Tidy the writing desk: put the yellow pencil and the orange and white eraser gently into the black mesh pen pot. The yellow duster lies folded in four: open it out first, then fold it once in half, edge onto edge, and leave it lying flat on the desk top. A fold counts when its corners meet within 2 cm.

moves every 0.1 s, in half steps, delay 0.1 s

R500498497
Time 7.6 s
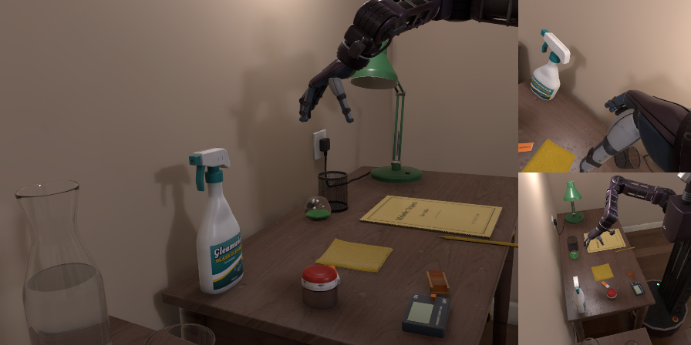C514 R532534497500600500415500552080t513490603i518589604m503590605r489590602l476588586e607479525

Rm500499500
Ri498500500m500484499r500491501l500498501
Ri496500500m500463488r500464495l502480506
Ri496500500m501453468r502447473l505455497
Ri497500500m502466463r502458456l506449473
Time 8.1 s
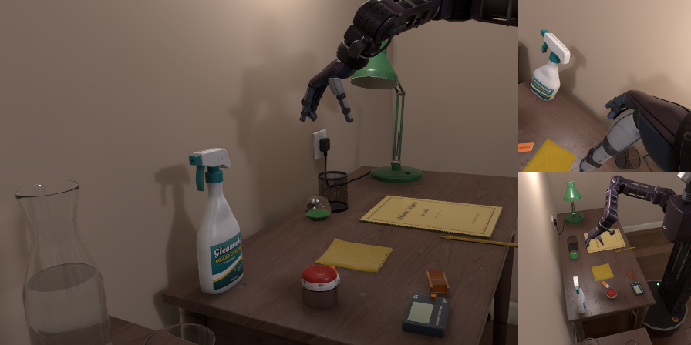C514 R532534497500600500415500552072t513490603i515589604m503561599r489564601l478574591e607479525

Rr502481463l503469461
Rl502491469
Rm500499495l500500489
Rt500501500i500499500m500500496r500501496l501500496
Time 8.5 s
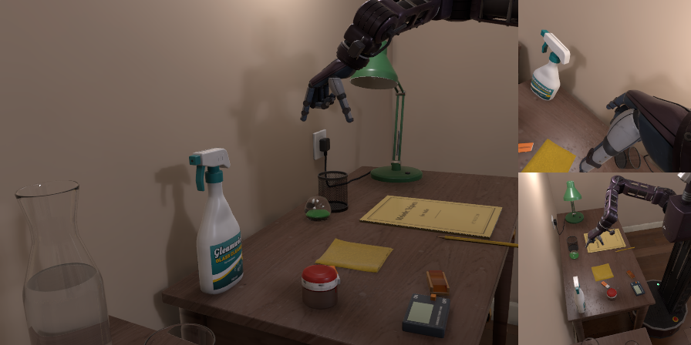C514 R532534497500600500415500552060t513489603i513589604m505537566r491533559l482533553e607479525

R502500493t500512501i500489501r500501497
R503502486t500515501i500485501e494492494
R503504483t500514501i500485501e493492493
Rt500512500i500487500e499490496
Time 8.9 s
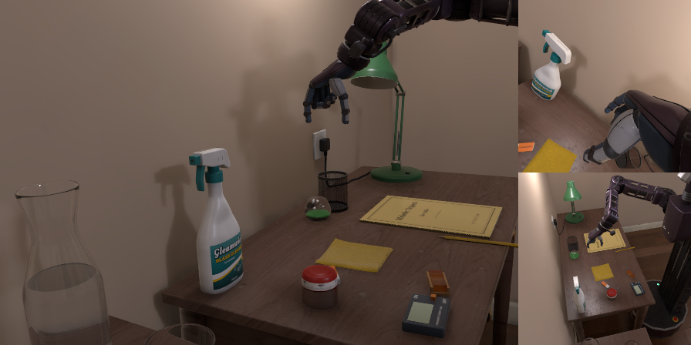C514 R532534496500600500415500552042t513502605i513576605m505537563r492534556l482532551e606478524

Rt500502500i500498500
Rt500512499i500490499m500500499r500500499l500501499
Rt500504500i500495500m501500500r500500499
Ri500496500m501500500r500500501
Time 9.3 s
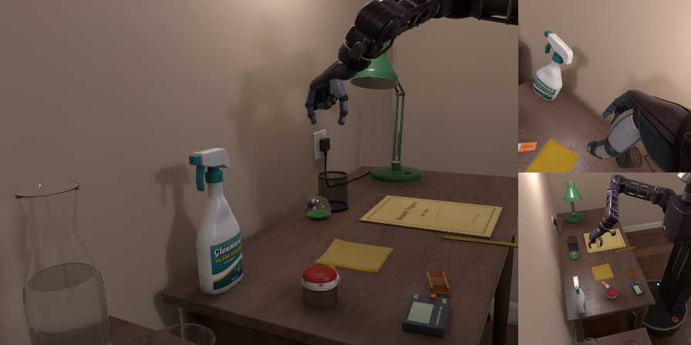C514 R532535495500600500414500552026t513512604i513565605m505537562r492534555l482533550e606477524

Rt500505500i500494500m500499500r500500501
R500498494t501517497i502483496m499500498r500500498l500500499
R502498493t500506499i500495499m499500500r500500499l500499500
Rt499496500i499507501
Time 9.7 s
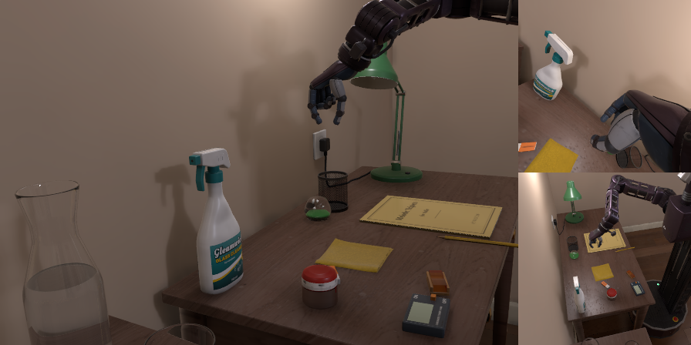C514 R532535495500600500415500552009t513523603i514553603m505536561r492534555l482533549e606477524

Rt499491501r500500501
R500498497
hold
Ri500501500
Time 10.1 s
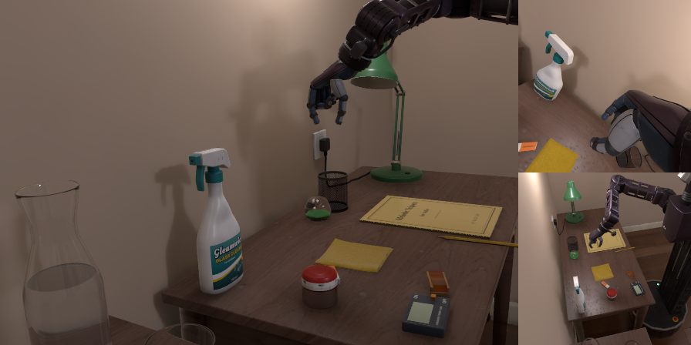C514 R532534495500600500415500552021t512516604i513563605m505536562r492534555l482532550e606477524

R502500493499500499500
R504506487493502498500
R506512477485504495500
R509518469475508494500
R512520458466512491500e500510503
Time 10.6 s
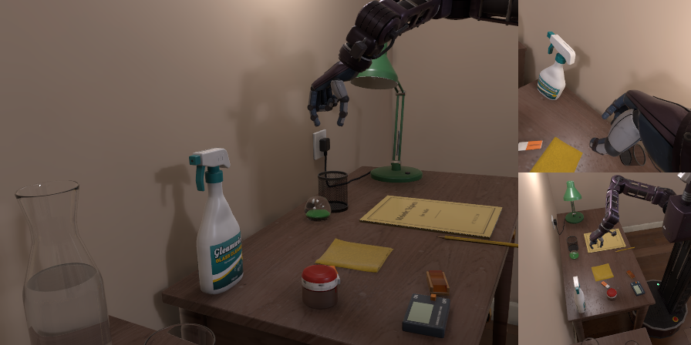C514 R533536493501600495415504553022t512515604i513564605m505536562r492534555l482532550e606478524

R517524448458514488500e501512504
R518522438449518485500e497518503
R518520427441522482500e500524506
R519512418433528479500e499528504
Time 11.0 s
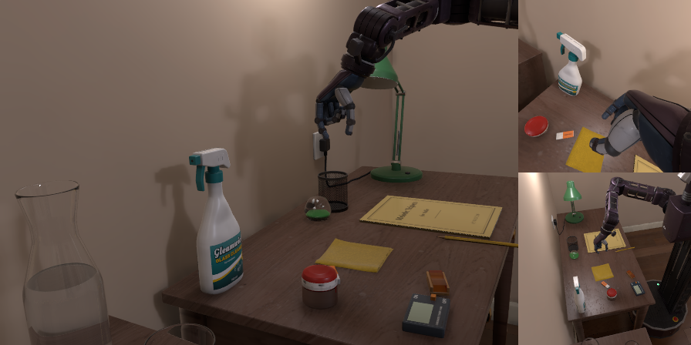C514 R536540483507595468421525557022t512515604i513564605m505536562r492534555l482532550e605481524

R519504413426532474500e499532504
R517492408419538470500e500536506
R512478408414544466500e504538507
R502464412409548460500e503542506
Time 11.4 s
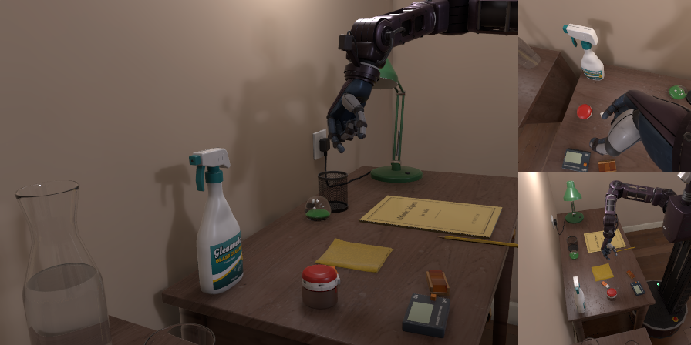C514 R539540465509567426440563550022t512515604i513564605m505536562r492534555l482532550e605487525

R493452423406552454500
R480440436402558447500e506546506
R470434454399562441500e507546504
R455432476399562436500e510544504
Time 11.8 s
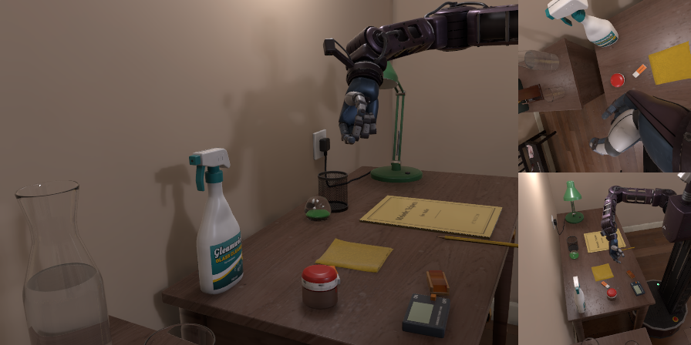C514 R538530449489511401477596513022t512515604i513564605m505536562r492534555l482532550e605495526

R446436499398564429500e507548502
R437448521395564420500e510550502
R433464543393564414500e513552502
R431486561394560413500e513554499
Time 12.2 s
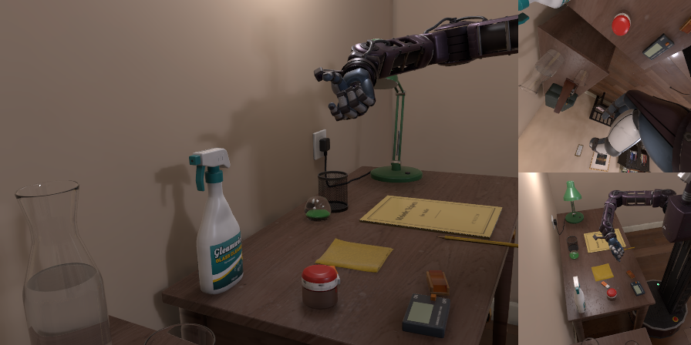C514 R526516449442466426515585449022t512515604i513564605m505536562r492534555l482532550e606503526

R432510574396558409500e516552499
R440534579394554405500e517554498
R453558581396550403500e520552498
R467576576396546403500e521552496
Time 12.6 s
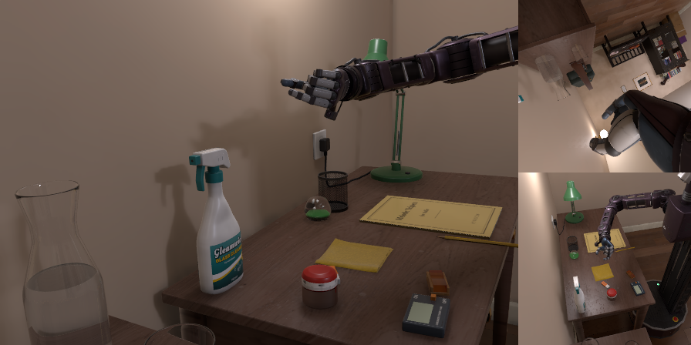C514 R512517464404481479517517403022t512515604i513564605m505536562r492534555l482532550e609513526

R480590566397544405500e520548495
R496600554399540406500
R509604541403536408500
R518600533407534412500e520538495
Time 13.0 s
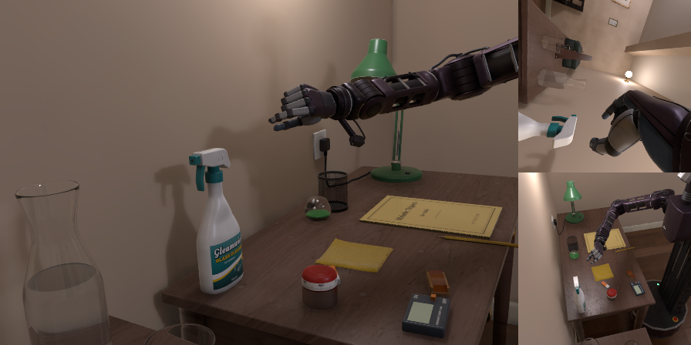C514 R507536479408540501478451416022t512515604i513564605m505536562r492534555l482532550e613521525

R524592525415530415500e516532493
R531582518422528416500
R535566511431522422500
R537552504436518428500
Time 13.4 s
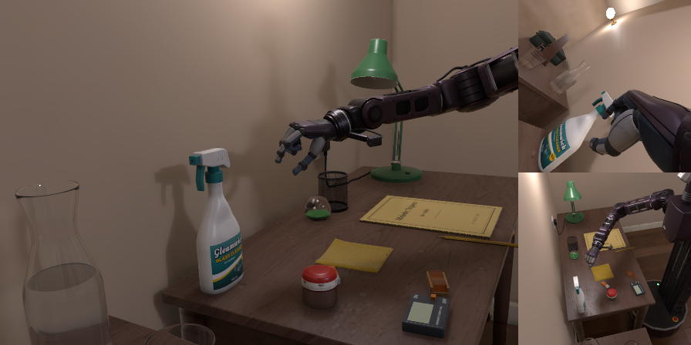C514 R513556484444580480430441461022t512515604i513564605m505536562r492534555l482532550e616527524

R538536497442514434500
R538524491445510439500
R537512489452508447500
R534504487457504455500
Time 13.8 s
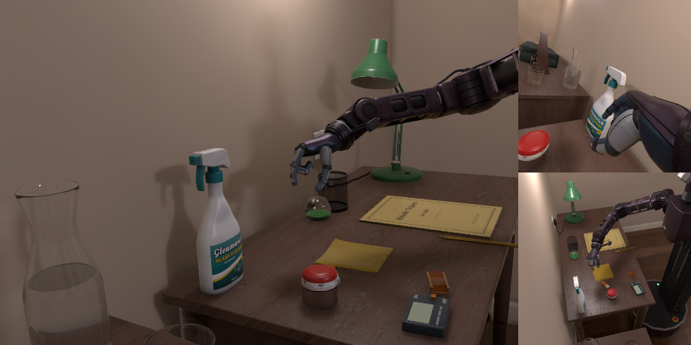C514 R521564483479584449406469488022t512515604i513564605m505536562r492534555l482532550e616528524

R529498486463502464500
R523494486469500471500
R517494489476500478500
R511494492483500486500
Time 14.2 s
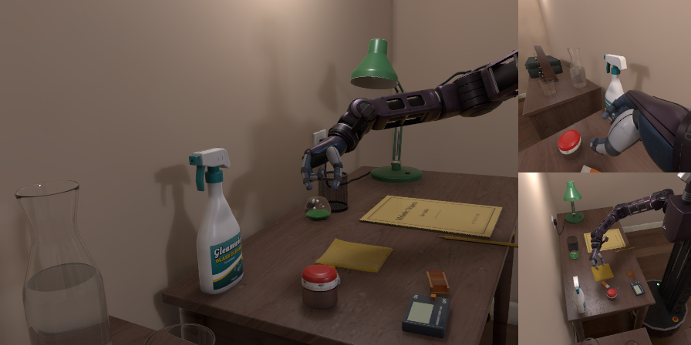C514 R528564480498570429400493496022t512515604i513564605m505536562r492534555l482532550e617530524

R509496495490500490500
hold
hold
hold
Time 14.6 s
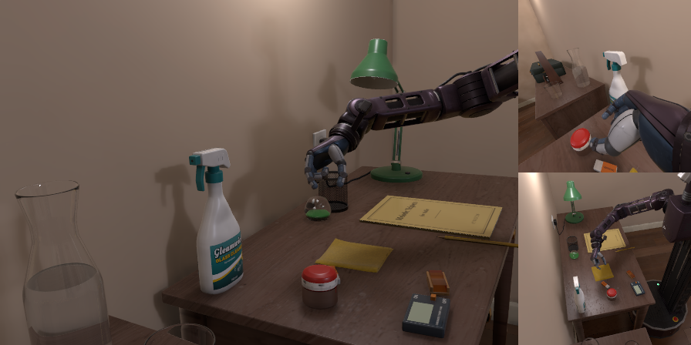C514 R530563479503564423400500496022t512515604i513564605m505536562r492534555l482532550e617530523

R500500497
R500508497e501508501
R500524497e501522501
R500540497e500538500
R500552497e500548497
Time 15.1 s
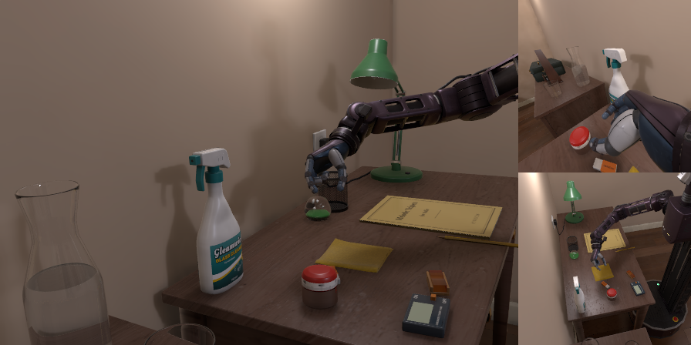C514 R530566479503564423400500496022t512515604i513564605m505536562r492534555l482532550e617532523

R500554497e500550497
R500552497e501550499
R500548497e501548499
R500544497e503546500
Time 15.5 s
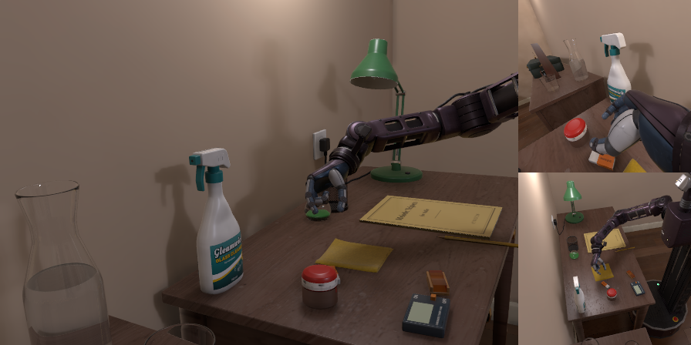C514 R530577479503564423400500496022t512515604i513564605m505536562r492534555l482532550e617541523

R501542499e501546501
R501544499e501546501
R500544497e501546501
R500538497e500542503
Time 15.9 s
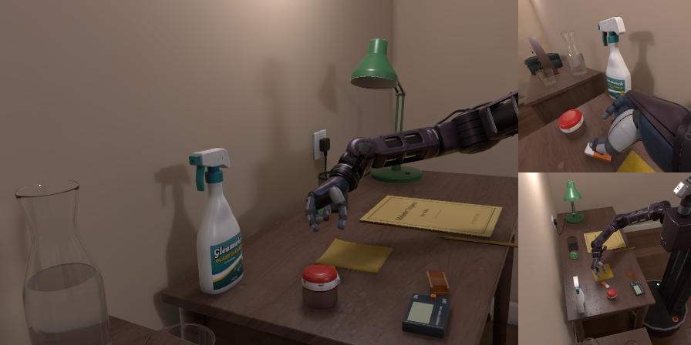C514 R530586479503564423400500496022t512515604i513564605m505536562r492534555l482532550e617550523

R500526497e501534504
hold
hold
hold
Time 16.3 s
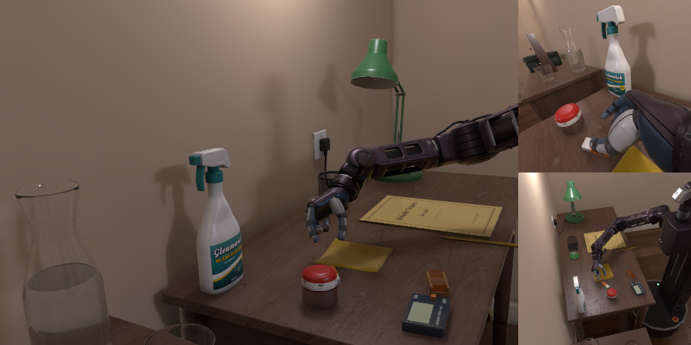C514 R530590479503564423400500496022t512515604i513564605m505536562r492534555l482532550e617557524

hold
hold
R501518499507500502500
R503536497513500502500
R503550497518500502500
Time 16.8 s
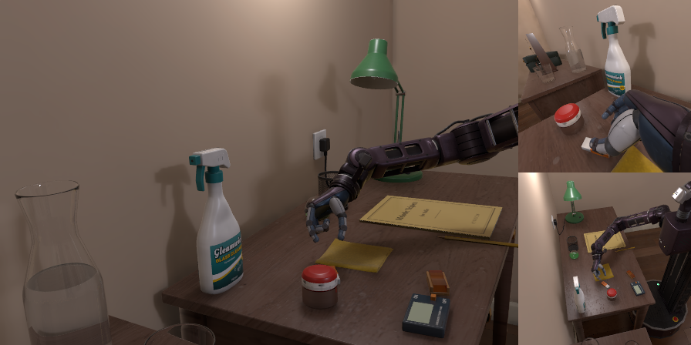C514 R530591480503565424400500496022t512515604i513564605m505536562r492534555l482532550e617557523

R500550497518500502500
R500544497
R500536497
R501530499
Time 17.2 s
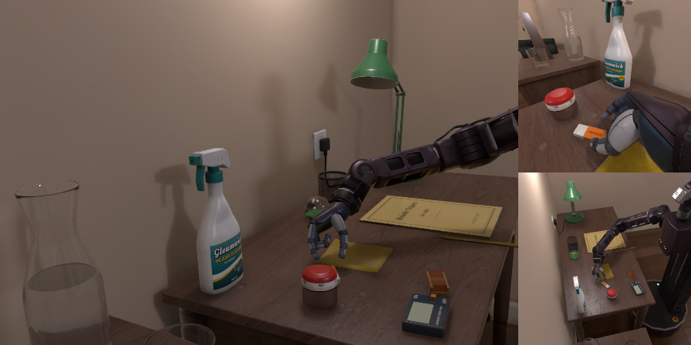C514 R530601480503573431400500496022t512515604i513564605m505536562r492534555l482532550e617559522

R501528499
R501518499
hold
hold
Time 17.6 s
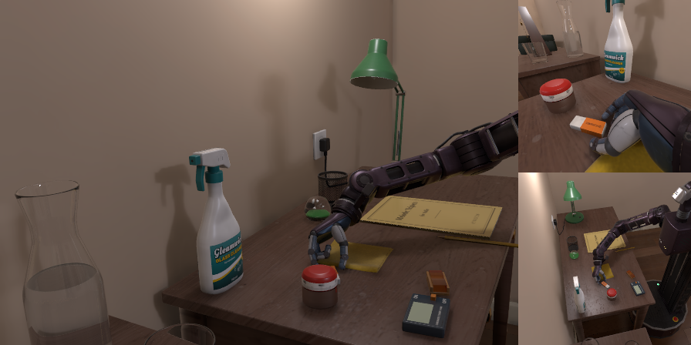C514 R530606480503573431400500496022t512515604i513564605m505536562r492534555l482532550e617562520

hold
R500502497
R500504497
hold
hold
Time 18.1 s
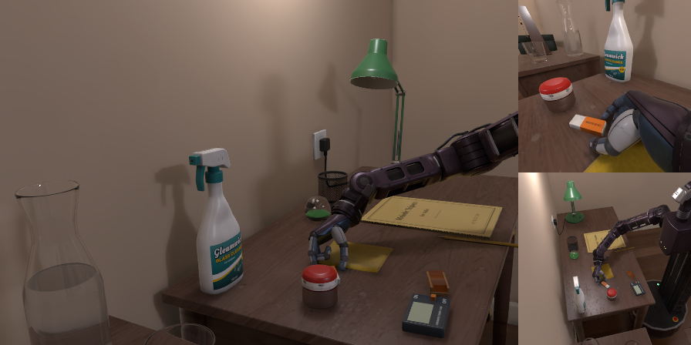C514 R530607480503573432400499496022t513515604i513564605m505536562r492534555l482532550e616562520

R500504497
R500508497
Rt499500501
hold
hold
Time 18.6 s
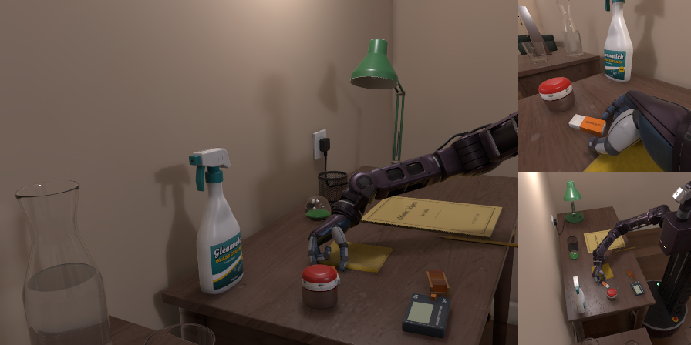C514 R530607480502573431400499496022t514515605i513563605m505536562r492534555l482532550e616562519

R501504496t498505500i499495500
R501500496t498506500
Ri500495500
R501500499t499506500i500494500
Rt499506500i500494500
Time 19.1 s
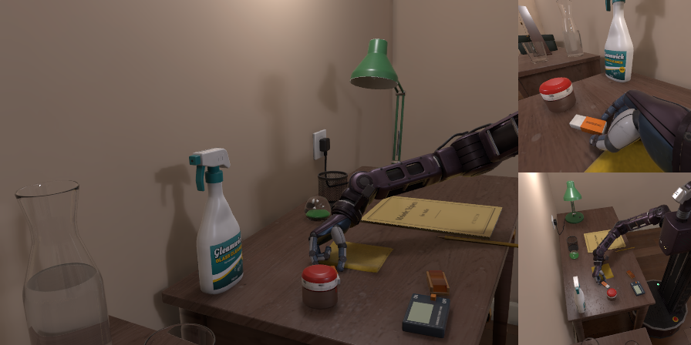C514 R530607480503573431400499496016t514519605i513560606m505536562r492534555l482532550e616562520

Rt499506500i500494500
Rt499506499i500493499
R500488497t499504499i500496499
R500468497t499508498i501492498m500500499r500500499l500501499e500476517
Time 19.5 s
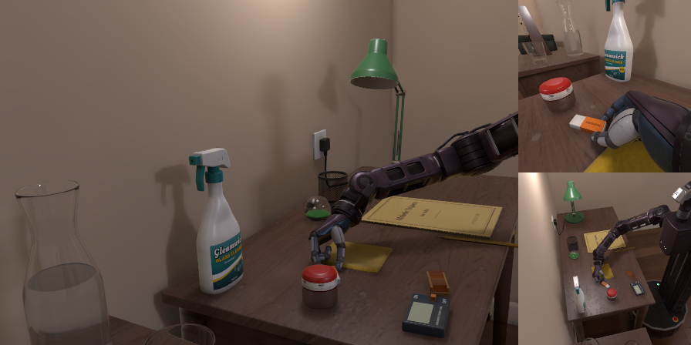C514 R530607480503573431400499496009t514524605i513555606m505536562r492534555l482532550e617562520

R500440500t500509497i501491497m500500497r500500497l501500498e502462526
R501418507501500499500t501506498i501494498l501500498
R504404524509502497500t501507498i501493498m500500497l500500498
R508402545520506495500t501508498m500500497r500500498l500500498
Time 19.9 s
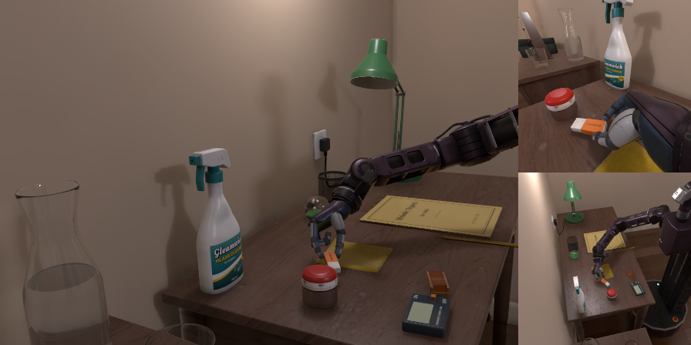C514 R530597480503573432400500496009t513524605i513555605m505536560r492534553l483533548e617556524

R513402565527510493500t501509498i501492498r500500498
R515406577531512492500t501510498i501491498m500500497r500500498l501501498
R515414585531512492500t501510497r500500498
R515426591533512491500m500500498r500501498l500501498
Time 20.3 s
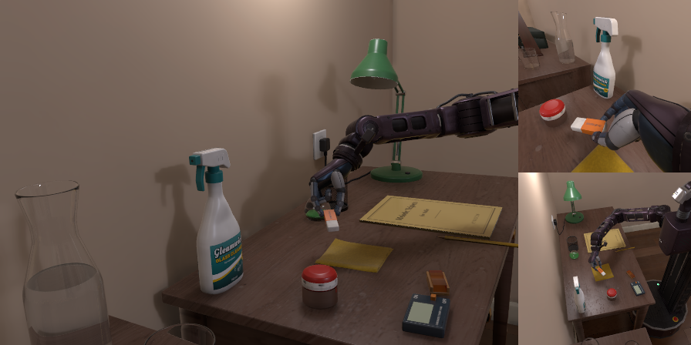C514 R532579492502583444400504502008t513525605i513555605m505537556r492533551l482533546e620541531

R516442598536514491500m500501498e518432519
R518454605543516490500e517436514
R519470609547518488500t501509498i502490497m500501498r500501499l500501499
R518484611547518488500
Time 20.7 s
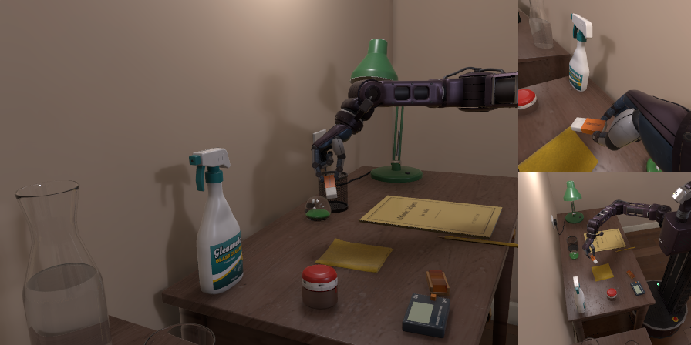C514 R535567513503594465401508513008t513525604i512555606m505537554r492534549l482534544e623528535

R518492614547518488500
R519498615547518488500r499501499
R519500612547518488500
R519502612548518487500
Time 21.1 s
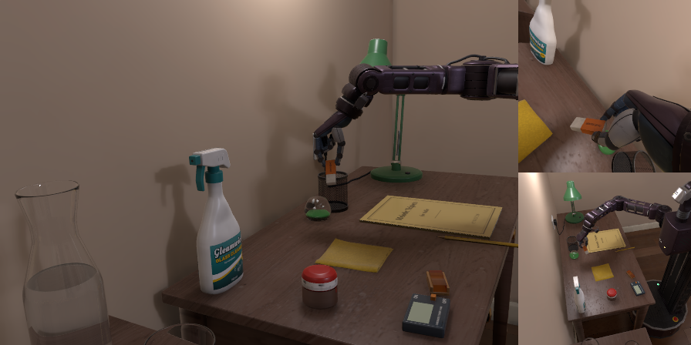C514 R539565536508600495405509528009t513524605i513554605m505538553r492535548l482535543e625523536

R518502614548518487500e492488497
R516504615546516487500e492488494
R516506612543514490500
R515508605541514491500
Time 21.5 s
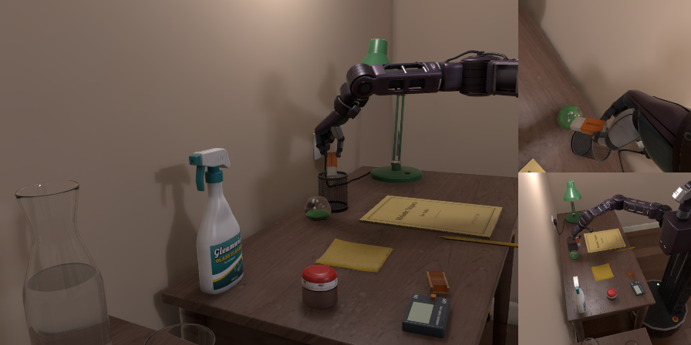C514 R543565560518596523410507542009t513524605i513554605m505538552r491536547l482535543e624520536

R514508587536512491500
R510508565528510492500
R505504540518506496500
R502502517510502499500
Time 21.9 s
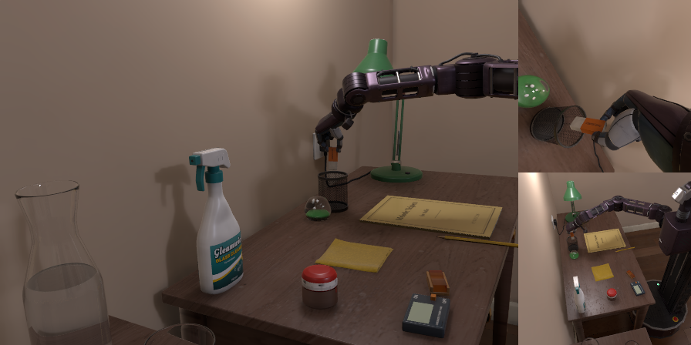C514 R546566578526587542414502551009t513524605i513554605m505538552r491536547l482535543e621521534

Rt502508498i500494498m500500501
Rt502506499i500496499m500500502r500500501l500499501
Rm500499503r500500502l500499502
R500502497t500505499m500499503r500499502
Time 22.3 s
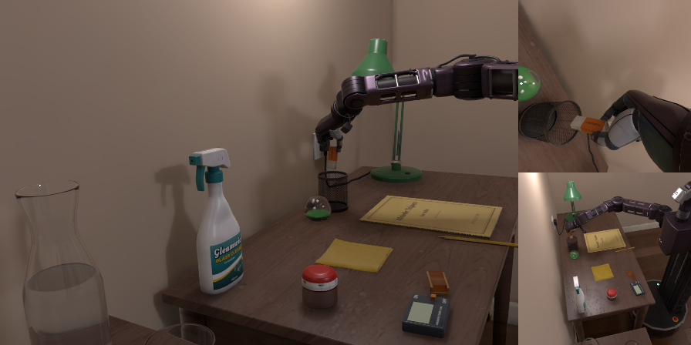C514 R546567581527585545414500552009t515525605i513555605m505538553r491536548l482535543e620522534

R501516499r500499502
R500532500
R500548500
R501558499
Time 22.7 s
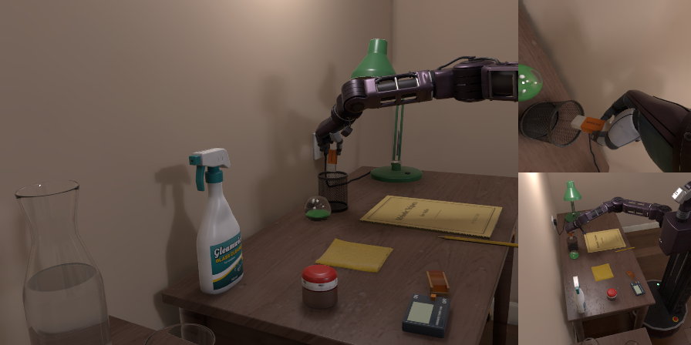C514 R546570581527585545414500552009t515525605i513556605m505537556r491535550l481534545e620523534

R501560499
R501554499
R500544497
R501536496e496512496
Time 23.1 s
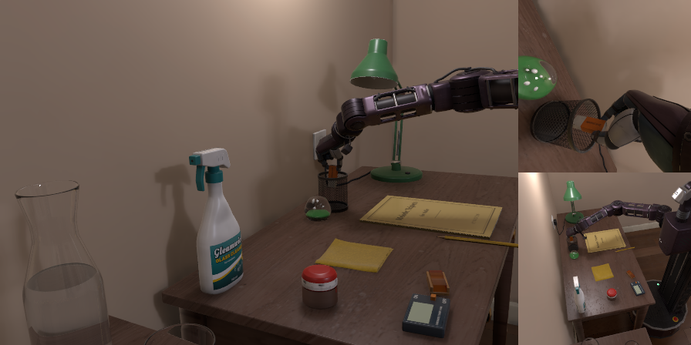C514 R547581582527585545414500552009t515525605i513556605m505537556r491534550l482534545e619529533

R501528496
R500524497
R501516499
Rt499505499i501494499m500500501l501500501
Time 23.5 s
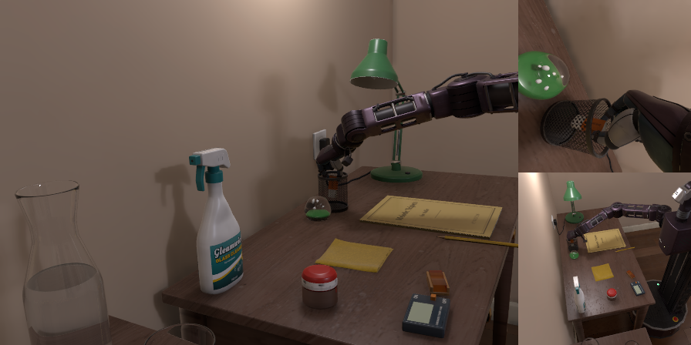C514 R547588581527585545414500552009t515525605i513556605m505537556r491534550l482534545e617532532

hold
hold
hold
R500498497
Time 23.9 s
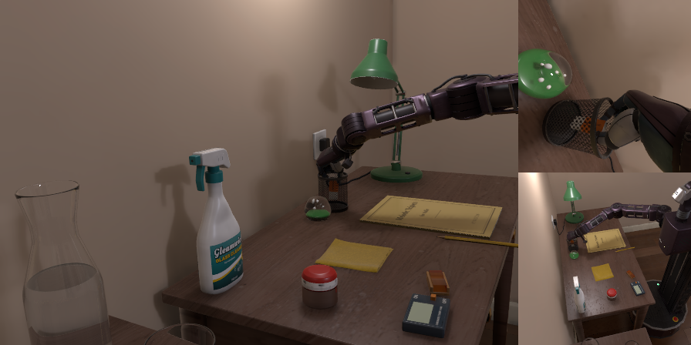C514 R547589582527585545414500552009t514524605i513555606m505536557r491535551l482534546e617532532

Rt499504499i500496499
Rt500501500i500498500
Rt500499500i500501500
Rt500497500i500503500
Rt500496500i500504500
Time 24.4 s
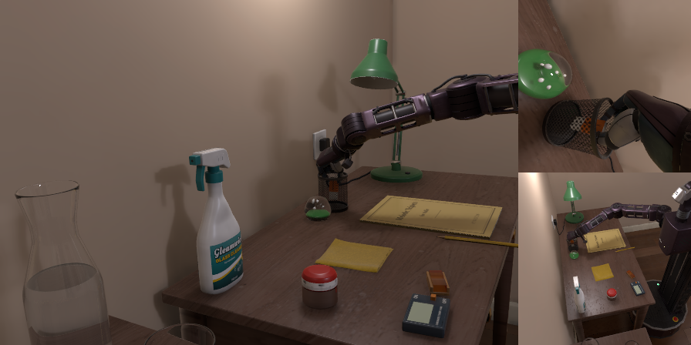C514 R547589582527585545414500552010t514524605i513556606m505536557r491535551l482534546e617532532

hold
Ri500501500m500500502r500500502l500500501
R500498497
hold
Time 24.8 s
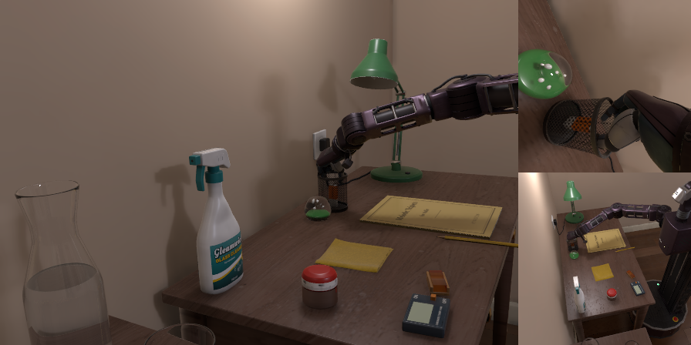C514 R547589581527585545414500552015t513520605i513560606m505536557r491534551l482534546e617532532

Rt500499500
Ri500500499
Rt500498499
hold
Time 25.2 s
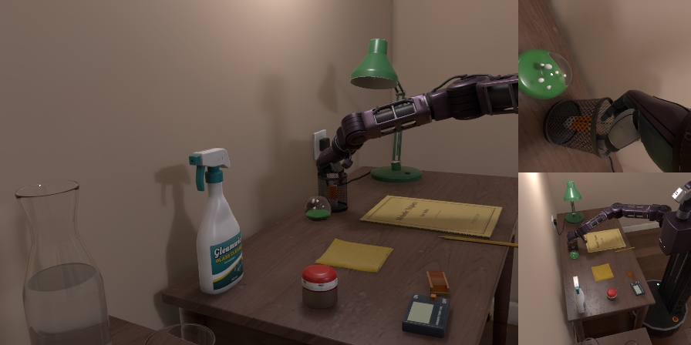C514 R547589581527585545414500552015t513520605i513559605m505536559r491535552l482534547e617532532

hold
hold
R500482497t500501500i500499500m500500503r500499503l501499503
R500466497t500506499i501495499m500500502r500499501l501499501
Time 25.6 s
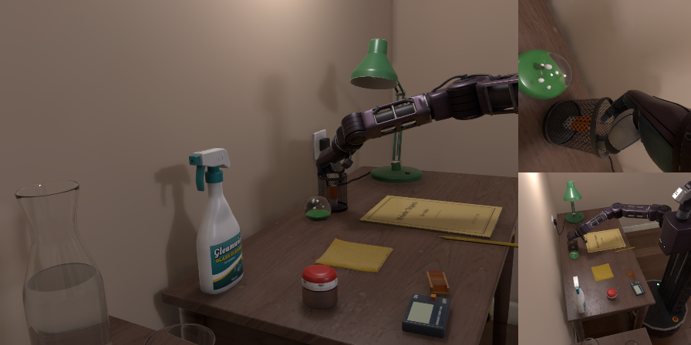C514 R547589581527585545414500552014t513521604i513557605m505536559r491535552l482534547e617532532

R501450499t500507499m500500498r500500498l500500498
R501446499t500507499i500494499m500500497l500500498
R501446499t499495501i499505501m500500502r500500502l500500501
R500454497m500501503l500500502
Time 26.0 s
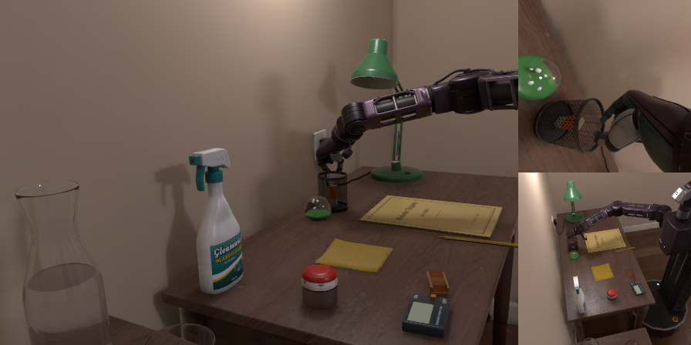C514 R546581581527585545414500551005t513527603i514552604m505536558r491534552l482533547e619529533

R500470497m500501503l500500502
Rm500500502
Rl500500501
hold
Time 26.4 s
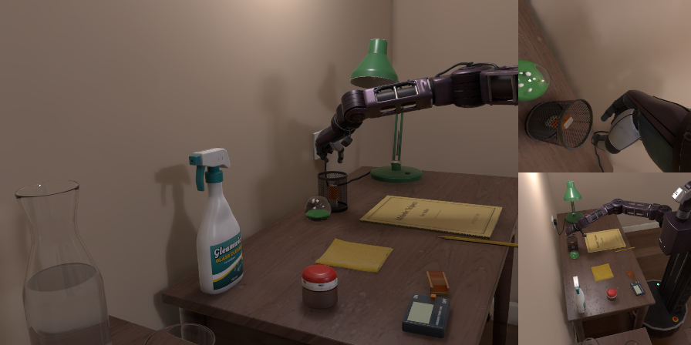C514 R546575581527585545414500551015t512520604i513559605m505537562r491534555l482533549e619526534

Rl501500501
Rt500499501i499501501
Rt500493501i499506501
Rt501485501i500518501
Rt501476500i500525499
Rt501480499
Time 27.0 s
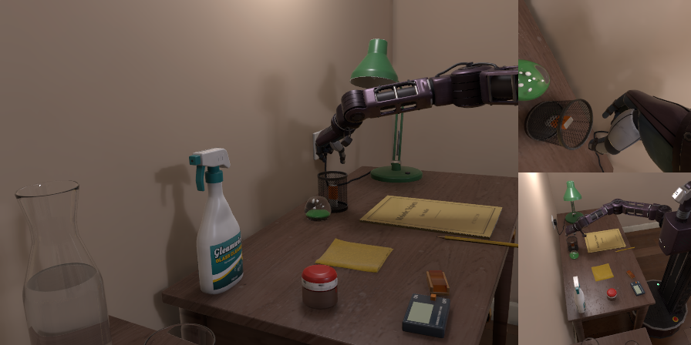C514 R546575581527585545414500552032t513510606i512572607m505536563r491534555l482533550e619526534

Ri500511498
Rt500492498i501505498
hold
hold
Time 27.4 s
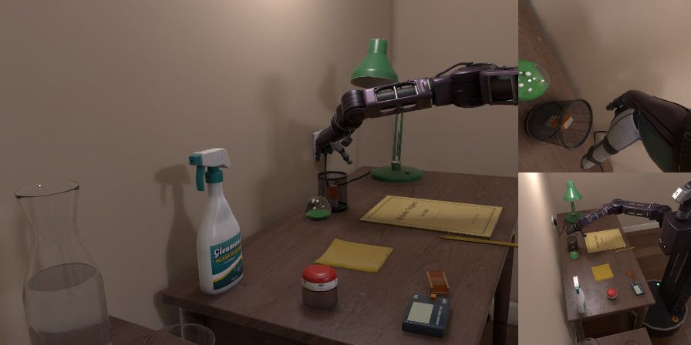C514 R546575581527585545414500552057t513492604i513586605m505536563r491534555l482533550e619526534

hold
R513500485496492499500t500508501i500493498
R526500469492482497500t500511497i500488491
R543500450485468495500t500512493i500488489
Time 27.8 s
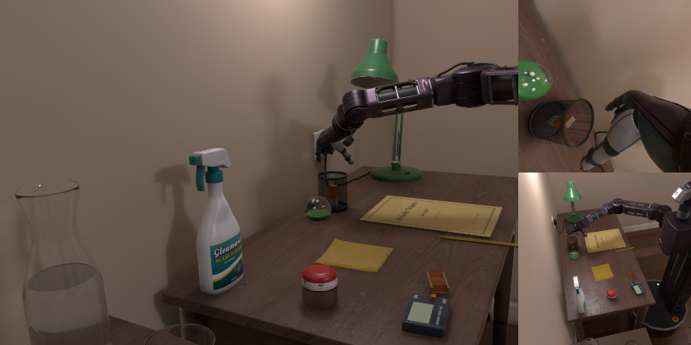C514 R548575580526585545413501549051t513494604i513580605m505536563r491534555l482533550e620526534

R555500436480460494500t500512487i500491488e587484527
R565502423476454492500t500511489i500490494
R571502415473452492500t500511493i501490497
R567502419473450492500t500511497i501489499
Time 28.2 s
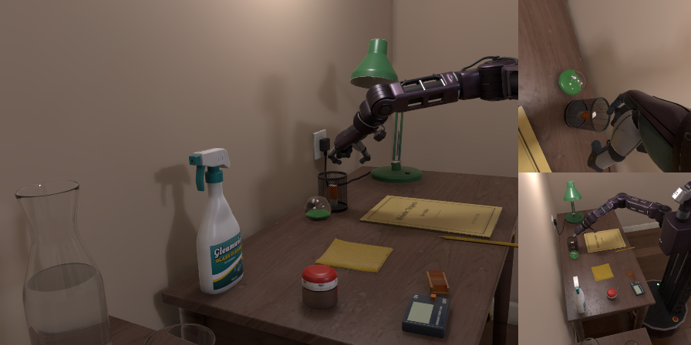C514 R558576567518590540403510523028t513510592i513565592m505536563r491534555l482533550e636524539

R561500428473450492500t501511500i501495500
R557498432473450492500t501508500i501495500
R558498430473450492500t500498500i500498500m500500499
R561500428473450492500t500497500i500498500m499500500
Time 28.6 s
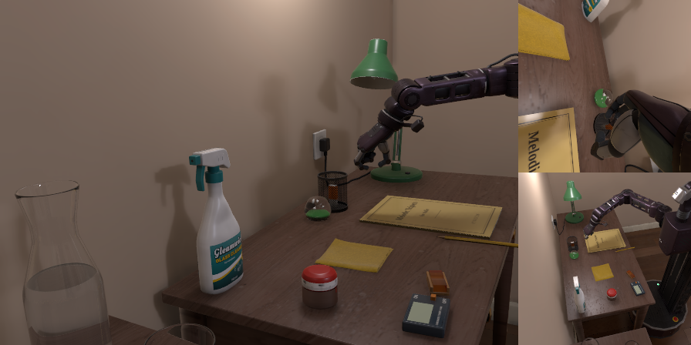C514 R570576553511595529402515488012t514522591i515557592m505536563r491534555l482533550e651523541

R562500426473448492500t500501500m499500500
R561504428472448491500m500500501
R558510430472450491500t500500499i500499500m501500500e533500496
R558522430473450492500t500502499i500496499m501500499r500500499l500500499
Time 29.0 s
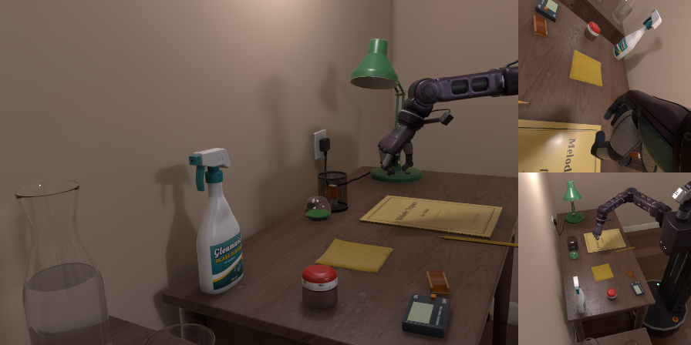C514 R581577539509598515413515453012t514521591i514556592m505536562r491534555l482533550e661524540

R558532428473452492500t500501500i500499500m500501500r501500500l500499500
R559550426476454492500t500504499i500497499m500500499r500500499l500500499
R558562428476456492500t501501500i500502500m500500501r500500501l500500501
R555572433479458493500
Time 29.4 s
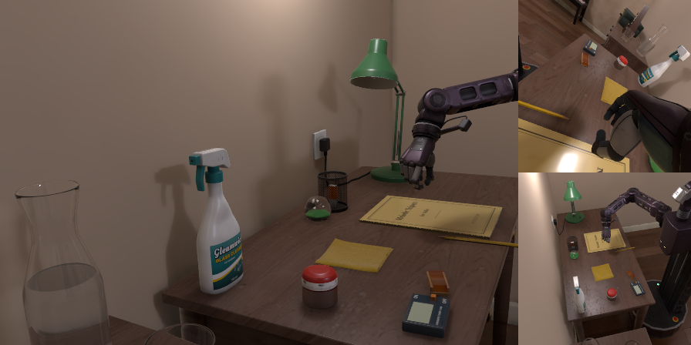C514 R593584525510599502432509427009t514524590i515553591m505537562r492534555l482533549e666525539

R546570442480462494500t500499501
R536558454485470495500
R526542467489480497500
R513520482494490497500
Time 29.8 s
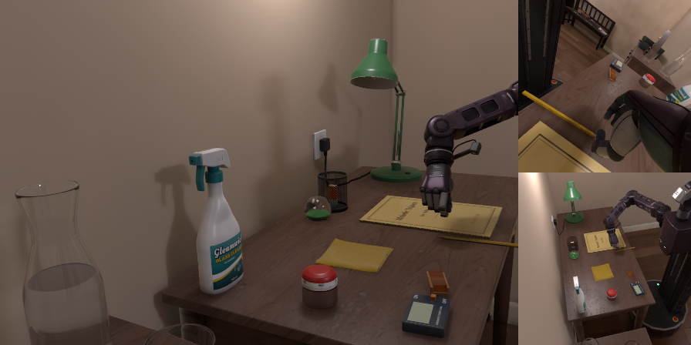C514 R601597515514599493452501412010t514523591i515556591m505536563r492534556l482533550e665530539

hold
R500500497
R499500499500500500500
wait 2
R499516499
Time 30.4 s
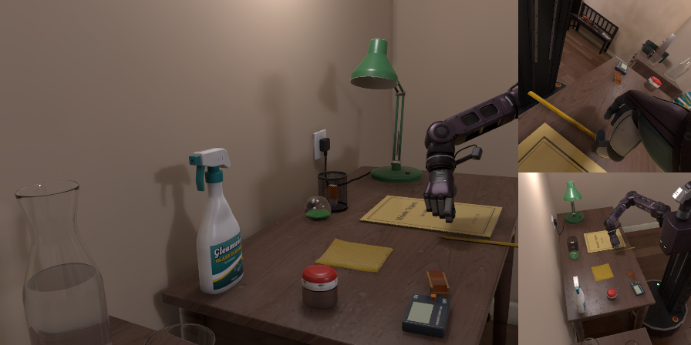C514 R602599513515598492454500411010t514523591i515556591m505536563r492534556l482533550e665531539

R499534499500498500500
R499540499
R497532497e487506501
R500526497
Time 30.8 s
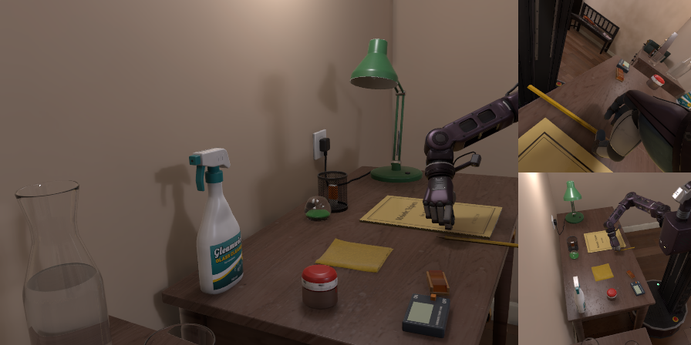C514 R602604513516598492455500411010t514523591i515556591m505536563r492534556l482533550e663533539

R500522497
R500522497
R499520499
R499512499
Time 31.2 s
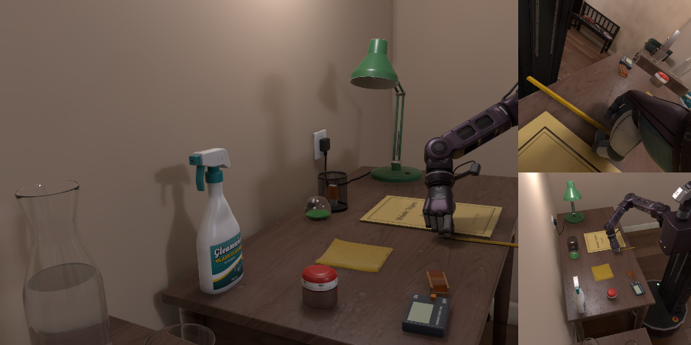C514 R602609513515598492455500411010t514523591i515556591m505536563r492534556l482533550e661535539

hold
R501504499
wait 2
R501502499t500505500i500495501
R501500499
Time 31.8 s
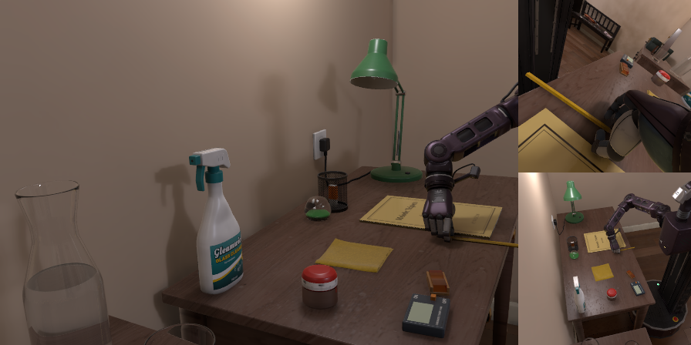C514 R602610513515599492455500411010t515523591i515556591m505536563r492534556l482533550e660535539

Ri501495500
Ri501494500
R499500499i501494500
Rt500497500i501495500
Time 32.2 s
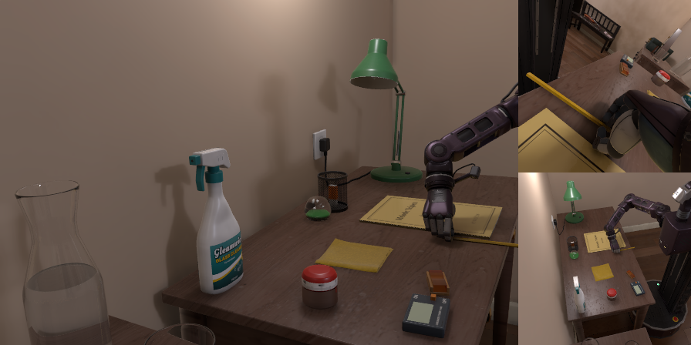C514 R602610513515598492455500411003t515528591i515549592m506536563r492534556l482533550e661535539

Rt500498500i500498499
Rt500502499i500497498m500500499r500500499l500500499
Rt500505498i500496497m500500497r500500497l501500498
hold
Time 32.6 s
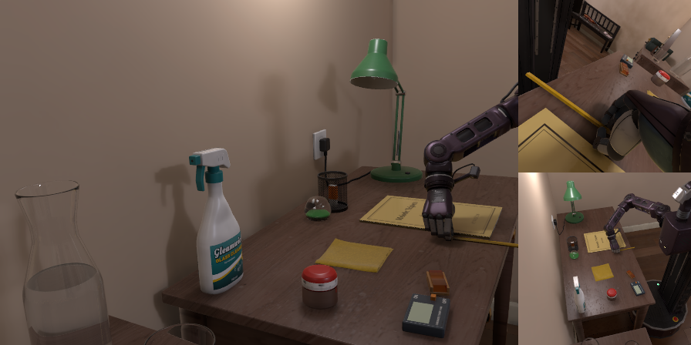C514 R602610513515598492455500411001t515527590i516545591m506536562r492534556l482533550e661535539

Rm500500497l501500498
Ri501496499m500500497r500500498l500500498
Rr500500498l500500498
Ri501496498m500500497r500500498l500500498
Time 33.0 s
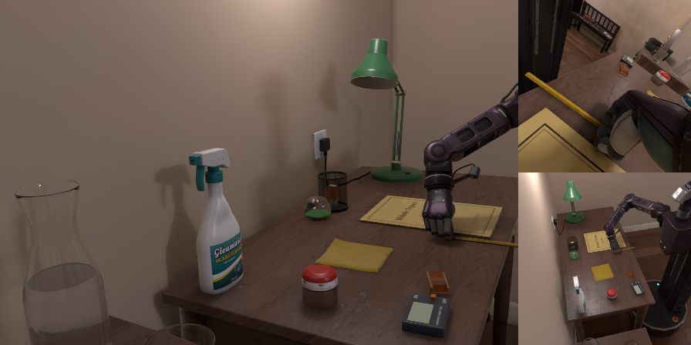C514 R602610513515598492455500411000t515529590i516544591m506537559r492534553l483533548e661535539

Rt500505499i500496498r500500498l500500498
hold
Rm500501498r500501498l500501499
hold
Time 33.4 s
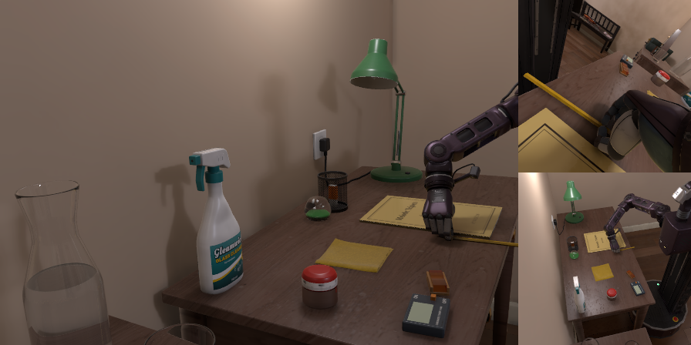C514 R602610513515598492455500411000t514529590i516544592m506537556r492534550l482533545e661535539

R500500500
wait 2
Rt501504498i501495497r500501499l500501499
hold
R500496497
R500492497
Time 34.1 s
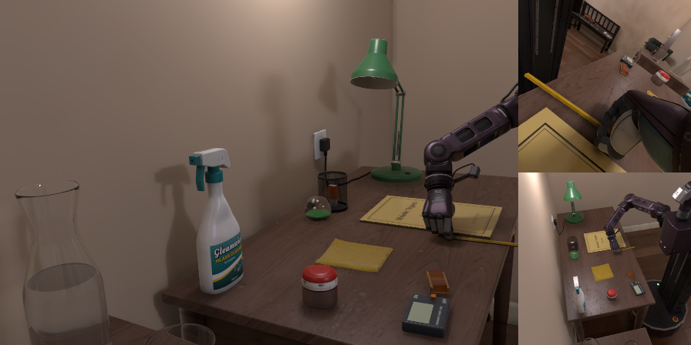C514 R602610513515598492455500411000t515529591i516544592m506538554r492535548l482535544e661535539

R499486499
R499484499
R499482499
R500484497
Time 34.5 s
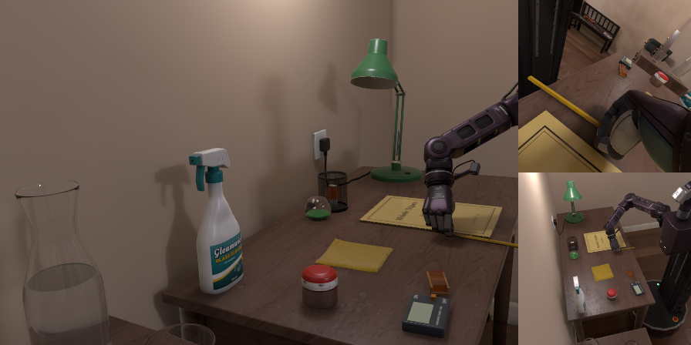C514 R602607513515598492455500411000t515529591i516544592m506538554r492535548l482535544e661534539

R500488497
hold
hold
R500498500
hold
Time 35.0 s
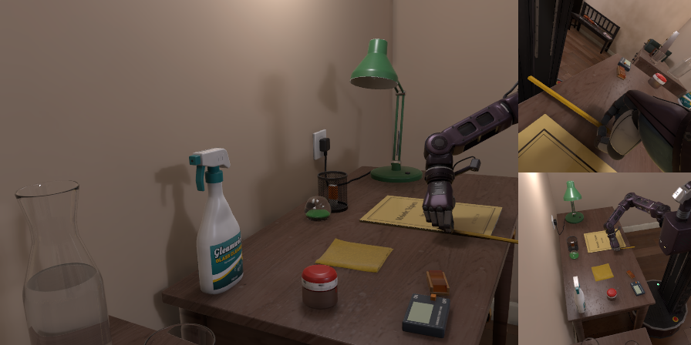C514 R602605513515598492455500411000t515529591i516544592m506538554r492535548l482535544e662534539

R499496499
R500478497
R500456497
R500436497
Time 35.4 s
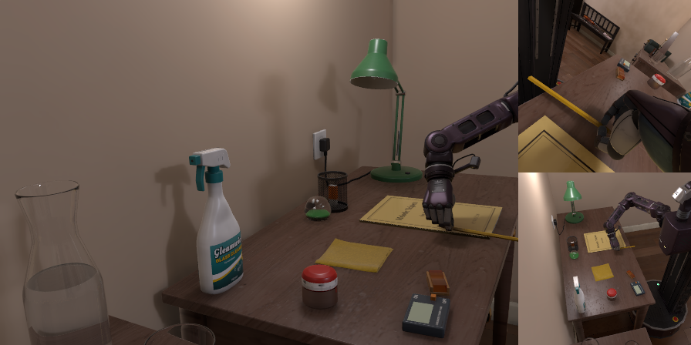C514 R602603513516598492455500411000t515529591i516544592m506538554r492535548l482535544e662533539

R499426499
R496422504
R493420510
R487416518507504504500
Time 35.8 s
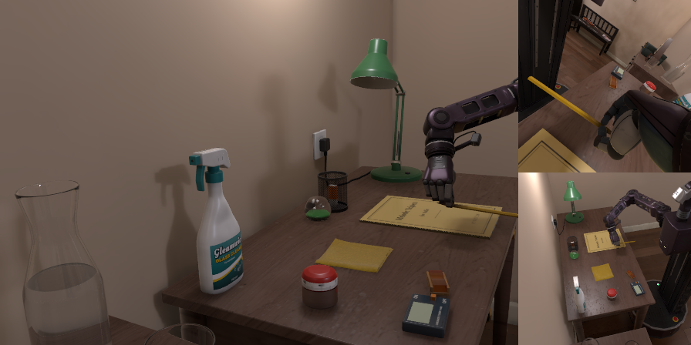C514 R602589514515599492455500411000t515529591i516543592m506538554r492535548l482535544e666529539

R480408528514510509500
R474402539520516512500
R469400546521518513500
R465400553522518515500
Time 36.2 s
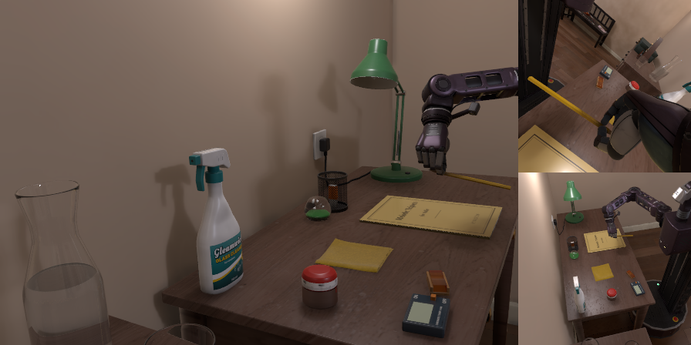C514 R597571521509600501448505415000t515529591i516543592m506538554r492535548l482535544e668524538

R462406556522518515500
R456416564524518516500
R452428571528520518500e480472502
R448446575532524522500e484472501
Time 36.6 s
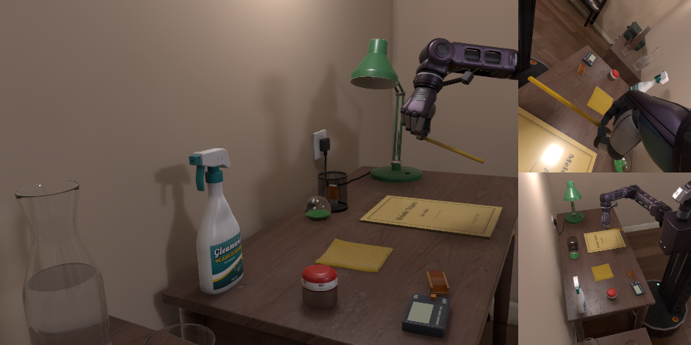C514 R590553533499599516437512423000t515529591i516543592m506538554r492535548l482535544e667520539

R445464578536528523500
R443480585539532526500
R439492589542532526500
R436500592542532526500
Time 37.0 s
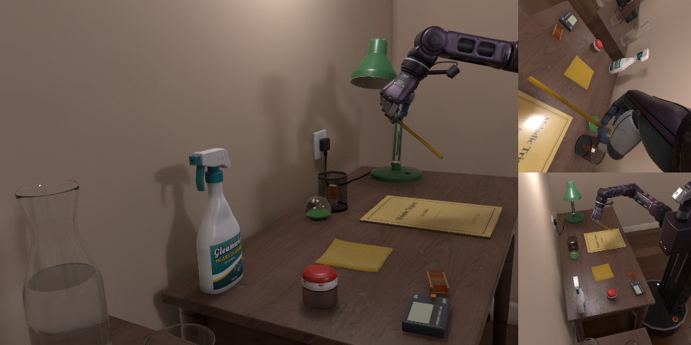C514 R579546550490591539422517440000t515529591i516543592m506538554r492535548l482535544e663516539

R436504592542530526500
R439506589543530528500
R440506585543530528500
R439506586540530528500
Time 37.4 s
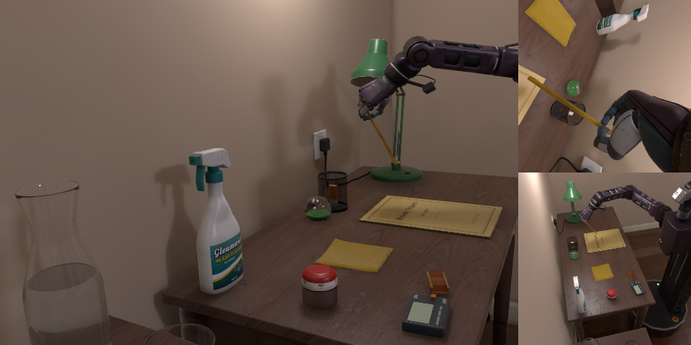C514 R566546569487575565408516463000t515529591i516543592m506538554r492535548l482535544e658517540

R435506591538528525500
R437508588536526523500e436518500
R440508582535524522500e434520497
R453508564529520519500
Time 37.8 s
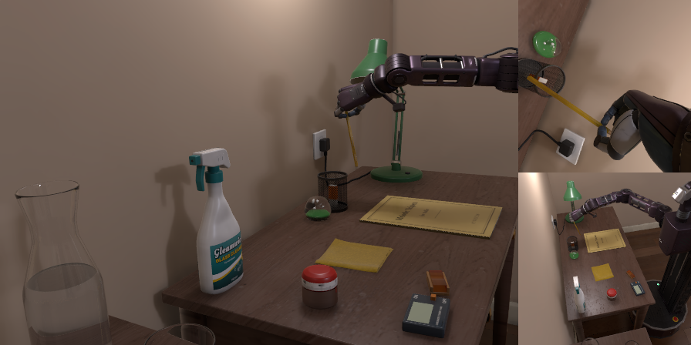C514 R555546588490555583401507484000t515529591i516543592m506538554r492535548l482535544e647520540

R467506543521514513500
R483502519513508507500
R493502504
hold
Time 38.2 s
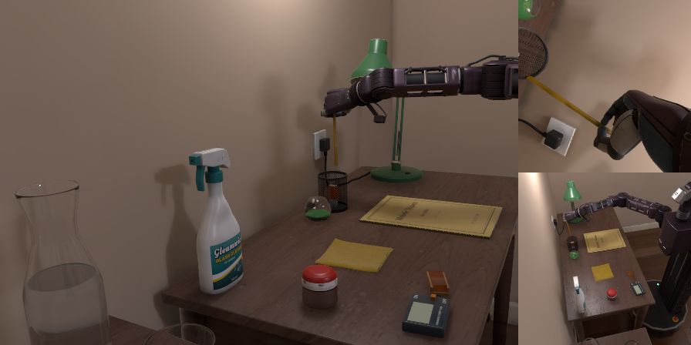C514 R549547596494545589400500493000t515529591i516543592m506538554r492535548l482535544e638524540

hold
hold
R502514493496498496500
R502532487492498491500
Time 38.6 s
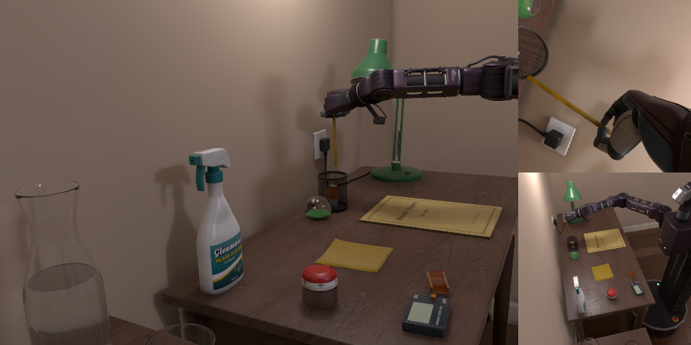C514 R549547596494544589400500493000t515529591i516543592m506538554r492535548l482535544e638524539

R502550482492498491500
R502560479
R503566477
R503566477
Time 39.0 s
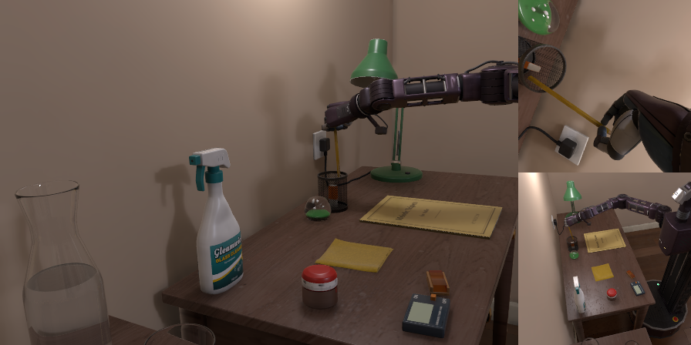C514 R549558593495549587400504492000t515529591i516543592m506538554r492535548l482535544e638527539

R502562479
R500554480
R500540486
R500530489
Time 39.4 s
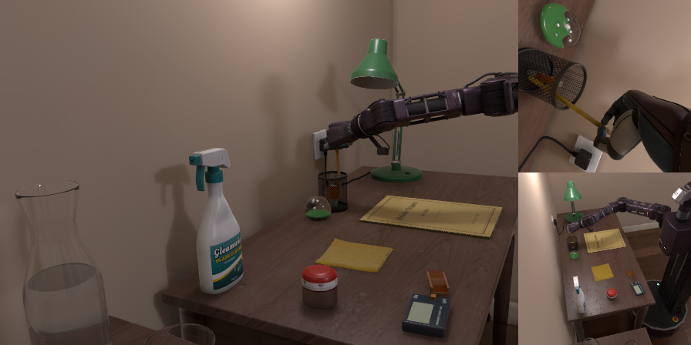C514 R549570590495549587400504492000t515529591i516543592m506538554r492535548l482535544e638533539

R502524490
R502522490
R502514493
hold
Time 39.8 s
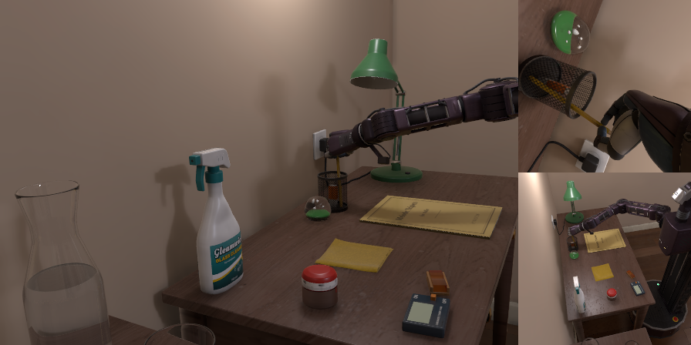C514 R549575588495549587400504492000t515529591i516543592m506538554r492535548l482535544e638536538

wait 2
Rt500502499i500497498
Rt501500500i500499500
Rt500498500i500502500
Rt500496500i499505500
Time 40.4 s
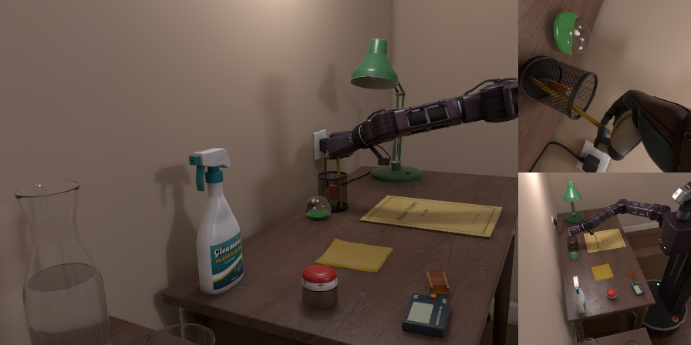C514 R549575588495549587400504492000t515528591i516543592m506538554r492535548l482535544e638536538

Rt499491500i498514500m500500502r500500502l500500501
Rt499492501m500499504l500499503
Rt500497500m500500505r500499505
Rm500500505l500499504
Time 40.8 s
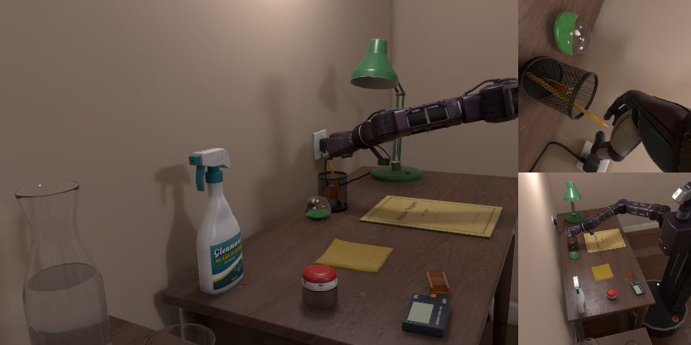C514 R549575588495549587400504492014t514520591i514556592m506537557r492535550l482534546e638536538

Rm500500504r500499504
Rl501499503
hold
Rr500500501
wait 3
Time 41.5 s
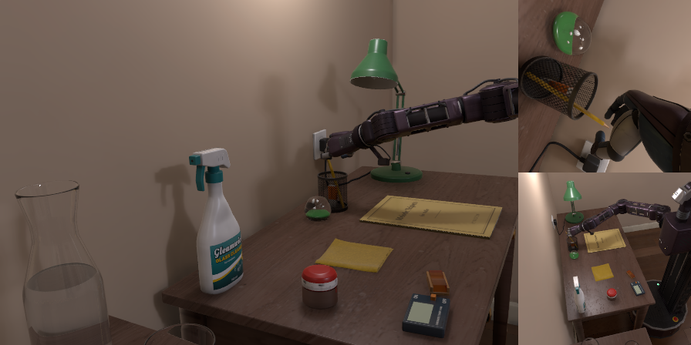C514 R549575588495549587400504492013t514521591i514558592m506537562r492534555l482533550e638536538

R502488484
R502478473
R501464466e510478504
R502456468
R502444470
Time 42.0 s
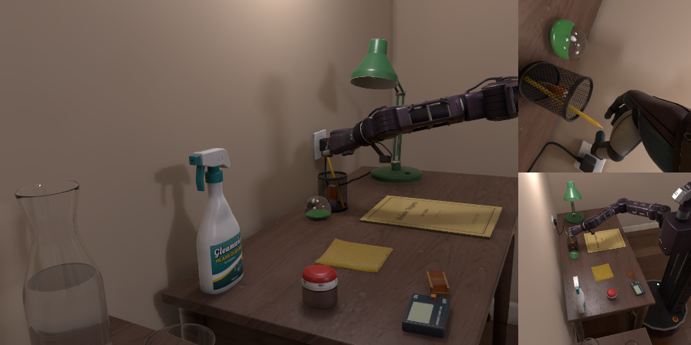C514 R550572584495549587400504492013t514521591i514558592m506537562r492534555l482533550e639535539

R503440472
R502444476
R502458482
R502476490
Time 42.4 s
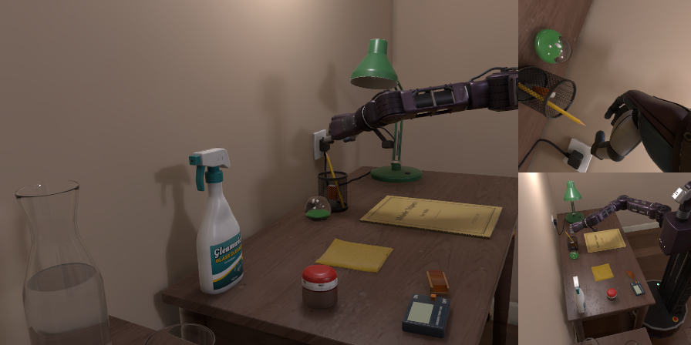C514 R550561579495549587400504492013t514521591i514558592m506537562r492534555l482533550e641530540

R500490494
hold
hold
hold
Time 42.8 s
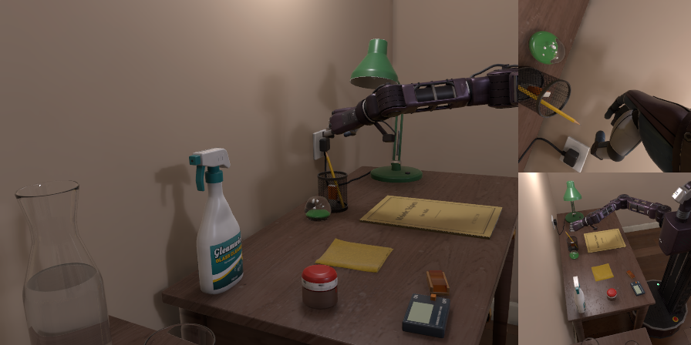C514 R550558578495549587400504492013t514521591i514558592m506537562r492534555l482533550e641529540

Rt500499501i500501501m500500501
Rt500495507i500508508m499500510
Rt500484513i501519513m498512530
Rt501476512i504526510m499531539
Rt499475505m500548530
Rt498484500i505509500m501536514
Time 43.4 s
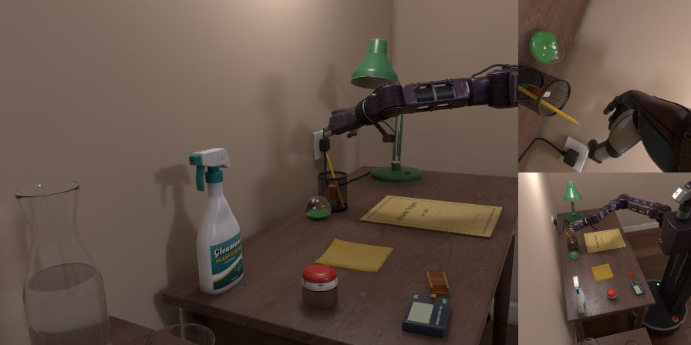C514 R550558578495549587400504492044t515506604i515578605m504548592r492534555l482533550e641529540

Ri503504499m501522502
Rm501510499
hold
R504496487497498500500t500511501i500488501m500489500
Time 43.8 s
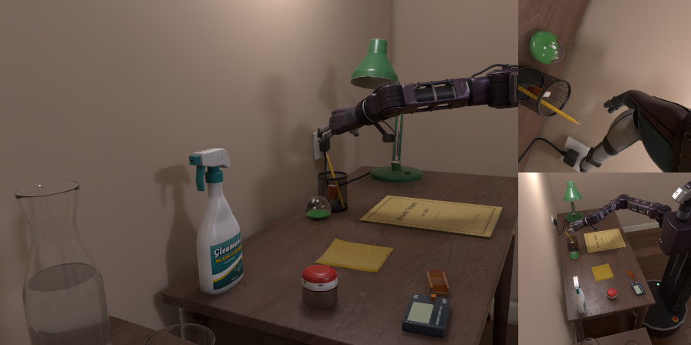C514 R550558578495549587400504492080t513490603i520588605m505587606r492534555l482533550e641529540

R511494468496496499500t500515501m500488500
R517492440492492494500t500514501i500490500m500488500
R522496413486486491500t500511500i500492499m500488500
R519510399479480487500t500505500i500491500m500489500
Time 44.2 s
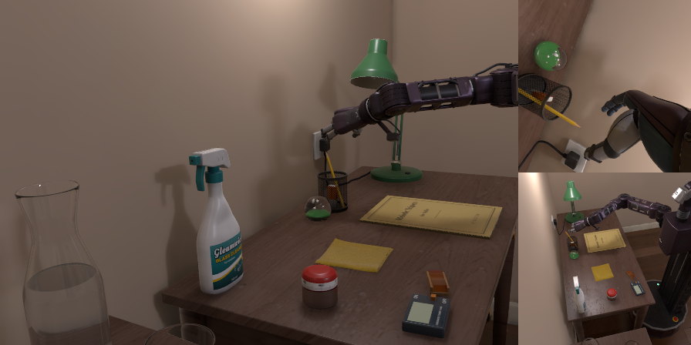C514 R552558573493551586401506489060t513504605i520576606m505576605r492534555l482533550e644528540

R511530393473474484500t500505500i500496500m500495500
R501540400468472481500t500504500i500495500m500497500
R495538411465468478500
R495528419464466477500t500501500i500498500m500498500e486484500
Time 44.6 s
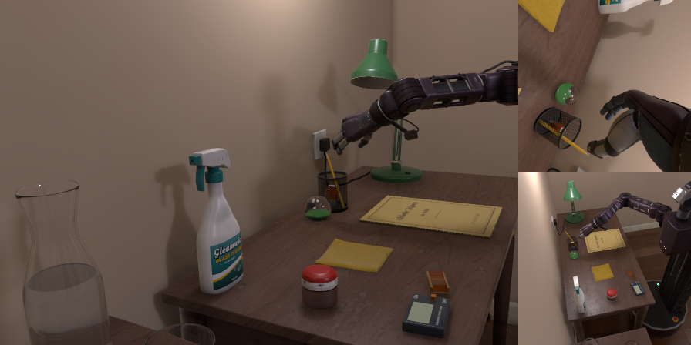C514 R554563553487565575405512473044t513511605i520568606m505567605r492534555l482533550e646527540

R494520425464464477500t500506499i500497499m500496499r500500498l500500498
R494514428461464477500t500502500i500498500m500499500r499500500l499500500
R493514429461464477500t499500500i500501500m500501500l500500501
R491516431461464477500t500498500r500500501l500500501
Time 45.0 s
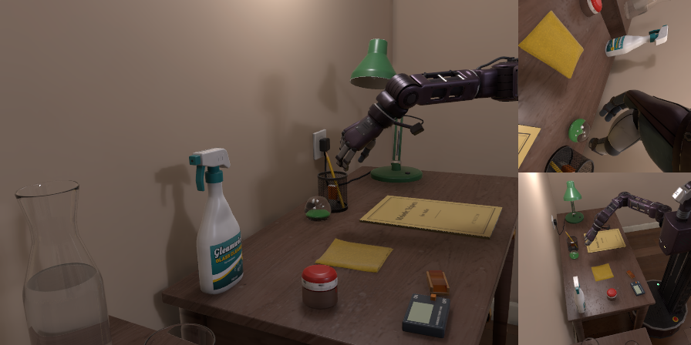C514 R553568538484583553416517448036t513515604i520564605m505564605r492534554l482533549e643525540

R491524433461464477500i500501500
R491540433461464477500
R492562428464466479500
R492580428468470481500
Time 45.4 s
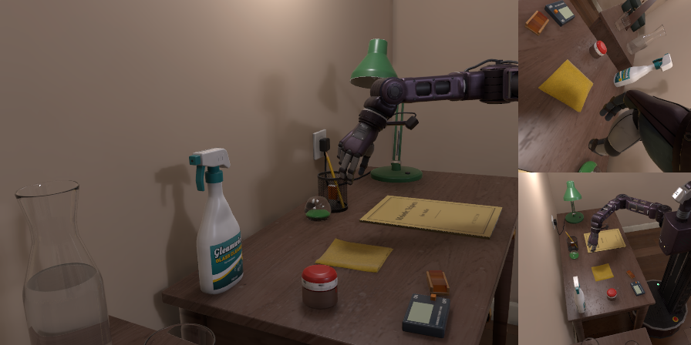C514 R551573525488596526434512426040t513513604i520566605m505566605r492534555l482533550e635527539

R494588436472474482500
R497580450476478484500
R498560463482484490500
R498536477489490494500
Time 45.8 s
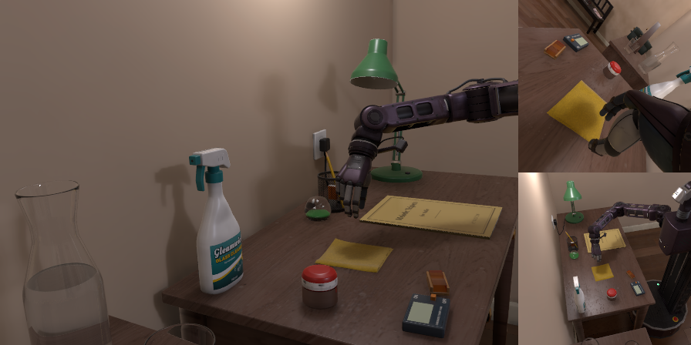C514 R550590512497600505450503413040t513513604i520566605m505566605r492534555l482533550e626537535

R499516487
Re497496500
hold
R501498499
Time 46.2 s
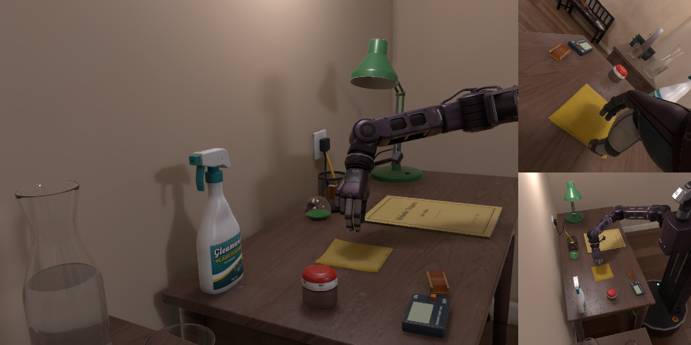C514 R550595509500600500454500411040t513513604i520566605m505566605r492534555l482533550e623540533

hold
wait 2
R501518499
R503538500
R503546500
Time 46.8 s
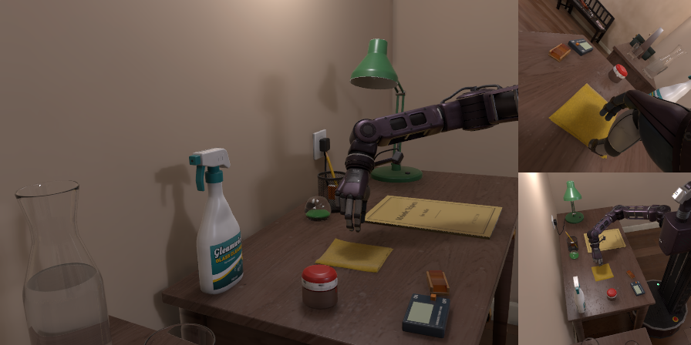C514 R550595509500600500454500411040t513513604i520566605m505566605r492534555l482533550e623540533

R501540499
R501532499
R501528499
R500516497
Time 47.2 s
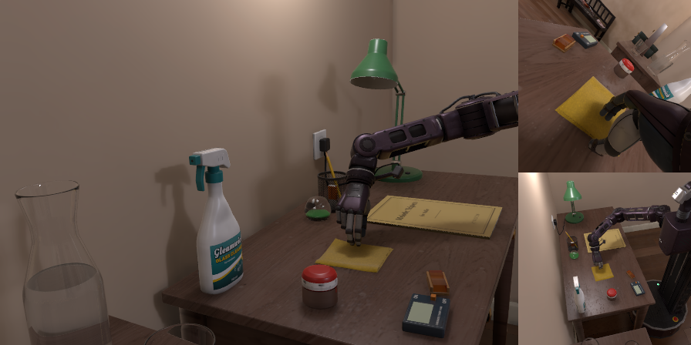C514 R550604509500600500454500411040t513513604i520566605m505566605r492534555l482533550e623544532

hold
R500500497
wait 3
R500502497
hold
hold
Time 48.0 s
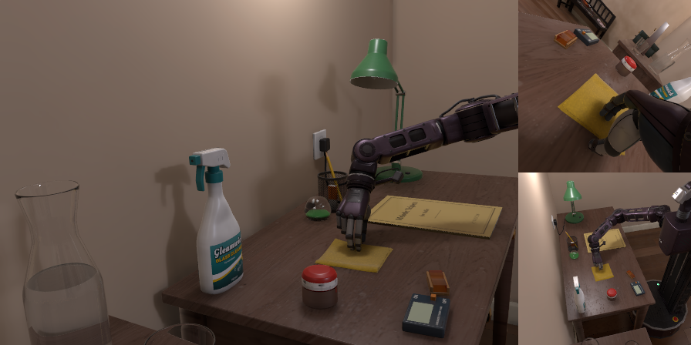C514 R550606509500600500454500411039t513513604i520565605m505565605r492534555l482533550e622546531

Ri501501500
hold
Rm500501500
R501500499t500505500i500495500m500496500
R501498499
Rt500505500i500495500m500496500
Rt500504500i500495500m500496500
Rt500504500i500495500m500496500
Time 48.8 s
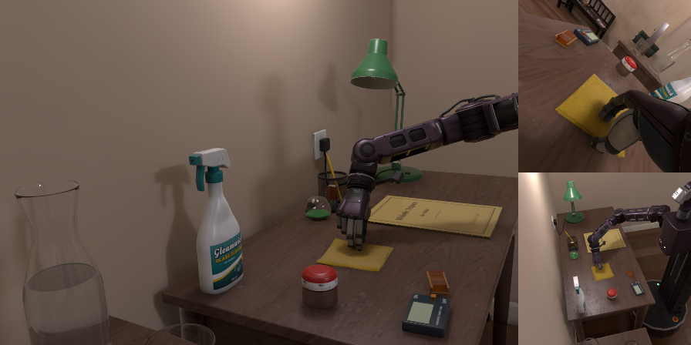C514 R550606509500600500454500411031t513518604i520561605m505561605r492534555l482533550e622546531

Rt500504500i500495500m500496500
Rt500504500i500495500m500496500
Rt500504500i500495500m500496500
Rt500504500i500495500m500496500
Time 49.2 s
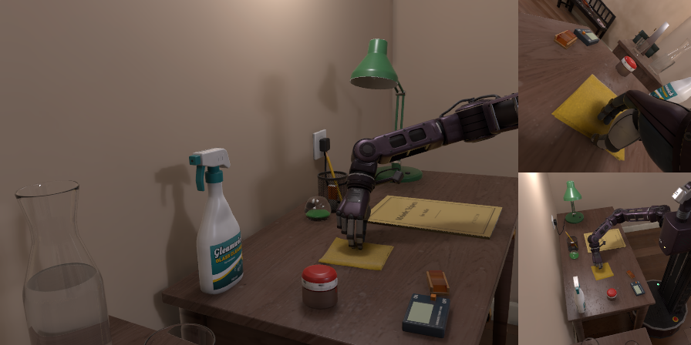C514 R550606509500600500454500411021t513522605i520555605m505556605r492534555l482533550e622546531

Rt500504500i500495500m500496500
Rt500505500i500494500m500496500
Rt500505500i500494500m500496500
Rt500505500i500494500m500496500
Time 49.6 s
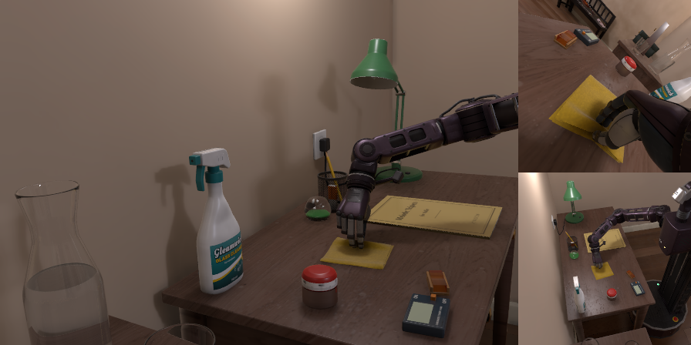C514 R550606509500600500454500411011t513527605i520549606m505551605r492534555l482533550e622546531

Rt499505500i500493499m500496500
Rt499505500i500493499m500495500
Rt500505500i499494498m500495500
Rt500507500m500495500
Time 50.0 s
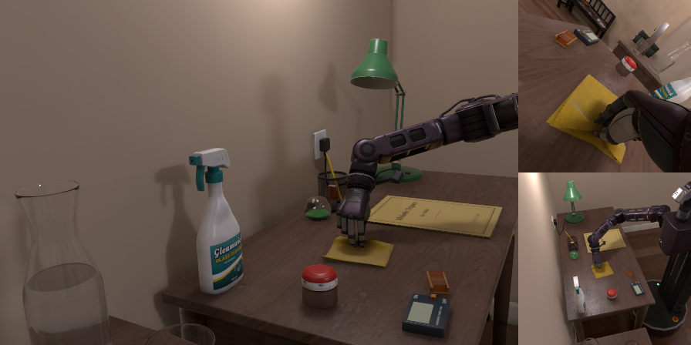C514 R550606509500600500454500411000t512532605i521543606m505546605r492534555l482533550e622546531

Rm500495500
Rt501503499m500494500
Rt502511497i499497499m500496498
Rt502516496i498496499m499494497r500500499l500500499
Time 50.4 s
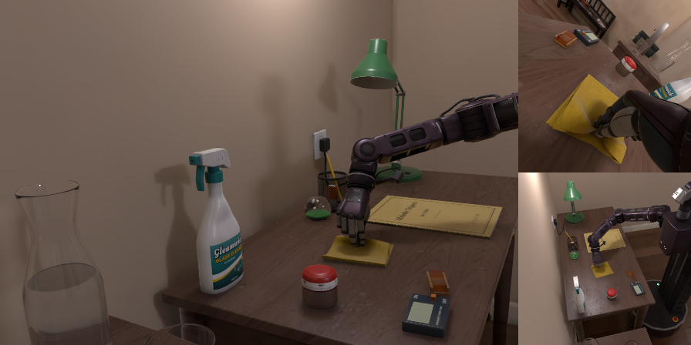C514 R550606509500600500454500411000t511531606i520539605m506543607r492534555l482533550e622545531

Rt503522494i498494498m499493496r500500497l501500498
Rt503522493m499491496
Rl501500498
R499494496r500500498l501500498
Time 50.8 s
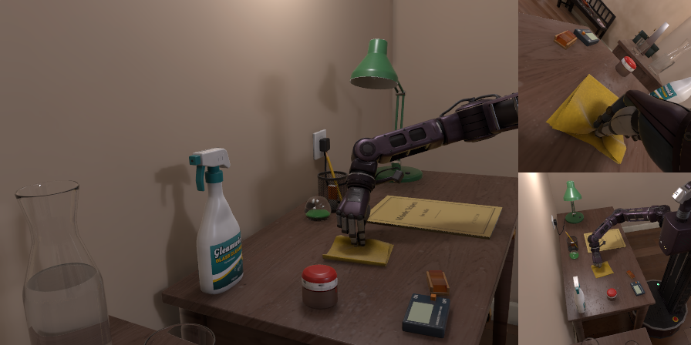C514 R550606509500600500454500411000t511532606i521539605m506543607r492534553l483533548e622545531

R497476491r500500498
R495458489m498491495r500500498l500500498
R495450486r500500498l500500498
R496456487r500500498l500500498e498472507
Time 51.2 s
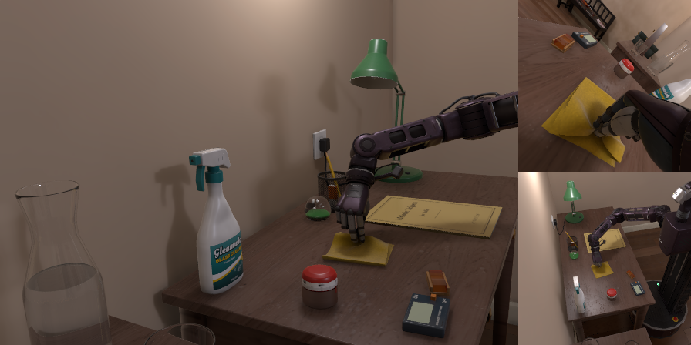C514 R550602508500600500454500411000t512533606i521539604m506543607r492534551l483533546e622544532

Rr500500498e499482504
R500490497l500501499
Rr499501499l500501499
hold
Rr500501499l500501499
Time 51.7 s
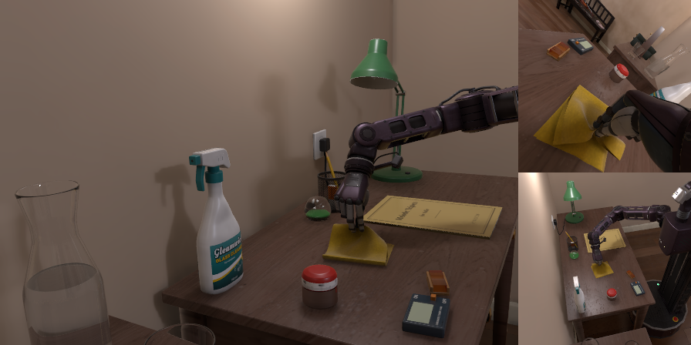C514 R549596507500600500454500411000t511533606i521539604m505544607r492534548l482534544e622540533

R500498497r500501499
R493486490500506500500r500501499
R486468483500514500500r500501499
R475444471500526500500
R467428463500536500500r500501500
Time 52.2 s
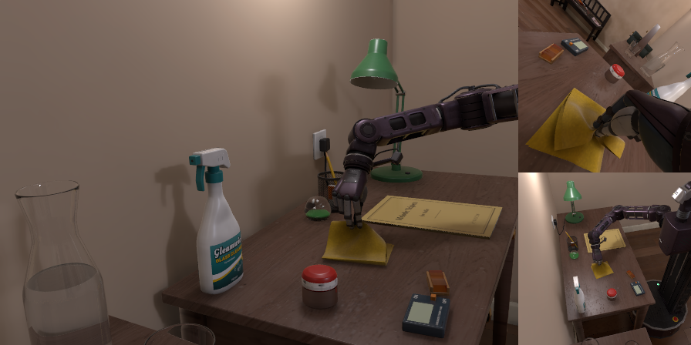C514 R547593505500600500449500414000t511533606i521539604m505544607r492535547l482535543e622539533

R460416458500542500500
R456410460500546500500
R451412466500548500500e472438494
R448416472500552500500
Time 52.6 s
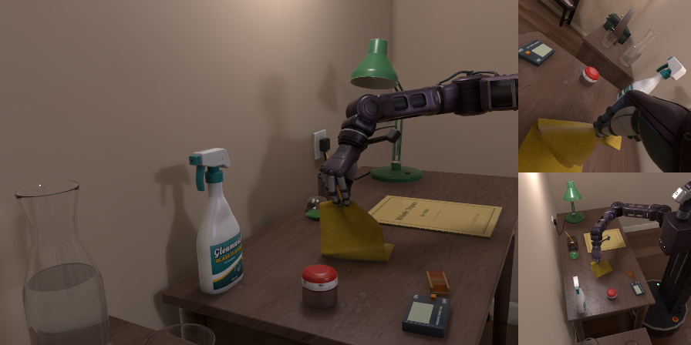C514 R539577498500600500427500432000t511533606i521539604m505544607r492536547l482535543e619531533

R448422481500556500500
R448428486499558501500
R445430492500560503500
R443432496501562501500
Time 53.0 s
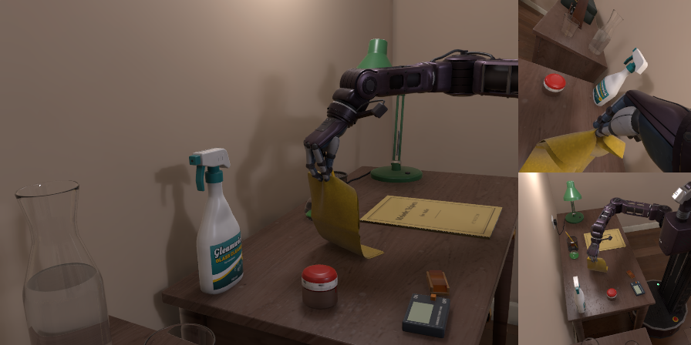C514 R529562495500600500407500464000t511533606i521539604m505544607r492536547l482535543e613519530

R441436499500562500500
R439440503500560500500
R433450511500560500500
R427460520501560501500
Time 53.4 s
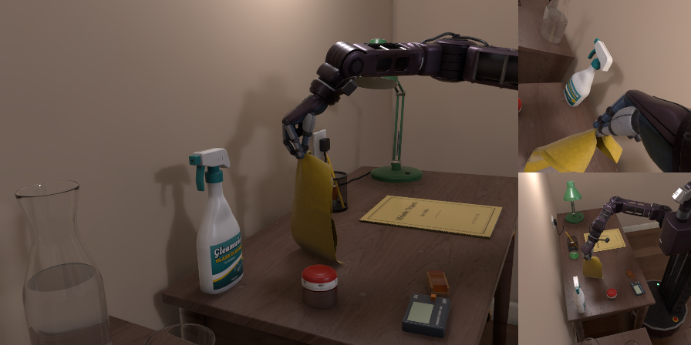C514 R517550496500600500400500504000t511533606i521539604m505544607r492536547l482535543e604510523

R424474528501558501500e436478431
R423484535500556500500e435488421
R434492533501546501500
R451496524501536501500
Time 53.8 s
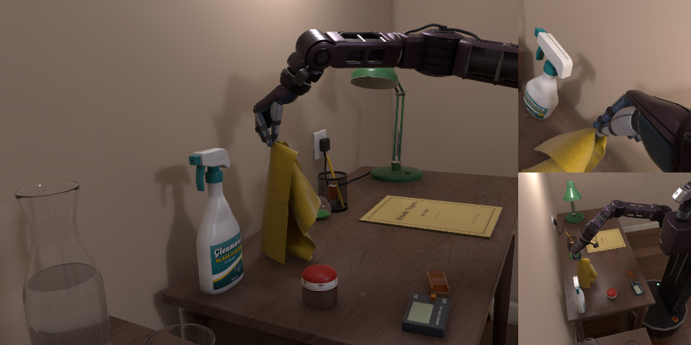C514 R502545502500600499409501541000t511533606i521539604m505544607r492536547l482535543e591506510

R473498515503522500500
hold
hold
hold
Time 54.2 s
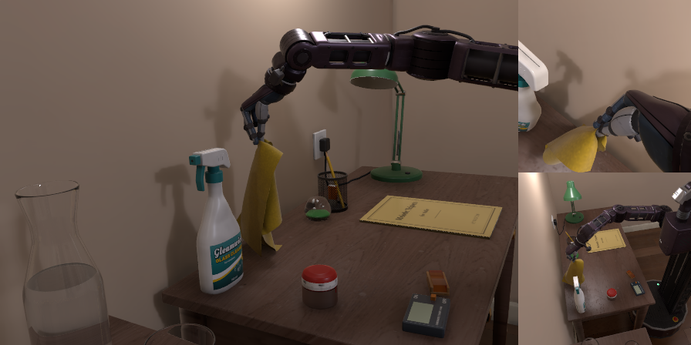C514 R497545505500600500415500552000t511533606i521539604m505544607r492536547l482535543e585507501

R500500497
R500500497
hold
hold
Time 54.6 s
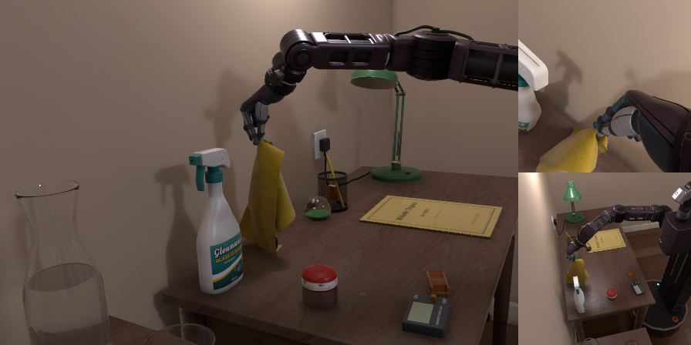C514 R497545505500600500415500552000t511533606i521539604m505544607r492536547l482535543e585507501

hold
hold
hold
R516510488
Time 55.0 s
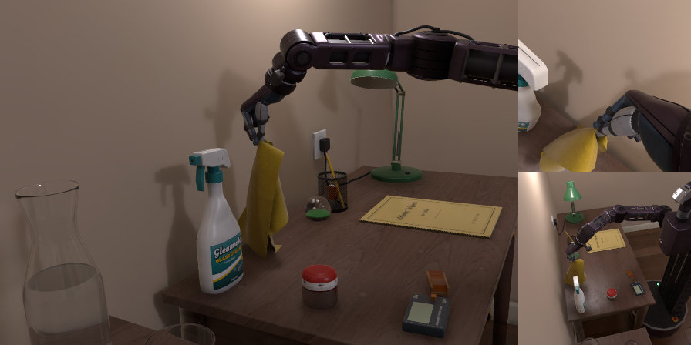C514 R497545505500600500415500552000t511533606i521539604m505544607r492536547l482535543e585507501

R534522478
R553538469499500499500
R563550462497500497500
R567564457496500493500e529510542
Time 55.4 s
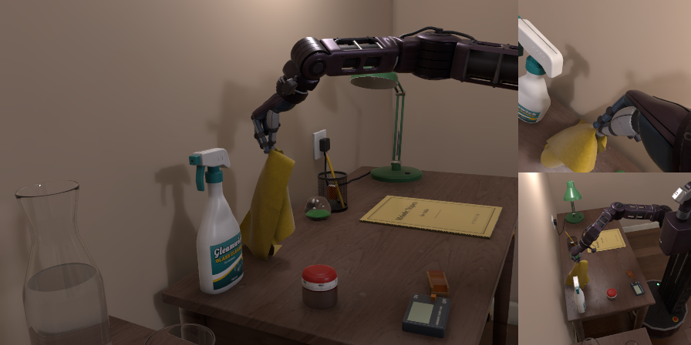C514 R504550501500600500415500552000t511533606i521539604m505544607r492536547l482535543e589507507

R567570457493500490500e523502530
R567572457492500489500e518498522
R567572457493500487500e515508519
R567572457493500487500e511520517
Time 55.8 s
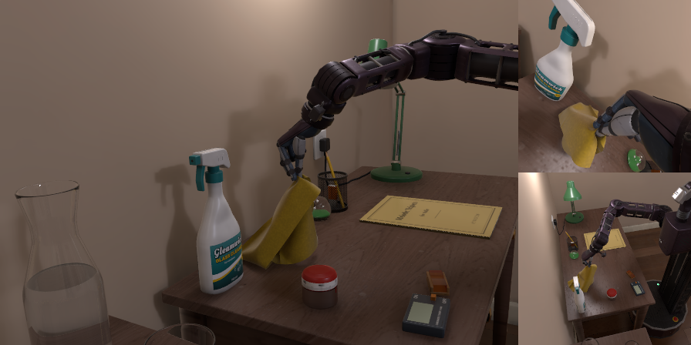C514 R517564493506600496415507552000t511533606i521539604m505544607r492536547l482535543e594508514

R567574457495500489500e510526516
R567574457493500490500
R569572456493500490500
R566572456493500487500e499516501
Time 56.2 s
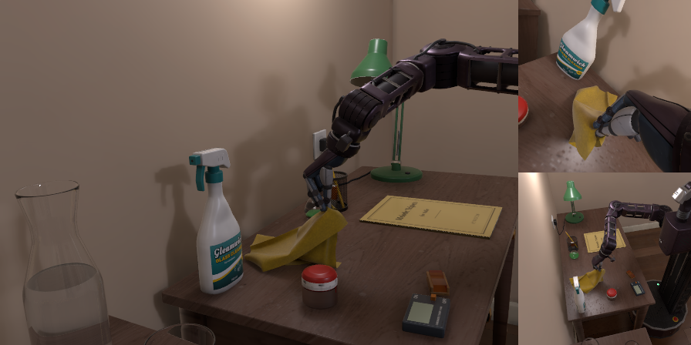C514 R530578485513599492416515551000t511533606i521539604m505544607r492536547l482535543e596512517

R566572459495500489500e496508496
R563568459495500489500
R560564462493500490500
R552552467490500484500
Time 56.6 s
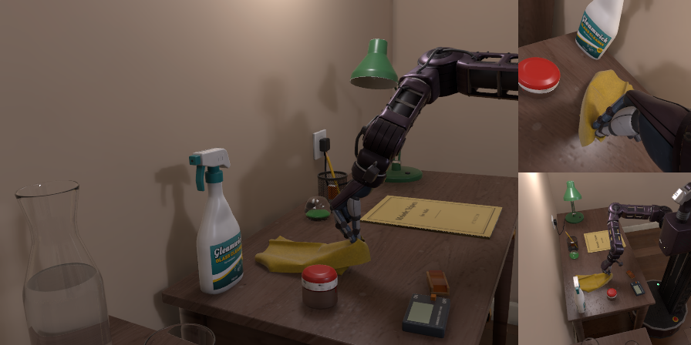C514 R543592477520597488417523551000t511534606i521539604m505544607r492536547l482535543e596516517

R543542473488500479500
R533536477485500476500
R524532482488500479500
R513530490493500487500
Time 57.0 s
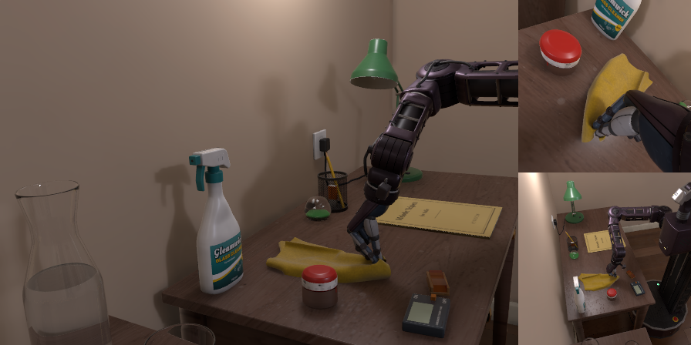C514 R552600472532592480421538548000t511534606i521539604m505544607r492536547l482535543e596522517

R504526496497498494500
R500516497
hold
R501500499
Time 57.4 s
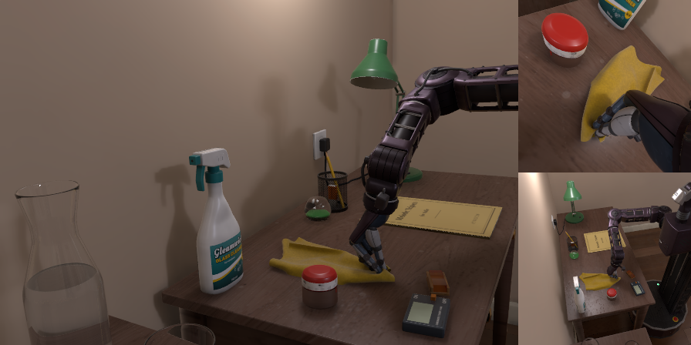C514 R553605471537590478423543547000t511534606i521539604m505544607r492536547l482535543e595526517

hold
hold
Rt503517495i497496499m500492496
Rt502506498i499504501m500500498r500499503l501499502
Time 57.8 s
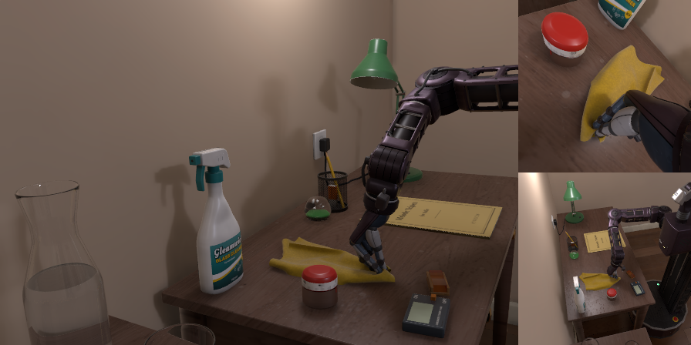C514 R553605471536591478422542547000t511534606i521539604m505544607r492536547l482535543e595526517

Rt502494499i500513501m500509498l500499504
Rt502489499i500514501m500511499r500498507l500499506
Rt501487498i499515500m500511499
Rt500492499i499507500m500505500l500499503
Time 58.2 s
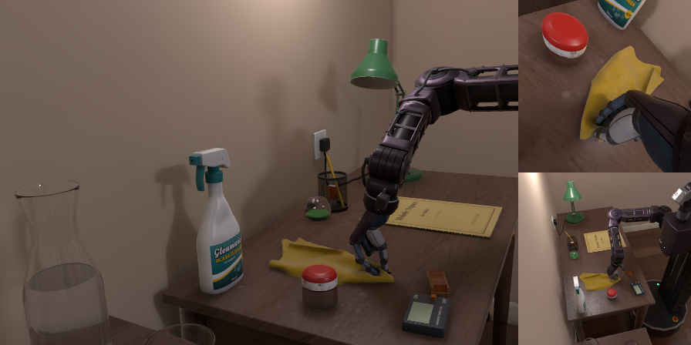C514 R553605471536591478423542547012t513528605i521552606m505553605r492534553l482533548e595526517

Rt500497500m500501500r500500502l500500501
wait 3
R500500497
R500492497t500495500i500505500m500505500
R500476497
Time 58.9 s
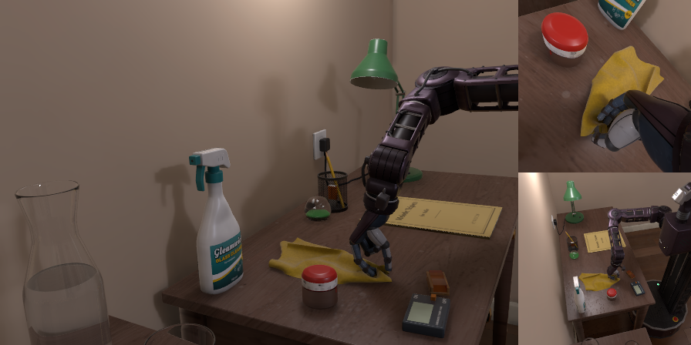C514 R553605471536591478422542547020t513523605i520556606m505556605r492534556l482533550e595526517

R500460497503500506500
R501452499507500513500
R503452497510500516500e504462501
R503458497510500516500e501458499
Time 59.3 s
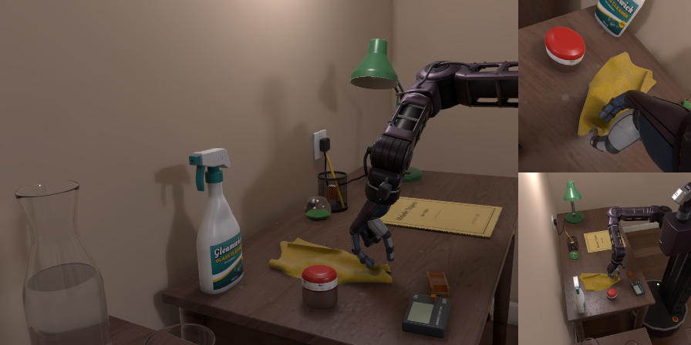C514 R553598471533592480421539548030t513518605i520561606m505561605r492534556l482533550e596522518

R501472496507500510500e497468494
R500484497
hold
hold
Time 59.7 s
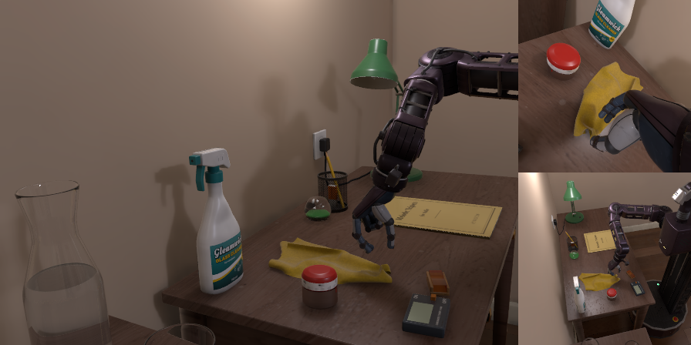C514 R553593471526595484418530549030t513518605i520561606m505561605r492534556l482533550e596516518

hold
R493498496500500503500
R473496492497500511500
R444492488493496521500e492502491
R415486484488494531500e489504488
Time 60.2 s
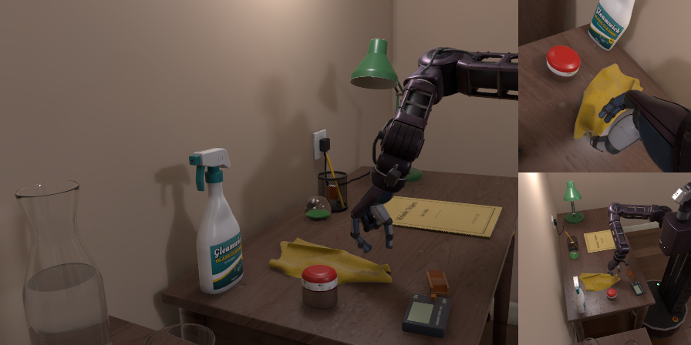C514 R551592470523596483418529549030t513518605i520561606m505561605r492534556l482533550e596516518

R389474479485490542500e486506486
R366462476483484552500e483512483
R352446476483478560500e482516481
R346432476486472566500e481522480
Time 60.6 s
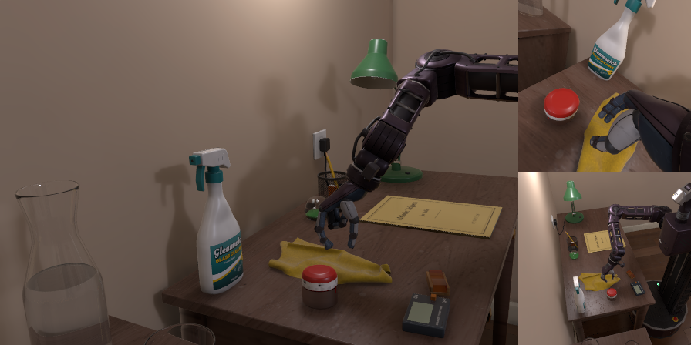C514 R530588467500597475410511541030t513518605i520561606m505561605r492534556l482533550e593517515

R351418477490466571500e478526477
R363412479497460569500e476526473
R383414479506452567500e478526471
R406424483516446563500
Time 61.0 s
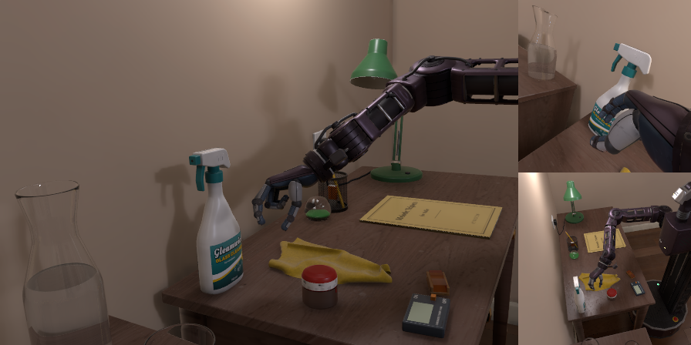C514 R500573463466587465406472521030t513518605i520561606m505561605r492534556l482533550e589521510

R431440489523444553500
R453468498532444542500e478528463
R474494505540444528500
R494524517545448512500
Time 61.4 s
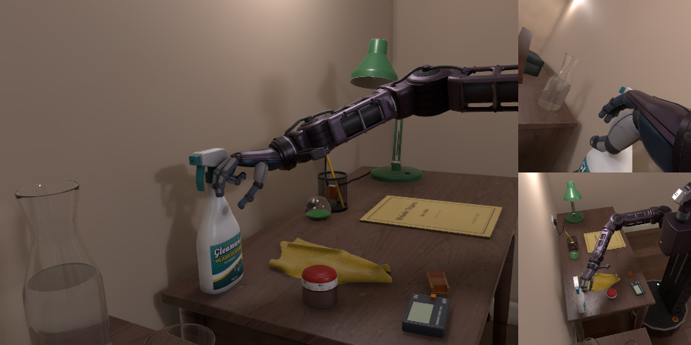C514 R484561461451578461421442482030t513518605i520561606m505561605r492534556l482533550e584525503

R511546531547452500500
R526562544547458488500e485528464
R539570555544466477500l501500501e493548473
R548574562542474468500e492540472
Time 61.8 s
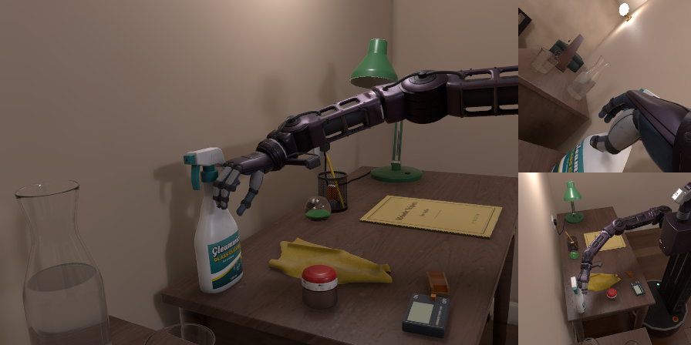C514 R485569466461587471436452441030t513518605i520561606m505561605r492534556l482533550e580527495

R555570563537480464500e494524470
R558556558530484465500e492512474
R557544551525488468500e493510479
R550534541519492471500e496506479
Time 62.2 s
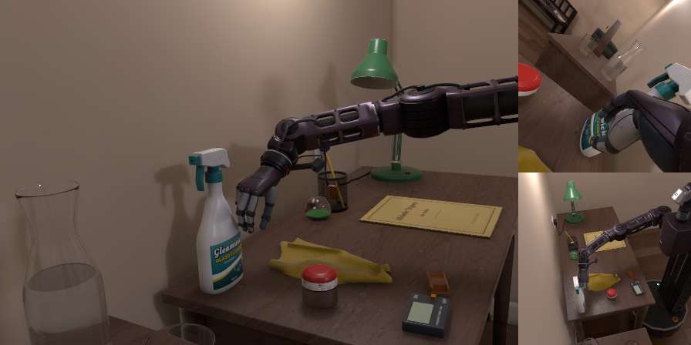C514 R496583479484598490439482423031t513518605i520561606m505561605r492534556l483533550e579534490

R538524525513496479500e495508486
R522510515507498487500e497502491
R513504504
hold
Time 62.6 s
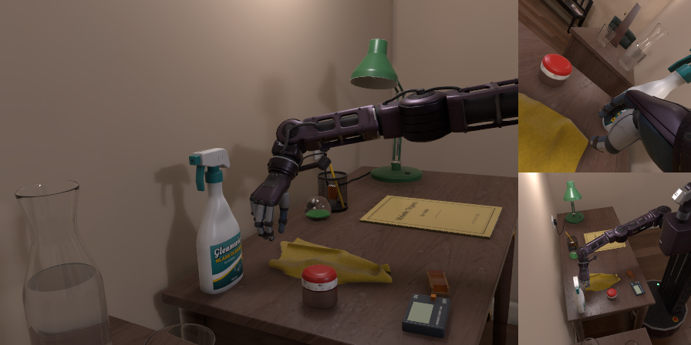C514 R504589486499600499441498420031t513518605i520561606m505561605r492534556l483533551e578535488

R501498496501500499500
hold
hold
R503508497e496506484
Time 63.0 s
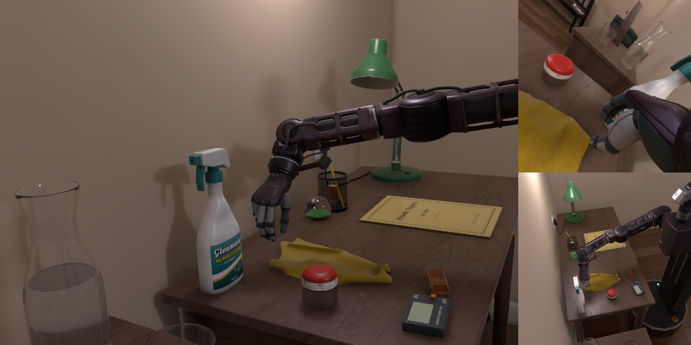C514 R505589486500600500441500419031t513518605i520561606m505561605r492534556l483533551e578535487

R504516496e496512473
R504516496
hold
hold
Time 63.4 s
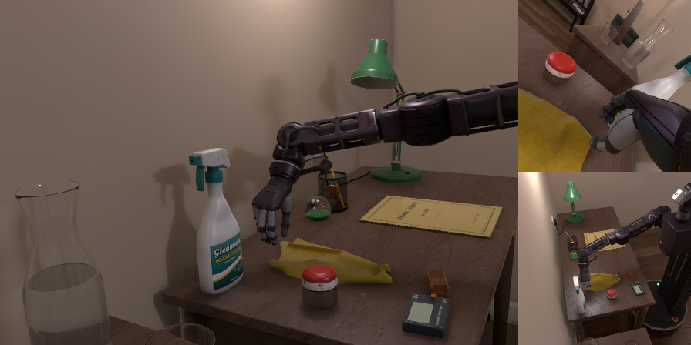C514 R505591486500600500441500419031t513518605i520561606m505561605r492534556l483533551e577536484

hold
hold
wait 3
R504498499
hold
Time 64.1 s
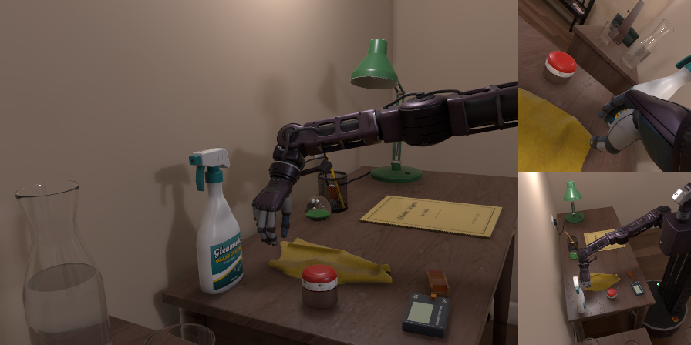C514 R505591486500600500441500419031t513518605i520561606m505561605r492534556l483533551e578536485

hold
hold
hold
R500500500501502501500
R497500503503506500500
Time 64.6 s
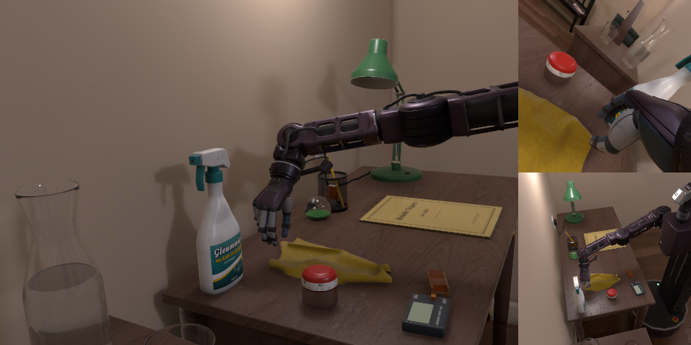C514 R505591486500600500441500419031t513518605i520561606m505561605r492534556l483533551e577537483

R494502506506512497500e504500524
R491504511507518496500e513494546
R493508513507522496500e517492556
R493506510507524499500e520494558
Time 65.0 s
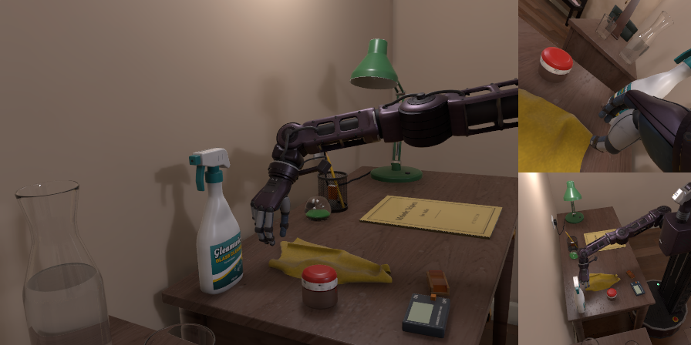C514 R504592488502600503435504424031t513518605i520561606m505561605r492534556l483533551e578536486

R497504506504526501500e524492566
R501504499501526504500
R510504493497524506500
R513504488494520506500
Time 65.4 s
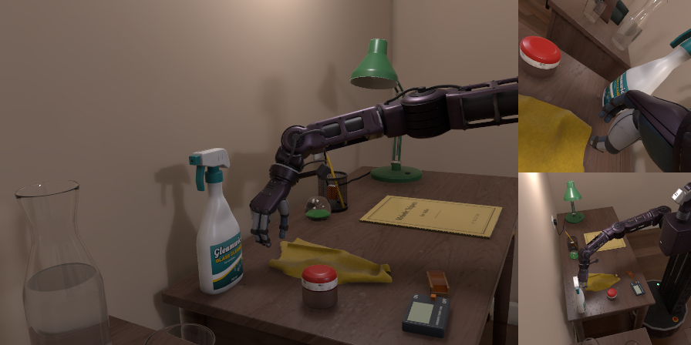C514 R503593489503600505423506436031t513518605i520561606m505561605r492534556l483533551e583534498

R514502486493516504500
R513500488494512503500e519500529
R510500490496506501500e511504517
hold
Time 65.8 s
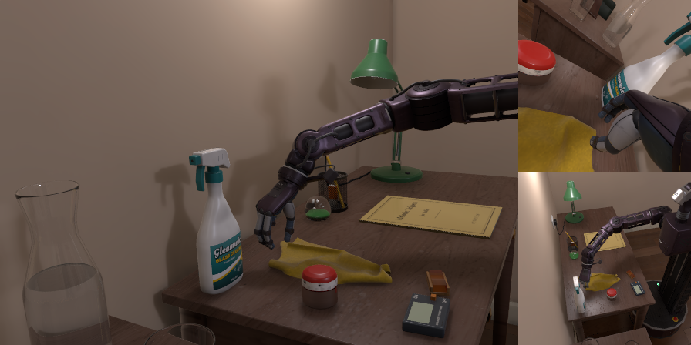C514 R505594487500600502416501445031t513518605i520561606m505561605r492534556l483533551e587532506

hold
hold
R500518497500498500500t500497500i500503500m500503500
R500538497500496500500
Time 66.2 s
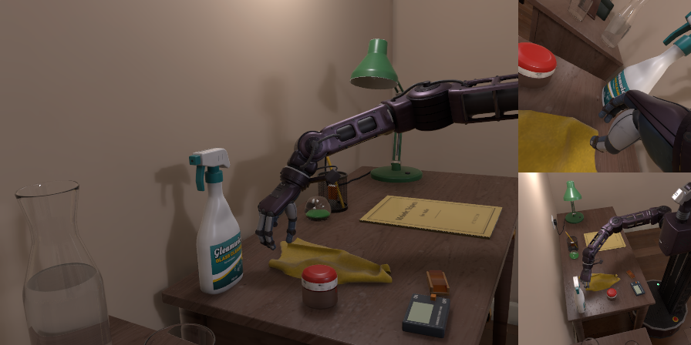C514 R506594487500600500416500446031t513518605i520561606m505561605r492534556l483533551e588533507

R500548497500494500500t500498500
R500542497
R500536497
R500528497
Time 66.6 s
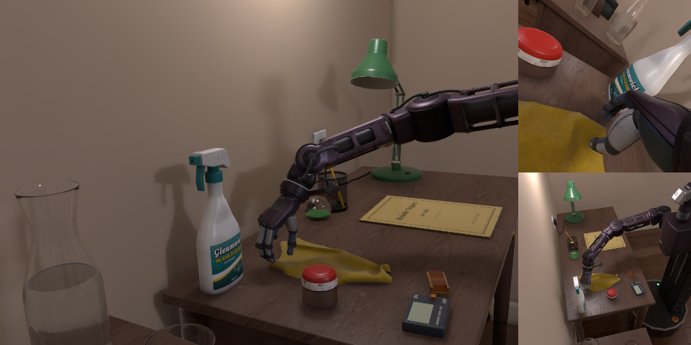C514 R506602486500600500418500443036t513515605i520564606m505564605r492534556l483533551e587539504

R500516497
R500506497
hold
hold
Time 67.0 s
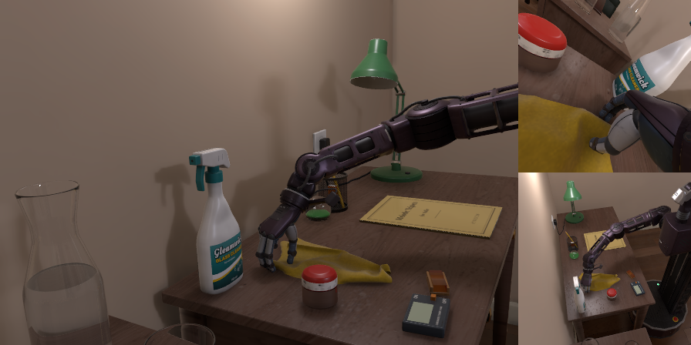C514 R506606486500600500418500443036t513515605i520564606m505564605r492534556l483533551e586542502

Rt500506500i500494500m500495500
hold
Rt500506500i500494500m500495500
Rt500505500i500494500m500495500
Rt500504500i500494500m500495500
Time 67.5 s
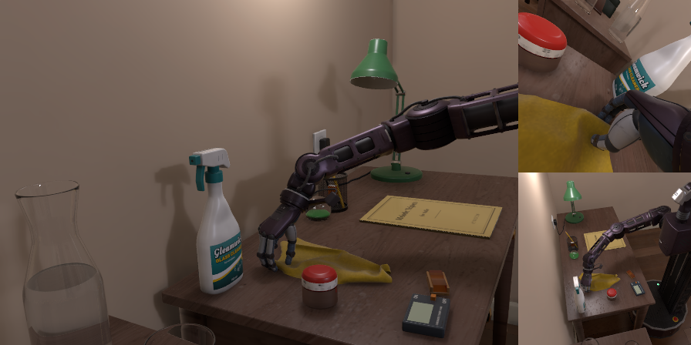C514 R506606486500600500418500443025t513521605i520558606m505559605r492534556l483533551e586542502

Rt500504500i500494500m500495500
Rt500504500i500494500m500495500
Rt500505500i500494500m500495500
Rt500505500i500494500m500495500
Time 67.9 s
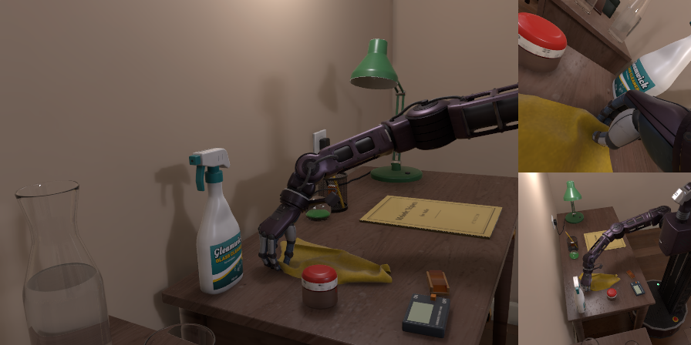C514 R506606486500600500418500443013t513526605i520551606m505553605r492534556l483533551e586542502

Rt500505500i500493500m500495500
Rt500505500i500493499m500495500
Rt500505500i500493498m500494500
Rt500506500m500494500
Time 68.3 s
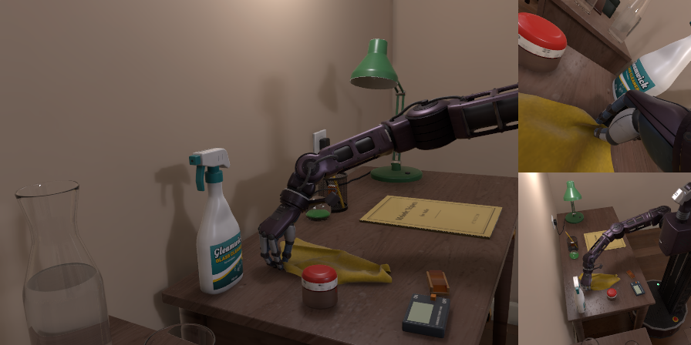C514 R506606486500600500418500443001t513531605i520543606m505547606r492534556l483533551e586542502

Rt500507500m500494500
Rt500509499i499497499m500494499
Rt501509497m500496498l500500499
Rt501516495i497493498m499492496r500500498l500500498
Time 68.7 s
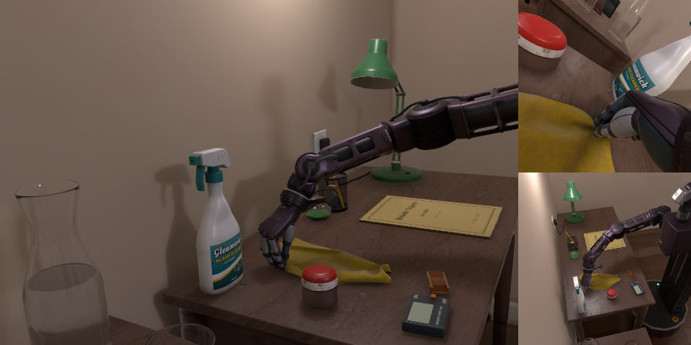C514 R506606486500600500418500443000t512532606i521541605m506543607r492534556l483533551e586542502

Rt502520493i497491496m498490494
Rm498490495r500500497l500500498
Ri497493497l500500498
Rr500500498
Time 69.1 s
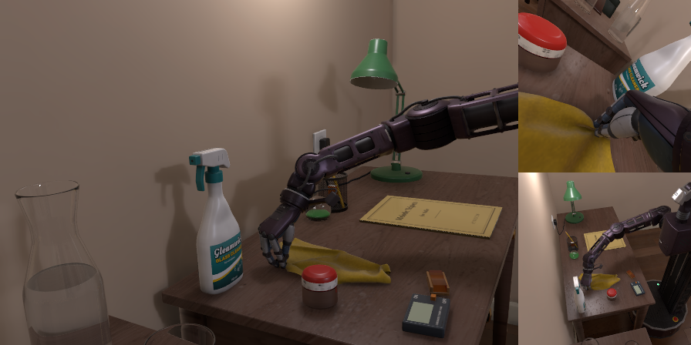C514 R506606486500600500418500443000t511533606i521538604m504542607r492534554l482533548e586542502

R501500499r500500498l500500498
Rr500500498
Rr500500498l500500498
Rr500500498
Rr500500498l500501498
hold
Rr499501499
Rl500501499
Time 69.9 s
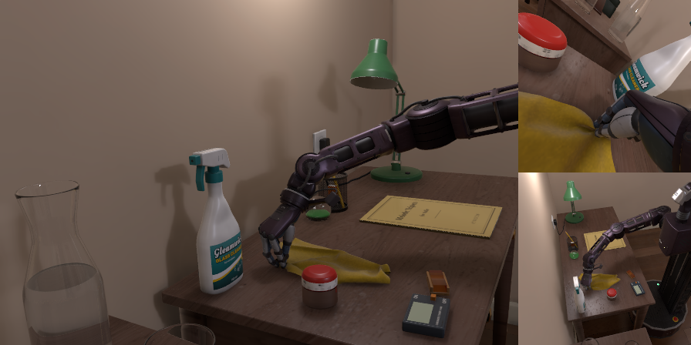C514 R506606486500600500418500443000t511533606i521539604m504542607r492534548l482534544e586542502

Rr500501499
Rr500501499
R501498499r500501499
R503486500
R506470503r500501499
R508458506
R510454507
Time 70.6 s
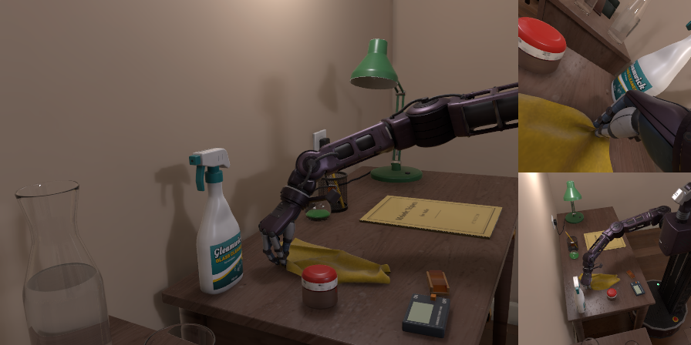C514 R506604487500600500418500443000t511533606i521539604m504542607r492535547l482535543e587540504

R508458506
R507466504
R504478501
hold
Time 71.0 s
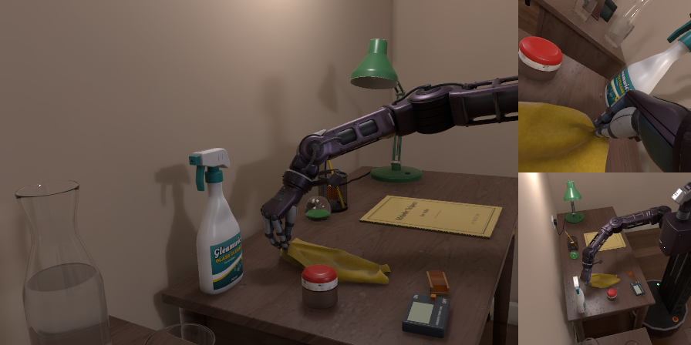C514 R507596488500600500418500443000t511533606i521539604m504542607r492536547l482535543e589534508

hold
hold
R513484507496500504500
R525468520493500510500
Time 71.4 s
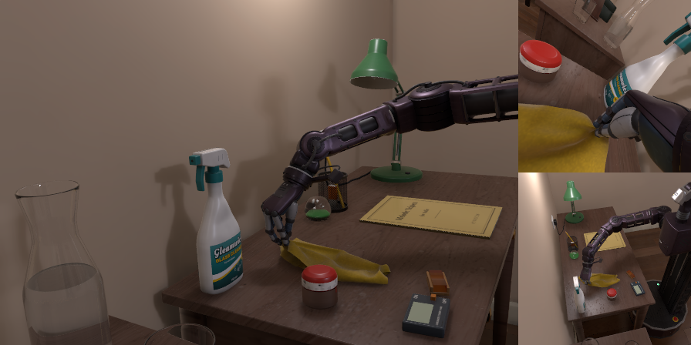C514 R508595489500600500418500443000t511533606i521539604m504542607r492536547l482535543e589533509

R543450539491502514500
R554442548490504518500
R563438554488504520500
R567440558485504520500
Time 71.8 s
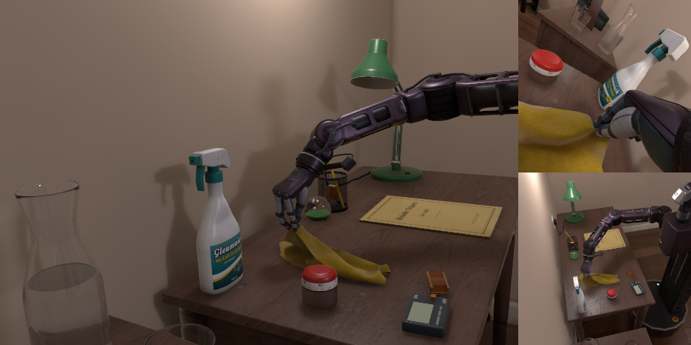C514 R514587495492600495417490445000t511533606i521539604m504542607r492536547l482535543e600529521

R572454564485504520500
R576472568487504521500
R579488571487504521500
R579498571487502521500
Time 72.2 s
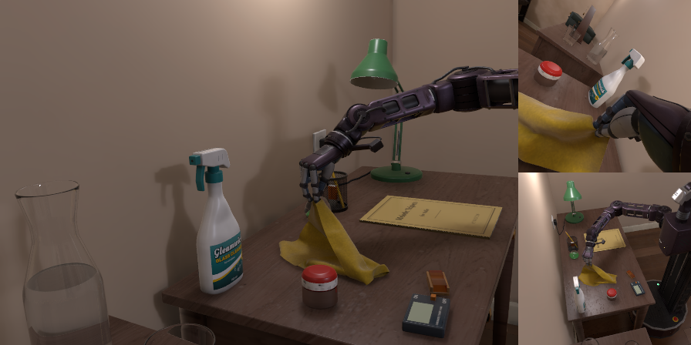C514 R527577507477596487418474449000t511533606i521539604m504542607r492536547l482535543e620529534

R576516568485502522500
R574532565485504522500
R570548561485504520500
R563556556487504518500
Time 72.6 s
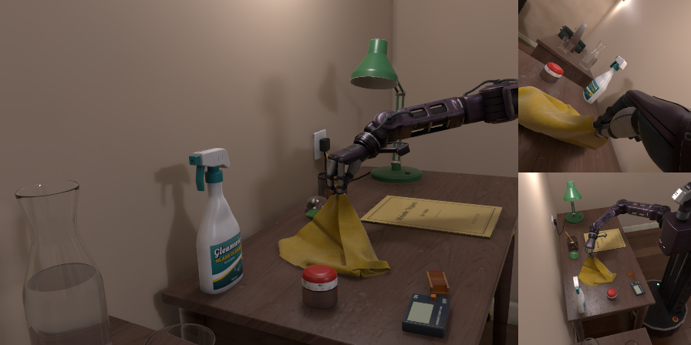C514 R542580520463590479422457454000t511533606i521539604m504542607r492536547l482535543e640538538

R550560543490502515500
R536558532493502513500
R526558522496502510500
R521558516496502507500
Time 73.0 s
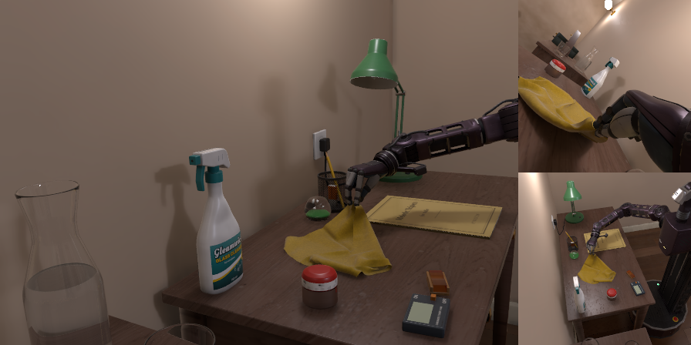C514 R552590530453584473427446459000t511533606i521539604m504542607r492536547l482535543e650549536

R517552512497502506500
R513544510499500504500
R507526504500500503500
R503510500
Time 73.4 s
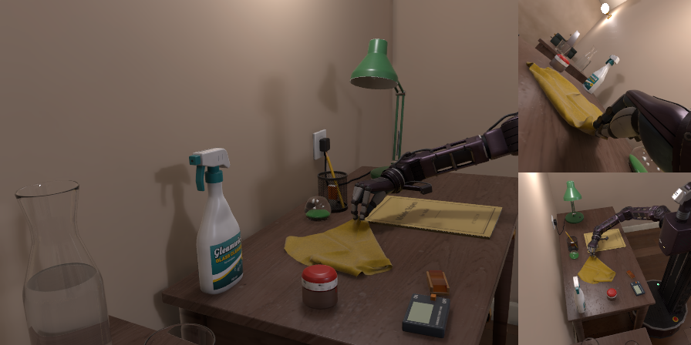C514 R556600533449581472429442461000t511533606i521539604m504542607r492536547l482535543e650556533

hold
hold
hold
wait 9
R497480489501498499500
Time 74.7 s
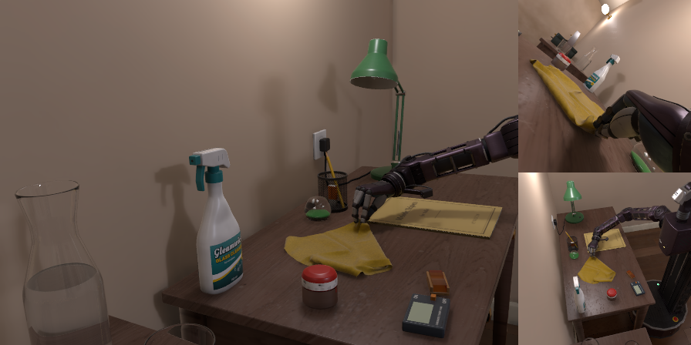C514 R556602533448581472429441461000t511533606i521539604m504542607r492536547l482535543e650557533

R495460480501496496500
R492432469504494493500
R489418460506492492500
R487406449506490489500
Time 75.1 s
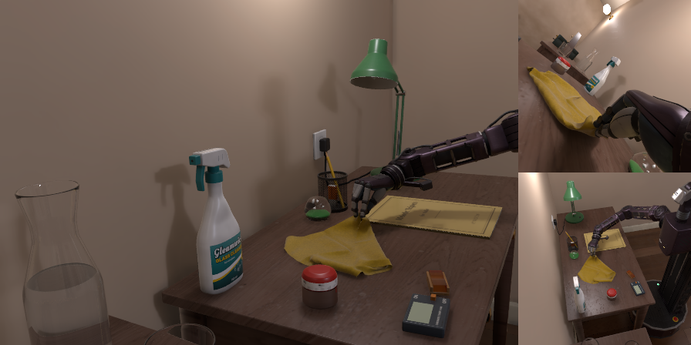C514 R555595530451583472429444459000t511533606i521539604m504542607r492536547l482535543e651552535

R484408440506488489500
R482416429506488492500
R480428422503488494500
R479436412503488494500
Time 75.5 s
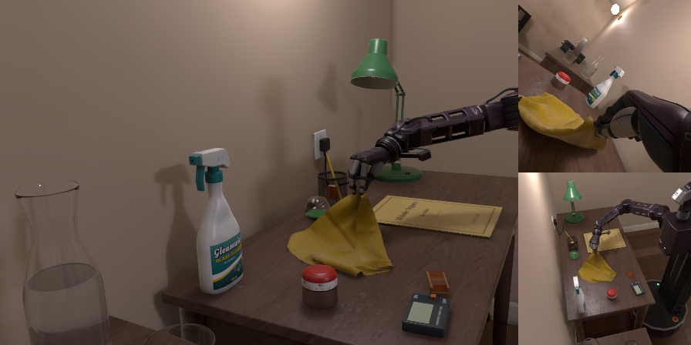C514 R552578519459587473428450451000t511533606i521539604m504542607r492536547l482535543e650541538

R476442406503486494500
R476448403504486496500
R475450402503488497500
R476448403503488497500
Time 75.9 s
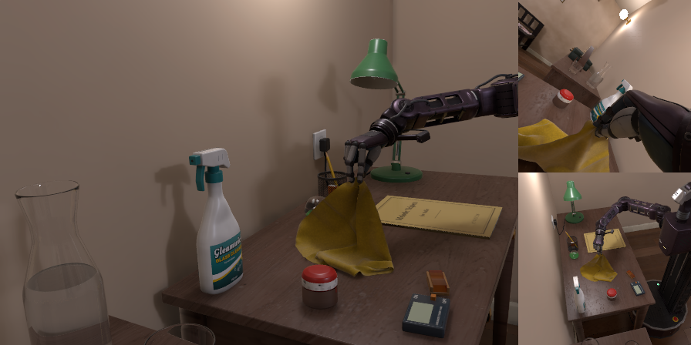C514 R548567502464589471431454444000t511533606i521539604m504542607r492536547l482535543e643533539

R478446405501488496500
R482444406503488497500
R486442411503490497500
R492440416501492499500
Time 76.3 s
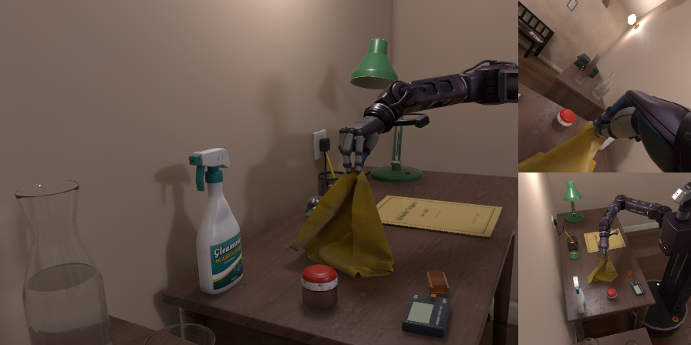C514 R544557484469590470435457438000t511533606i521539604m504542607r492536547l482535543e632525538

R497440419501492499500
R502440424500492500500
R501438426500492500500
R503436434499494501500
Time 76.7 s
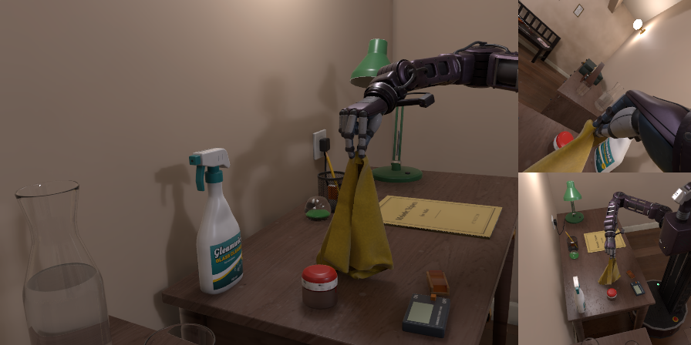C514 R543546468471591470438458434000t511533606i521539604m504542607r492536547l482535543e623514535

R505434442500494500500e481436477
R506436458e492436480
R508438473500496500500e502438482
R507440485499496501500e507454487
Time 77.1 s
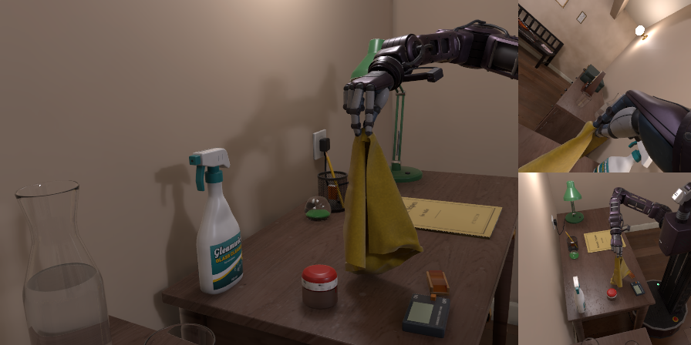C514 R544533458472591469440458432000t511533606i521539604m504542607r492536547l482535543e619503531

R507440490499496501500e509460489
R507444493500496500500e509466489
R507454493e509468489
R503472494500498500500e504480493
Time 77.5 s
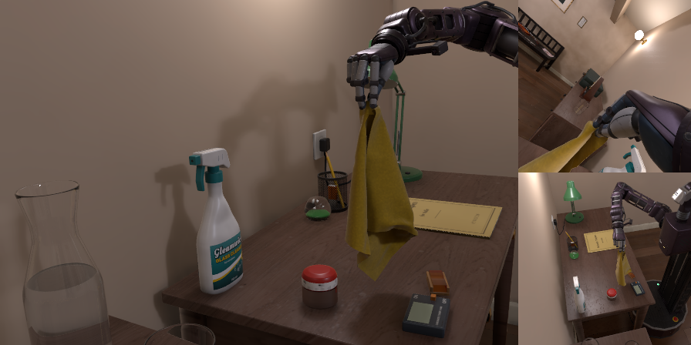C514 R545522456473591467442458430000t511533606i521539604m504542607r492536547l482535543e621494528

R501488496e501494499
hold
hold
hold
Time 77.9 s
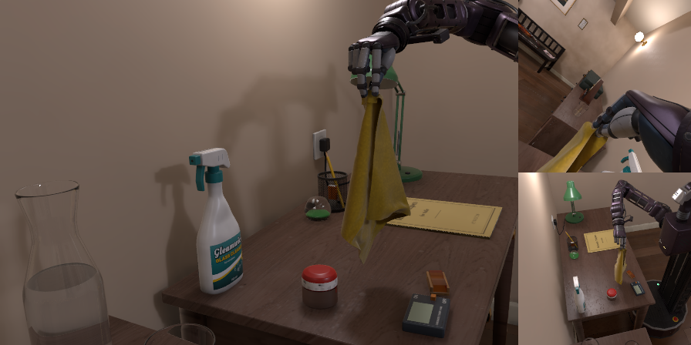C514 R545518455473591467443458430000t511533606i521539604m504542607r492536547l482535543e621492527

hold
hold
R499500496
hold
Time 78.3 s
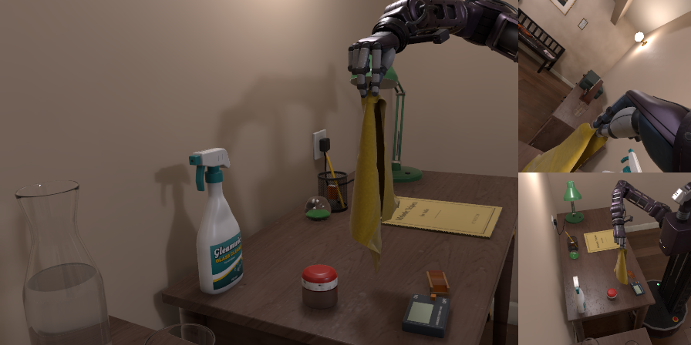C514 R545518455473591467443457430000t511533606i521539604m504542607r492536547l482535543e621492527

hold
R500500497
hold
hold
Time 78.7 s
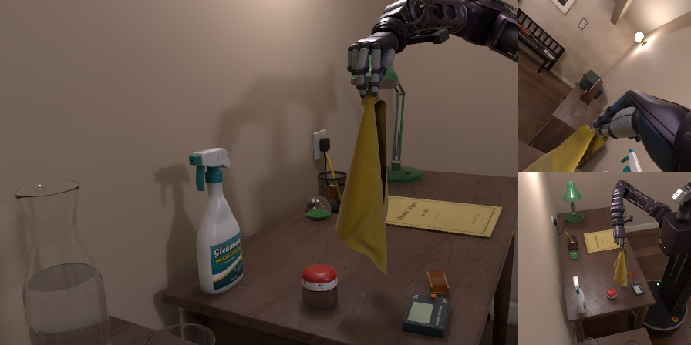C514 R545518455473591467443457430000t511533606i521539604m504542607r492536547l482535543e621492527

hold
hold
hold
hold
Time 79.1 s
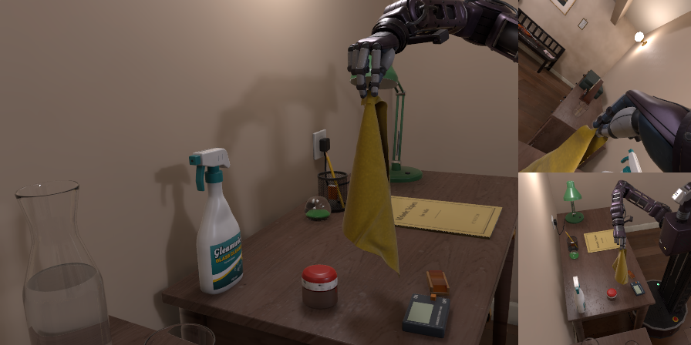C514 R545518455473591467443457430000t511533606i521539604m504542607r492536547l482535543e621492527

hold
hold
hold
hold
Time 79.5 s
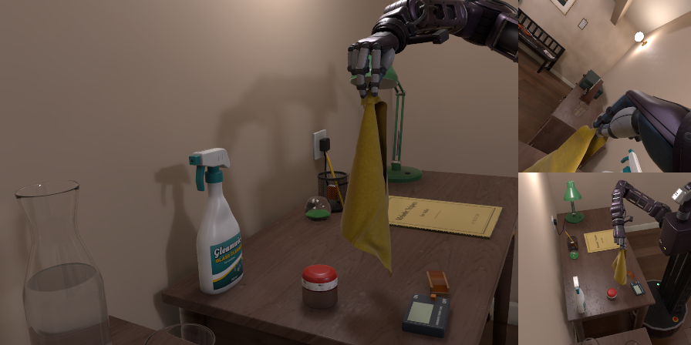C514 R545518455473591467443457430000t511533606i521539604m504542607r492536547l482535543e621492527

hold
hold
hold
hold
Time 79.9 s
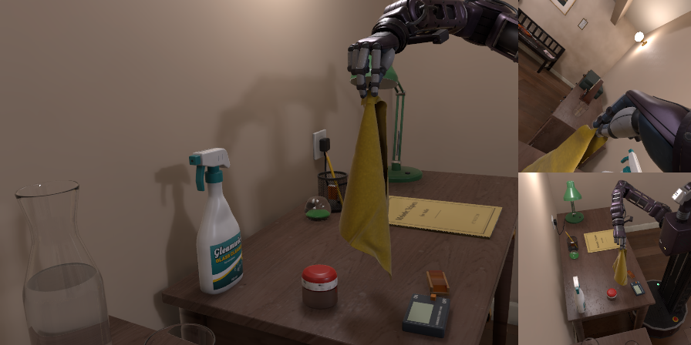C514 R545518455473591467443457430000t511533606i521539604m504542607r492536547l482535543e621492527

hold
hold
hold
hold
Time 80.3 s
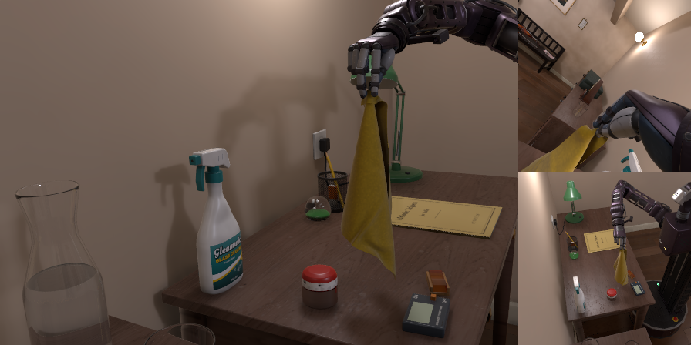C514 R545518455473591467443457430000t511533606i521539604m504542607r492536547l482535543e621492527

hold
hold
hold
hold
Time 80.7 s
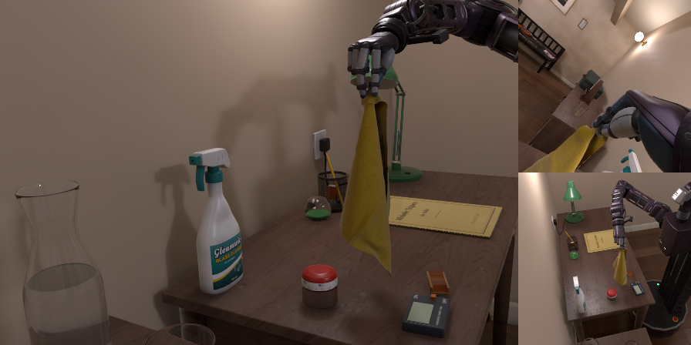C514 R545518455473591467443457430000t511533606i521539604m504542607r492536547l482535543e621492527

hold
hold
hold
hold
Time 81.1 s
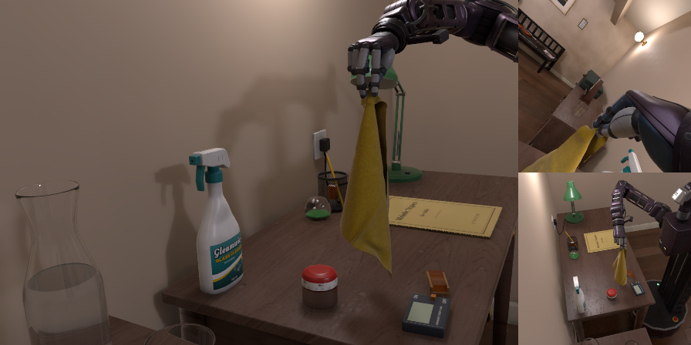C514 R545518455473591467443457430000t511533606i521539604m504542607r492536547l482535543e621492527

hold
hold
hold
hold
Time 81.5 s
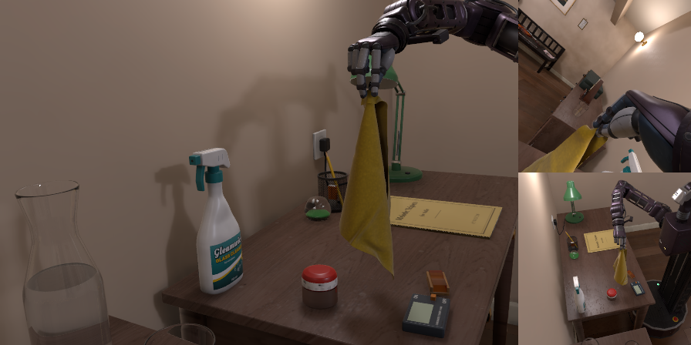C514 R545518455473591467443457430000t511533606i521539604m504542607r492536547l482535543e621492527

hold
hold
hold
hold
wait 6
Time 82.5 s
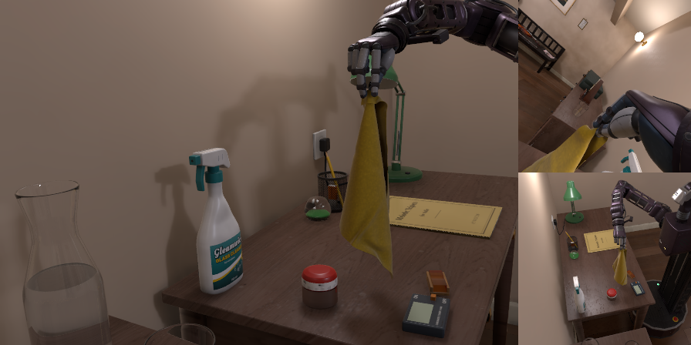C514 R545518455473591467443457430000t511533606i521539604m504542607r492536547l482535543e621492527

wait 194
R500500497505486509500
R500500497511472517500
R500500500515462524500
R501500499515458524500
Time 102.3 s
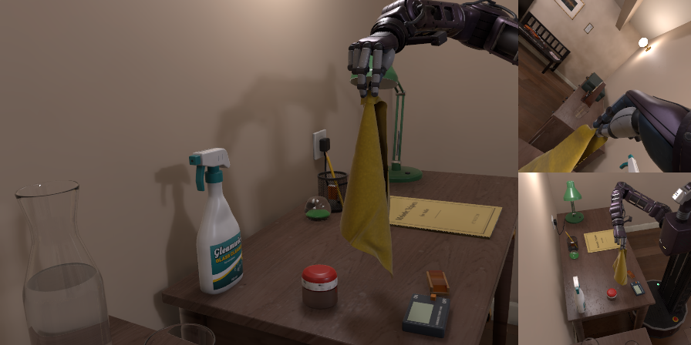C514 R545518455471590468451457424000t511533606i521539604m504542607r492536547l482535543e619495528

R500500497516458526500
R500500497516458526500
R500500497516458526500
R500498497515458524500
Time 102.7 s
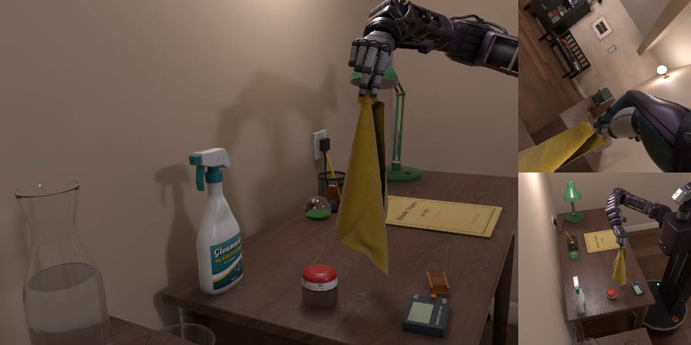C514 R545518455465588469482460410000t511533606i521539604m504542607r492536547l482535543e614503528

R500498497515458524500
R500500497515458527500
R501500499515458527500
R501500499516460526500
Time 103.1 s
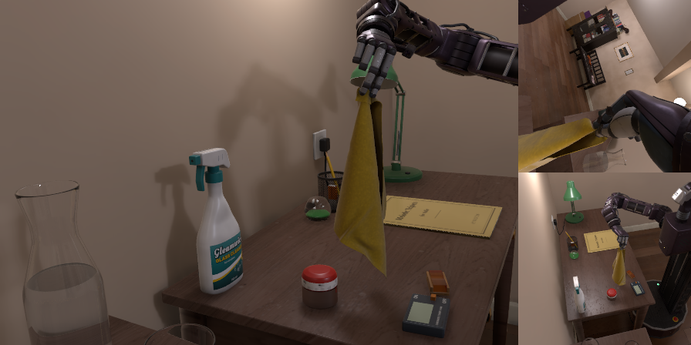C514 R545518455459585466514470406000t511533606i521539604m504542607r492536547l482535543e609508526

R501500499517462523500
R500498497514466520500
R500498497508480511500
R500500497503492506500
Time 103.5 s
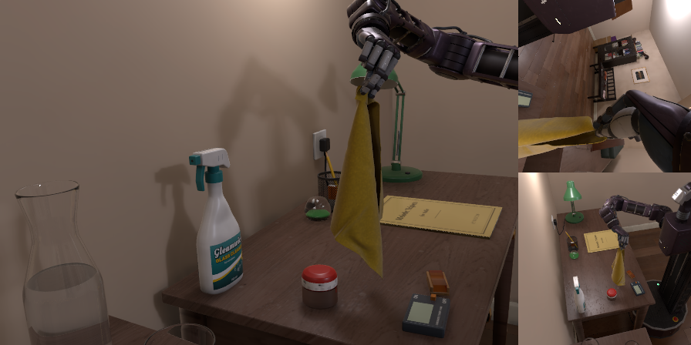C514 R545518456455581463542483411000t511533606i521539604m504542607r492536547l482535543e604509523

hold
R501500496
hold
hold
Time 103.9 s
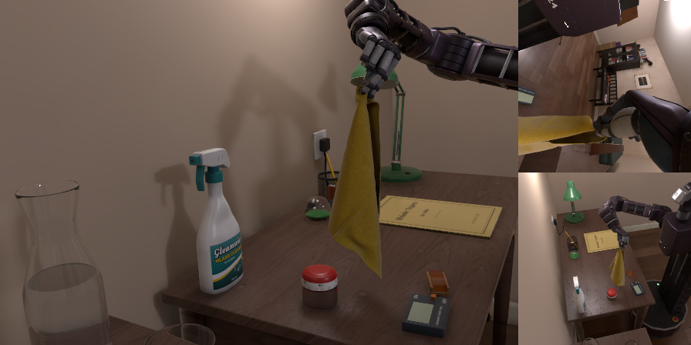C514 R545518456454580462546485412000t511533606i521539604m504542607r492536547l482535543e604509523

hold
hold
hold
hold
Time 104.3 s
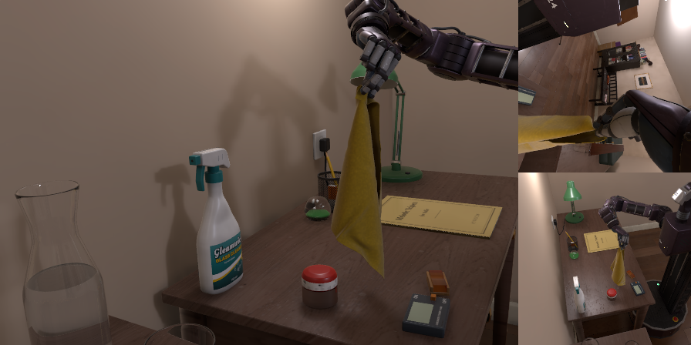C514 R545518456454580463546485412000t511533606i521539604m504542607r492536547l482535543e604509523

hold
hold
hold
hold
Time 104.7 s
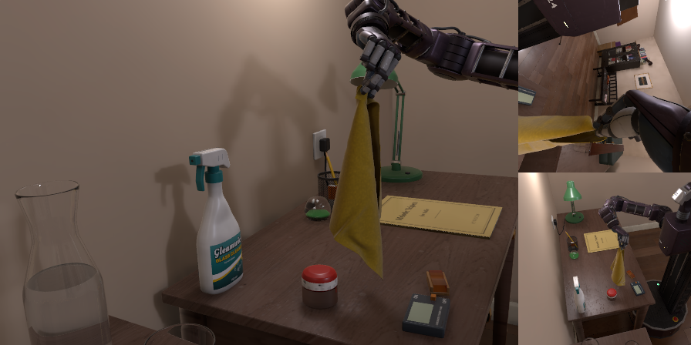C514 R545518456454580463546485412000t511533606i521539604m504542607r492536547l482535543e604509523

hold
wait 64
R517498512500508497500
R533498526500516494500
R551498545499522493500
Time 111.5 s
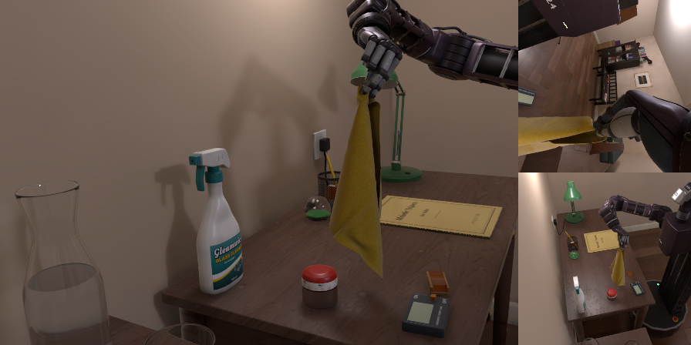C514 R546518457454581464543485411000t511533606i521539604m504542607r492536547l482535543e605509524

R560498551497526491500
R563496554496528490500
R563496554496528490500
R563498554497528489500
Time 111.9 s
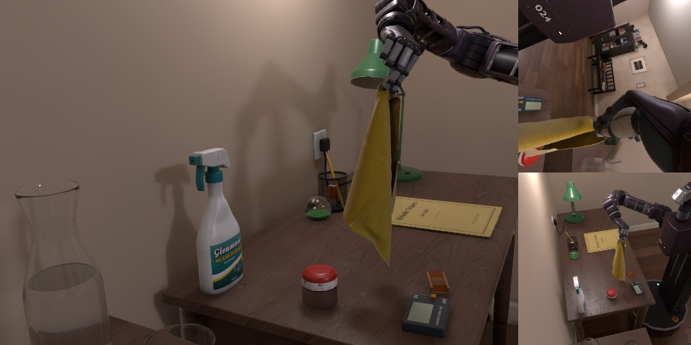C514 R558518468452583471525481405000t511533606i521539604m504542607r492536547l482535543e620509533

R563500554497528489500
R563500554497528489500
R561498555496528490500
R558500552497526491500
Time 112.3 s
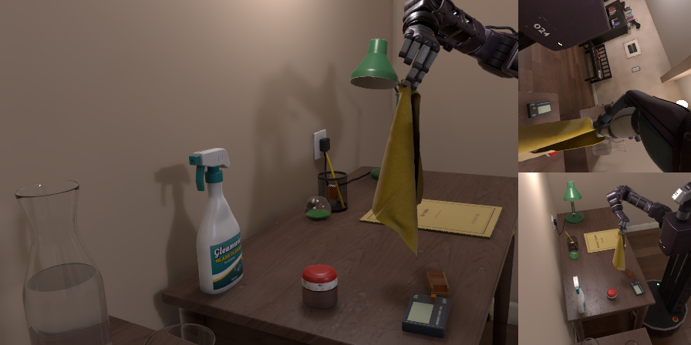C514 R570518479453586478505478403000t511533606i521539604m504542607r492536547l482535543e638510538

R556500552497524491500
R553502549497522491500
R553502549497520491500
R553504549500520492500
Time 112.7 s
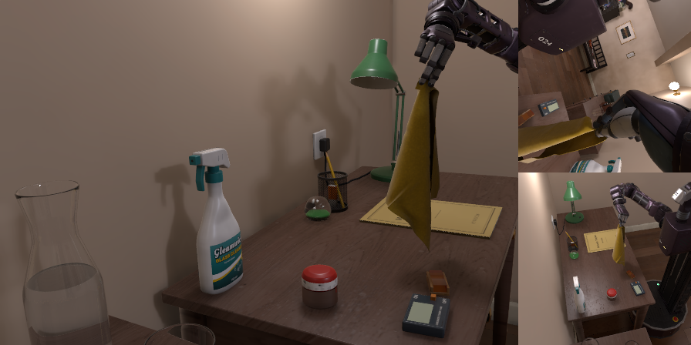C514 R581518490454587483488476404000t511533606i521539604m504542607r492536547l482535543e655512540

R553504549500520492500
R553504549499520493500
R551502548499520493500
R546502542499518493500
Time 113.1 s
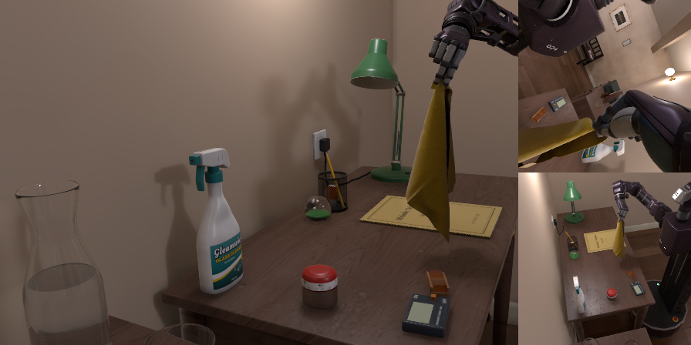C514 R591519500457589488474475407000t511533606i521539604m504542607r492536547l482535543e669515538

R535502533499514493500
R519502517499508496500
hold
hold
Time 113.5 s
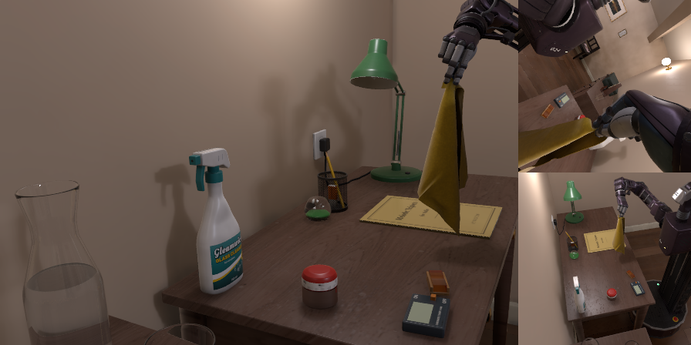C514 R598519506459591491465475410000t511533606i521539604m504542607r492536547l482535543e678517535

R499500499
hold
hold
hold
hold
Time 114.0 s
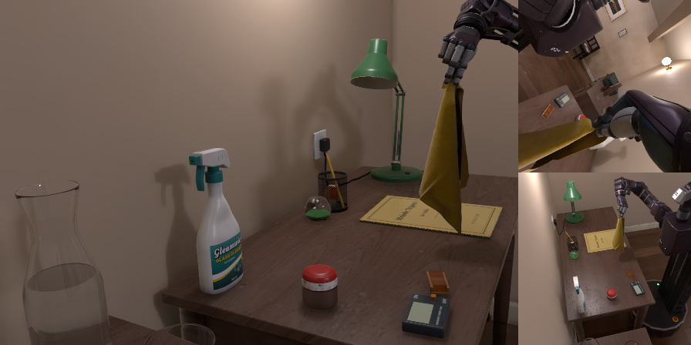C514 R598520506459591491465475409000t511533606i521539604m504542607r492536547l482535543e678517535

hold
hold
hold
hold
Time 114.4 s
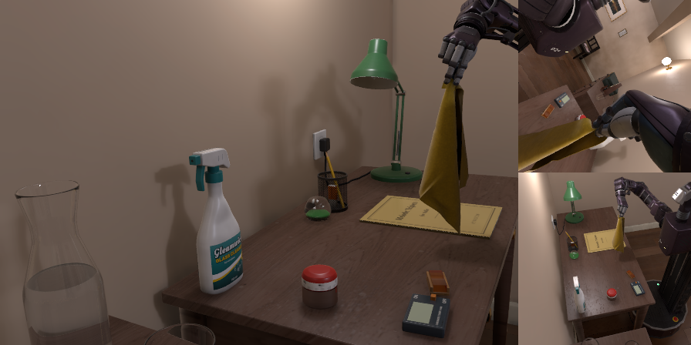C514 R598520506459591491465475409000t511533606i521539604m504542607r492536547l482535543e678517535

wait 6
R483514494
R466530491
R449546488
R439552486
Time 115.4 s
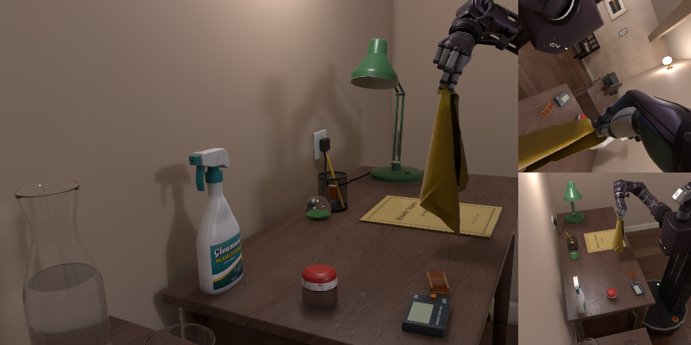C514 R594523505459591491465476409000t511533606i521539604m504542607r492536547l482535543e676517536

R437556486500502500500
R435558485501504499500
R432562485503508497500e452504510
R428564483503510494500e443502510
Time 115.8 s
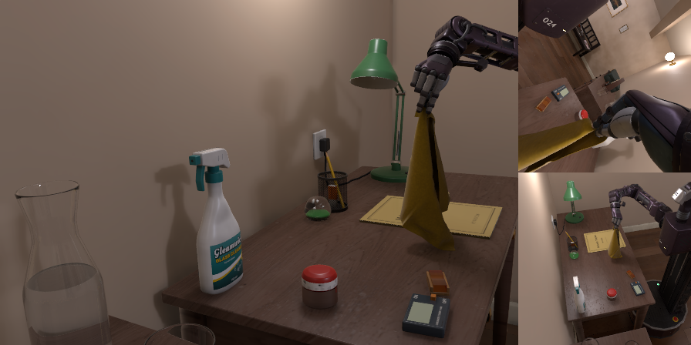C514 R582534503460591492464476410000t511533606i521539604m504542607r492536547l482535543e668519538

R427566482503512494500e442502509
R427568482504512493500
R427568482504512493500
R427568482504512493500
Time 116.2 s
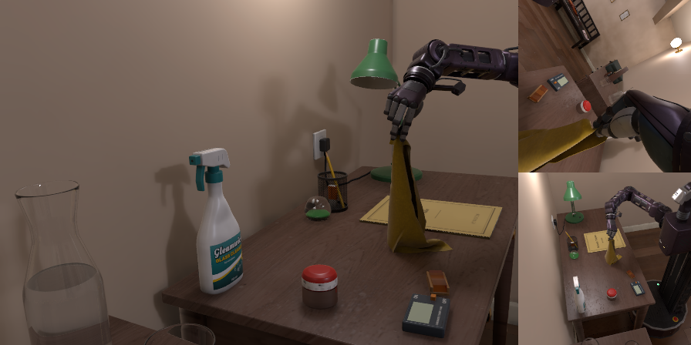C514 R568548500464593496457480412000t511533606i521539604m504542607r492536547l482535543e656519540

R425566483503512494500
R425566483503512494500
R427566482504512493500
R427568482504514493500
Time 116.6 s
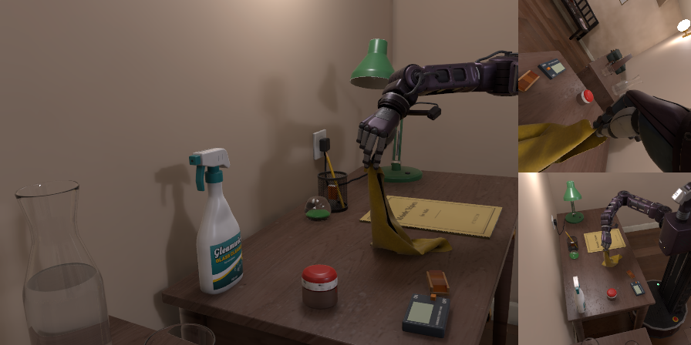C514 R553561497468595500449483415000t511533606i521539604m504542607r492536547l482535543e641522540

R431564483504518490500
R435562485506520486500
R438560485506522480500
R438560485507524479500
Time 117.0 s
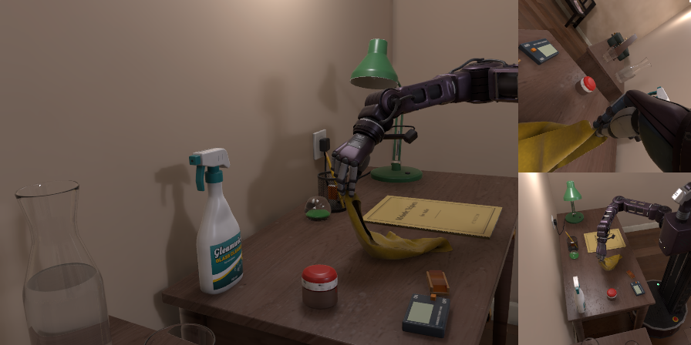C514 R541574494477597506439491421000t511533606i521539604m504542607r492536547l482535543e626524536

R437560486507526479500
R438558487507526479500
R439560486506526477500
R439558486505524479500
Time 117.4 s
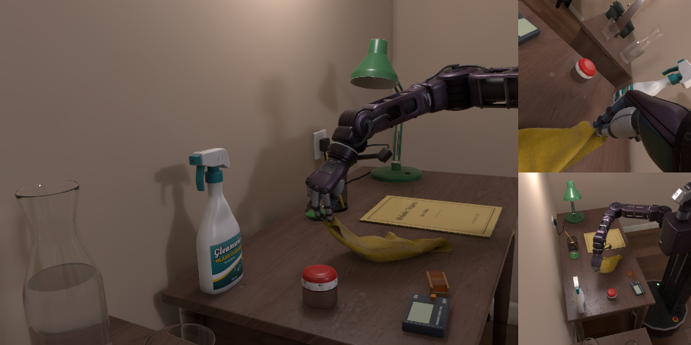C514 R529586492493599512427504432000t511533606i521539604m504542607r492536547l482535543e610526529

R446552488505520485500
R454546489504514490500
R463540491503508494500
R468538492
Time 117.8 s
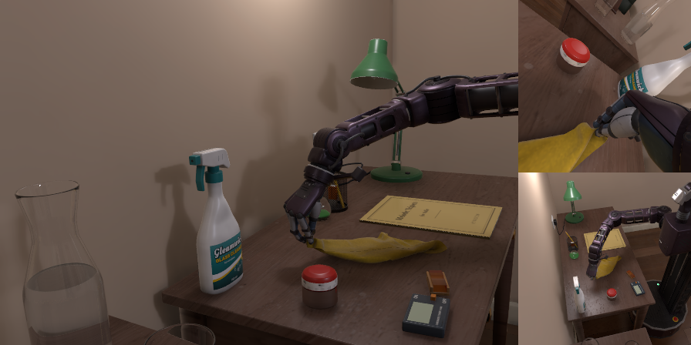C514 R519596490506599515420513441000t511533606i521539604m504542607r492536547l482535543e597531518

R469534494
R473530492
R483518494
hold
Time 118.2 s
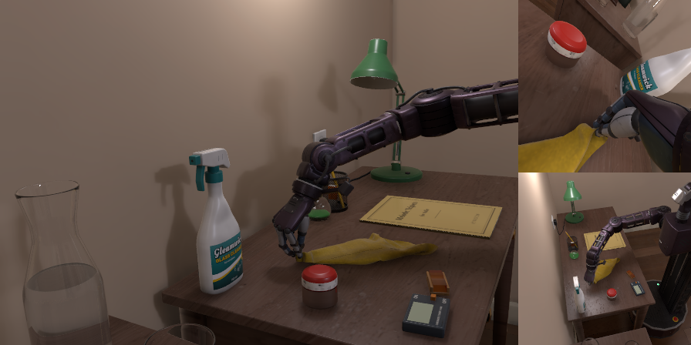C514 R514603489506599515420514441000t511533606i521539604m504542607r492536547l482535543e591537511

R499498499
hold
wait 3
R500498500
hold
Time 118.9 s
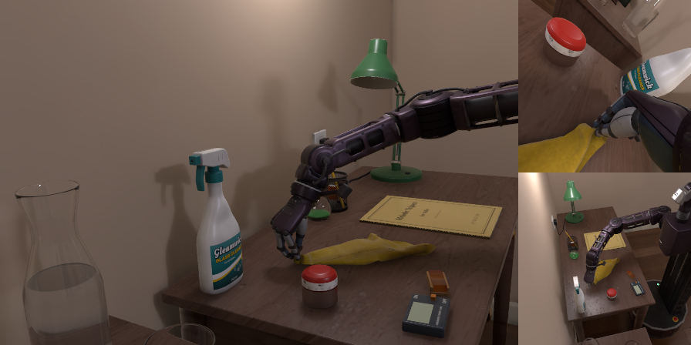C514 R513603489506599515420514442000t511533606i521539604m504542607r492536547l482535543e590538510

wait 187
Rt503517494i497496498m501492495r500500501
Rt502507497i499503500m501500497r500500503l500500501
Rt502494499i500512502m501511499r500498507l501498504
Rt502489499i500516501m500514499r500499505l501498506
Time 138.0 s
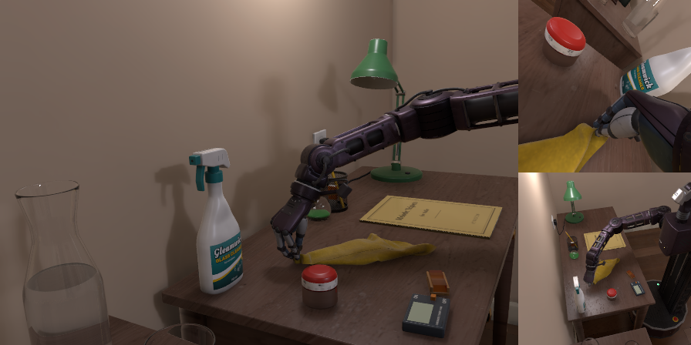C514 R513603489506599515420514442000t511533606i520540605m505543606r492536548l482535543e590538510

Rt502487499i500517501m500513500
Rt500492500i499510499m500506500r500500502l500500503
Rt500497500i500504499
Rl500500501
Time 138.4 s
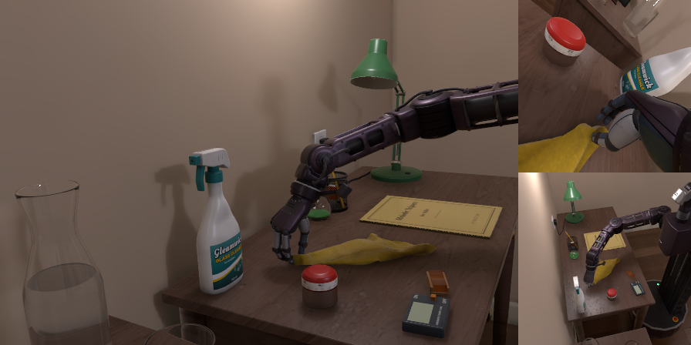C514 R513603489506599515420514442022t513522604i520556606m505557605r492535553l482533549e590538510

Rr500500501
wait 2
R503480497
R506458497500498500500
R518438502500488500500
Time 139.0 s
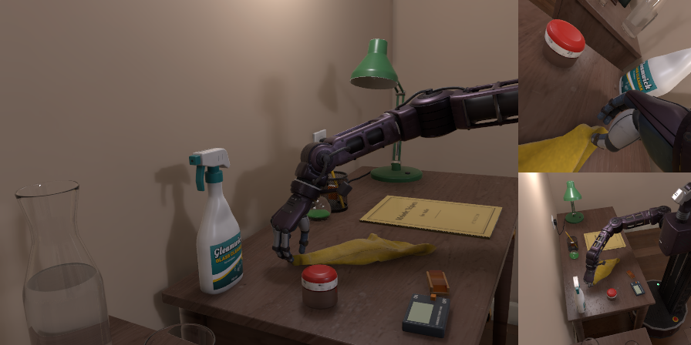C514 R513601489506599515420514441023t513522605i520557605m505557605r492534555l482533550e591537510

R534434504496474499500
R555446511493458498500
R572464517492448497500
R584482521492444497500
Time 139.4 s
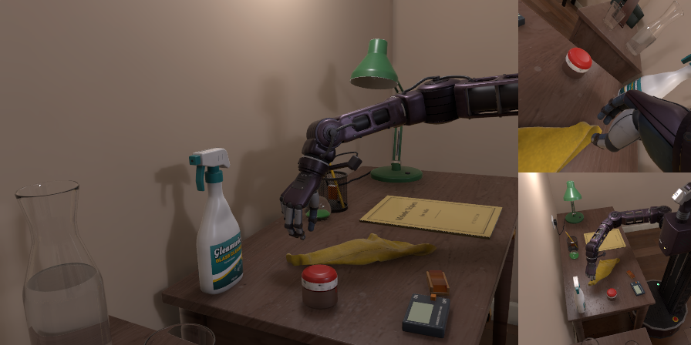C514 R521590491503599513433512427023t513522605i520557605m505557605r492534555l482533550e595531517

R590490522492444497500
R592496520492444497500
R592500520492442497500
R590508519492442497500
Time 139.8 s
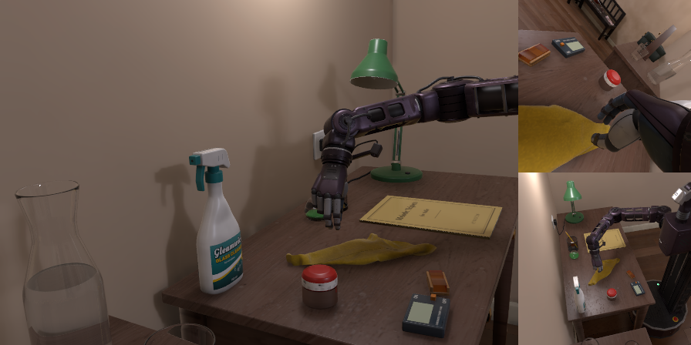C514 R538588495500600509465508407023t513522605i520557605m505557605r492534555l482533550e606533526

R590512519492442497500e541500525
R589518517490444496500e534492520
R586518517492446497500e529480519
R570518513493454496500e524482513
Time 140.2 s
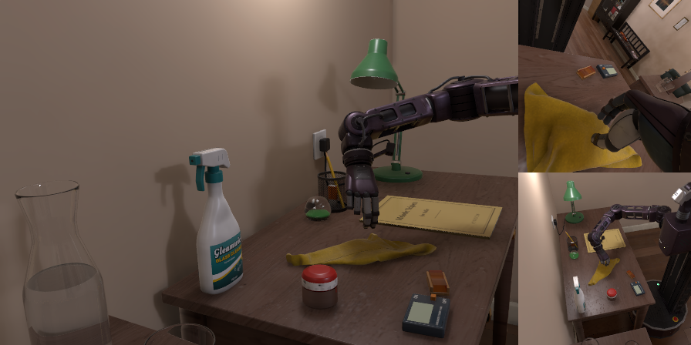C514 R555590499499600503502503400023t513522605i520557605m505557605r492534555l482533550e615533531

R551514509494466497500e513486507
R528508503e503492503
R511502500499492499500
R504500499
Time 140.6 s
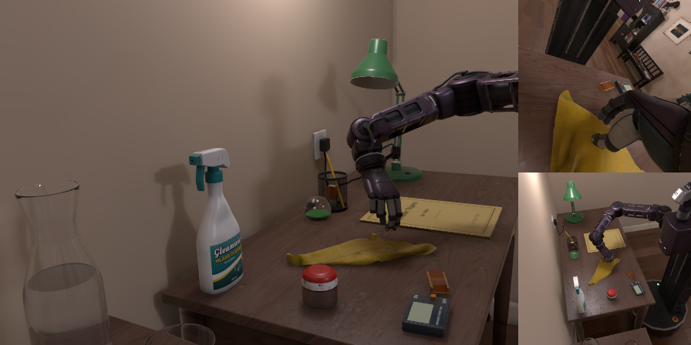C514 R564593501500600500522500402023t513522605i520557605m505557605r492534555l482533550e618530533

hold
hold
hold
R497514500e494500497
R497530503e486500494
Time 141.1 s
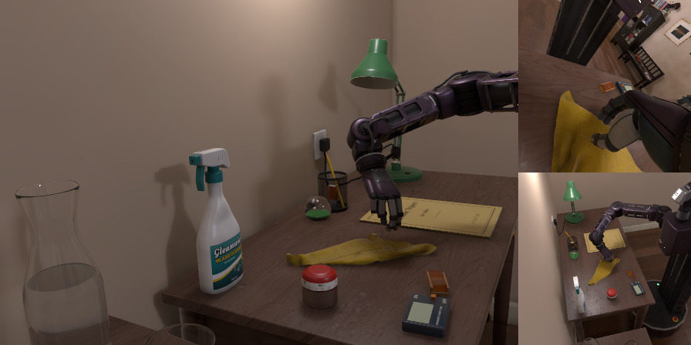C514 R564593501500600500522500403023t513522605i520557605m505557605r492534555l482533550e618530533

R496544504e483502491
R496546504501498501500e479506490
R499540504
R499530501
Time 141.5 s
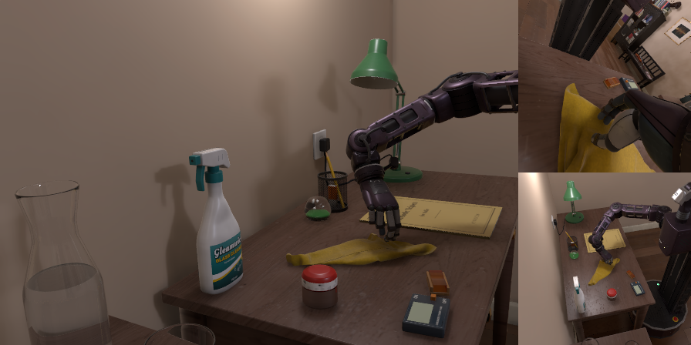C514 R563600502500600500523500403023t513522605i520557605m505557605r492534555l482533550e615531531

R500522500
R501520499
R500512497
R500506497
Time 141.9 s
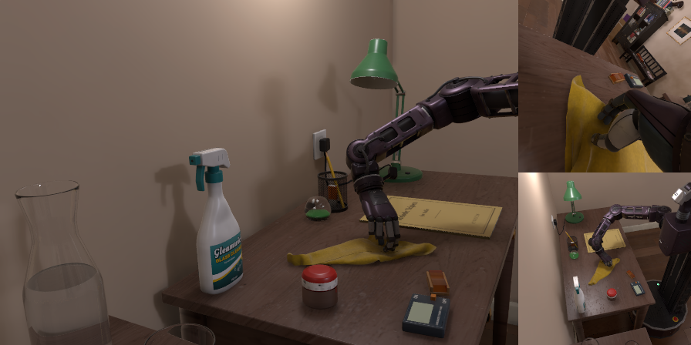C514 R563606502500600500523500403023t513522605i520557605m505557605r492534555l482533550e613533530

hold
hold
hold
R500500500t500506500i500495500m500495500
R500498500
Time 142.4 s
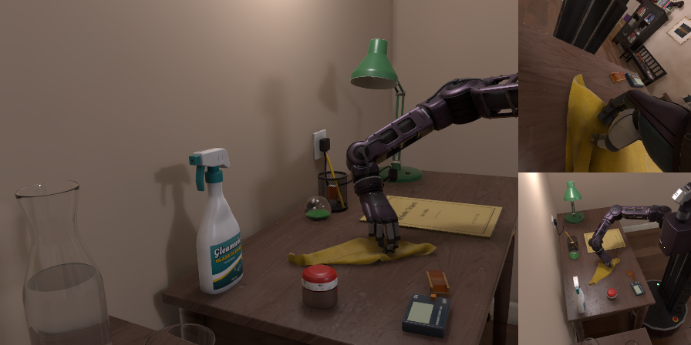C514 R563606502500600500523500403022t513522605i520556605m505556605r492534555l482533550e613534530

Rt500506500i500495500
Rt500505500i500495500m500495500
Rt500505500i500495500
Rt500505500i500494500m500495500
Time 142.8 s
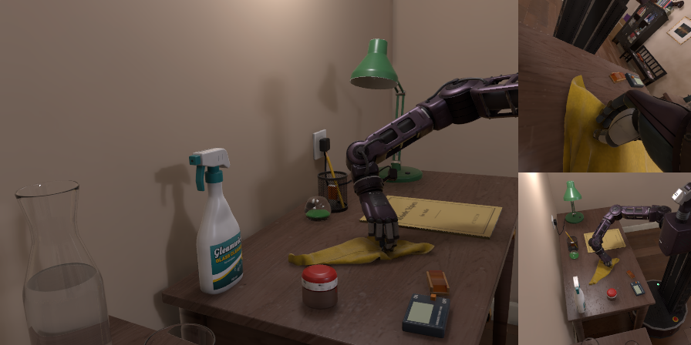C514 R563606502500600500523500403008t513529605i520549605m505550605r492534555l482533550e613534530

Rt500505500i500494500m500495500
R500500497t500505500i500494500m500495500
Rt499506500i499494499m500495500
Rt499506499i499495498m500495500
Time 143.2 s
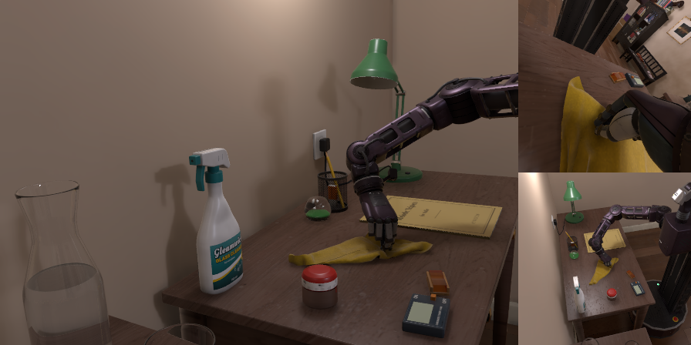C514 R563606502500600500523500403000t513535605i521543606m505544605r492534555l482533550e613533530

Rt500506499m500495500
Ri499497499m500498499
Rt501511497i498495498m499496498r500500499l500500499
Rt501516494i497492497m499494496r500500498l500500498
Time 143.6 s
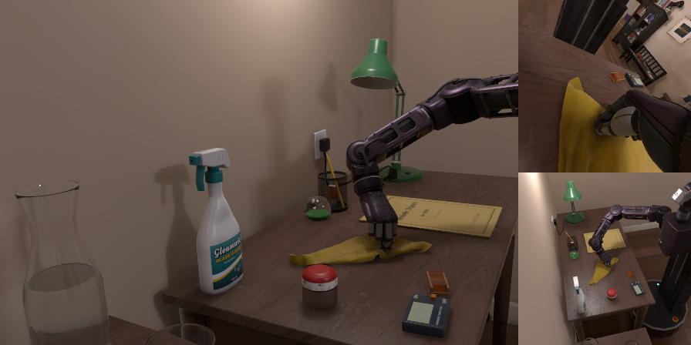C514 R563606502500600500523500403000t513535606i521541605m506542606r492534555l482533550e613533530

Rt501517494
Rr500500498l501500498
Ri497492497r500500498l501500498
Rm499494497r500500498
Rr500500498l500500498
R500494497r500500498l500500498
R500482494r500500498
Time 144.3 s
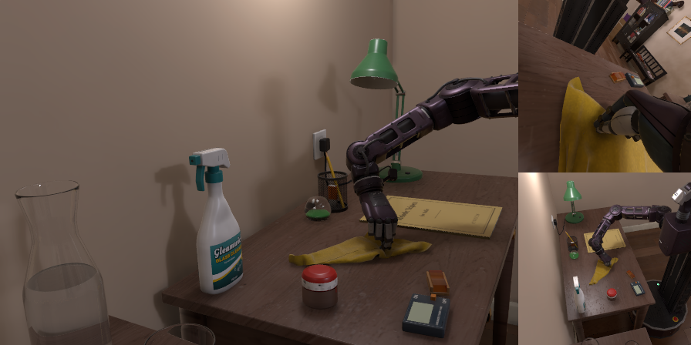C514 R563606502500600500523500403000t512538605i520540605m505541605r492534551l483533546e613534530

R500468492r500500498l500500498
R500460489l500501498
R502460487r499501498l500501499
R500462489
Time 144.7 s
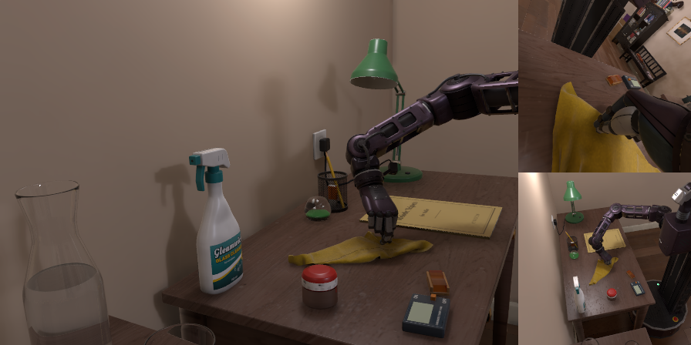C514 R563601501500600500523500403000t512538605i520540605m505541605r492534549l482533544e614531531

R500472492l500501499
R500484494t500501500i500499500m500501500r500501500l500501500
R501494496t500499499i500501500r500500503l500500502
Rt500500499r500499505l500499504
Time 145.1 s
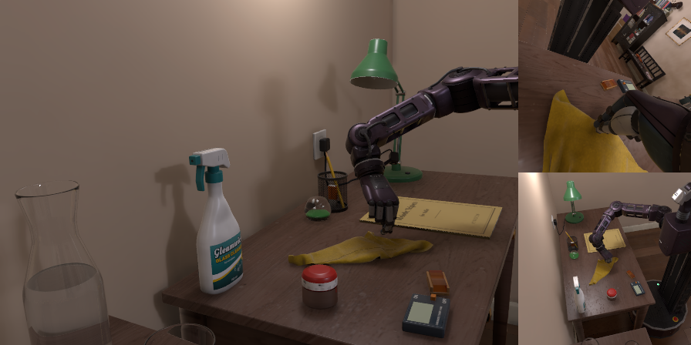C514 R563596500500600500523500403000t512537605i521540605m505542605r491535547l482535543e615528532

Ri499500500m500499500r500499505l501498505
Rt500504498i499498499m500498499r500499504
Rm500498499r500500502
Rm500498499
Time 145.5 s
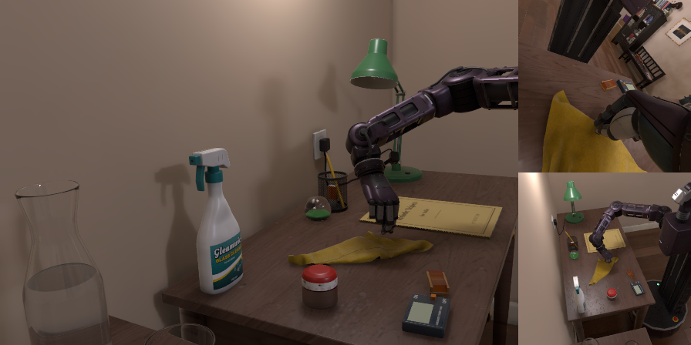C514 R563595500500600500523500403000t513536605i520542605m505542606r491534553l482533548e615528532

Rt500505499m500498499r500500499l500501499
Rt500506499m500497499r500500498
Rt500504499i499499500m500499499
Rt500496499i500504501m500506500r500500501l500500501
Rt500487500i500511501m500513501l500499502
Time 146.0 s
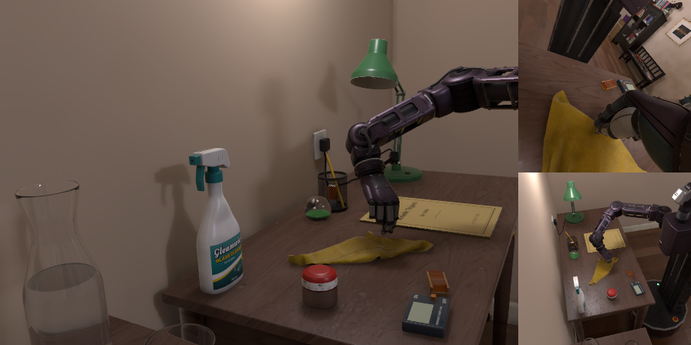C514 R563595500500600500523500403000t513537605i521542605m506542605r492534552l482534548e615528532

Rt500484499i501513500m500513500l500499502
Rt500488500i500512500m500510500r500500502
Ri499507499
hold
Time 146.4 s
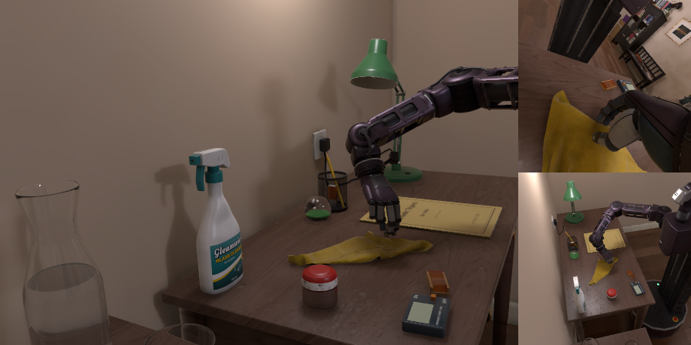C514 R563595500500600500523500403020t513523604i521555606m506556605r492534554l482533550e615528532

hold
hold
hold
R498516510499498499500
R497534523
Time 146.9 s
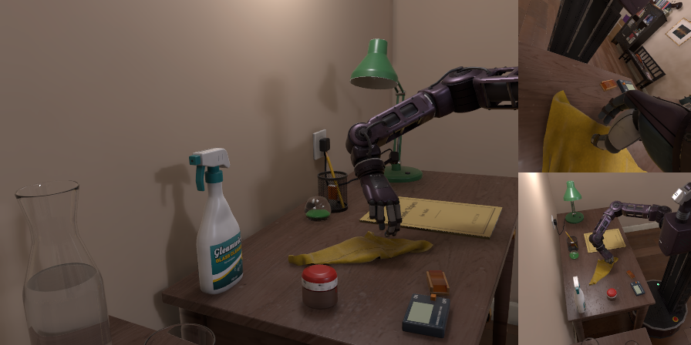C514 R563596500500600500523500403025t513521604i520558605m506558605r492534555l482533550e615528532

R497542525496498499500e485518490
R497538520497498500500e485512490
R497532511e489510491
R500528503e492514494
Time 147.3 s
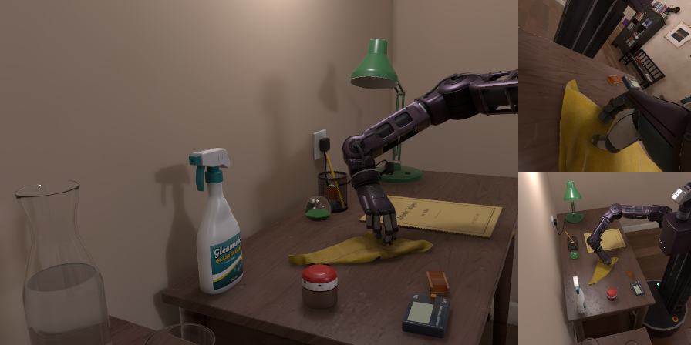C514 R562603504501600497525497403025t513521604i520558605m506558605r492534555l482533550e612531530

R500518500
hold
hold
Rt500506500i500496500m500495500
R501500499
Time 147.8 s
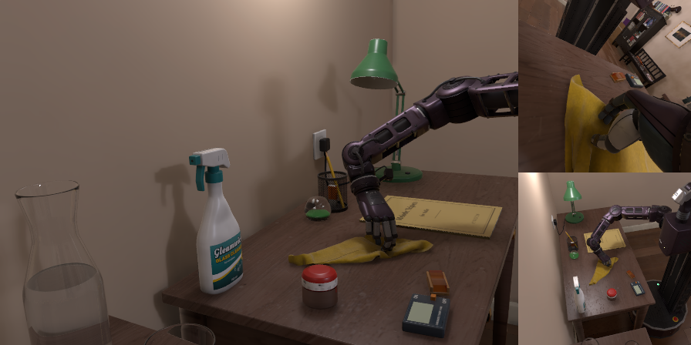C514 R562606505500600498525498403024t513521604i520558605m506558605r492534555l482533550e611533529

Ri500496500m500495500
Rt500504500i500496500m500495500
Rt500504500i500496500m500495500
Rt500504500i500496500m500495500
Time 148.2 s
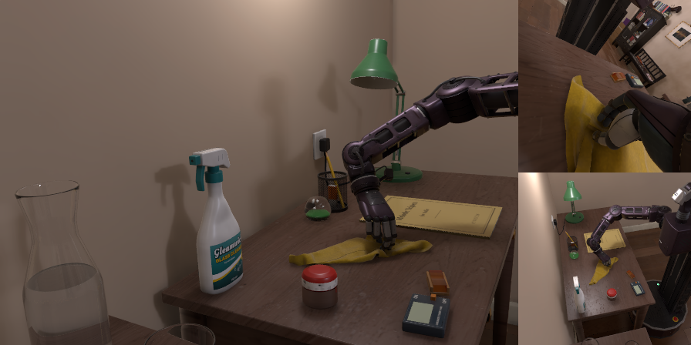C514 R562606505500600498525498403013t513526604i520553605m506552605r492534555l482533550e611533529

Rt500504500i500496500m500495500
Rt500505500i500496500m500495500
Rt500505500i500496500m500495500
Rt500505500i500495500m500495500
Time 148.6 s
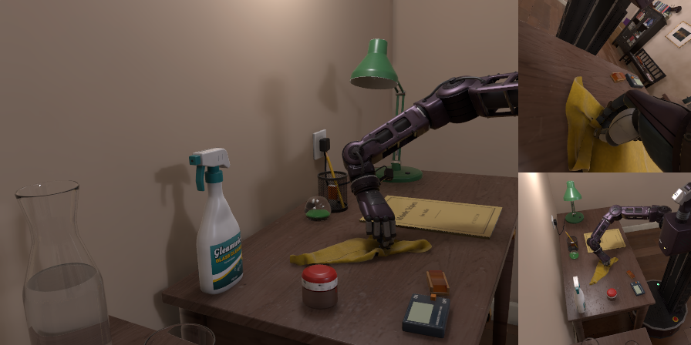C514 R562606505500600498525498403004t513531605i520548605m506546605r492534555l482533550e611533529

Rt500506500i500495500m500495500
Rt500507499i500494499m499494499
Rt500504498i499492498m499498499
Rt500508498i499495499m499497499
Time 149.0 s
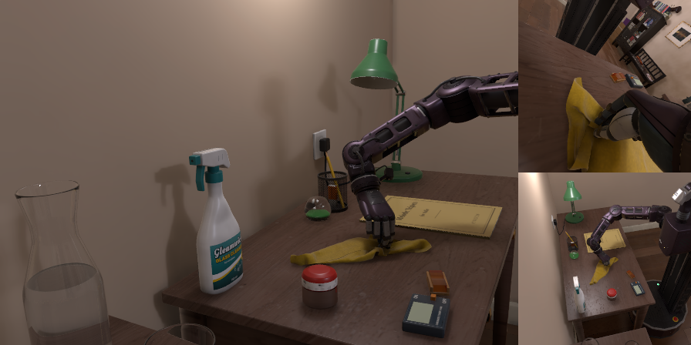C514 R562606505500600498525498403001t513531606i521546606m506543606r492534555l482533550e611532529

Rt501513496i498495498m499495497r500500499
Rt502518495i497493497m499493497r500500497l501500498
Rt502519494i497491497m499492496
Rm500492496
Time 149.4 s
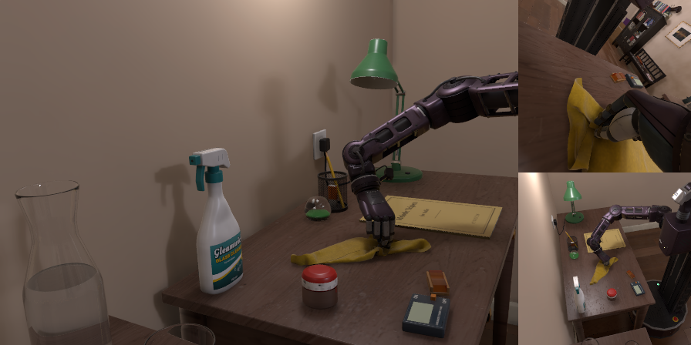C514 R562606505500600498525498403000t512531606i521545606m505542606r492534554l482533549e611533529

Rr500500498l501500498
Rt503519494r500500498
Rr500500498l500500498
Rr500500498l500500498
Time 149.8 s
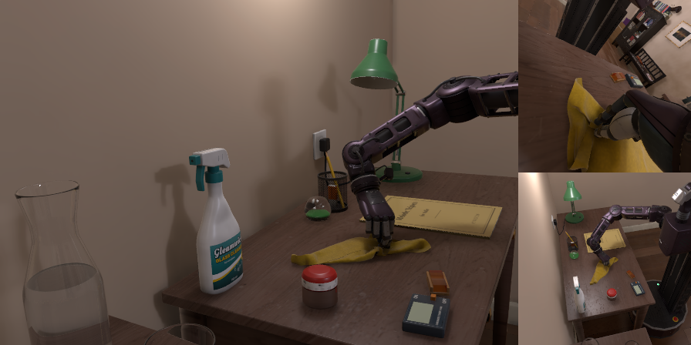C514 R562606505500600498525498403000t512532606i521545606m506542606r492534551l483533546e611532529

Rr500500498
Rm498491496r500500498l500501498
Rr500501498
hold
Rl500501499
Rr500501499
hold
Rl500501500
Rr499501499
hold
R500500497
R500490494
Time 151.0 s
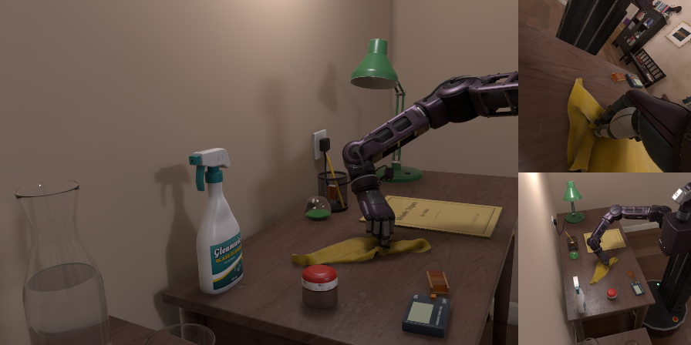C514 R562606505500600498525498403000t513532606i521545606m505542606r491536547l482535543e611532529

R499476493
R499464490
R499458487i498493497
R502460487
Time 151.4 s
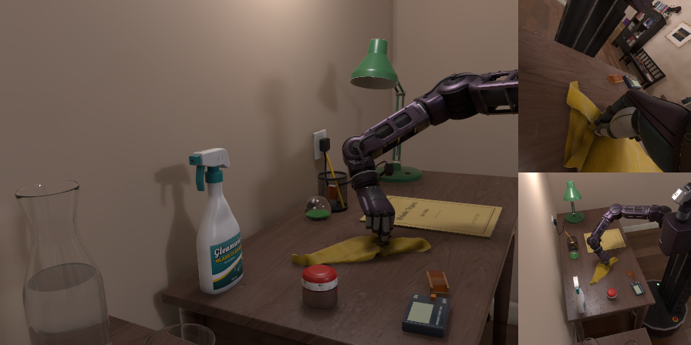C514 R562602504500600498525498403000t513533606i520543606m505542607r491536547l482535543e612530530

R502466490
R502480493
hold
R500498497
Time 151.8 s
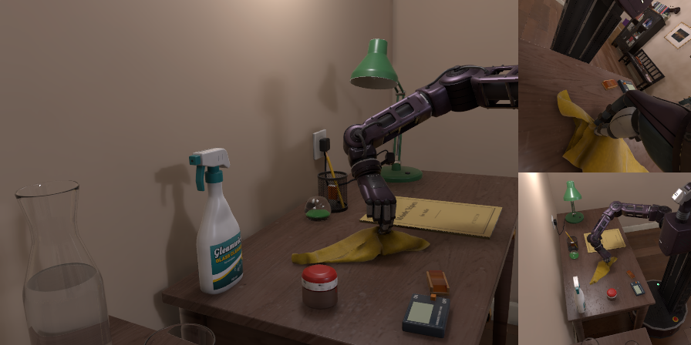C514 R562596502500600498525498403000t513534606i521543606m505542607r491536547l482535543e613526531

hold
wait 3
R502494479503506500500
R506490458507512502500
R508492437511520503500
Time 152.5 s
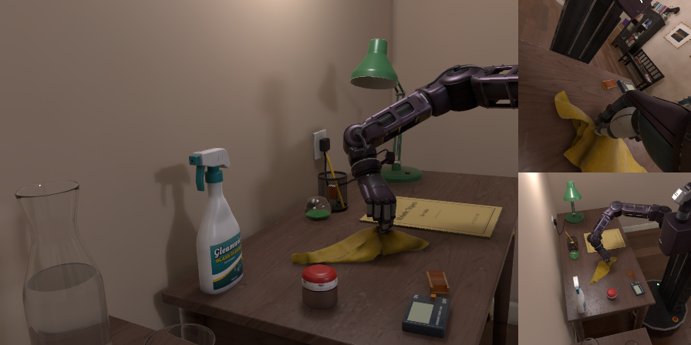C514 R562596501501600498524498403000t513534606i521543606m505542607r491536547l482535543e613526531

R509498428513522502500
R509510425513524502500
R507520429510522502500
R507528444508518500500
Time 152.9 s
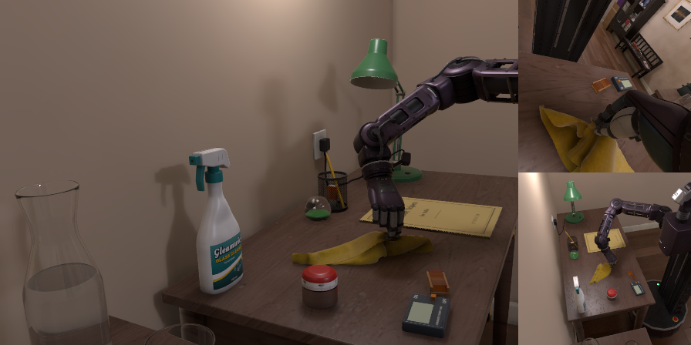C514 R564595489500600507510507401000t513534606i521543606m505542607r491536547l482535543e613522531

R506530458507514502500
R503530472507510502500
R503528480506508500500
R502520490
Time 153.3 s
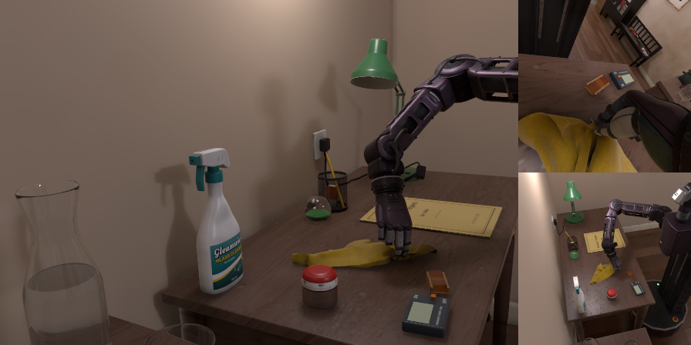C514 R565601480500599512500512401000t513534606i521543606m505542607r491536547l482535543e610521529

hold
R500502497501500501500
hold
R500498497
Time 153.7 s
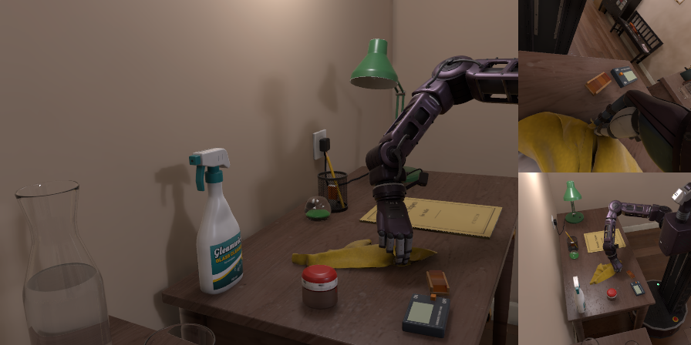C514 R565604479501599514498514401000t513534606i521543606m505542607r491536547l482535543e608522528

hold
Rt500515495i498495498m500494496r500500501
Rt500503498i499504500m500504498r501498502l500500502
Rt499489499i500509499m500514499r500499505l501497504
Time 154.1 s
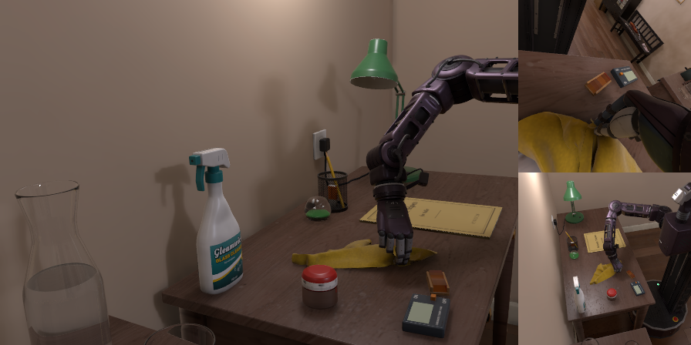C514 R565604479500599514498514401000t514534606i520544606m506543606r491536547l482535543e608521528

Rt499484499i500515500m499515499r500499507l501498506
Rt499483499i500515500m500515500
Rt500491500i500509500m500508500r500500504l500500503
Rt500497500m500503500
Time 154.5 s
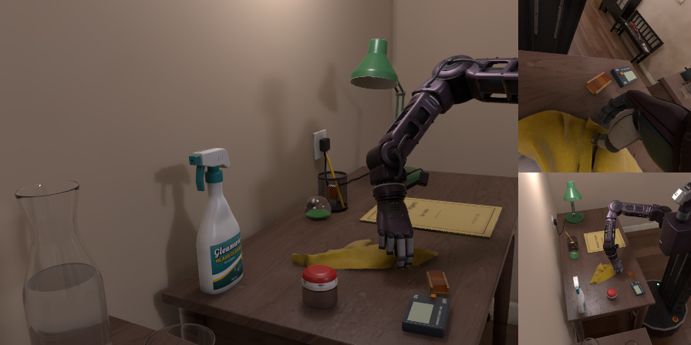C514 R565604479500599514498514401027t513519604i520559606m505560605r491534554l482533549e608521528

hold
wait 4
R501482499
R501462499
R500444500492498500500
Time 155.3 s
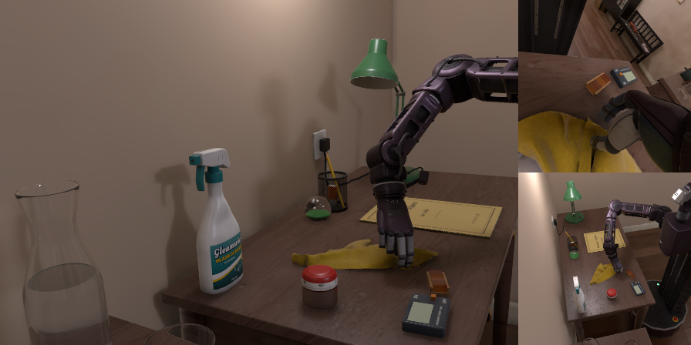C514 R565602479500599514498514401030t513518605i520561605m505561605r492534556l482533550e608521528

R500436500483496500500
R500440500477494500500
R500452500482494501500
R500474500489498500500
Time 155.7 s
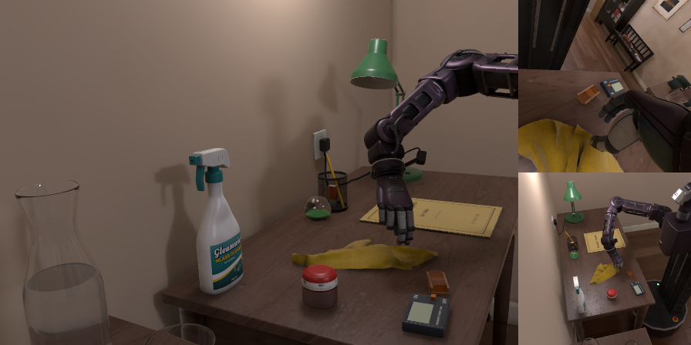C514 R565590479500600503500503400030t513518605i520561605m505561605r492534556l482533550e613518531

hold
hold
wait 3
R501500496
hold
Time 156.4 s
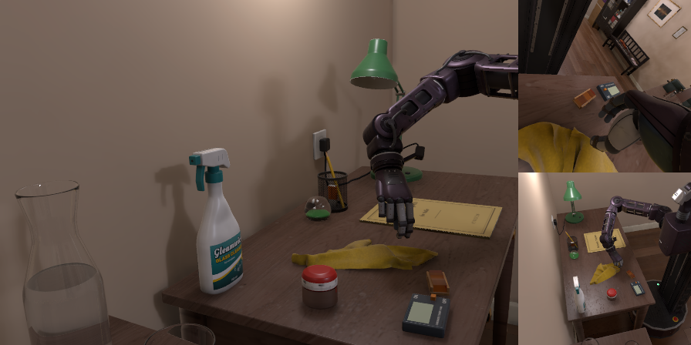C514 R565588480500600500501500400030t513518605i520561605m505561605r492534556l482533550e615519532

hold
hold
R487510498500502500500t500506500i500495500m500495500
R475522499500504500500
R462534501500506500500t500506500i500495500m500495500
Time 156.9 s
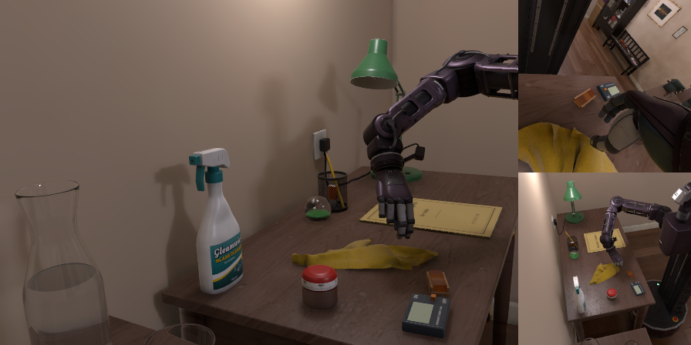C514 R564589479500600500500500400028t513519605i520560605m505560605r492534556l482533550e614519531

R459538501500508500500t500505500i500495500m500495500
R462534501501508501500t500505500i500495500m500495500
R472526499501506501500t500505500i500495500m500495500
R484514498t500505500i500495500m500495500
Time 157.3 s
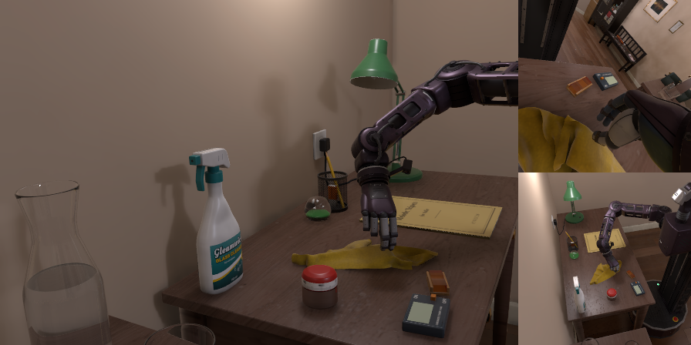C514 R557596480500600500496500400014t513526605i520553605m505553605r492534556l482533550e609524528

Rt500503499i499498499m500498499
Rt500508498i499496499m500496499r500500499l500500499
Rt500502499i500499500m500499500r500499500l501500500
Rt500505498i500497499m500497499r500500499l500500499
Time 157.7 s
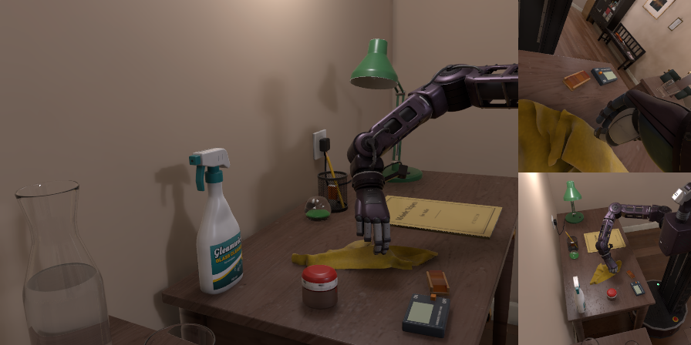C514 R555598480500600500494500400003t513532604i520548605m505548605r492534555l482533550e608526527

R501508499t501507497i499496498m500496498r500500497l500500498
R501522499t501508497l501500498
R501532499i499497499l501500498
R500532497t500497501i500501501m500502501r500500498l501501498
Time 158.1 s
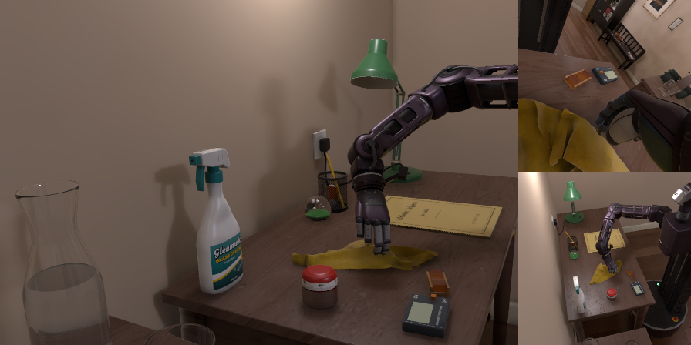C514 R555599480500600500494500400000t513538602i519545604m505545603r492534553l482533548e607527527

R500528497r500500498l500500498
R500526497t500501500i500498500m500499500r500501498l500500498
R500518497t501506498i500496499m500497499r500501498l500500498
Rr500501498
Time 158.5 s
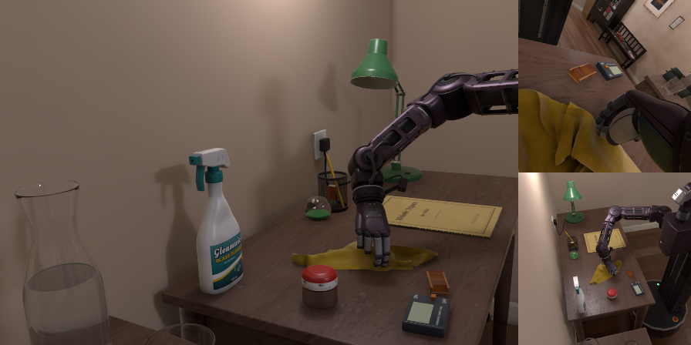C514 R555605480500600500494500400000t513536603i519546605m505546604r492534551l482533546e607531526

Rt500506498r500501498l500501499
Rt500504499r500501498l500501499
Rt500503499i499498499
Rt500501500i499499500m500499500l500501499
R501502499t500500501m500500501
R501504499t500499500i500499500r500500501l500500501
Rt500499500r500499502l500499502
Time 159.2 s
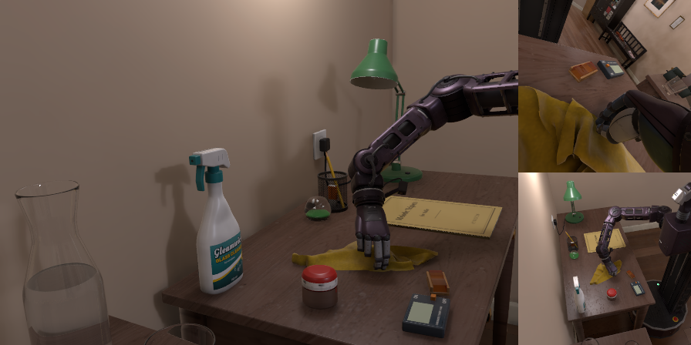C514 R555606480500600500494500400000t513537603i519545605m505545604r492536548l482535543e606531526

Rr500499503l501499503
Rt500499501i501500500m500501500r500499503
R500504500t500498501i500501500l501499502
Rr500500502l500499502
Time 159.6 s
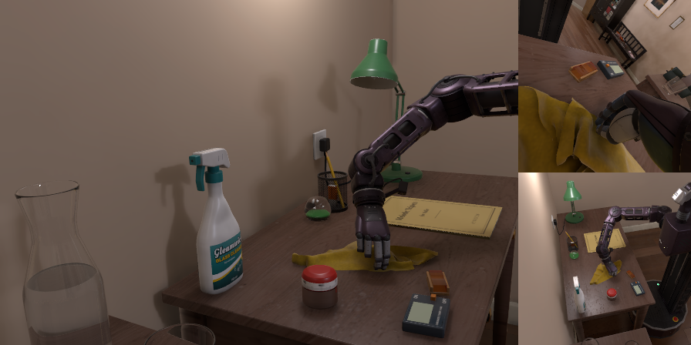C514 R555606480500600500494500400000t513537603i520545605m505545604r492534551l482534546e607531526

Rm500501501r500500502
R497504491t500497501l500500502
R493502479r500499501
R491500464501502499500r500499501
R487502454501506499500
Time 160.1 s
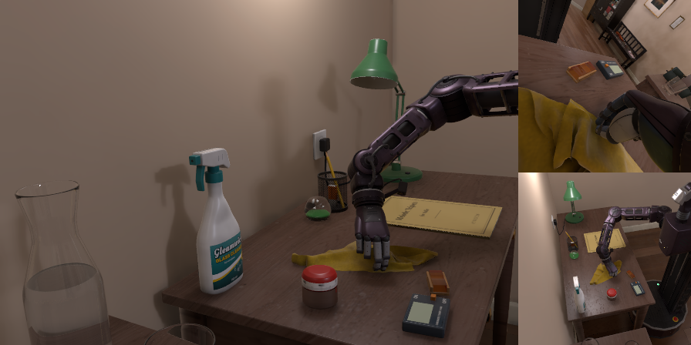C514 R554606478500600500494500400000t513535604i519545605m505545605r492534553l482533549e606531526

R485502450500508500500
R485502447500508500500
R485502447500508500500r500500501
R485502447500508500500
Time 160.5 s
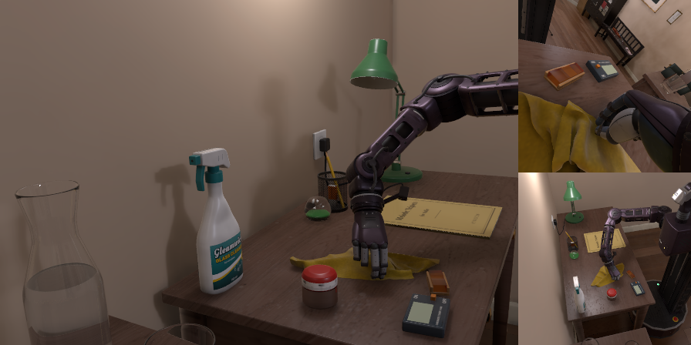C514 R551606469500600500489501401000t513534604i519545605m505545605r492533554l482533549e601531522

R487502449499510501500
R487502449499510501500
R487502452500508500500
R487502454500506500500
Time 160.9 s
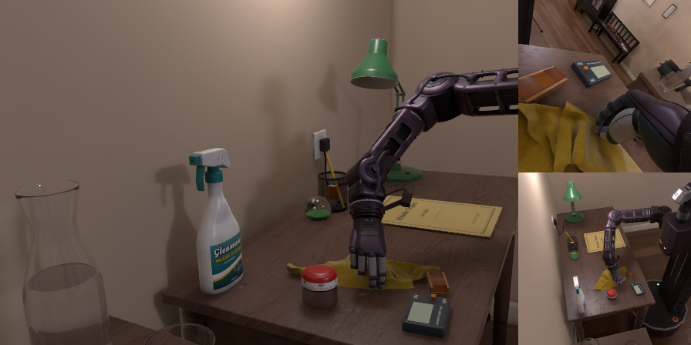C514 R548606460500600500483500401000t513534604i519545605m505545605r492533555l482533549e596529518

R491502464500506500500
R496502479
hold
hold
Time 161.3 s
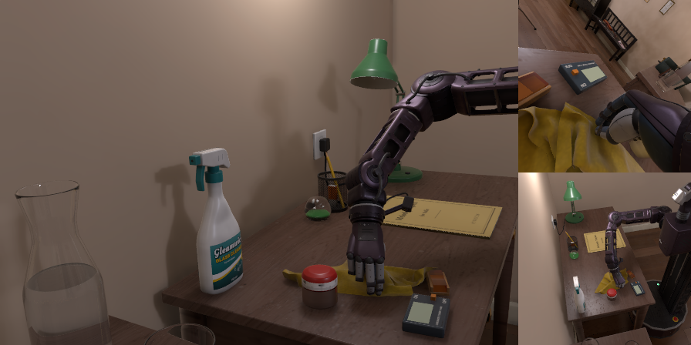C514 R547606454500600500480500402000t513534604i519545605m505545605r492533555l482533549e592528514

R500502497
R500500497m500501500
R500482497t500496501i501504501m500505501l500500501
R501462501t500489501i501510501m500511501
R502444517500502500500t500486500i500514500m500513500r500500501
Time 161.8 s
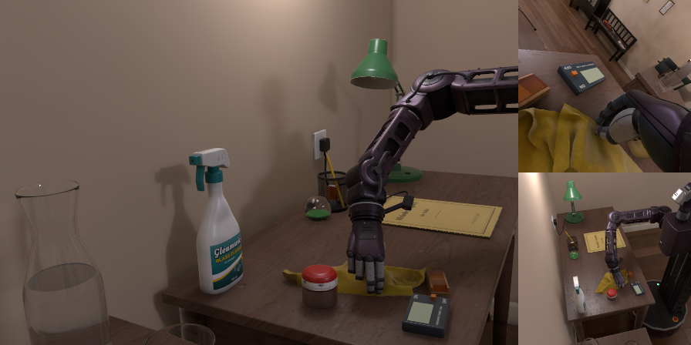C514 R547604454500600500480500402004t513532605i520548605m505548605r492533555l482533549e592528514

R505438537500506500500t500488500i500511500m500510500
R502444559500510500500
R500456575500512500500t500497500
R498474585500514500500
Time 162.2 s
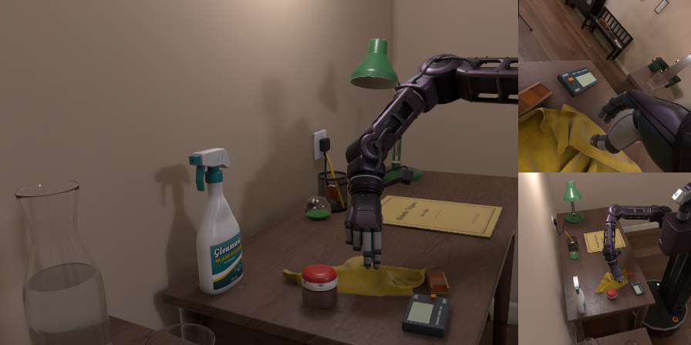C514 R547593463500600500476500403029t513518605i520560605m505560606r492533556l482533550e597520519

R498490588500512500500
R497498586501512499500
R494500581501512499500
R496500565500510500500
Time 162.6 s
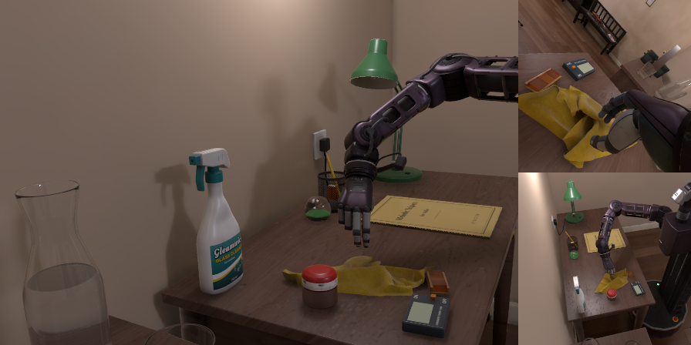C514 R546591480500600500468500405029t513518605i520560605m505560606r492533556l482533550e606520526

R496500548500506500500
R499500525
hold
hold
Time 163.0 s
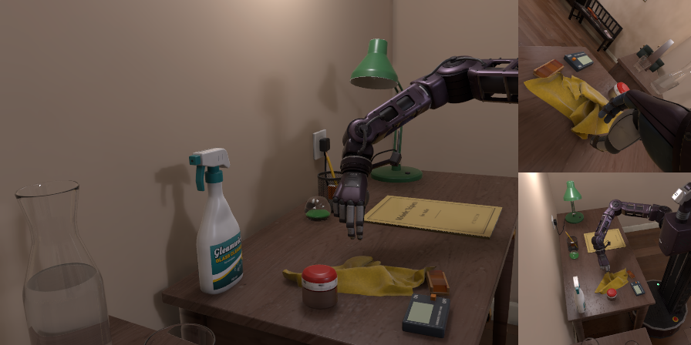C514 R546591489500600500464500407029t513518605i520560605m505560606r492533556l482533550e610521529

hold
Rt500499500i500502500m500500499
Rt500493501i499509502m499493496
Rt500483501i497518501m499481482
Rt500476499i495522499m500477466
Rt500479498i495519497m501485467
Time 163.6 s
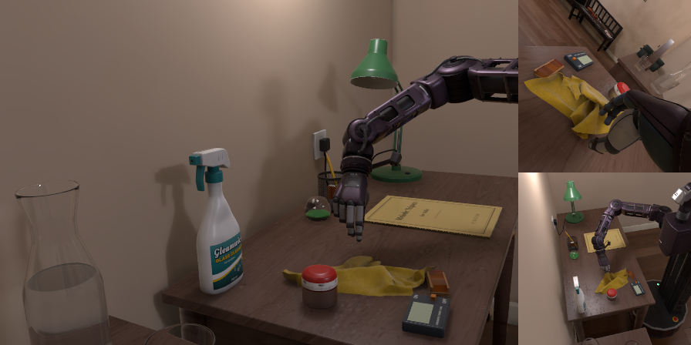C514 R546591489500600500464500407037t513511606i519570607m505551599r492533556l482533550e610521529

Ri495511497
Rm500500490
Rt500498499m500501495
hold
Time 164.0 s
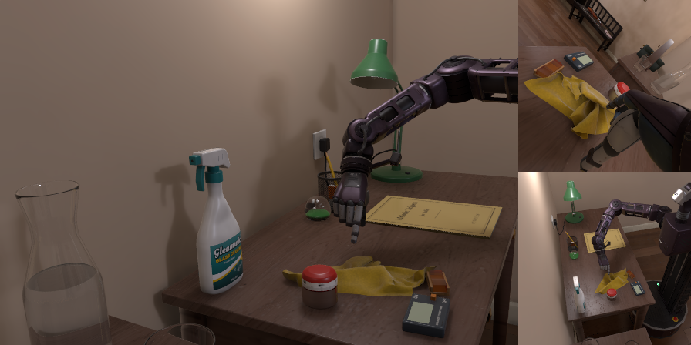C514 R546591489500600500464500407059t513491604i513589604m505536565r492533556l482533550e610521529

R500500500497506497500t500515501i500488502
R499502504493516493500t500517501
R497504508485528487500t500515501i500487501
R496508510479538484500t500513500i500490500
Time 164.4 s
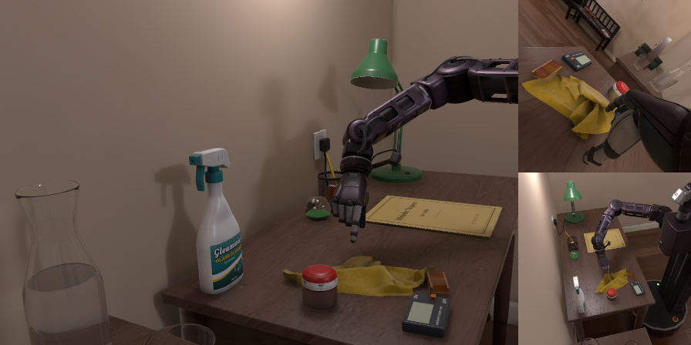C514 R546592489502600498460499408044t513501604i512579606m505537563r492533556l482533550e610522529

R496510513475544480500t500513500i500490500
R495510515474546478500t500512500i500490500
R495510515474546478500t500509500i500489500
R497510514474548478500t500508500i500487500
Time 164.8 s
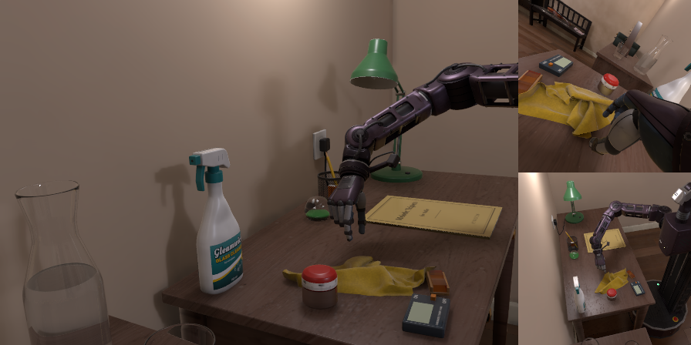C514 R545593491512597480436492423022t513517605i512567606m505537563r492533556l482533550e612526530

R497510511474548478500t500501499i500494499
R498510513474546478500t500508498i501490498m500500498r500500498l500500499
R498514510475544480500t500500499i500496499m500499500r500501500l500499500
R498518507476542481500t500504500i501494499m500500499r500500499l500500499
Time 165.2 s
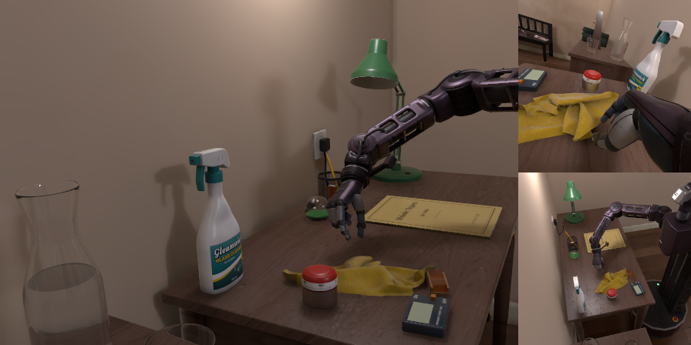C514 R545595494516589458414492449010t513524604i513555605m505537562r492533555l482533550e615530532

R500526503479540481500t500506499i501492498m500500498r500500498l500500498
R503532500479540481500t500498501i500501501m500500501r500500501l500500501
R503528497483532486500t500502500i500499500m500500501r500500501l500500501
R501514496t500497501i499506501m500500502
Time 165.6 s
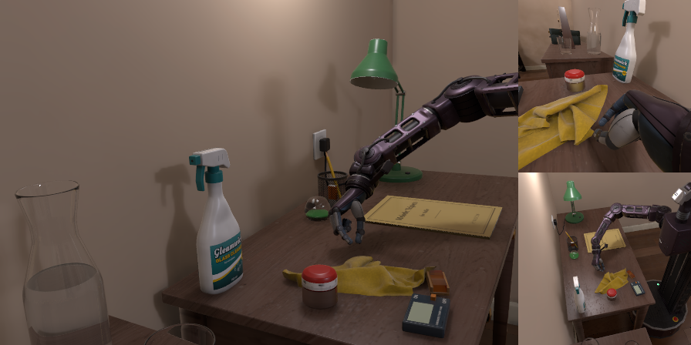C514 R544600494513580441403498476001t513528603i514548604m505536561r492534554l482533549e618534532

Ri499504501
R500500497
hold
R500500497500500500500t500498500i500501500
R502506490
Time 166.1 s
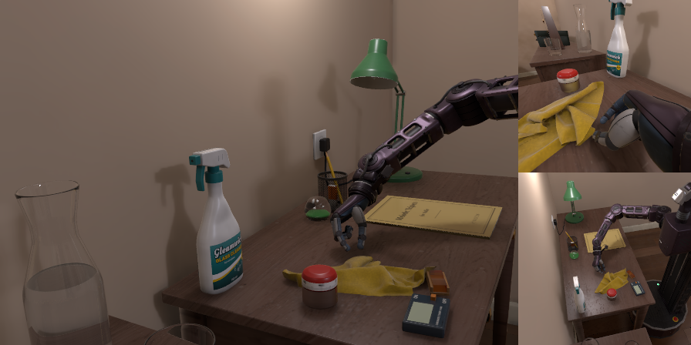C514 R544602494511577437401500483007t513526604i513554606m505536563r492534555l482533550e619535533

R502514484
R502518482
R502518482
R503516483
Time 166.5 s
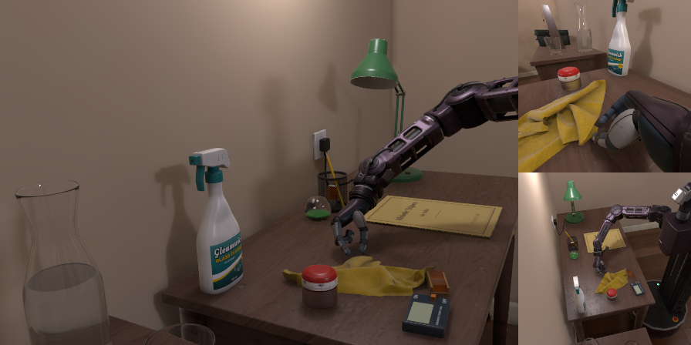C514 R545604492511577437401501483009t513524604i513554605m505536563r492534555l482533550e618537532

R502512487
R502506493
R501502496
hold
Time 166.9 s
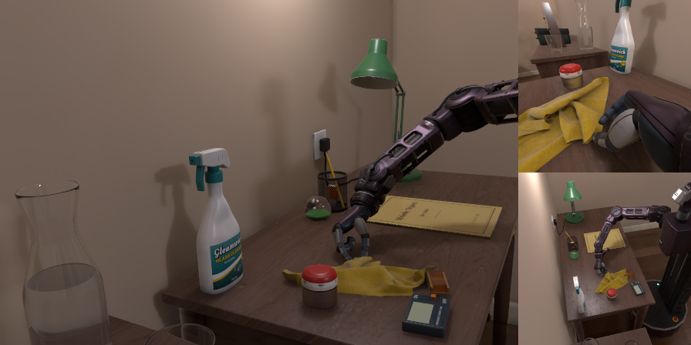C514 R545607490511577437401501483009t513524604i513554605m505536563r492534555l482533550e617538531

hold
Rt500504500i501495500
R501500496
Rt500504500i500494500
Rt499504500i500495500
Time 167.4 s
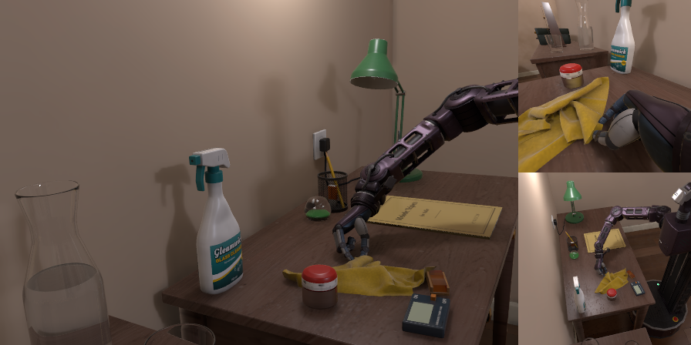C514 R545607490511577437401501483004t513527604i514550606m505536563r492534555l482533550e617538531

Ri500495500
R500500497t500504500i501494499
Rt500504500i501494499
Rt500505500i501495499
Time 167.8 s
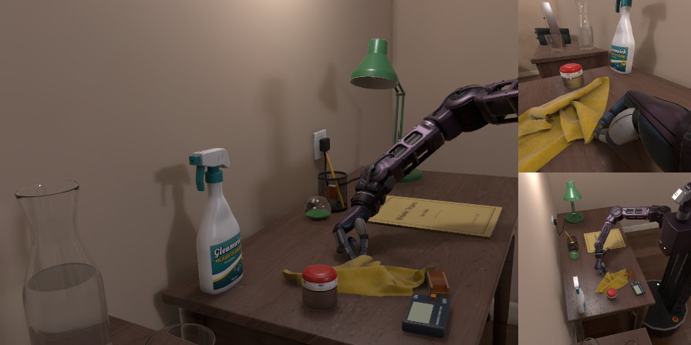C514 R545607489511577437401501483000t513530605i514544605m505536563r492534555l482533550e617538531

Rt499505500
Rt499506500i501495499
Rt499508499
Rt499509499
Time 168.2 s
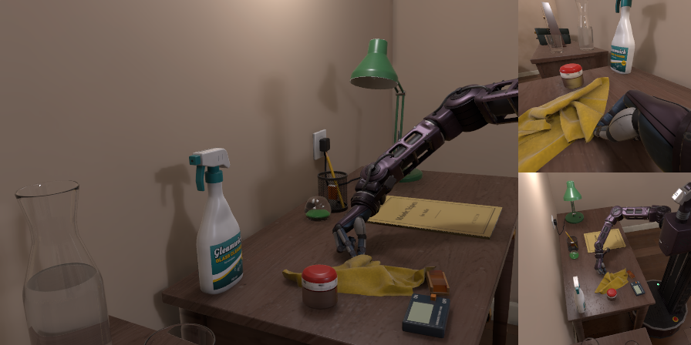C514 R545606490511577437401501483000t514532606i514543606m505536563r492534555l482533550e617538531

Rt499508497
Rt500513495i501490496m500500498r500500499l501500499
Rt500518493i502484493m500500497r500500497l501500498
hold
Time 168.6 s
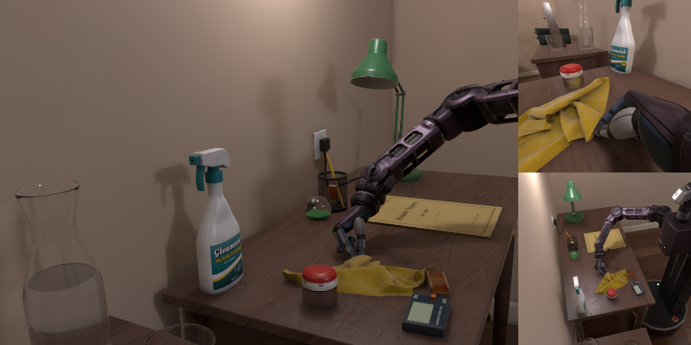C514 R545606489511577437401501483000t513533606i514544606m505537561r492534554l482533549e617538531

Rm500500497l500500498
Rt500518494r500500498l500500498
Rm500500497r500500498
Rr500500498l501501498
Rm500500497r500500498
Rr500500498l500500498
Rm500500498l500500498
Rm500501498r499501498
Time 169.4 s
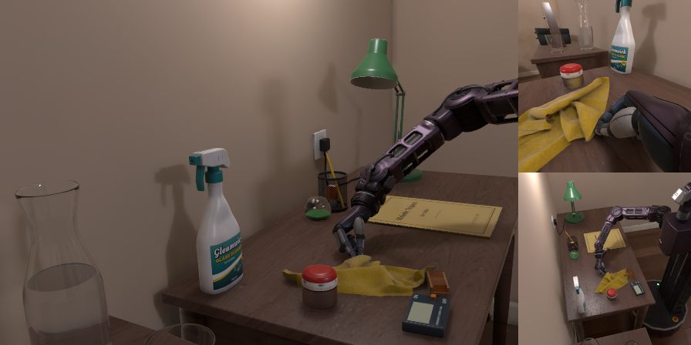C514 R545607489511577437401501483000t514534606i516544606m505537555r492533549l482534544e617538531

Rl500501499
hold
Rr500501499
Rl500501500
Rr500501499
Rr500501500
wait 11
R499490504
R497480508
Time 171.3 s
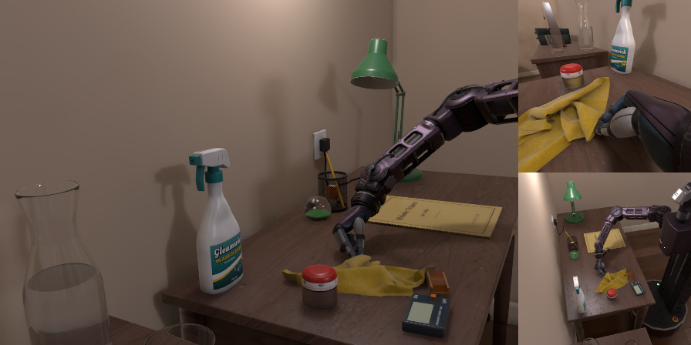C514 R545606489511577437401501483000t513535606i516545606m505538553r492536547l482535543e617538531

R498468507t500515495i500485494
R500462503t500511497i499489496
R501460501t500509497i498490496m500500501r500500501l500499501
R500464500m500500502
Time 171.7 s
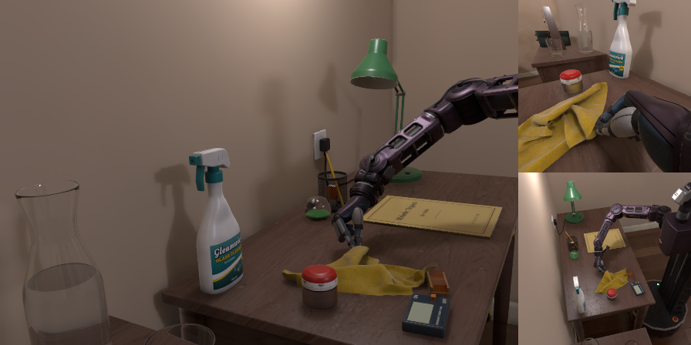C514 R545601491511577437401500483000t511535605i516544606m505538553r492536547l482535543e618534533

R500476500r500499502l500499502
hold
Rm500499501
hold
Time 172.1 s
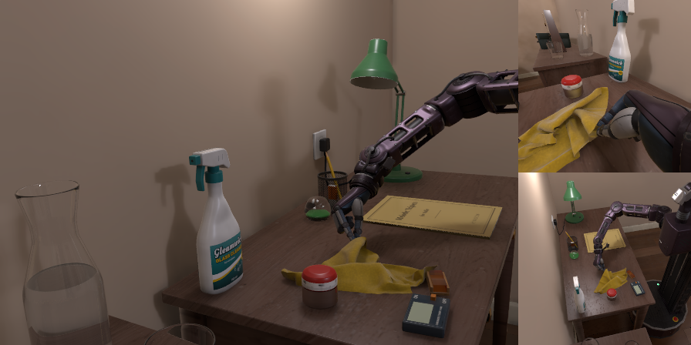C514 R545597491511577437401501483000t509535605i514544606m505537555r492535549l482534545e619531533

hold
R500478494506496503500
R503458492511494503500
R503440489515492505500
R504436487517490503500t504510497
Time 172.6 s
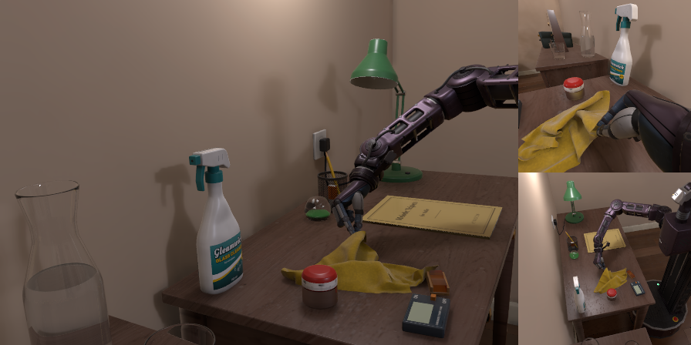C514 R545592491512580440402500481000t509535605i514544606m505537556r492535550l482534545e619527534

R503434486517490503500t504511497i502488496
R502436484517488503500t504512496i502487495m500501499r500501499l501500499
R502436482517488503500t504513496i502486495m500501498l500501499
R503436480515490505500t505515495i503485494r500501498l500501498
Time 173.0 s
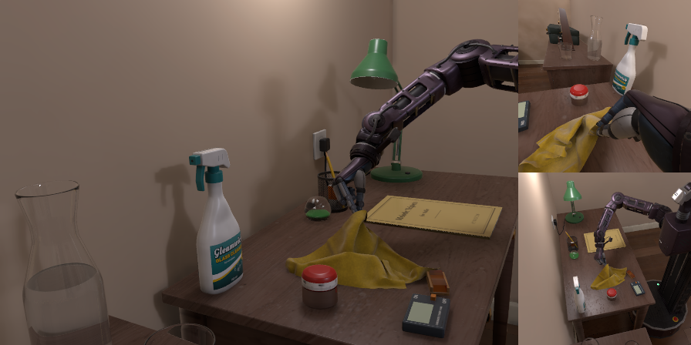C514 R545580489513586451403500474000t509535605i514544606m505537555r492535549l482534545e618513533

R503442480514492503500t504511497i502489496
R503452483511492503500t504509498i502491497r499500500l501500500
R502470487507494502500m500500501l501499501
Rr500499502
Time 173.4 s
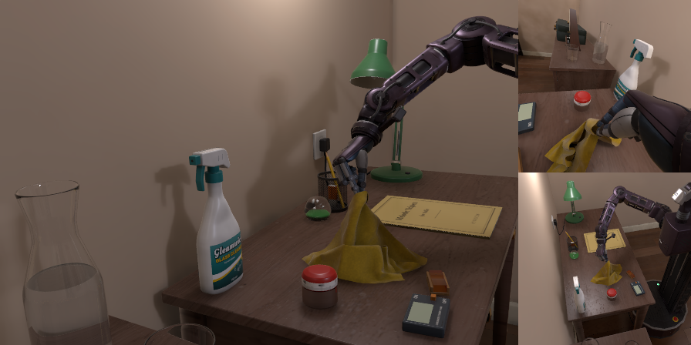C514 R546569486514590459405500468000t509535605i514544606m505538554r491536548l482535543e618501530

Rm500499502l500499501
Rl500500501
hold
hold
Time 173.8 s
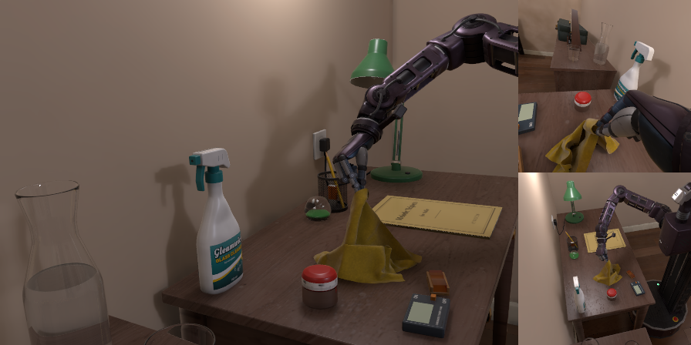C514 R546569486514590460405500468000t510535605i515544606m505537556r492535550l482534545e618500529

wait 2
R502506520501500501500
R502514542503502500500
R503520564504504501500
R504524571504504501500
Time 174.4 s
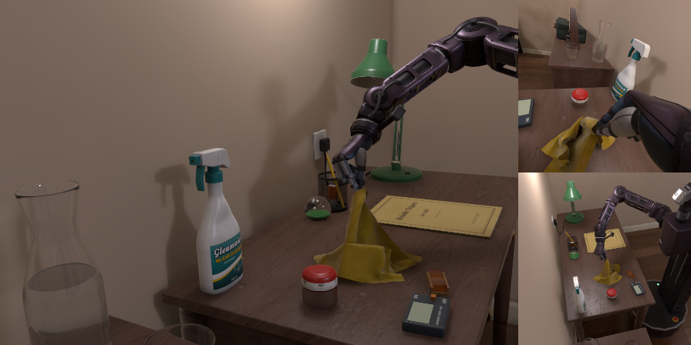C514 R546571491513591460405500469000t510535605i515544606m505537556r492535550l482534545e619502531

R506530575504504501500
R506538572506504500500
R504546568507504502500
R504552565507504502500t504511497i501489496
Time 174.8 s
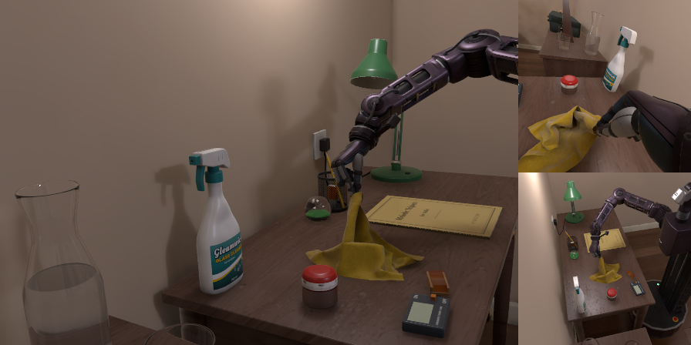C514 R547577506511592463404500471000t510535605i515544606m505537556r492535550l482534545e623508534

R506556561507504502500t504510497i501490496
R505558557507504502500t504511497i501489496
R505558557508504503500t503512496i501487495m500501499r500501499l500500499
R506558555508504503500t504513495i502486494m500501498r500501498l500501499
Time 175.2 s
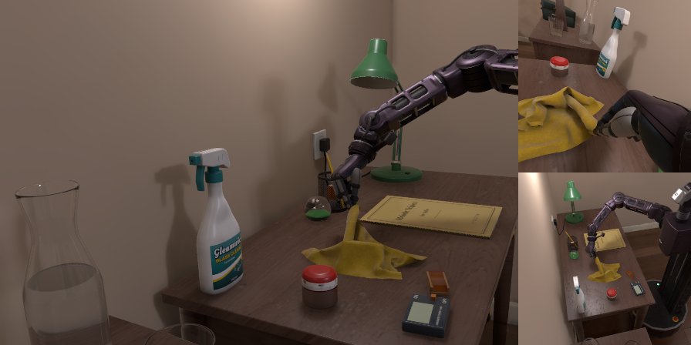C514 R548588518509594466403500474000t510535605i515544606m505537556r492535550l482534545e624517536

R505552551507504502500t504515495i502485494l500501498
R503546544506504500500t503516494i500484493m500500498
R502538537t504512496i496490495r500500499
R501532533i499491496
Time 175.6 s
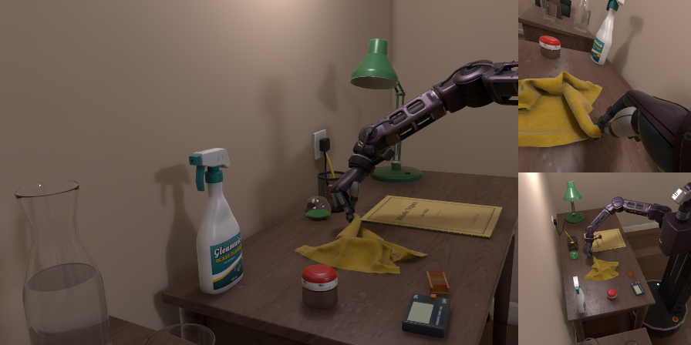C514 R549599528508595470403501476000t507542603i517536603m505538554r492536548l482535543e624525536

R501528530501500501500
R499526525t507506499i500496498
R501516516t508505500i501497499m500499500
Rt508503500i500499500m500499501r500500501l501500501
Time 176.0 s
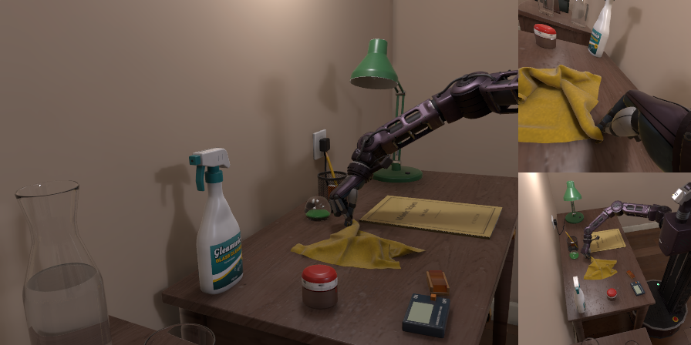C514 R549604534508595470403500476000t506542603i516535603m505539554r492536547l482535543e622531534

Rt507505499i500499499m500498501l501499502
Rm500498502r500500502
hold
Rr500499501
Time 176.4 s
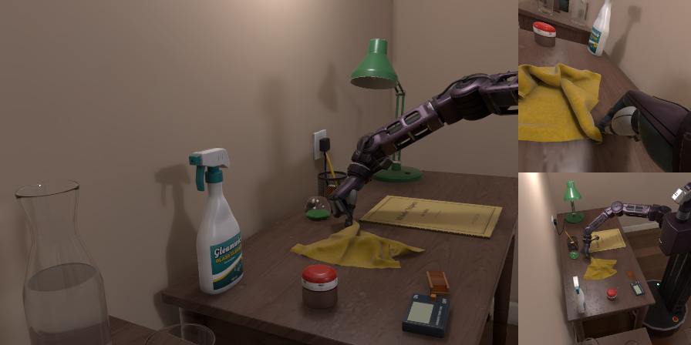C514 R549605535508595470403500476000t506541603i516535603m505538555r492536549l482534545e621532534

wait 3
Rt507503500i499500500m500498502r500500501l500500501
Rt507495501i499507502m500499503r500500502l500500502
Rt507488501i498519504m500497505r500498503l500500503
Rt507487501i497520503m500498505r500498503l500500503
Rt508481501i497523503m500499504r500499503
Rt510479502i496527501m500501503
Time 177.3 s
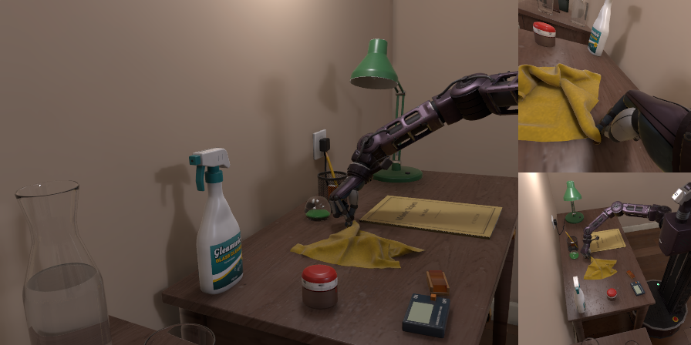C514 R549605535508595470403500476000t505539602i516535603m505536559r492533553l482534548e621532534

Rt510482502i496522500m500500502
Rt501497501i499503500m500500501r500501501l500499501
Rt498503500i500495501m500500501
Rt498506500
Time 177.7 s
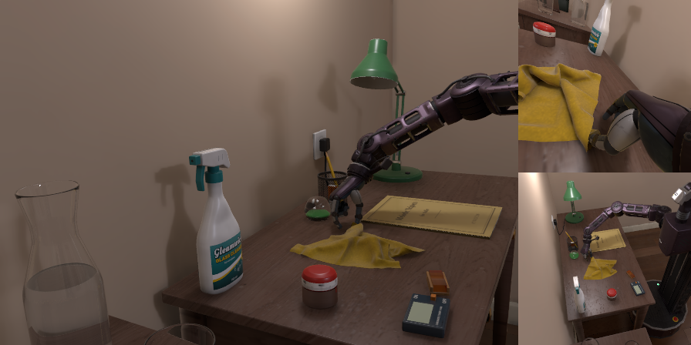C514 R549605535508595470403500476018t515518604i512562604m505536562r492533555l482534549e621532534

Ri501495500
Rt499502500
hold
R499496499
R496484504
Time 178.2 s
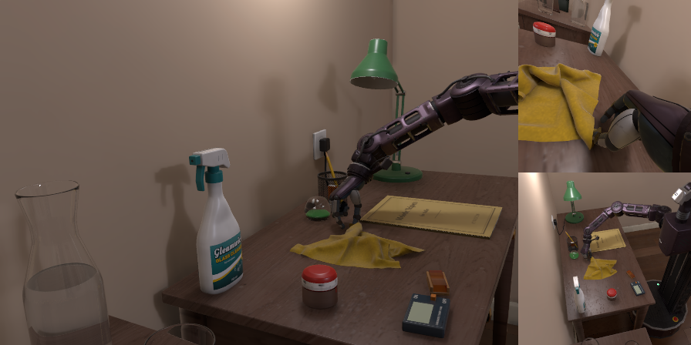C514 R549605535508595470403500476009t513524604i513555605m505536563r492534555l482533550e621532534

R493470507
R496458501504498501500
R497452489510492504500
R501446475517488506500
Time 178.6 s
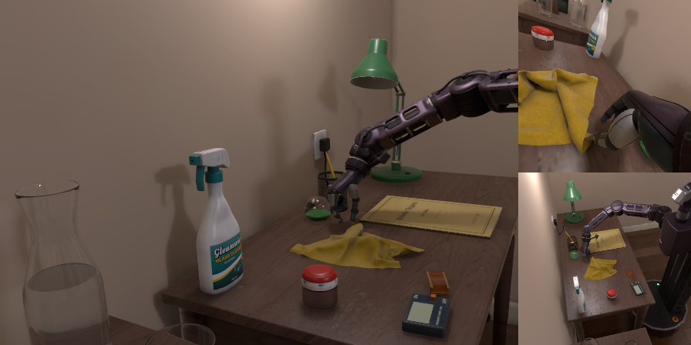C514 R548600536507595471403500476009t512524604i513555605m505536563r492534555l482533550e621529534

R502442465521484507500
R504450466520486506500
R502460473515488505500
R500478483
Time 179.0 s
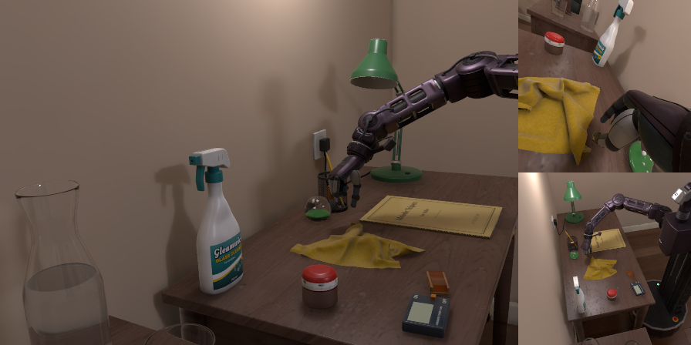C514 R548590531505598483406499467009t512524604i513555605m505536563r492534555l482533550e625519536

hold
hold
hold
Rt500499501i500501501
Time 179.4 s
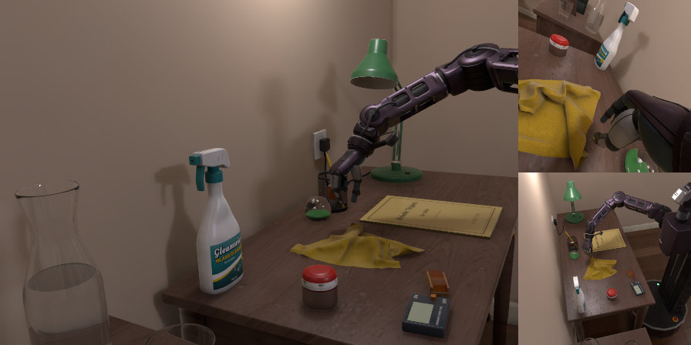C514 R548587529505599487406500465009t512524604i513555605m505536563r492534555l482533550e625516536

Rt500492502i500510502m500501509
Rt500480502i501521502m499511528
Rt500472499i503527499m498535539
Rt500474497i506522497m499545531
Ri506514497m501541514
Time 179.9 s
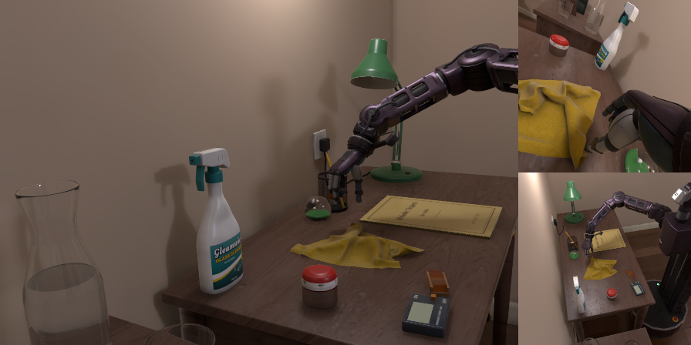C514 R548587529505599487406500465043t512506606i514576607m504547592r492534555l482533550e625516536

Rm502523502
hold
hold
R506496480504490501500t500511501i500488501m500489500
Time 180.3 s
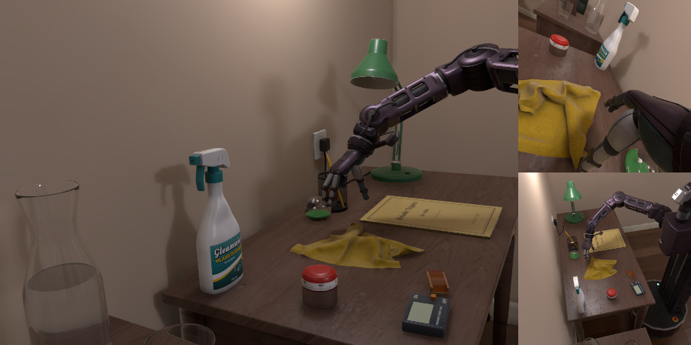C514 R548587529505599487406500465080t512490603i520590604m505588606r492534555l482533550e625516536

R512494461507480504500
R518490438511466506500t500514500i500488500m500489499
R523490423513456507500t500511500i500489500m500489500
R527494410514448509500t500513500i500488500m500488500
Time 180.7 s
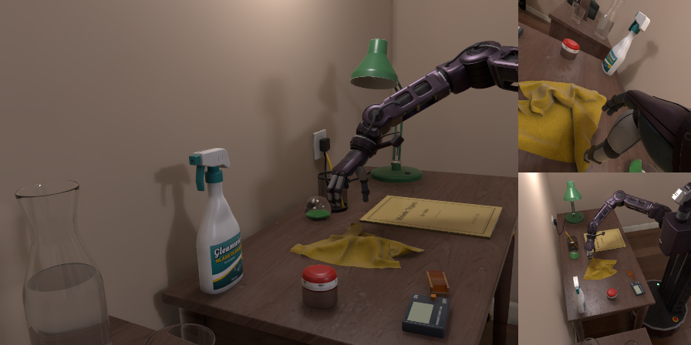C514 R549587523504600491411499454063t512502605i520577605m505577605r492534555l482533550e626514536

R527498407511446509500t500513500i500488500m500488500
R527506410507446504500t500503500i500499500m500499500
R524510416503444503500t501506499i500498499m500498499r500500499
R524518418500444500500t500503500i500496500m500495500r499500500
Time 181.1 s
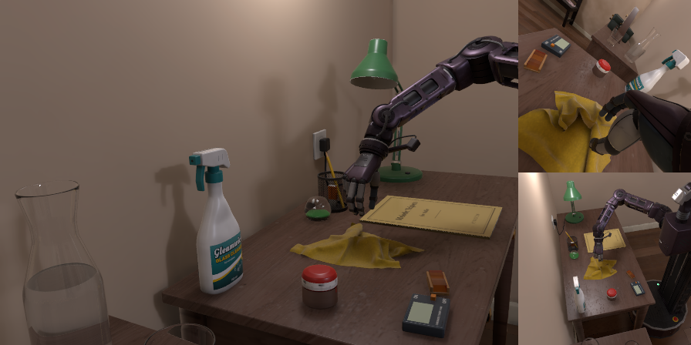C514 R554586507500600500433500426037t512515605i520564605m505565605r492534555l482533550e626512535

R523520420500444500500i500495500m500495500
R521522421499446499500t500499500i500499500m500499500r500500501
R521520424499448499500t500505500i500498500m500499500r501500500
R518520438500458500500t500499500i500501500m501500500
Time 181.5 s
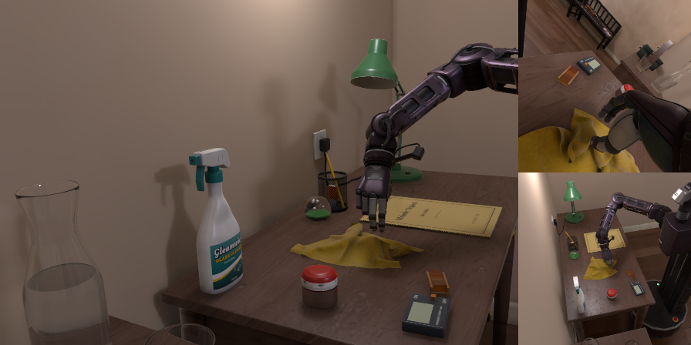C514 R559590492500600500465500406031t513518604i520561605m505562605r491534555l482533550e620516534

R514518456500470500500t500504500i500498500m500498500
R508522476500484500500t500499500i500499500
R503526489r499500500
R500520497
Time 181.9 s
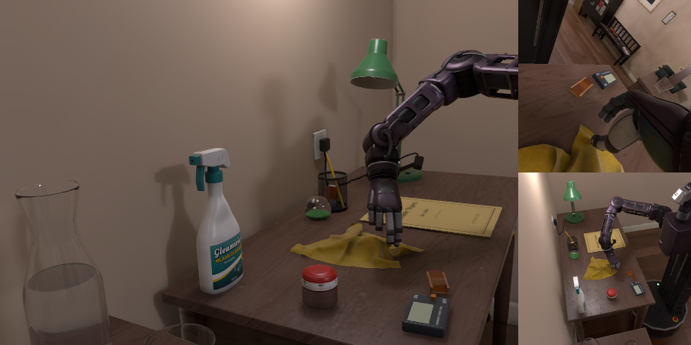C514 R562594482500600500487500401028t513520604i520560605m505560605r492534555l482533550e614519531

hold
hold
hold
R501514499
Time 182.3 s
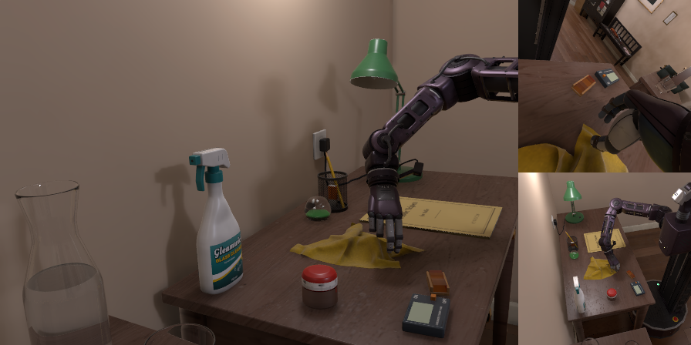C514 R561597482500600500487500401029t513519604i520560605m505560605r491534555l482533550e613521531

R501530499
R501538499
R501532499
R501526499
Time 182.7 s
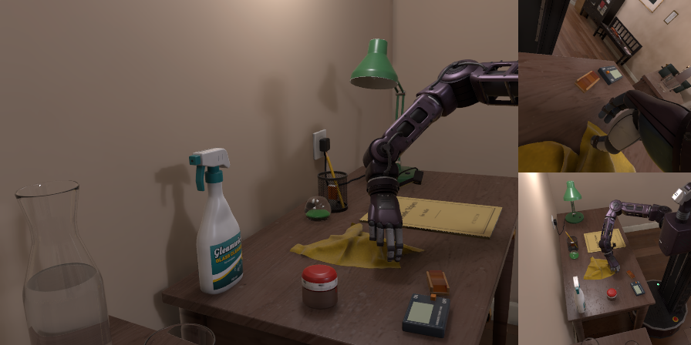C514 R562602482500600500487500401029t513519604i520560605m505560605r491534555l482533550e613524530

R501522499
R500514497
hold
hold
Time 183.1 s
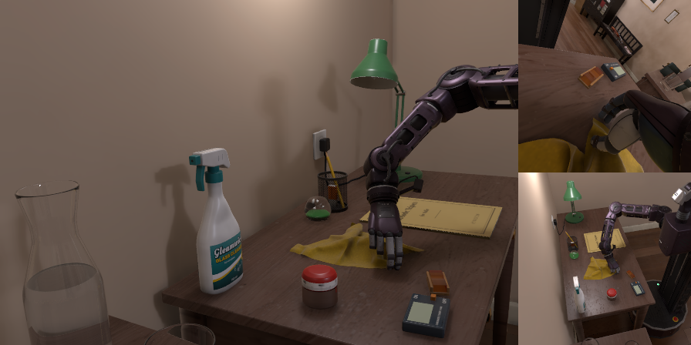C514 R562606482500600500487500401029t513519604i520560605m505560605r491534555l482533550e612527530

hold
Rt500505500i500496500m500496500
hold
Ri500496500m500495500
Rt500504500i500496500m500495500
Rt500504500i500496500m500496500
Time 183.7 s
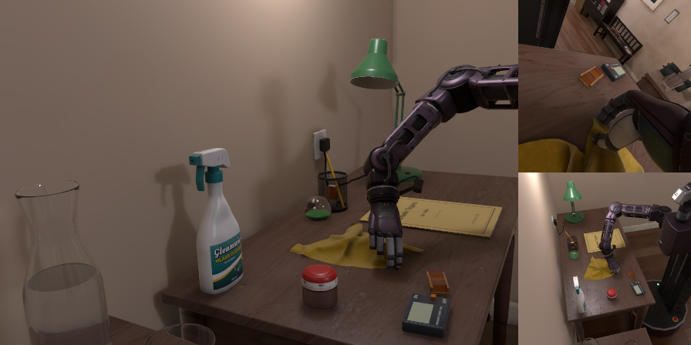C514 R562606482500600500487500401020t513523604i520556605m505556605r491534555l482533550e612527530

Rt500504500i500495500m500495500
Rt500504500i500495500m500495500
Rt500504500i500495500m500495500
Rt500504500i500495500m500495500
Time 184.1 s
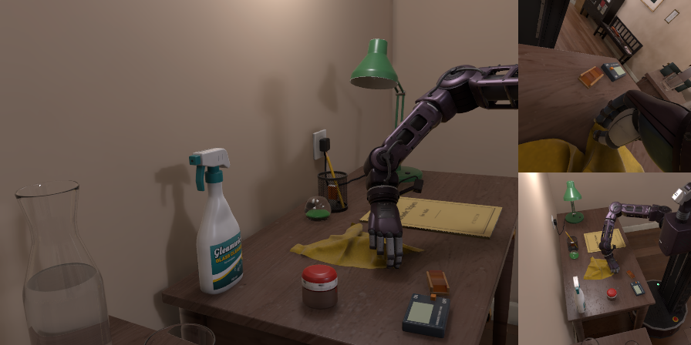C514 R562606482500600500487500401010t513527604i520550605m505550605r491534555l482533550e612527530

Rt500504500i500495500m500495500
Rt500505500i500495500m500495500
Rt500505500i500495500m500494500
Rt500505500i500494499m500494500
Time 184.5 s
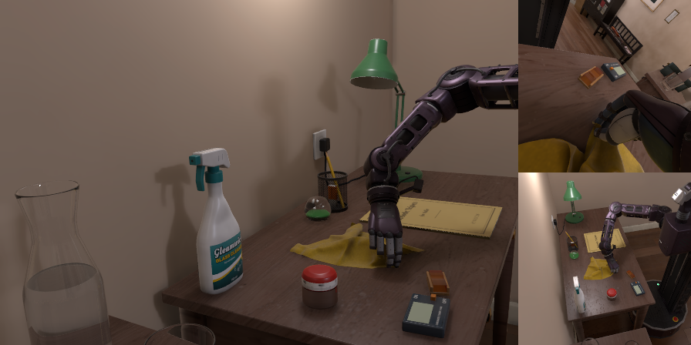C514 R562606482500600500487500401000t513532605i520545606m505545606r491534555l482533550e612527530

Rt500507499i500494498m500494499
Rm500496498
Rt500510497i498495498m499494497
Rt501515495i497494498m499492496r500500498l501500498
Rt501518494i496492497m499490495
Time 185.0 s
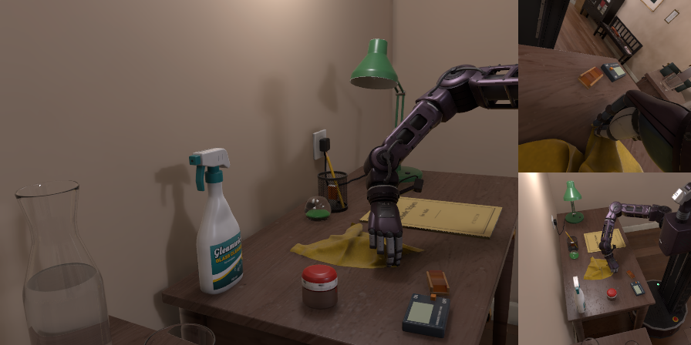C514 R562606482500600500487500401000t513533606i522541605m506542607r491534555l482533550e612527530

Rr500500497
Rl501500498
Rr500500498
Rr500500498l500500498
Rr500500498l500500498
R501500499r500500498
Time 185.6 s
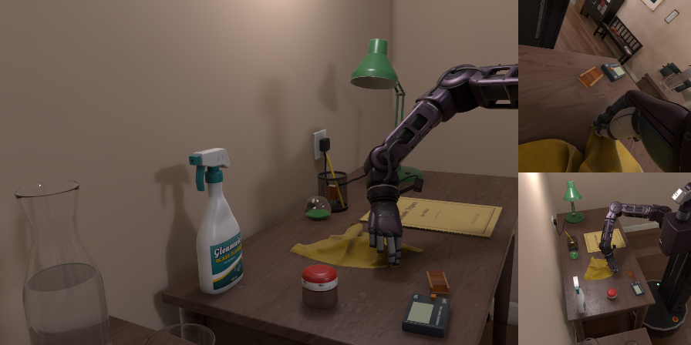C514 R562606482500600500487500401000t513533606i521541605m507542607r492533551l482533546e612527530

R500488500r500501498l500501498
R497472500r500501498
R496458501
R494452500r500501499l500501499
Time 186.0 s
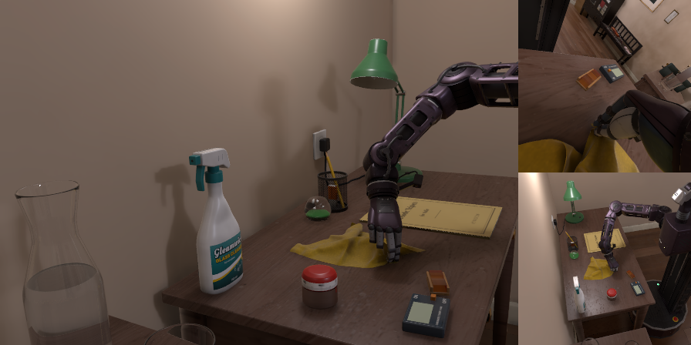C514 R561602483500600500487500401000t513533606i521541605m507542607r492534549l482534544e612525530

R496456501r500501499
R497464500
R497478500r500501499
hold
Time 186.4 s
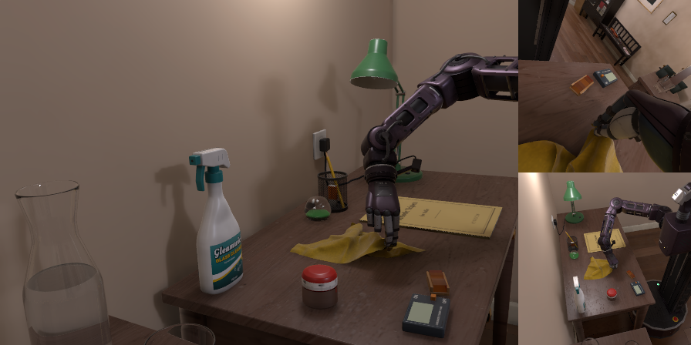C514 R561595483500600500487500401000t513533606i521541605m507542607r492535548l482535543e614520531

hold
hold
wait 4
R499482501
R496460504
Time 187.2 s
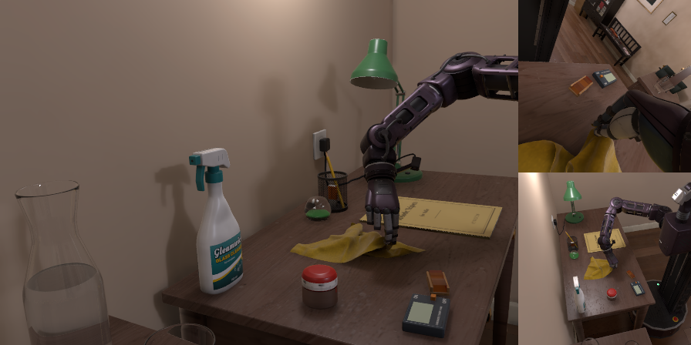C514 R560594483500600500487500401000t513533606i521541605m507542607r492536547l482535543e614520531

R493438507
R493428507
R491426503
R490426498
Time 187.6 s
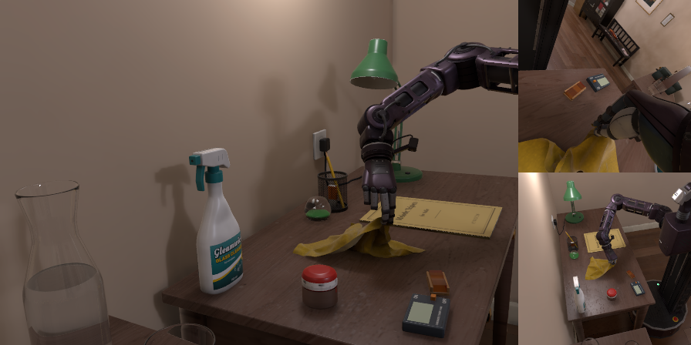C514 R559582485500600500487500401000t513533606i521541605m507542607r492536547l482535543e615514531

R490430493
R489432491
R490442490
R492454491
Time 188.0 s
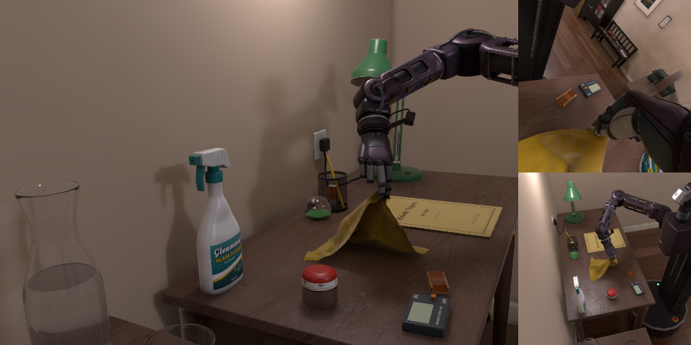C514 R557569484500600500487500401000t513533606i521541605m507542607r492536547l482535543e616508531

R496474493
hold
hold
hold
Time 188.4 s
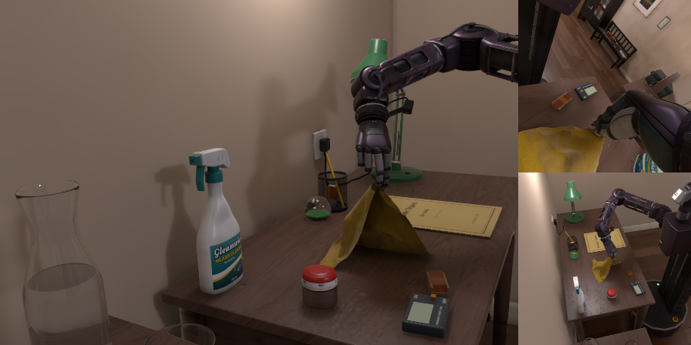C514 R556564483500600500487500401000t513533606i521541605m507542607r492536547l482535543e616505530

hold
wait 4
R495510483
R489524466500502500500
R484538449
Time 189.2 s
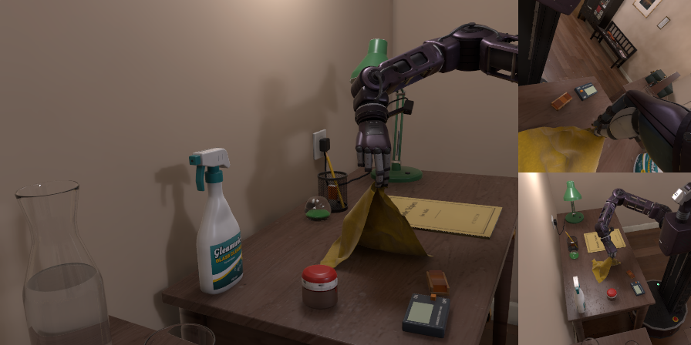C514 R556565483500600500487500401000t513533606i521541605m507542607r492536547l482535543e615505529

R480546442500504500500
R480550439501508501500
R483554439503510500500
R486554442506512500500
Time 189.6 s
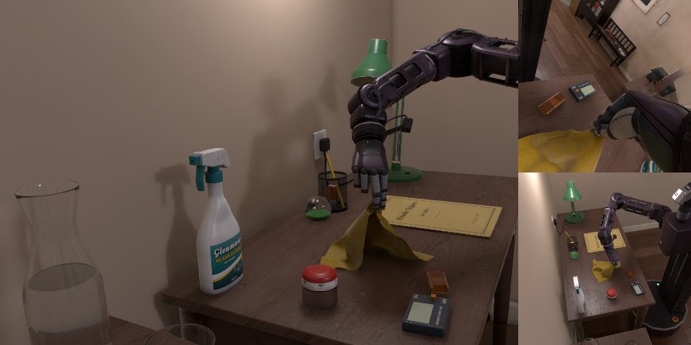C514 R552574473500600500484500401000t513533606i521541605m507542607r492536547l482535543e607508525

R488558445506514500500
R490558446506516500500
R491558447506516500500
R490554452506514500500
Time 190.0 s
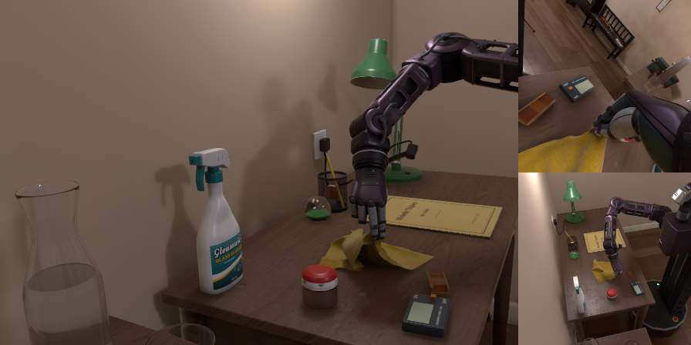C514 R550585462501600504475504403000t513533606i521541605m507542607r492536547l482535543e599509519

R492548457506512500500
R494544465507508499500
R495540469507504499500e470516465
R496540470507500499500e471516464
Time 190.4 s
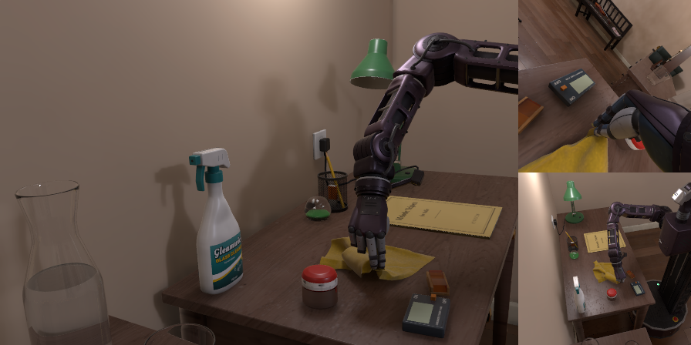C514 R548595454503600507467508406000t513533606i521541605m507542607r492536547l482535543e590509510

R499538473506500497500
R496536476507500499500
R496530479
R497520486503500500500
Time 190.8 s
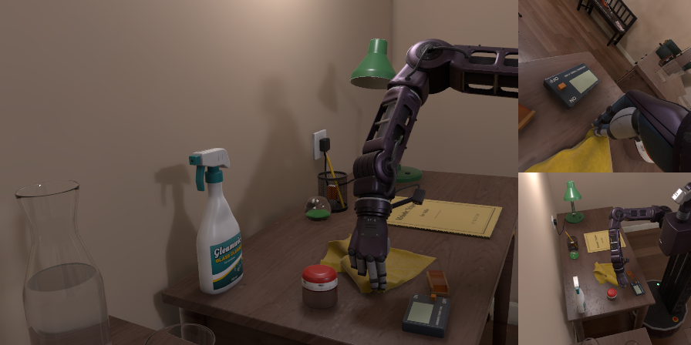C514 R547603449504599512467513406000t513533606i521541605m507542607r492536547l482535543e585513503

hold
hold
hold
hold
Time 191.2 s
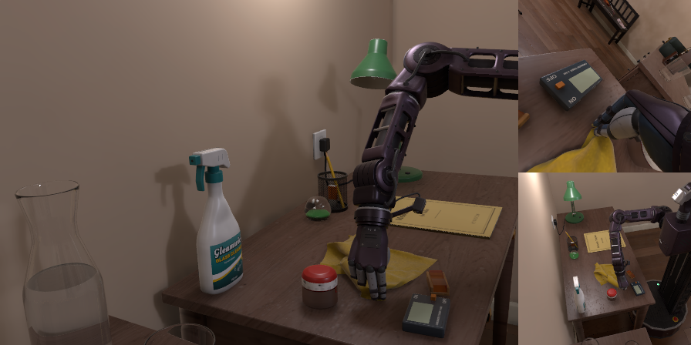C514 R547605448504599513467514406000t513533606i521541605m507542607r492536547l482535543e583514500

Rt501515495i498494498m497493496
Rt500505498i500505501m499501498r500499501l501499502
Rt500493499i500512501m499511499r500499505l501498505
Rt500489499i499512500m500514499r500498508l500499504
Rt500488499i500513499m499513499
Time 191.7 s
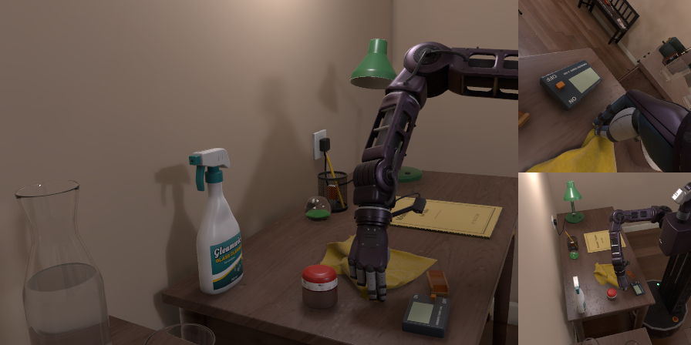C514 R547605448504599513467514406003t513531605i521547606m506548606r492534550l482533546e583514500

Ri499508499m500506499l500500501
Rt500497500m500502500l500500501
Rl500500501
Rl500500501
Rl501499502
Rl500500501
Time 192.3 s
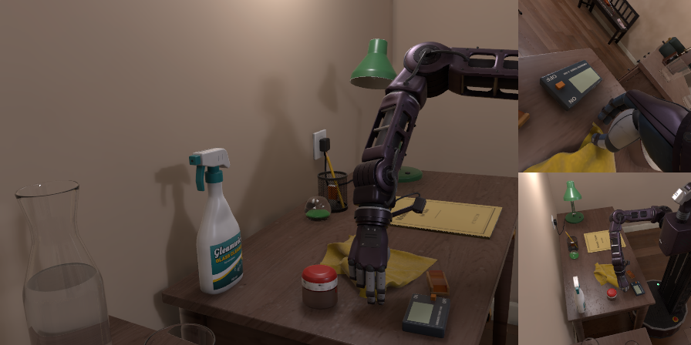C514 R547605448504599513467514406023t513521605i519557605m505557605r492533555l482533549e583514500

Rl500500501
hold
R501496499t500497500i500504501m500504500
R500480497
R499460499499498501500t500497500i500503500m500503500
R497436511491496503500
R491424528486494505500
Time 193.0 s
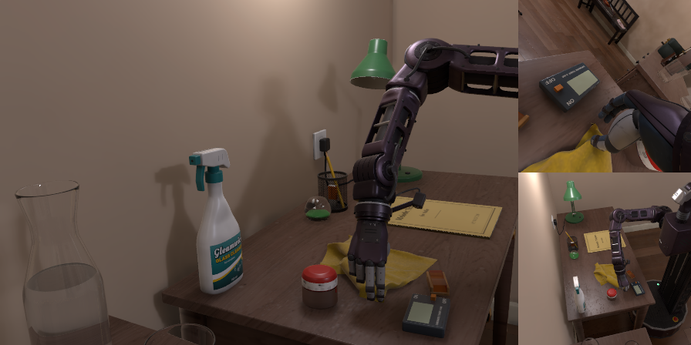C514 R547602448504599513468513406029t512519605i520560606m505561605r492533555l482533550e584511501

R476440559484494504500
R459468581489494503500
R446490597493496501500
R443500596494496500500
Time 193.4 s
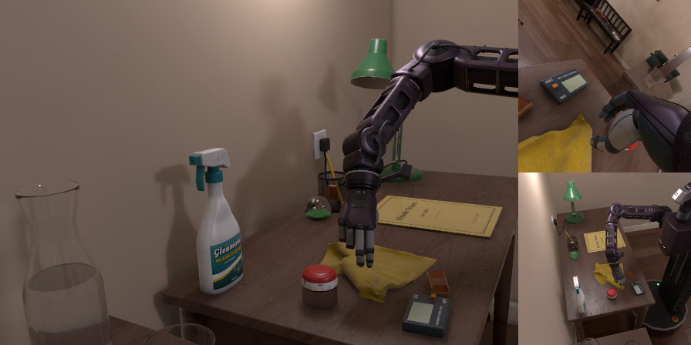C514 R542590457501600504471504404030t512518605i520560605m505561605r492533555l482533550e592514513

R449506585496496501500
R459508570496498501500
R471514548
R480522528
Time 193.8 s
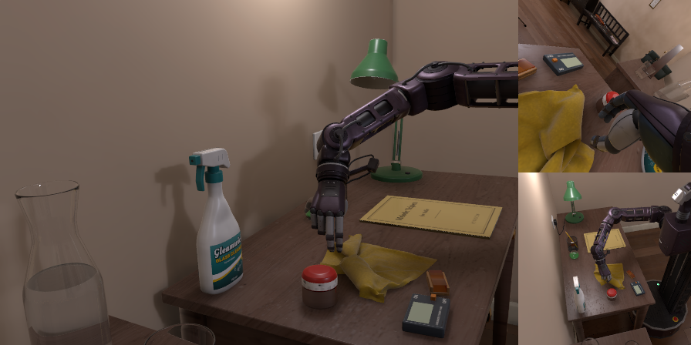C514 R532591475500600500474500404030t512518605i520560605m505561605r492533555l482533550e594524516

R486526514
R491526508
R496518504
R499508501
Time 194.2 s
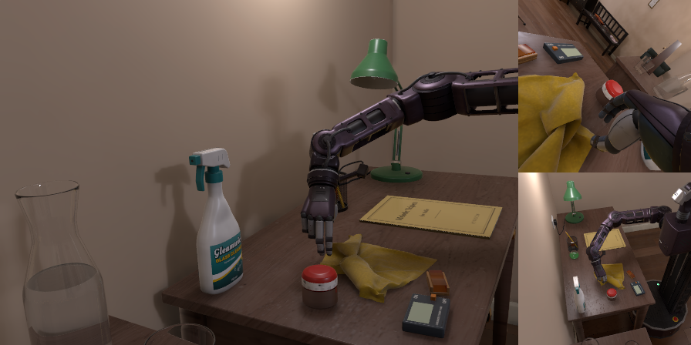C514 R529596479500600500473500404030t512518605i520560605m505561605r492533555l482533550e593529514

hold
hold
R501516496
R501532496
R501540496
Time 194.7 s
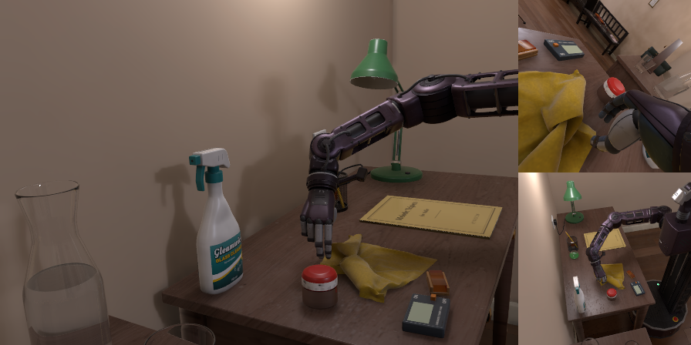C514 R528598480500600500473500404030t512518605i520560605m505561605r492533555l482533550e593530514

R500532497
R500526497
R500522497
hold
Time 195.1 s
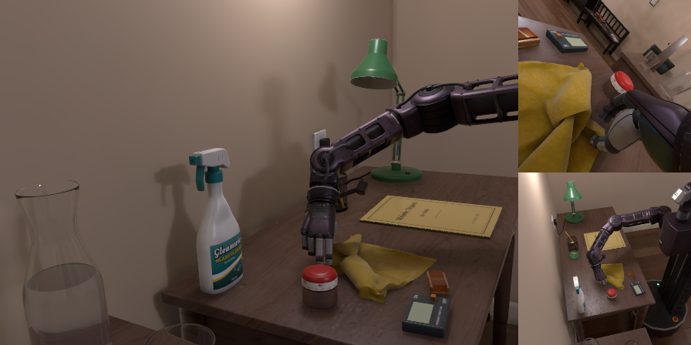C514 R529604479500600500473500404030t512518605i520560605m505561605r492533555l482533550e592535512

hold
hold
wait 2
Rt500506500i500496500m500495500
hold
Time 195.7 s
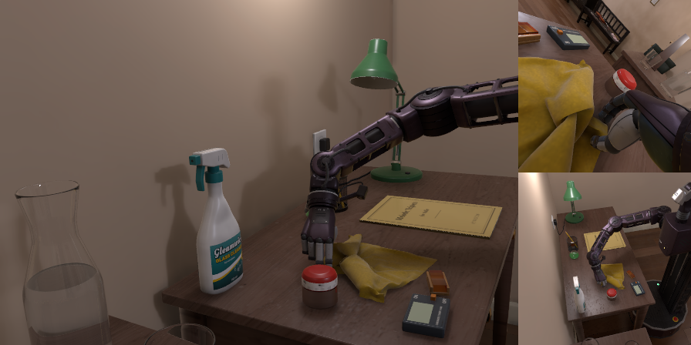C514 R529606479500600500473500404029t512518605i520560605m505561605r492533555l482533550e592536511

Rt500506500i500496500m500495500
Rt500505500i500495500m500494500
Rt500505500m500495500
Rt500505500i500495500m500494500
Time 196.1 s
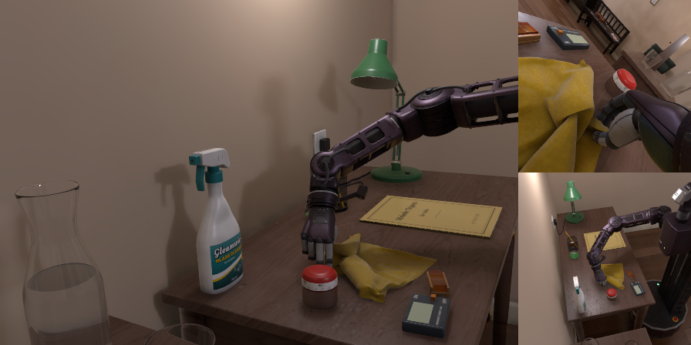C514 R529606479500600500473500404015t513526605i520554605m505553606r492533555l482533550e592536512

Rt500505500i500495500m500494500
Rt500505500i500495500m500494500
Rt500505500i500495500m500494500
Rt500506500i500495500m500494500
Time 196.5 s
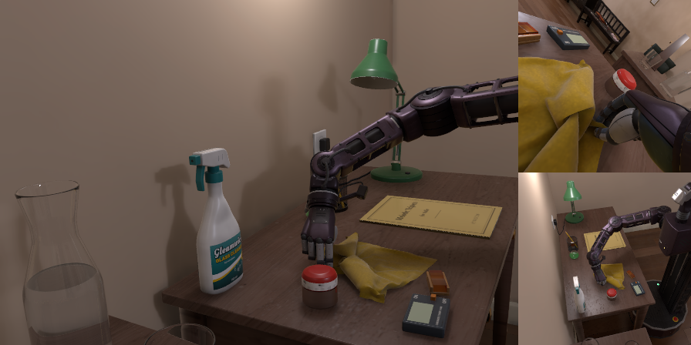C514 R529606479500600500473500404003t513531605i520549605m505546606r492533555l482533550e592536512

Rt500506500i500495500m500494500
Rt500507499i500494499m500494499
Rt500508499i500494499
R501502499t500505498i500494498m500496498
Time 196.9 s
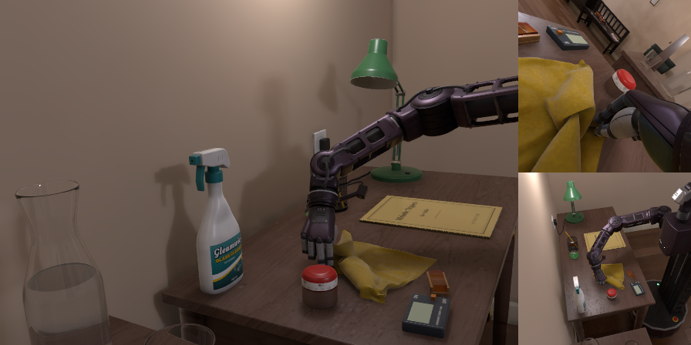C514 R528606479500600500473500404000t513533606i520544606m506543607r492533555l482533550e592536512

Rt500510497i499496499m499493497
Rt501515496i498494498m499491496r500501499l500500499
Rt501520494i497493497m498490495r500500497l501500498
Rt501521493i497492497m498490495
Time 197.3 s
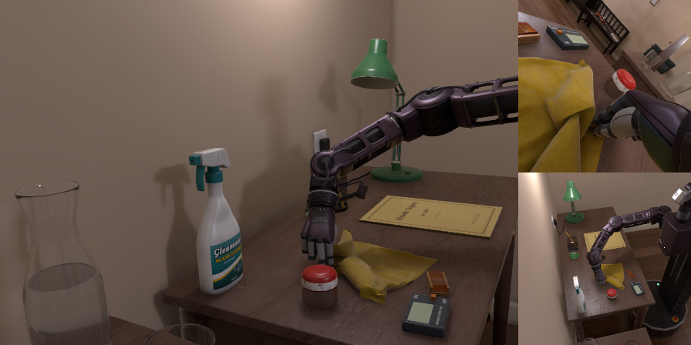C514 R528606479500600500473500404000t513532606i521542606m507542607r492534555l482533549e592536512

Rr500500498l501500498
Rr500500498l500500498
Rr500500498
Rr500500498l500500498
Rr500500498
R501500499r500500498l500501498
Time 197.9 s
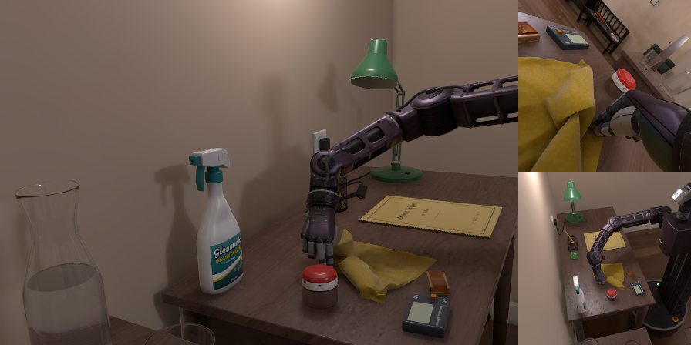C514 R528606479500600500473500404000t513533606i521542606m507542607r492533550l482533546e592536512

R501486501r500501498
R499470504
R498456507l500501499
R498452507r499501499
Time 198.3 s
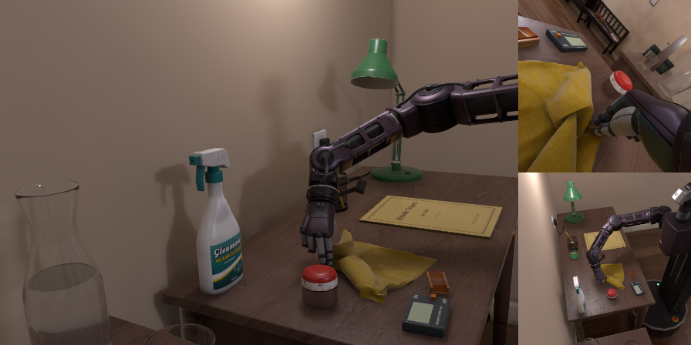C514 R528602480500600500473500404000t513533606i521542606m507542607r492534548l482534544e592534512

R498454507l500501499
R497462506
R500476503500498500500r500501499
hold
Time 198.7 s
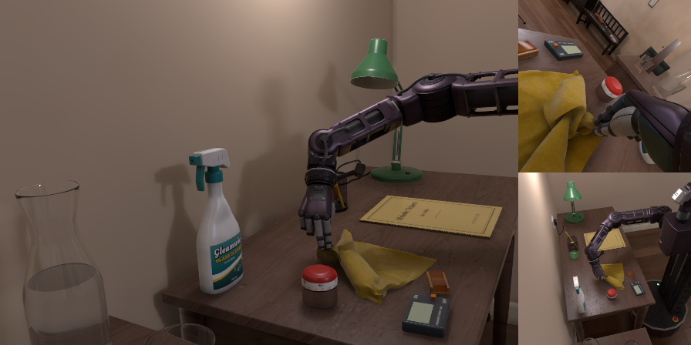C514 R528594482500600500473500404000t513533606i521542606m507542607r491535548l482535543e593529514

hold
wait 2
R501480504501504501500
R503458511503510506500
R502438517503514509500
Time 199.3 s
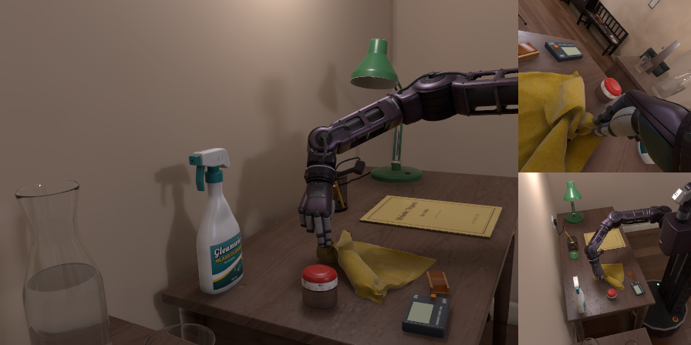C514 R528593482500600500473500404000t513533606i521542606m507542607r491536547l482535543e593528515

R505430517503516509500
R505426514503516509500
R508428511503516509500
R510438507504514507500
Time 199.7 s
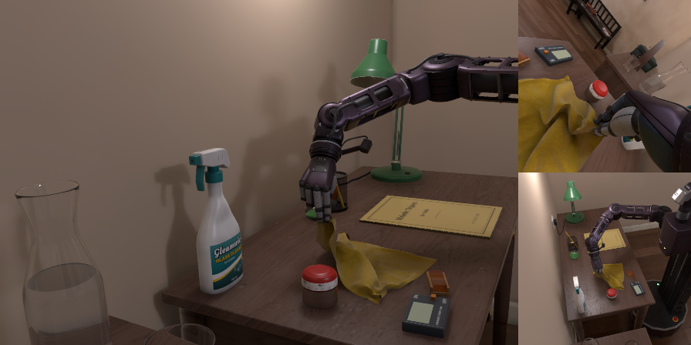C514 R528580486494600502464500407000t513533606i521542606m507542607r491536547l482535543e599518520

R507450504503512506500
R504470501500508503500
R501488499
hold
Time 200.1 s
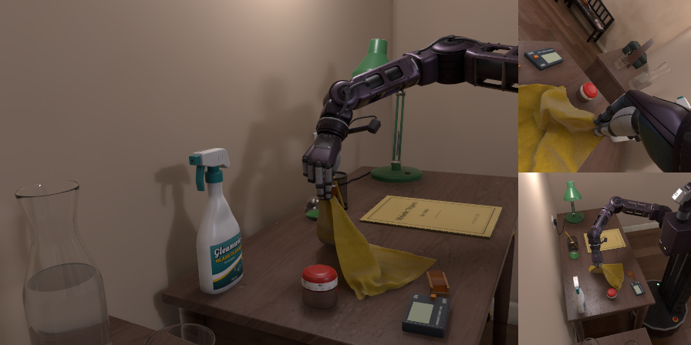C514 R529570487490599505456500410000t513533606i521542606m507542607r491536547l482535543e604510523

hold
hold
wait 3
R483510500503508503500
R465524504504514504500
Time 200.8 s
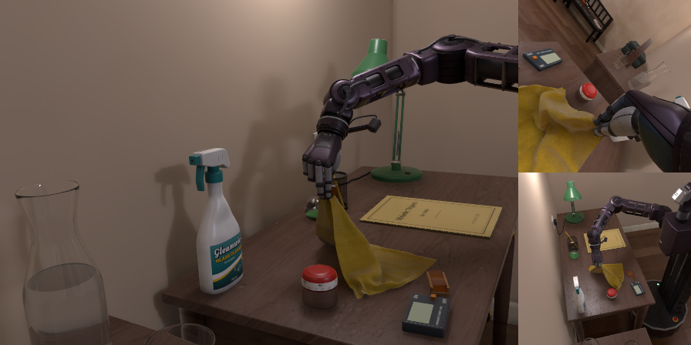C514 R529570487490599504456499410000t513533606i521542606m507542607r491536547l482535543e604510523

R448538506507522507500
R442546506505526509500
R442556506507526507500
R448562506508522506500
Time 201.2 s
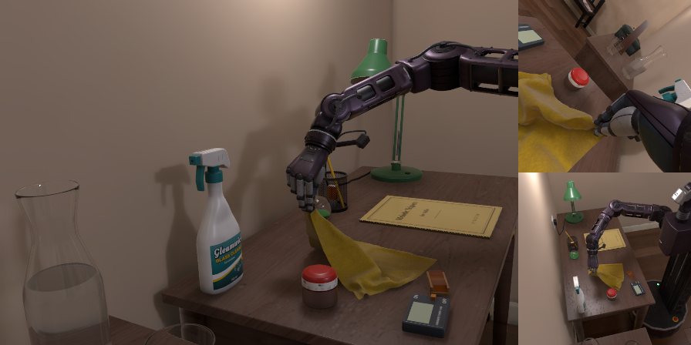C514 R519578489487599509443500418000t513533606i521542606m507542607r491536547l482535543e598513519

R452566505510520502500
R456568503508518500500
R462564503508516500500
R469558502507514499500
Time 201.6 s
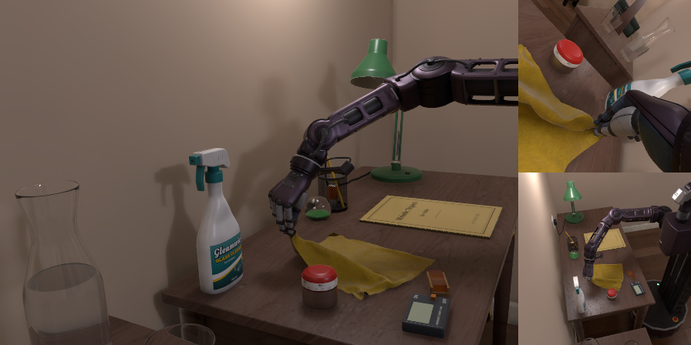C514 R510591491489598516433504426000t513533606i521542606m507542607r491536547l482535543e591521512

R474550502507512499500
R480548500506508497500
R483542500506506497500
R486536500506506497500
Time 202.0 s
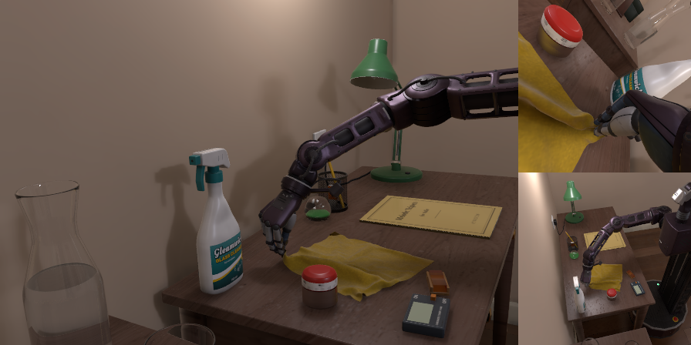C514 R505601492492598520428508431000t513533606i521542606m507542607r491536547l482535543e585529504

R492522500
hold
hold
hold
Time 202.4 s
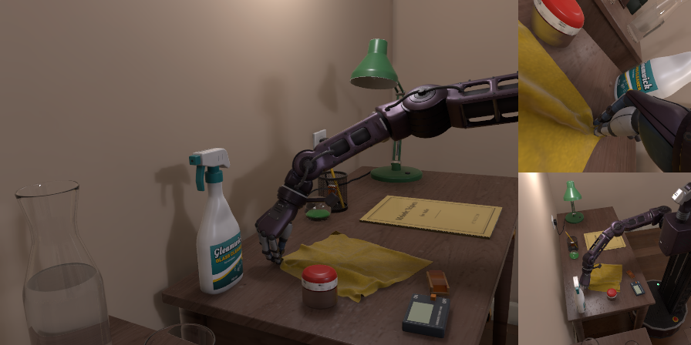C514 R504605492493597522427510433000t513533606i521542606m507542607r491536547l482535543e583534500

hold
Rt501518494i498494498m497492495
Rt500506497i500504500m499501497r500500503l500500502
Rt500494499i499510500m499511498r500498507l501497504
Rt500489499i499514500m500513499r500499505l501498506
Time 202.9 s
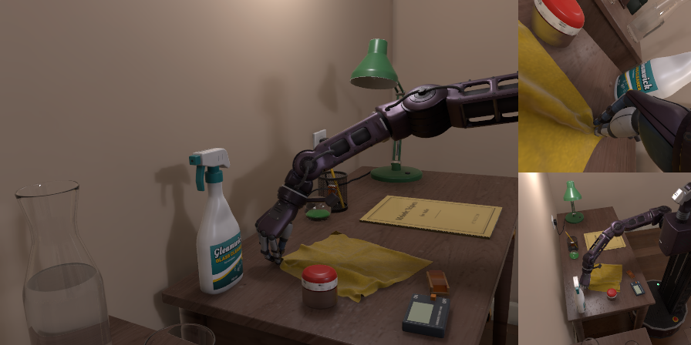C514 R504605492493597522427510433000t513533606i521544606m506544606r492535549l482535544e583534500

Rt500487499i500514500m499512500
Rt500492499i500508499m500506500r500500502l500500503
Ri500502500m500502500
Ri500499499r500500502
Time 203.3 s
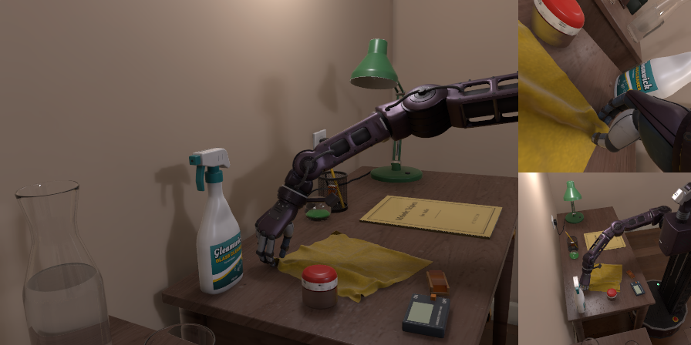C514 R504605492493597522427510433023t513522604i520557606m505557605r492534554l482533549e583534500

Rr500500501
hold
Rt500501500
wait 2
R500482497t500496500i500504500m500503499
R501462496497500500500
R513440499494498500500m500503500
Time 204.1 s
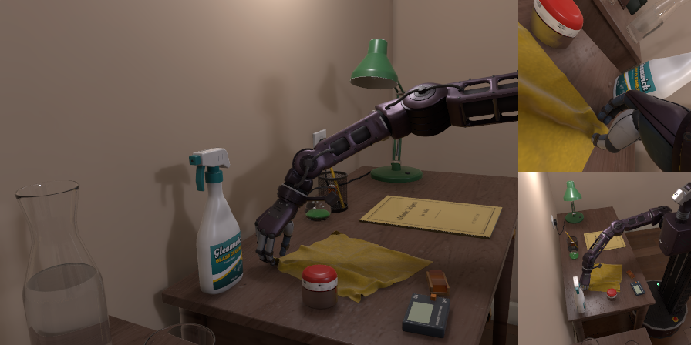C514 R504603492493597522427510433025t513520604i520558605m505559605r492534555l482533550e583533500

R528432503490498501500
R558440511487500501500
R586460517487502498500
R606482520487502496500
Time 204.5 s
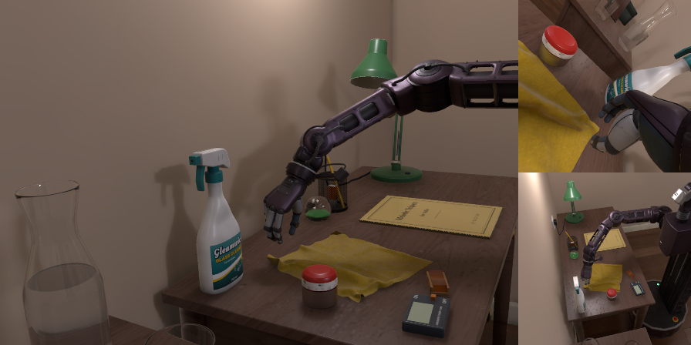C514 R511592493492598516427505432029t513518604i520560605m505561605r492534555l482533550e588522509

R611494521489502494500
R613502519487502493500
R614504521487502493500
R614504521489502494500
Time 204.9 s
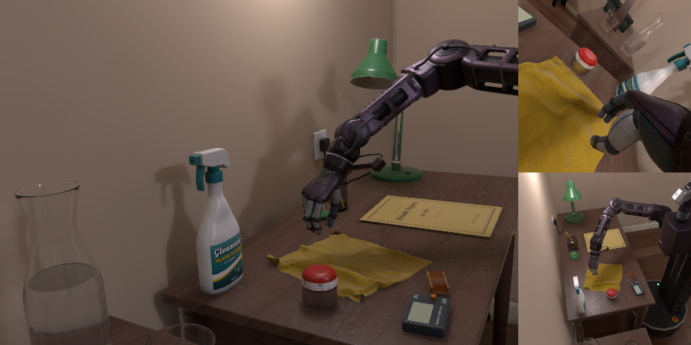C514 R532591497495600509426502433029t513518604i520560605m505561605r492534555l482533550e603513523

R611504521490504493500
R600504518490504493500
R583506514492502494500
R552516508
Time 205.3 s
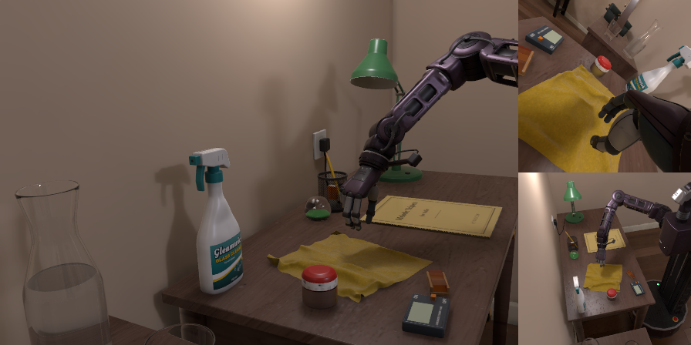C514 R552592501499600502424500435029t513518604i520560605m505561605r492534555l482533550e619510532

R525526503
R507522499
hold
hold
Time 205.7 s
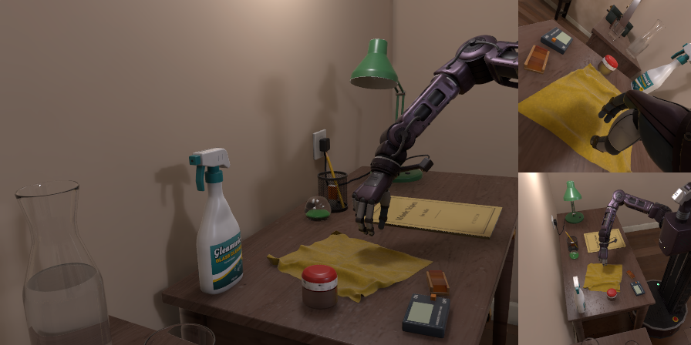C514 R557595502500600500424500435029t513518604i520560605m505561605r492534555l482533550e624512535

hold
R500518497
R499538496
R496546496
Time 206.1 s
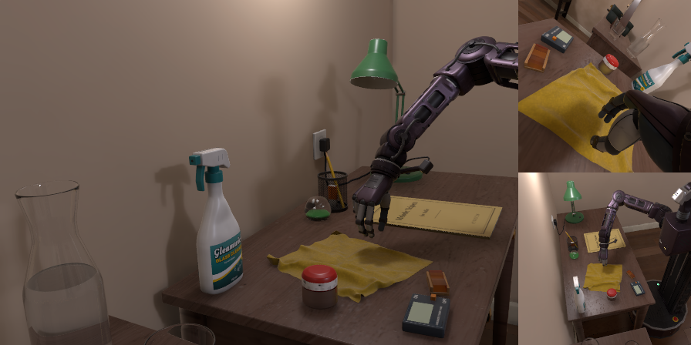C514 R557598502500600500424500434029t513518604i520560605m505561605r492534555l482533550e623512535

R496540496
R497530497
R501524496
R501514499
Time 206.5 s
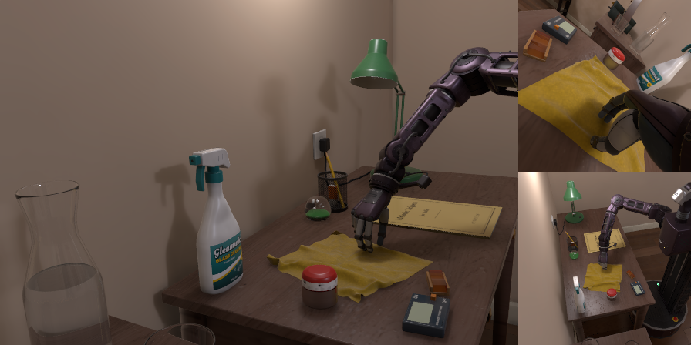C514 R557605501500600500424500434029t513518604i520560605m505561605r492534555l482533550e621518534

R501506499500500500500
hold
hold
R507500504
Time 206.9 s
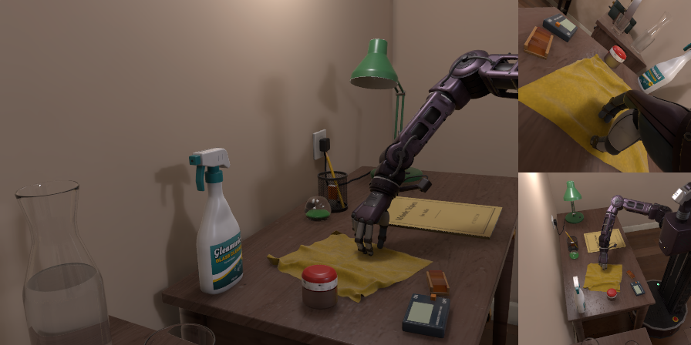C514 R557606501500600500424500435029t513518604i520560605m505561605r492534555l482533550e621520534

R514500509
R521500516
R524500519
R525500520
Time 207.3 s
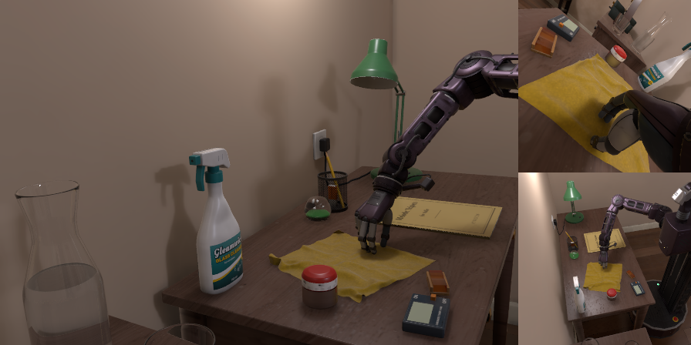C514 R559606504500600500424500434029t513518604i520560605m505561605r492534555l482533550e623520535

R524500519e538516513
R524500519
R521500519
R514500512
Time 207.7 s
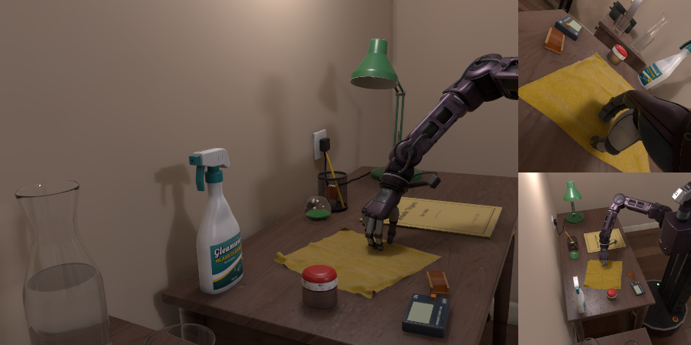C514 R564606508500600500424500434030t513518604i520560605m505561605r492534555l482533550e630522538

hold
hold
hold
R497480497e511498503
R492458494e514490503
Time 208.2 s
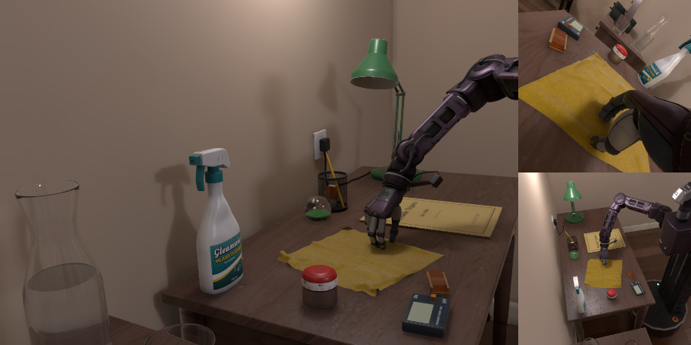C514 R565606509500600500424500434029t513518604i520560605m505561605r492534555l482533550e632523538

R472446491
R449448485
R420466480500502500500
R397480477
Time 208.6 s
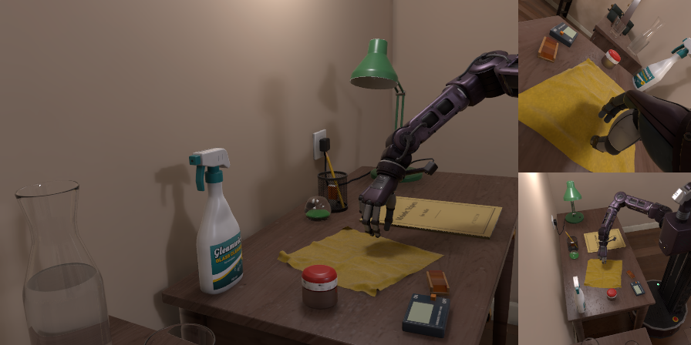C514 R561598508500600500424500435030t513518604i520560605m505561605r492534555l482533550e631520538

R385490475500504500500
R382492475
R382492475
R385492475501502501500
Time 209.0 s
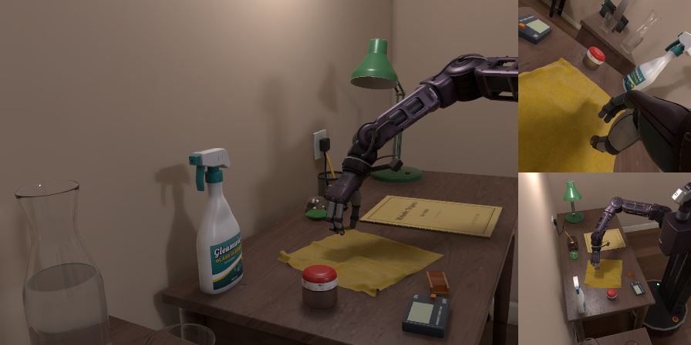C514 R539595504500600500423500436030t513518604i520560605m505561605r492534555l482533550e614522531

R390492475
R399494478501504501500
R418500481
R441508485
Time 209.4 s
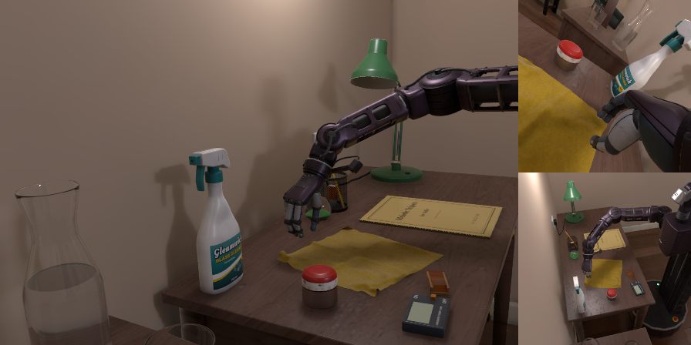C514 R518594499501600500423500437030t513518604i520560605m505561605r492534555l482533550e596528518

R466516488
R482522490
R492516494
R497508494
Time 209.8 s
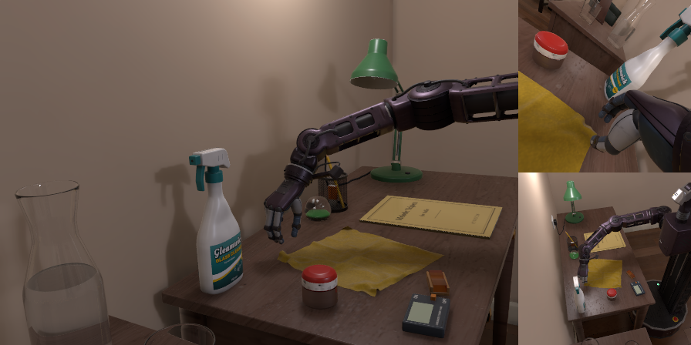C514 R509596497500600500422500437030t513518604i520560605m505561605r492534555l482533550e589533509

hold
R501498499500500500500
hold
hold
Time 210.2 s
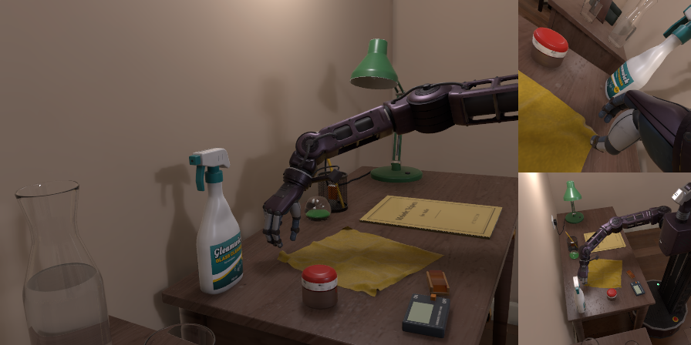C514 R509597497500600500422500437030t513518604i520560605m505561605r492534555l482533550e588534508

R500500497
hold
hold
R499514499
R496530499
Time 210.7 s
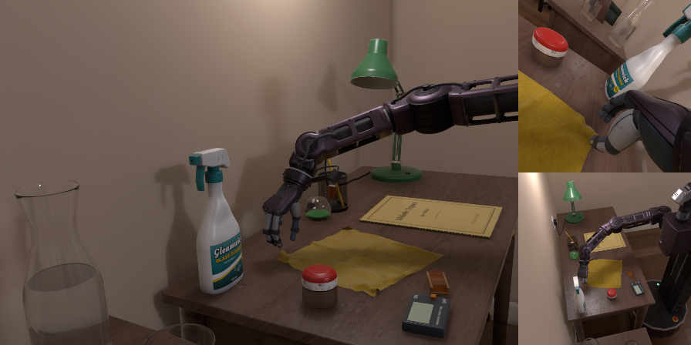C514 R509597497500600500422500437030t513518604i520560605m505561605r492534555l482533550e588534508

R496536499
R496530499
R499526499
R500522497
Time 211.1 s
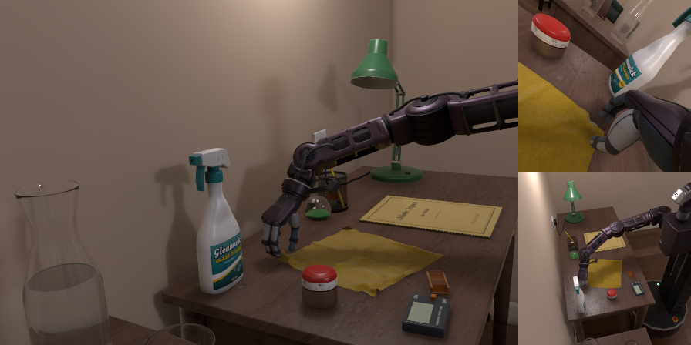C514 R508604497500600500422500437030t513518604i520560605m505561605r492534555l482533550e587539503

hold
R501504499
hold
hold
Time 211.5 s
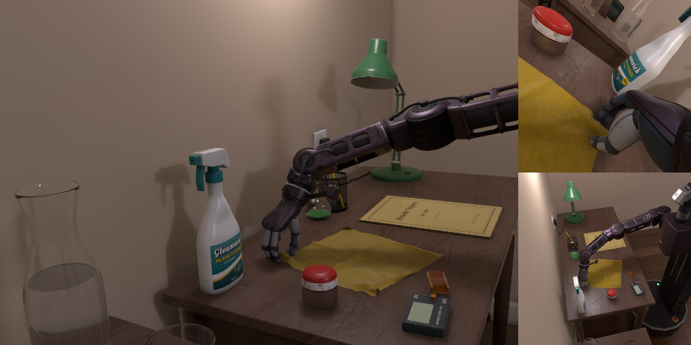C514 R508606497500600500422500437030t513518604i520560605m505561605r492534555l482533550e586542501

hold
Rt500504500i500496500m500495500
hold
Rt500504500i500496500m500495500
Rt500503500i500496500m500495500
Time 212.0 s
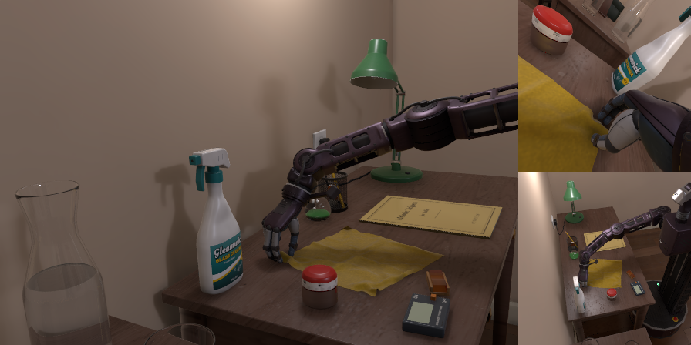C514 R508606497500600500422500437022t513521604i520557605m505557605r492534555l482533550e586542501

Rt500503500i500496500m500495500
Rt499503500i500496500m500495500
Rt499503500i500496500m500495500
Rt500503500i500496500m500495500
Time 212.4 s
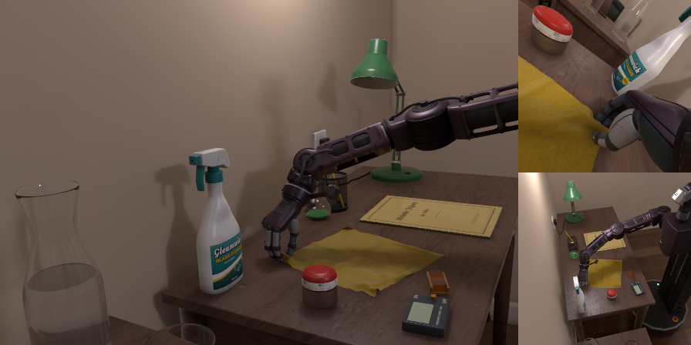C514 R508606497500600500422500437014t513525604i520552605m505551605r492534555l482533550e586542501

Rt500503500i500496500m500495500
Rt500498500i500496500m500494500
Ri500495500m500494499
Ri500495500m500494499
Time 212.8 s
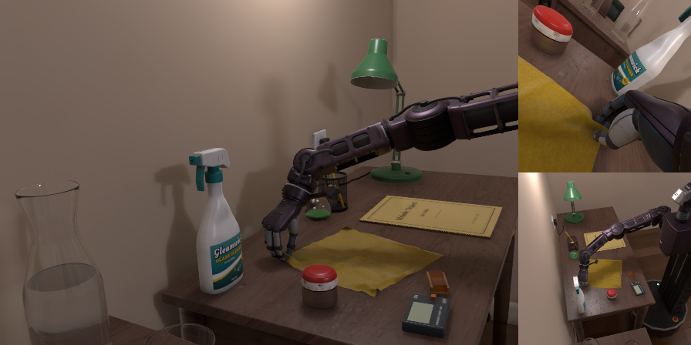C514 R508606497500600500422500437007t513526604i520547605m505544606r492534555l482533550e586542501

Ri499495500m500495500
Ri499495499
Ri500495499
Rt500503500i500499500m500499499
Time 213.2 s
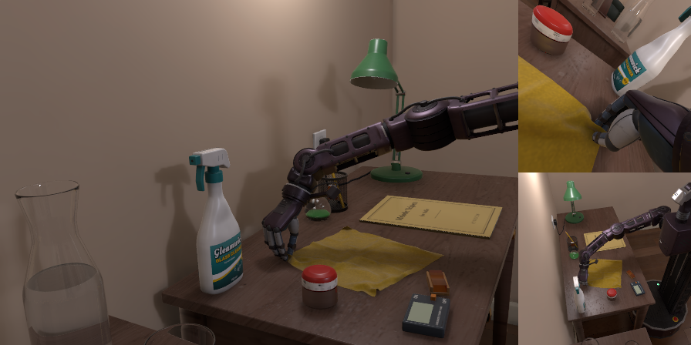C514 R508606497500600500422500437003t512524604i520541605m506538605r492534555l482533550e586542501

Rt501508498i499498499m499497498r500500499l500500499
Rt501513497i498496498m499495497r500500498l500500498
Rt501512497i498496498m499495497l501500498
Rr500500498l501500498
Rr500500498l501500498
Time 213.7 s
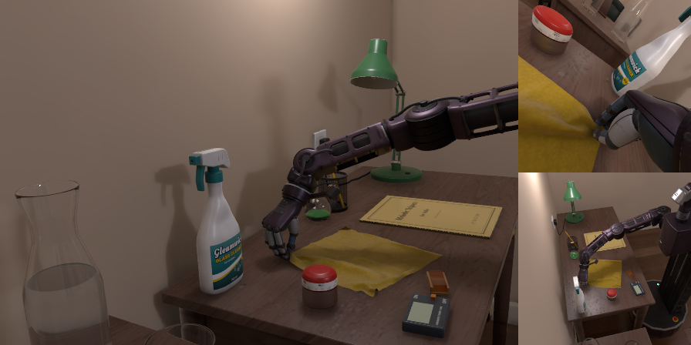C514 R508606497500600500422500437000t513528604i519539604m505538605r492534553l482533548e586542501

Rr500500498
Rr500500498l500500498
R501496499r500500498
R503486500r500500498l500500498
R507474504r500500498
R511464506r500501498l500501498
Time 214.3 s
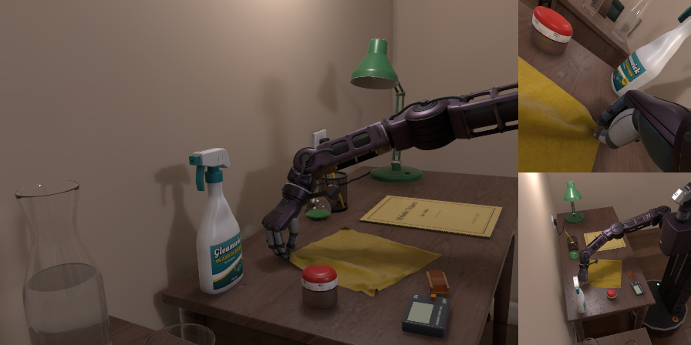C514 R508606497500600500422500437000t513529604i519540604m505538605r492534550l482533545e586541502

R513460507
R510462504
R508468503r500501499l500501499
hold
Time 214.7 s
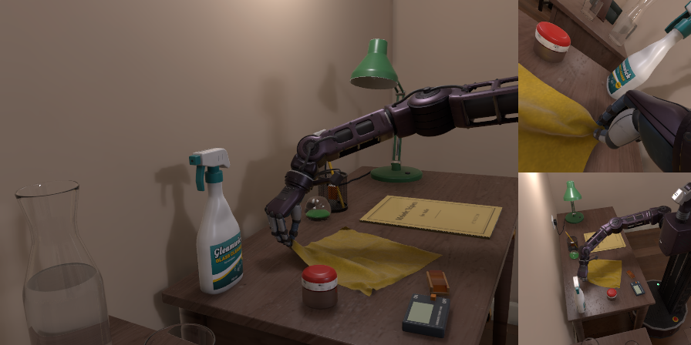C514 R510599499500600500422500437000t513529604i519540604m505538605r492535548l482534543e589535509

R504492499
Rr499501500
Ri499496498
hold
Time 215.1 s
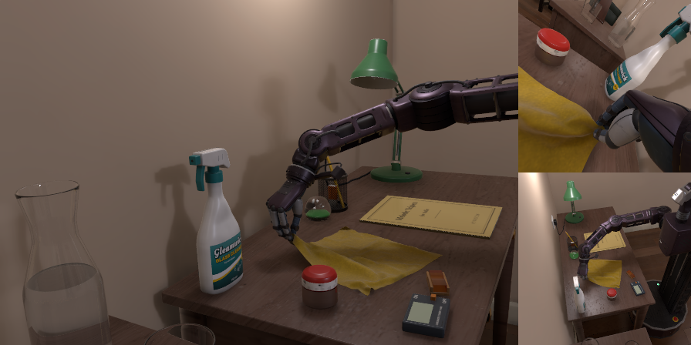C514 R511596499500600500422500437000t513529604i519540604m505538605r492536547l482535543e590533510

hold
R513490510496500504500
R529480525493500510500
R546466539488500514500
R558454546485500520500
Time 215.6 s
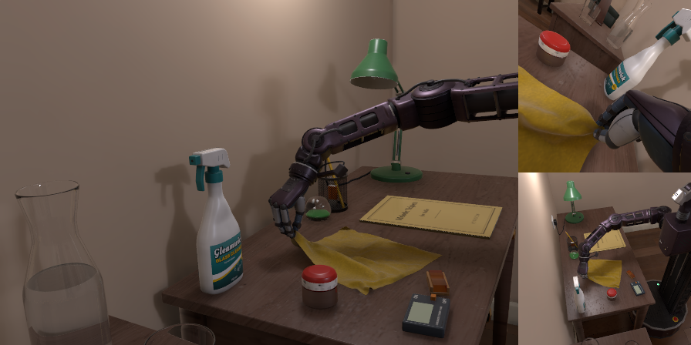C514 R513595501497600498422497438000t513529604i519540604m505538605r491536547l482535543e594532515

R564448552483500522500
R570452555481500524500
R574468559480500522500
R578488564478498524500
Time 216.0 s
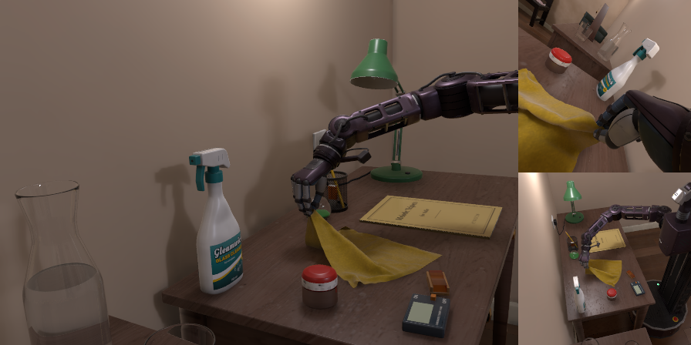C514 R524586511483598488424479439000t513529604i519540604m505538605r491536547l482535543e611530529

R578512564478498524500
R575530561480500525500
R565546554481500524500
R553554543483500522500
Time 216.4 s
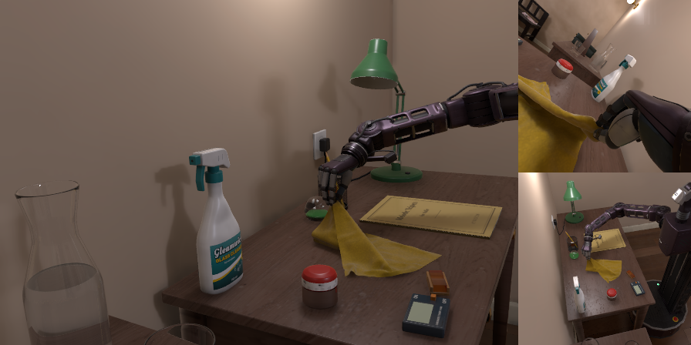C514 R539586523468591474429459443000t513529604i519540604m505538605r491536547l482535543e630539536

R539556532486500517500
R529554522491500511500
R520548515493500507500
R514540509496500504500
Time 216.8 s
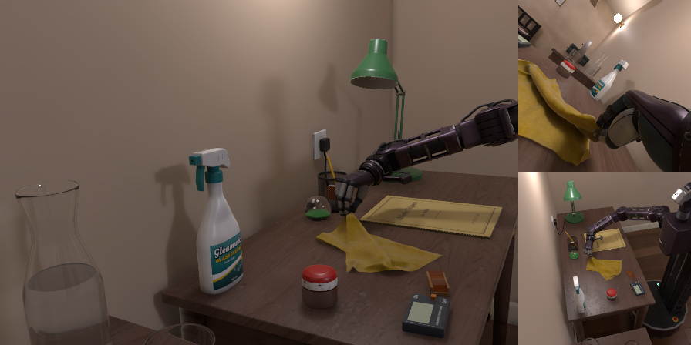C514 R547597530457584466435445448000t513529604i518540604m505538605r491536547l482535543e635550534

R508526503497500503500
hold
R501500499
hold
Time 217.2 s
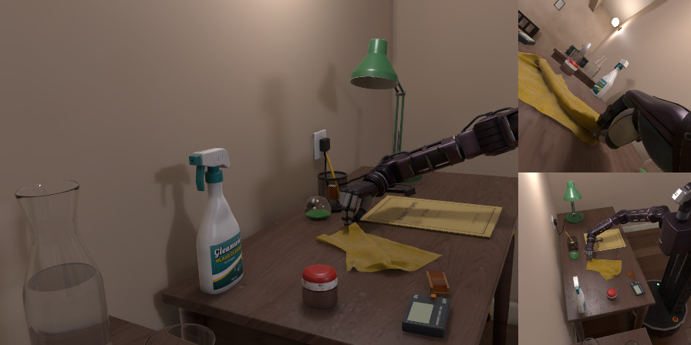C514 R549602532455582464436442449000t513529604i518540604m505538605r491536547l482535543e634554532

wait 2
R494500497
R490502496
R487504496
R490504496
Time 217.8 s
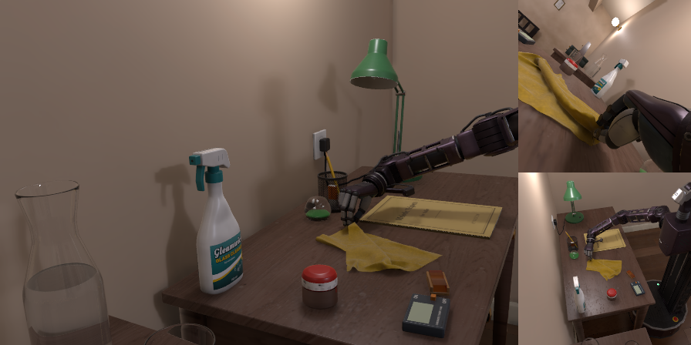C514 R548603532455582464436442449000t513529604i518540604m505538605r491536547l482535543e633554532

hold
R497500497
R499498499
hold
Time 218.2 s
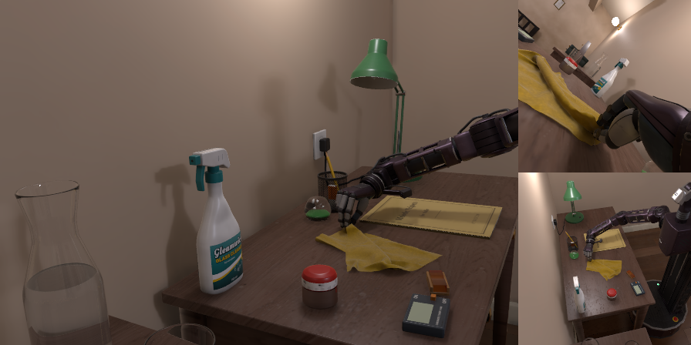C514 R546603531455582464436443449000t513529604i518540604m505538605r491536547l482535543e632555531

hold
hold
Ri500496499
Rt500506498i501500500m500500499r500500501l500500501
Rt500500499i501509501m501510500r500499503l500499503
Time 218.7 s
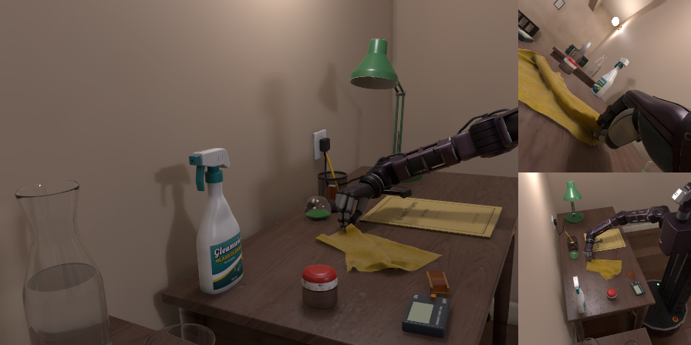C514 R546603531455582464436443449000t513529604i519540605m505538605r491536547l482535543e631555531

Rt499495501i501515501m501517501r500499504l501498506
Rt499493501i500514501m500517501r500498506l500499504
Ri500509500m500509500l500500502
Rm500503500l500500501
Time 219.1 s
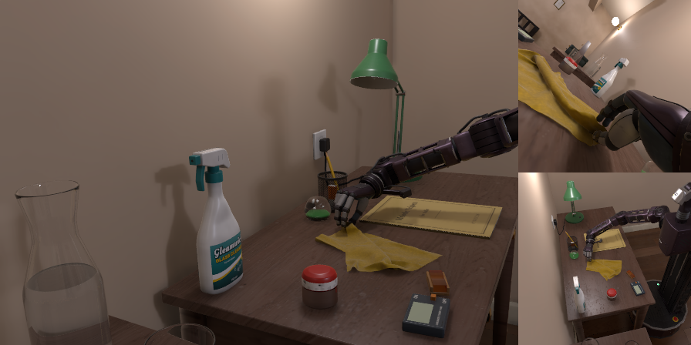C514 R546603531455582464436443449017t513525604i520554606m505555605r491534553l482533548e631555531

Ri500501500r500500502l501500501
Rl501500501
Rl500500501
Rl500500501
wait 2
Re499492501
Re494482506
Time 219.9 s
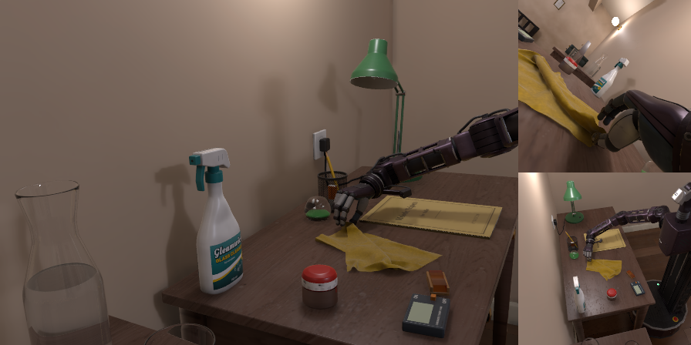C514 R546603531455582464436443449020t513523604i520556606m506556605r491534556l482533550e631555531

Re491474508
Re489472508
Re487472507
Re486472505
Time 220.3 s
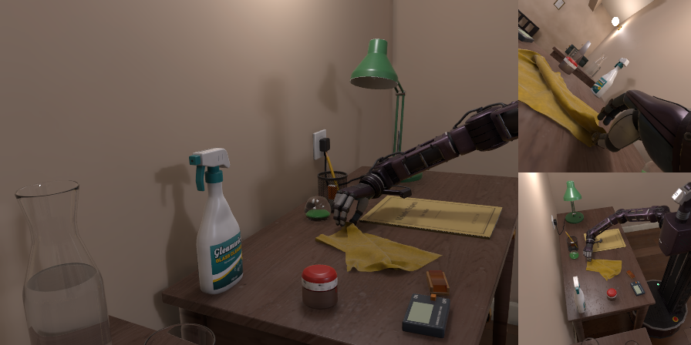C514 R546603531455582464436443449020t513523604i520556606m506556605r491534556l482533550e630551532

Re484472504
Re483472502
Rt500497500i500503500m500503500e482474501
R508490503t500495500i500505500m500505500
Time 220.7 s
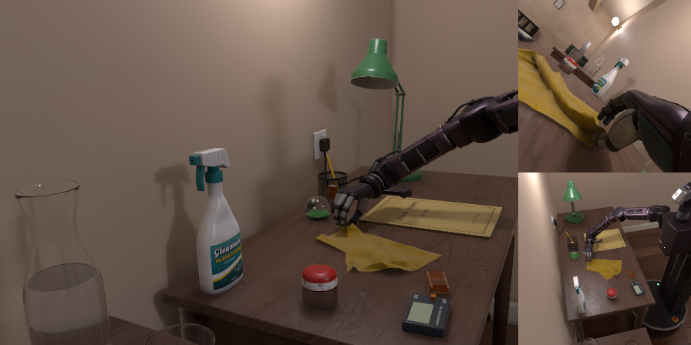C514 R546603531455582464436443449020t513523604i520556606m506556605r491534556l482533550e627545533

R517478512
R522462515504502496500
R517448509509504489500
R507442487515510478500
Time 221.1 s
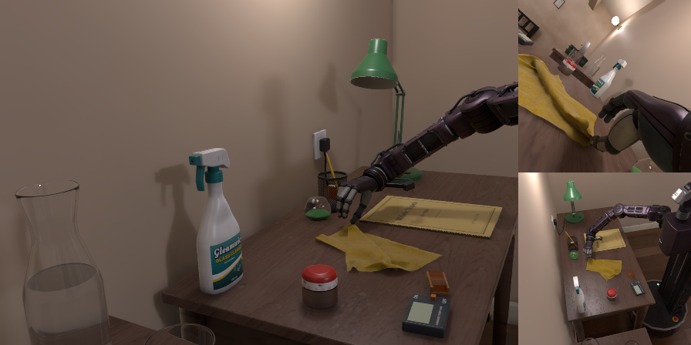C514 R549599534456583466435444449030t512518604i520561606m506561605r491534556l482533550e628540535

R498444463516520471500
R490460432515530469500
R485480406510540471500
R482494389509544472500
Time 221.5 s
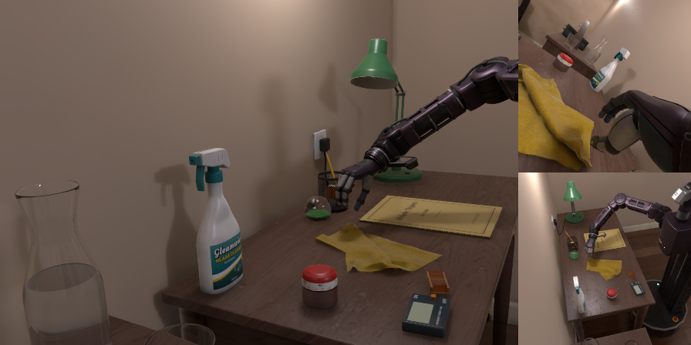C514 R549590526469593480418463456030t512518604i520561606m506561605r491534556l482533550e635524539

R481498385508546473500
R481498388509548472500
R481500391509548472500
R482500395509546472500e398460443
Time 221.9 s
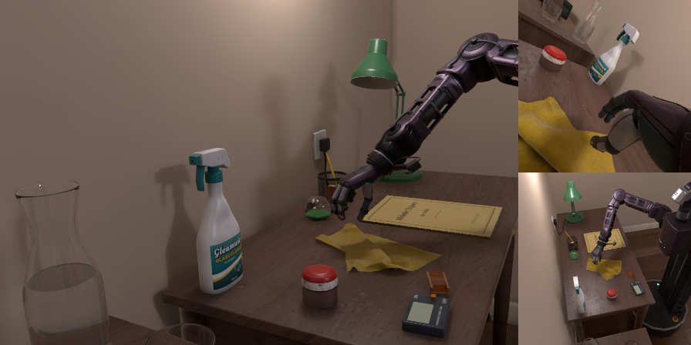C514 R545590505482598492403481483030t512518604i520561606m506561605r491534556l482533550e625511535

R484502399508542473500e408484444
R489504416506534477500e429504455
R493508438505524485500e447522468
R494516459503514492500e469534485
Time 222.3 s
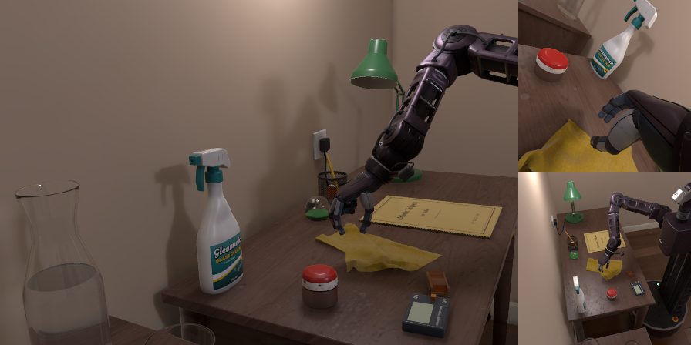C514 R543591487498600499400498508030t512518604i520561606m506561605r491534556l482533550e607506525

R493522473e483544497
R493526481e493550504
R493524484e493540501
R495518489e494528500
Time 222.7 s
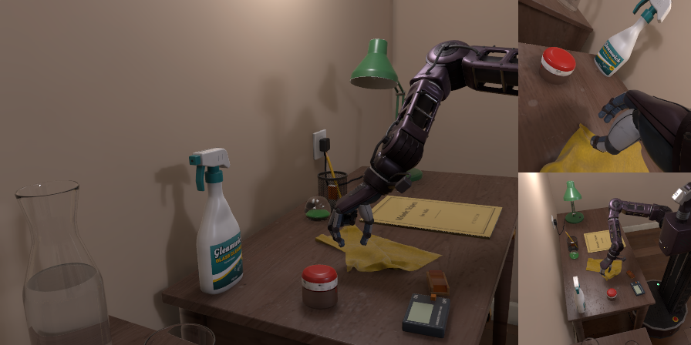C514 R542595482501600500401501513030t512518604i520561606m506561605r491534556l482533550e603513523

R499510493
hold
hold
hold
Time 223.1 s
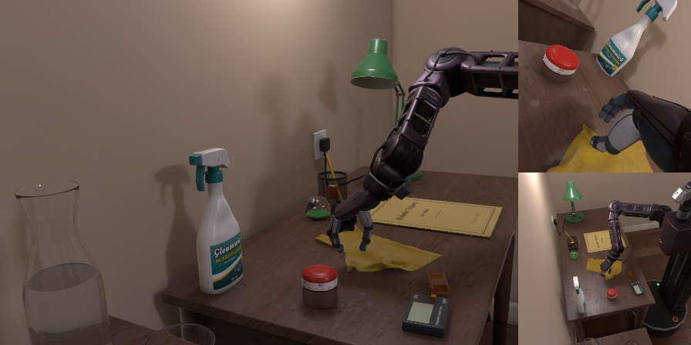C514 R541597482500600500401500513030t512518604i520561606m506561605r491534556l482533550e602517523

R499514499
R499530499
R499538499
R500532497
R500528497
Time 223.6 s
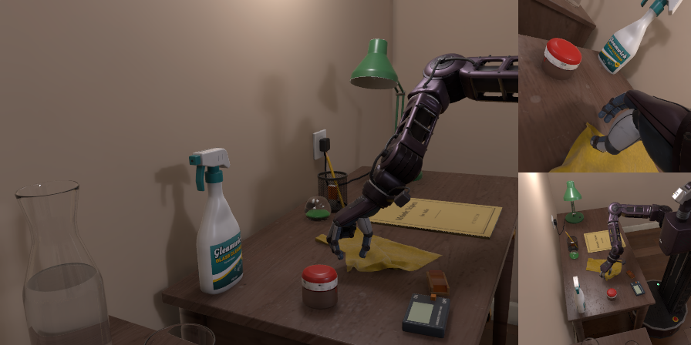C514 R541601482500600500401500513030t512518604i520561606m506561605r491534556l482533550e601521523

R500522497
R500514497
hold
hold
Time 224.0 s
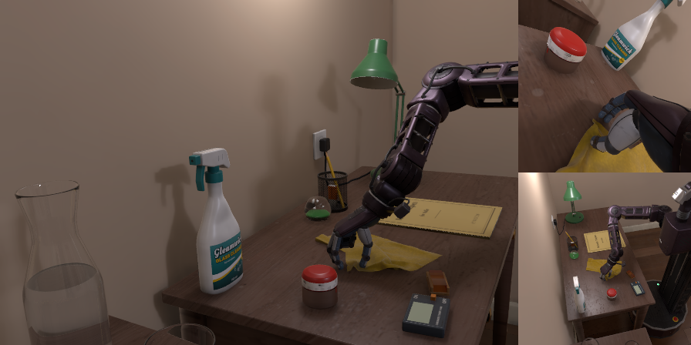C514 R541606482500600500401500512030t512518604i520561606m506561605r491534556l482533550e601525522

hold
Rt500505500i500494500m500495500
hold
Rt500505500i500494500m500495500
Rt500504500i500494500m500495500
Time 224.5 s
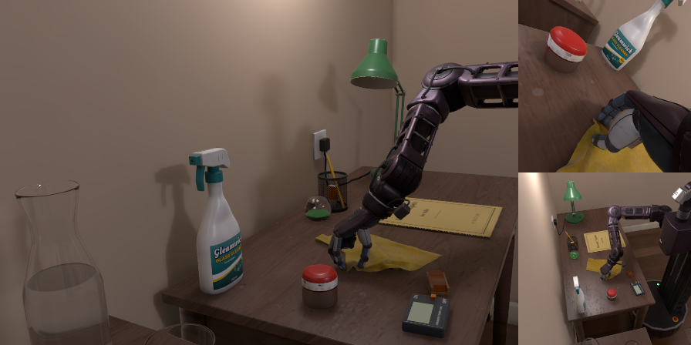C514 R541606482500600500401500512021t513522604i520556606m506556605r491534556l482533550e601525522

Rt500504500i500494500m500495500
Rt500504500i500494500m500495500
Rt500504500i500493500m500495500
Rt500504500i500493500m500495500
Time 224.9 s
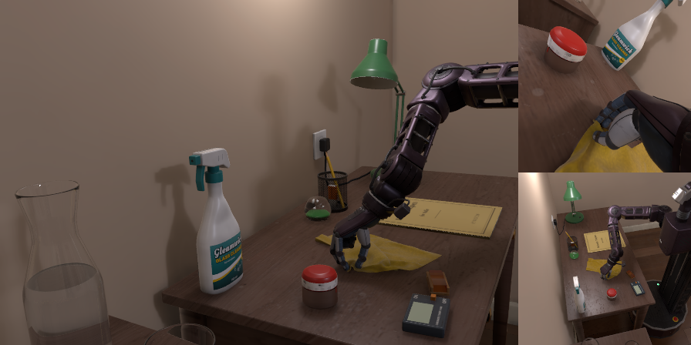C514 R541606482500600500401500512010t513527604i520549606m506551605r491534556l482533550e601525522

Rt500504500i500493499m500494500
Rt500505500i500493498m500494500
Rt500505500m500494500
Rt500505500m500494500
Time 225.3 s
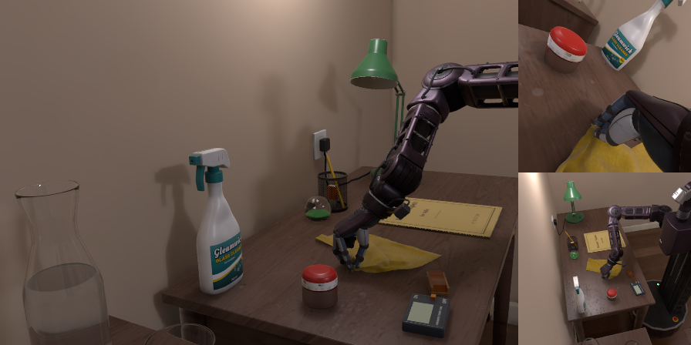C514 R541606482500600500401500512000t513531605i521541605m506544606r491534556l482533550e601525522

Rt500507499i499497499m500495499
Rt500508499
Rt500507498i498498499m499495498
Rt501512496i498495498m498493497r500500499
Rt501516494i497493497m498491495r500500497l501500498
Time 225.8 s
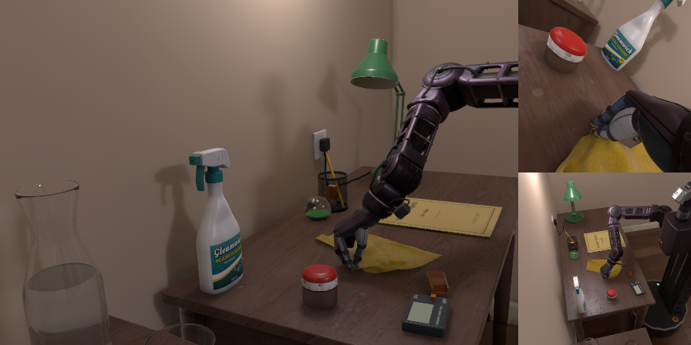C514 R541606482500600500401500512000t512532606i521541605m506541607r491534556l482533550e601525522

Rt502518494m499491495
Rt502517494i497493497
Rr500500498l501500498
Rr500500498
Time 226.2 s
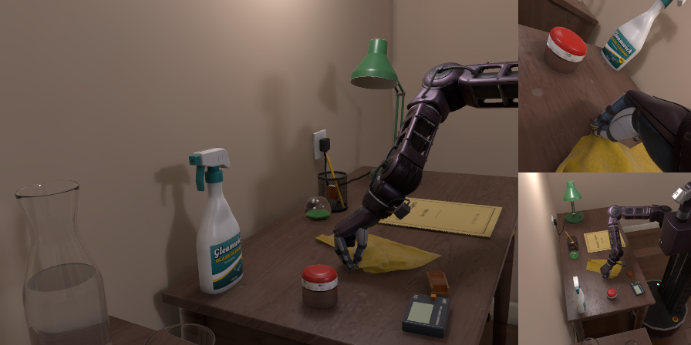C514 R541606482500600500401500513000t513532606i522540605m507541606r491534552l483533547e601525522

Rr500500498l500500498
Rr500500498l500500498
R501498499r500500498
R504488499r500501498l500501498
R508476500r500501498
R511464500
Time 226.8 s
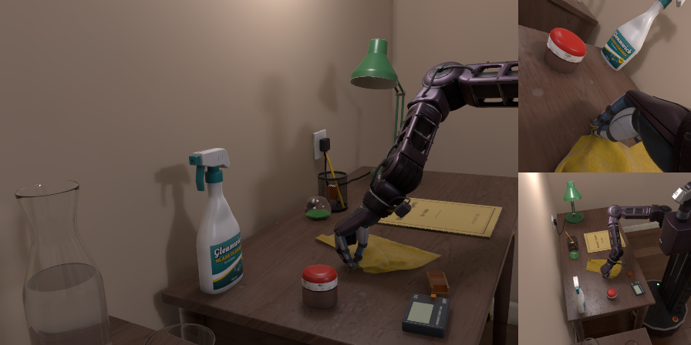C514 R542605482500600500401500513000t513532606i522540605m507541607r492534549l482534544e601525523

R514460500r500501498l500501499e508462506
R513462499
R510470499r500501499
R507482499
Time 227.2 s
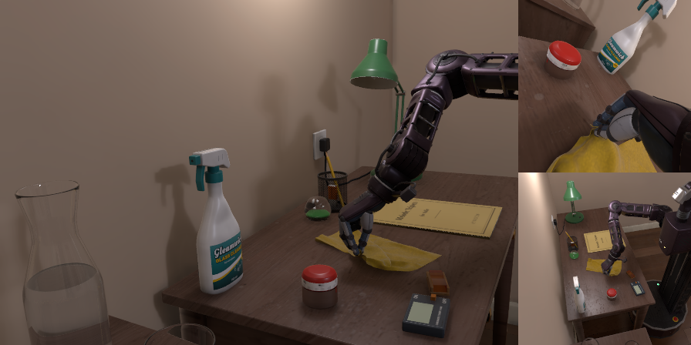C514 R544598482500600500401500512000t513532606i522540605m507541607r492535547l482535543e603518524

hold
hold
hold
R518490502498492507500
R539478506497482514500
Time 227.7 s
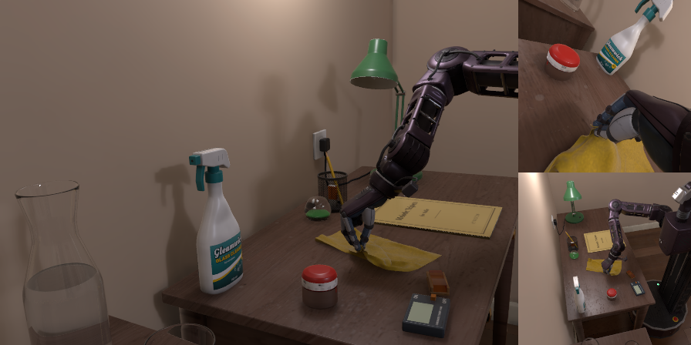C514 R545596482500600500401500513000t513532606i522540605m507541607r492536547l482535543e604517525

R561460511494470523500
R570450513492462530500
R579454513489456535500
R582468513489454535500
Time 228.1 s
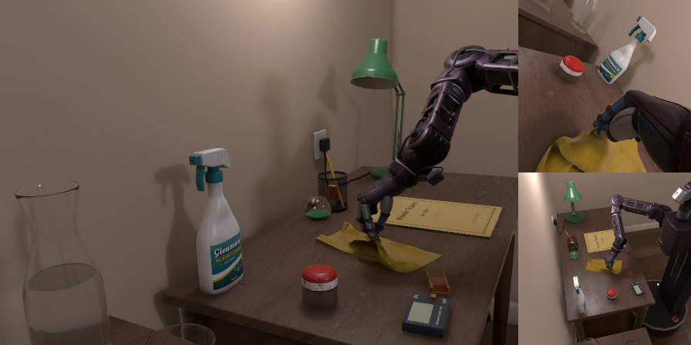C514 R554590484487599495401487495000t513532606i522540605m507541607r492536547l482535543e620517534

R580490514489454535500
R576506513488456534500
R563522511491462528500
R548532509494470523500
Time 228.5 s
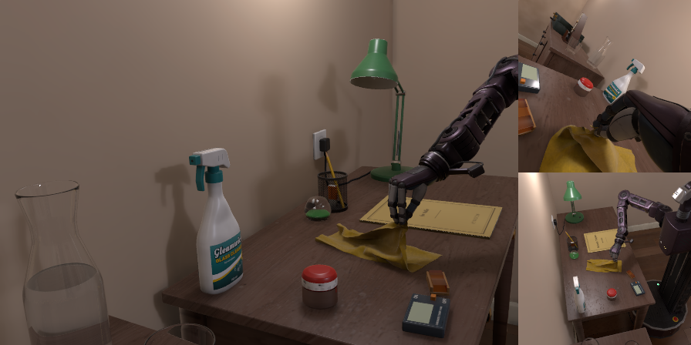C514 R569586486467592481413462469000t513532606i521540605m507541607r492536547l482535543e649525540

R538538508494474520500
R535544508494476517500
R534550509495478515500
R528554506497482514500
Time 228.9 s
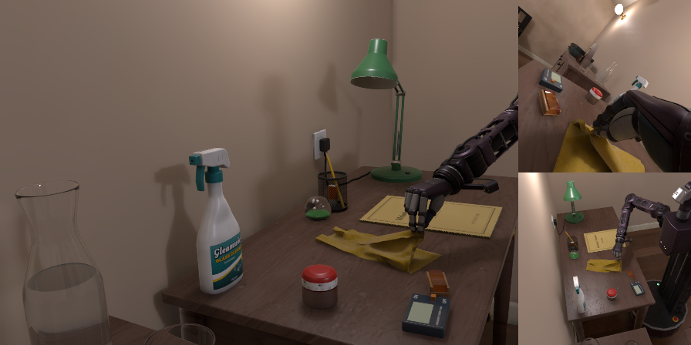C514 R577592488459586471426449455000t513532606i521540605m507541607r492536547l482535543e665538538

R521552505497486511500
R511538500497492508500
R506520500
hold
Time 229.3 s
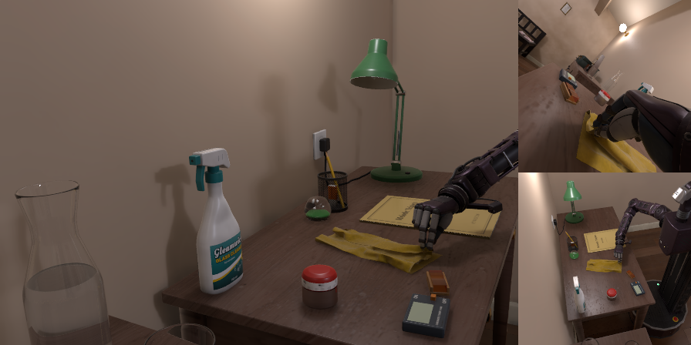C514 R581602489455582465436443449000t512532606i521540605m507541607r492536547l482535543e670547534

hold
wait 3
R497500497
hold
hold
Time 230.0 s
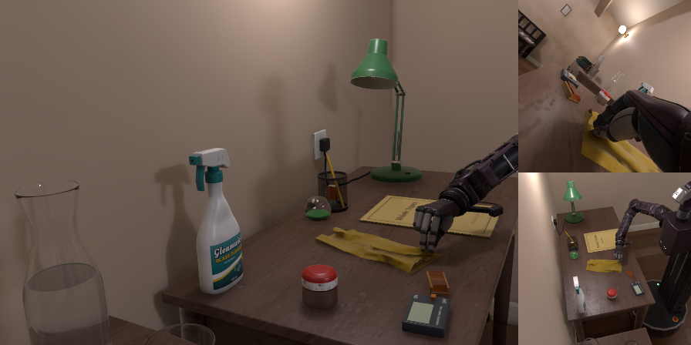C514 R582603489455582464436442449000t512532606i521540605m507541607r492536547l482535543e670548534

hold
R501500501
R506502506
R508504506
R508504506
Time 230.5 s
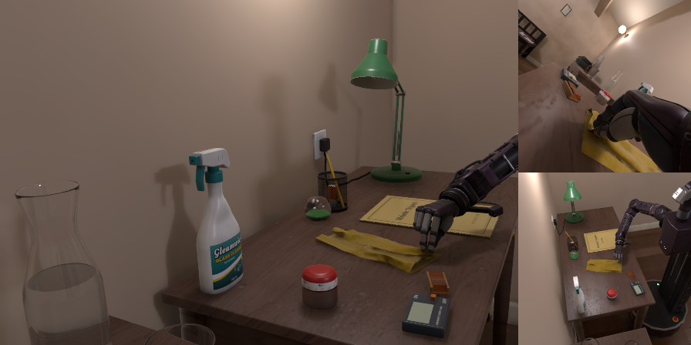C514 R582603490455582464436442449000t512532606i521540605m507541607r492536547l482535543e670548533

R506502503
hold
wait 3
Rt501515495i497496498m498493496
Rt501505497i499503500m499502498r500499503l501499503
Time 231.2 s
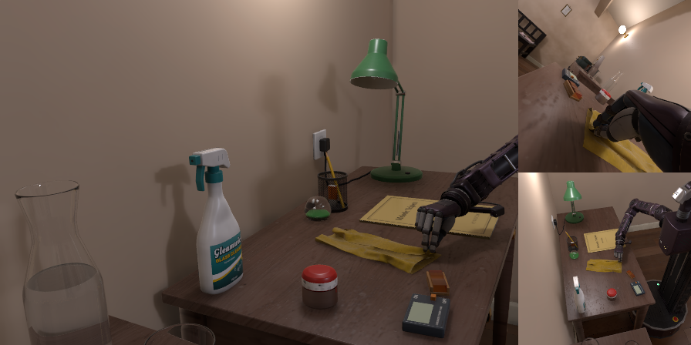C514 R583603491455582464436442449000t512532606i521540605m507541607r492536547l482535543e671548533

Rt500495499i499512501m499511499r500498507l501498506
Rt500490499i500513501m499514499l500499504
Rt500489500i500513500m499512500
Rt500494500i499507500m499506500r500500502l500500501
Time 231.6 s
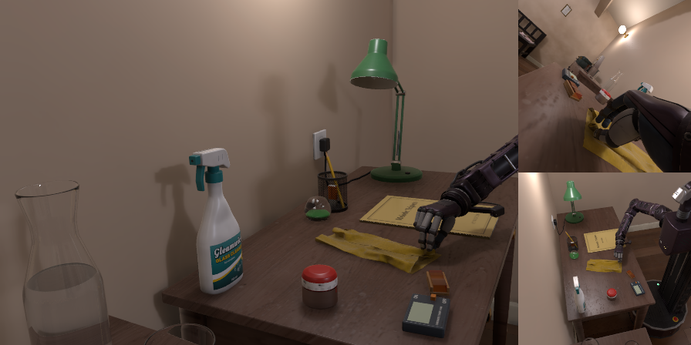C514 R583603491455582464436442449012t512527604i521551606m506552605r492534553l482533547e671548533

Ri499502500
Rl500500501
Rr500500501l500500501
Rl500500501
hold
Rl500500501
hold
R500498500t500495500i500505500m500505500
R508488506
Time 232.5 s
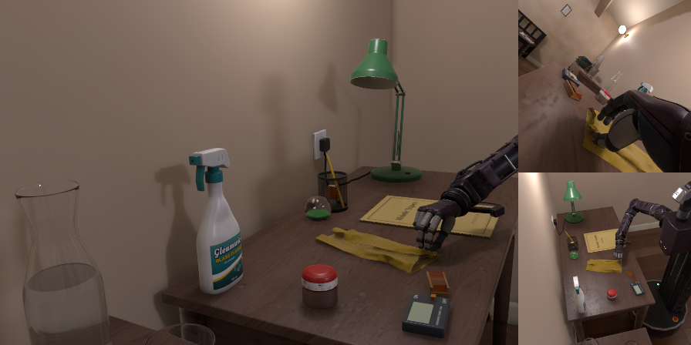C514 R583603491455582464436442449020t513523604i520555606m505556605r492534555l482533550e671548533

R517476512501498499500
R518464513504498493500
R513454510510498487500
R496448510515500480500
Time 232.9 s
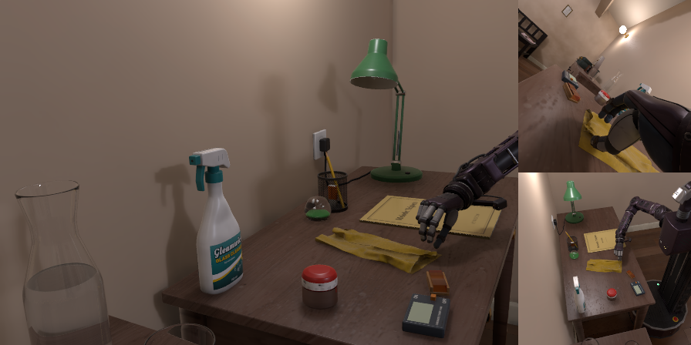C514 R586599493456583465436444448029t512518604i520560606m505561605r492534555l482533550e674543534

R483446511519500476500e483444517
R460454525520500475500e459458518
R434474544519502476500
R411490560517502478500
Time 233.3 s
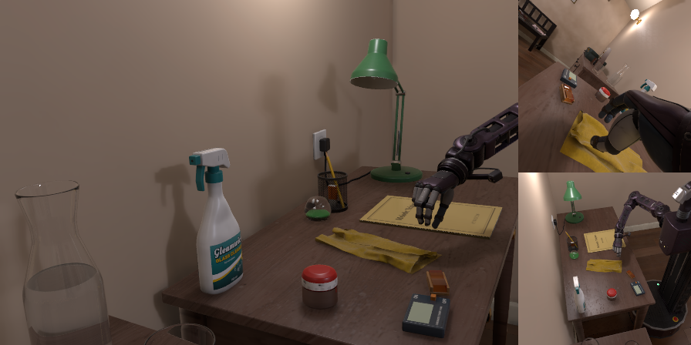C514 R584590496469591475429460442030t512518604i520560606m505561605r492534555l482533550e671533537

R404498565516502479500
R404498562517500481500
R405498560517500481500
R410498559516500482500
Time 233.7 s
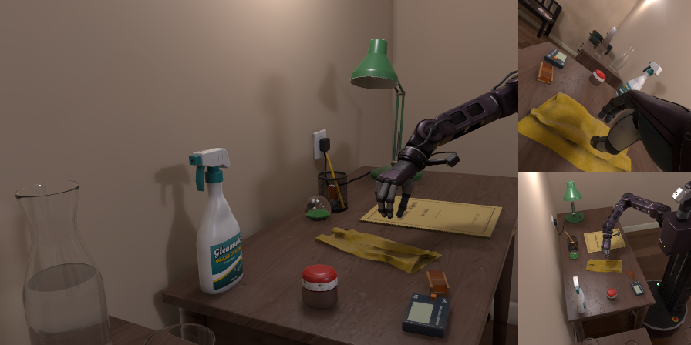C514 R567589508482597485424477439030t512518604i520560606m505561605r492534555l482533550e652531540

R415498556514500483500
R428500547513500488500
R447504534512500489500
R461510523509502492500
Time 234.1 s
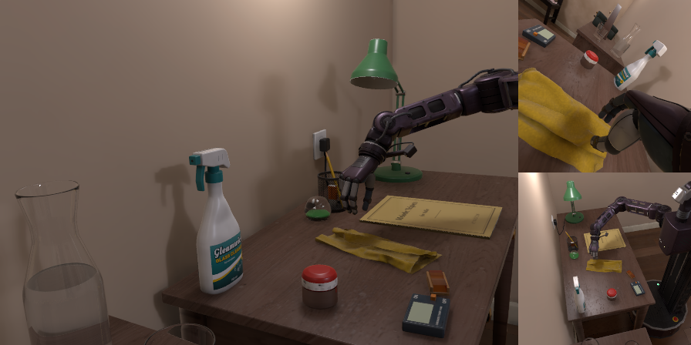C514 R551589520494600494423492437030t512518604i520560606m505561605r492534555l482533550e633530538

R473514518509502492500
R481514512506500494500
hold
R499502499
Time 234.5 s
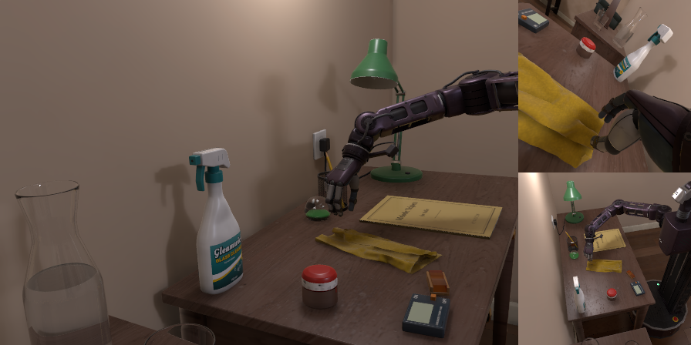C514 R544592525500600499422499438030t512518604i520560606m505561605r492534555l482533550e625531535

hold
hold
hold
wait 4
R510510507497494497500
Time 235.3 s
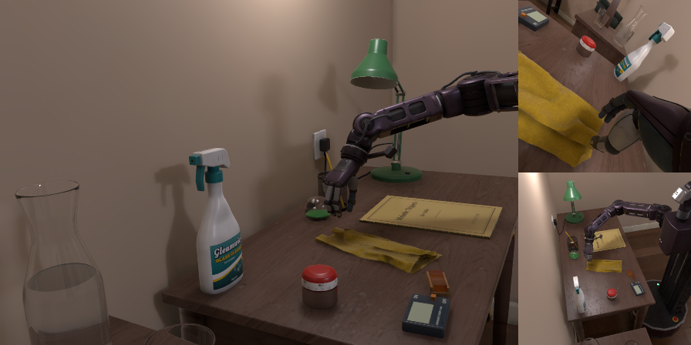C514 R544592525500600500422499437030t512518604i520560606m505561605r492534555l482533550e624531535

R518522516496488496500
R522532523493484493500
R524534525495482491500
R524532522493482493500
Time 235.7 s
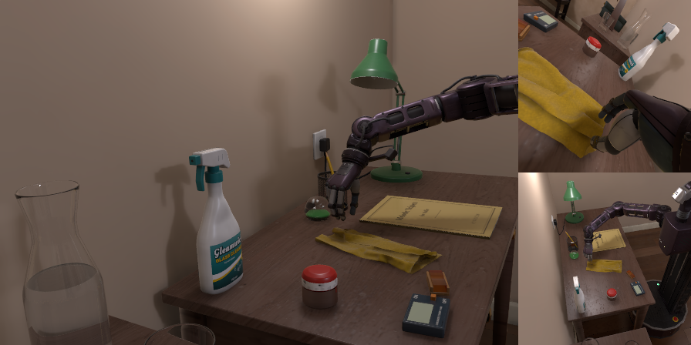C514 R547596528502600497426500432030t512518604i520560606m505561605r492534555l482533550e623534535

R519528517494484494500
R514524512496490496500
R507520507
R504518501
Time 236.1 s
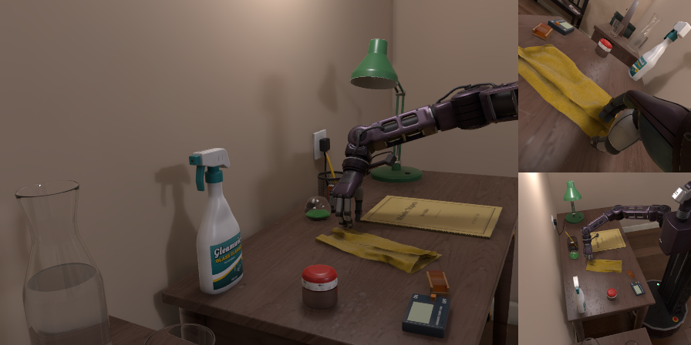C514 R551602531507600493434500425030t512518604i520560606m505561605r492534555l482533550e620538532

R503516500
hold
hold
R500500497
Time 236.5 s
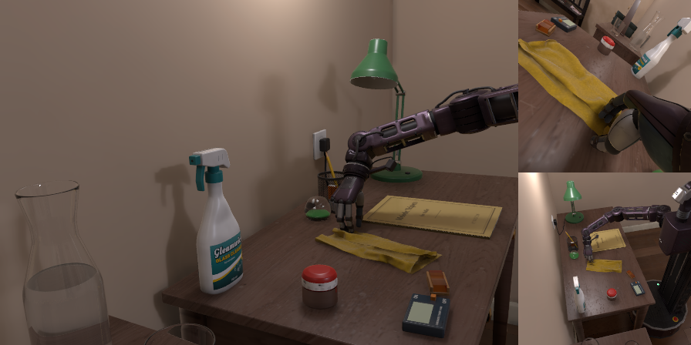C514 R551605532508599493434500425030t512518604i520560606m505561605r492534555l482533550e619540531

hold
hold
R501500504
R503500511
R502500517
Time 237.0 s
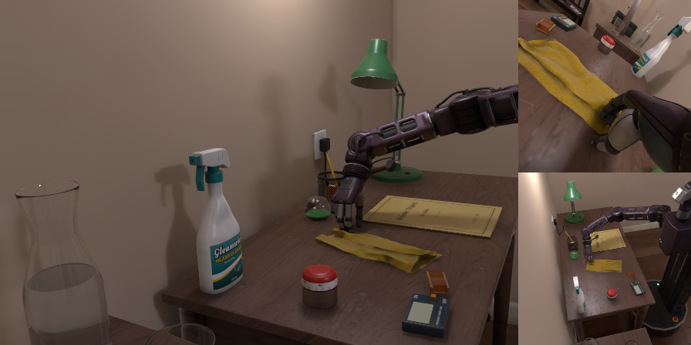C514 R551605533508599493434500425030t512518604i520560606m505561605r492534555l482533550e619541531

R504500518
R504500518
R504498518
R504498518
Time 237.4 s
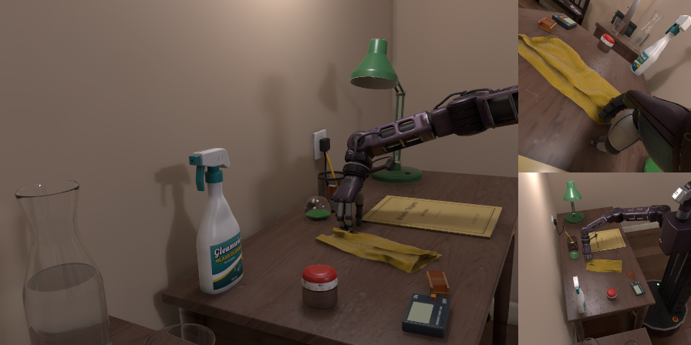C514 R552606537508599493434500425030t512518604i520560606m505561605r492534555l482533550e618541530

R504498518
R502494520
R502488520
hold
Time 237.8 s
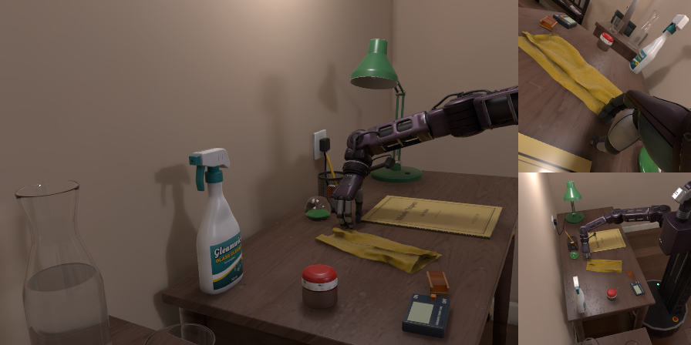C514 R553605541507599493434500425030t512518604i520560606m505561605r492534555l482533550e615542529

R501494504
hold
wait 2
R499482493t500502500i500498500m500499500
R492466486501500499500t501507499i500496499m500497499r500500499l501500499
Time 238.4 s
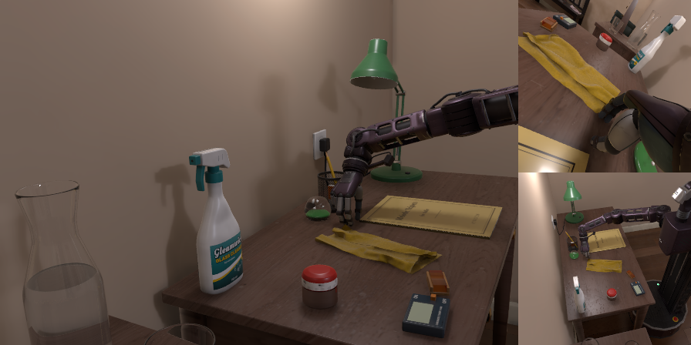C514 R553604542508599493434500425030t512518604i520560606m505561605r492534555l482533550e614541528

R482462467510504490500t500502500i500498500m500499500r499500500l501500500
R473468451522508482500t500505499i500497499m500497499r500500499l500500499
R464476437532510475500t500499500i500499500m500499500r500500501l500500501
R459482431534512472500t500504499i500497499m500498499r500500499l500500499
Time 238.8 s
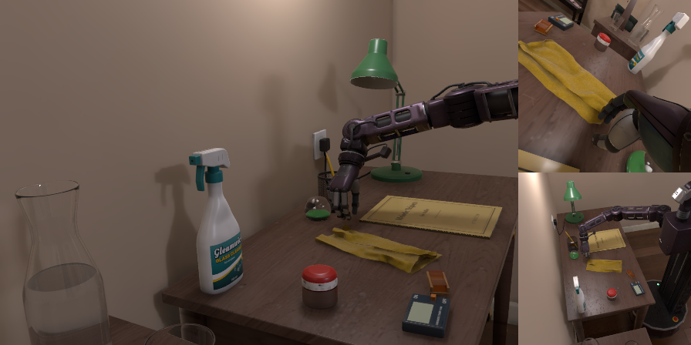C514 R550599538514599499432509427023t513522604i520557605m505559605r491534555l482533549e615536531

R463490436532512475500t500499500i500501500m500501500r500500501l500500501
R470496448524510479500t500504500i500499500m500498500r500500499l500500499
R478504466t501507499i500497500m500496500r500500498l500500498
R483508477504502496500t501509498i499495499m500495499l501500498
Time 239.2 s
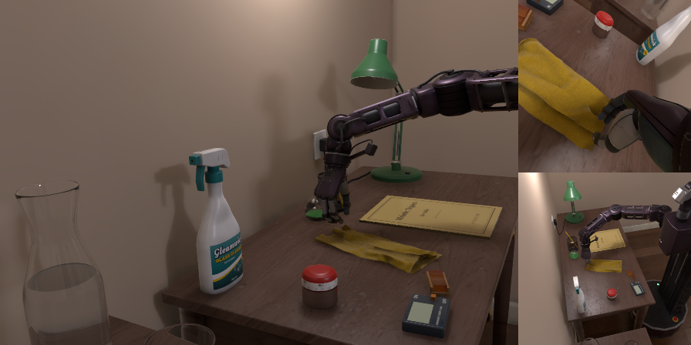C514 R543596527531594518431535436020t513524604i520556605m505558604r492533555l482533550e607528527

R492508486t499495501i500502501m500501501r500500501l500500501
hold
hold
hold
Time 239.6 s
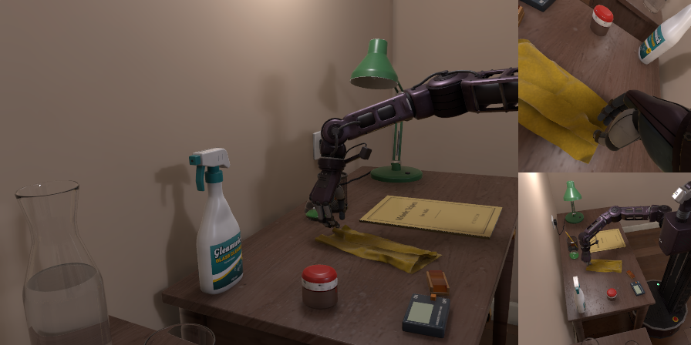C514 R541598524533593519431537438018t513525604i520555605m505556605r492533555l482533549e604529524

R500512500t500499500
R499524499
R499528499
R500522497
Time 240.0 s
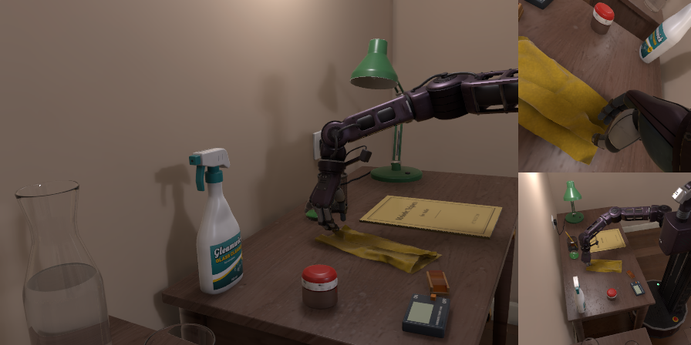C514 R541600524532593519431537438022t512522604i520557606m505557605r492533555l482533550e603530524

R501512499
R500504497
R500500497
hold
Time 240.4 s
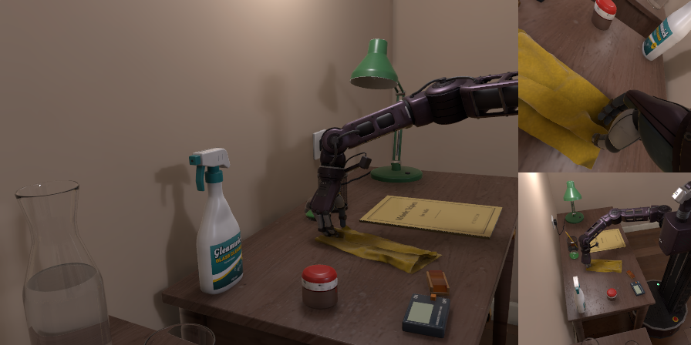C514 R541603524532593519431537438022t512522604i520557606m505557605r492533555l482533550e603532523

hold
R504500501
R504502504
R507502507
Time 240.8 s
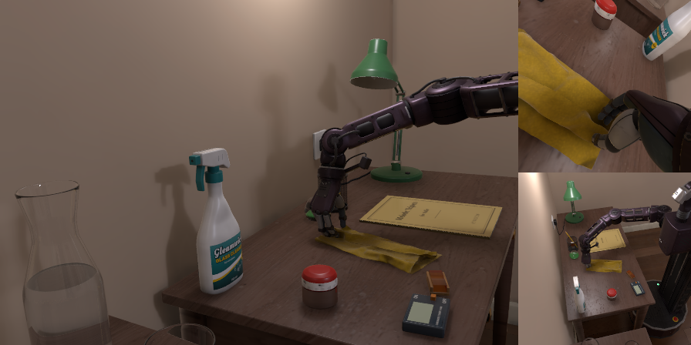C514 R541603524532593519431537438022t512522604i520557606m505557605r492533555l482533550e603532523

R508502506
R511500506501500499500
R510498504
R506498503
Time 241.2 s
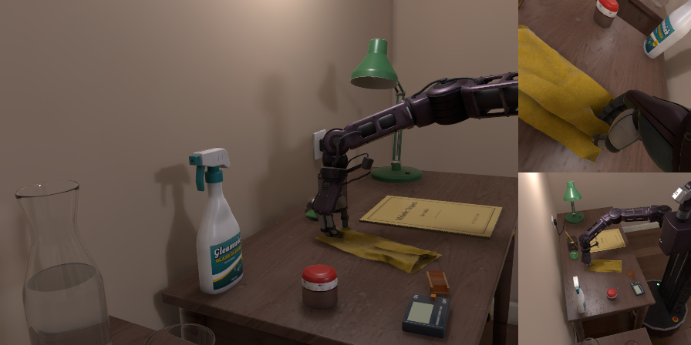C514 R543604526533592520431538438022t512522604i520557606m505557605r492533555l482533550e604533524

hold
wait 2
R504498501
R508496503
R510496504
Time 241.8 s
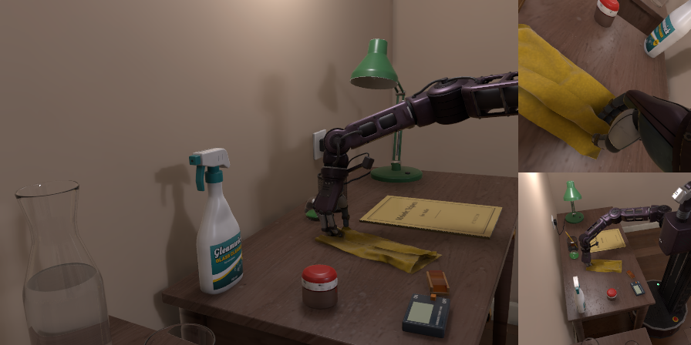C514 R543604527533592520432538438022t512522604i520557606m505557605r492533555l482533550e604533524

R508496503
R507496504
R507496504
R506498503
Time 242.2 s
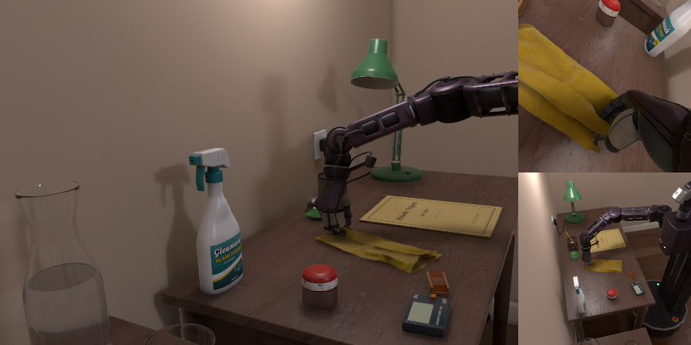C514 R545603528533592520431538438022t512522604i520557606m505557605r492533555l482533550e606532525

hold
hold
hold
R506500503
R513500507
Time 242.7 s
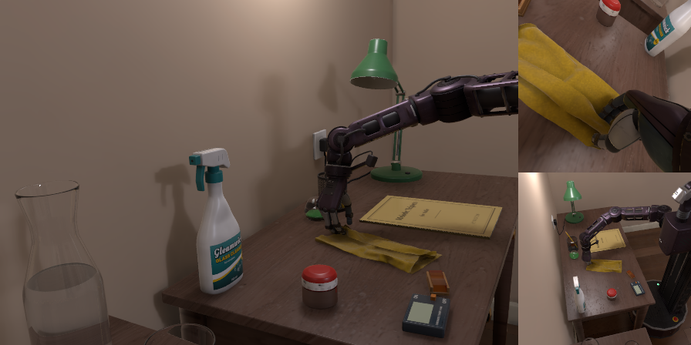C514 R545603528533592520431538438022t512522604i520557606m505557605r492533555l482533550e607532526

R517500512
R515500513
R515498513
R515498513
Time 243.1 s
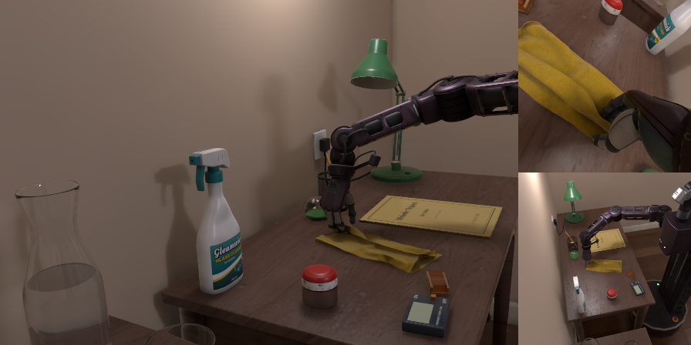C514 R548604531533592520431538438022t512522604i520557606m505557605r492533555l482533550e609532527

R515498513
R517500514
R517500514
R515498513
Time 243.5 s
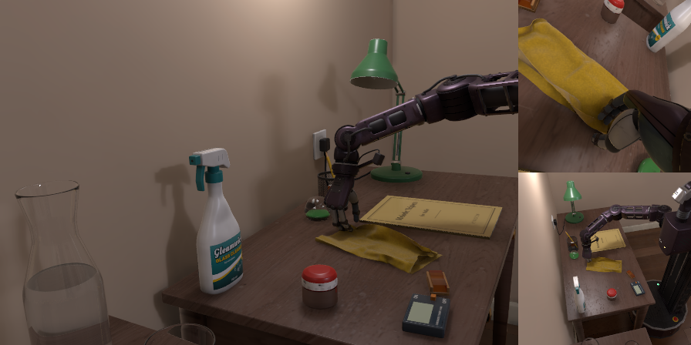C514 R551604534533592520431538438022t512522604i520557606m505557605r492533555l482533550e611532529

R510498507
R504498501
hold
hold
R501500499491500511500
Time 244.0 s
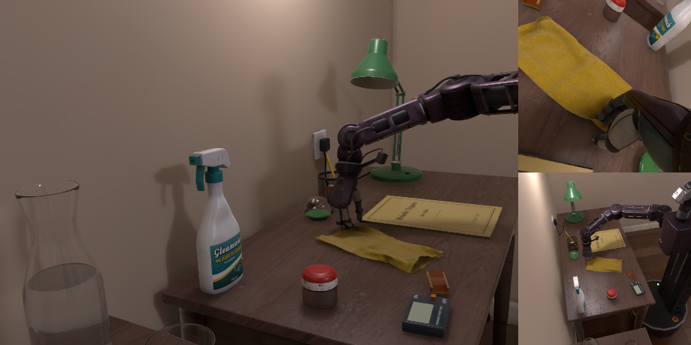C514 R553604536533592520431538438022t512522604i520557606m505557605r492533555l482533550e613532530

R503504503483502522500
R506506506475502529500
R504504504475502529500
R504504504475502529500
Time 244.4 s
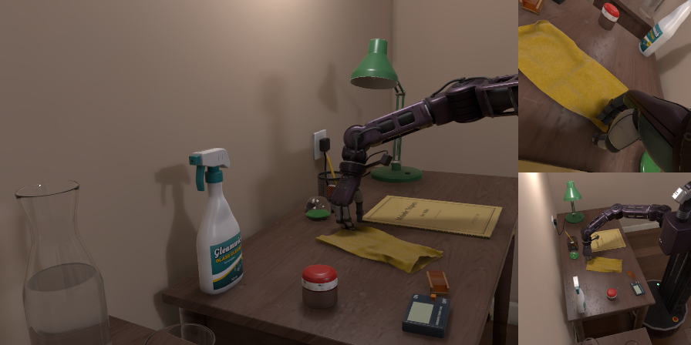C514 R553605536522597510427523435022t512522604i520557606m505557605r492533555l482533550e618534532

R503506506477504528500
R503504503484502518500
hold
R500498497
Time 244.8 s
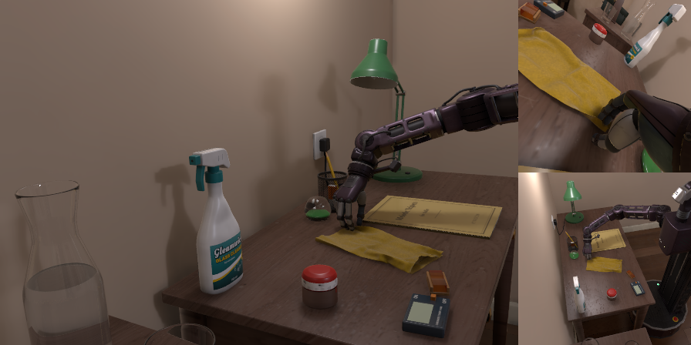C514 R553606537505600495424501435022t512522604i520557606m505557605r492533555l482533550e624540534

hold
hold
hold
Rt500504500i500494500m500495500
hold
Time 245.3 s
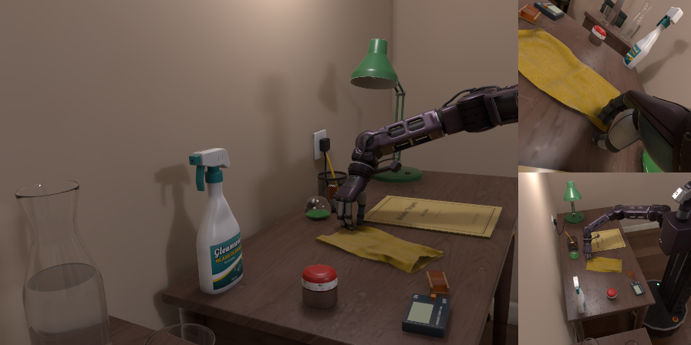C514 R553606537504600495424500434022t512522604i520556606m505557605r492533555l482533550e624540534

Rt500504501i500493500m500495500
Rt500504500i500493499m500495499
Rt500504500i500493500m500495500
Rt500506500i500494500m500495500
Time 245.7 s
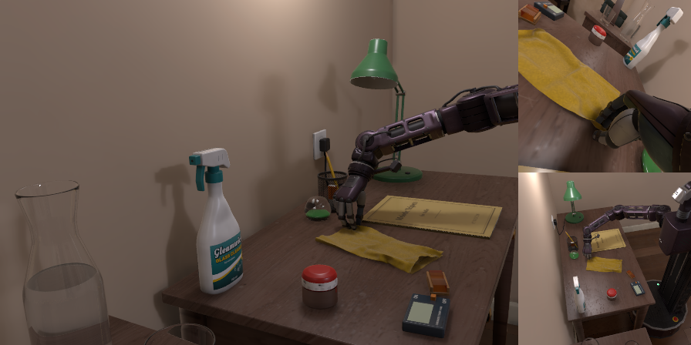C514 R553606537505600495424500434009t512527605i520547606m505550605r492533555l482533550e624540534

Ri500494499m500495500
Rt500505500i500493498m500495500
Rt500506500m500495500
Rt500506500m500495500
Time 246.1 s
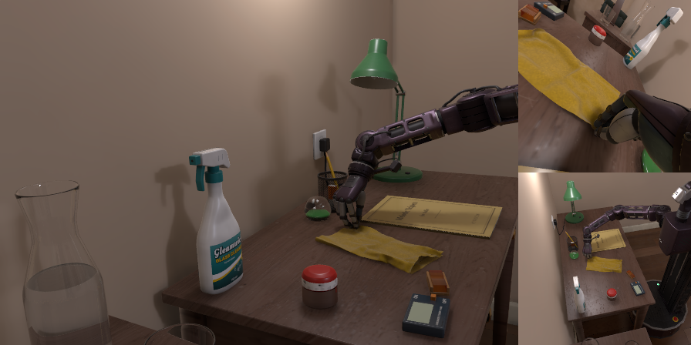C514 R553606537505600495424500434000t512532605i521540605m505544605r492533555l482533550e624540534

Rt500507499m500495499
Ri499497499m500498499
Rt501510497i498495498m500496498r500500499
Rt502514495i497493497m499495497r500500497l501500498
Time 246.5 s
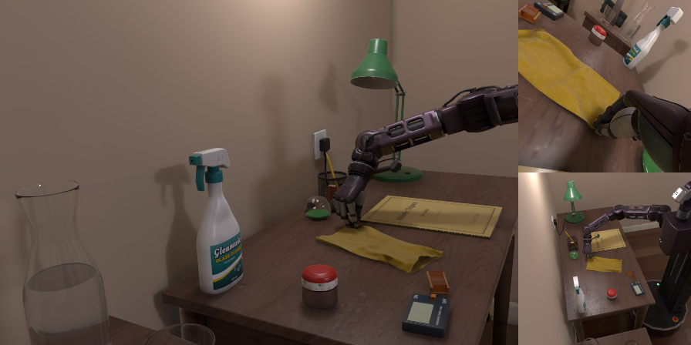C514 R553606537505600495424500434000t512535605i521539605m505541606r492533555l482533550e624540534

Rt502515494m499494496
hold
R500496497r500500498l500500498
R499486493r500500498
R496472487r500500498l500500498
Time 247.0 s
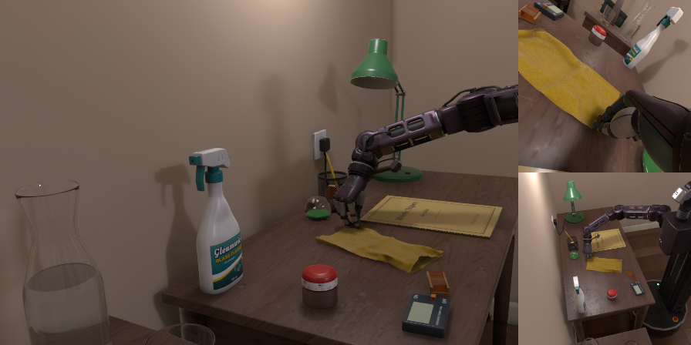C514 R553606537505600495424500434000t512538604i521538604m505541605r492533552l482533547e624540534

R493466484r500500498l501501498
R493468484r500500498
R496480490r500501498l500501498
hold
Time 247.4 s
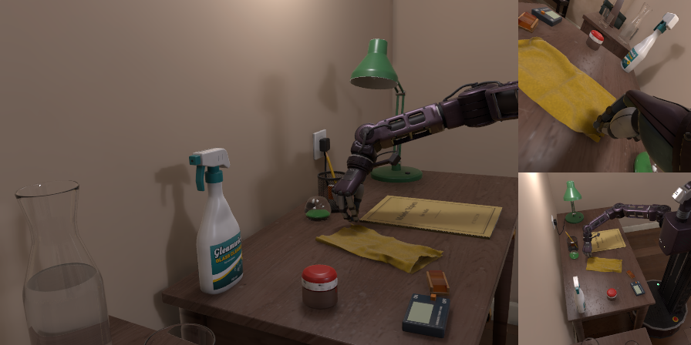C514 R551600535505600495424500435000t512538604i521538604m505542605r492533550l482534545e625537535

Rt500499500i499503501m501500500r500502500
R500498497r500501503l500499503
Rr500500504l500499504
Rt501505498i499499499m499497498r500499504l500499504
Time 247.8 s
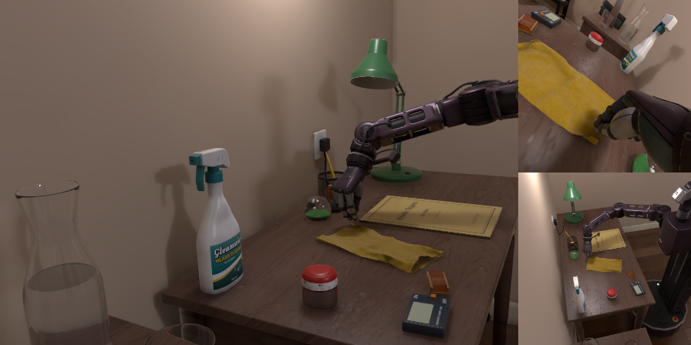C514 R551599534505600495424500434000t512536605i520541605m506543606r492535549l482534544e625536535

Rt501503499i500499500m499498499
Rt501504499r500500502
Rt501505499i499498500m500498499r499500500
Rt501504499i499499499
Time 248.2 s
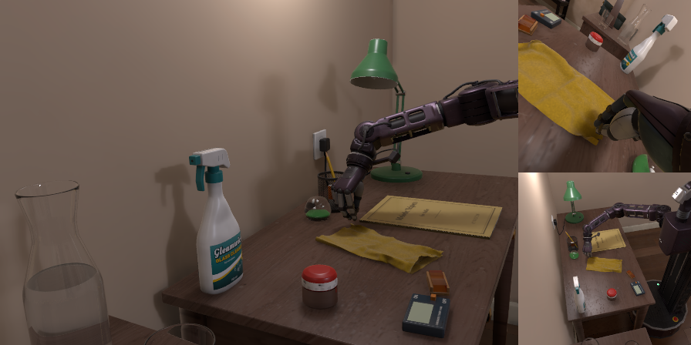C514 R551599534505600495424500434000t512536605i521542605m505542605r492534553l482533548e625536535

Rt500502499m500498499
Rr500500501l501500501
Rt501502499i500501500m500499500
Rt501503499
Rm500499499
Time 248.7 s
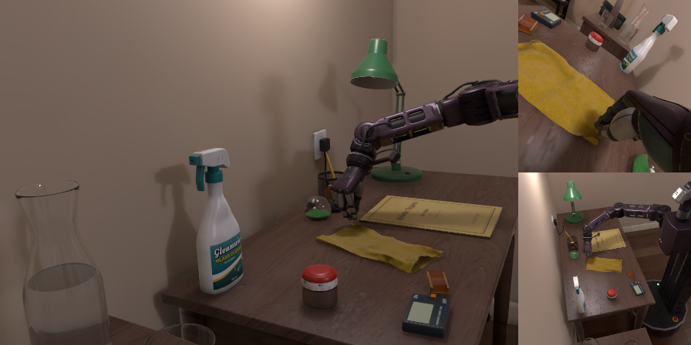C514 R551599534505600495424500434000t512535605i520539605m505542605r491534554l482533549e625536535

hold
Ri501501500
Rt501504498
Rr500500499l500500499
hold
Rt501505498i500501500m499498499r500500498l500500499
R500498492l500500499
R503496475r500500498l500500498e506488506
R505492453500496500500
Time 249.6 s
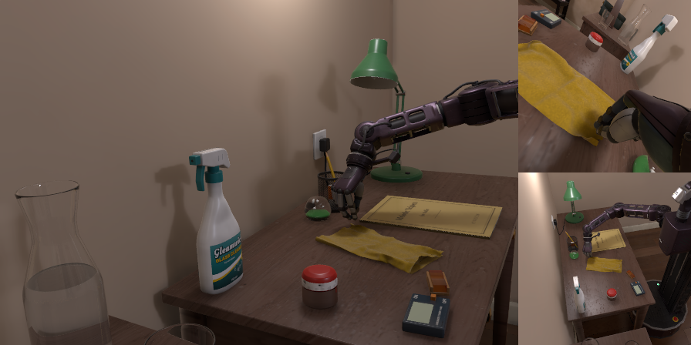C514 R551599534505600495424500435000t511536604i520539605m504542605r491534552l482533548e625536535

R507490429501494501500r500501499
R509488411501492501500
R511488398501492501500
R509488397500492500500
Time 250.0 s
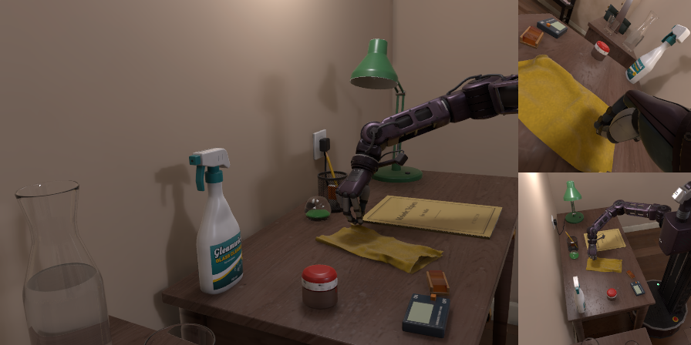C514 R552598520504600496427500431000t511536604i520539605m504542605r492535551l482533546e628533536

R509490397500492500500
R509496405500492500500i501502500
R507514424t500504498
R505532448499496501500
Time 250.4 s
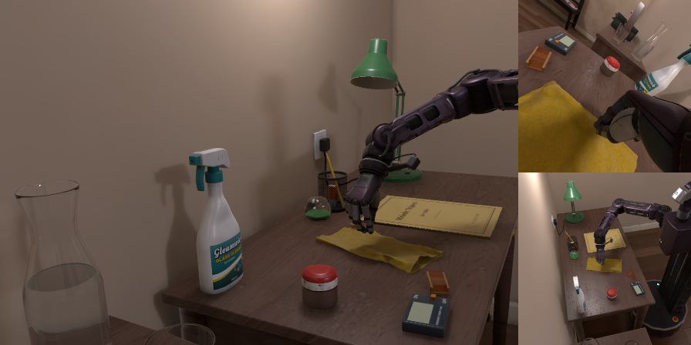C514 R554596501504600497431501428000t511536604i520539605m504542605r491535551l482533546e627530536

R503538469t500504499
R502534484
R502530493
R501522496
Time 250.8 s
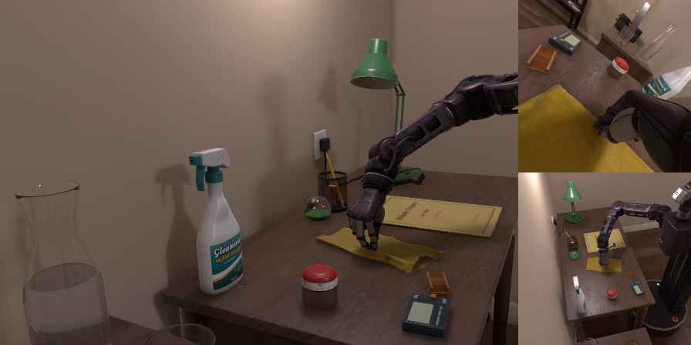C514 R555603496504600496432500427000t511535604i520539605m504542605r491535551l482533546e625533535

R500512497t501508498i500497499m500496499
R500496497t502513496i499494498m500494498r500500498l500501499
R501474499m500493497l501501498
R506462492503498500500i497495498
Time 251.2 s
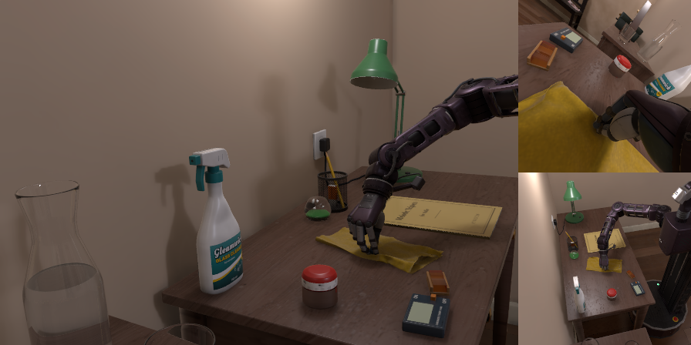C514 R555605495504600496432500427000t512538604i521538604m504542605r492535550l482534546e624534535

R519466474503492500500t501511496r500501498l500501498
R531478454500486500500
R541488441499482499500t502512496r500501498
R539502446500482500500t501500500i499501500m501500499r500500499
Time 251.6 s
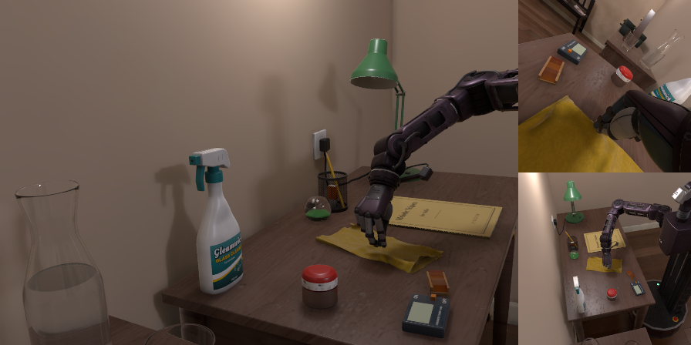C514 R559599490504600497436500423000t512538604i520538604m504541605r492536548l482535543e625530536

R528520462500488500500t501499500i499503501m501500500r500499503l501499502
R512532480500494500500r500498505l501498504
R503532492t501503499i500501500m500498499r500499505l501498504
R500524497t501507498i499495498m500495498
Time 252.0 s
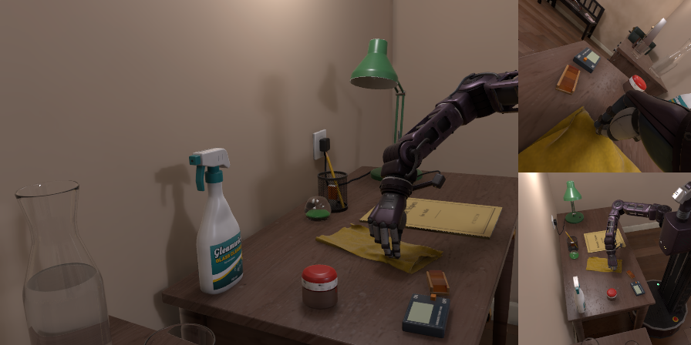C514 R563603484504600497442500418000t512536605i520541605m505543606r492534551l482533546e625532536

R501514499t502512496i498493497m499493497r500501500l500501500
R501500499t502514495i498493497m499493496r500500498l500501498
R500480497
R499464499r500500498l500500498
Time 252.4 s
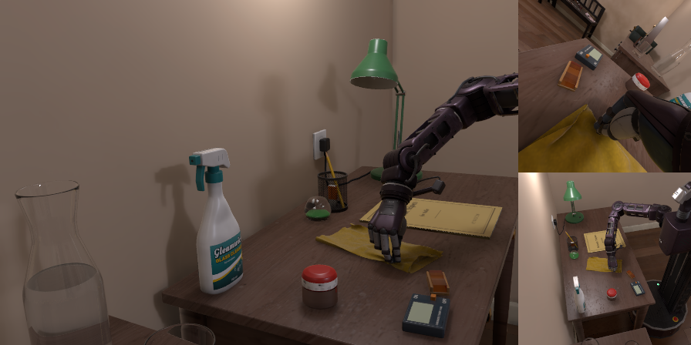C514 R563605484504600497442500418000t511537604i520537604m505541605r492534551l482534546e625533535

R500454500r500500498l500500498
R503448506r500500498
R504442510i498496498r500501498l500501498
R505444514r500501498
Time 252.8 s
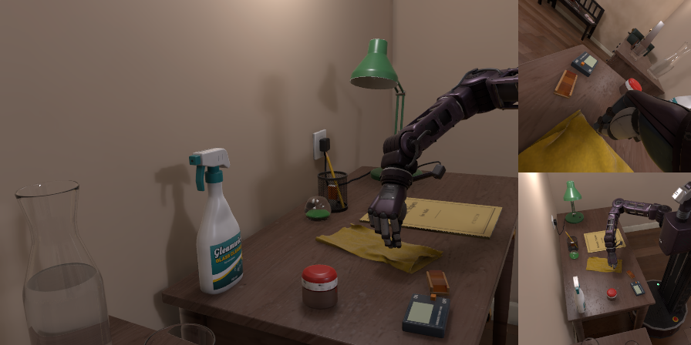C514 R563596485504600497442500419000t512537604i520537604m505542605r492534549l482534544e626529536

R504454513t501500500i500504501m500501500r500500501l500500501
R503466509m500501500r500499504l501499504e508480503
Rt501500500r500499505l501499505e504488501
R500494500t501502499m500498499r500499504
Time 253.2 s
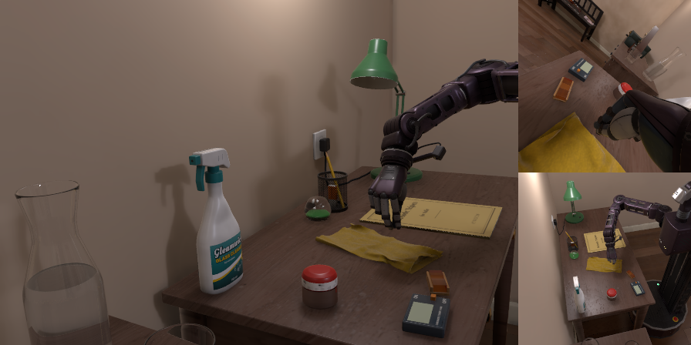C514 R564588487504600497442500418000t511536605i520539604m505543606r492534551l482534546e629525538

Rr500500503l500500502
hold
Rt501503498
Rr500500499
Rt501504498m499497499l500500499
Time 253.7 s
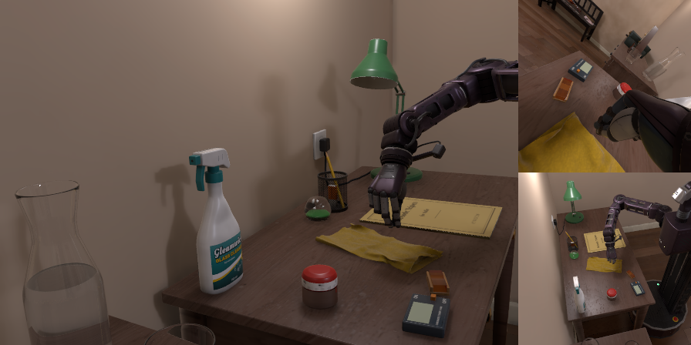C514 R564588487504600497442500418000t511536604i519539604m505543606r492534554l482533549e630524538

R501498499t501505499r500500498
R504486504t501499500i502507502m500503500r500500499
R510470513501498501500t501486501i503517503m501514501r500500501l500500501
R516450526t501475500i503526501m500523501
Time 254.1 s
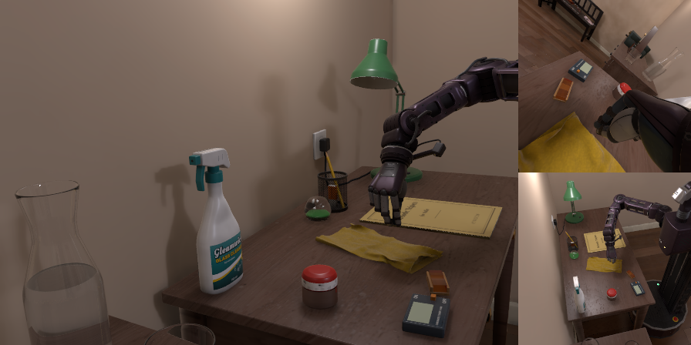C514 R565586488504600497442500418000t511535604i520541605m505544605r492534553l482533548e630524538

R519436534503496503500t500476500i501525500m500518500r500500502
R520428539503496506500t500485500m500513499l500500501
R522430537t500494500i498507499
R519440531503498503500i499502499
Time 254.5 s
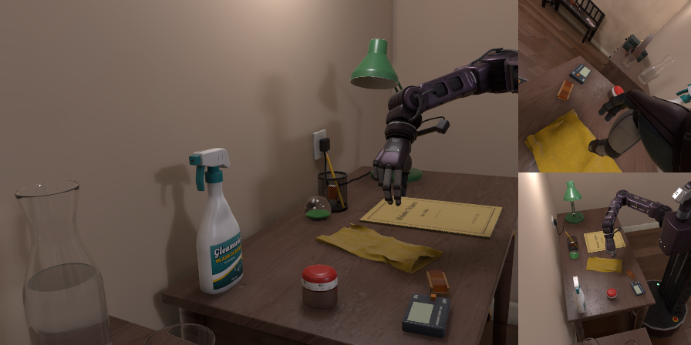C514 R568574495501600499444500417044t512510604i522568606m505566606r492534555l482533549e638519539

R514454523t501501500i499500499
R507474513501498501500
hold
R500498500
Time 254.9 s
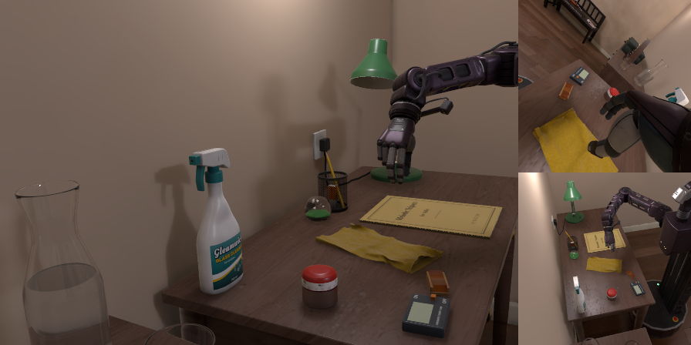C514 R571566499499600500445500416045t513511604i520568605m505568606r492534555l482533550e644516540

hold
hold
hold
hold
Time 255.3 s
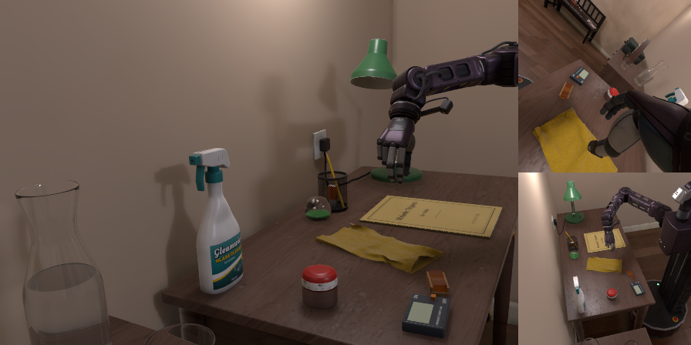C514 R571566500499600500445500416045t513511604i520568605m505568606r492534555l482533550e644516540

hold
hold
hold
hold
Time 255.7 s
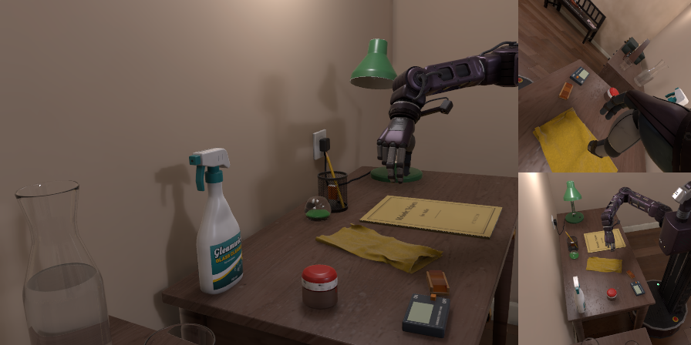C514 R571566500500600500445500416045t513511604i520568605m505568606r492534555l482533550e644516540

done
